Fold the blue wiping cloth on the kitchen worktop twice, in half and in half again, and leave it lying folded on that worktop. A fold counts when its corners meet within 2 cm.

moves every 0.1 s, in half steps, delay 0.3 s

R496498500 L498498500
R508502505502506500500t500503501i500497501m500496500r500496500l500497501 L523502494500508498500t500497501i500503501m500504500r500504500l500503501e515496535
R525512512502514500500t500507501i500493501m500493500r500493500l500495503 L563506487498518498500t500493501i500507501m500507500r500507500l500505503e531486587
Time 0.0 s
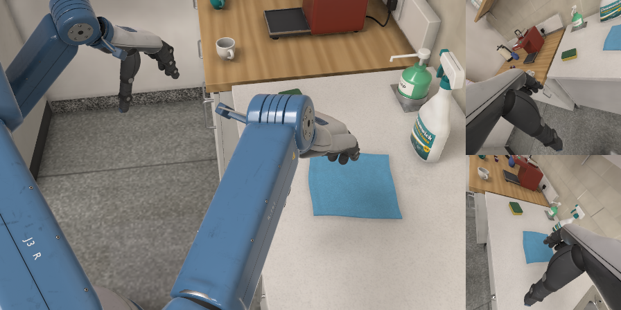C546 R531674403499600499563501578136t521485675i530648677m506649678r482650673l460647646e471617277 L446677479499600500437499422136t521515675i530352677m506351678r482350673l460353646e339685449

R537518519504520500500t500510501i500490501m500490500r500490500l500493504 L589510485496524498500t500490501i500510501m500510500r500510500l500507504e547474618
R542520521504522498500t500511500i500490500m500489500r500490500l500494503 L597510486496526496500t500489500i500510500m500511500r500511500l500506503e552464625
R541520519504522498500t500510500i500490500m500489500r500489500l501494503 L596512483494526496500t500490500i500510500m500511500r500511500l501506503e553458621
R537518517504520498500t500510500i500490500m500489500r500489500l501494503 L594508481494526494500t500490500i500510500m500511500r500511500l501506503e555456591
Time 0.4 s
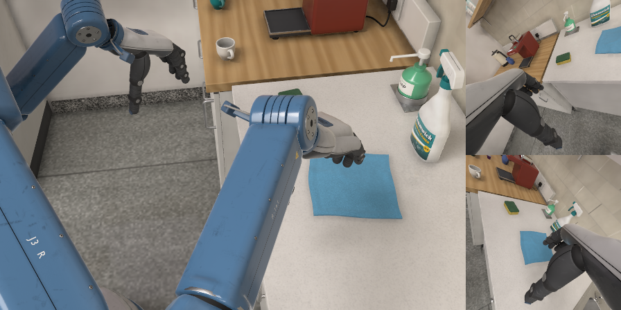C546 R535676405499600500568501573132t521490677i530643678m506644678r482644673l460644648e473618279 L455678476500600500431500428132t521510677i530357678m506356678r482355673l460356648e342684457

R535516515504522498500t500510500i500490500m500489500r500489500l500495502 L592506481494528494500t500490500i500510500m500511500r500511500l500505502e555456571
R535516515506522496500t500511500i500489500m500489500r500489500l500493503 L592506479492528493500t500489500i500511500m500511500r500511500l500507503e555452563
R537518517506522496500t500512500i500489500m500489500r500489500l500493503 L596508481493526491500t500489500i500511500m500511500r500511500l500507503e558440573
R537520519504520498500t500511500i500489500m500489500r500489500l500491502 L596508481495526492500t500488500i500511500m500511500r500511500l500509502e560428581
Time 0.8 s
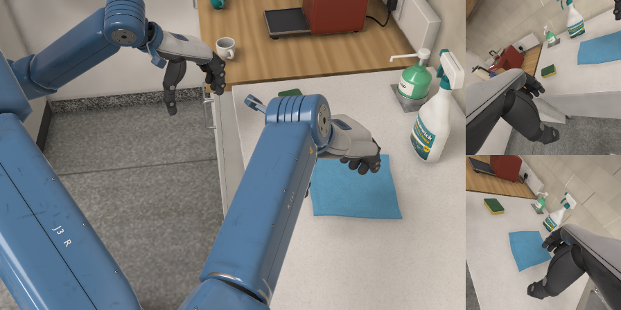C546 R544682410498600503579500562106t521503677i530629678m506630678r482630673l461635652e478621285 L477682473500600498418499443106t522497677i530371678m506370678r482370673l461365652e354675481

R537522519504520498500t500510500i500489500m500489500r500489500l500489501 L596508483495526492500t500489500i500511500m500511500r500511500l500511501e564416581
R537524517504522498500t500510500i500489500m500489500r500489500l500489500 L596508483493526491500t500490500i500511500m500511500r500511500l500510500e567410571
R535526515506522498500t500510500i500489500m500489500r500489500l500490500 L594510483493524491500t500491500i500511500m500511500r500511500l500510500e570406558
R533526515506522496500t500509500i500489500m500489500r500489500l500490500 L594510481495524492500t500491500i500511500m500511500r500511500l500510500e571402542
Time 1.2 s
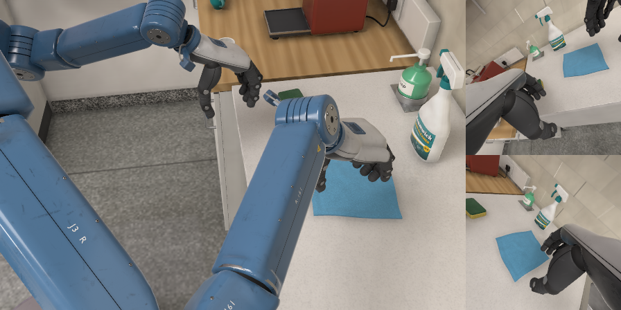C546 R553686414499600506588498548078t521516677i530616678m506616678r482616673l461625655e481627291 L498685469500600495408498461078t522484677i530384678m506384678r482384673l461375655e368662497

R529530512504522496500t500509500i500494500m500489500r500489500l500490500 L594514481495526490500t500491500i500506500m500511500r500511500l500511500e574400526
R525534512504522498500t500509500i500494500m500495500r500495500l500489500 L592518483493526489500t500491500i500506500m500505500r500505500l500511500e576404508
R519540510504522498500t500498500i500498500m500499500r500496500l500490500 L589524487493524491500t500502500i500502500m500501500r500504500l500510500e576416484
R511544507504522498500t501508498i500492498m500497499 L589528487495524492500t500492498i500508498m500503499l500506500e572448450
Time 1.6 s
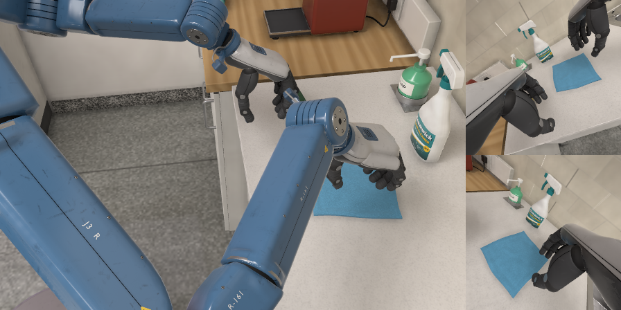C546 R562693418501600509594496533052t521528677i530602678m506602678r482602673l461611655e482636299 L519689464501600492402499480052t522472677i530398678m506398678r482398673l461389655e384641509

R502546502504520498500t500501500i500498500m500498500l500499500 L573544490497524490500t499500500i500502500m500502500l500501500e556486430
R496548500504520498500t500504500l500499500 L547566492497524490500t500496500l500501500e538512425
R494540498502520498500i500501500 L520572498497520490500i500499500e521524435
R494532500502516498500t501516497i500491498m500495499 L504562500497514492500t501484497i500509498m500505499
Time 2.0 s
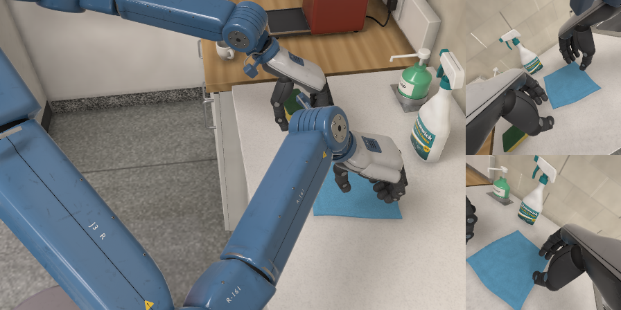C546 R566702420502599512599496517041t522534676i530595677m506597678r482597673l461600655e479646308 L539696461500599488400500501041t522466676i530405677m506403678r482403673l461400655e401623506

R496518500t500501500i500499500m500499500 L498538502498508494500t500499500i500501500m500501500
R496506500500502498500t500505499i500498500m500499499 Lt500496499i500501500m500501499
Rt499493501i500505501m500503500 Lt500507501i500495501m500497500
Rt499496501 Lt500504501
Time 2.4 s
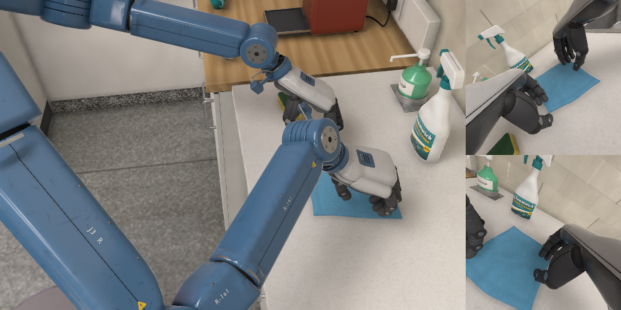C546 R566711420504599514600495504029t522543675i530592677m506594677r482597673l461599655e474654313 L544710460501599485401504516029t522458675i530408677m506406677r482403673l461400655e406626493

Rm500501501
Rt500498501
L494496500
R496494500 L492494499
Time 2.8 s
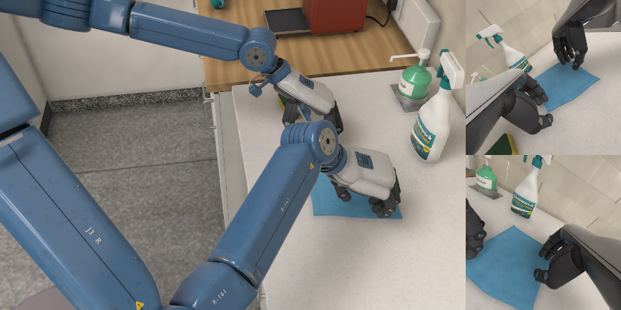C546 R566711420505599514600495504036t521538676i530595678m506596677r482597673l461599655e473655313 L544711460503599486401505516037t521463676i530405678m506404677r482403673l461400655e406627492

hold
L492494497
hold
hold
hold
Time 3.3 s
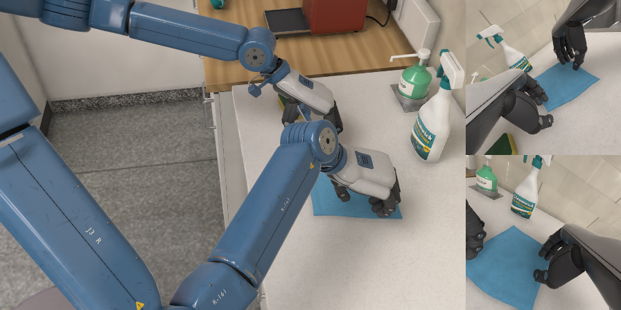C546 R566711420505599514600495504038t521537677i530596678m506596678r482597673l461599655e473655313 L544711460503599486401505516038t521464676i530404678m506404677r482403673l461400655e406627493

R494500500
R492504499 L496496500
R492508499
R492508499
R492508499
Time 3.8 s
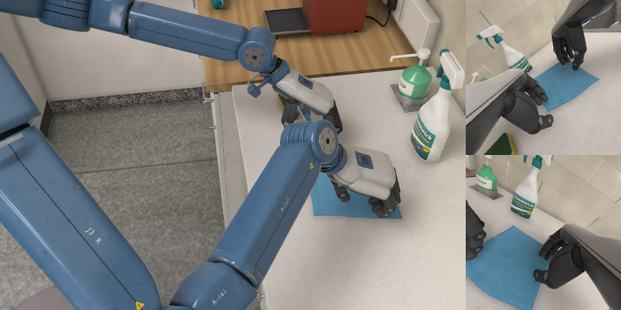C546 R566711420505599513600495504038t521537677i530596678m506596678r482597673l461599655e473655313 L543711460503599486401505516038t521464676i530404678m506404677r482403673l461400655e405627493

R494508500
R496508500
R498508500
R498508500
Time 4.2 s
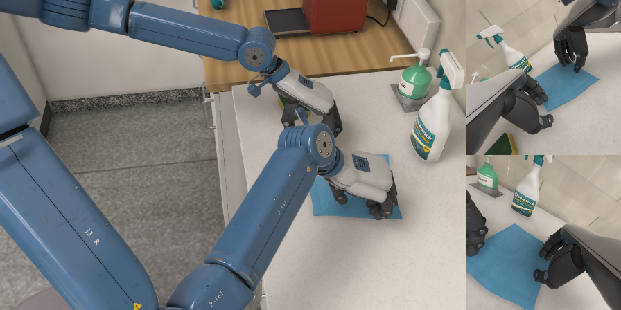C546 R565713420505599513600495504038t521537677i530596678m506596678r482597673l461599655e471656313 L543711460503599486401505516038t521464676i530404678m506404677r482403673l461400655e405627493

R496508500
R496508498
R498496500
R498496500
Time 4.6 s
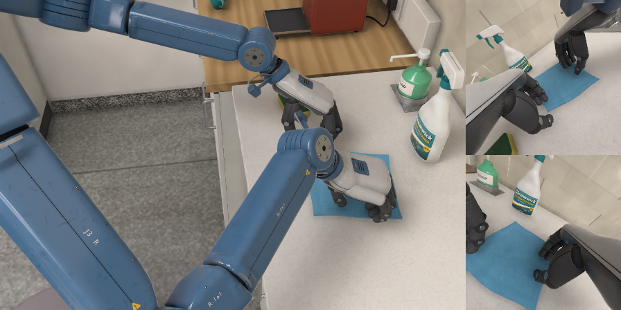C546 R565716420505599514600495504038t521537677i530596678m506596678r482597673l461599655e471657314 L543711460503599486401505516038t521464676i530404678m506404677r482403673l461400655e405627493

R498498500
hold
hold
hold
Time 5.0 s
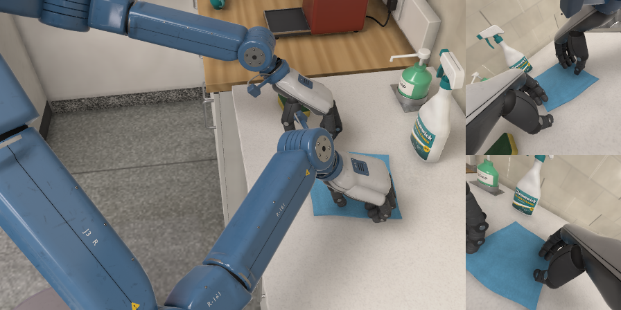C546 R565716420505599514600495504037t521537677i530596678m506596678r482597673l461599655e471657314 L543711460503599486401505516038t521464676i530404678m506404677r482403673l461400655e405627493

hold
hold
R498500500
R498502500
Rt499499500
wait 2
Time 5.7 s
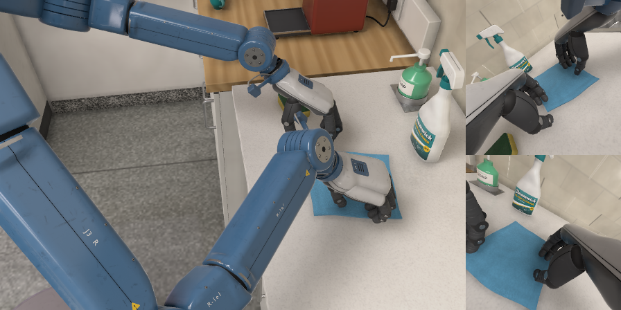C546 R565716420505599514600495504037t522537677i530596678m506596678r482597673l461599655e471657314 L543711460503599486401505516038t521464676i530404678m506404677r482403673l461400655e405627493

R496502500500502500500
R498502498500500502500
R498502498500500502500
Rm500501500
R492502501
R484502505
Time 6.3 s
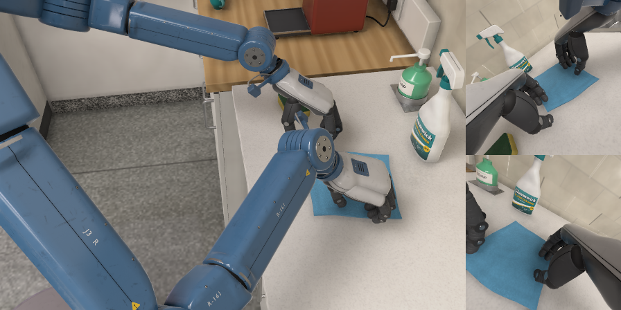C546 R565716420504599514600496504037t521537677i530596678m506596678r482597673l461599655e471657314 L543711460503599486401505516038t521464676i530404678m506404677r482403673l461400655e406627493

R473502508
R461502511
R451502514
R444502518t500497500
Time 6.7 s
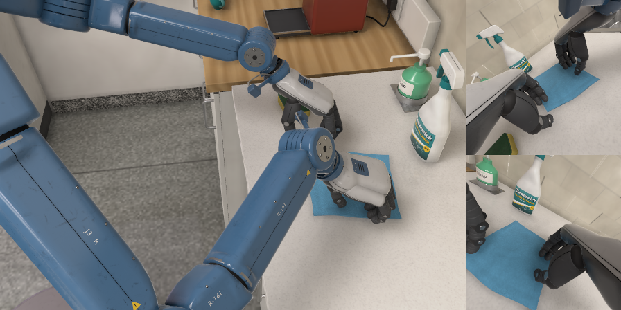C546 R564716420503599514600496503037t521538676i530596678m506597678r482597673l461599655e471658314 L543711460503599486401505516038t521464676i530404678m506404677r482403673l461400655e406627493

R444502518t501497500
R444504518
R446504518t501497501m500499500
R451502516
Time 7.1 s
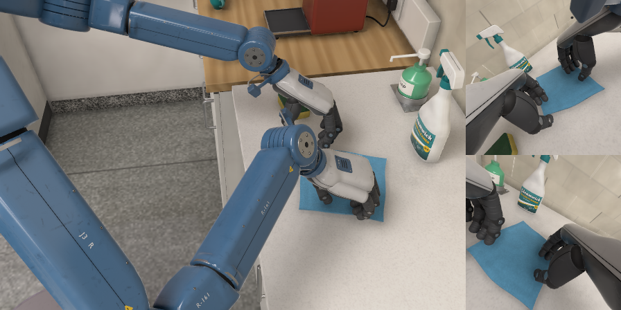C546 R555716423504599514600496503037t521538676i530596678m506597678r482597673l461599655e466660314 L543711460503599486401505516038t521464676i530404678m506404677r482403673l461400655e405627493

R459504513t500499501i500499500r500498500l500498500
R469504510t500505499i500497499m500498499r500495500l500495500
R477504506t500507498i500495499m500497499r500494500l500494500
Rt500503500i500497500
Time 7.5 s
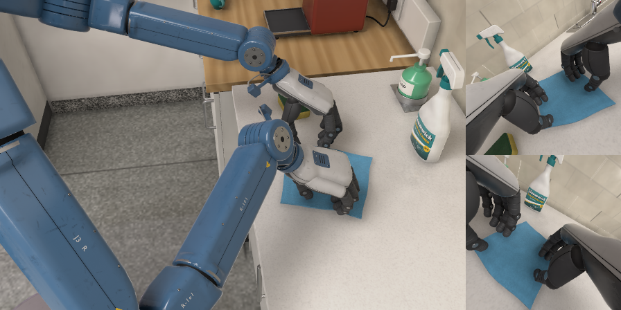C546 R545716427504599514600495503037t522538676i530596678m506596678r482597673l461599655e461664315 L543711460503599486401505516038t521464676i530404678m506404677r482403673l461400655e406627493

Rt500499500i500500501m500499500
Rt500496501m500500501r500499500
Rm500500501r500498500l501498500
hold
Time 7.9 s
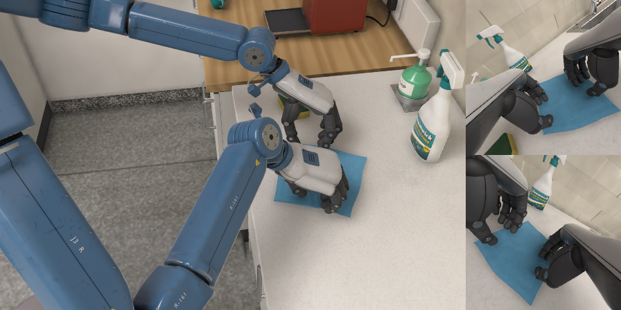C546 R541717428504599513600496503027t522544675i530591677m506594677r482591673l460594655e459665315 L543711460503599486401505516038t521464676i530404678m506404677r482403673l461400655e406627493

Rt500497501
R496502502502500502500
R496502502502498504500t500497501
R496502500502496504500t500497501
R496504500500492502500r500499500
R494504502500486500500
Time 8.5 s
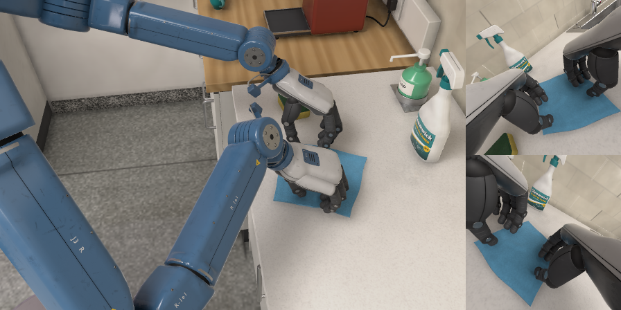C546 R541717428503599514600496503029t522543675i530593678m506593677r482589673l461591655e460665316 L543711460503599486401505516038t521464676i530404678m506404677r482403673l461400655e406627493

R492504501500482500500l500499500
R492502499502478500500
R494504500502476500500
R494504502500476502500
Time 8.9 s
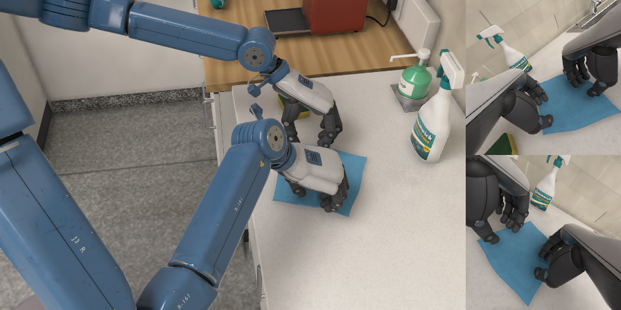C546 R541717428501599514600497509029t522542676i530593678m506592677r482588673l461591655e461663314 L543711460503599486401505516038t521464676i530404678m506404677r482403673l461400655e406627493

R494502500500478502500
R494502500502482500500
R494504500502486500500m500501501
R494504500500490500500
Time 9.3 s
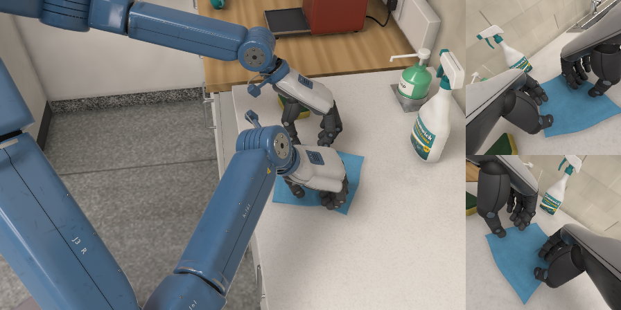C546 R540717428499599514597498526029t523542676i530593678m506592677r482588673l461590655e465657308 L543711460503599486401505516038t521464676i530404678m506404677r482403673l461400655e406627493

R494502500
Rm500501501
hold
R496504500
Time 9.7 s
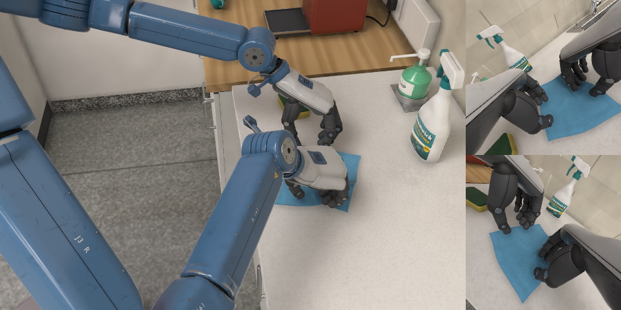C546 R540717428498599514593497536029t523542676i530593678m506592677r482588673l461590655e468653305 L543711460503599486401505516038t521464676i530404678m506404677r482403673l461400655e406627493

hold
Ri500499500
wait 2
R494504498502506502500 L496496498500504500500
R494504496502514502500 L496496498500508500500e515486485
R494504494500522500500 L496496500500512502500e520480479
R496506494498528500500 L498492502502514502500
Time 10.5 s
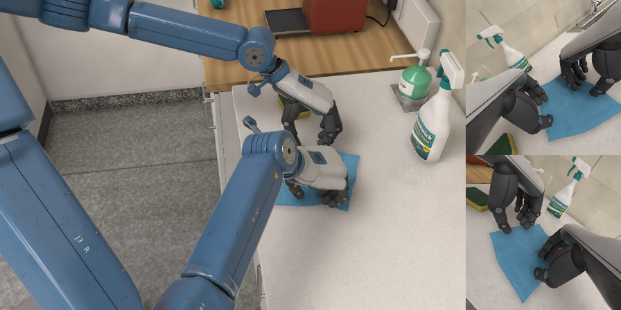C546 R540717428497599514593497536029t523541676i530592678m506592677r482588673l461590655e468653305 L543711460503599486401505516038t521464676i530404678m506404677r482403673l461400655e406627493

R496506494500530500500 L498492500500514502500
R495506492500532500500m500500501 L496494500500512500500
R495506492498530502500 L494496500500508500500
R494506494498524502500 L496494498
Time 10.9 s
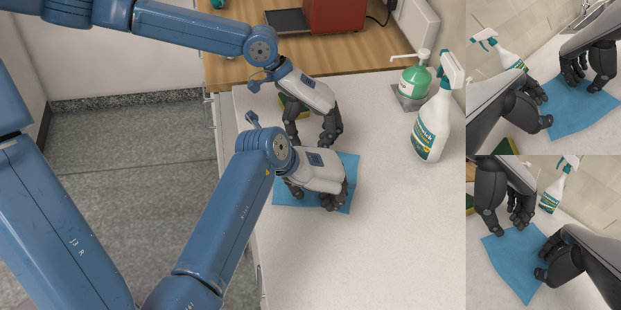C546 R540716427500599515598497519029t522541676i530592678m506592677r482588673l461590655e463658308 L543710460500599486403504526038t521464676i530404678m506404677r482403673l461400655e408625491

R494506496498518500500r500499500
R494506498498512500500
hold
Rl500499500
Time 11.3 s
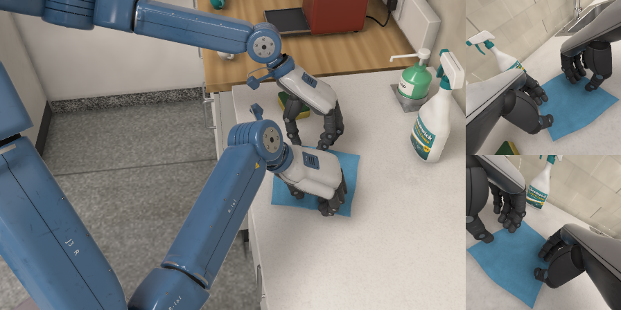C546 R540716426502599515600498500029t522541676i530592678m506591677r482588673l461590655e457666315 L543710460499599486405503531038t521464676i530404678m506404677r482403673l461400655e410624489

hold
hold
R496498498e508498501
R496488498500502500500e510498503
R498474496500510500500e507504513
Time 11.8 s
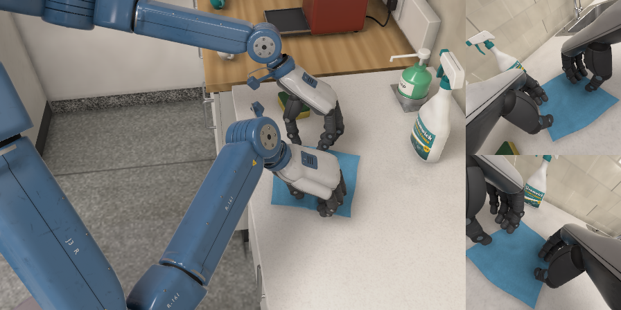C546 R540716426503599514600497496029t522541676i530592678m506591677r482587673l461590655e456667317 L543710460499599486405503530038t521464676i530404678m506404677r482403673l461400655e410624489

R502464494500516500500e506508523
R500474496500512500500t500499501i500502500m500502500r500508500l500508500
R498488500t500497501i500504500m500505500r500510500l500510500
Rt500497500i500504500
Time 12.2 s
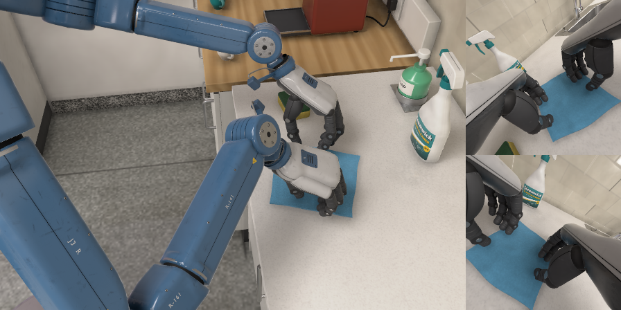C546 R540714425504599514600497493030t522540676i530592678m506592678r482587673l461589655e457667317 L544710460499599486405503530038t521464676i530404678m506404677r482403673l461400655e409624489

hold
hold
hold
R496496500 L494494500
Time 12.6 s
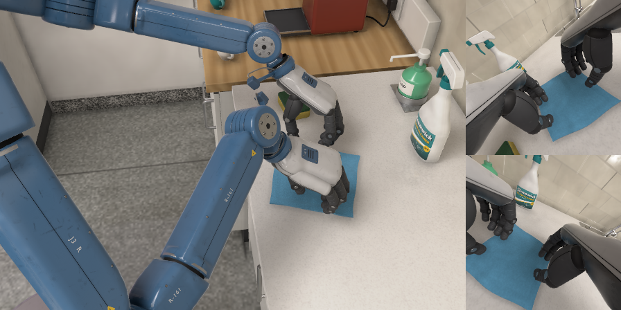C546 R541711425504599514599498488036t521538677i530595678m506596678r482596673l461598655e457668319 L543710460499599486405503530038t521464676i530404678m506404677r482403673l461400655e409624489

Re510510505 Le508498497
Re512518505 Le508504503
R498496500e513522507 Le506512502
Re515524507 Le506514502
Re515526507 L496494500e506516502
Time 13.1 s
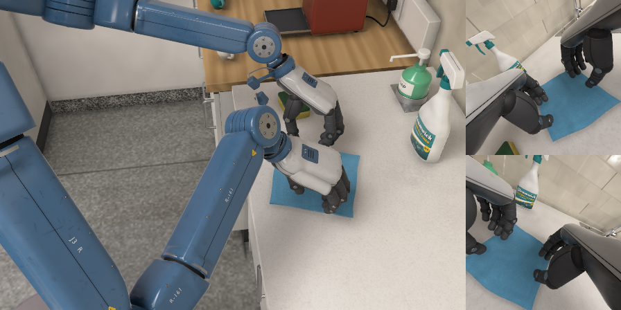C546 R541711425504599514599497488038t521537676i530596678m506597678r482597673l461599655e457669319 L543710460499599486405503530038t521464676i530404678m506404677r482403673l461400655e409624490

R496496500e517530507 Le506518504
Re519530508 Le506520504
Re519534510 Le506522504
Re521534510 Le506522504
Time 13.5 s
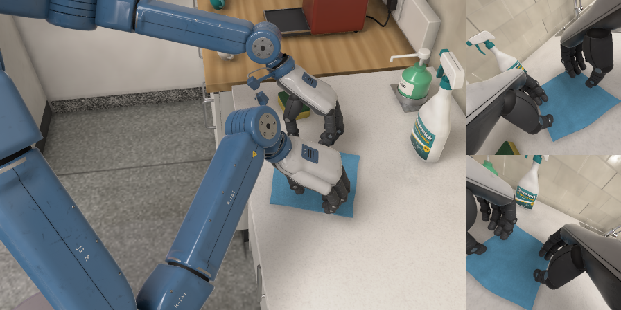C546 R541711425504599514599498488038t521537676i530596678m506597678r482597673l461599655e459674319 L543710460499599486405503530038t521464676i530404678m506404677r482403673l461400655e409627494

Re521536510 Le508522505
Re521536512 L496494500e508522505
Re523536512 Le508524503
Re523536512 Le508524501
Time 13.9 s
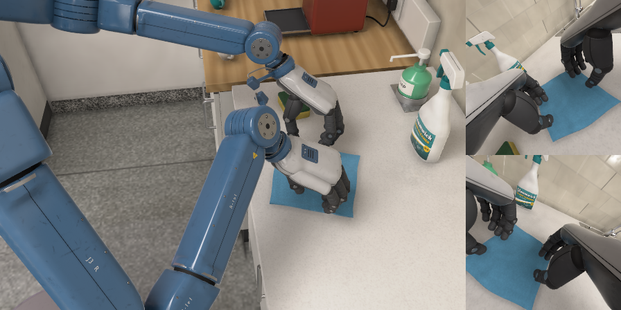C546 R541711425504599514599497488038t521537676i530596678m506597678r482597673l461599655e462681320 L543710460499599486405504530038t521464676i530404678m506404677r482403673l461400655e408632498

R498496500e523536514 Le508524501
Re523534514 L494498500e508522501
Re523532514 Le508522501
Re523532514 Le508520499
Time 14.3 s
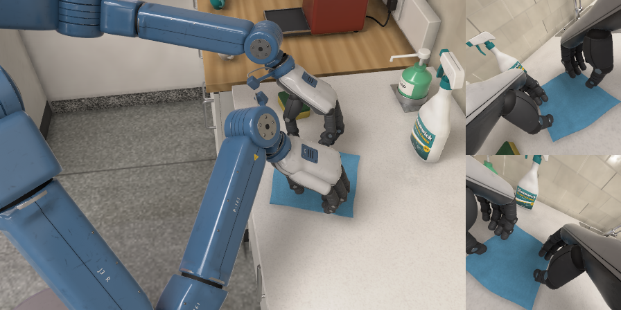C546 R541711425504599514599497488038t521537676i530596678m506597678r482597673l461599655e466689321 L543710460499599486405504530038t521464676i530404678m506404677r482403673l461400655e408638502

Re523532514 Le510522497
R496498500e521530514 Le508520495
Re519524512 Le508516495
R498498500e515518509 Le509512493
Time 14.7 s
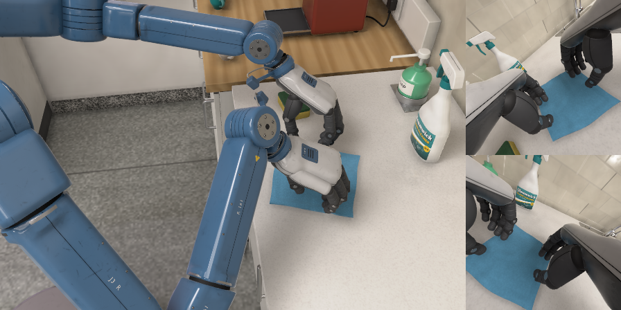C546 R541711425504599514599497488038t521537676i530596678m506597678r482597673l461599655e469696323 L543710460499599486405503530038t521464676i530404678m506404677r482403673l461400655e408642505

Re513514509 Le509510491
L496500500
Re508508507 Le509506491
hold
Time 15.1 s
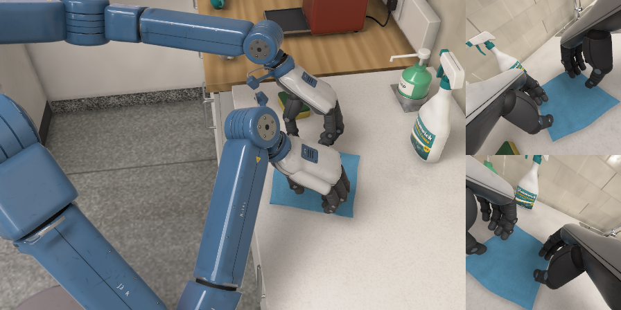C546 R541711425504599514599497488038t521537676i530596678m506597678r482597673l461599655e473702324 L543710460499599486405503530038t521464676i530404678m506404677r482403673l461400655e408646507

R496500500
hold
hold
hold
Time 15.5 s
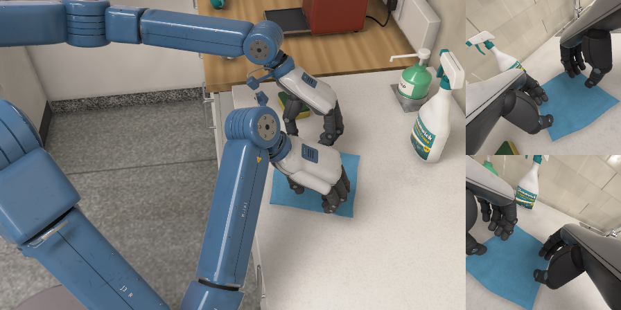C546 R541711425504599514599498488038t521537676i530596678m506597678r482597673l461599655e474703325 L543710460499599486405503530038t521464676i530404678m506404677r482403673l461400655e408647507

R498502500 L513504489500504500500e525490466
R498506500500502498500 L529510482500506500500e541480443
R498508500 L532512478e539486437
R498508500 L521516486
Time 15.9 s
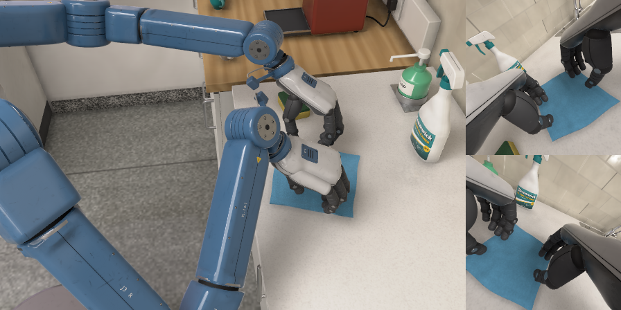C546 R541711425504599513599497488038t521537676i530596678m506597678r482597673l461599655e474703325 L543710460499599486405503530038t521464676i530404678m506404677r482403673l461400655e408647507

R496506500 L509514493
R496504502 L500510498
L498504500
R498498500
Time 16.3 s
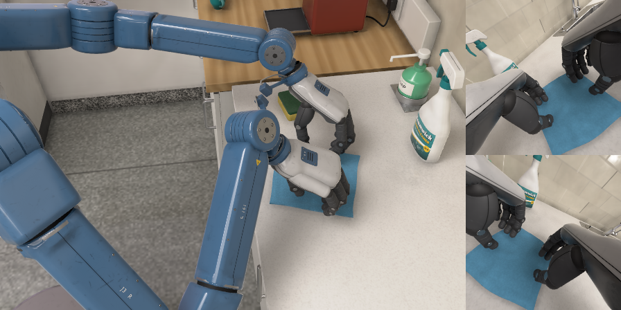C546 R541714425505599513599497487038t521537676i530596678m506597678r482597673l461599655e473704325 L550714456498599486406502533038t521464676i530404678m506404677r482403673l461400655e415644497

hold
hold
hold
hold
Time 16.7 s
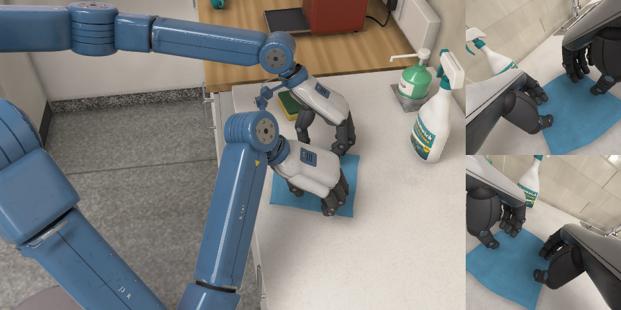C546 R541714425505599513599497487038t521537676i530596678m506597678r482597673l461599655e472704325 L550715456498599486406503533038t521464676i530404678m506404677r482403673l461400655e415645496

hold
R498500500 L496500500
R498504498 L496504500
R498506498 L494506498
R498506500 L494504500
R496504500 L496504500m500500501
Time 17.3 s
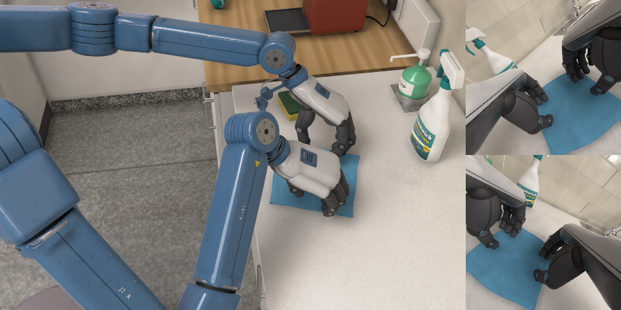C546 R541714425505599514599497487038t521537676i530596678m506597678r482597673l461599655e472704324 L550716456498599486406503533038t521464676i530404678m506404677r482403673l461400655e415645496

R496494500 L496496500
R498492500
hold
hold
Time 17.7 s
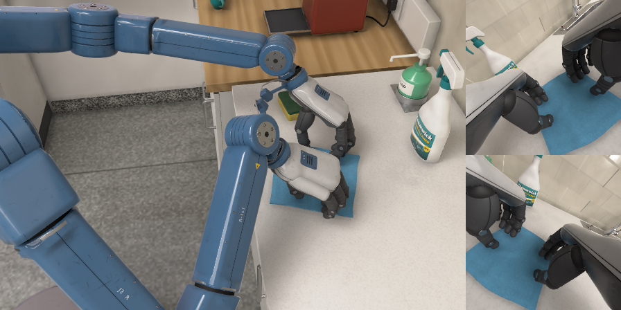C546 R541716425505599513599497487038t521537676i530596678m506597678r482597673l461599655e471705324 L550716456498599486406503533038t521463676i530404678m506404677r482403673l461400655e415646495

hold
hold
R498498500 L496500500
R498502500 L496502500t500499500m500499500
R498504502
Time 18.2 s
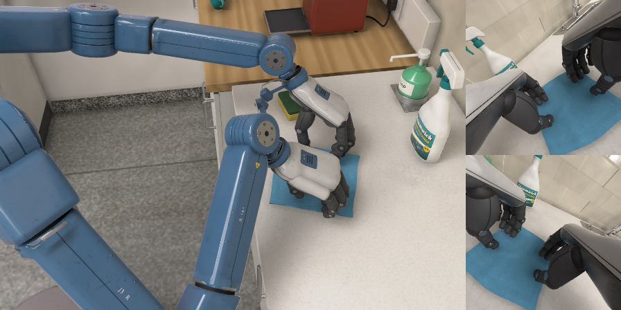C546 R541715425505599514599497487038t521537676i530596678m506597678r482597673l461599655e472704324 L550716456498599486406503533038t521464677i530404678m506404678r482403673l461400655e415646495

R498506502 L494504500
R498506502
R496506500
hold
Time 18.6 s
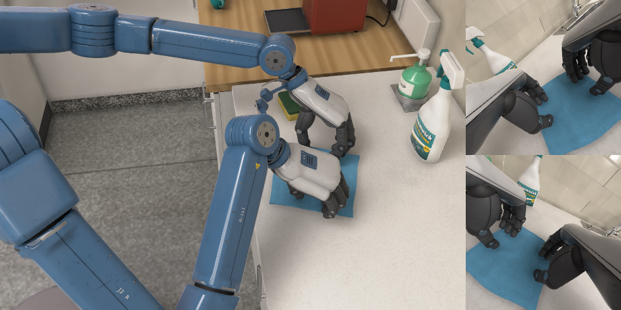C546 R541716425505599513599497487038t521537676i530596678m506596678r482597673l461599655e471705324 L550716456498599486406503533038t521463676i530404678m506404678r482403673l461400655e415646495

Rm499500500
L496504500
Lt500501500
R498506500t500499501 Lt500501501
hold
Rm500500501
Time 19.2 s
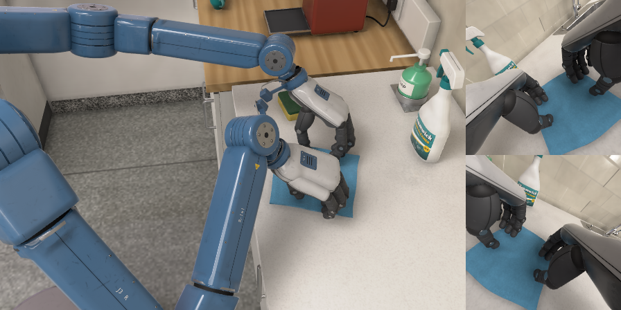C546 R541716425505599514599497487037t521537676i530596678m505596677r482597673l461599655e471705324 L550716456498599486406503533037t521463676i530404678m506404678r482403673l461400655e415646495

L496502500
R498506500500500502500t499499500 L496496500
R498506500500500504500 L496494500
Rt499499500m500501501 L494496500
L492496499t500501499
Lm500501500
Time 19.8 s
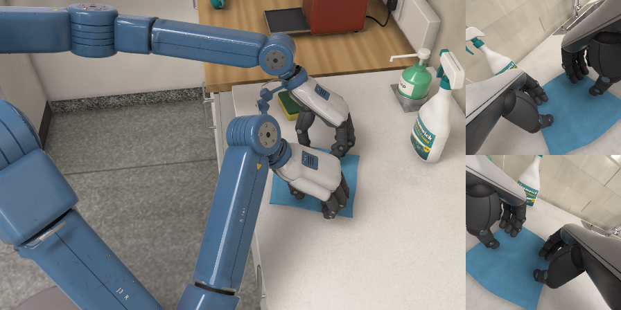C546 R542716425504599514599498487037t521537677i530596678m505595678r482597673l461599655e471705324 L550716456498599486406503533038t521463677i530404678m506403678r482403673l461400655e415646495

Rm500502501 L496500500
L498506500
Rm501502501 L496506500
L496504500m500499500
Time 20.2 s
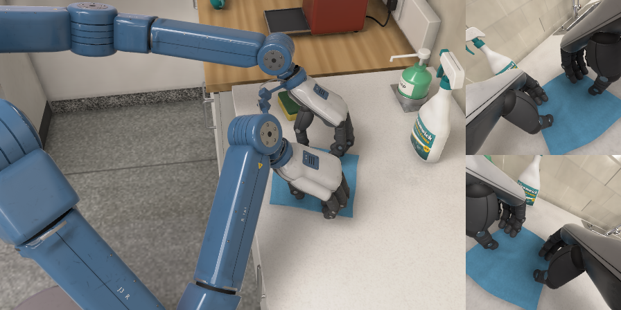C546 R542716425503599513599498487038t521537677i530596678m505595678r482597673l461599655e472705325 L550716456499599486406503533038t521463676i530404678m506404678r482403673l461400655e415646496

Rm500503501 Lt500499500
R496506502m500503502 Lr500501500l500501500
L496504500t500495499i500502499m500501500r500504500l500504500
Lt501490498i500505499m500503500r500505500l500505500
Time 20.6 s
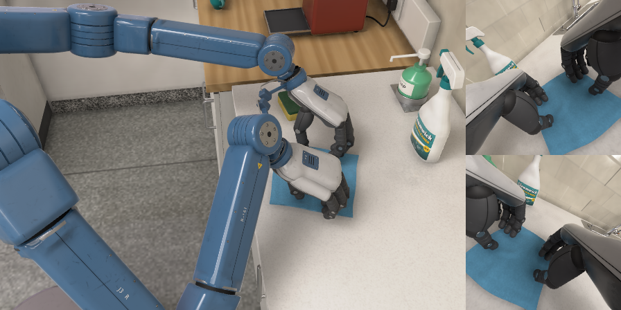C546 R541716425504599513599498487037t521537677i530596678m506596678r482597673l461599655e472705325 L550717456499599486406503533038t521464676i530404678m506404677r482403673l461400655e415646496

Lt501487498i500506499
Ll500503500
Lt500497500m500502500r500503500l500503500
Rm499503502 Lt499502500r500504500l500503500
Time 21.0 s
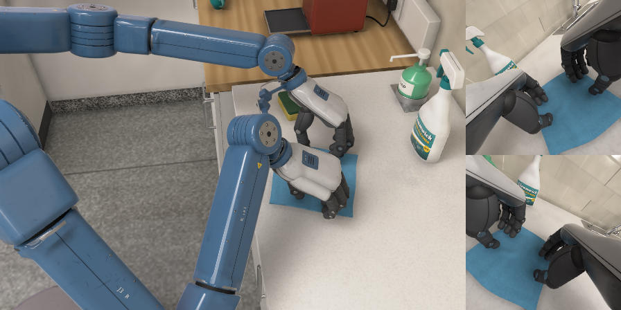C546 R541716425504599513599498487037t521537677i530596678m506596678r482597673l461599655e472705325 L550717456499599486406503533029t522458675i530408677m506406677r482407673l461404655e415646495

Lt499504501l500503500
Rt499498500 Lt499504501i500499501m500501501
hold
Rt500499500m500502501 Lt500503501r500501500
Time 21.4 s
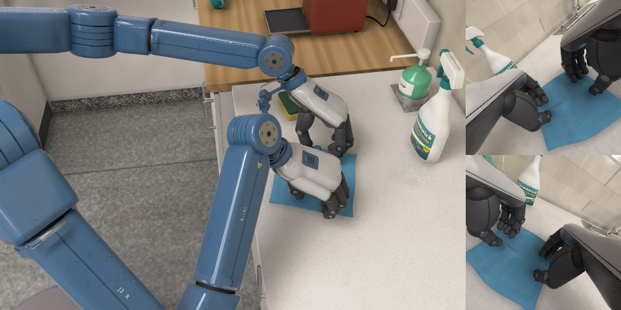C546 R541716425504599513599498487037t521537677i530596678m506596678r482597673l461599655e472705325 L550717456499599486406504533021t522452674i530411677m506408677r482411673l461408655e415647496

R496506500t500504500i500496500m500497500r500496500l500496500 L494504500t500493499i500505499m500503500l500501500
Ri500495500m500495500r500495500l500495500 Lt502479494i499512497m500506499r500502500
R496504500t500505500i500495500l500495500 Lt503468488i499518494m500510497l500502500
Rt500505500i500495500m500496501r500495500l500495500 Lt503473489i499515495m500509497r500503500l501503500
Rt500504500i500495500m500496501r500495500l500495500 L496504500i500513496m500507498r500503500l501503500
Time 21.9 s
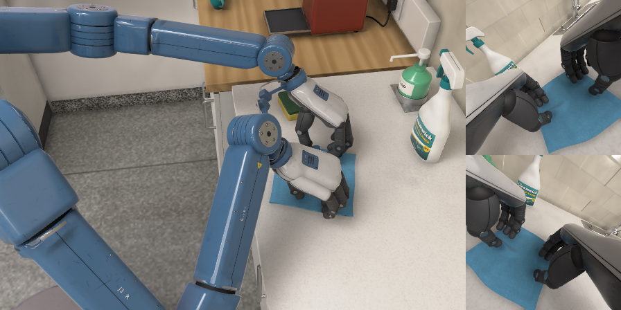C546 R541716425504599513599498487035t521538677i530594678m505595678r482595673l461597655e472705325 L550717456499599486406504533019t522452675i530412677m506411677r482413673l460410655e415647496

Rt500504500i500495500m500496501r500495500l500495500 Lr500503500l500503500
Rt500504500i500495500m500496500r500495500l500495500 L494504500t502485494i499515495m500505499r500503500l500503500
Rt500505500i500495500m500496500r500495500l500495500 Lt502485494i499515495m500506499r500503500l500503500
Rt500505500i500495500m500496501r500495500l500495500 Li499514495l500503500
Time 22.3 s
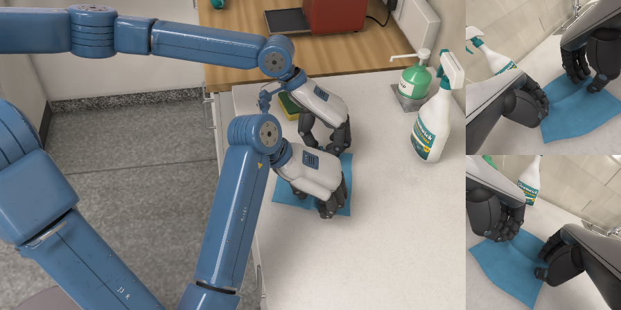C546 R542716425503599513599498487023t522543677i530588678m506588678r482589673l461591655e472705325 L550717456499599486406504533000t523434669i530418676m506418675r482416672l461413655e415647496

Rt499505500i500495500m500497501r500495500l500495500 L494506502t502486494i499515494m500507498r500503500l500503500
R496504500t499505500i500494500m500497501r500495500l500495500 Lt502485494i499516494m501507498l500503500
R496506500t499505500i500494500m500496501r500495500l500495500
Rt500505500i500494500m500496501r500495500l500495500 L494506502i499517494m501507498r500501500
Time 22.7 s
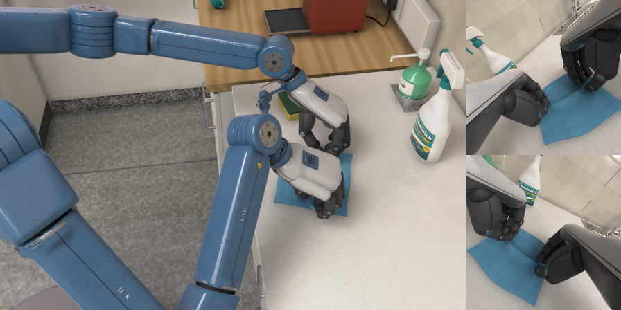C546 R541716425503599513599498487012t522548677i530582678m506583677r482583673l461585655e472705325 L550717456499599486406504533000t523431669i530420676m506420675r482419672l461417655e415647496

Rt500506500i500493500m500496501r500495500l500495500 Lt502484493i499518494m500508498r500502501l500501500
Rt500507499i500493499m500502500r500495500l500495500 Li499518493l500501500
Rt500503499m500501500r500495500l501495500 Lt502483492i499519493m500509497r500502500l500502500
Rt501519494i499489496m500496499r500496500 L494506502t502482492r500502500
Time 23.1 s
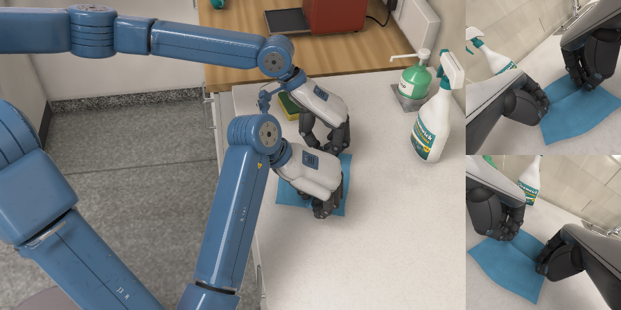C546 R541716425504599513599498487003t522552677i530576679m506578677r482576673l460578655e472705325 L550717456499599486406504533000t523431670i530420677m506420676r482422672l461419655e415647496

Rt503532487i498482492m500491497 Lm501509497
Rt504542482i497477490m500489496 Ll500501500
Lt503481491i497519492m501509497r500501500l500501500
R496504500i495479490 Li497520492
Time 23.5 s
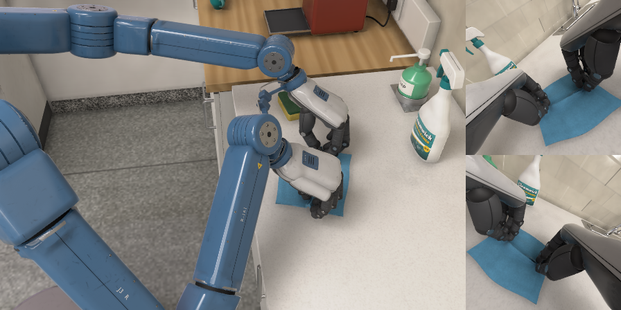C546 R541716425503599514599498487000t522554677i530574679m506576677r482571673l461573655e472705325 L550717456499599486406504533000t523431670i531420678m505421676r482424673l461421655e415647495

Ri492489494 L494506502m500510496l500501500
R498498498i492487494 L494500502
R498492498i495482492 L494494502r500501500
R498486498 L496486502l500501500
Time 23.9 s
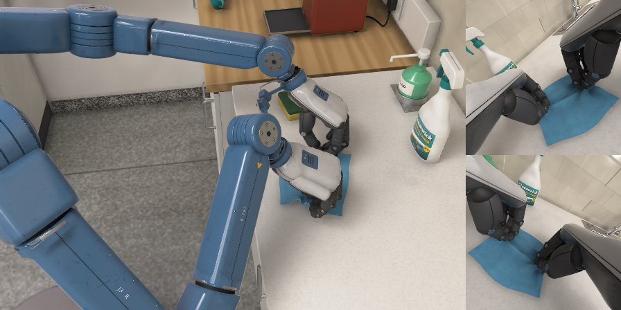C546 R541716425503599514599498487000t521564675i534567677m505577678r482570673l461573655e472705325 L550717456499599486406504533000t523431671i530420678m506421677r482425673l461422655e415647496

R496478500i500479491m503485493 L496476502t503480491
R496470500 L494468500e508474501
R496472500i501479491 L494470498i498521492r500501500e512466499
R496482500i497483492 L496482500m501509496
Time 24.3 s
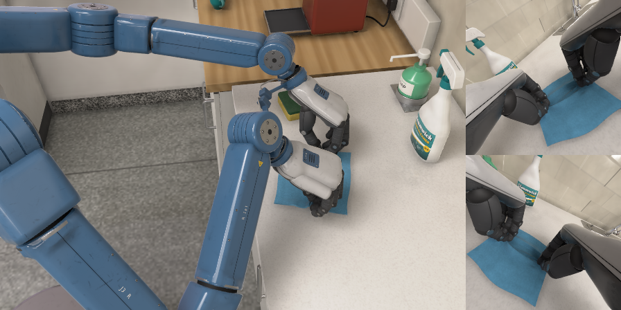C546 R542714425503599513599499487000t512566673i525571678m505576678r482570673l461573655e472705325 L550715456498599486406503533000t523431671i530420678m505423677r482426673l461423655e415646496

L496494500500500500500t503480490i499522491l500501500
R498498500t509520491i497490495m500489494r500503500l500502500 Lm501510496r500501500
Rt508521491i496494496m500488494r500504500l500504500
Rt508523489i496493495m500487493
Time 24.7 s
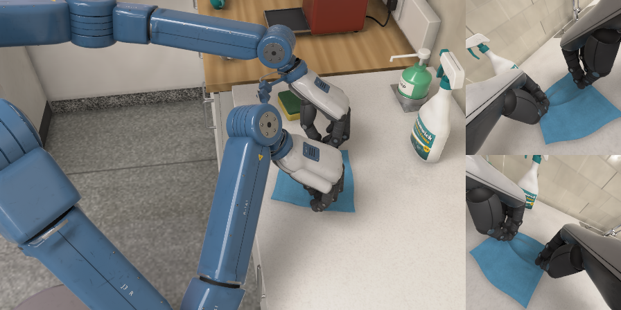C546 R541710425503599514599499487000t516568673i532564676m506579679r482570673l461573655e474704327 L550711456499599486406503533000t522431671i529420679m505423677r482427673l461424655e415641499

Rt510526487i497489494m501485493 Lt503479490i497522491
R496496500498494500500t510521490i498493496m501488494r500503500l499503500 L494500500
R496496500494486500500t508499499i500508501m501501498r499511501l499509501 L492508501500498500500
R496496498490480499500t507476504i502527505m501509500r500516500l497519501 L488512501500494500500r500501500l500501500
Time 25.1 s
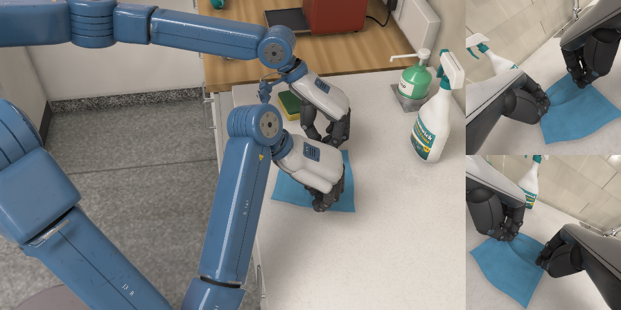C546 R541710425503599513599499487000t515569672i530565675m505580679r482574673l461576655e474704327 L550711456498599486406503533000t523431671i531420678m505424677r482427673l461424655e415641499

R496496498490478501500t506470505i501526503m500515499r500521500l498520500 L482512503500492500500i498523491
R496496498490476501500t505469506i501523504m500510499l501515499 L478508502500490500500
R494496500490474501500t502481502i500513500m500510499r500509500l502508499 L476504502500488500500
R494496498492478501500i500508500 L478502502500490500500m501510496
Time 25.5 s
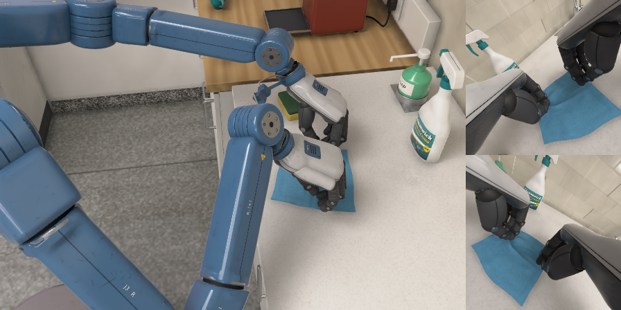C546 R541710425502600508600498498000t516563672i530576677m506585679r482587673l459590656e476701324 L549713456499599486405503530000t523431671i531420679m505424677r482428673l460425655e414642500

R496496498494484502500 L482498501500492500500t503478489
R498498498496490500500 L486498501t502483492i497519492m501507496r500498500l500498500
L492498497500498500500t500503500i498504497m501494499r499489500l499490501
R496498500 Lt499527505i500487499m501486499r500479500l499480501
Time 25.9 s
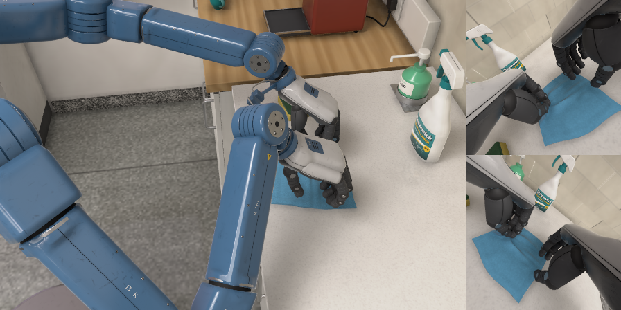C546 R541710424500600501599500516040t521536676i530597678m506598678r482599673l461601655e480696320 L545715457500599486403503522000t523431671i532421679m505425678r482428673l461425655e410642506

Lt499530505i500485500m500479501r500482500l500477500
Lt499531504i500487500m500482501r501489499l501484499
Lt499515501i499491500r500491500l501491499
Li499495500
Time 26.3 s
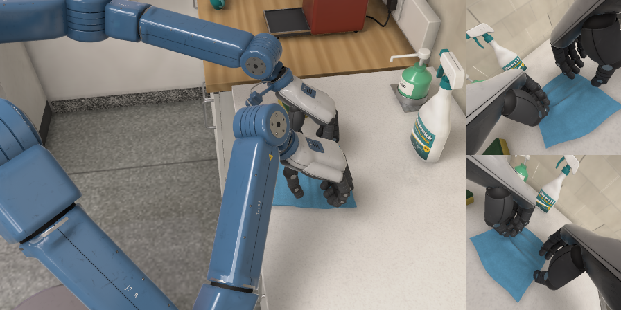C546 R541710424500600500598500519042t521535676i530598678m506598678r482599673l461601655e481695319 L544715457500599486402503521006t522444674i531416677m506416677r482414673l460411656e409642508

Lt500501500
hold
hold
hold
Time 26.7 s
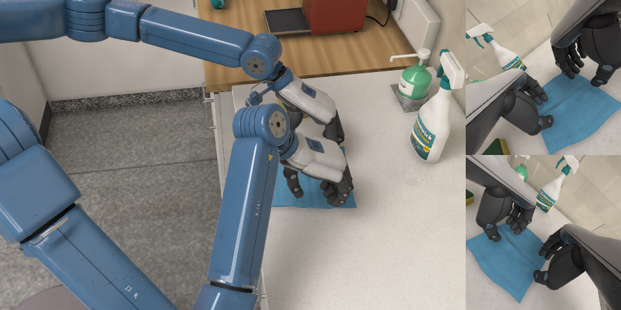C546 R541710424500600500598500519042t521535676i530598678m506598678r482599673l461601655e480695319 L544715457500599486402503521042t521466676i530403678m506402677r482402673l461399655e409642508

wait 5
L496494500
L496492500
L496484502
L496476500
L496476500
hold
hold
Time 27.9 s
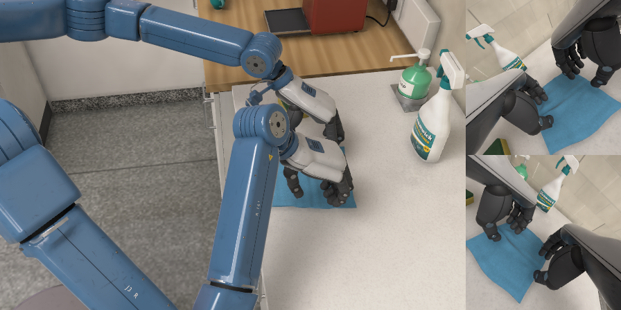C546 R541710424500600500598500519042t521535676i530598678m506598678r482599673l461601655e480695319 L544714457500599486402503521042t521465676i530402678m506402677r482401673l461398655e409642508

hold
hold
R500502502500498500500 L498498504504504500500
R502508506500496500500 L499500508508510499500
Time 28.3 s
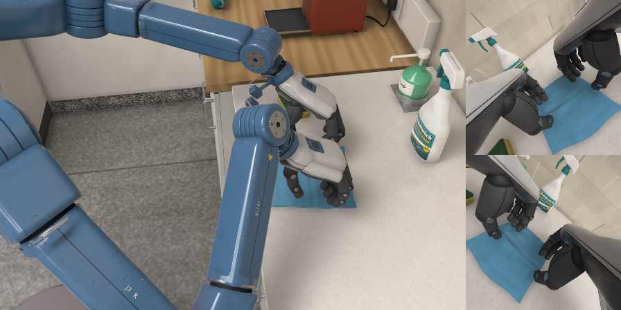C546 R541710424500600500598500519042t521535676i530598678m506598678r482599673l461601655e480695319 L544711457500599486402503521042t521465676i530402678m506402677r482401673l461398655e409640509

R501510508500496500500 L499504510510512499500
R500510506500496500500 L497508508510512499500
R500510504 L496508504510510499500
R498512502500498500500e500498494 L496510500510510499500
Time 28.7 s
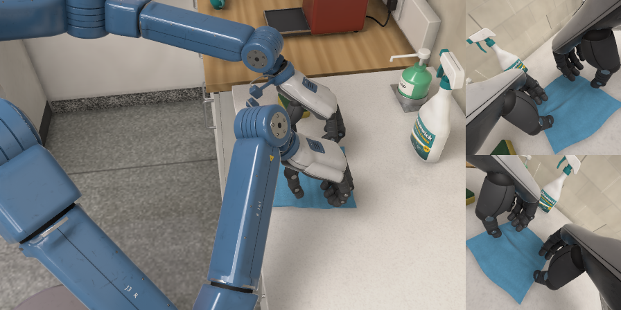C546 R541711424500600500598500520042t521535676i530598678m506598678r482599673l461601655e480695319 L544711458500599489403503524042t521465676i530402678m506402677r482401673l461398655e410640508

R496510500500498500500 L496508500510508501500
R498506498500498498500 L496506500506506500500e511496483
R498500500502498498500
hold
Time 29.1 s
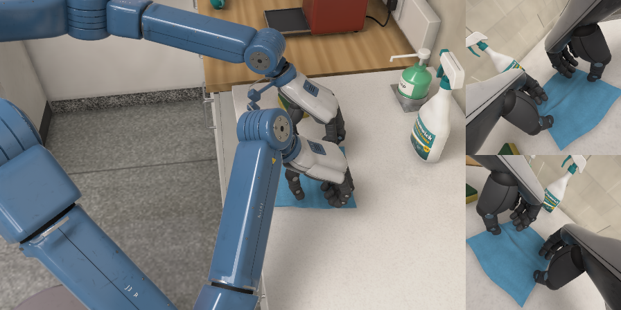C546 R541714426499600499597501522042t521535676i530598678m506598678r482599673l461601655e480695319 L544714460500600497405501532042t521465676i530402678m506402677r482401673l461398655e411640506

R496496500500500500500
hold
hold
R498500500 L496498498
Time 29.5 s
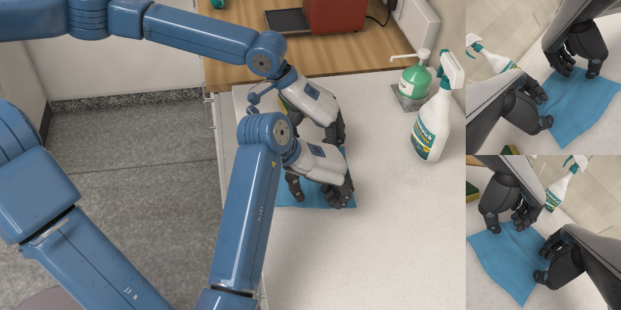C546 R542715426500600500597500524042t521535676i530598678m506598678r482599673l461601655e480695318 L544715460500600499406500535042t521465676i530402678m506402677r482401673l461398655e412639505

R498502500 L496500498
R496502500 L496502500
R496502498 L496502500
L496502500
R498502500t501499500i500501500m500501500r500501500l500502500 Lt500502501i500498500m500498501r500498500l500498500
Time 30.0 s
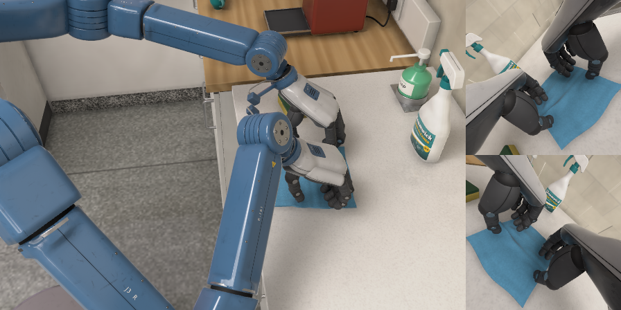C546 R542716426500600500597500524042t521535676i530598678m506598678r482599673l461601655e480695318 L544716460500600499406500535042t521465676i530402678m506402677r482401673l461398655e412639505

Rt501495500i500504500m500505500r500504500l500504500 L496500500t500505501i500494500m500494501r500494500l500494500
R498502500t501494500i500505500 L496502500t500510500i500491500m500491500r500491500l500491500
Ri500505499m500505500 Lt500512500i500491500m500489500r500491500l500491500
Rt500496500 L496502500502500500500t500512500i500493500m500491500
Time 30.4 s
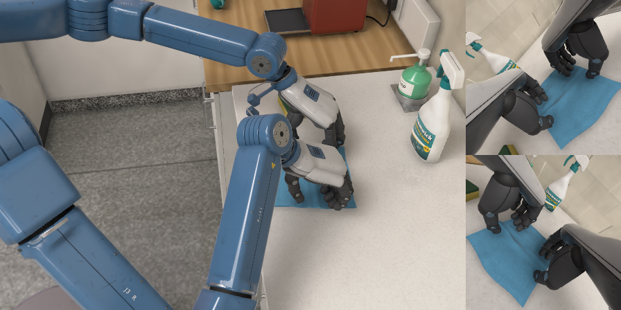C546 R542716426500600500597500524042t521535676i530598678m506598678r482599673l461602655e479696317 L544716460500600499406500535043t521466676i530402678m506402678r482401673l461398655e412640505

Rt500496501i499503500 Lt500509500i500495500m499493500
L496500500i500496500
Rt500503500i500501500m500501500r500497500l500498500
R496502500t500510499i500496500m500498500r500496500l500497500 Li500497500
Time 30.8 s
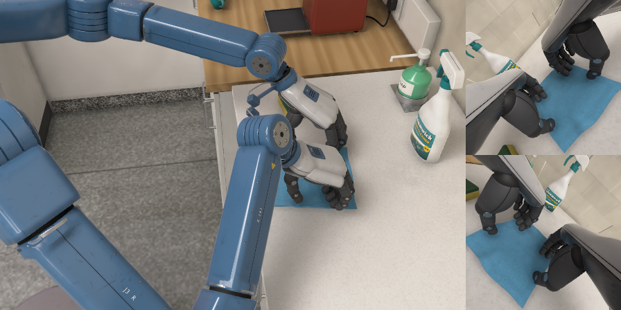C546 R542717426500600500597500524049t522532676i530602677m506602677r482603673l461605655e479696318 L544717460500600500406500535061t521475677i530392678m506392677r482391673l461388655e412640505

Rt501515497i500493499m500496499 Lt500496500i500502500r500502500l500503500
Rl500498500 Lt501488499i500506499m501502500r500504500l500504500
Rt500505499i500496500m500497500r500497500l500497500 L498502500t501479498i500511499m501505500
Rt499498501i500500501r500497500l500496500 Lt501479497i500511499m500506500
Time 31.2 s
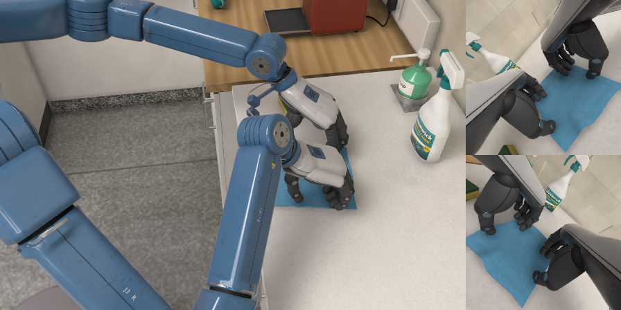C546 R542717426500600500597500524047t522534676i530603677m506602677r482600673l460604655e479696318 L544717460499600500406500535068t521478676i530390678m505388677r482390673l461387655e412640505

Rt499495502r500497500 L496500500t500489498m500506499r500504500l500504500
Rt499495502m500499501r500497500l501497500 Lt500498500m500505500r500506500l500507500
R500502500500496500500l501497500 L492500501500496500500t500504501m500504500r500507500l500507500
R502502500500490500500t500497501m500499501r500498500 L490500501500490500500t499505502i500500501m500502501
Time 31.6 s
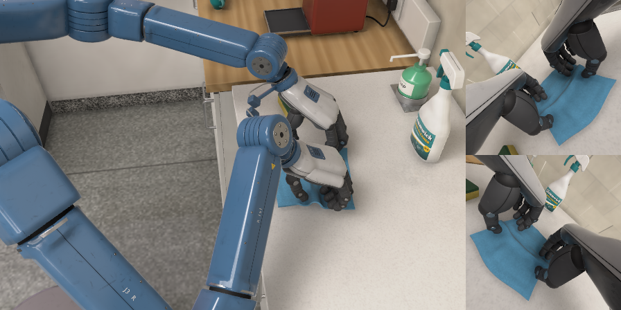C546 R542717426500600500597500524031t522545674i529597677m506598677r482597673l460600655e479696317 L544717460500600500406500535043t522460675i530399677m506392677r482394673l461391655e412640505

R506502502500484500500m500499500r500498500l500498500 L486502503500484500500t499505502m500501501r500504500l501503500
R510502503500478500500 L482502505500480500500t500504501
R512502505500476500500 L479502506500476500500i500501500m500502500r500503500l500503500
R512500505500476500500t499499500 L480502504500476502500
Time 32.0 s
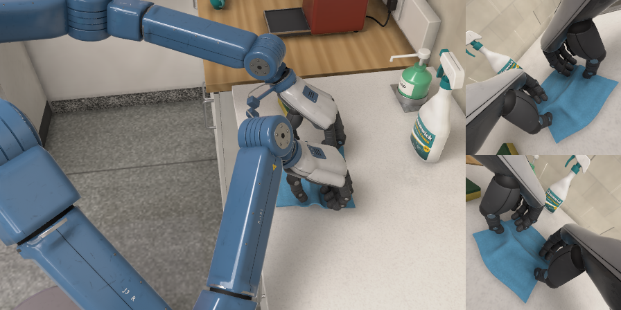C546 R542717426500600500596500527034t522541676i529597677m506597678r482594673l461596655e479695316 L544717460500600500405500532038t522459675i530402677m506397677r482401673l460398655e411640506

R512500505500476500500 L482502503500476502500t500503501l500502500
R510502505502478500500 L482502501500478502500
R506500504502482500500 L484502501502482502500
R504500504502488498500 L486502501502488502500
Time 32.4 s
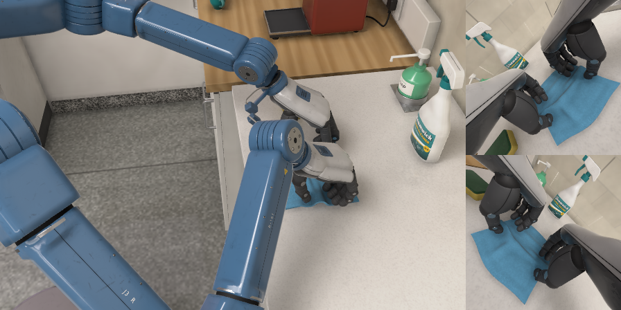C546 R545717427500600499590501543036t522539676i529597677m506596677r482592673l461595655e481691313 L540717461500600499401500516040t522462676i530402678m506398678r482405673l461401655e409638510

R502500502500494498500 L492502501500494500500
Lr500501500
hold
hold
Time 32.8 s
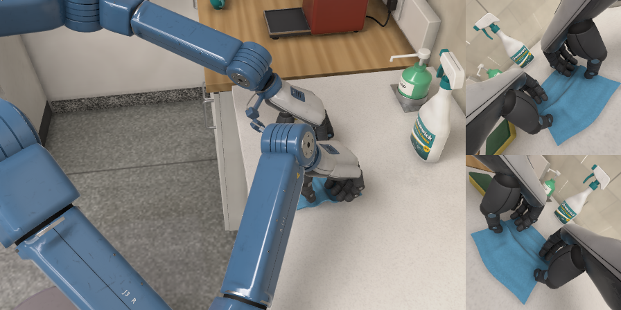C546 R547717428500600500584500554036t521538676i529597677m506596677r482592673l461595655e483688311 L538717461500600500400500502041t521463676i530402678m506399677r482405673l461402655e408637512

R498486500 L496486500t500501500i500501500e503510492
R498470500500498500500t500499500r500501500l500501500 L494470500t501497500i500503500m500502500e498516496
R504458500500490500500t500498500m500502500r500504500l500504500 L488462501500508500500t501492499i500505500m500503500l500501500e496508504
R510458503500480500500t500497500r500506500l500506500 L480462500500518500500t500502500i500499500r500495500l500496500
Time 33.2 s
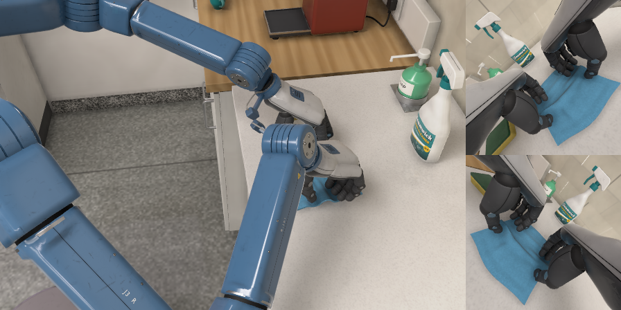C546 R547717428500600500583500555037t521538676i529597678m506596677r482592673l461595655e483687311 L538717461500600500400500501041t521463676i530402678m506399677r482406673l461402655e408637512

R518470503500474500500t500497500 L474468498500528500500
R514488503502480500500l500503500 L482484497500520500500
R506496500 L492496499500508500500
hold
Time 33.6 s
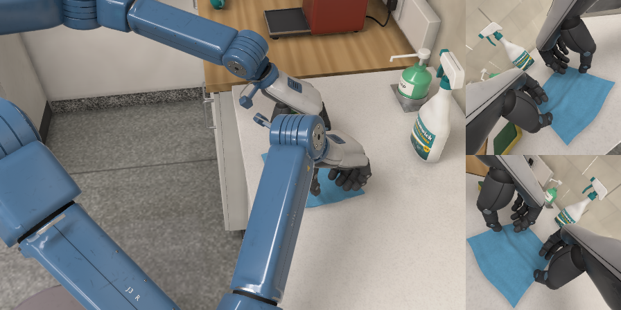C546 R549709428500600499577501563040t521536676i529597678m506598677r482597673l461600655e487683310 L535709461500600500401500510036t522460676i530404678m506402677r482403673l461401655e406638515

hold
R504496502500490500500 L486496497500510500500
R514496505500478500500 L476496496500522498500
R521496510500470500500 L470498496500530498500
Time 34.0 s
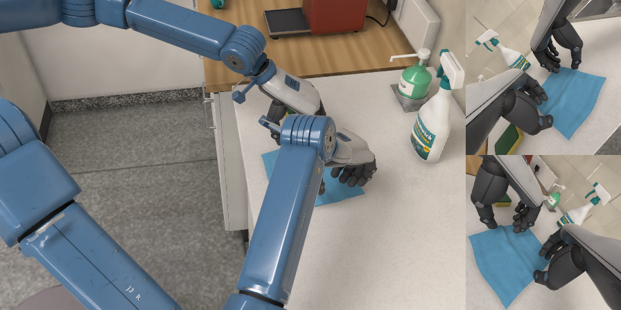C546 R551709429500600500573500568041t521535676i529597678m506598677r482598673l461602655e488680309 L534709461500600500401500517041t521465676i530402678m506402677r482401673l461398655e404637517

R523498512500466500500 L469498491500534500500
R525496516500464498500 L469498486500534500500
R523496518502464498500 L469498482498534502500
R518496522502466498500 L470498480498536502500
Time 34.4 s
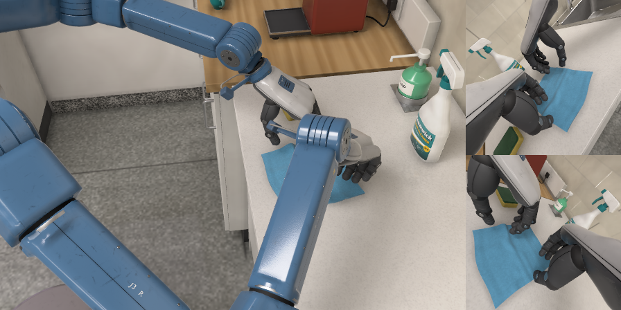C546 R554709430499600499560501580041t521535676i529597678m506598677r482598673l461602655e491677309 L529709460501600501406501534041t521465676i530402678m506402677r482401673l461398655e402639520

R516498523502466500500 L474498476500536500500e507510489
R512500527502464500500 L478500472500536500500
R508500529502464500500 L482502469498536502500
R502502530502466498500 L487504467498536502500
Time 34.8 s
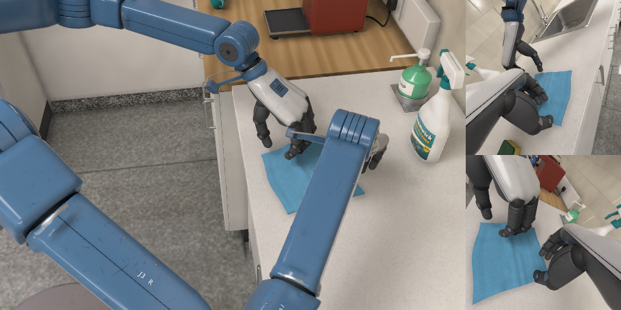C546 R559709434500600499537501593041t521535676i529597678m506598677r482598673l461602655e497672312 L524709456501600500418501558041t521465676i530402678m506402677r482401673l461398655e400641521

R498502530502466498500 L493504465500534502500
R492504529502466500500 L497504464500534502500
R490504527502464500500 L501506466500534500500
R486506527500464500500 L505508468500536500500
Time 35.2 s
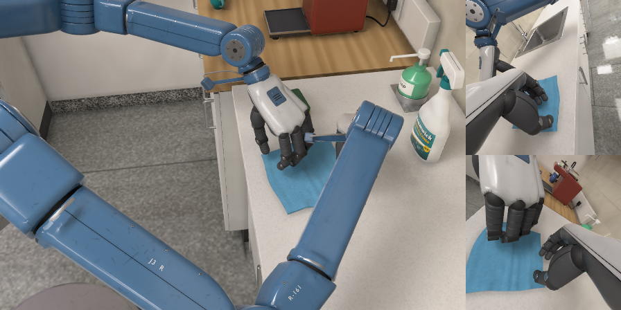C546 R561710441500600499510501599041t521535676i529597678m506598677r482598673l461602655e502671320 L521710449501600500437501577041t521465676i530402678m506402677r482401673l461398655e402644518

R484508525500466500500 L508510471500534500500e544498431
R484506519500474500500 L508508475500526500500
R487504511500482500500 L505504482502518500500
R490500505502490500500 L501500490502510500500
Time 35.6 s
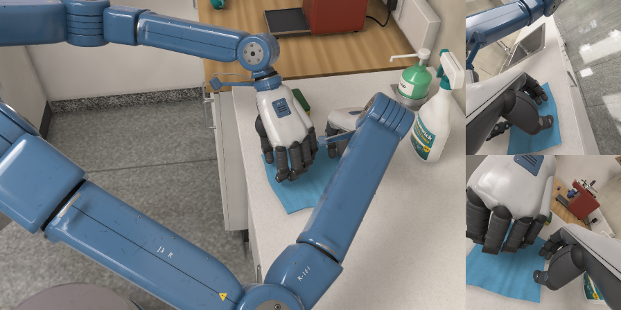C546 R559712447500600500483500598041t521535676i529597678m506598677r482598673l461602655e506672330 L522712442500600499460501592041t521465676i530402678m506402677r482401673l461398655e408647508

hold
hold
hold
hold
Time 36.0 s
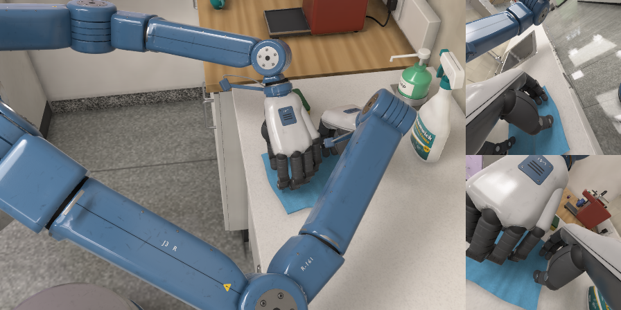C546 R557713449500600500471500596041t521535676i529597678m506598677r482598673l461602655e507673335 L524713439500600500471500596041t521465676i530402678m506402677r482401673l461398655e413646499

hold
L496498500
hold
hold
R496498498
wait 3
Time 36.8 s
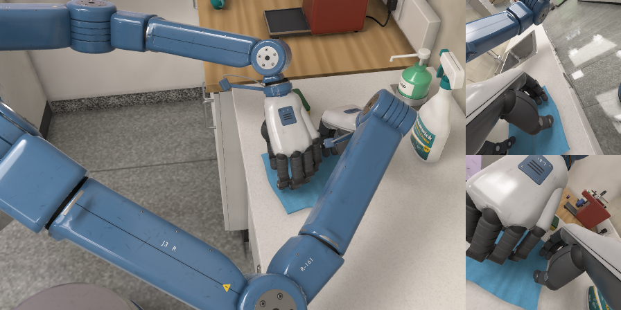C546 R557713449500600501471499596041t521535676i529597678m506598677r482598673l461602655e507673335 L523713439500600500471500596041t521465676i530402678m506402677r482401673l461398655e413646499

R498498498498500500500 L498500500
R498502496 L500504500
R498506496 L500506500
R498506496 L498506500
R498504498 L498504502
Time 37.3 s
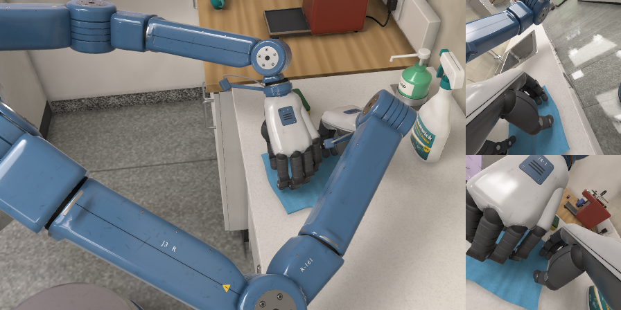C546 R557714449500600500471500596041t521535676i529597678m506598677r482598673l461602655e507673334 L524714439500600500471500596041t521465676i530402678m506402677r482401673l461398655e413646499

R496502500 L496504502
R496502500 L496502500
R496502500 L496502500
R496504500 L496502500
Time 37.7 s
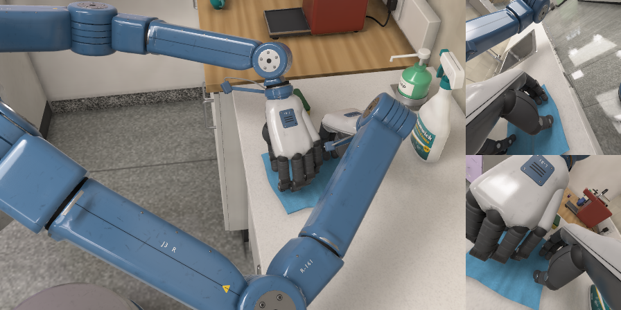C546 R557715448500600500471500596041t521535676i529597678m506598677r482598673l461602655e507674334 L524715439500600500471500596041t521465676i530402678m506402677r482401673l461398655e414647498

R496504500 L496504500
R496504500m500501501 L498504500
R496498500i501501501 L496496500t500501501m500500501
R498496500
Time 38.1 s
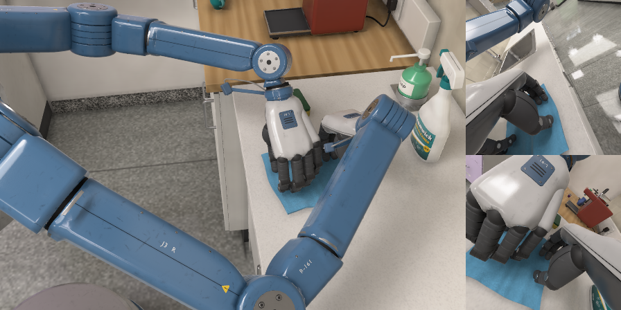C546 R557716449500600500471500596041t521535676i529597678m506598677r482598673l461602655e506674334 L524716439500600500471500596041t521465676i530402678m506402677r482401673l461398655e414647498

R498498500t501500501
hold
Ri500501500
Lt501500500m500499500
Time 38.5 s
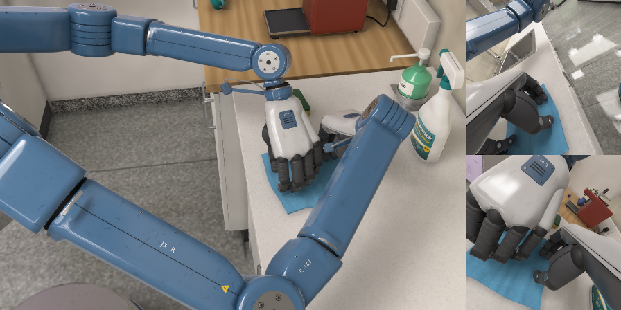C546 R557716449500600500471500596042t521535676i530598678m506598678r482598673l461602655e506674334 L524716439500600500471500596042t521465677i530402678m506402678r482401673l461398655e414647498

hold
R496502500 L498502500
Ri500501500
L496502500t500501500
R498504498t501500499
Ri500502500
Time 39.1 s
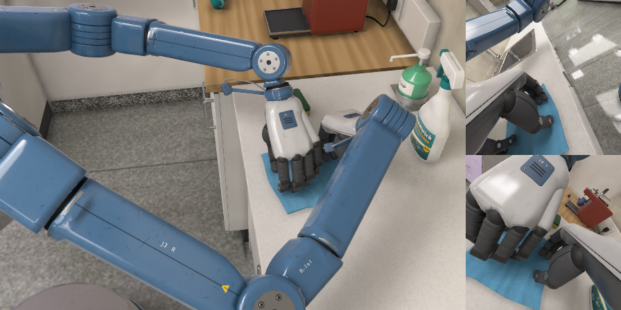C546 R557716449500600500471500596042t521535677i530598678m506598678r482598673l461602655e506674334 L524717439500600500471500596041t522465677i530402678m506402678r482401673l461398655e414647497

R496504500 L496504500
Li500499501
Lt500501500m499499500
hold
Rt500500501
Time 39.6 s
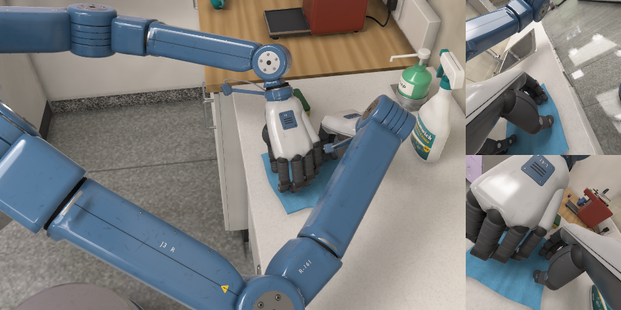C546 R557716449500600500471500596042t521535676i530598678m506598678r482598673l461602655e506674334 L524717439500600500471500596042t521465677i530402678m506402678r482401673l461398655e414647497

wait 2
Lt500501500
Ri499501500 Lm501499501
R496504500498500500500
hold
Rt500504500i500498500m500497500r500496500l500497500 Lt500498500i500504500m500503500r500504500l500503500
Rt500506500i501494501m500495500r500494500l500495500 Lt500494500i500506500m500505500r500505500l500505500
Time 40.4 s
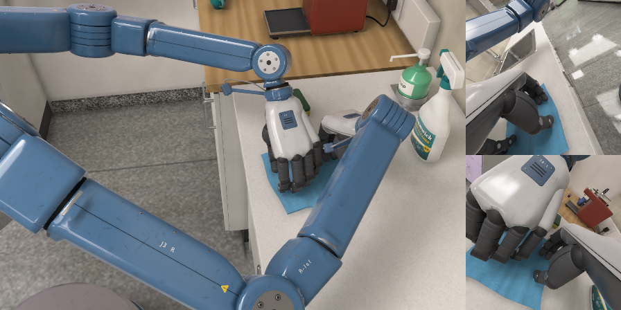C546 R557716449500600500471500596042t521535677i529598678m506598678r482598673l461602655e506674334 L524717439500600500471500596042t521465676i530402678m506402678r482401673l461398655e414647497

Ri501491500 Lt500490500i500507500m500505500r500505500
Rt500506500i500495500m500495500r500494500l500495500 Lt500496500i500507500m500505500r500506500l500505500
Rt500505500i500495500m500495500l500495500 Lt500496500m500505500r500505500l500505500
Ri500497500l500495500 Lt500497499i500504499m500501500r500505500l500506500
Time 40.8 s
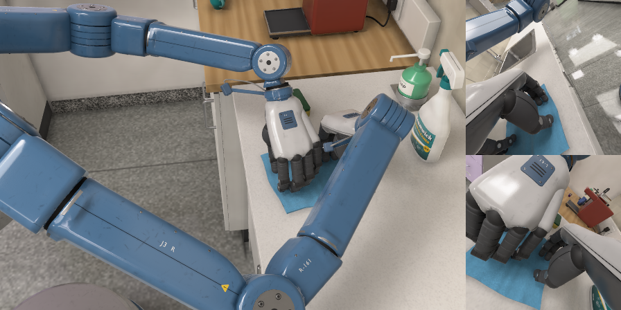C546 R557716449500600499471501596035t521538677i530595678m506595678r482594673l461598655e507674335 L524717439500600500471500596035t521462677i530406679m506405678r482405673l461402655e414647497

Rt501513496i500493498m500497499r500495500l500494500 Lt502482495i499510496m500504498r500506500l500507500
Rt503526492i499486496m500494498r500494500l500494500 Lt503469489i499517494m500507497r500505500
Rt503527491i499486496m500494498 Lt503470489i499516495m500508497
Rt502515495i500491498 L496500500t502482493i500510497
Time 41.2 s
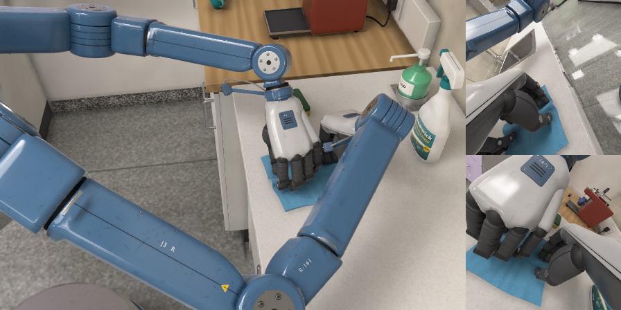C546 R557716449500600499471501596024t521543677i530589678m506589678r482589673l461592655e507674335 L524717439500600500471500596024t521457676i530412678m506409678r482411673l461408655e414647497

Rt500508497i500493498r500498500l500498500 L496500500t502484494m500502500r500502500l500502500
Rt500505498i500494498l500498500 Lt501488496i500510498
Rt499501500i500496499m500501501r500498500l500498500 Lt500494499i500507499m500499502r500503500l500503500
Rt499498501i500498500 Lt500499500i500505499r500503500
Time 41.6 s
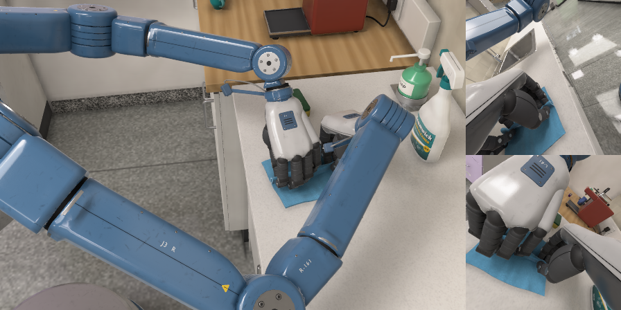C546 R557717449500600499471501596002t523559673i530582676m506583676r482584673l461587655e507674335 L524717439500600500471500596002t523441672i529418676m506417675r482415673l461412655e414648497

Rt499495502i500499501m500502502 Lt500500501i500503500r500503500l500503500
Rt499495502l500499500 Lt499502501i500502500m500499501
Rt499495502i500500501r500499500 Lt499504502i500501500m500498501
Rr500498500l500498500 Lt499504501m500499501r500501500l500501500
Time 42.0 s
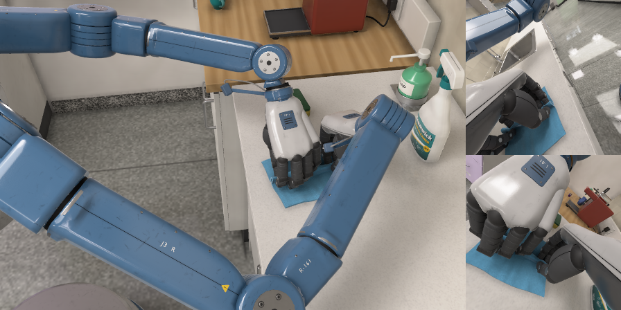C546 R557717449500600499471501596004t522557674i530582677m506584676r482582673l460585655e507674334 L524717439500600500471500596003t523443673i530419677m506417676r482419673l461415655e414648497

Rm500500501 Lt500504501l500501500
Rl501498500 Li500499501m500499501r500501500
Rr500499500 Lt500503501
Rt500499501
Rt500504499i500498499m500499499 Lt500497499i500502499m500500501r500501500
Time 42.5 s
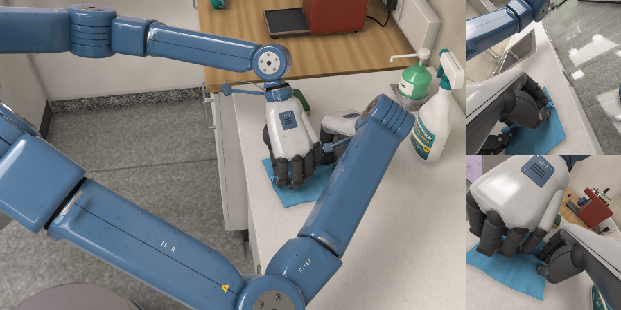C546 R557717449500600499471501596009t521552676i530582678m506584678r482580673l461582655e507674334 L524717439500600500471500596008t522448675i530420677m506417677r482421673l461418655e414648497

Rt501512497i500493498m500496499r500499500l500499500 Lt501488497i500506498m500502499l500501500
Rt502521493i499489496m500494498 Lt502480493i499510496m500505498
Rt502520492i499489496 Lt502481493i499510496
Ri499489496m500496499r500499500l500499500 Lr500501500
R498504500t502518493 Lt502483494
Rr500499500l500499500 Li499511497m500502500
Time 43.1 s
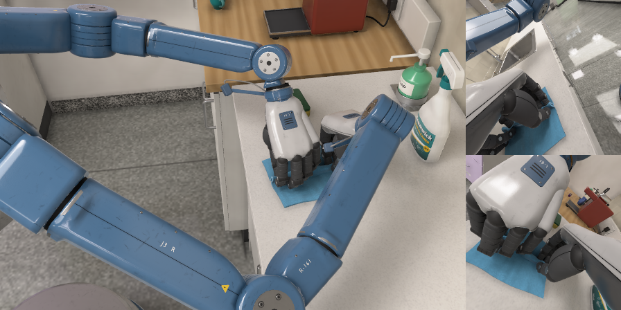C546 R557717449500600499471501596001t522558675i529580677m506580676r482578673l461581655e507674334 L524717439500600500471500596002t522444674i530421677m506420676r482422673l460419655e414648497

R498502498 Lt502483494l500501500
Ri500488496r500499500l500499500 Lt502482493i499512496r500501500
L498504500t502481493i500512496m500503499l500502500
Lr500502500
L496504500
Rt502518493m500497499 Li499513496
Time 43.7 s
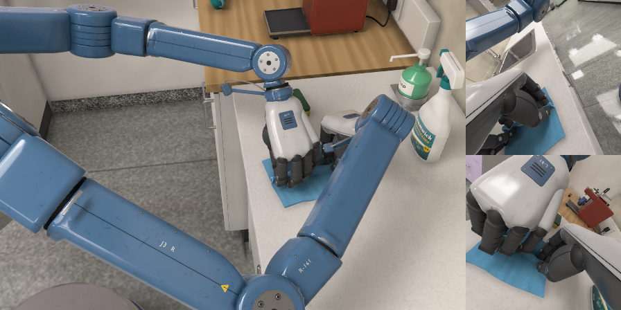C546 R557717449500600499471501596000t522558674i529580677m506579676r482577673l461580655e507674335 L524717439500600500471500596001t522443675i529421677m506421676r482423673l460420655e414648497

R496500500 L496502500
R496494500 L496496500
R496488498 L494488500t502480493m500503499l501501500
R498480498 L494482500r500501500
R498472500 L496474500e508482495
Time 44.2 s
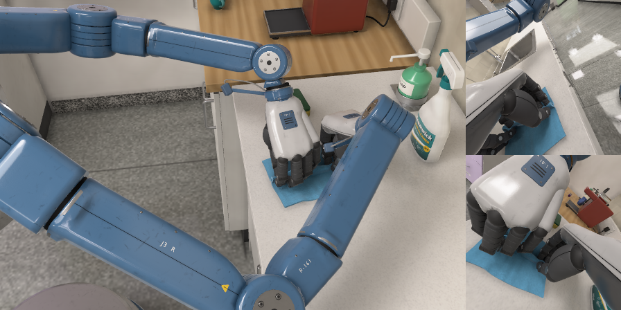C546 R557717449500600499471501596000t522558674i530580677m506579676r482577673l461579655e507674335 L524717439500600500471500596000t522443675i530422678m506422676r482424673l460421655e414648497

R496466500 L496466500t502480492i499514495l500501500e512468497
R496472500 L496470498m500503499r500501500e510468497
hold
R498496500 L496496500
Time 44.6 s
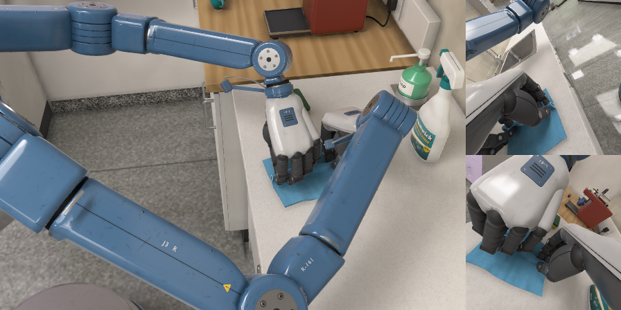C546 R557714448500600499471501596000t522558674i530580677m505579677r482577673l461579655e507673334 L524714439500600500471500596000t522443675i530421678m506422676r482425673l461422655e414646499

R498498500 Lm501503499l500501500
Li498515495
hold
R496492498 L496492498t502479492
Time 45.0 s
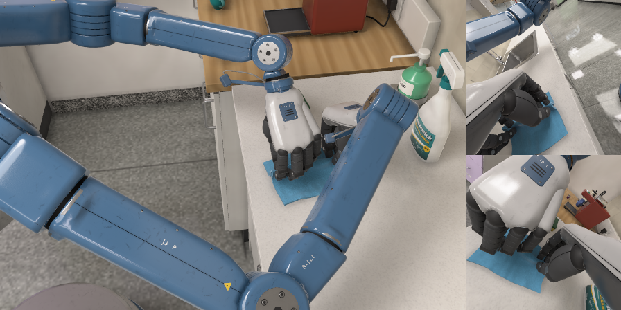C546 R557710448500600499471501596000t522558674i530580677m505579677r482577673l461579655e508672334 L524710439500600500471500596000t522443675i531421678m505423676r482426673l461423655e414641500

R496466498498500498500 L498464498498500500500m500504499r500501500
R498436496496500498500 L498436496494500498500
R499424492492500497500 L499424490488500495500e504474506
R499432486484500497500 L499432484484500495500t502478492i499515494l500501500e506470504
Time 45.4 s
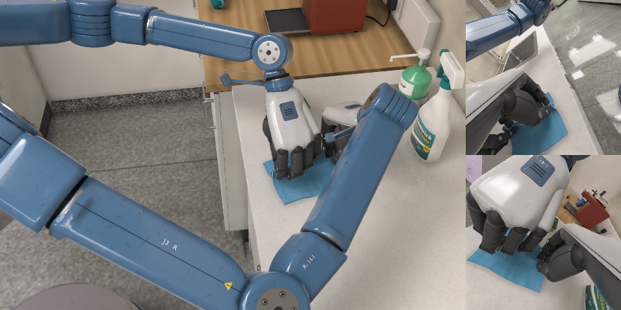C546 R557709448500600499471501596000t522558674i530580677m505579677r482577673l461579655e508672334 L524709439500600500471500596000t522443675i530422679m506423676r482426673l461424655e414641500

R504446480480500494500m501497499 L503446482480500494500r500501500e504482500
R504462480480500494500 L503462482480500494500e502500496
R501480486486500497500 L501482488486500497500e503506492
Rr500499500 Li498516494
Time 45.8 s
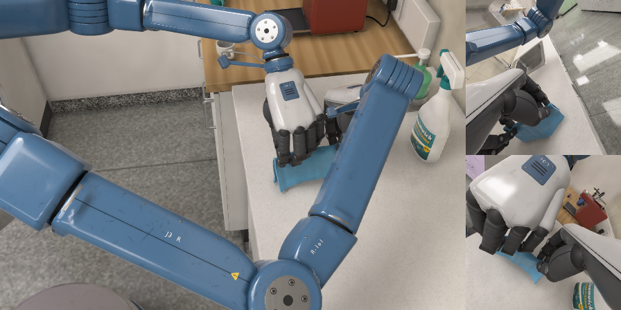C546 R558695446503600490471510595000t522558674i530580677m505579676r482577673l461579655e512665336 L525695436503600491471510595000t522443675i530422679m506423677r482427673l461424655e414636504

R496496498 L496498498
R496496500
hold
Lm500505498
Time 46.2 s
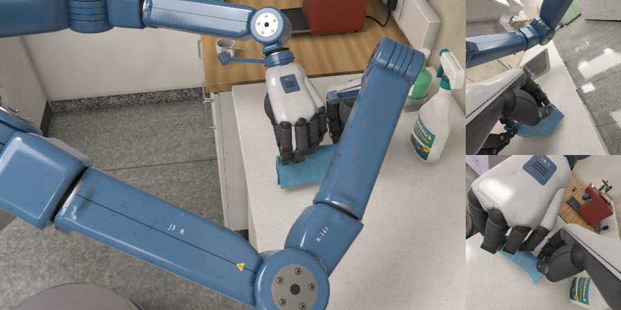C546 R559692443505598483471518594000t522558675i530579677m506579677r482576673l461579655e515661338 L526692434505598483471518594000t522442675i530421679m506423677r482427673l461425655e413635505

R496498502
R496498504
hold
hold
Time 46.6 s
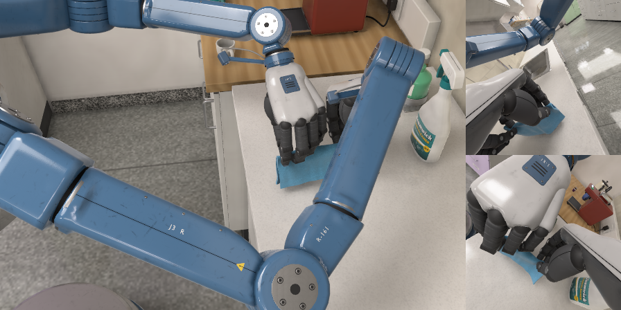C546 R559692443505598483471518594000t522558675i530579677m506579677r482576673l461579655e515661338 L526692433505598483471518594000t521442675i529421679m506423677r482427673l461425655e413635505

hold
hold
hold
hold
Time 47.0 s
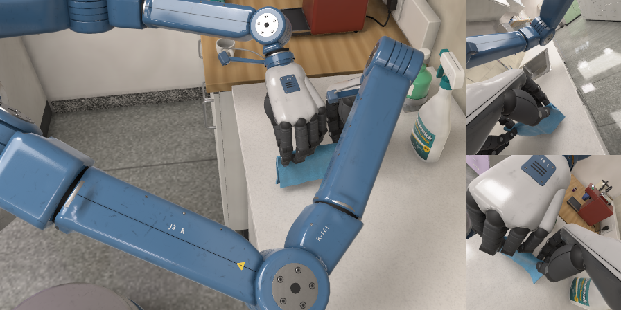C546 R559692443505598483471518594000t522558675i530579677m506579677r482576673l461579655e515661338 L526692433505598483471518594000t521442675i529421679m505423677r482427673l461425655e413635505

hold
hold
hold
hold
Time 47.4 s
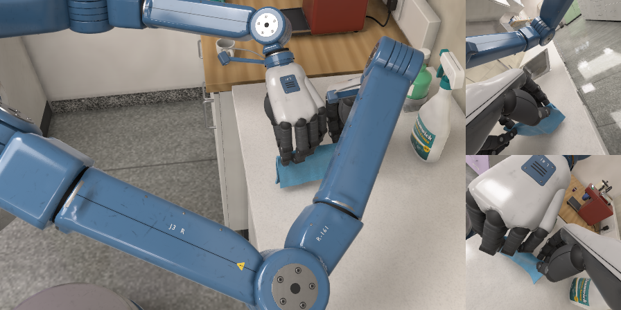C546 R559692443505598483471518594000t522558675i530579677m506579677r482576673l461579655e515661338 L526692433505598483471518594000t521442675i529421679m505423677r482427673l461425655e413635505

hold
hold
hold
hold
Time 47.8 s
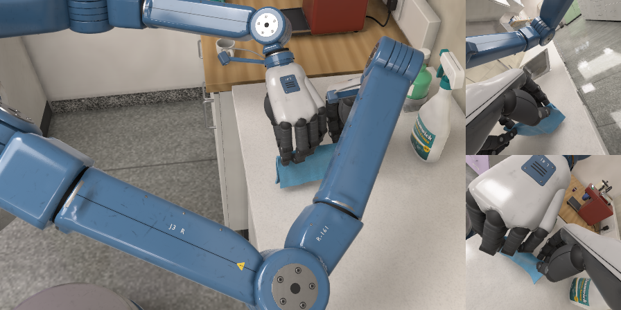C546 R559692443505598483471518594000t522558675i530579677m506579677r482576673l461579655e515661338 L526692433505598483471518594000t521442675i529421679m505423677r482427673l461425655e413635505

hold
R496508506492500497500 L493508509492500497500
R493518513486500495500 L488520519486500495500e487530509
R488528531483500493500 L485532535483500493500e480532519
R482532545483500493500 L484534547483500493500e476540518
R480534553484500495500 L480536555484500495500e475550514
R480532555486500495500 L479534557486500497500e479536512
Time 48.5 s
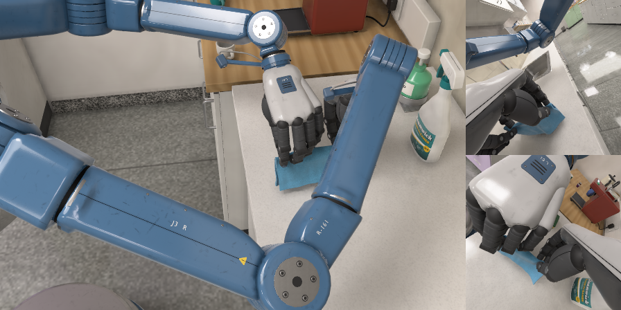C546 R558695445507597476472525593000t522558675i530579677m506579677r482576673l461579655e516661341 L525695435507597477472525593000t521442675i529421679m505423677r482427673l461425655e411638507

R480530555490500495500t502519493 L480532555490500499500e485516511
R480530553 L480532551494500500500t503479492e489514507
R482530549i499488496 L482532547e490516501
R483530543500498498500m500496498l500499500 L483532543
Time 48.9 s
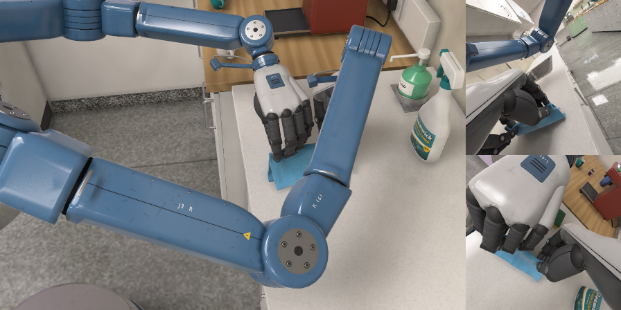C546 R555702456510593465473536589000t522558675i530579677m506579677r482576673l461579655e517665355 L522702447511593466473536589000t521442675i529421679m505423677r482427673l461425655e404646514

R485528535 L485528537i499517494
R488522527 L488522529
R493514517 L490514519
R493508511 L493508509r500501500l500501500
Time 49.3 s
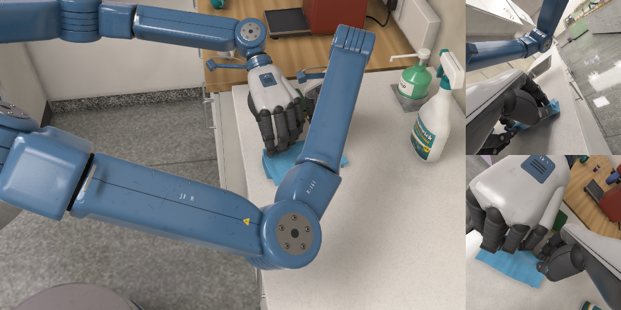C546 R552710466511592463473538588000t522558675i530579677m506579677r482576673l461579655e515668365 L519710456511592464473538589000t521442675i529421679m505423677r482427673l461425655e400650517

Lt503478492
hold
hold
Li499518493
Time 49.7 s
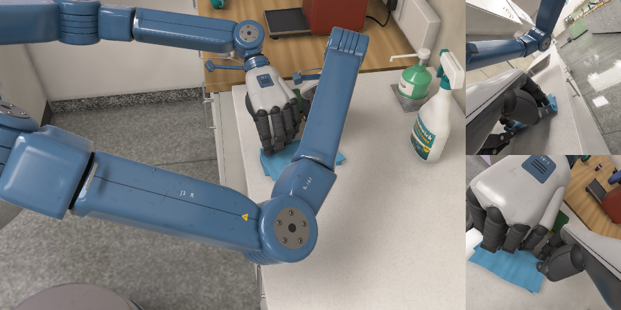C546 R551713470511592463473538588000t522558675i530579677m506578676r482576673l461578655e514670368 L518713460511593464473538589000t521442675i529421679m505423677r482428673l461425655e399652518

hold
hold
hold
L496496500
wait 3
R495494508496502500500 L495496508496498498500
R493492515492502497500 L493494517492498497500
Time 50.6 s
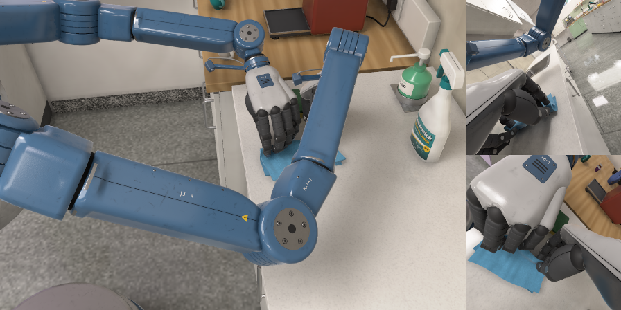C546 R551713470511593464473538588000t522558675i530579677m506578676r482576673l461578655e514670368 L518713460511593464473538589000t521441676i529421679m505423677r482428673l461426655e399652518

R490494521490500497500 L490494525490500497500
R490496523492500497500 L488498527490500497500
R488500521494500498500 L488502523492500497500
R493502515496500498500 L491502517
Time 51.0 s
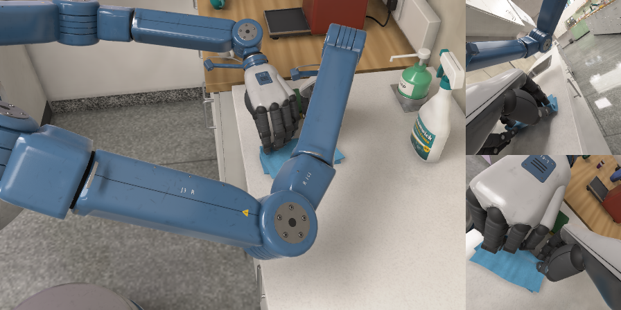C546 R550712471512591460474541587000t522558675i530579677m506578676r482576673l461578655e515670371 L517712463512591461473541587000t521441676i529421679m505423677r482428673l461426655e397653518

R493500508 L493500508498500500500
L496500502m501506497
R496496500500500498500
hold
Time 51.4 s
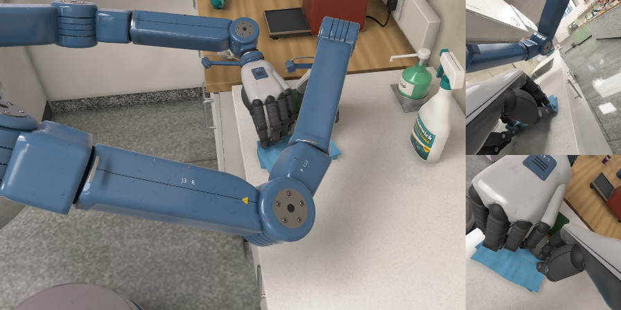C546 R549713475512589456474545585000t522558675i530579677m506578676r482576673l461578655e514669377 L516713467514589456474546585000t521441676i529420679m505423677r482428673l461426655e395656519

R498496500 L496496500
R498484498502498500500 L498482494504500500500e514482495
R498468494506498502500 L499464486508502501500e516468499
R504448476508500503500 L504444470510502503500e522460496
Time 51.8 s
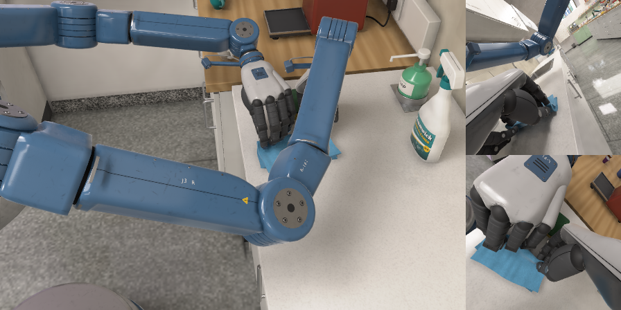C546 R549713475513589456475546585000t522558675i530579677m506578676r482576673l461578655e514669378 L516713467513589456474546585000t521441676i529420679m506422677r482428673l461426655e395656519

R509434457508500503500 L508434452508500503500e525458494
R517432437508500503500 L515432435508500503500
R520438423508500503500 L518438423508500503500
R523454414508502503500i499487496 L523452416508500501500
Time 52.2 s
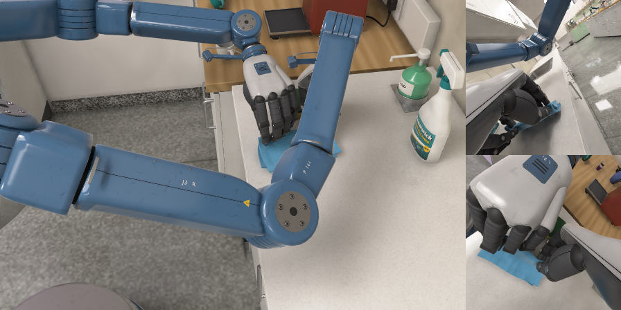C546 R550706473512591460473542587000t522558675i530579677m506578676r482576673l461578655e515668375 L517705463512591461474541587000t521441676i529420679m506423677r482428673l461426655e397651521

R525468412506502504500 L523466414506500500500e542472455
R525482412 L521480413e542484449
R523492414t502520492r500499500 L521490417e538496445
R520500423 L518500425e534506445
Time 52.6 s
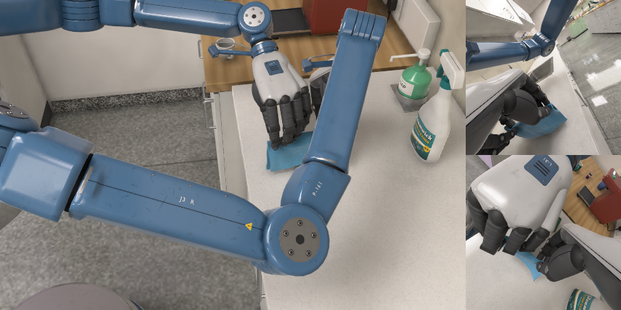C546 R555694456511594467473535590000t522558675i531579678m506578676r482576673l461578655e518663359 L522694447510594467473535590000t521442676i529421679m506423677r482428673l461426655e403642517

R517504435498500500500 L515504437e530508448
R511510457 L509512459
R502516480 L501518482
R494520504496500500500 L494522506
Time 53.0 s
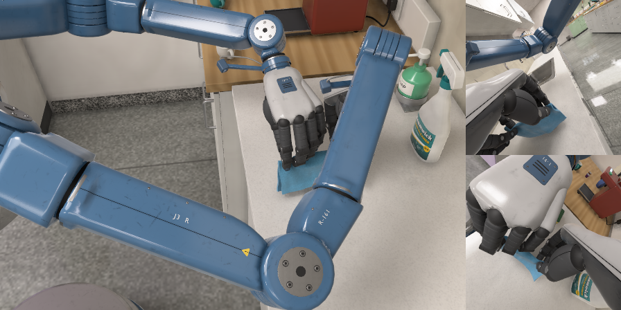C546 R560694439510594467473534590000t522558675i531579678m506578676r482575673l461578655e517659343 L527693429509594467473534590000t521442676i529421679m506423677r482428673l461426655e411639507

R490522521494500500500 L490522523496500498500
R487518535 L485518537494500498500
R484514545496500498500l500499500 L482516547494500498500
R480510555494500498500 L480512555494500498500
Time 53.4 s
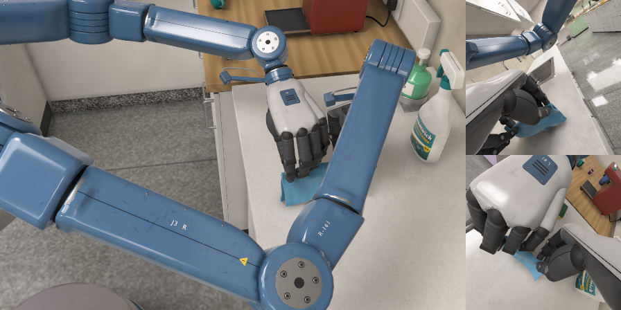C546 R561698436510593466473535589000t522558675i531579678m506578676r482575673l461578655e516659339 L528698427510594467473534590000t521442676i529421679m506423677r482428673l461426655e412641503

R477510560492500495500 L477510558492500497500e480518521
R477510564492500495500 L477510562492500497500
R477510562492500495500 L477510564492500497500
R477512560492500497500 L477516560492500499500
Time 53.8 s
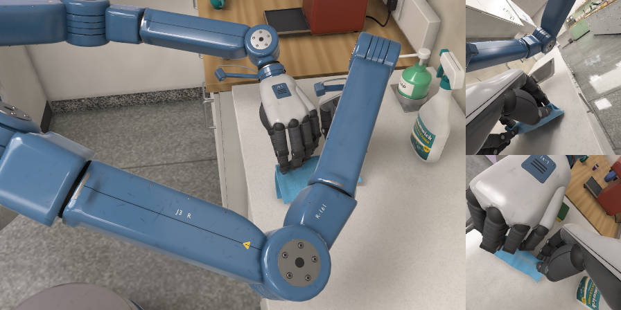C546 R558702446511592462473539588000t522558675i531579678m506578676r482575673l461577655e517662348 L525701437512592462474539588000t521441676i529421679m506423677r482428673l461426655e407647509

R477518556494500498500 L479520557494500500500
R482522551496498498500 L482522549496500500500
R485524543498498498500 L483524543496500500500e498510496
R485522535 L485526533
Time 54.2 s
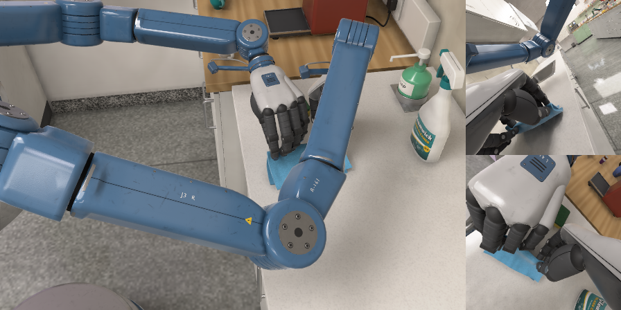C546 R554705460512589456474546585000t522558675i531579678m506578676r482575673l461577655e517665363 L521705450514589457474545585000t521441676i529420679m506423677r482428673l461426655e401652515

R488524525500500498500 L488522525
R491518515 L491518515
R493512508 L495512508
R496506502 L496506504
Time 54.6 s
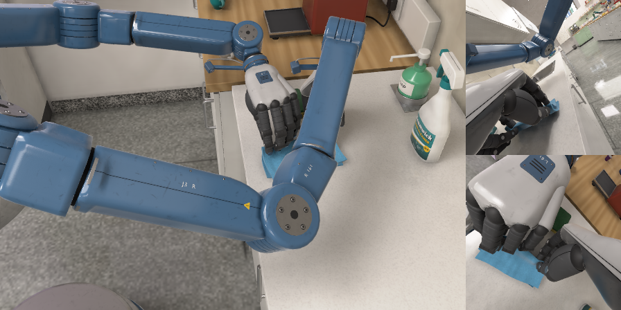C546 R551710469513588454474548584000t522558675i531579678m506578676r482575673l461577655e516667373 L518710459514588455474548584000t521441676i529420679m506423677r482428673l461426655e398655517

hold
hold
R496490504490500495500 L494492502490500497500
R496484506479500492500 L494488504478500494500
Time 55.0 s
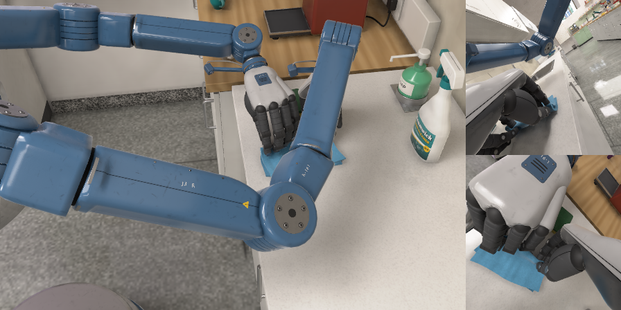C546 R551713470513588454474548584000t522558675i531579678m506578676r482575673l461577655e515669375 L518713461514588455474547584000t521441676i529420679m506423677r482428673l461426655e397656517

R495480510473500492500 L493486508471500492500
R495480508471500490500 L496482506469500489500
R496482504471498490500e505468559 L496484500471500490500
R494484500475498492500e510460549 L496488496475500492500
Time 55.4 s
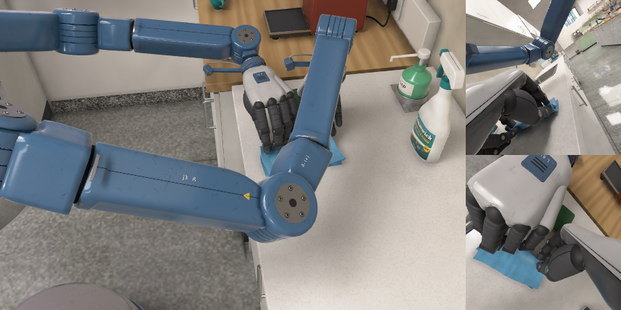C546 R551711470516582446476557579000t522558675i531579678m506578676r482575673l461577655e515667379 L517711461516583446476556579000t521441676i529420679m506422677r482428673l461426655e396659516

R496488498484500495500e507472533 L496492494484500495500
L496496496
R498496500
hold
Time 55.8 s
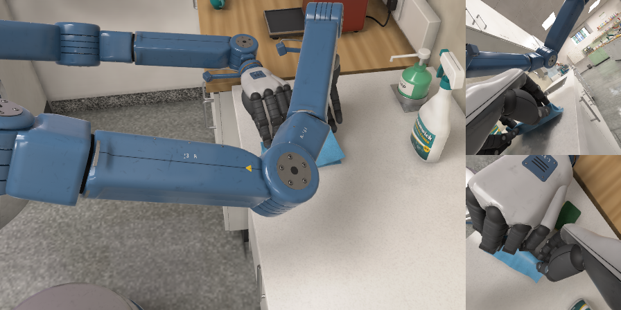C546 R551708470521569431480573566000t522558675i531578678m506578676r482575673l461577655e517661389 L518708461521569431480573566000t521441675i529420679m506422678r482428673l461426655e396666511

hold
hold
R496504502504500500500 L494502502504500502500
R494510504510500503500 L494510504510502505500
R494514502514500505500 L496514504514502505500
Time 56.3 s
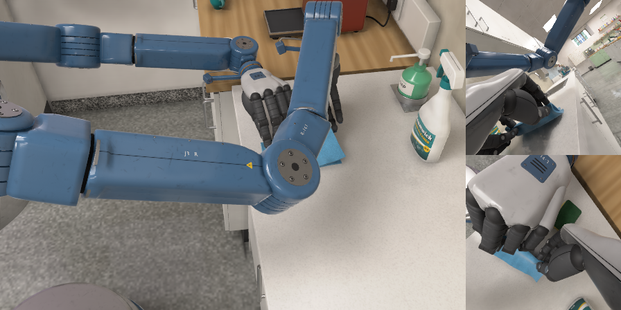C546 R551708470521568430480573565000t522558675i531578678m506578676r482575673l461577655e517660390 L518708460522568430480573565000t521441675i529420679m506422678r482428673l461426655e396667510

R496514500516500505500m500496499 L496512502516500503500m500506497
R498508498510500503500t501513496i499493497m500499500r500504500l500504500 L494506500t502487495i500512495m500502498r500496500l499496500
R498500500t500498500i499502499m500505501r500510500l500509500 L494498502504500500500t501503499i500501498m500495500r500490500l499489500
Rt499489501i499509500m500510501r500513500l500510500 Lt500513501i500492499m500490500r500489499l500485500
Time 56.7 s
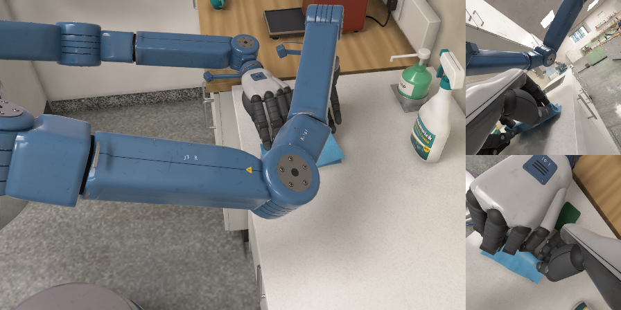C546 R550710471520573435479568570000t522558675i531578678m506578676r482575673l461577655e517661388 L518711461519573434479569570000t521441675i529420679m506422678r482428673l461426655e397665510

Rt499486502i499509500m500509501r500510500l500509500 Lt499515502i499492499m500490501r500490499
Rt499487502i500508501l500507500 L496498498t500514502i500491500r500491500l501492500
Rt500495500i500503500r500502500 Lt500505501i500497500m500498501
Rt500499500 Lt500501500
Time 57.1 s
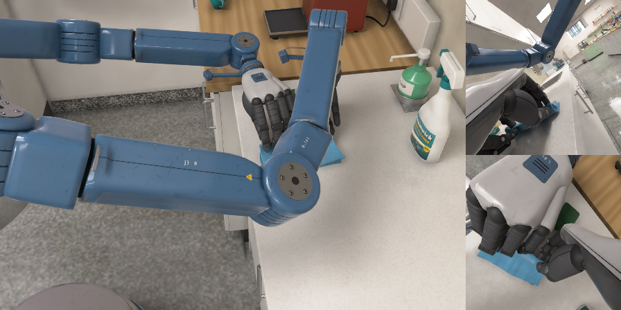C546 R550712471519576438478565573006t522555675i530582677m506583677r482583673l461585655e517663385 L517712462518576438478565573005t522444675i530419678m506418677r482420673l460416655e397664512

Rt500501500i500499500 Li500501500m500501500
Rt500501500
R496496502t501500500i500500501m500501500r500501500l500501500 Lm500499499r500499500l500499500e511488491
R493496508t500499500i500501500 L493496508i500499500
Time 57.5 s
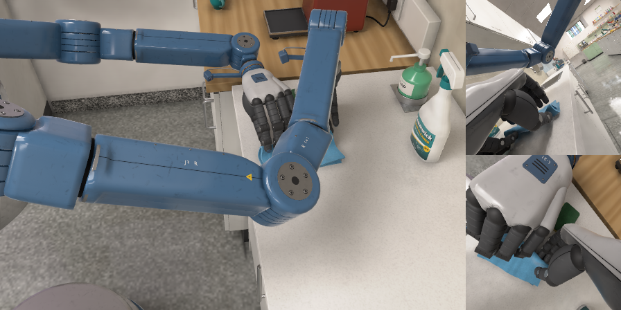C546 R550712471519576438478565573023t521544677i530589678m506588678r482589673l461592655e517663385 L517712462518576438478565573023t521456677i530411678m506411679r482411673l461408655e397664512

R491496515502500500500m500501500r500502500l500502500 L491494515502500500500t500501500r500499500l500499500
R490492519508500503500t500498500i500502500m500502500r500502500l500502500 L488490519508500503500t500502500i500498500m500498500r500498500l500498500
R492482519516500503500i500501500m500501500l500501500 L489482517516500505500l500499500
R495464512526500506500t500496500i500503500m500503500r500503500l500503500 L493464511523500508500t500504500i500496500m500497500r500496500l500497500
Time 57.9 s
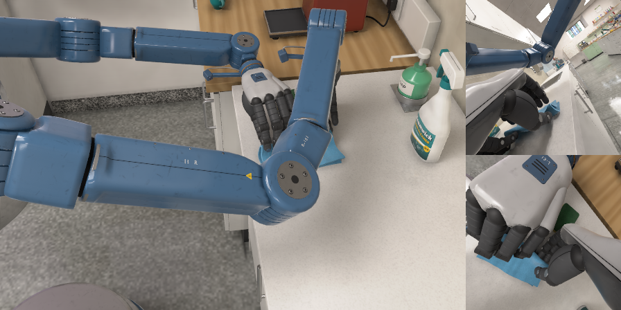C546 R550712472519576438478565573024t521544677i530589678m506589678r482590673l461593655e517662386 L517712463518576438478565573024t521456677i530411678m506411678r482410673l461407655e397663512

R496448502533500509500t500497500m500503500 L496446502531500509500i500497500
R499440488535500511500 L499436488535500511500m500498500e518418526
R504440478535502513500i500501500 L500438480535500511500l500499500e525412514
R508450471535502513500 L504448474535500509500e532416499
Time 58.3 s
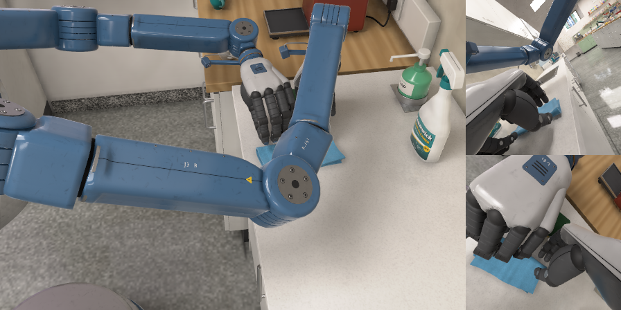C546 R549708477516585449475553581029t521541677i530591678m506592678r482592673l461595655e517663384 L516708467515585449475553581029t521459677i530408678m506408678r482407673l461405655e395658518

R509464467535502511500 L505462468533500509500e537424485
R507480468531500511500 L504476470531500509500
R506488474525500510500 L504486476526500506500
R503494486516500505500 L501492488514500503500
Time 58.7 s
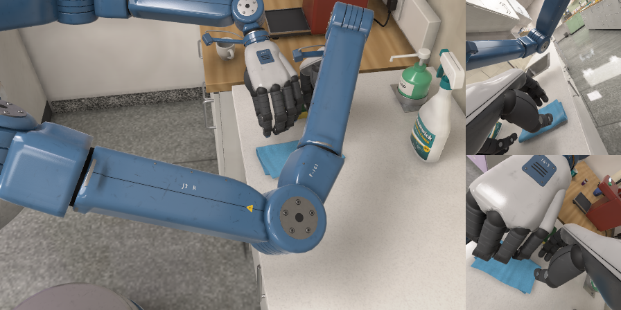C546 R550697474508596474472528592032t521540677i530593678m506593678r482594673l461597655e518663369 L517697464507596474472527592032t521460677i530407678m506407678r482406673l461404655e399640523

hold
hold
hold
R496496498 L493522508506496500500
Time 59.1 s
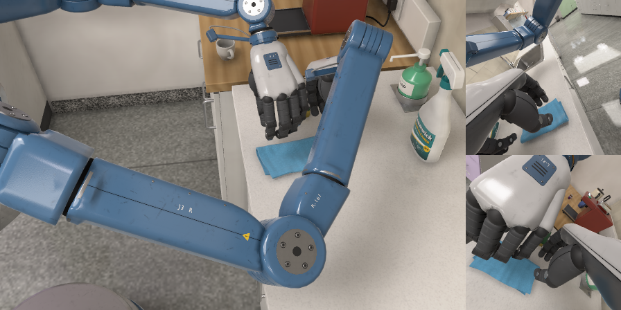C546 R551696470504599490471511595032t521540677i530593678m506593678r482594673l461597655e516666356 L518695461502599489471511595032t521460677i530407678m506407678r482406673l461404655e404629520

L493546515514494503500
L490562523516494503500e509512489
L490564523512496503500e505526486
L491552517508498503500e501540484
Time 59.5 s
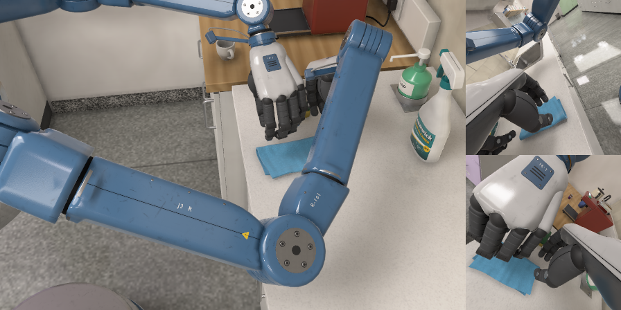C546 R551696470504599489471511595032t521540677i530593678m506593678r482594673l461597655e516666356 L517699463502600492469508595032t521460677i530407678m506407678r482406673l461404655e404629520

L493536508e501540482
R496496498 L496522502e505522484
L496514500500500498500e505514488
hold
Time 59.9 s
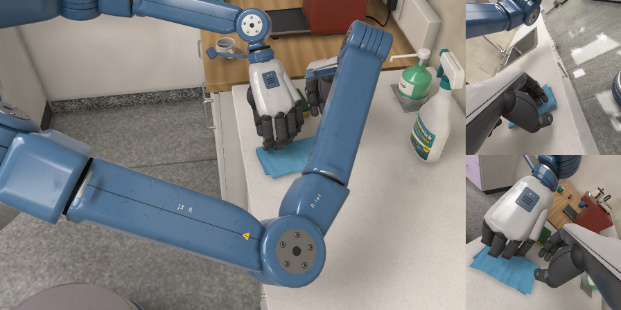C546 R551696470503599489471511595032t521540677i530593678m506593678r482594673l461597655e516666356 L516712467499600500467500594032t521460677i530407678m506407678r482406673l461404655e404634519

R496498500 L496498500
L496496504500502500500
L493498508500504500500
R498496500 L493498509500506500500
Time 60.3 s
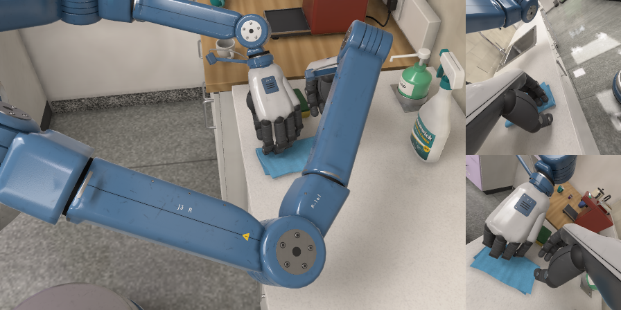C546 R551695470503599489471511595032t521540677i530593678m506593678r482594673l461597655e516666356 L516715467500600500467500594032t521460677i530407678m506407678r482406673l461404655e403637519

L491498509500508500500
L491498509500508500500
L491498509500508500500
L491496509500508500500
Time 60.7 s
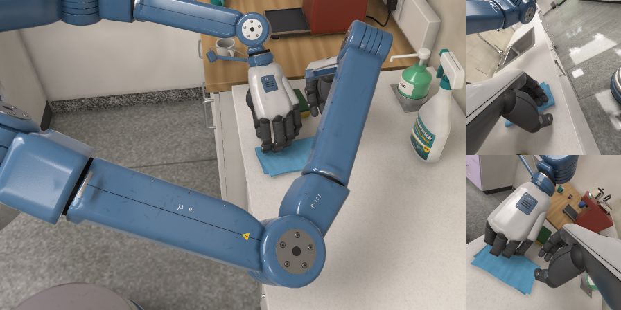C546 R551696470503599489471511595032t521540677i530593678m506593678r482594673l461597655e516666356 L515715469500600500470500595032t521460677i530407678m506407678r482406673l461404655e403637519

L493496508502506500500
hold
L496498500
hold
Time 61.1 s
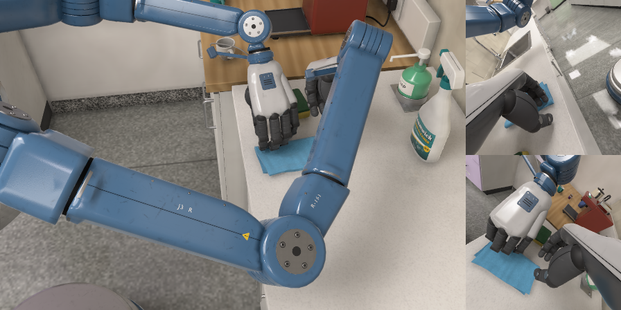C546 R551696470503599489471511595032t521540677i530593678m506593678r482594673l461597655e516666356 L514715471500600499476501597032t521460677i530407678m506407678r482406673l461404655e403638518

hold
L496494500
L496490502
L496490502
hold
L496498502498502500500
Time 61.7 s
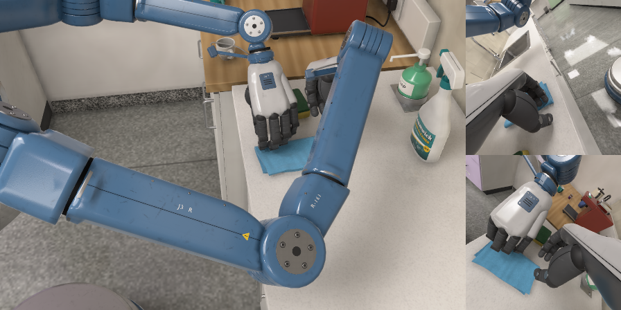C546 R551696470503599489471511595032t521540677i530593678m506593678r482594673l461597655e516666356 L514715471500600500476500597032t521460677i530407678m506407678r482406673l461404655e404637518

L494498506498504500500
L493498508500504500500
L493496508502506500500
L491496507500508500500
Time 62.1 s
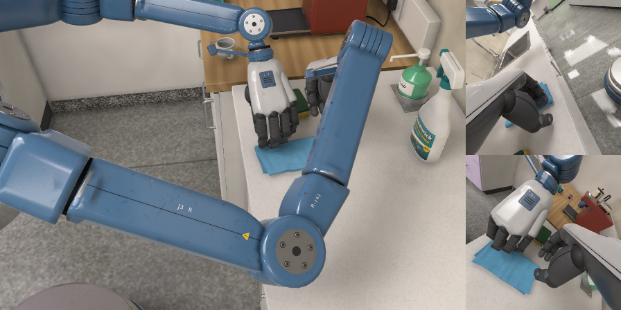C546 R551696470503599489471511595032t521540677i530593678m506593678r482594673l461597655e516666356 L514714472500600500477500597032t521460677i530407678m506407678r482406673l461404655e404637518

L491496509500508498500
L491498509
L494498506500504500500
hold
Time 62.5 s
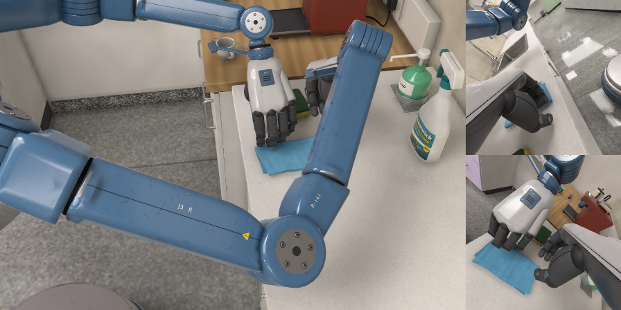C546 R551696470503599489471511595032t521540677i530593678m506593678r482594673l461597655e516666356 L513714474500600499481501598032t521460677i530407678m506407678r482406673l461404655e404637518

L496498500
hold
hold
L498492496502496500500
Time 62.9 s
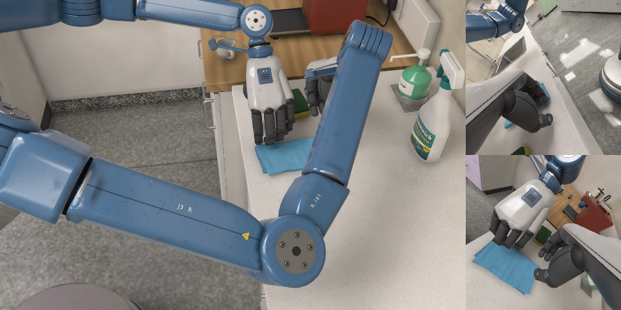C546 R551696470503599489471511595032t521540677i530593678m506593678r482594673l461597655e516666356 L513714475500600499485501599032t521460677i530407678m506407678r482406673l461404655e404638518

L501488490502492500500
L506490480502490500500
L506496476500488500500
L506500480500490500500e509498487
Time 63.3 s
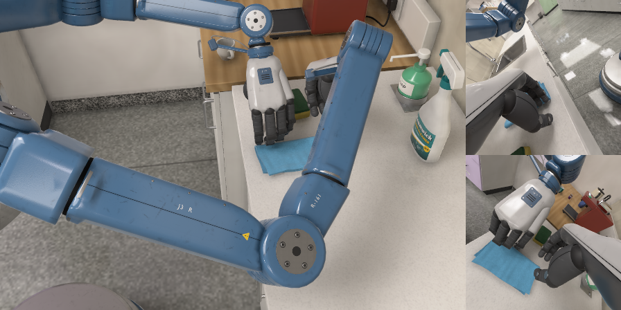C546 R551696470503599489471511595032t521540677i530593678m506593678r482594673l461597655e516666356 L513713475500600500483500598032t521460677i530407678m506407678r482406673l461404655e404637518

L501506490500494500500
L500506496
L496506500
L496502502
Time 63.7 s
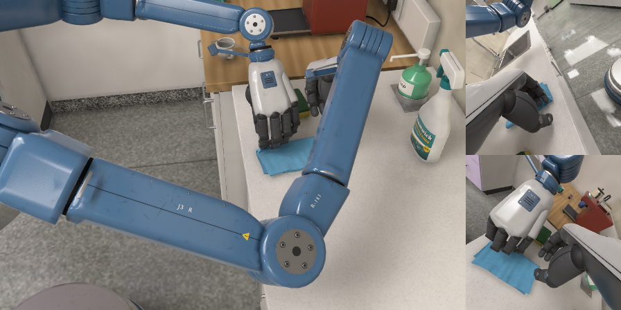C546 R551695470503599489471511595032t521540677i530593678m506593678r482594673l461597655e516666356 L515713471499600501475499597032t521460677i530407678m506407678r482406673l461404655e404636518

L494500504500502498500
L494498506500506498500
L493496509500506500500
L493496511500506500500
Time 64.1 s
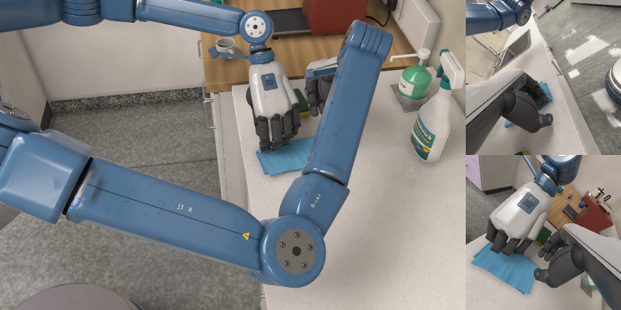C546 R551696470503599489471511595032t521540677i530593678m506593678r482594673l461597655e516666356 L515715471500600501475499597032t521460677i530407678m506407678r482406673l461404655e404637517

L495498512500506500500
L493498511500506500500
L493498509500506500500
L493496509500506500500
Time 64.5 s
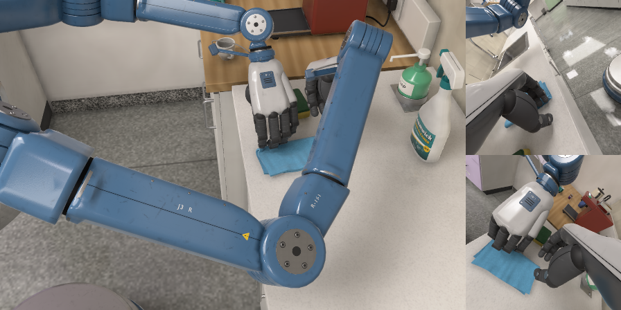C546 R551696470503599489471511595032t521540677i530593678m506593678r482594673l461597655e516666356 L514715473500600500480500598032t521460677i530407678m506407678r482406673l461404655e404637517

L495496508500506500500
hold
L496498502
hold
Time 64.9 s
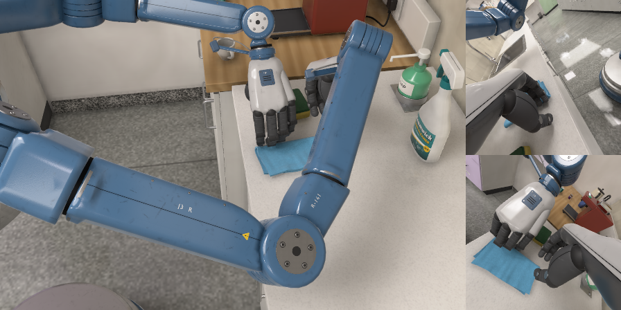C546 R551696470503599489471511595032t521540677i530593678m506593678r482594673l461597655e516666356 L514715475500600500484500599032t521460677i530407678m506407678r482406673l461404655e405638517

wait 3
Rt506502500i500507501m500501500
Rt539519496i502536501m499517505r499508502l500501500
Rt566546479i505571489m499564504r497538503l495516500
Rt566570456i506587471m500591490r495580490l488541493
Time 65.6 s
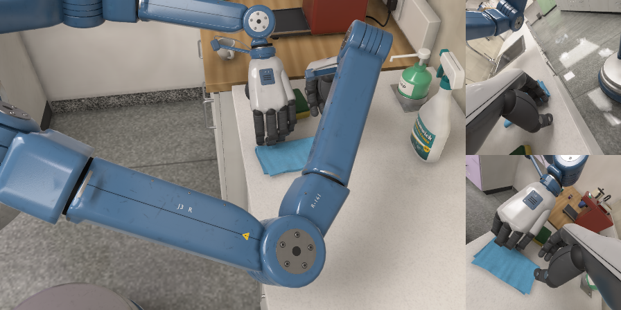C546 R551696470503599489471511595032t521540677i530593678m506593678r482594673l461597655e516666356 L514715476500600500485500599032t521460677i530407678m506407678r482406673l461404655e405637516

Rt530581440i506573460m501597466r494594469l485561479
Rt494573443i503538472m501558468l488554472
R479492510502502504500t485560451i502516485m501526480l495531479 Ll494497500
R472486520t489538469i501502498m501503497 Ll492496501
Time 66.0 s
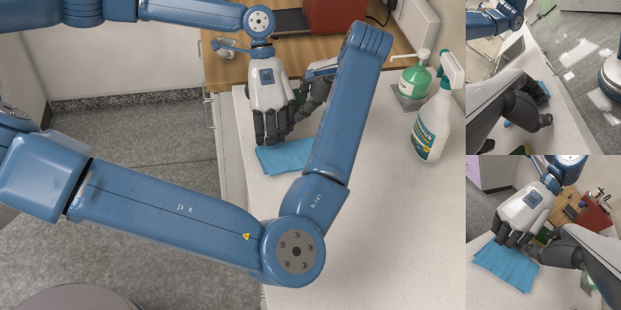C546 R552696469504599489471512595071t589581659i535675662m505670678r478653673l452625653e516666356 L513715476501600500485500599032t521460677i530407678m506407678r482406673l464405655e405637516

Rt487520485i502492508m500464523r501487510l501499501 Ll491495501
Rt484501501i502472523m500387520r505423528l503471517 Ll491493501
Rt473494503i503465526m501352464r509364491l516409510 Ll491493500
R481490515t459493500i502472518m502390415r509375434l523390464 L504502452l493492500
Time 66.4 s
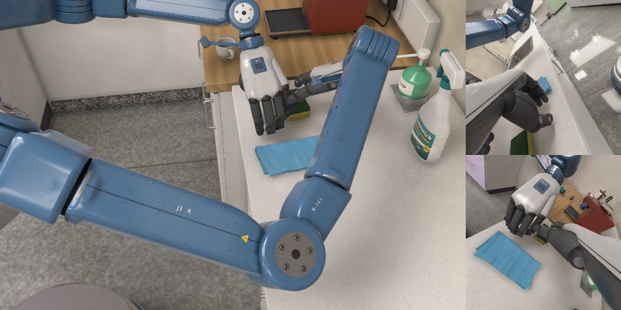C546 R553697468504599490467511594058t588626628i538701641m506710653r475699645l445667628e516666355 L513713483510599494478509597032t521461677i530407678m506407678r482406673l466409655e396640525

Rt461503494r504434413l517422432 Ll495490499
R495500512t468512485i500489505r501488444l511474444 L500494474l499491500
Rt494499497m500501492r501501482 Ll503499500
Rt499497500l501501493 Ll505504500
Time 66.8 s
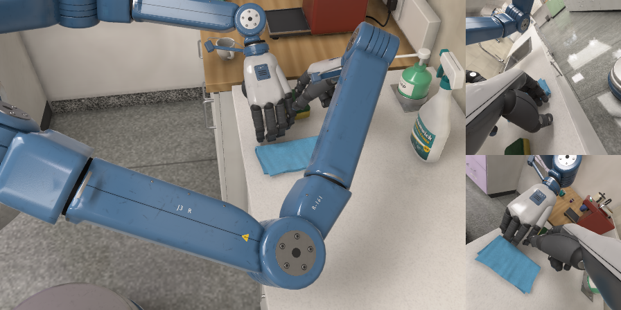C546 R551695469502600491467509594000t562607642i541665668m508556609r484554618l461559620e516666355 L514715477504600493480507598032t521461677i530407678m506407678r482406673l456404655e400641521

Ri500498501l501502496 Ll505505500
R499498490 L494496500504500500500
R510506455504502500500l500501499 L494488498506498502500
R520512419508502501500l500500499 L495482492508494503500
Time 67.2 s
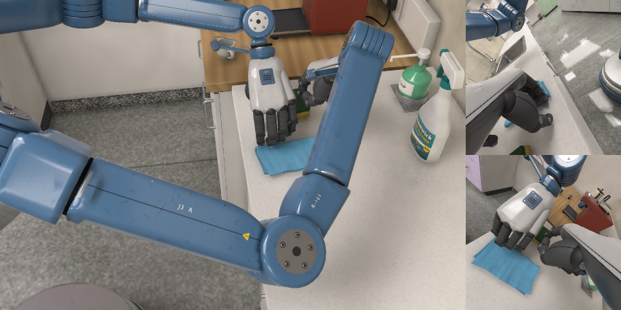C546 R551696470503599489471511595000t547611634i541656672m508557591r486553584l469552580e516666356 L514715476500600499485501599032t521461677i530407678m506407678r482406673l459402655e405638516

R526514400510500503500 L500482478504490502500
R522514399510500503500 L502488472500486500500
R514516405508500503500 L502494472500484500500
R501516412508500503500 L502498478500486500500e502496494
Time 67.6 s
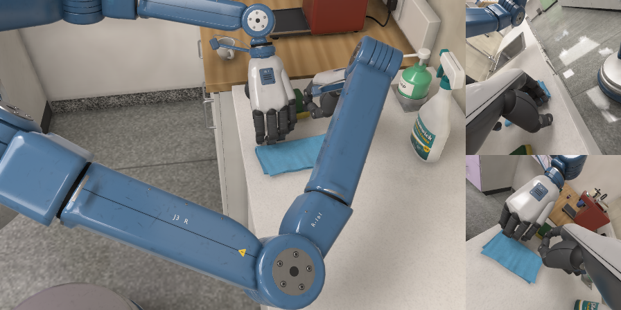C546 R554698459503600493472507596000t547610634i541656672m508557591r486553584l469554578e515666346 L513713475499600504481496598032t521461677i530407678m506407678r482406673l461403655e405636517

R486514427506500502500e480468418 L499500486498492498500
R473514442504502502500e483466430 L496500494498496498500
R468512451504502504500e480476442 L496500498500496500500
R457510458504500504500e476488450
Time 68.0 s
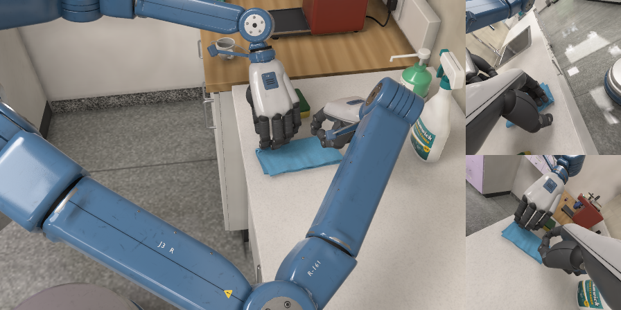C546 R556701440501600501472499596000t547610634i541656672m508557591r486553584l469553577e510662325 L515712469498600504471496596032t521461677i530407678m506407678r482406673l461403655e405634518

R446508468506498502500e469514461
R440508473506500502500e456554474 L496500500
R432512475506500504500e443584483
R420518474506500504500e437576479
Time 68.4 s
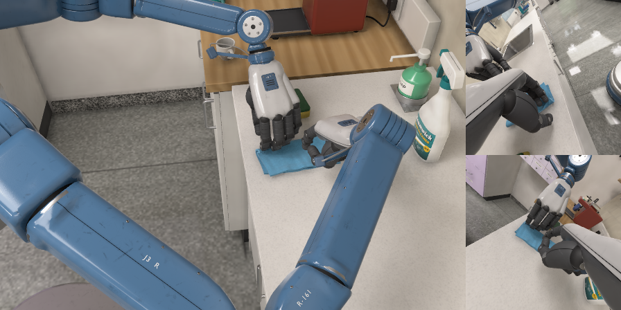C546 R548704430500600505472495596000t547610634i541656672m508557591r486553584l469553577e504655309 L515713469498600504469496595032t521461677i530407678m506407678r482406673l461403655e404634518

R418534477506500504500e438558475
R427550484506500504500
R448560494506500504500
R474556502504500502500 L498498500
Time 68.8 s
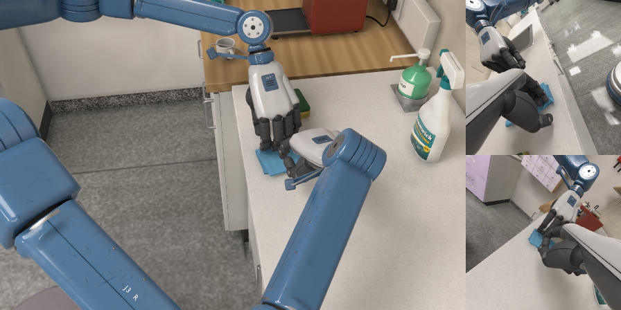C546 R533707425498599511473489596000t547610634i541656672m508557591r486553584l469553577e491668301 L515713469498600504469496595032t521461677i530407678m506407678r482406673l461403655e404634518

R492538503502500502500
R496516502
hold
R496496500
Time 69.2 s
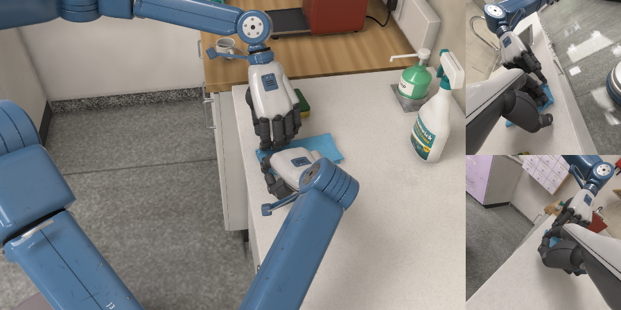C546 R525719424496599515474484595000t547610634i541656672m508557591r486553584l469553577e480678297 L515713469498600504469496595032t521461677i530407678m506407678r482406673l461403655e404634518

hold
hold
R498494500
R498492500
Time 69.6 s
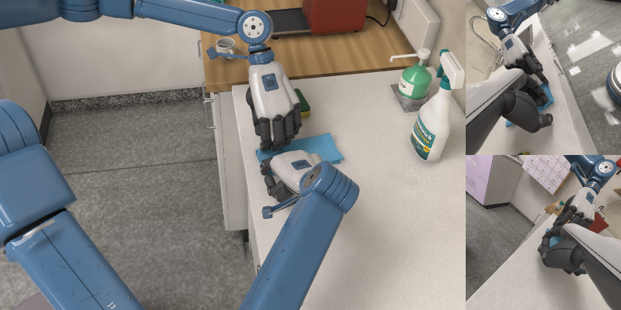C546 R525721424496599515474484595000t547610634i541656672m508557591r486553584l469553577e479679297 L515713469498600504469496595032t521461677i530407678m506407678r482406673l461403655e404634518

R496492502
R491494507
R491496509
R494496506
hold
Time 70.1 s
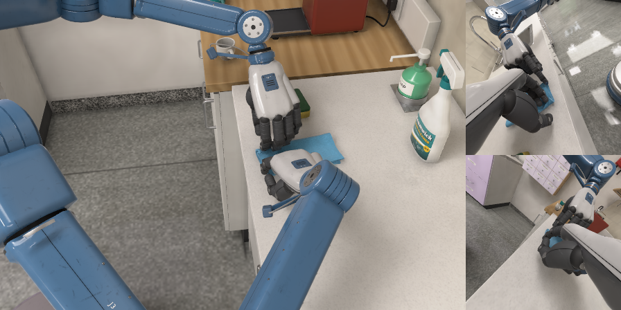C546 R525720425496599515474484595000t547610634i541656672m508557591r486553584l469553577e480679297 L515713469498600504469496595032t521461677i530407678m506407678r482406673l461403655e404634518

R496500500
hold
R498502500
R498502500
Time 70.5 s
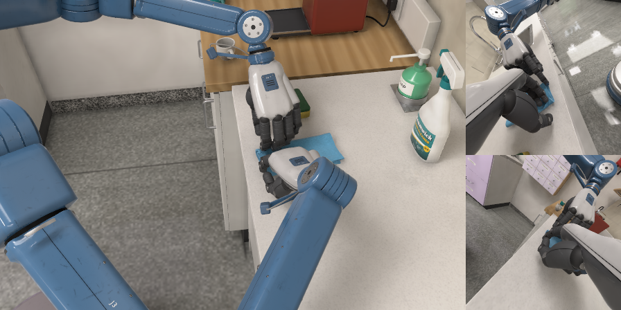C546 R524720426496599515474484595000t547610634i541656672m508557591r486553584l469553577e480679298 L515713469498600504469496595032t521461677i530407678m506407678r482406673l461403655e404634518

R496502500
R496502500
hold
R498502500
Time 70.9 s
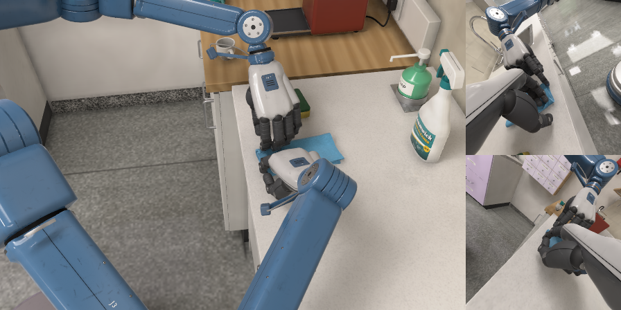C546 R524721426496599515474484595000t547610634i541656672m508557591r486553584l469553577e480679298 L515713469498600504469496595032t521461677i530407678m506407678r482406673l461403655e404634518

R498502500
R498502500
R498502498
R496502498
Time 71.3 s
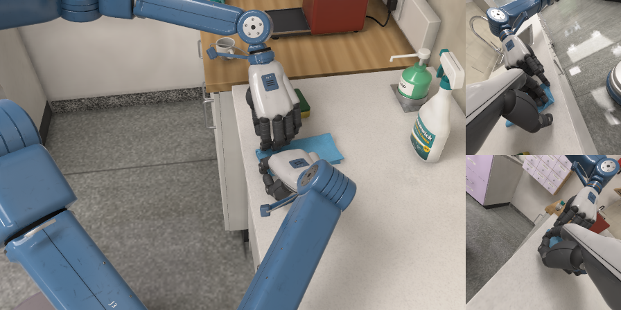C546 R524722426496599515474484595000t547610634i541656672m508557591r486553584l469553577e480679298 L515713469498600504469496595032t521461677i530407678m506407678r482406673l461403655e404634518

R496502500
R498496500500500500500i500499501
R498496500
hold
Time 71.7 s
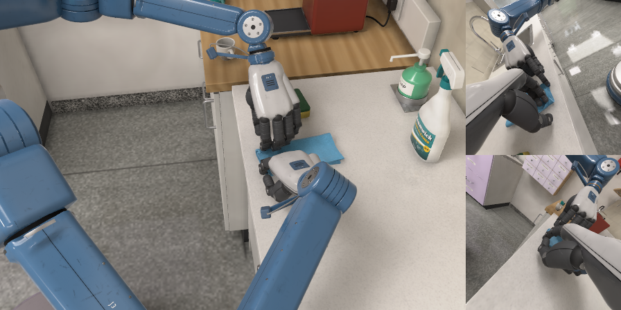C546 R524722426495599516474484595000t547610634i541657672m508557591r486553584l469553577e479680298 L515713469498600504469496595032t521461677i530407678m506407678r482406673l461403655e404634518

hold
Ri499499501
hold
Ri499498501 L496498500
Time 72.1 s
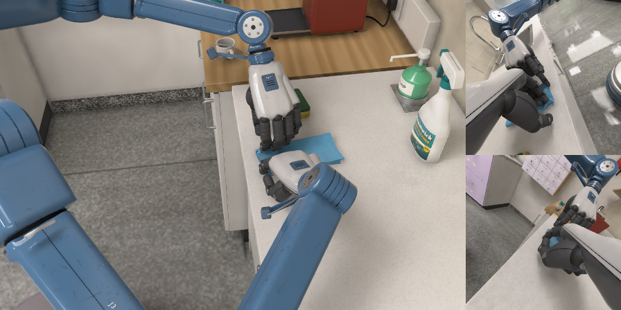C546 R524722426495599516474483595000t547610634i541657672m508557591r486553584l469553577e479680298 L515713469498600504469496595032t521461677i530407678m506407678r482406673l461403655e404634518

R496500500498500498500 L496504498496498498500
L498508498492496495500
L498508500494498496500
Ri500498500 L498504500
L496502498
Ri501498500 L496500500
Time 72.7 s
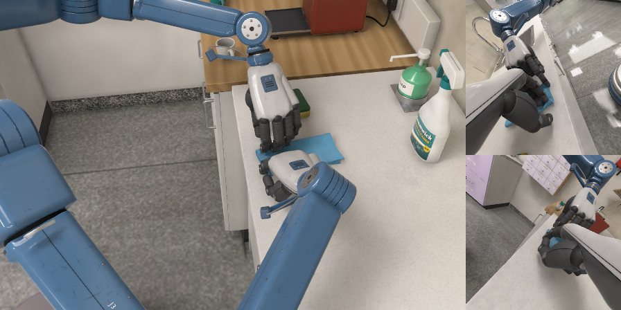C546 R524722426496599516473483595000t547610634i540657673m508557591r486553584l469553577e479680298 L515714468499600501468499595032t521461677i530407678m506407678r482406673l461403655e403636519

hold
hold
Ri500497501
hold
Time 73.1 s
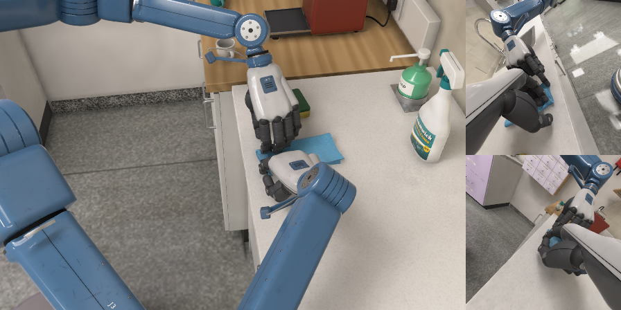C546 R524722426496599516473483595000t547610634i541657672m508557591r486553584l469553577e479680298 L515715468500600500468500595032t521461677i530407678m506407678r482406673l461403655e403637519

hold
Ri500497502 L496500500
hold
L498500500
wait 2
L496500500
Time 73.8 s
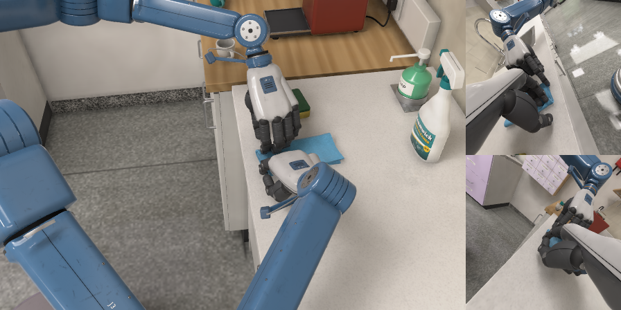C546 R524722426496599516474483595000t547610634i541656673m508557591r486553584l469553577e479680298 L515715468500600500468500595032t521461677i530407678m506407678r482406673l461403655e403638519

L496498502
Ri500498500 L494498504500502500500
L494498506500506500500i501500500
L493500508500508500500
L493500509500508500500
L491498509502508500500i500501500
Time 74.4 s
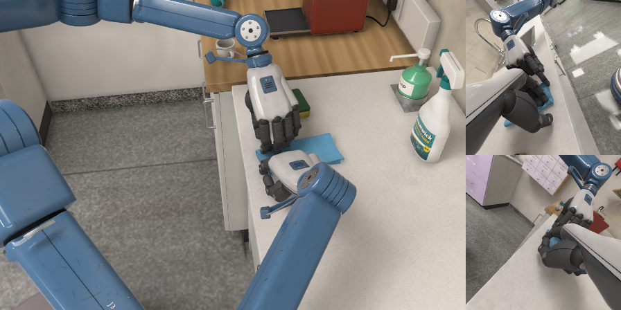C546 R524722426495599516474483595000t547610634i541656673m508557591r486553584l469553577e479680298 L515715469500600500469500595032t521461677i530407678m506407678r482406673l461403655e403638519

L493498509502506500500
L493498508500506500500i499502500
L494500506
Ri500497502
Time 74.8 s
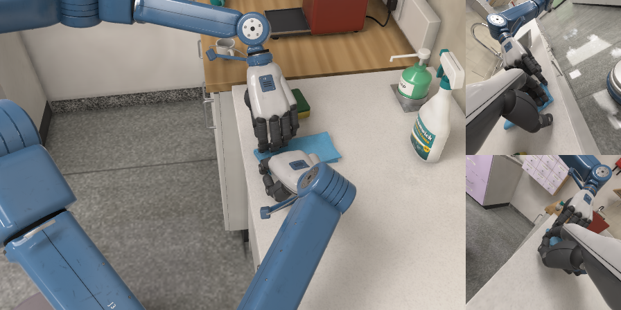C546 R524722426496599516474483595000t547610634i541656672m508557591r486553584l469553577e479680298 L514716470500600500474500597033t521461677i531406678m506407678r482406673l461403655e403638518

L496498500502502500500i500501500
hold
Ri500497501 L498498500
Lm500500501
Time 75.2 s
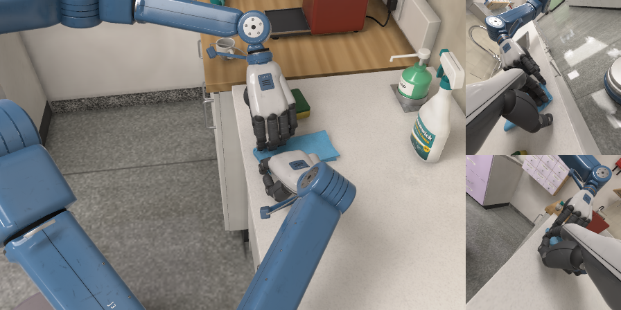C546 R524722426496599516474483595000t547610634i541656672m508557591r486553584l469553577e479680298 L513716472500600499477501597032t521461677i530407678m506407678r482406673l461403655e403639518

L496496500
L496488500
L496482500500498498500i500499500
L490478495503492492500
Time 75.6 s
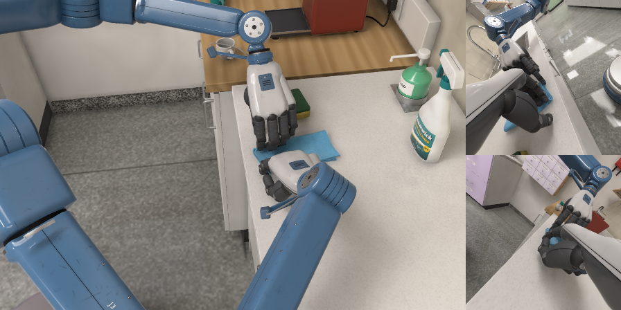C546 R524722426496599516474483595000t547610634i541656673m508557591r486553584l469553577e479680298 L513716472500600500478500598032t521461677i530408678m506407678r482406673l461403655e404639518

L483478491505486484500
Ri499497500 L477480490504490480500m500500499
L477486490503496482500
L485492493501500490500
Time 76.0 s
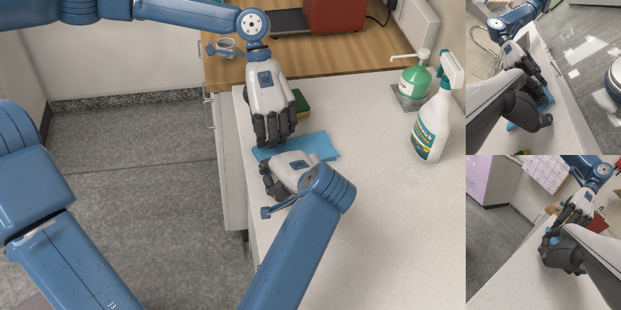C546 R524722426495599516474483595000t547610634i541656673m508557591r486553584l469553577e479680298 L513713471502600501475499597032t521461677i530407678m506407679r482406673l461403655e401637521

hold
hold
Ri500498501
hold
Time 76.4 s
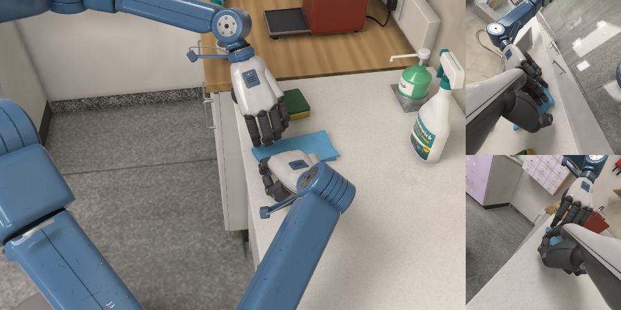C546 R523722426496599516474483595000t547610634i540655672m508557591r486553584l469553577e479680298 L510710470514599505471499596032t521461677i530407678m506407678r482406673l461403655e393636530

hold
Ri500498501 L499510492
Ri500499501 L501522486
L501522486e511508485
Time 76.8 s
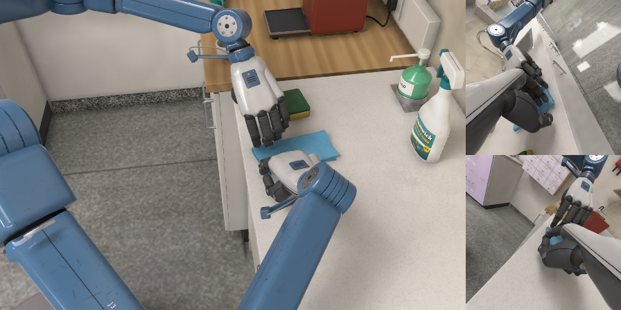C546 R524722426496599516473483595000t547610634i541655672m508557591r486553584l469553577e479680298 L510710470513599504471500596032t521461677i530407678m506407678r482406673l461403655e393636530

Ri500499501 L499514492e511502489
Le509506491
L496502498
hold
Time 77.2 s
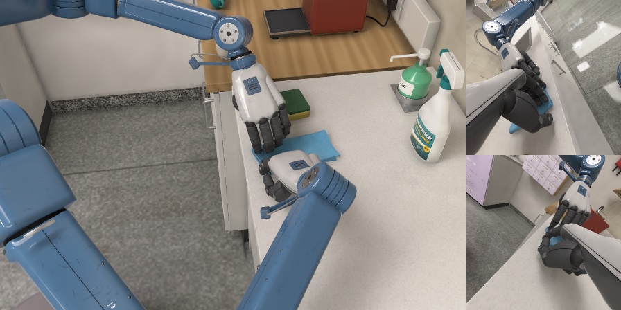C546 R524722426496599516473483595000t547610634i541656672m508557591r486553584l469553577e479680298 L511715468513599504471500596032t521461677i530407678m506407678r482406673l461403655e394638528

hold
hold
hold
L496498504
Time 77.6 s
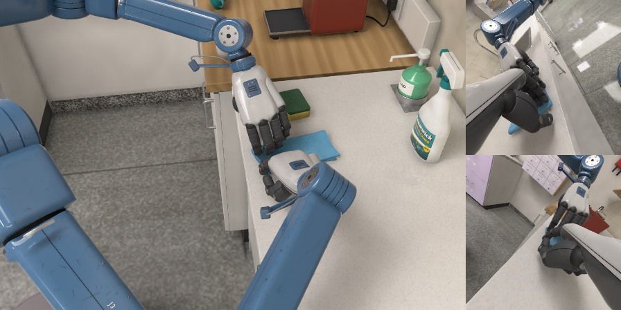C546 R524722426495599516473483595000t547610634i541656673m508557591r486553584l469553577e479680298 L511715467513599504471500596032t521461677i530407678m506407678r482406673l461403655e394638528

Ri500499500 L495498508
L495498512
L495498512
L495498512
L493498511
Ri500499501 L493498511
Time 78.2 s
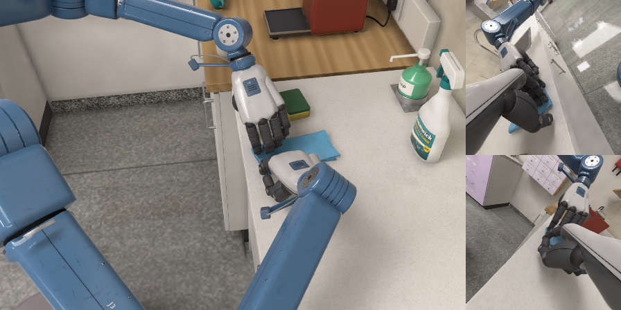C546 R524722426495599516473483595000t547610634i541656672m508557591r486553584l469553577e479680298 L510715468514599504471500596033t521461677i530407678m506407678r482406673l461403655e394638529

L493498509
L496498506
L496498504
Li500501499
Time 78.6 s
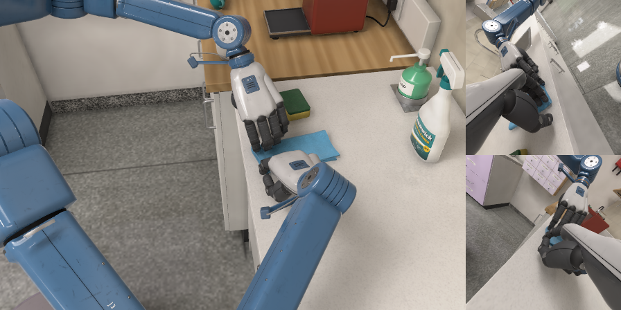C546 R524722426496599516473483595000t547610634i541656672m508557591r486553584l469553577e479680298 L510715471514599504471500596033t521461677i530406678m506407678r482406673l461403655e393639530

Ri500497501
hold
hold
hold
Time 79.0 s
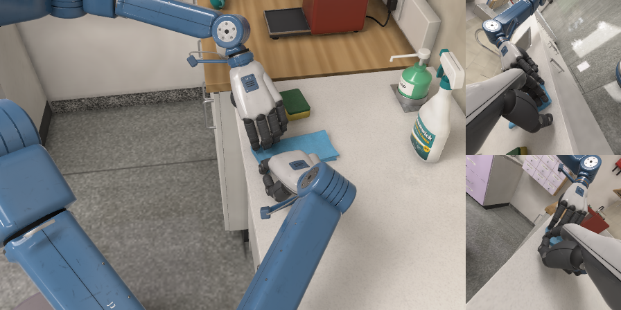C546 R524722426496599516473483595000t547610634i541657672m508557591r486553584l469553577e479680298 L509715472513599504471500596033t521461677i530407678m506407678r482406673l461403655e392639530

L496496504
L495496508
Ri499497501 L495496510
L495498508i500501501
Ri499496501 L496500504
L496502502
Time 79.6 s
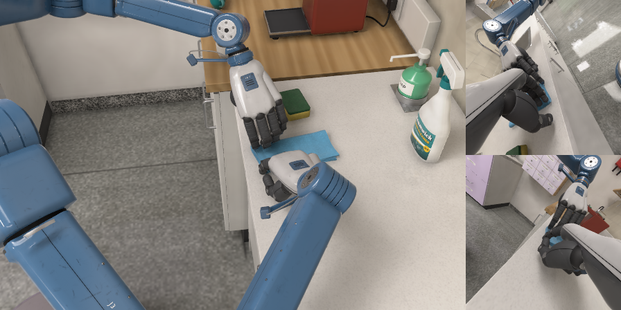C546 R524722426496599516474483595000t547610634i541657672m508557591r486553584l469553577e479680298 L509715473514599504471500596032t521461677i530407677m506407678r482406673l461403655e392639530

hold
L496502502
hold
Ri500496501
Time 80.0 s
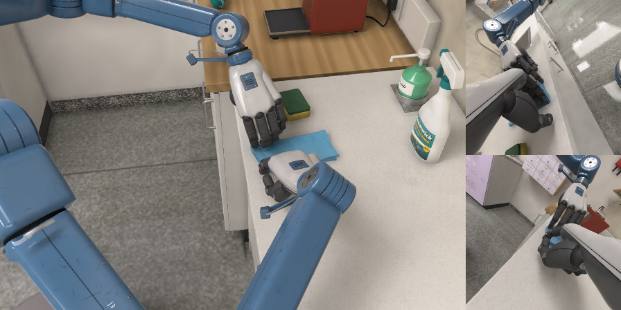C546 R524722426496599516473483595000t547610634i541656672m508557591r486553584l469553577e479680298 L509716474514599504471500596032t521461677i530407679m506407678r482406673l461403655e391639531

Li501500499
L498500500
L498494500
L496486500502500500500i500501500
Ri500496502 L496474500
L496466500e508482499
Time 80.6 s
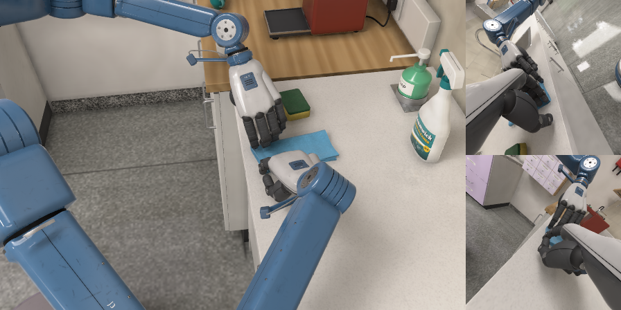C546 R524722426496599516474483595000t547610634i541656672m508557591r486553584l469553577e479680298 L509716474514599504471501596033t521461677i530406678m506407678r482406673l461403655e391639531

L496470498e506482498
L498480500
L498490500
Ri500497501
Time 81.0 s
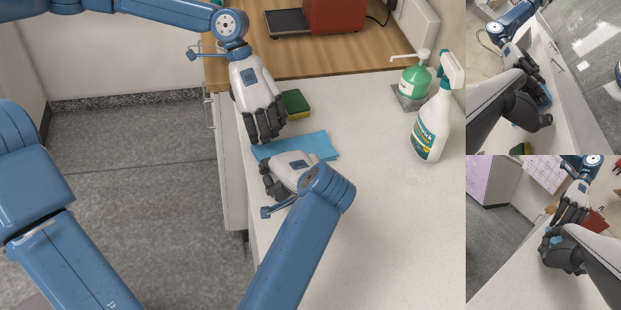C546 R524722426496599516474483595000t547610634i541656672m508557591r486553584l469553577e479680298 L509712474513599504471500596032t521461677i530407678m506407678r482406673l461403655e391636532

hold
hold
hold
R498486500i499498501 L481476515500494500500
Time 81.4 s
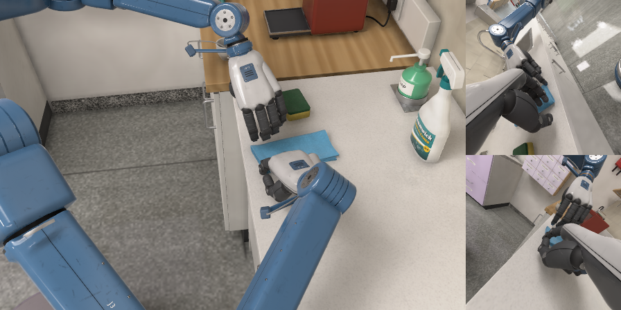C546 R524722426495599516474483595000t547610634i541655672m508557591r486553584l469553577e479680298 L509709474513599504471500596032t521461677i530407678m506407678r482406673l461403655e391635532

R498470500 L461452531498490502500
R498448502498506500500 L444436550496486504500e448466550
R498432506498514500500i500502499 L431436557496482506500e440462553
R503420510498524500500 L425442564495480508500e427464554
R509418515498532502500i501502499 L423452566495480508500e424472550
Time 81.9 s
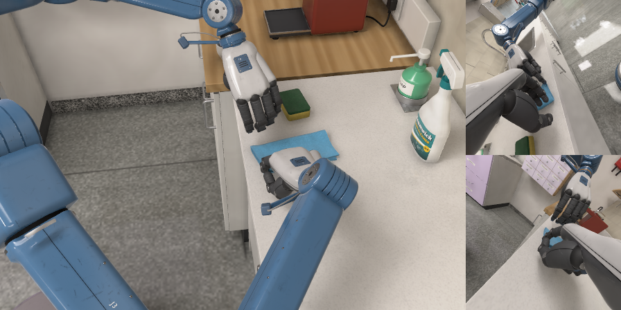C546 R524718426496599516474484595000t547610634i540653673m508557591r486553584l469553577e480679298 L504703478512599504466500594032t521461677i530407678m506407678r482406673l461403655e387632536

R515430519498536504500 L422462568495480508500e422474546
R522442524496536502500 L422466568495480508500
R528458526496536502500 L420474570495478510500
R528470526498536500500 L420480570495478510500e419488532
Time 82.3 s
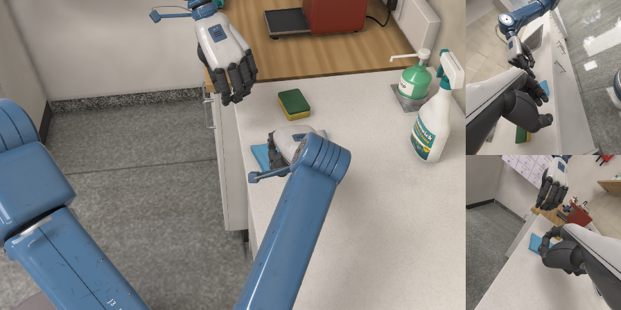C546 R526702429497599515494485599000t547610634i541655672m508557591r486553584l469553577e483674297 L488692492508600503452501588032t521461677i530407678m506407678r482406673l461403655e370624549

R523482520498532500500 L425488564495480508500e424488526
R515488515498526500500 L436490553495484508500e436492519
R507496509500514498500 L461496531498490506500e467494509
R502498502500504498500 L485498509e500500500
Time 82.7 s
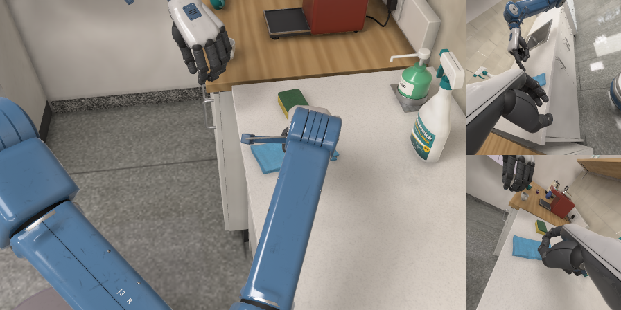C546 R532694434499599512521489597000t547610634i541655672m508557591r486553584l469553577e489669299 L472687507503600501439501579032t521461677i530407678m506407678r482406673l461403655e351619558

R498500498 L498498498
hold
hold
hold
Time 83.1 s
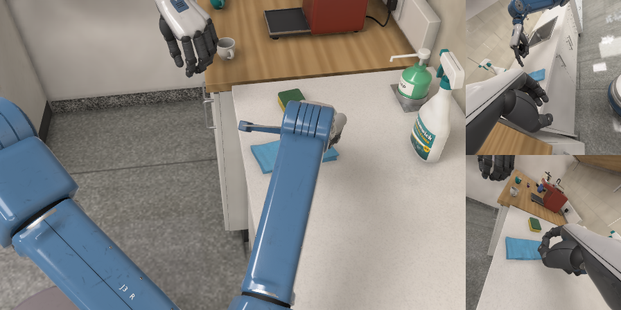C546 R535693436500599511530490595000t547610634i541655672m508557591r486553584l469553577e491669301 L465686512500600500434501575032t521461677i530407678m506407678r482406673l461403655e341618561

L496498502
R496498500 L498498502
R496498500
hold
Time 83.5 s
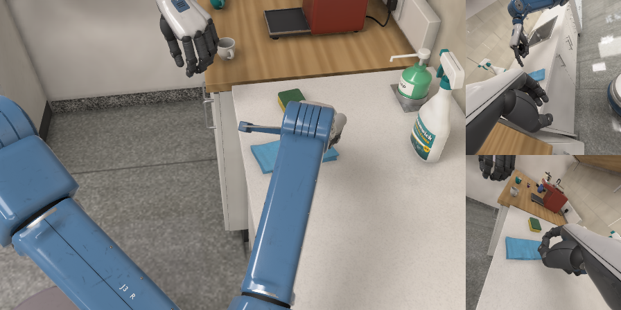C546 R534694436500599511530490595000t547610634i541655672m508557591r486553584l469553577e491669301 L465687513500600500434500575032t521461677i530407678m506407678r482406673l461403655e341618561

L496498500
hold
Rt500498503i499500500
Rt498479522i496499502m500497516r500497506l501499501
Rt491439543i493495504m499514557r499499540l502494519
Rt482401540i491493504m498559581r496538581l500507556
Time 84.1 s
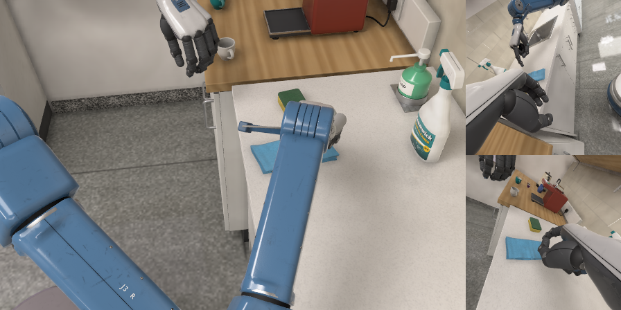C546 R534694436500599511530490595000t547610634i541655672m508557591r486553584l469553577e491669301 L465687513500600500434500575032t521461677i530407678m506407678r482406673l461403655e341618561

Rt481406522i493494503m498590567r496588580l494554574
Rt483433501m499577530r497588547l490600546
Rt490465494r500556510l493583513
Rm500514499r500522497l495539494
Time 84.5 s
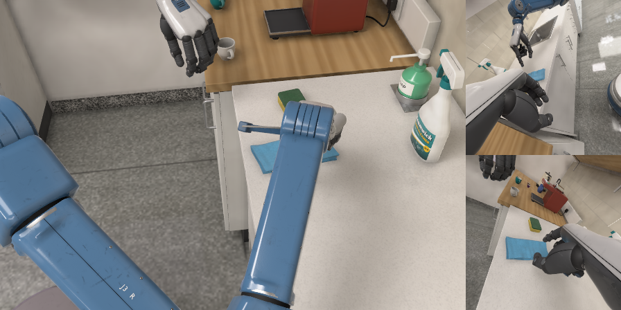C546 R534694436500599511530490595033t539555676i534652676m507569648r485552627l468546600e491669301 L465687513500600500434500575032t521461677i530407678m506407678r482406673l461403655e341618561

Rr500513498l500511495
Rt500501500i500499500m500499500r500503499l500494503
R501496508500508500500t500506502i500496501m500494500r500495500l500479507
R508496523498518502500t500509501i500493500m500490500r500490500l500496503
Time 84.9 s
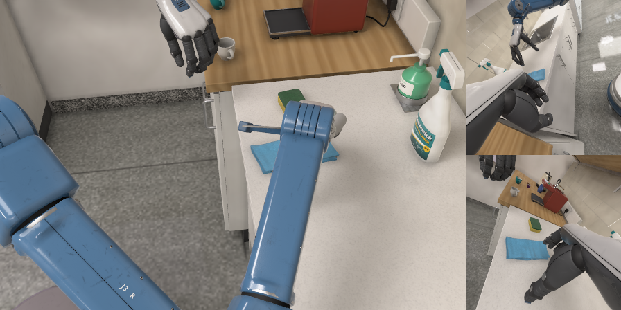C546 R534694436500599511530490595136t522486676i530647677m506646678r483641674l461641649e491668301 L465687513500600500434500575032t521461677i530407678m506407678r482406673l461403655e341618561

R513496533498524502500t500510501i500494499m500490500r500490500l500502500
R515496535498526500500t500511500i500495499m500489500r500490500l500505499
R515496533498526500500t500510500i500494499m500489500r500489500l500495502
R513496533500526500500t500510500i500492500m500489500r500489500l500492503
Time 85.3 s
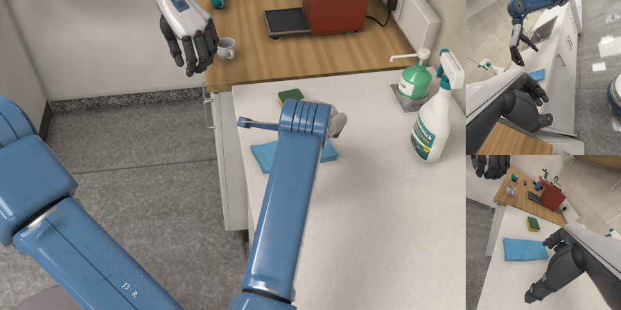C546 R535694438500600510536491593130t522490677i530640680m506642678r482641673l461628654e493668303 L465687513500600500434500575032t521461677i530407678m506407678r482406673l461403655e341618561

R513498533500526500500t500510500i500490500m500489500r500489500l500491503
R513500533498524500500t500510500i500490500m500489500r500489500l500491502
R513500535498524500500t500509500i500489500m500489500r500489500l500490501
R511502535498526500500t500509500i500489500m500489500r500489500l500490500
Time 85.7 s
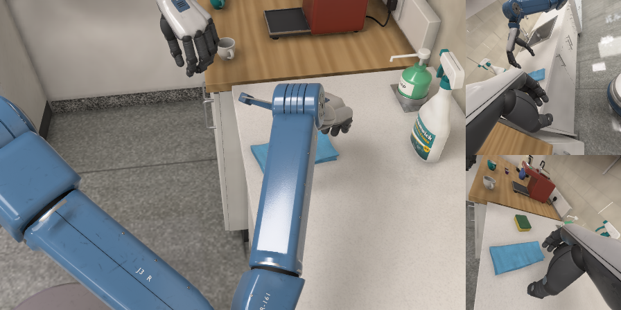C546 R539694445500600508554494584105t522504677i530631678m506629678r482627673l460631654e498669312 L465687513500600500434500575032t521461677i530407678m506407678r482406673l461403655e341618561

R511502535498526500500t500509500i500489500m500489500r500489500l500490499
R511502535498524500500t500509500i500489500m500489500r500489500l500490499
R511504535498524500500t500509500i500489500m500489500r500489500l500490500
R509506533496526500500t500510500i500489500m500490500r500495500l500494500
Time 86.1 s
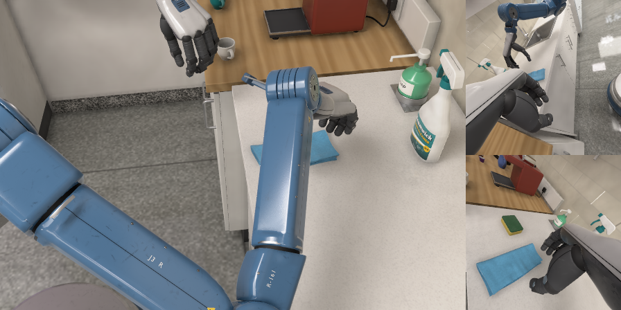C546 R543695453500600506569496572080t522515677i530618678m506615678r482614673l461618656e501674324 L465687513500600500434500575032t521461677i530407678m506407678r482406673l461403655e341618561

R507510533496526500500t500510500i500494500m500495500r500495500l500494500
R507514533498524500500t500509500i500494500m500496500l500495500
R506520527498524500500t500504500i500496500
R505526518496524500500i500498500
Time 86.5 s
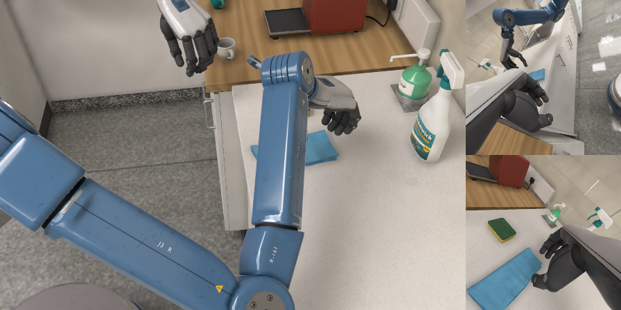C546 R546696460500600504582498557054t522526677i530604678m506601678r482601673l461606655e503680338 L465687513500600500434500575032t521461677i530407678m506407678r482406673l461403655e341618561

R501532512496524500500t499501500i500499500m499500500
R500534504496526500500t499502500i500499500
R496530500498522500500
R496522500498516500500
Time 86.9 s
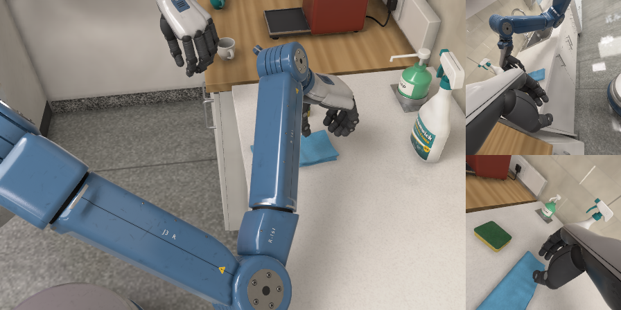C546 R548701466499600502591500541042t522534677i530598678m506597678r482598673l460601655e503684349 L465687513500600500434500575032t521461677i530407678m506407678r482406673l461403655e341618561

R496514500498508500500m501500500
hold
hold
hold
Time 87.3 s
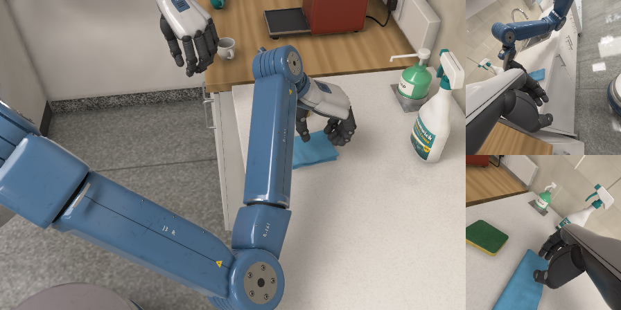C546 R548708467498600500597501526040t521536677i530597678m505597678r482598673l460601655e500689355 L465687513500600500434500575032t521461677i530407678m506407678r482406673l461403655e341618561

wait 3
R500498498
hold
hold
R496496500
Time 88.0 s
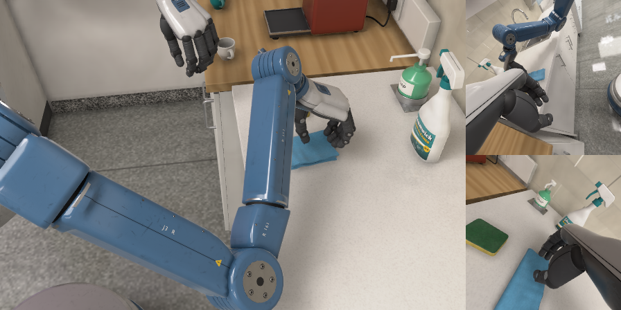C546 R548709467499600500597501525040t521536677i530597678m506597678r482598673l460601655e500689355 L465687513500600500434500575032t521461677i530407678m506407678r482406673l461403655e341618561

R498500500
R498504502
R498508502
R500508502
R500508500
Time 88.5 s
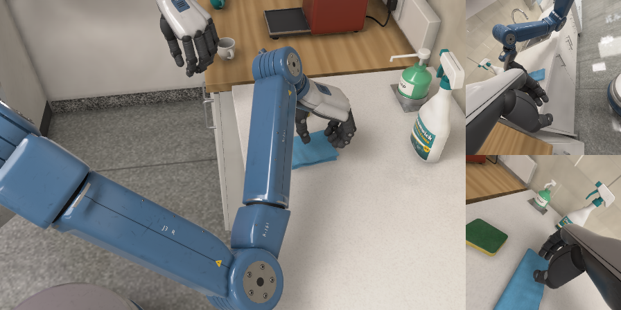C546 R549709466499600500597501525040t521536677i530597678m506597678r482598673l460601655e500689355 L465687513500600500434500575032t521461677i530407678m506407678r482406673l461403655e341618561

R498508500
R498508500
R498508500
R496508500
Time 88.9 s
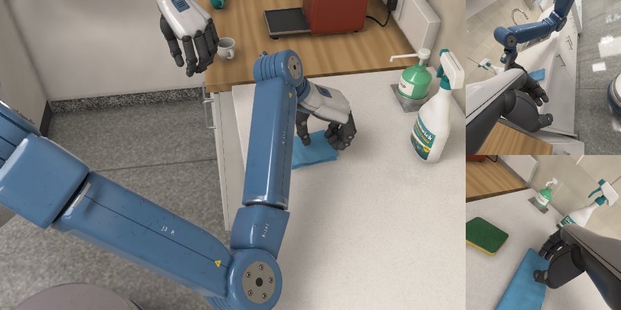C546 R549711467499600499597502525040t521536677i530597678m506597678r482598673l460601655e499689355 L465687513500600500434500575032t521461677i530407678m506407678r482406673l461403655e341618561

R496508500
R498508500
R498508500
R496508500
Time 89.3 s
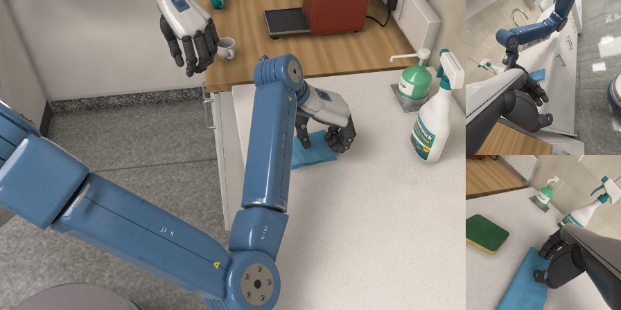C546 R549714467499600500597502525040t521536677i530597678m506597678r482598673l460601655e499690354 L465687513500600500434500575032t521461677i530407678m506407678r482406673l461403655e341618561

R496510500
R498496500t500500499
Rt501500499
Ri500501500m499500500
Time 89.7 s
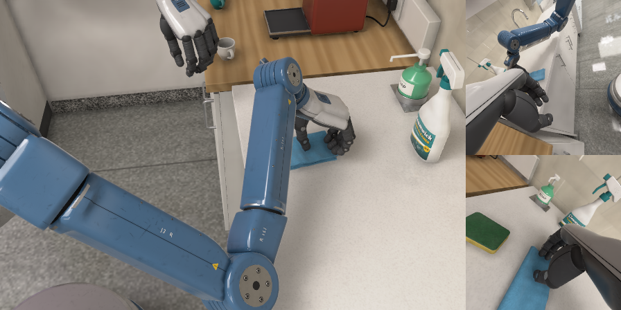C546 R549716467499600500597501525040t521536677i530597678m506597678r482598673l460601655e498691354 L465687513500600500434500575032t521461677i530407678m506407678r482406673l461403655e341618561

hold
hold
hold
Rm500501500
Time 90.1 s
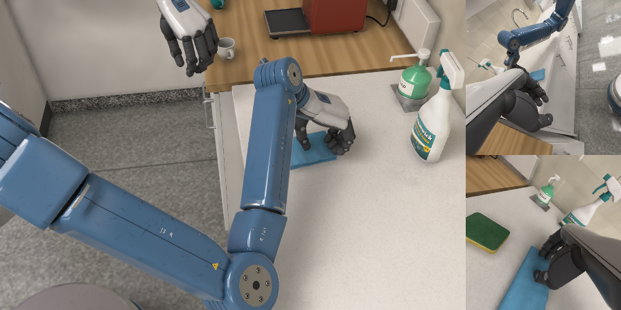C546 R550716467499600500597501525040t521536676i530597678m506597678r482598673l460601655e498691354 L465687513500600500434500575032t521461677i530407678m506407678r482406673l461403655e341618561

R496502500t500500501
hold
R496502500
Rm501500500
hold
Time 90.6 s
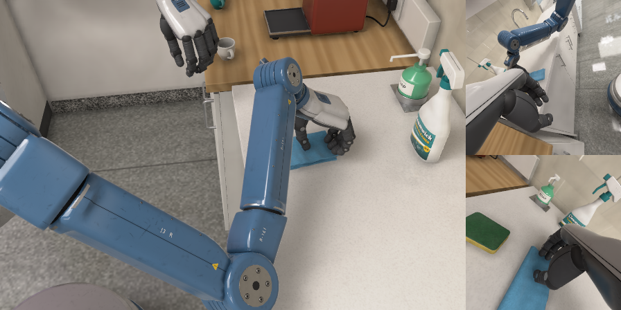C546 R549716467499600500597501525040t521536677i530597678m505597678r482598673l460601655e498691354 L465687513500600500434500575032t521461677i530407678m506407678r482406673l461403655e341618561

hold
R496504500m500501501
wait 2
Rt500499500
R498506500t500504500i500497500m500498500r500497500l500497500
Rt500506500i500495500m500495500r500495500l500495500
R496504500i500495500r500495500l501495500
Rt500506500i500495500m500495500r500495500l501495500
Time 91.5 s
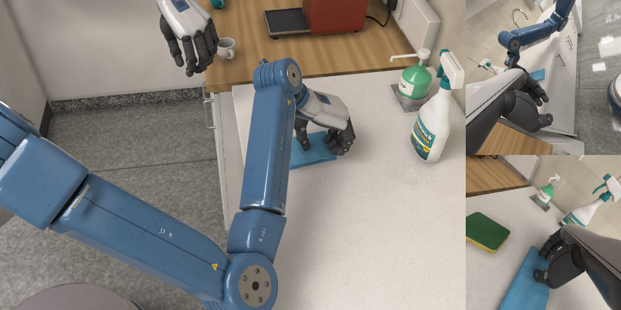C546 R549716467499600500597501525040t521536677i530597678m506597678r482598673l460601655e498691354 L465687513500600500434500575032t521461677i530407678m506407678r482406673l461403655e341618561

Rt500506499i500495500m500495500r500495500l500495500
Ri500495500r500495500l500495500
Rt500506500i500495500m500496501r500495500l500495500
Ri500495500m500496500r500495500l500495500
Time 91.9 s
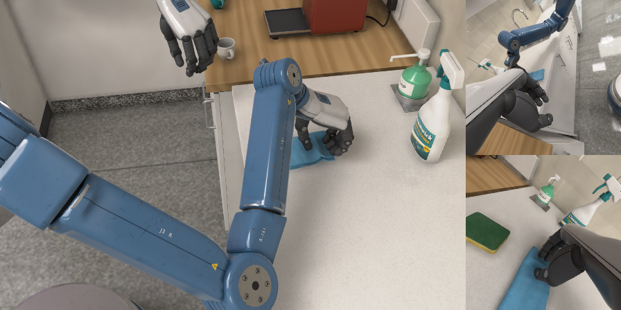C546 R549716467499600500597501525028t521542677i530591678m506591678r482592673l461594655e498691354 L465687513500600500434500575032t521461677i530407678m506407678r482406673l461403655e341618561

Rt500504500i500495500m500496500r500495500l500495500
Rt500506500i500494500m500495500r500495500l500495500
Rt500506500i500494500r500495500l500495500
Rt500506500i500494500m500496501r500494500l500495500
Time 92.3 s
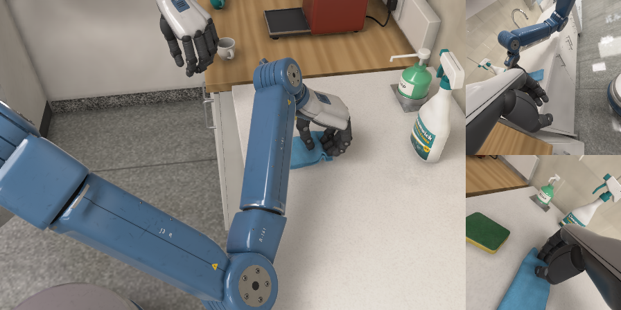C546 R549716467499600500597501525017t521547677i530585678m506586678r482586673l461588655e498691354 L465687513500600500434500575032t521461677i530407678m506407678r482406673l461403655e341618561

Rt500508499i500494499m500495500r500494500l500495500
Rt500503499i500493499m500495500r500494500l500495500
Ri500493500m500494500r500494500l500495500
Ri500498500m500494500r500494500l500495500
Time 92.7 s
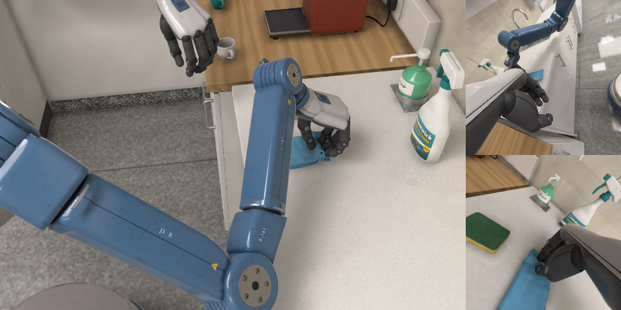C546 R549716467499600500597501525009t521550678i530580679m506581678r482579673l461581655e498691354 L465687513500600500434500575032t521461677i530407678m506407678r482406673l461403655e341618561

Ri500500499m500494500l501495500
Rm500493499
Rt501512497i500491497m500497498
Rt502521494i499485496m500496497
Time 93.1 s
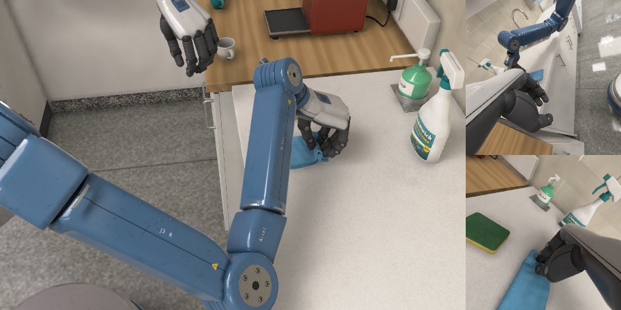C546 R550716467499600500597501525005t521549678i530575679m506576679r482572673l460575655e498691354 L465687513500600500434500575032t521461677i530407678m506407678r482406673l461403655e341618561

Rt503530490i498480494m500494496
Rt503530489i498482493
R496504498t503530489
R496494498t503530489m501493497
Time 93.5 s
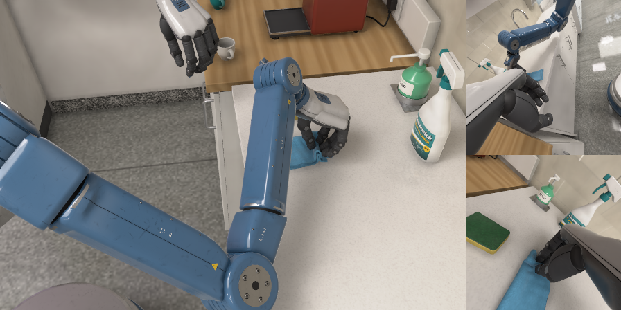C546 R549716467499600500597501525003t521550678i530573679m506574678r482570673l461573655e498691354 L465687513500600500434500575032t521461677i530407678m506407678r482406673l461403655e341618561

R494478496
R488462495
R482450495
R472448494500500496500
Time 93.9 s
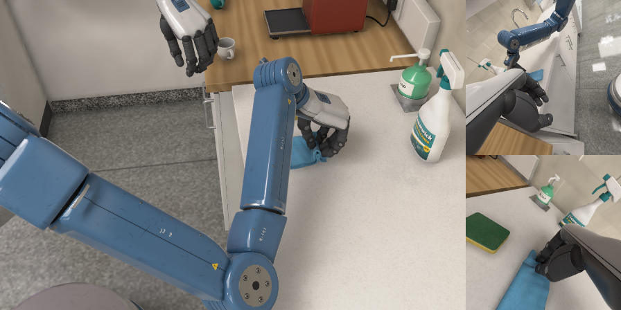C546 R549715467499600500597501525001t521551677i531573679m506574678r482570673l461573655e498691354 L465687513500600500434500575032t521461677i530407678m506407678r482406673l461403655e341618561

R466454493500500494500
R474472494
R488488497
hold
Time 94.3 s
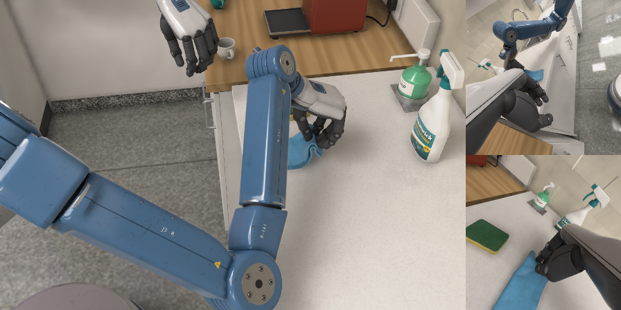C546 R545705466501600500597499524001t521551677i531573679m506574678r482570673l461573655e499689354 L465687513500600500434500575032t521461677i530407678m506407678r482406673l461403655e341618561

hold
hold
R472484496503500488500
R449474490506502476500
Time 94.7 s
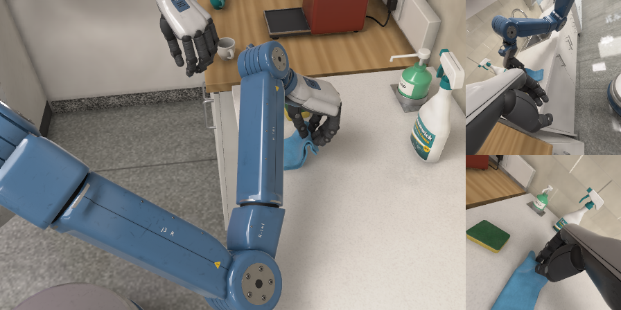C546 R543703465502600500597498524001t521551677i531573679m506574678r482570673l461573655e499689354 L465687513500600500434500575032t521461677i530407678m506407678r482406673l461403655e341618561

R437484487507502468500
R439504487507502468500e480514468
R447522490507502468500
R457530491506502470500
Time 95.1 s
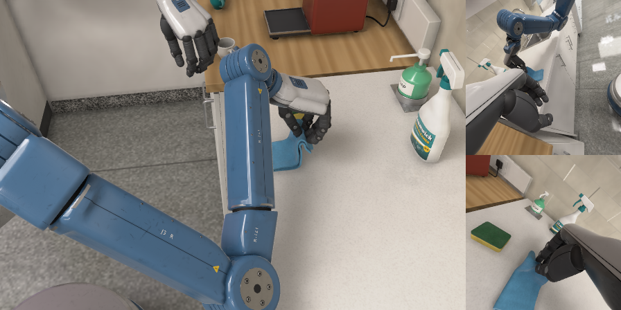C546 R538700464513599503596487523001t521551677i531573679m506574678r482570673l461573655e498690352 L465687513500600500434500575032t521461677i530407678m506407678r482406673l461403655e341618561

R466532493506502472500
R476528496504500476500
R486516499501500486500
hold
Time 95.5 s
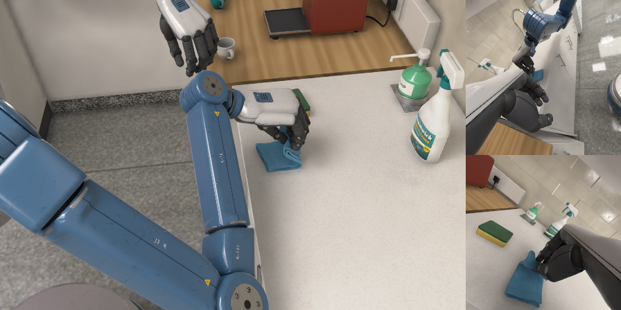C546 R529705462535593508591464520001t521552677i531573679m506574678r482570673l461573655e493694344 L465687513500600500434500575032t521461677i530407678m506407678r482406673l461403655e341618561

hold
hold
R490506495502500500500
R484512495502498498500
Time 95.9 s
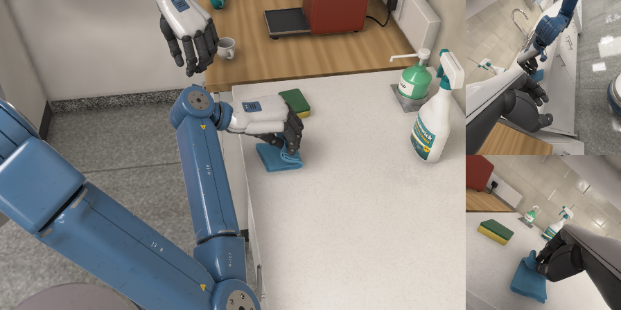C546 R527707462544590509587456519001t521552677i531573679m506574678r482570673l461573655e490696341 L465687513500600500434500575032t521461677i530407678m506407678r482406673l461403655e341618561

R484512495
R488508497500500498500t503528490m500493496l499501500
Rt502517494i498493497m500501498r499507500l498507501
Rt501497498i499512500m500514499r499518501l498519501
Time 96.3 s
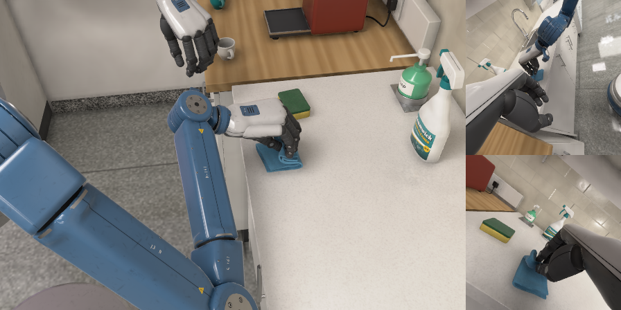C546 R526709461544589510587455520001t521552677i531573679m506574678r482570673l461573655e489696340 L465687513500600500434500575032t521461677i530407678m506407678r482406673l461403655e341618561

Rt500482500i499522500m500525501r500523500l500526500
Rt501478500i499524499m500521500r501525500l501519499
Ri500519499m500514500r501515499l501510499
Rt500494500i500508499m500504499l501507499
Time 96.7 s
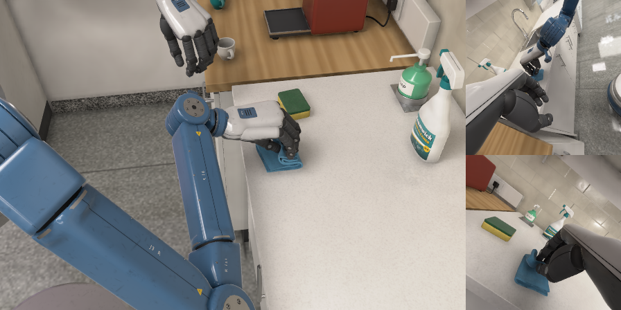C546 R525711461544589510587455519007t521552676i530579679m506582677r481582674l459585656e488697339 L465687513500600500434500575032t521461677i530407678m506407678r482406673l461403655e341618561

Ri500501499m500501500
Ri500499500
Rl500501500
hold
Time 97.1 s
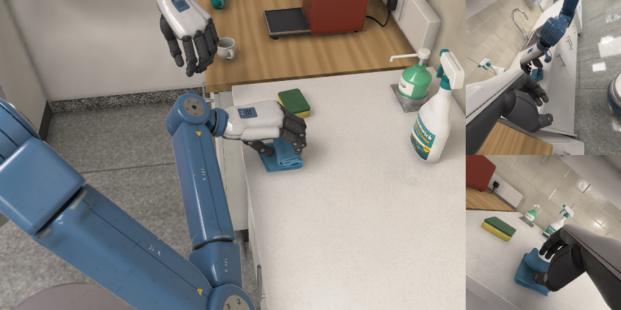C546 R525711461544589510587455519048t522532676i530601678m506601678r482601673l461602655e488697339 L465687513500600500434500575032t521461677i530407678m506407678r482406673l461403655e341618561

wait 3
R506496504497500514500e513494517
R515496509494500530500
R515496509493500534500
R509500509493500532500
R500498504494500528500
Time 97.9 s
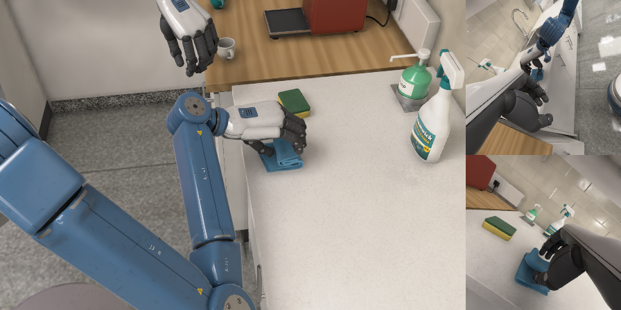C546 R525711461541591509589458520046t521532677i530600678m506600678r482601673l461604655e489696340 L465687513500600500434500575032t521461677i530407678m506407678r482406673l461403655e341618561

R494494500496500522500
R482494497497500512500
R474494494
R470496494
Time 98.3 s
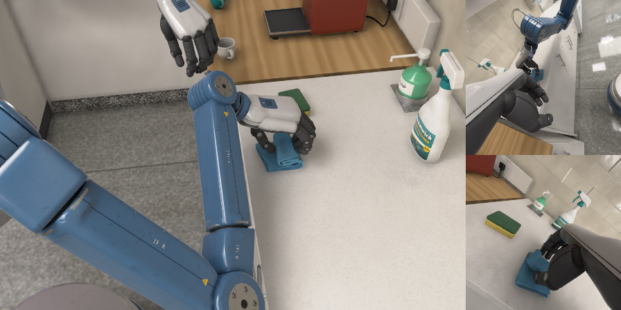C546 R527712463518598504596482521046t521533677i530600678m506600678r482601673l461604655e492696346 L465687513500600500434500575032t521461677i530407678m506407678r482406673l461403655e341618561

R470494494
R468492493
R470492494
R474494494
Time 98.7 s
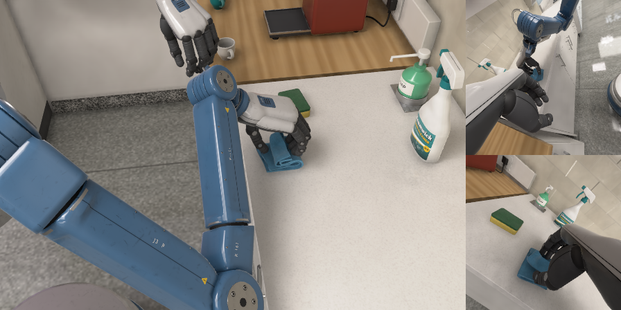C546 R522711462512599503597487522046t521532677i530600678m506600678r482601673l461604655e491697347 L465687513500600500434500575032t521461677i530407678m506407678r482406673l461403655e341618561

R478494496e502500506
hold
hold
hold
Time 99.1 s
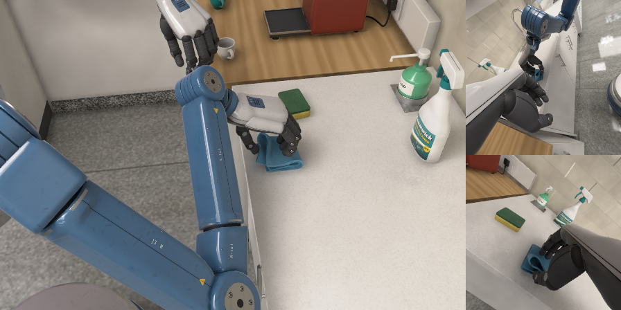C546 R517710460513599503597487521046t521532677i530600678m506600678r482601673l461604655e490698347 L465687513500600500434500575032t521461677i530407678m506407678r482406673l461403655e341618561

R498496500
hold
R498478498
R500444494500500502500
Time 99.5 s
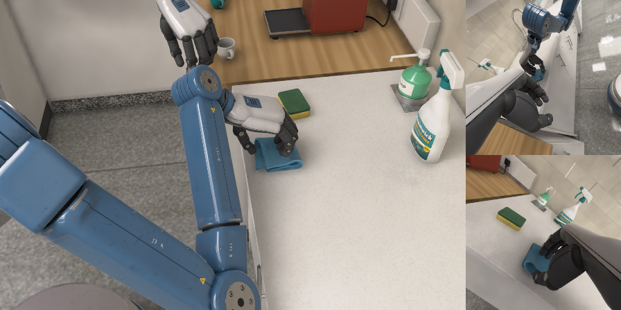C546 R515710460513599503597487522046t521533677i530600678m506600678r482601673l461604655e490698348 L465687513500600500434500575032t521461677i530407678m506407678r482406673l461403655e341618561

R510432479
R526446456
R539470435500500502500e517468441
R542486427e508466422
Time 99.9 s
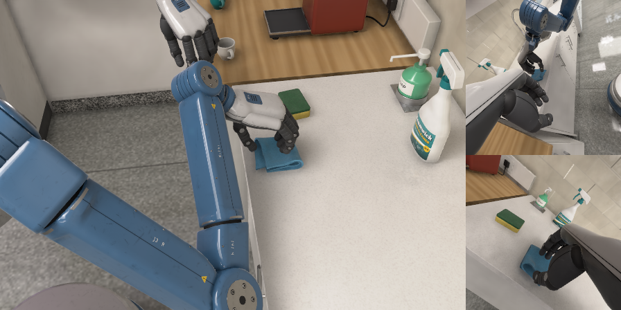C546 R516705460512599503597488521046t521533677i530600678m506600678r482601673l461604655e491697349 L465687513500600500434500575032t521461677i530407678m506407678r482406673l461403655e341618561

R542498425e499466416
R542504425498502502500e495466415
R535506435
R526504450
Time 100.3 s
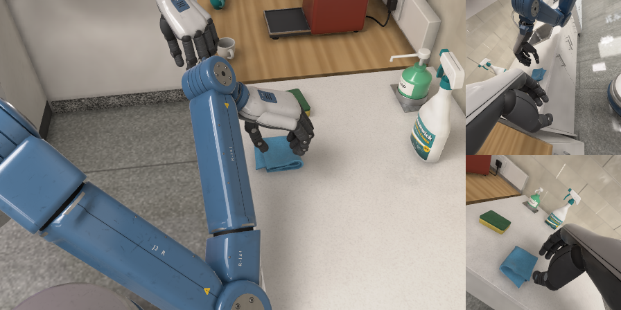C546 R523697448510599503597489522046t521533677i530600678m506600678r483601673l461604655e494690337 L465687513500600500434500575032t521461677i530407678m506407678r482406673l461403655e341618561

R514502469
hold
R498498498
hold
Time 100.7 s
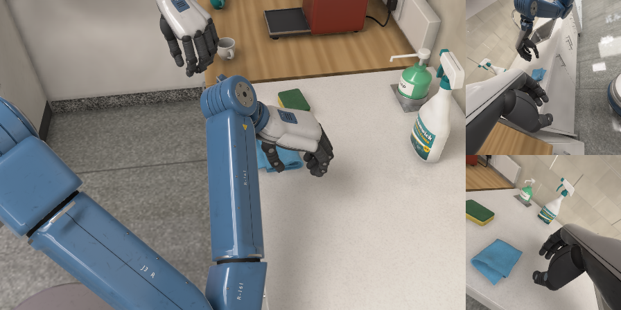C546 R531699434509600503597491521046t521533677i530600678m506600678r483601673l461604655e492684320 L465687513500600500434500575032t521461677i530407678m506407678r482406673l461403655e341618561

hold
R478490520500500494500t500497500i500503500m500504500r500504500l500503500
R460482543503500488500t500493500i500507500m500507500r500507500l500507500
R450480552503500486500t500490500i500510500m500510500r500510500l500510500
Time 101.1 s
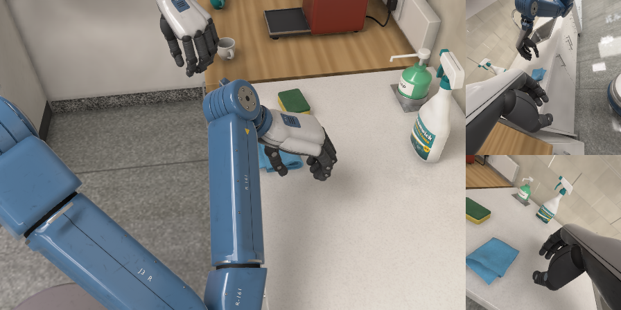C546 R532699432509600502597490521046t521533677i530600678m506600678r483601673l461604655e492683319 L465687513500600500434500575032t521461677i530407678m506407678r482406673l461403655e341618561

R452482552501498486500t500489500i500511500m500511500r500511500l500511500
R454486555503498486500t500489500i500510500m500510500r500510500l500509500e507524569
R456490555503500488500i500507500l500507500e504524571
R458502555503500488500
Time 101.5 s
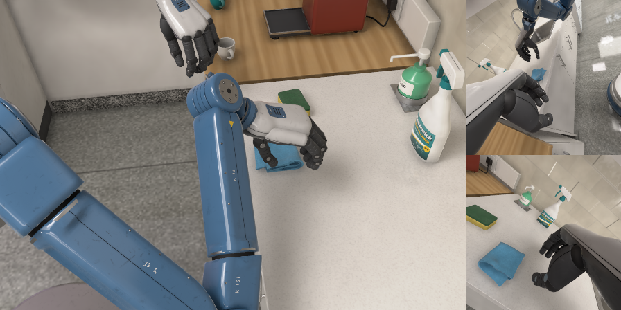C546 R526697439516599504596483520059t521527677i530607678m506607678r482608673l461611655e493687327 L465687513500600500434500575032t521461677i530407678m506407678r482406673l461403655e341618561

R462514555503498488500l500501500
R470536544503498488500
R480550530503500488500
R487548515503498490500
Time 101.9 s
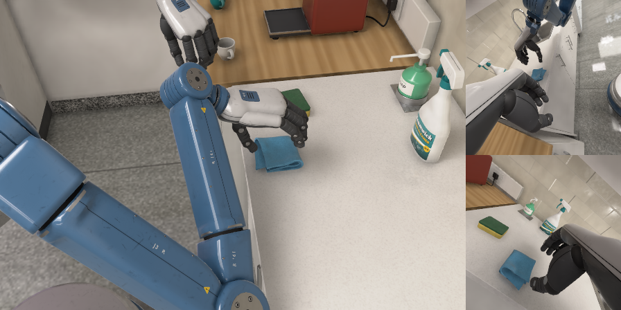C546 R518695452527596505594473520079t521516677i530617678m506617678r482617673l461621655e493692341 L465687513500600500434500575032t521461677i530407678m506407678r482406673l461403655e341618561

R492536505503498492500e491506485
R496518500
R498506500
hold
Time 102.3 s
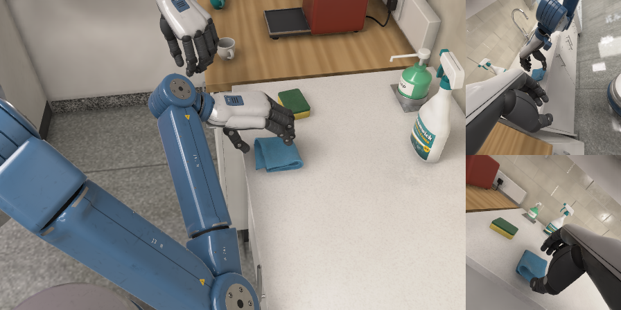C546 R514704459535593507591464520080t521516677i530617678m506617678r482617673l461621655e489698345 L465687513500600500434500575032t521461677i530407678m506407678r482406673l461403655e341618561

hold
R500510500
R504522500502500500500
R506524500
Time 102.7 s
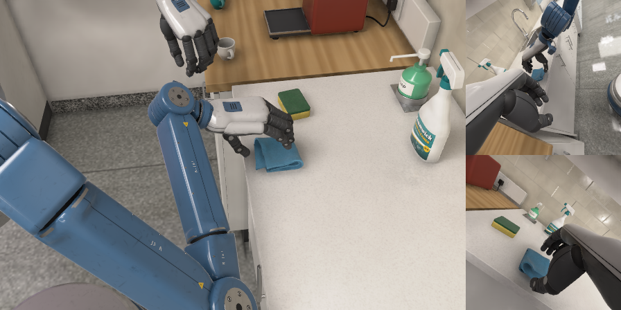C546 R514707459537593508590462520080t521516677i530617678m506617678r482618673l461621655e489698343 L465687513500600500434500575032t521461677i530407678m506407678r482406673l461403655e341618561

R508516503
R508508503
R510502503
R512498503
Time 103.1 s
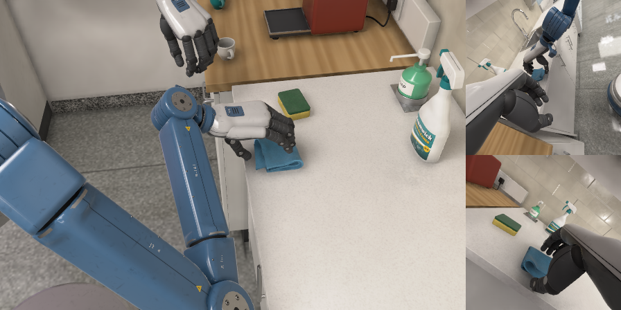C546 R515711460536593508591463520080t521516677i530617678m506617678r482618673l461621655e487698341 L465687513500600500434500575032t521461677i530407678m506407678r482406673l461403655e341618561

R514494503
R514490501
R514486501
R514486503
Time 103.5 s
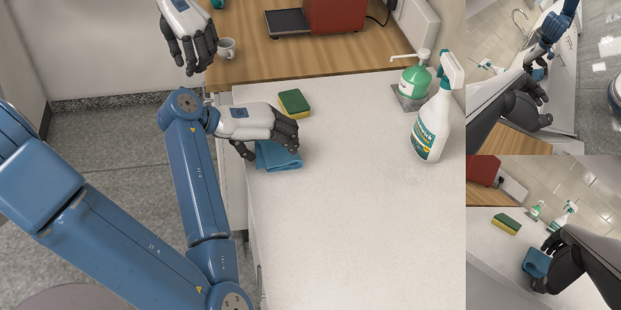C546 R518712460536593508591463520080t521516677i530617678m506617678r482618673l461621655e488698341 L465687513500600500434500575032t521461677i530407678m506407678r482406673l461403655e341618561

R516486505
R520488506e513490509
R522492506
R524494504
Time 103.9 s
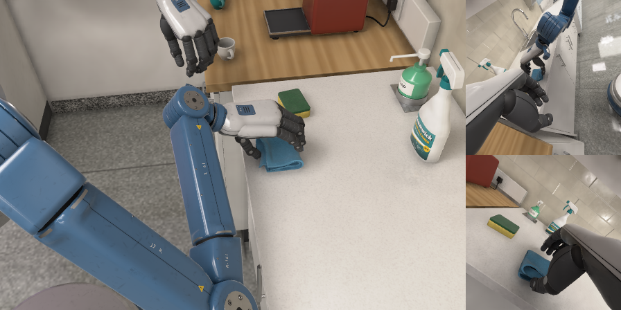C546 R521710461536593508591463520080t521516677i530617678m506617678r482618673l461621655e489697341 L465687513500600500434500575032t521461677i530407678m506407678r482406673l461403655e341618561

R524494504
R514494503
hold
R498496500
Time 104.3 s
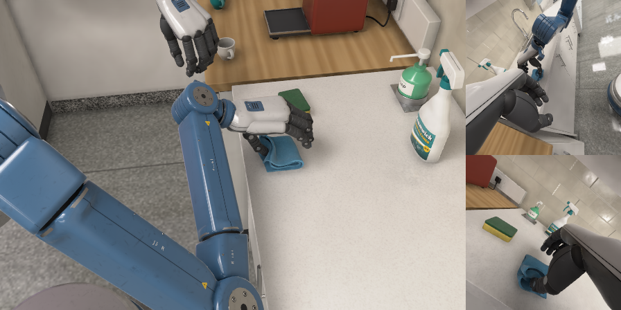C546 R527709462536593508591463520080t521516677i530617678m506617678r482617673l461621655e491695342 L465687513500600500434500575032t521461677i530407678m506407678r482406673l461403655e341618561

hold
hold
R490496497500502498500
R482494497500502496500
R478490496500500494500
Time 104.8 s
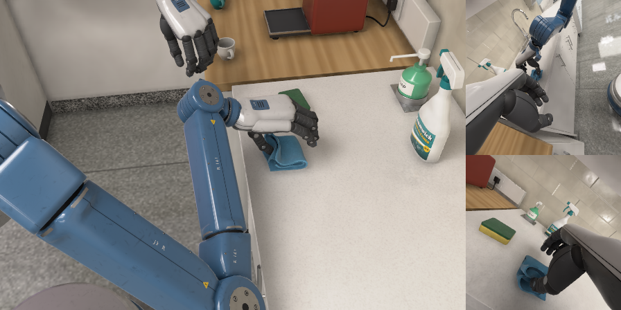C546 R529709463536593509591463520080t521516677i530617678m506617678r482618673l461621655e492694342 L465687513500600500434500575032t521461677i530407678m506407678r482406673l461403655e341618561

R480486496500500494500
R486482497500500494500
R492482499500500496500
R500482500500500496500
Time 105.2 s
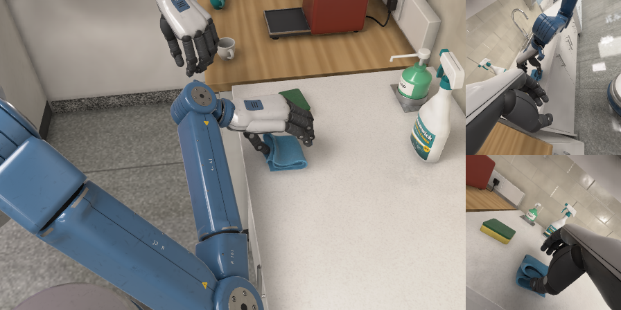C546 R526707462539592509589460519080t521516677i530617678m506617678r482618673l461621655e491695342 L465687513500600500434500575032t521461677i530407678m506407678r482406673l461403655e341618561

R502482502500500496500
R500486500
R498494500
hold
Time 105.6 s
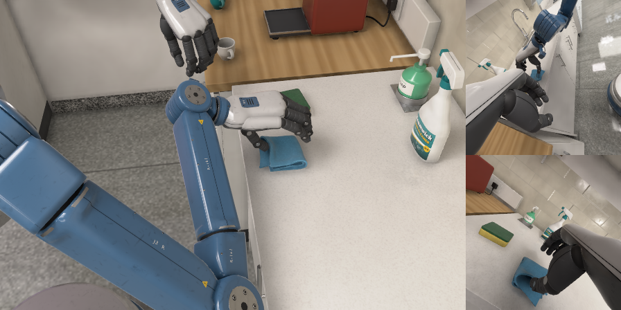C546 R526704462543590509588457519080t521516677i530617678m506617678r482618673l461621655e491695343 L465687513500600500434500575032t521461677i530407678m506407678r482406673l461403655e341618561

hold
hold
R489498493500500506500t500502500i500499500m500499500r500499500l500498500e506496504
R481500488497500514500t500505500i500496500m500496500r500495500l500495500e504498504
R477500484497500516500t500508500i500492500m500492500r500492500l500492500e498502506
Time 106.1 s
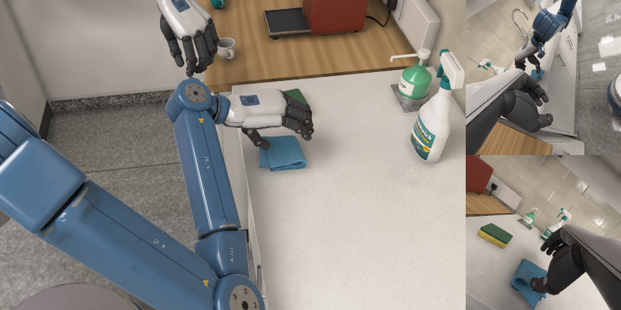C546 R526703462543590509588456519080t521516677i530617678m506617678r482618673l461621655e492695343 L465687513500600500434500575032t521461677i530407678m506407678r482406673l461403655e341618561

R477500484497500518500t500510500i500490500m500490500r500490500l500490500e498504506
R477504486495500518500t500511500i500489500m500489500r500489500l500489500e498504506
R479506488495500516500t500510500i500495500m500495500r500495500l500495500e497504508
R481512490497500516500t500503500i500495500m500495500r500495500l500495500
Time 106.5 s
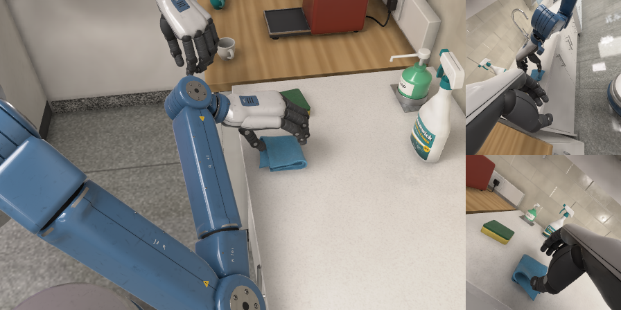C546 R523704460536593508591463519072t521520677i530613678m506613678r482613673l461615655e492695343 L465687513500600500434500575032t521461677i530407678m506407678r482406673l461403655e341618561

R485516493497500516500t500503500i500496500m500497500r500497500
R486514497497500514500i500497500m500499500
R490512497497500510500t501510498i500494499m500497499
R494514498t500501500i500499500m500499500
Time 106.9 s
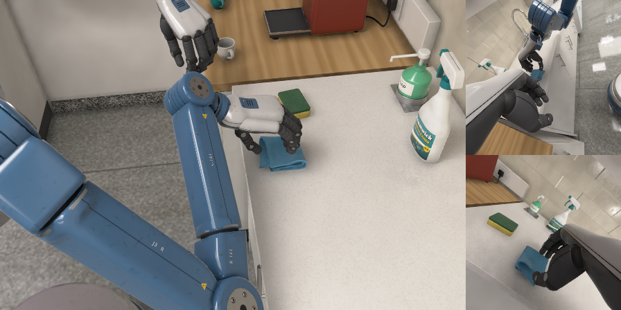C546 R518706457524597506595476520051t522531677i530604678m506603678r482604673l461606655e491695342 L465687513500600500434500575032t521461677i530407678m506407678r482406673l461403655e341618561

R496518498
R498518500
R498518500i500501500
R498514500
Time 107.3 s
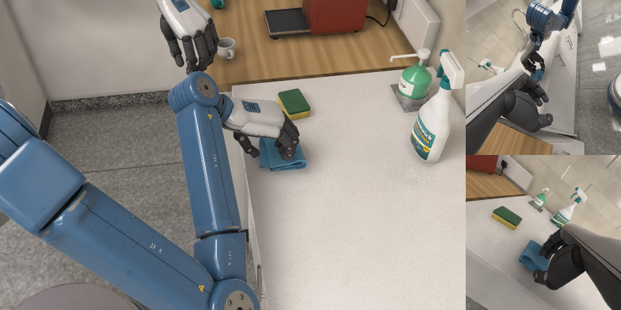C546 R516710456516599504596483521041t522537676i530598678m506600677r483601673l461604655e489697343 L465687513500600500434500575032t521461677i530407678m506407678r482406673l461403655e341618561

R498510500
R496506500500500500500
hold
R498500500
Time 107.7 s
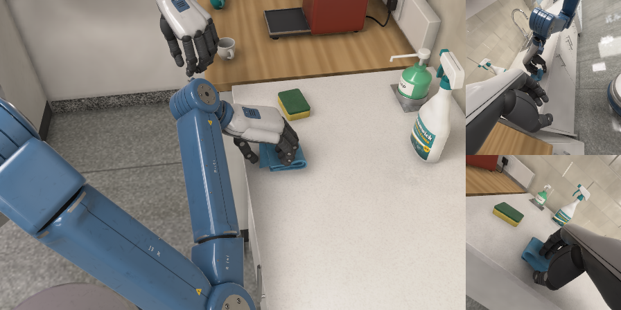C546 R516714456516599504596483521046t521533677i530600678m506600678r483601673l461604655e488698341 L465687513500600500434500575032t521461677i530407678m506407678r482406673l461403655e341618561

hold
hold
R498500500500500498500t500502500i500499500m500498500r500498500l500498500
R500500500500500496500t500503500m500499500r500495500l500495500
R502498500t501511498i500495499m500498499r500494500l500495500
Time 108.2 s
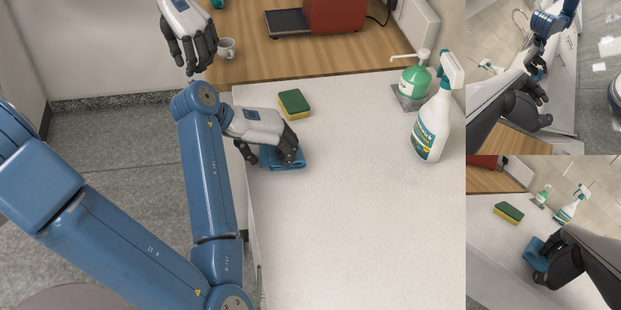C546 R516715456516599504596483521046t521533677i530600678m506600678r483601673l461604655e488698341 L465687513500600500434500575032t521461677i530407678m506407678r482406673l461403655e341618561

R504498500500500500500t501515497i500493499m500496499l500496500
R506496500500500506500t501520495i500490498m500495499r500497500l500497500
R504494500499500510500t501519495i500489498m500494499r500498500
R504494500497500512500t501514496i500491498m500495499r500497500l501497500
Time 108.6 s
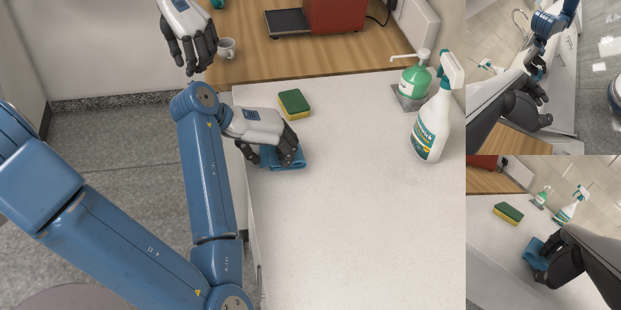C546 R517715457518598504596482521037t522539676i530597677m506598677r483596673l460599655e488698341 L465687513500600500434500575032t521461677i530407678m506407678r482406673l461403655e341618561

R504496502497500512500t501509498i500493499m500495500r500496500l501496500
R506494502497500512500i500494499m500495500r500496500l500495500
R504494502497500510500t500506499i500493499r500496500l500496500
R504494500497500508500t500507498i499492498m500495499r500496500l500496500
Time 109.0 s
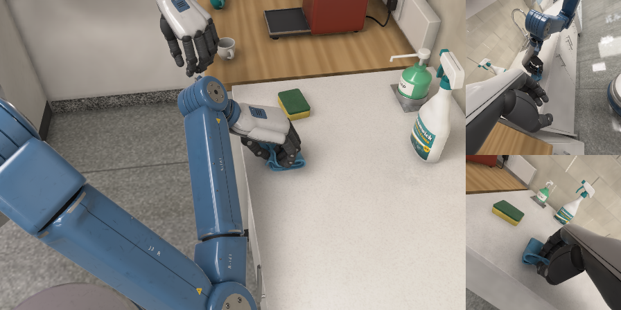C546 R518715457510599502597489521009t523559671i530587676m506592676r483592673l461596655e488697342 L465687513500600500434500575032t521461677i530407678m506407678r482406673l461403655e341618561

R504496500500500506500t500508497i499492498r500496500l500496500
R504498500t500509497i499491498m500496500
R504498500m500497500r500498500l500498500
R504498500t501510497m500497500r500498500l500498500
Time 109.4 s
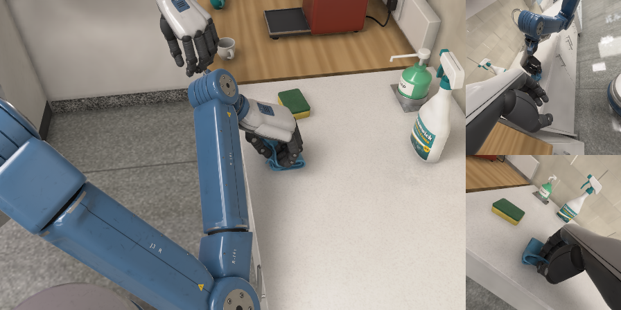C546 R519714457503600500598497521006t523559672i529585676m506587676r483587673l461590655e490697345 L465687513500600500434500575032t521461677i530407678m506407678r482406673l461403655e341618561

R504498500i500490497m500497499r500498500l500498500
R502498500500500498500t501511496r500498500l500498500
R502498500500500496500t501511496m500497499r500498500l500498500
R500498500500500494500t501512496e506496502
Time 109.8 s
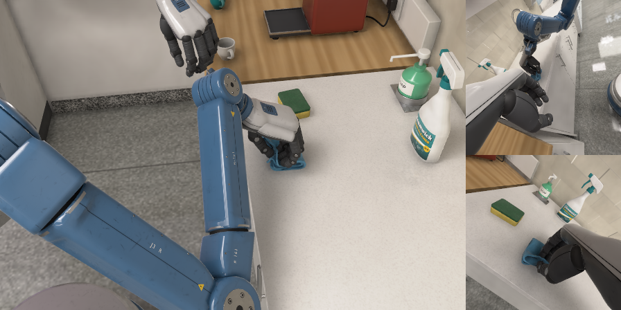C546 R520714457502600501598497521004t523559672i529585677m506584676r483584673l461587655e490697345 L465687513500600500434500575032t521461677i530407678m506407678r482406673l461403655e341618561

Ri500489497e506496502
hold
Rm500497500r500499500l500499500
R496498500t500512495i499488496
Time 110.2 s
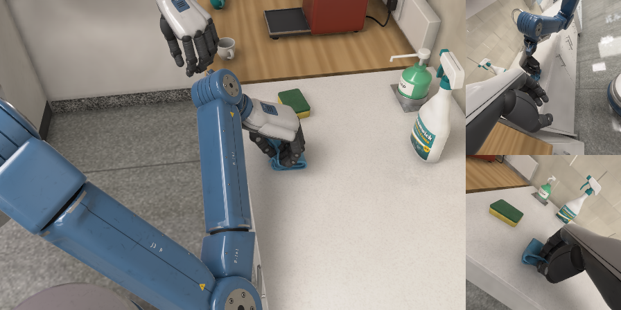C546 R521714457505600501598495521003t523560673i530585677m505583676r483582673l461585655e490696344 L465687513500600500434500575032t521461677i530407678m506407678r482406673l461403655e341618561

Rt500513495
Rm501497499r500499500l500499500
hold
R498496500
R498486500m500497499
R500474500
R502468502i499487496
R504466502t501514495r500499500
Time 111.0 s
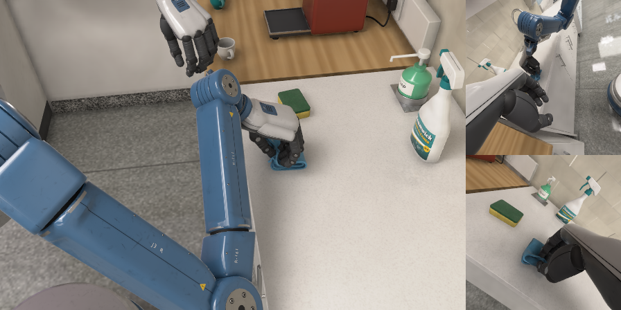C546 R521714457505600501598495521002t523560673i530584678m506582676r483580673l461583655e491696344 L465687513500600500434500575032t521461677i530407678m506407678r482406673l461403655e341618561

R506468500m500497499l500499500
R508472501
R504484500m500496499
R500494500r500499500
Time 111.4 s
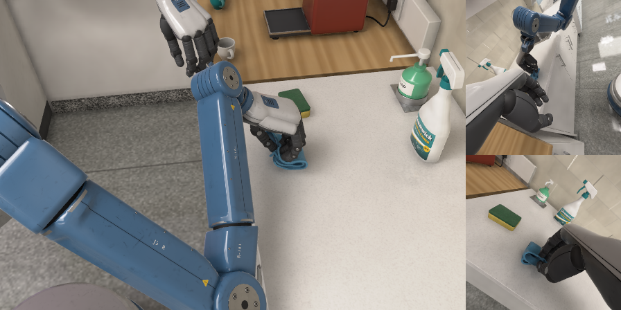C546 R522708458505600501598495521002t523560673i529584678m506581676r483580673l461583655e493695347 L465687513500600500434500575032t521461677i530407678m506407678r482406673l461403655e341618561

Ri500486496
Rt501515495l500499500
Rt501514495
R500496502500500498500t500513496i499488496r500499500
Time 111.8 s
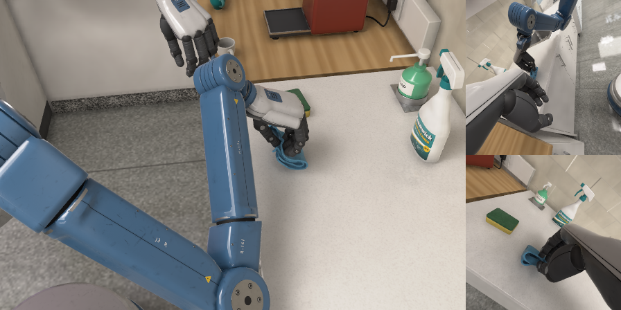C546 R524705458505600501598495521001t523560673i529584678m506581677r483579673l460582655e494694348 L465687513500600500434500575032t521461677i530407678m506407678r482406673l461403655e341618561

R502494502t500510497i499489496l501499500
R502492502t499507498i499490497m500498499
R502492500t499504499i500492498m500498500r500499500l500499500
Rt499502500i500493498m500499500l500499500
Rt499500500i500494498
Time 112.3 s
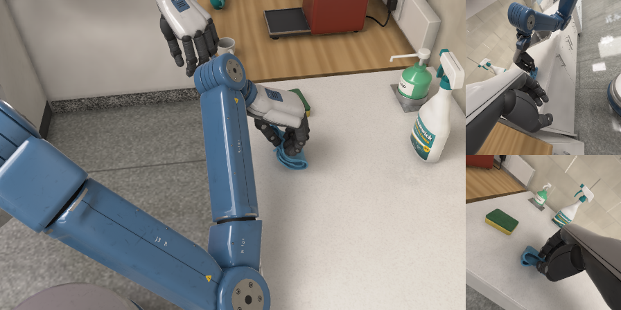C546 R524705458506600501598494521001t523560674i530584678m506581677r483578673l461581655e494694348 L465687513500600500434500575032t521461677i530407678m506407678r482406673l461403655e341618561

R498496500t499500500r500499500l500499500
Rt499500500i500496499l500499500
Rt499500500
Rt499500500i500498500m500500501
R500496500t499498500i500500499m500501500r499503500l500503500
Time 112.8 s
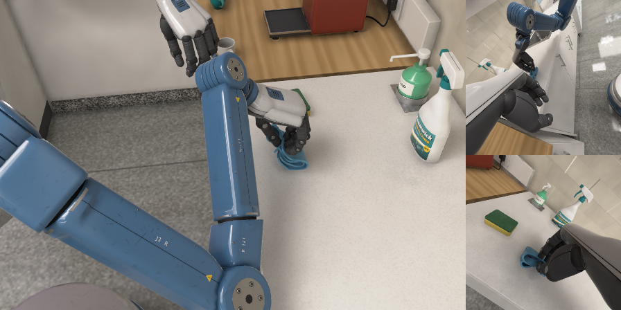C546 R525704458506600501598494521004t522556676i530582678m506580677r483577673l461580655e494694349 L465687513500600500434500575032t521461677i530407678m506407678r482406673l461403655e341618561

R500494498502500500500t500496501i500502500m500503501r500506500l500506500
R500494498t500495501m500503500r500508500l500508500
R500496500i500502500
Rt500498500
hold
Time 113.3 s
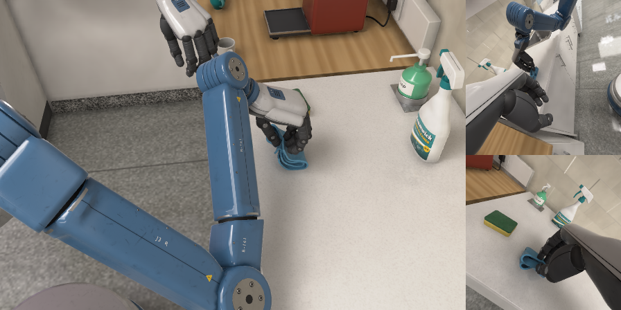C546 R525704458506600502598494521009t521552676i530582678m506582678r482580672l461583655e495693348 L465687513500600500434500575032t521461677i530407678m506407678r482406673l461403655e341618561

hold
hold
R494496500500500498500
R481488509501502486500t500496500i500504501m500504500r500504500l500504500
R465482517504502474500t500493500i500507501m500507500r500507500l500507500
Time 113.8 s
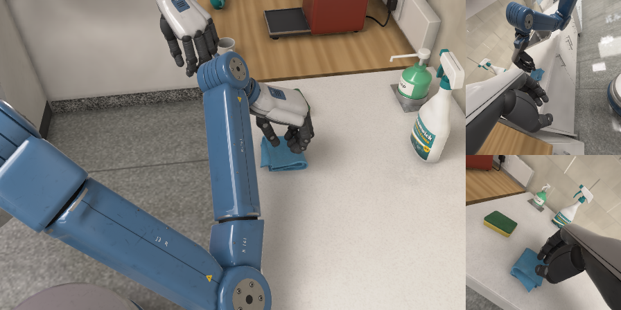C546 R526704459506600502598494521013t522549677i530584678m506584678r483585673l461587655e495693348 L465687513500600500434500575032t521461677i530407678m506407678r482406673l461403655e341618561

R456484523507500468500t500492500i500508500m500508500r500507500l500508500
R454492522507500468500r500505500l500505500e493508511
R456506523507500468500
R462518523507500468500
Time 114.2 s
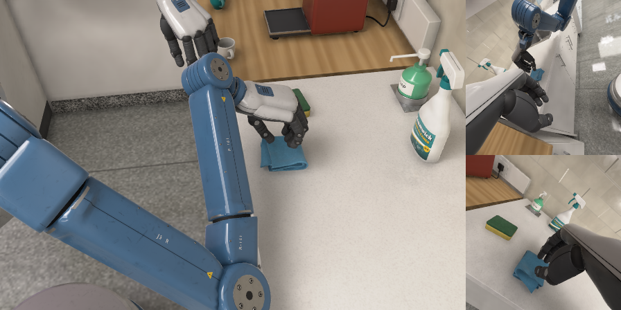C546 R522701461518598504596481520022t521545677i530589678m506589678r483590672l461592655e494694350 L465687513500600500434500575032t521461677i530407678m506407678r482406673l461403655e341618561

R471532518507500468500
R479538512506498470500
R488534505506498476500
R494526502503500482500
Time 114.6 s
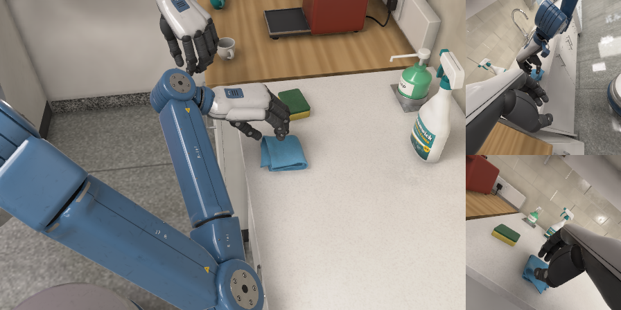C546 R515703466541591508589458518030t521541677i530592678m506592678r482593673l461596655e491697351 L465687513500600500434500575032t521461677i530407678m506407678r482406673l461403655e341618561

R498514500503500490500
hold
hold
hold
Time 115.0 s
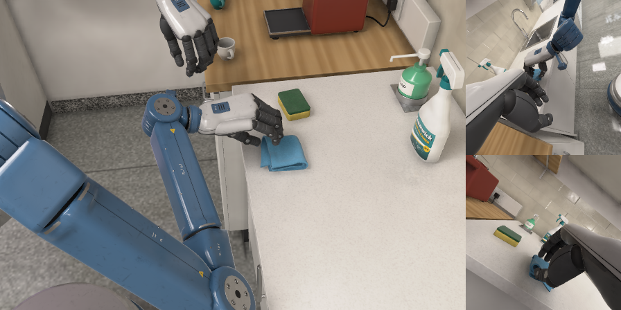C546 R514709468556582511580443517030t521541677i530592678m506592678r482593673l461596655e488700349 L465687513500600500434500575032t521461677i530407678m506407678r482406673l461403655e341618561

R502502502500498500500
R508504505
R512502505e512492505
R514500503e512492505
R514498503
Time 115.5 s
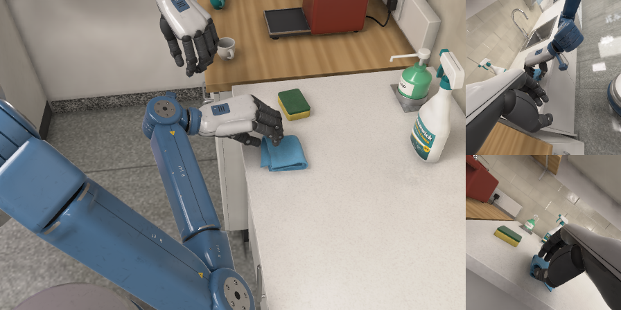C546 R515709468556582512580443517030t521541677i530592678m506592678r482593673l461596655e488700348 L465687513500600500434500575032t521461677i530407678m506407678r482406673l461403655e341618561

R514496503
R512496503
R510496503
R508496501
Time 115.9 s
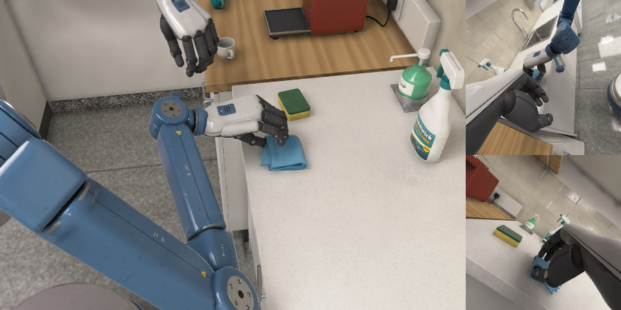C546 R518711469556582512580443517030t521541677i530592678m506592678r482593673l461596655e489698348 L465687513500600500434500575032t521461677i530407678m506407678r482406673l461403655e341618561

R504496500
R500496500
hold
hold
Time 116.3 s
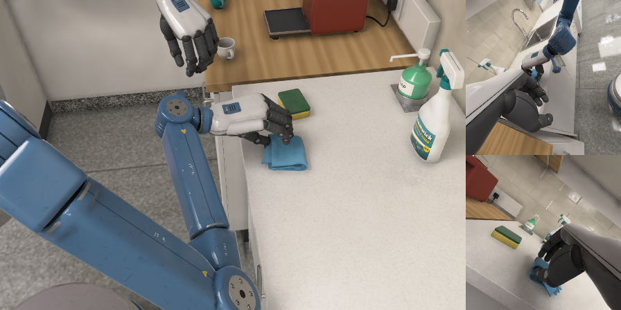C546 R521710469556582512580443517030t521541677i530592678m506592678r482593673l461596655e490698348 L465687513500600500434500575032t521461677i530407678m506407678r482406673l461403655e341618561

hold
R498498500497500508500t500502500i500497500m500497500r500497500l500498500
R500500500495500514500t500506499i499499500m500499500r500494500l500495500
R500500500497500518500t500503500m500499500r500499500l500499500
R498500500497500518500t500504500i500498500m500497500r500498500l500497500
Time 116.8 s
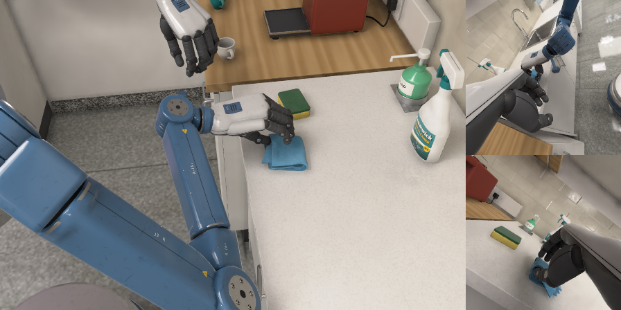C546 R521710470556582512580443517030t521541677i530592678m506592678r482593673l461596655e490697348 L465687513500600500434500575032t521461677i530407678m506407678r482406673l461403655e341618561

R496500498497500514500t500503500i500496500m500495500r500497500l500496500
R494498498497500510500t500504500m500495500r500495500
R494500500t500504500i500496500m500495500r500495500l500495500
R494500500t500504500i500496500m500495500r500495500l500495500
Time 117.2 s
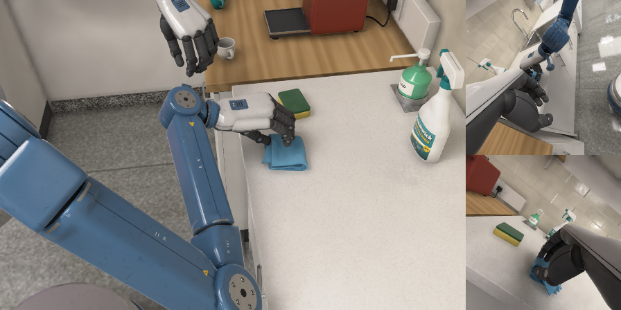C546 R521711470545589510587454519024t521545677i530591678m506590678r482590673l461593655e491697349 L465687513500600500434500575032t521461677i530407678m506407678r482406673l461403655e341618561

R492500497t500504500i500496500m500495500r500495500l500495500
R492498497t500504500i500495500m500495500r500495500l501495500
R494498498t500504500i500495500m500495500r500495500l501495500
R494498500t500504500i500495500m500495500r500495500l500495500
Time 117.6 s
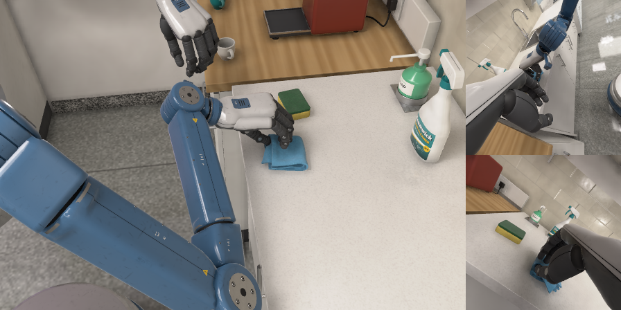C546 R520712469541591509589458519013t522550677i530585678m506584678r482584673l460586655e490698350 L465687513500600500434500575032t521461677i530407678m506407678r482406673l461403655e341618561

Rt499504500i500495500m500494500r500495500l500495500
Rt499504500i500495500m500494500r500495500l500495500
Rt500505500i500494500m500494500r500495500l500495500
R498496498t500506499i500494499m500495499r500495500l500496500
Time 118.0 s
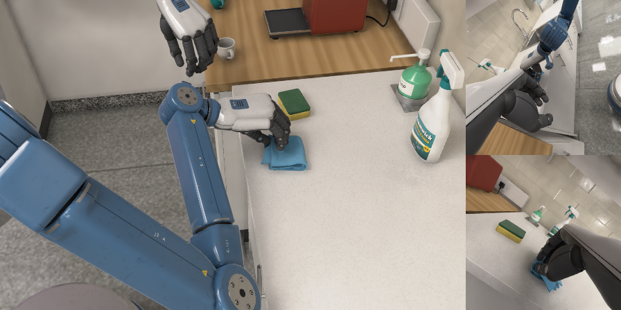C546 R519712469541591509589458519003t522554677i530580678m506578678r482577673l461580655e490698349 L465687513500600500434500575032t521461677i530407678m506407678r482406673l461403655e341618561

R500490498500500502500t500503499i500493499r500497500
R502482500500500504500t501511497i499493498m501495498e511490511
R508474503497500510500t502521493i499489496m501493497
R512470503497500516500t503531489i498485494m501491496
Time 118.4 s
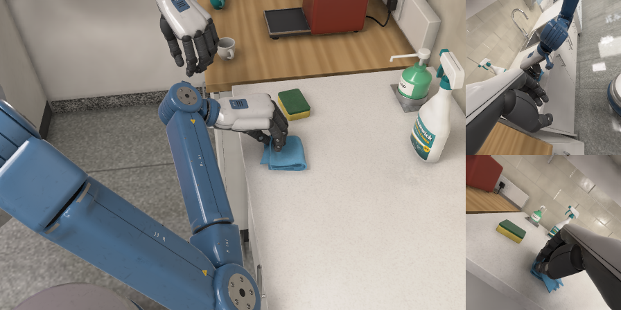C546 R519712469541591509589458519000t521555678i530576679m505573679r482571673l461574655e490698350 L465687513500600500434500575032t521461677i530407678m506407678r482406673l461403655e341618561

R514472505497500518500m501490495
R514476503497500518500
R508484501
R502492500
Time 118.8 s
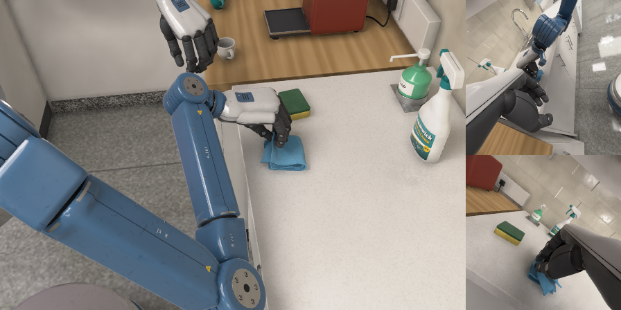C546 R521708469535593507591464520000t521555678i530575679m506572679r482570673l461573655e493696352 L465687513500600500434500575032t521461677i530407678m506407678r482406673l461403655e341618561

hold
R496496500500500500500
hold
R498498500
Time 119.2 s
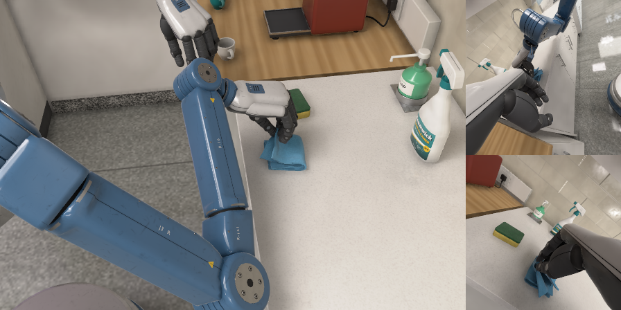C546 R523705470527596506594472520000t521556678i529575679m506573679r482570673l461573655e494695354 L465687513500600500434500575032t521461677i530407678m506407678r482406673l461403655e341618561

hold
hold
R500494498500500502500
R514482501497502512500
R530468504494504524500
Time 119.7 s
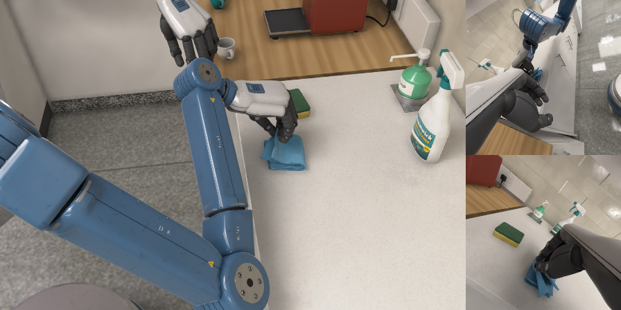C546 R523705470527596506594473520000t521556678i529575679m506573679r482570673l461573655e494695354 L465687513500600500434500575032t521461677i530407678m506407678r482406673l461403655e341618561

R544462507493504532500
R552466508493504534500
R558474509493504532500
R561484509496504530500
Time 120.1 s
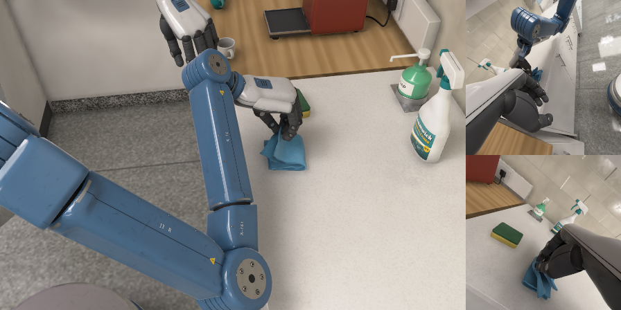C546 R526702470518598504596481520000t521556678i529575679m506573679r482570673l461573655e496694358 L465687513500600500434500575032t521461677i530407678m506407678r482406673l461403655e341618561

R563498509496504530500
R560508507496504528500
R536506505499504516500
hold
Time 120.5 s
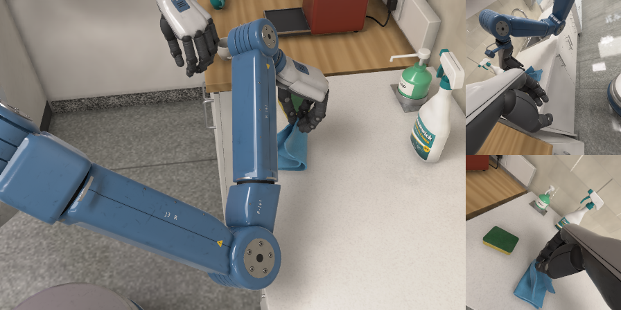C546 R537698472493600498598507517000t521556678i529575679m506572679r482570673l461573655e500689369 L465687513500600500434500575032t521461677i530407678m506407678r482406673l461403655e341618561

R496496500500500496500
hold
hold
hold
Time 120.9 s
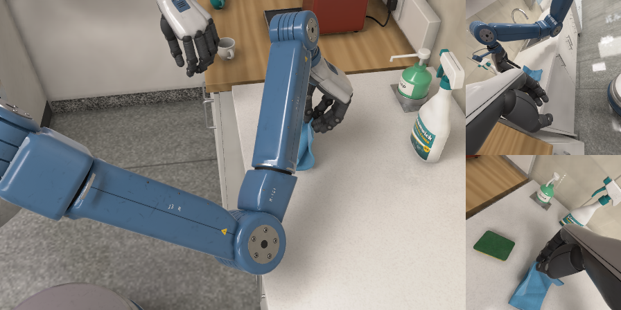C546 R545699473478597497596522515000t521556678i529575679m506572679r482570673l461573655e502687374 L465687513500600500434500575032t521461677i530407678m506407678r482406673l461403655e341618561

hold
hold
hold
hold
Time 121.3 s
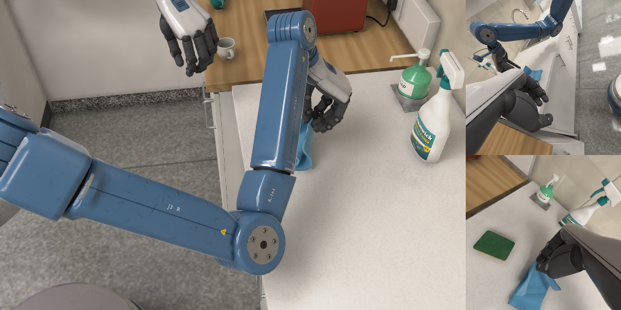C546 R545699473479598497597521515000t521556678i529575679m506572679r482570673l461573655e502687374 L465687513500600500434500575032t521461677i530407678m506407678r482406673l461403655e341618561

hold
hold
hold
hold
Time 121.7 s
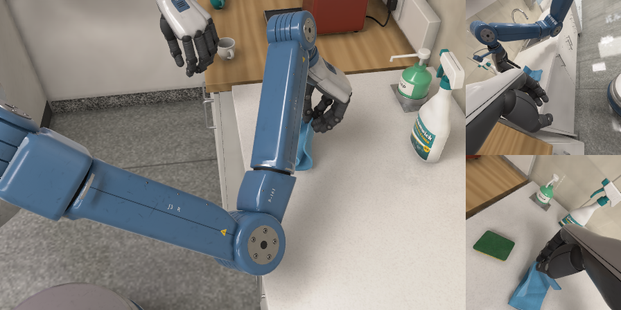C546 R545699473479598497597521515000t521556678i529575679m506572679r482570673l461573655e502687374 L465687513500600500434500575032t521461677i530407678m506407678r482406673l461403655e341618561

Rt503529489
hold
hold
hold
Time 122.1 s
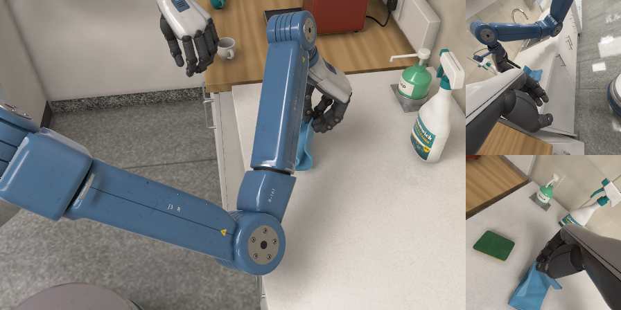C546 R545699473479598497597521515000t521556678i529575679m506572679r482570673l461573655e502687374 L465687513500600500434500575032t521461677i530407678m506407678r482406673l461403655e341618561

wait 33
R522514502497500510500
R546532506496502520500e512484527
R554542508496502524500
R548542506498500522500
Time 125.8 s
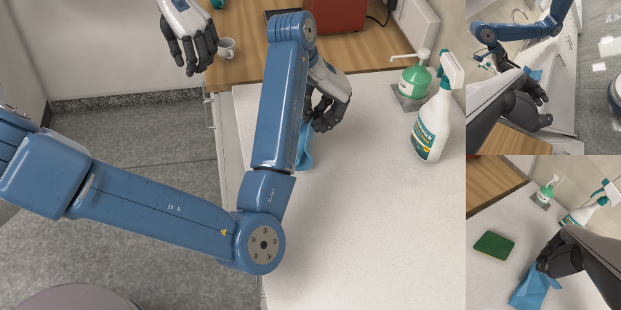C546 R545699473479598497597521515000t521556678i529575679m506572679r482570673l461573655e502687374 L465687513500600500434500575032t521461677i530407678m506407678r482406673l461403655e341618561

R538538505499500516500
R528534502499502512500
R516524501500502506500
R510514501500500502500
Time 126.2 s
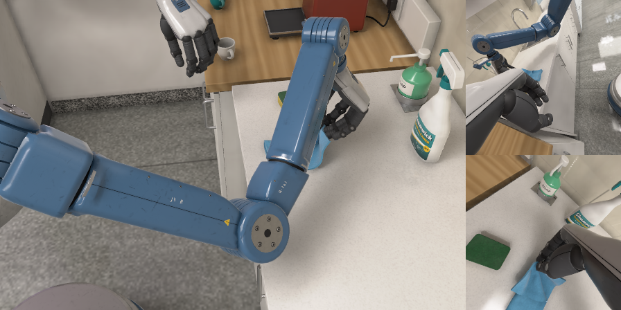C546 R555708475463593494592537514000t521556678i529575679m506572679r482570673l461573655e504684379 L465687513500600500434500575032t521461677i530407678m506407678r482406673l461403655e341618561

R504506500500500500500
hold
hold
hold
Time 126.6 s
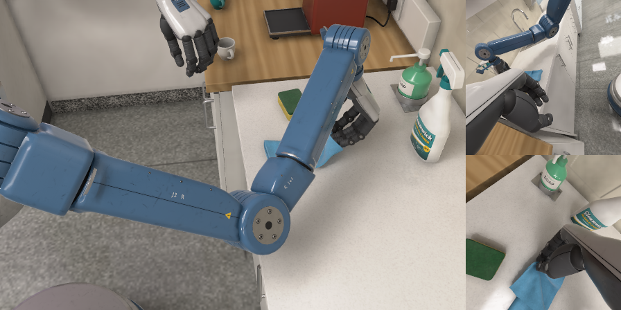C546 R559713475456590493589544513000t521556678i529575679m506572679r482570673l461573655e505682383 L465687513500600500434500575032t521461677i530407678m506407678r482406673l461403655e341618561

hold
hold
hold
hold
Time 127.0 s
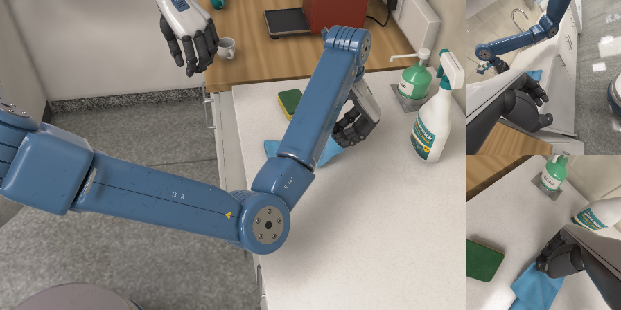C546 R560714475456590493589544513000t521556678i529575679m506572679r482570673l461573655e505682383 L465687513500600500434500575032t521461677i530407678m506407678r482406673l461403655e341618561

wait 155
R500492500502500498500t503528489m500491495 Lt500502500i499497500m500498500r500498500l500497500
R502486500t502521493i500489496m500494497r500502500l500501500 Lt500506500i499493500m500494500r500494500l500494500
R506482500502502496500t501507497i500498498m500501498r500506500l500506500 Lt500509500i500490500m500491500r500491500l500491500
R508480501503500492500t500497499i500505499m500508499r500510500l501508500 Lt500511500i500489500m500489500r500489500l500489500
R510478501501500488500t500492499i500514501m500513499r500510499l500509500 Lt501511500i500489500m500489500r500489500l500489500
R512474503501500486500t500486499i500515499m500517499r500510499l500511500 L502498496t501511500i500489500m500489500r500489500l500490500
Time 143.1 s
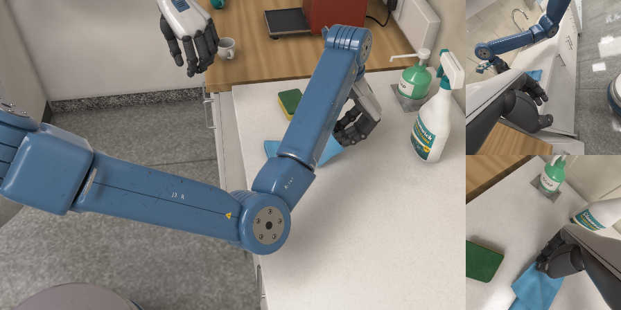C546 R560713475457590494589543513000t521556678i530575679m505572679r482571673l461573655e505682382 L465687513500600500434500575040t521464677i529403678m506403678r482402673l461399655e341618561

R512464503503500482500t500486500i500513499m500514500r500511500l499513500 L533496485496498496500t500511500i500489500m500489500r500489500l501492500
R510454499504500480500t500488500i500508499m500511500r500513501l499514500 L566494471494494494500t500511500i500489500m500489500r500489500l501493500e560514483
R508438477503500482500t500491500i500507500m500507500r500513501l500512500 L583494462492494493500t500510500i500491500m500491500r500491500l501494501e570512477
R508426454501500488500m500504500 L585494461493494491500m500494500
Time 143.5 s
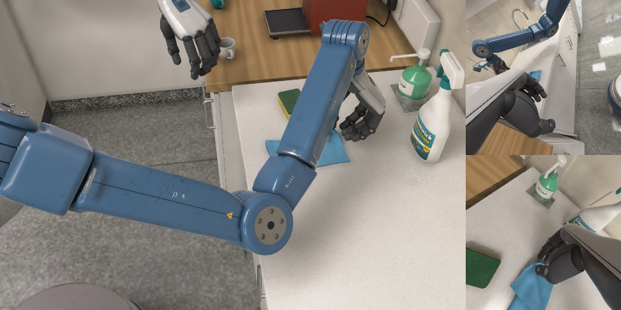C546 R564708476466594495593535514020t521547676i530589678m505588677r482583672l461586655e506681381 L466687512500600500434501575067t522478677i530389678m506389678r482388673l461386655e341618561

R503428432501500490500t500497500l501504500 L583494460493494489500l500498500
R496444419501500492500 L583494460495492488500l499496499
R493462407501500492500l500501500e502492420 L583498462495492490500e567522467
R492474403501500492500e497494409 L583502462493494489500e569524463
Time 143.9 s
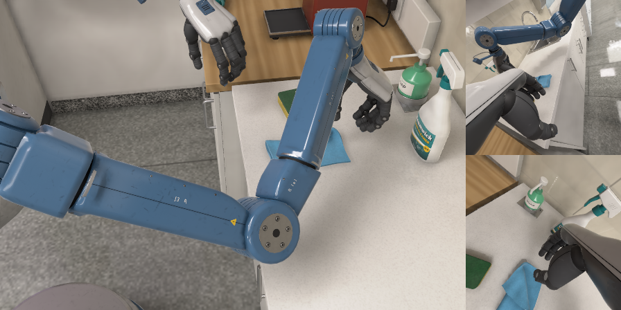C546 R567695470478597497596523514039t521536676i530597678m505597677r482597673l461600655e508679376 L485686504505600494431508572089t521489677i530379678m505378678r482378673l462378656e355620557

R490484401500500494500 L583506462493494487500e569530459
R488492401500500494500 L583510462493492487500e566534457
R486492401501500492500 L583512464493492489500e564532453
R482492400499500492500 L581514464495492490500
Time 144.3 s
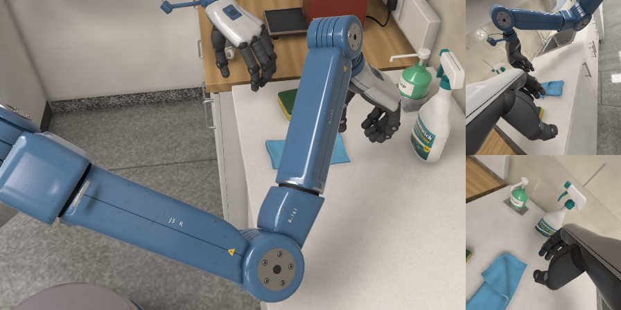C546 R567688450486599499598514515040t521535676i530597678m505597678r482598673l461601655e509678357 L504687496511599489428516568090t521489677i530378678m505378678r482378673l461375655e369624550

R478494404498500494500 L579518464495492488500
R475494408498500494500e456520426 L577520464495494488500
R469496407498500494500e444538445 L577520466495494488500
R465500409498500494500 L577520466495492490500
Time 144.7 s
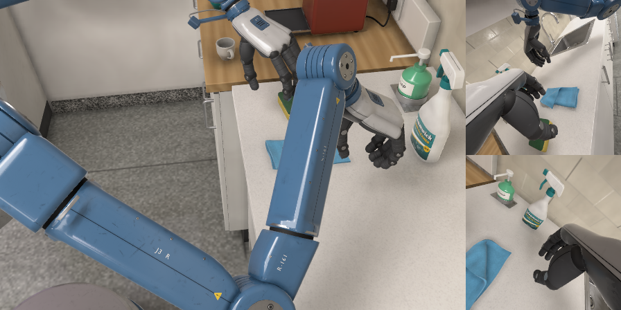C546 R564687429493600500599507515040t521535676i530597678m505597678r482598673l461601655e504677334 L523690488517597484426524563090t521489677i530378678m505378678r482378673l461375655e382630540

R468500423498500494500e455506434 L564518471495492492500
R477500442498500496500e468492443 L548512476497494492500
R485498467 L525506488
L506500496
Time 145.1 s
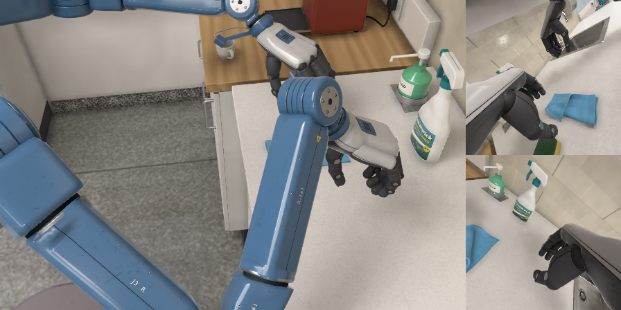C546 R559687410499600501599501515040t521535676i530597678m505597678r482598673l461601655e491683318 L540695480523595480425531558090t521489677i530378678m505378678r482378673l461375655e395638528

hold
hold
hold
R496498496 L496496498500500498500
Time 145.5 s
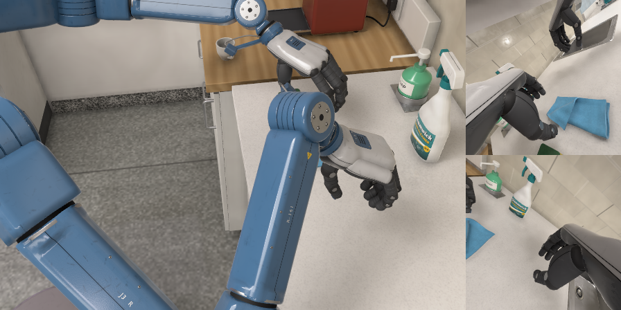C546 R556687404501600501599499515040t521535676i530597678m505597678r482598673l461601655e486683310 L546696478526594479425533557090t521489677i530378678m505378678r482378673l461375655e400641521

L502506498
L516530497
L527550494500500498500
L529560492e539526433
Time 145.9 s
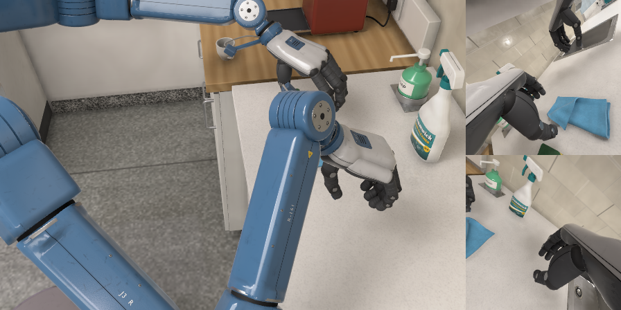C546 R557687404500600501599500515040t521535676i530597678m505597678r482598673l461601655e486683310 L546696478527594479425534557090t521489677i530378678m505378678r482378673l461375655e399641522

L523552494e537520437
L515534493
L509518491
L505504488
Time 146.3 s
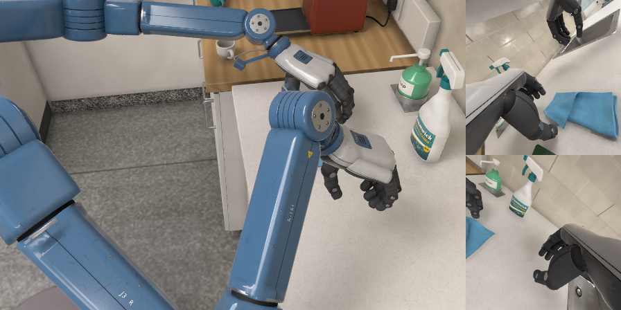C546 R557687404500600501599500515040t521535676i530597678m505597678r482598673l461601655e486683310 L552707477527594479425535557090t521489677i530378678m505378678r482378673l461375655e405646512

L505498488
L505490486500498498500
L505486486498498496500
R498496500 L505482490498498496500
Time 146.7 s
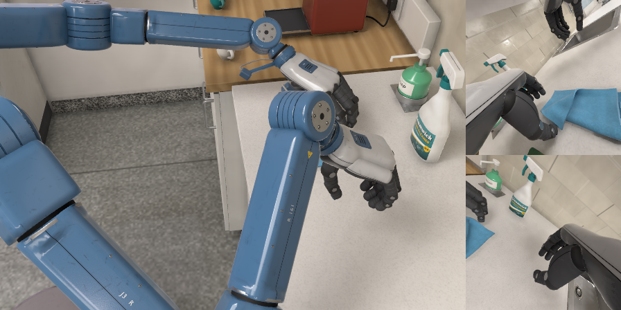C546 R556687404500600501599500515040t521535676i530597678m505597678r482598673l461601655e486683310 L555712475528594479425535557090t521489677i530378678m505378678r482378673l461375655e409648505

L505478486496500494500e515490483
L507476485494500494500e516488481
L509476485495500492500e514496477
L512476481493500489500e514504473
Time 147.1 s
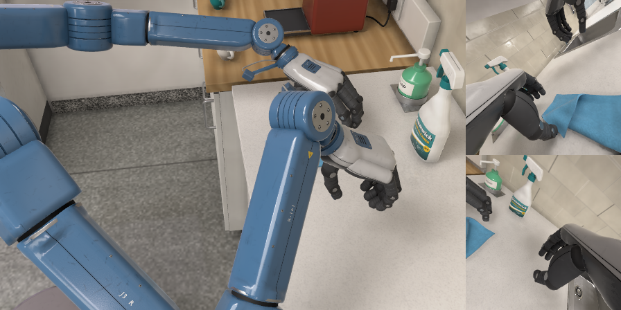C546 R557687404500600501599500515040t521535676i530597678m505597678r482598673l461601655e486683310 L557709472530593478426537556090t521489677i530378678m505378678r482378673l461375655e410648504

L516476479491500487500e517502467
L520480477491500487500
L520482476489500485500
L518488473487500483500
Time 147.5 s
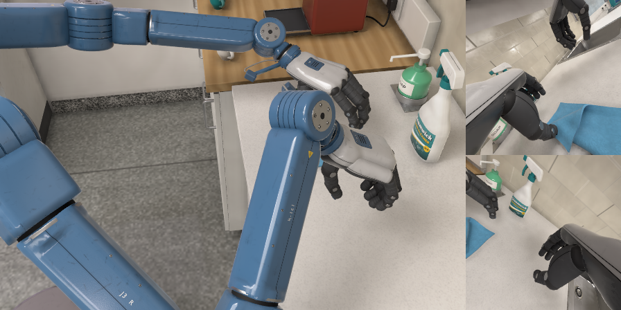C546 R557687404500600501599500515040t521535676i530597678m505597678r482598673l461601655e487683310 L561704469536589473429545554090t521489677i530378678m505378678r482378673l461375655e411647503

L514490481489498483500
L505494488
hold
hold
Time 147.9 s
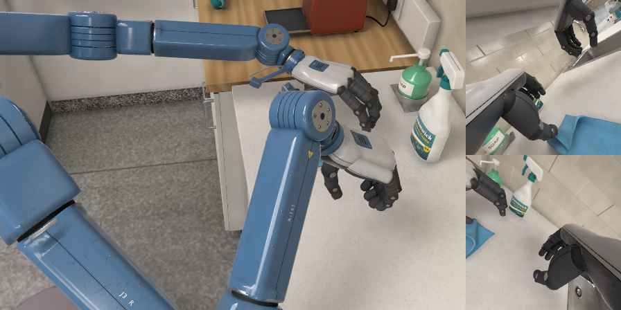C546 R557687404500600501599500515040t521535676i530597678m505597678r482598673l461601655e486683310 L567701463545582466435557550090t521489677i530378678m505378678r482378673l461375655e413650496

hold
hold
L475472508502502502500t500498500i500503500m500502500r500502500l500503500e491484531
L457450513506504506500t500495500i500506500m500505500r500505500l500506500e472470572
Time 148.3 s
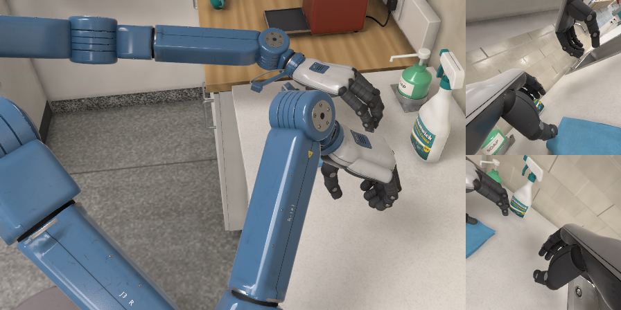C546 R557687404500600501599500515040t521535676i530597678m505597678r482598673l461601655e487683310 L568701462548581465436559549090t521489677i530378678m505378678r482378673l461375655e414652494

L442442523507504509500t500492500i500509500m500509500r500509500l500509500e467462584
L431450531507504509500t500489500i500510500m500511500r500510500l500510500e461458583
L422458542507506511500t500490500i500511500m500511500r500511500l500510500e455454581
L418466550509508511500t500490500i500511500m500511500r500511500l500510500e456456573
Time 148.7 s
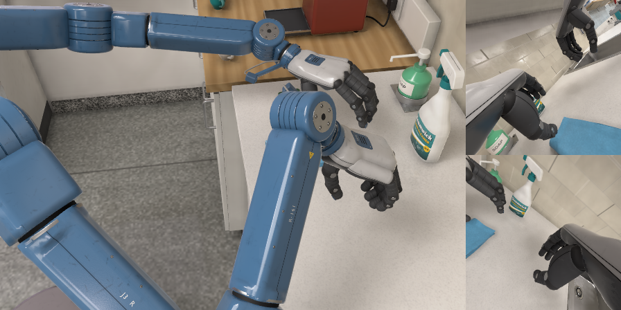C546 R557687404500600501599500515040t521535676i530597678m505597678r482598673l461601655e487683310 L563695464545583467434555551083t522486677i530382678m506381678r482381673l461379655e410649503

L420472552509508513500t500490500i500511500m500511500r500511500l500510500e457458561
L420478554509506513500t500490500i500511500m500511500r500511500l500511500e460460555
R491498509 L420480554507506513500t500490500i500505500m500510500r500506500l500505500e458458551
R471500542 L417484556509506513500t500491500i500505500m500505500r500506500l500505500
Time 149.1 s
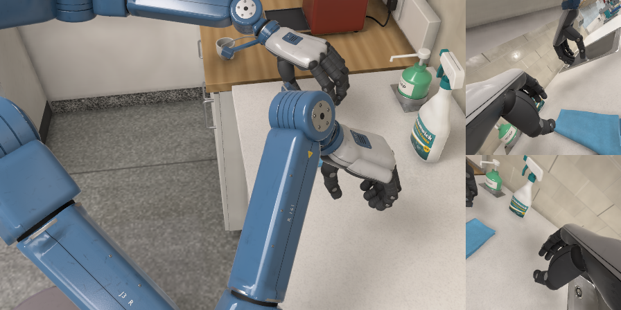C546 R556687404500600501599500515040t521535676i530597678m505597678r482598673l461601655e486683310 L546688474538588472433547557057t522474677i530396678m506395678r482395673l461392655e398639524

R454500571 L418486554509508513500t500496500i500503500m500503500l500503500
R447502582498502500500 L416488553509508515500t500499499i500501500
R447502582 L414490551509506515500t500493498i500504499m500503499e453464536
R449504582 L414490547509506513500t500499500i500501500m500499500e453460534
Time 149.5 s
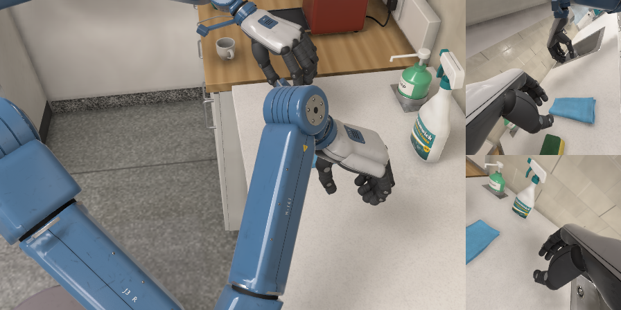C546 R553687410500600501599500515040t521535676i530597678m505597678r482598673l461601655e488683312 L529685486530593478431538562036t522463677i530404678m506406678r482404673l461401655e386629538

R451504584502500502500 L412490543509506513500t500493499i500504500m500501500e455468531
R455506585 L410494541509506515500t501487497i500506498m500503499e452470528
R457506585 L410498541509506515500t500501500i500499500m500500501e456470525
R459508587 L411498539511506513500e450472524
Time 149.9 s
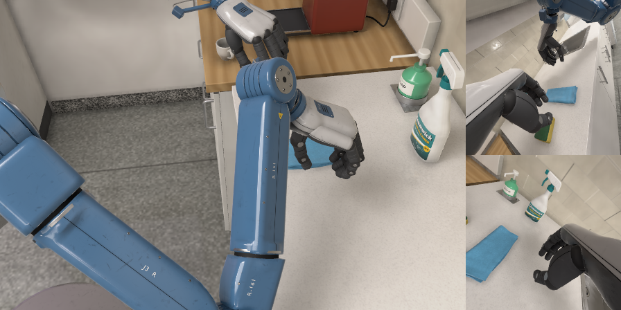C546 R543688428501600499599500513040t521535676i530597678m505597678r482598673l461601655e495684326 L511684497522596483431528567030t522459676i530407678m506407677r482406673l461403655e373621548

R461510587502500502500e520496578 L409498537511506513500m500498501e450474522
R461520585e525486564 L407502535509506515500e450476520
R468532576e514492553 L407502535509506515500e450476518
R476556554502500500500e493512532 L407502535511506513500e451478516
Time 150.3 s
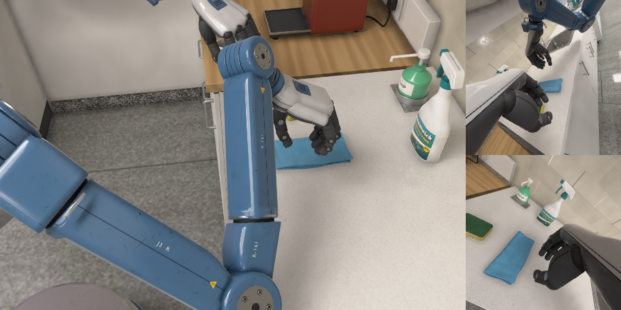C546 R534690447500600500599500513040t521535676i530597678m505597678r482598673l461601655e499688344 L492684506514599490431517571029t522458676i530407678m506407678r482406673l461403655e360613555

R484570531e479524508 L413500531509506513500e453482512
R491566511502500502500e479524492 L430500525507504511500e465486509
R496548500 L451500516505504508500
R498524496 L475498508
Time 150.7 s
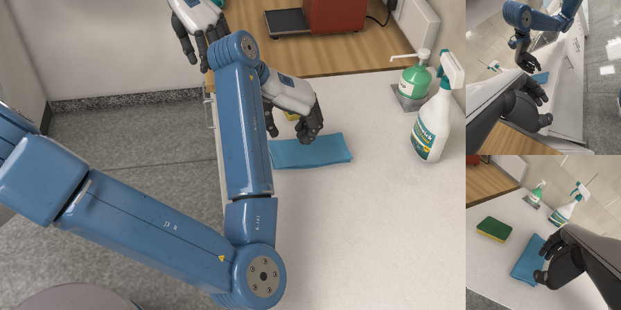C546 R528700461499600499599501512040t521535676i530597678m505597678r482598673l461601655e501687356 L472685514505600497433506574031t522460676i530407678m506407678r482406673l461403655e346607560

hold
hold
L498498500500500502500
hold
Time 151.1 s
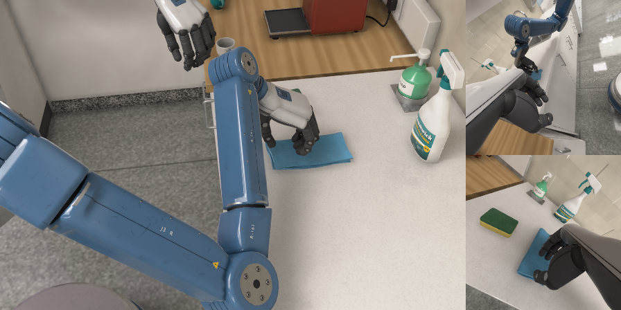C546 R527709462498600499599502512040t521535676i530597678m505597678r482598673l461601655e498691354 L463685517501600500434501575031t522460676i530407678m506407678r482406673l461403655e339604561

R498502500
R498508500 L496498500
R498510500500502498500
R498508498
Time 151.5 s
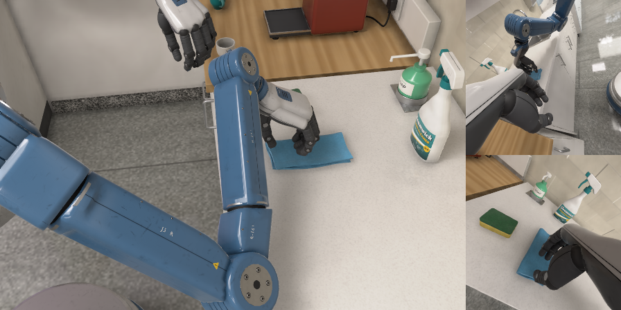C546 R527709462499600500599501512040t521535676i530597678m505597678r482598673l461601655e498691353 L463685517500600500434500575031t522460676i530407678m506407678r482406673l461403655e340604561

R498508500
R498508500
R498508500
R498508500
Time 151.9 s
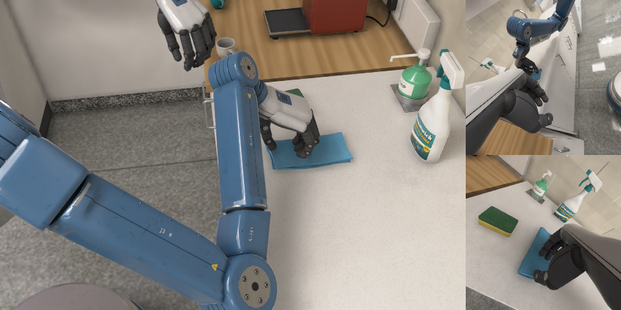C546 R528711462499600500599501511040t521535676i530597678m505597678r482598673l461601655e497692353 L463685517500600500434500575031t522460676i530407678m506407678r482406673l461403655e340604561

R498508500
R496508500
R496510500
R496510498
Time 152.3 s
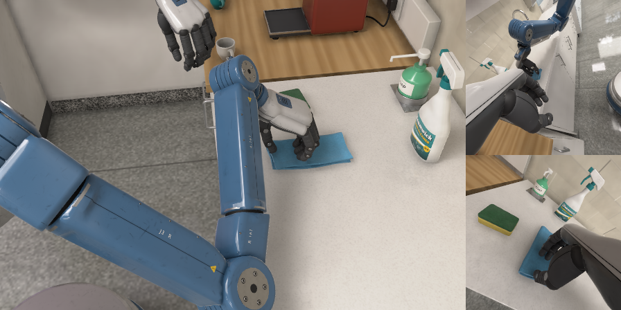C546 R528714462499600500599501511040t521535676i530597678m505597678r482598673l461601655e496692352 L463685517500600500434500575031t522460676i530407678m506407678r482406673l461403655e340604561

R496508498
R498496500
Rm500501501
Rt500500501
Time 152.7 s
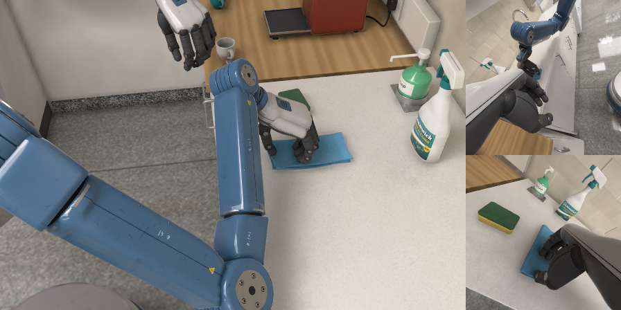C546 R528716462499600500599501511040t521536676i530597678m505597677r482598673l461601655e496693351 L463685517500600500434500575031t522460676i530407678m506407678r482406673l461403655e340604561

hold
Ri500499501
hold
Rm501501500
R496502500
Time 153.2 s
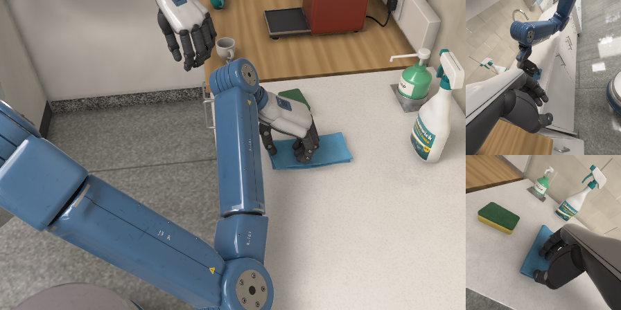C546 R528715462499600500599501511040t521536677i530597678m505597678r482598673l461601655e496693351 L463685517500600500434500575031t522460676i530407678m506407678r482406673l461403655e340604561

Ri500500499
R496502500
Rt500500499
R496502500m499501501
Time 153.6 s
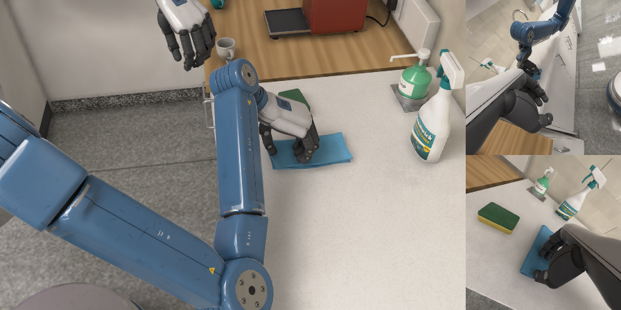C546 R528716462499600500599501511039t521536677i530597679m506597678r482598673l461601655e496693351 L463685517500600500434500575031t522460676i530407678m506407678r482406673l461403655e340604561

R496504500
hold
Rt500501500i500499500m500498500r500498500l500498500
Rt500503500i500496500m500495500r500495500l500495500
Rm500495500r500495500
Rt500503500i500496500m500495500r500495500l500495500
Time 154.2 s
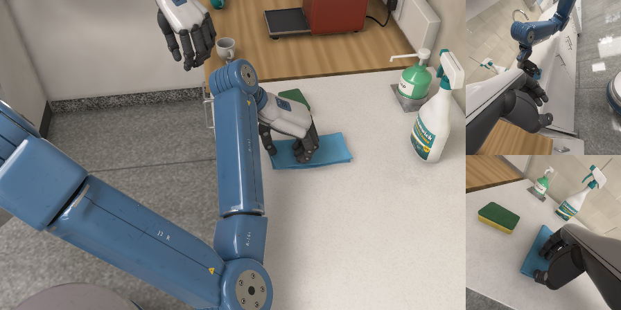C546 R528716462500600500599500511040t521536676i530597678m506597678r482598673l461601655e495693351 L463685517500600500434500575031t522460676i530407678m506407678r482406673l461403655e340604561

Rt500503500i500496500m500495500r500495500l500495500
R498504500i500496500m500495500r500495500l500495500
Rt500503500i500496500m500495500r500495500l500495500
Rt500504500i500496500m500495500r500495500l500495500
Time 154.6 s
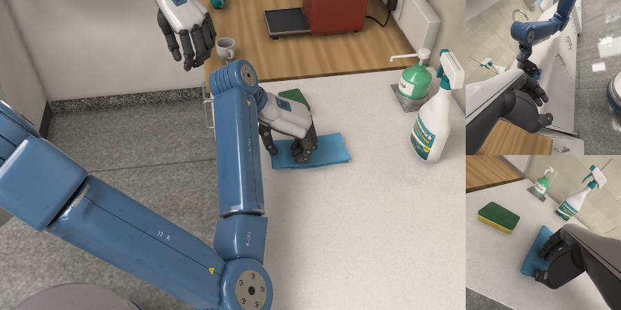C546 R528716462500600500599500511032t521538676i530593678m506591678r482592673l461595655e495693351 L463685517500600500434500575031t522460676i530407678m506407678r482406673l461403655e340604561

Ri500496500m500495500r500495500l500495500
Rt500504500i500496500m500495500r500494500l500495500
Rt500504500i500496500m500496500r500494500l500495500
R496504498t500504500i500496500m500496500r500494500l500495500
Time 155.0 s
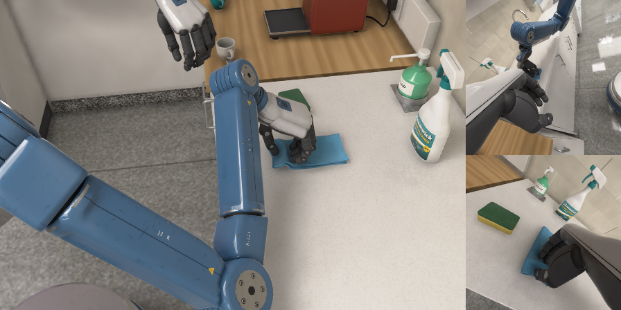C546 R528716462500600500599500511024t521541676i530588678m506585678r482586673l461588655e495693351 L463685517500600500434500575031t522460676i530407678m506407678r482406673l461403655e340604561

Rt500505500i500496500m500496500r500494500l500495500
Rt500505500i500496500m500496500r500494500l500495500
R496504500t500505500i500496500m500496500r500494500l500494500
Rt500505500i500495500m500495500r500494499l501494500
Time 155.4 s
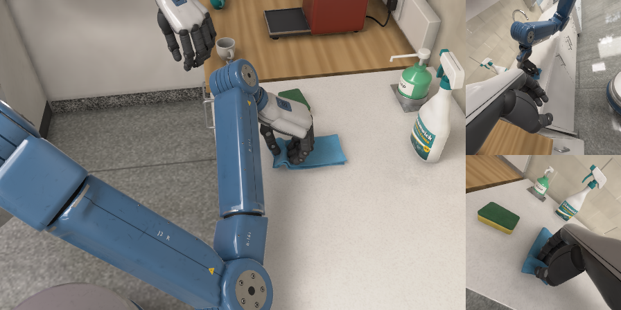C546 R528716462500600500599500511015t521545676i530583678m506580678r482579673l461582655e495693351 L463685517500600500434500575031t522460676i530407678m506407678r482406673l461403655e340604561

Rt500506500i500495500l501495500
R498496500t500507500i500494500m500495500
R498490500t500502500i500494500m500495500r500499500
R496482500500498502500t500502499i500493499m500494499
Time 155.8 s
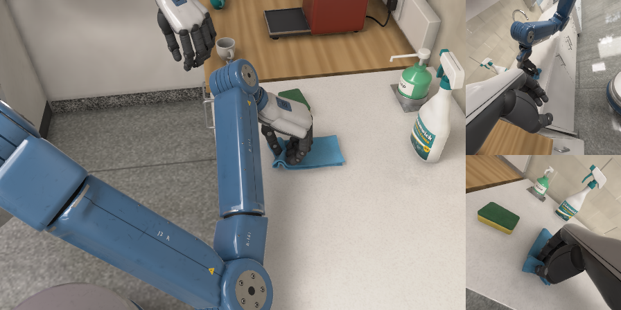C546 R528716462500600500599500511008t521548677i530579678m506576678r482571673l461575655e495693351 L463685517500600500434500575031t522460676i530407678m506407678r482406673l461403655e340604561

R500466500t500510498i500495499m500497499
R508452501t501521494i499492496m501496497
R520450504500500502500t502530491i499488495m501494496
R528456504500500504500t503533488i499485493m501491495
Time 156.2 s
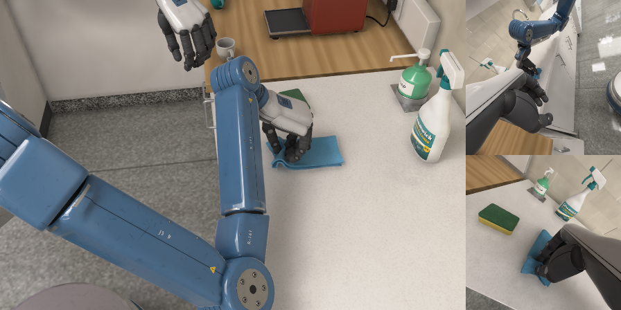C546 R528713462498600500599502512006t521546678i530574679m505573679r482570673l461573655e496693352 L463685517500600500434500575031t522460676i530407678m506407678r482406673l461403655e340604561

R522470502t502531489i499484494
hold
hold
hold
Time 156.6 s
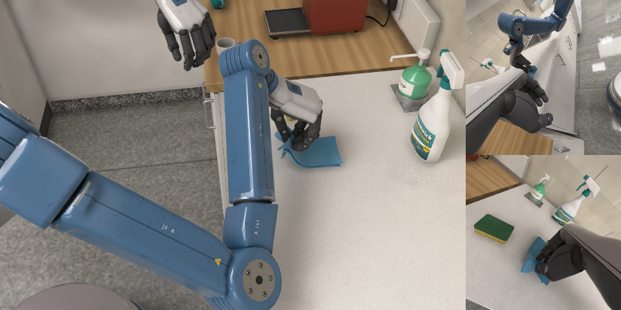C546 R533704463497600500599503512001t522552678i531576679m506574679r482570673l461573655e499690355 L463685517500600500434500575031t522460676i530407678m506407678r482406673l461403655e340604561

hold
R518488499498504506500
R538482499497508512500
R544490495499508516500
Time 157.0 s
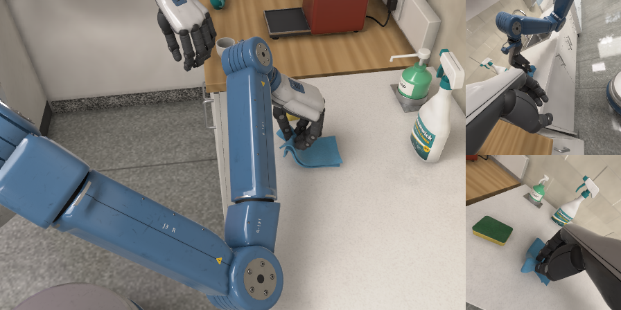C546 R533703463497600500599503512001t522553678i531576679m506574679r482570673l461573655e500689356 L463685517500600500434500575031t522460676i530407678m506407678r482406673l461403655e340604561

R539506493499508516500
R529516492499508516500
R521520494499506512500
R512520495501504508500
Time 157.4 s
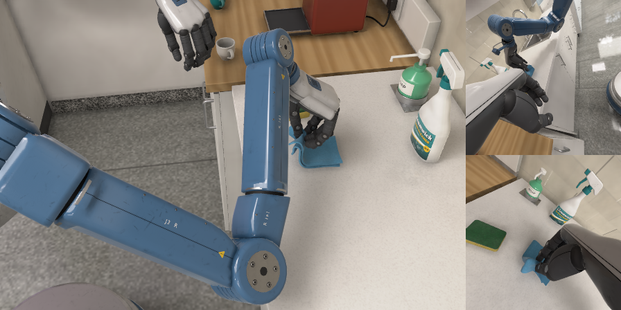C546 R541702462487599499599513507001t522552678i531575679m506574679r482570673l461573655e502687359 L463685518500600500434500575031t522460676i530407678m506407678r482406673l461403655e340604561

R506516496502504504500e500500500
R502510498
hold
hold
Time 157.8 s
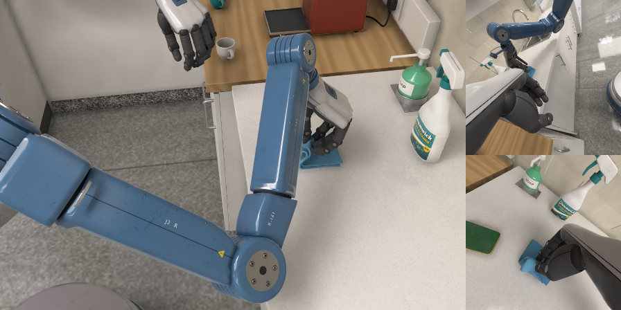C546 R545707461478597499597522503001t522552678i531575679m506574678r482570673l461573655e502688361 L463685517500600500434500575031t522460676i530407678m506407678r482406673l461403655e340604561

hold
R502498502498494500500
R506500506498488500500
R507504509500488500500
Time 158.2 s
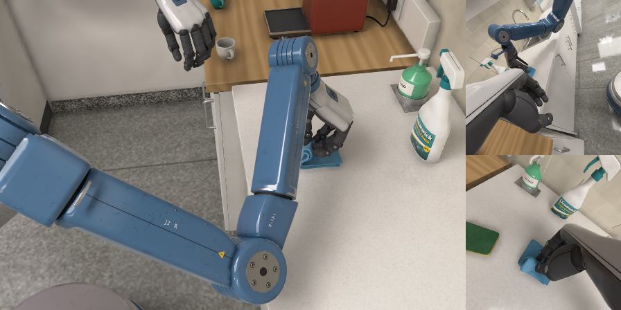C546 R545708461478598500597522502001t522552678i531575679m506574678r482570673l461573655e502687360 L463685517500600500434500575031t522460676i530407678m506407678r482406673l461403655e340604561

R506506506502490500500
R502502502
R500498500500498498500
hold
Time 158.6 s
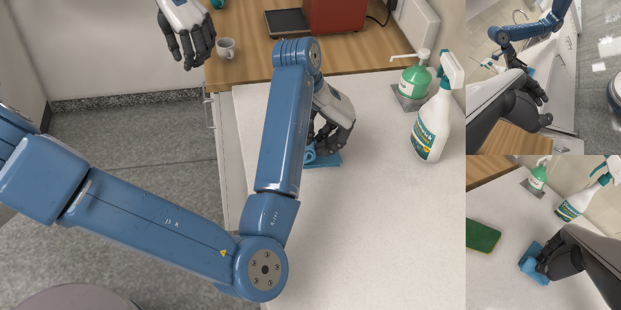C546 R547709462478597497597523510001t522552678i531575679m506573678r482570673l461573655e503686360 L463685517500600500434500575031t522460676i530407678m506407678r482406673l461403655e340604561

R496496500
hold
hold
R502498502502494500500
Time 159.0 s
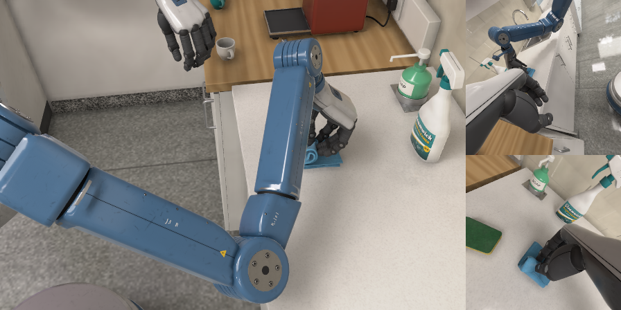C546 R548709463478598497597522511001t522552678i531575679m506573678r482570673l461573655e503686360 L463685517500600500434500575031t522460676i530407678m506407678r482406673l461403655e340604561

R506500502502490502500
R506500502502488502500
R504500502500490500500
hold
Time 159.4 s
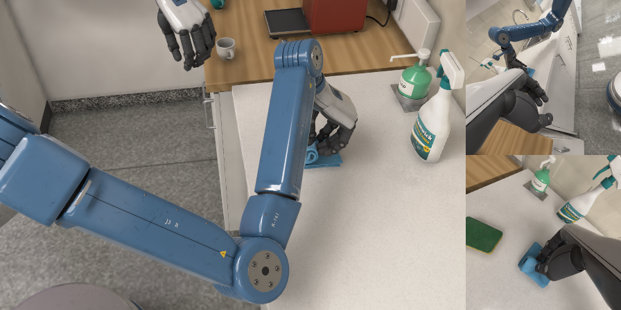C546 R548710463478598497596522514001t522552678i531575679m506573678r482570673l461573655e503686359 L463685517500600500434500575031t522460676i530407678m506407678r482406673l461403655e340604561

hold
R498496500502500498500
hold
hold
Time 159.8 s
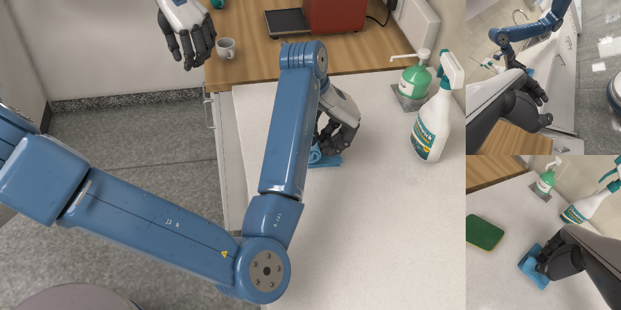C546 R549710463478597495595523520001t523552678i531575679m506573678r482570673l461573655e503685359 L463685517500600500434500575031t522460676i530407678m506407678r482406673l461403655e340604561

Rt501529489m501492496r500501500
R496498498t500517493i498495497m500502498r499509501l498508501
Rt499493498i499514500m500514499r499524502l498517501
Rt498476499i499527499m500531501r500528501l499528500
R498496500498500502500t499472500i500526499m500525500r501527500
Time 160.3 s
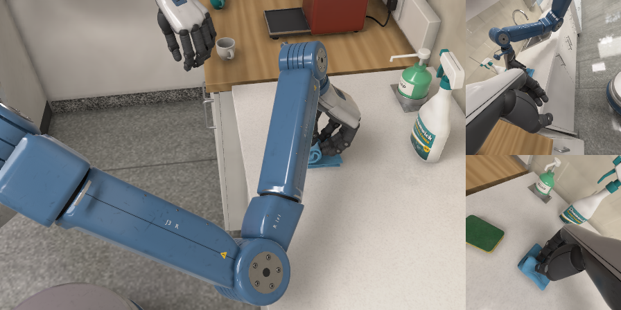C546 R549710464478598496596522520001t523552678i531575679m506573678r482570673l461573655e503685358 L463685517500600500434500575031t522460676i530407678m506407678r482406673l461403655e340604561

Ri500519499m500518500r501515498
R498496500500500500500t500493500i500507500l501510499
Ri500501500r500502499
Rt500501500
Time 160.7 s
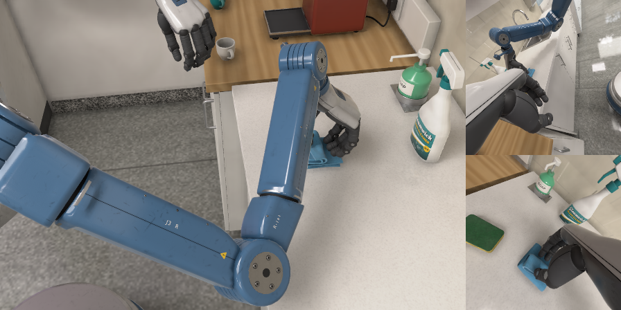C546 R549710463478597495595523520044t521534676i530599678m506600679r482599674l460599656e503685358 L463685517500600500434500575031t522460676i530407678m506407678r482406673l461403655e340604561

Rt500501500
R496496500500500498500t500499500i500501500m500501500r500502500l500502500
R490492501503504486500t500497500i500504500m500504500r500504500l500504500
R484488501506508470500
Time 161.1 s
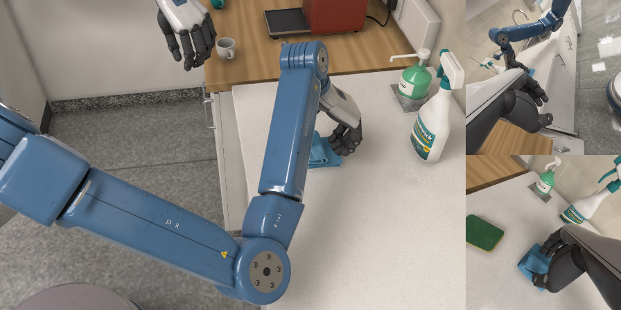C546 R549710463478597495595523520057t521527676i530605678m506605678r482606672l461608655e503685358 L463685517500600500434500575031t522460676i530407678m506407678r482406673l461403655e340604561

R478490500505510464500
R474492500505512466500
R478498500505514468500
R482500499503514468500
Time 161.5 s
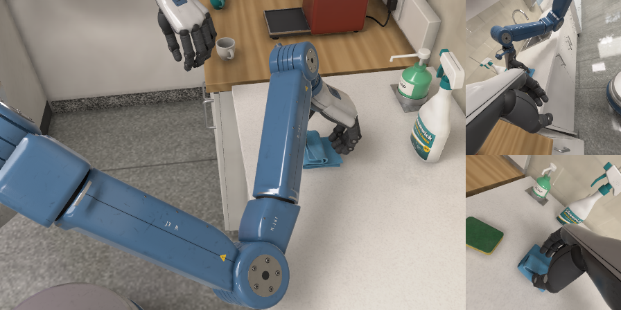C546 R549709464488599498598512517062t521525676i530608678m506609678r482609672l461612655e502686356 L463685517500600500434500575031t522460676i530407678m506407678r482406673l461403655e340604561

R490498499500512470500
R498494498500508472500
R508494499501506482500
R516494499501502490500
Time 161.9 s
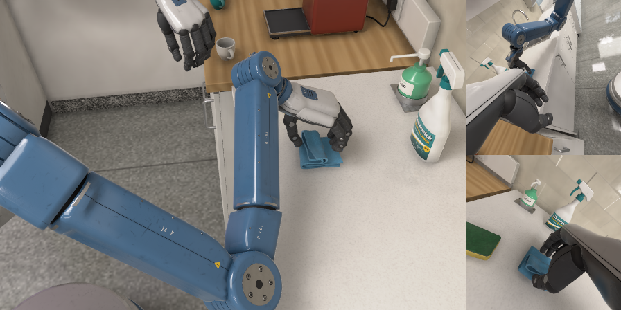C546 R546709463513599501599487507064t521524676i530609678m506609678r482610672l461612655e499690353 L463685517500600500434500575031t522460676i530407678m506407678r482406673l461403655e340604561

R522494500
R524494500e512488505
R524494500
R524492500
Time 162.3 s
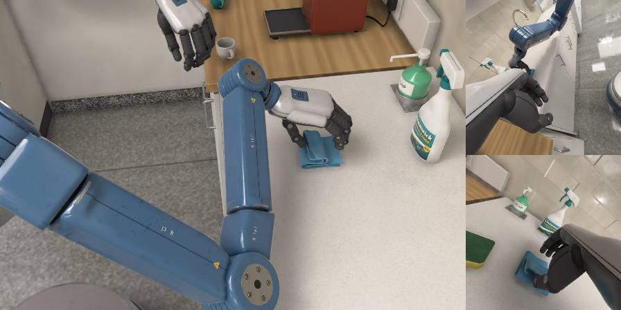C546 R549708463528596501596472503064t521524676i530609678m506609678r482610672l461612655e498690352 L463685517500600500434500575031t522460676i530407678m506407678r482406673l461403655e340604561

R524490500
R520488500
R514490499
R510492501
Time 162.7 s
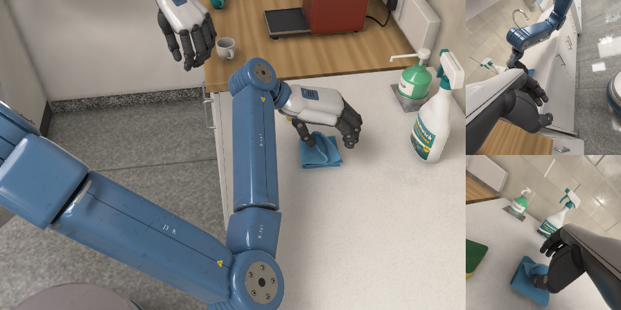C546 R555707463528596501596472503064t521524676i530609678m506609678r482610672l461612655e500688352 L463685517500600500434500575031t522460676i530407678m506407678r482406673l461403655e340604561

R506494500
hold
hold
hold
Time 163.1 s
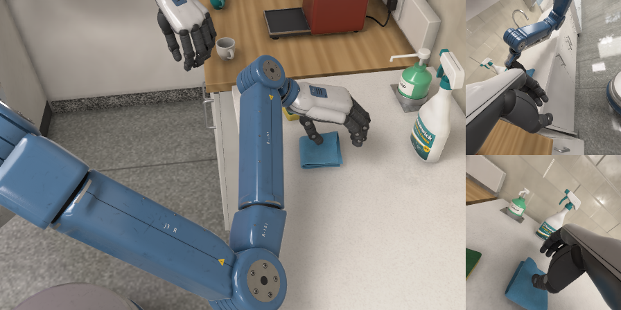C546 R559706464528596501596472503064t521524676i530609678m506609678r482610672l461612655e501687352 L463685517500600500434500575031t522460676i530407678m506407678r482406673l461403655e340604561

R499458488500500502500
R504422472500500506500
R510428445500500506500e523464468
R515458417500500506500
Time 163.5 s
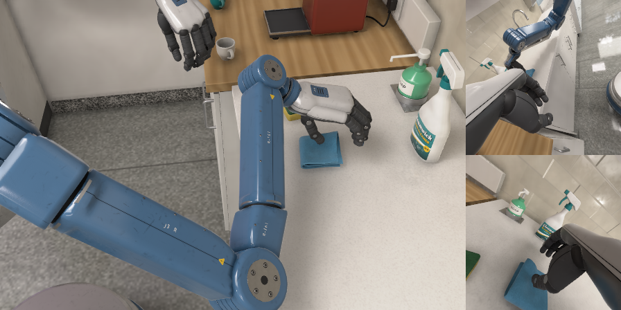C546 R559705463527596501596473503064t521524676i530609678m506609678r482610672l461612655e501687353 L463685517500600500434500575031t522460676i530407678m506407678r482406673l461403655e340604561

R522480399499500508500
R524492398499500508500
R524500400499500508500
R524504404500500506500e489456409
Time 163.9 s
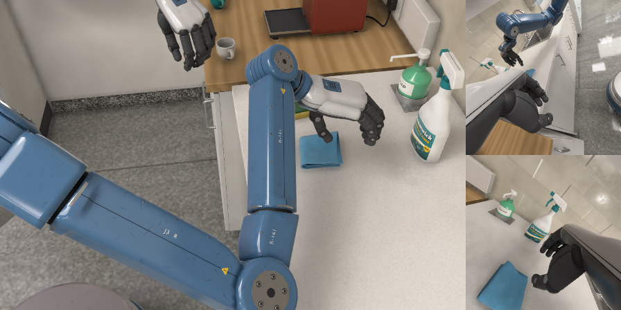C546 R563693450523597501597476503064t521524676i530609678m506609678r482610672l461612655e505680344 L463685517500600499434500575031t522460676i530407678m506407678r482406673l461403655e340604561

R525508408498502506500e487454415
R525510412498502506500
R522510425
R515508441498500504500
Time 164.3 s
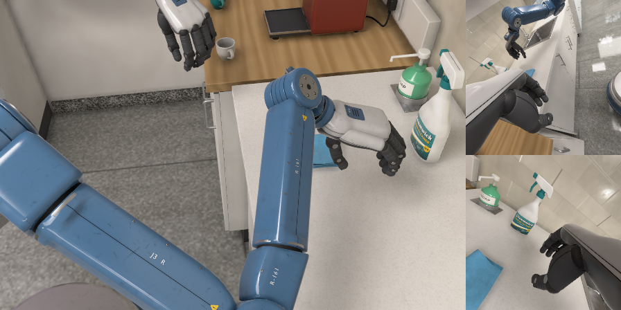C546 R568694428518598501598482504064t521524676i530609678m506609678r482610672l461612655e502671322 L463685517500600500434500575031t522460676i530407678m506407678r482406673l461403655e340605561

R507502466
R501498488
hold
hold
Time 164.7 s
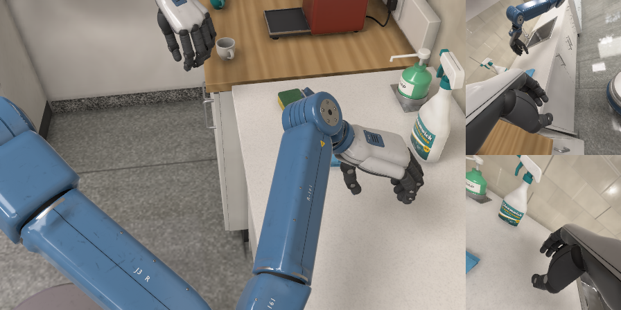C546 R573697413514599501599486504064t521524676i530609678m506609678r482610672l461612655e498664307 L463685517500600500434500575031t522460676i530407678m506407678r482406673l461403655e340605561

hold
hold
hold
hold
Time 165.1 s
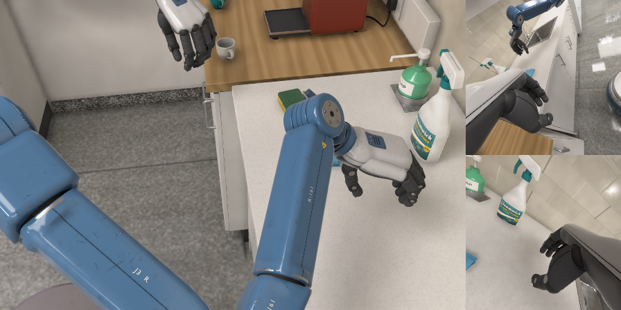C546 R573697413514599500599486503064t521524676i530609678m506609678r482610672l461612655e498664306 L463685517500600500434500575031t522460676i530407678m506407678r482406673l461403655e340605561

hold
hold
hold
hold
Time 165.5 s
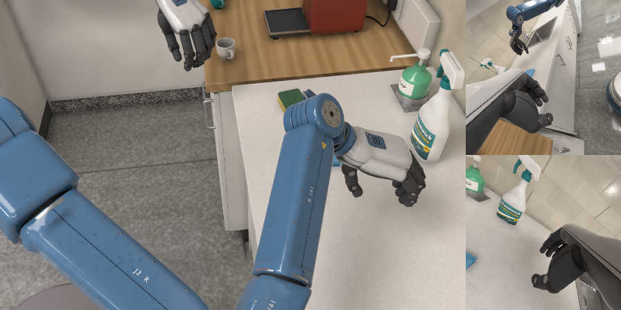C546 R573697413514599500599486503064t521524676i530609678m506609678r482610672l461612655e498664306 L463685517500600500434500575031t522460676i530407678m506407678r482406673l461403655e340604561

hold
hold
hold
hold
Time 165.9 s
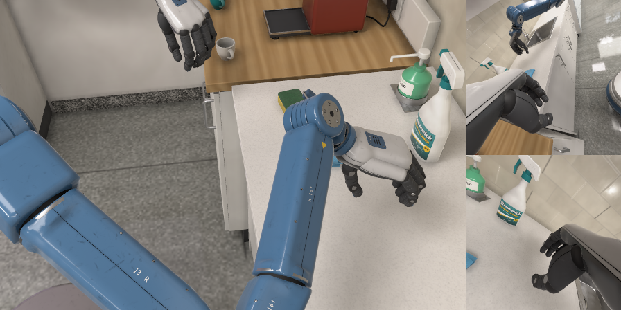C546 R573697413514599500599486503064t521524676i530609678m506609678r482610672l461612655e498664306 L463685517500600500434500575031t522460676i530407678m506407678r482406673l461403655e340604561

done
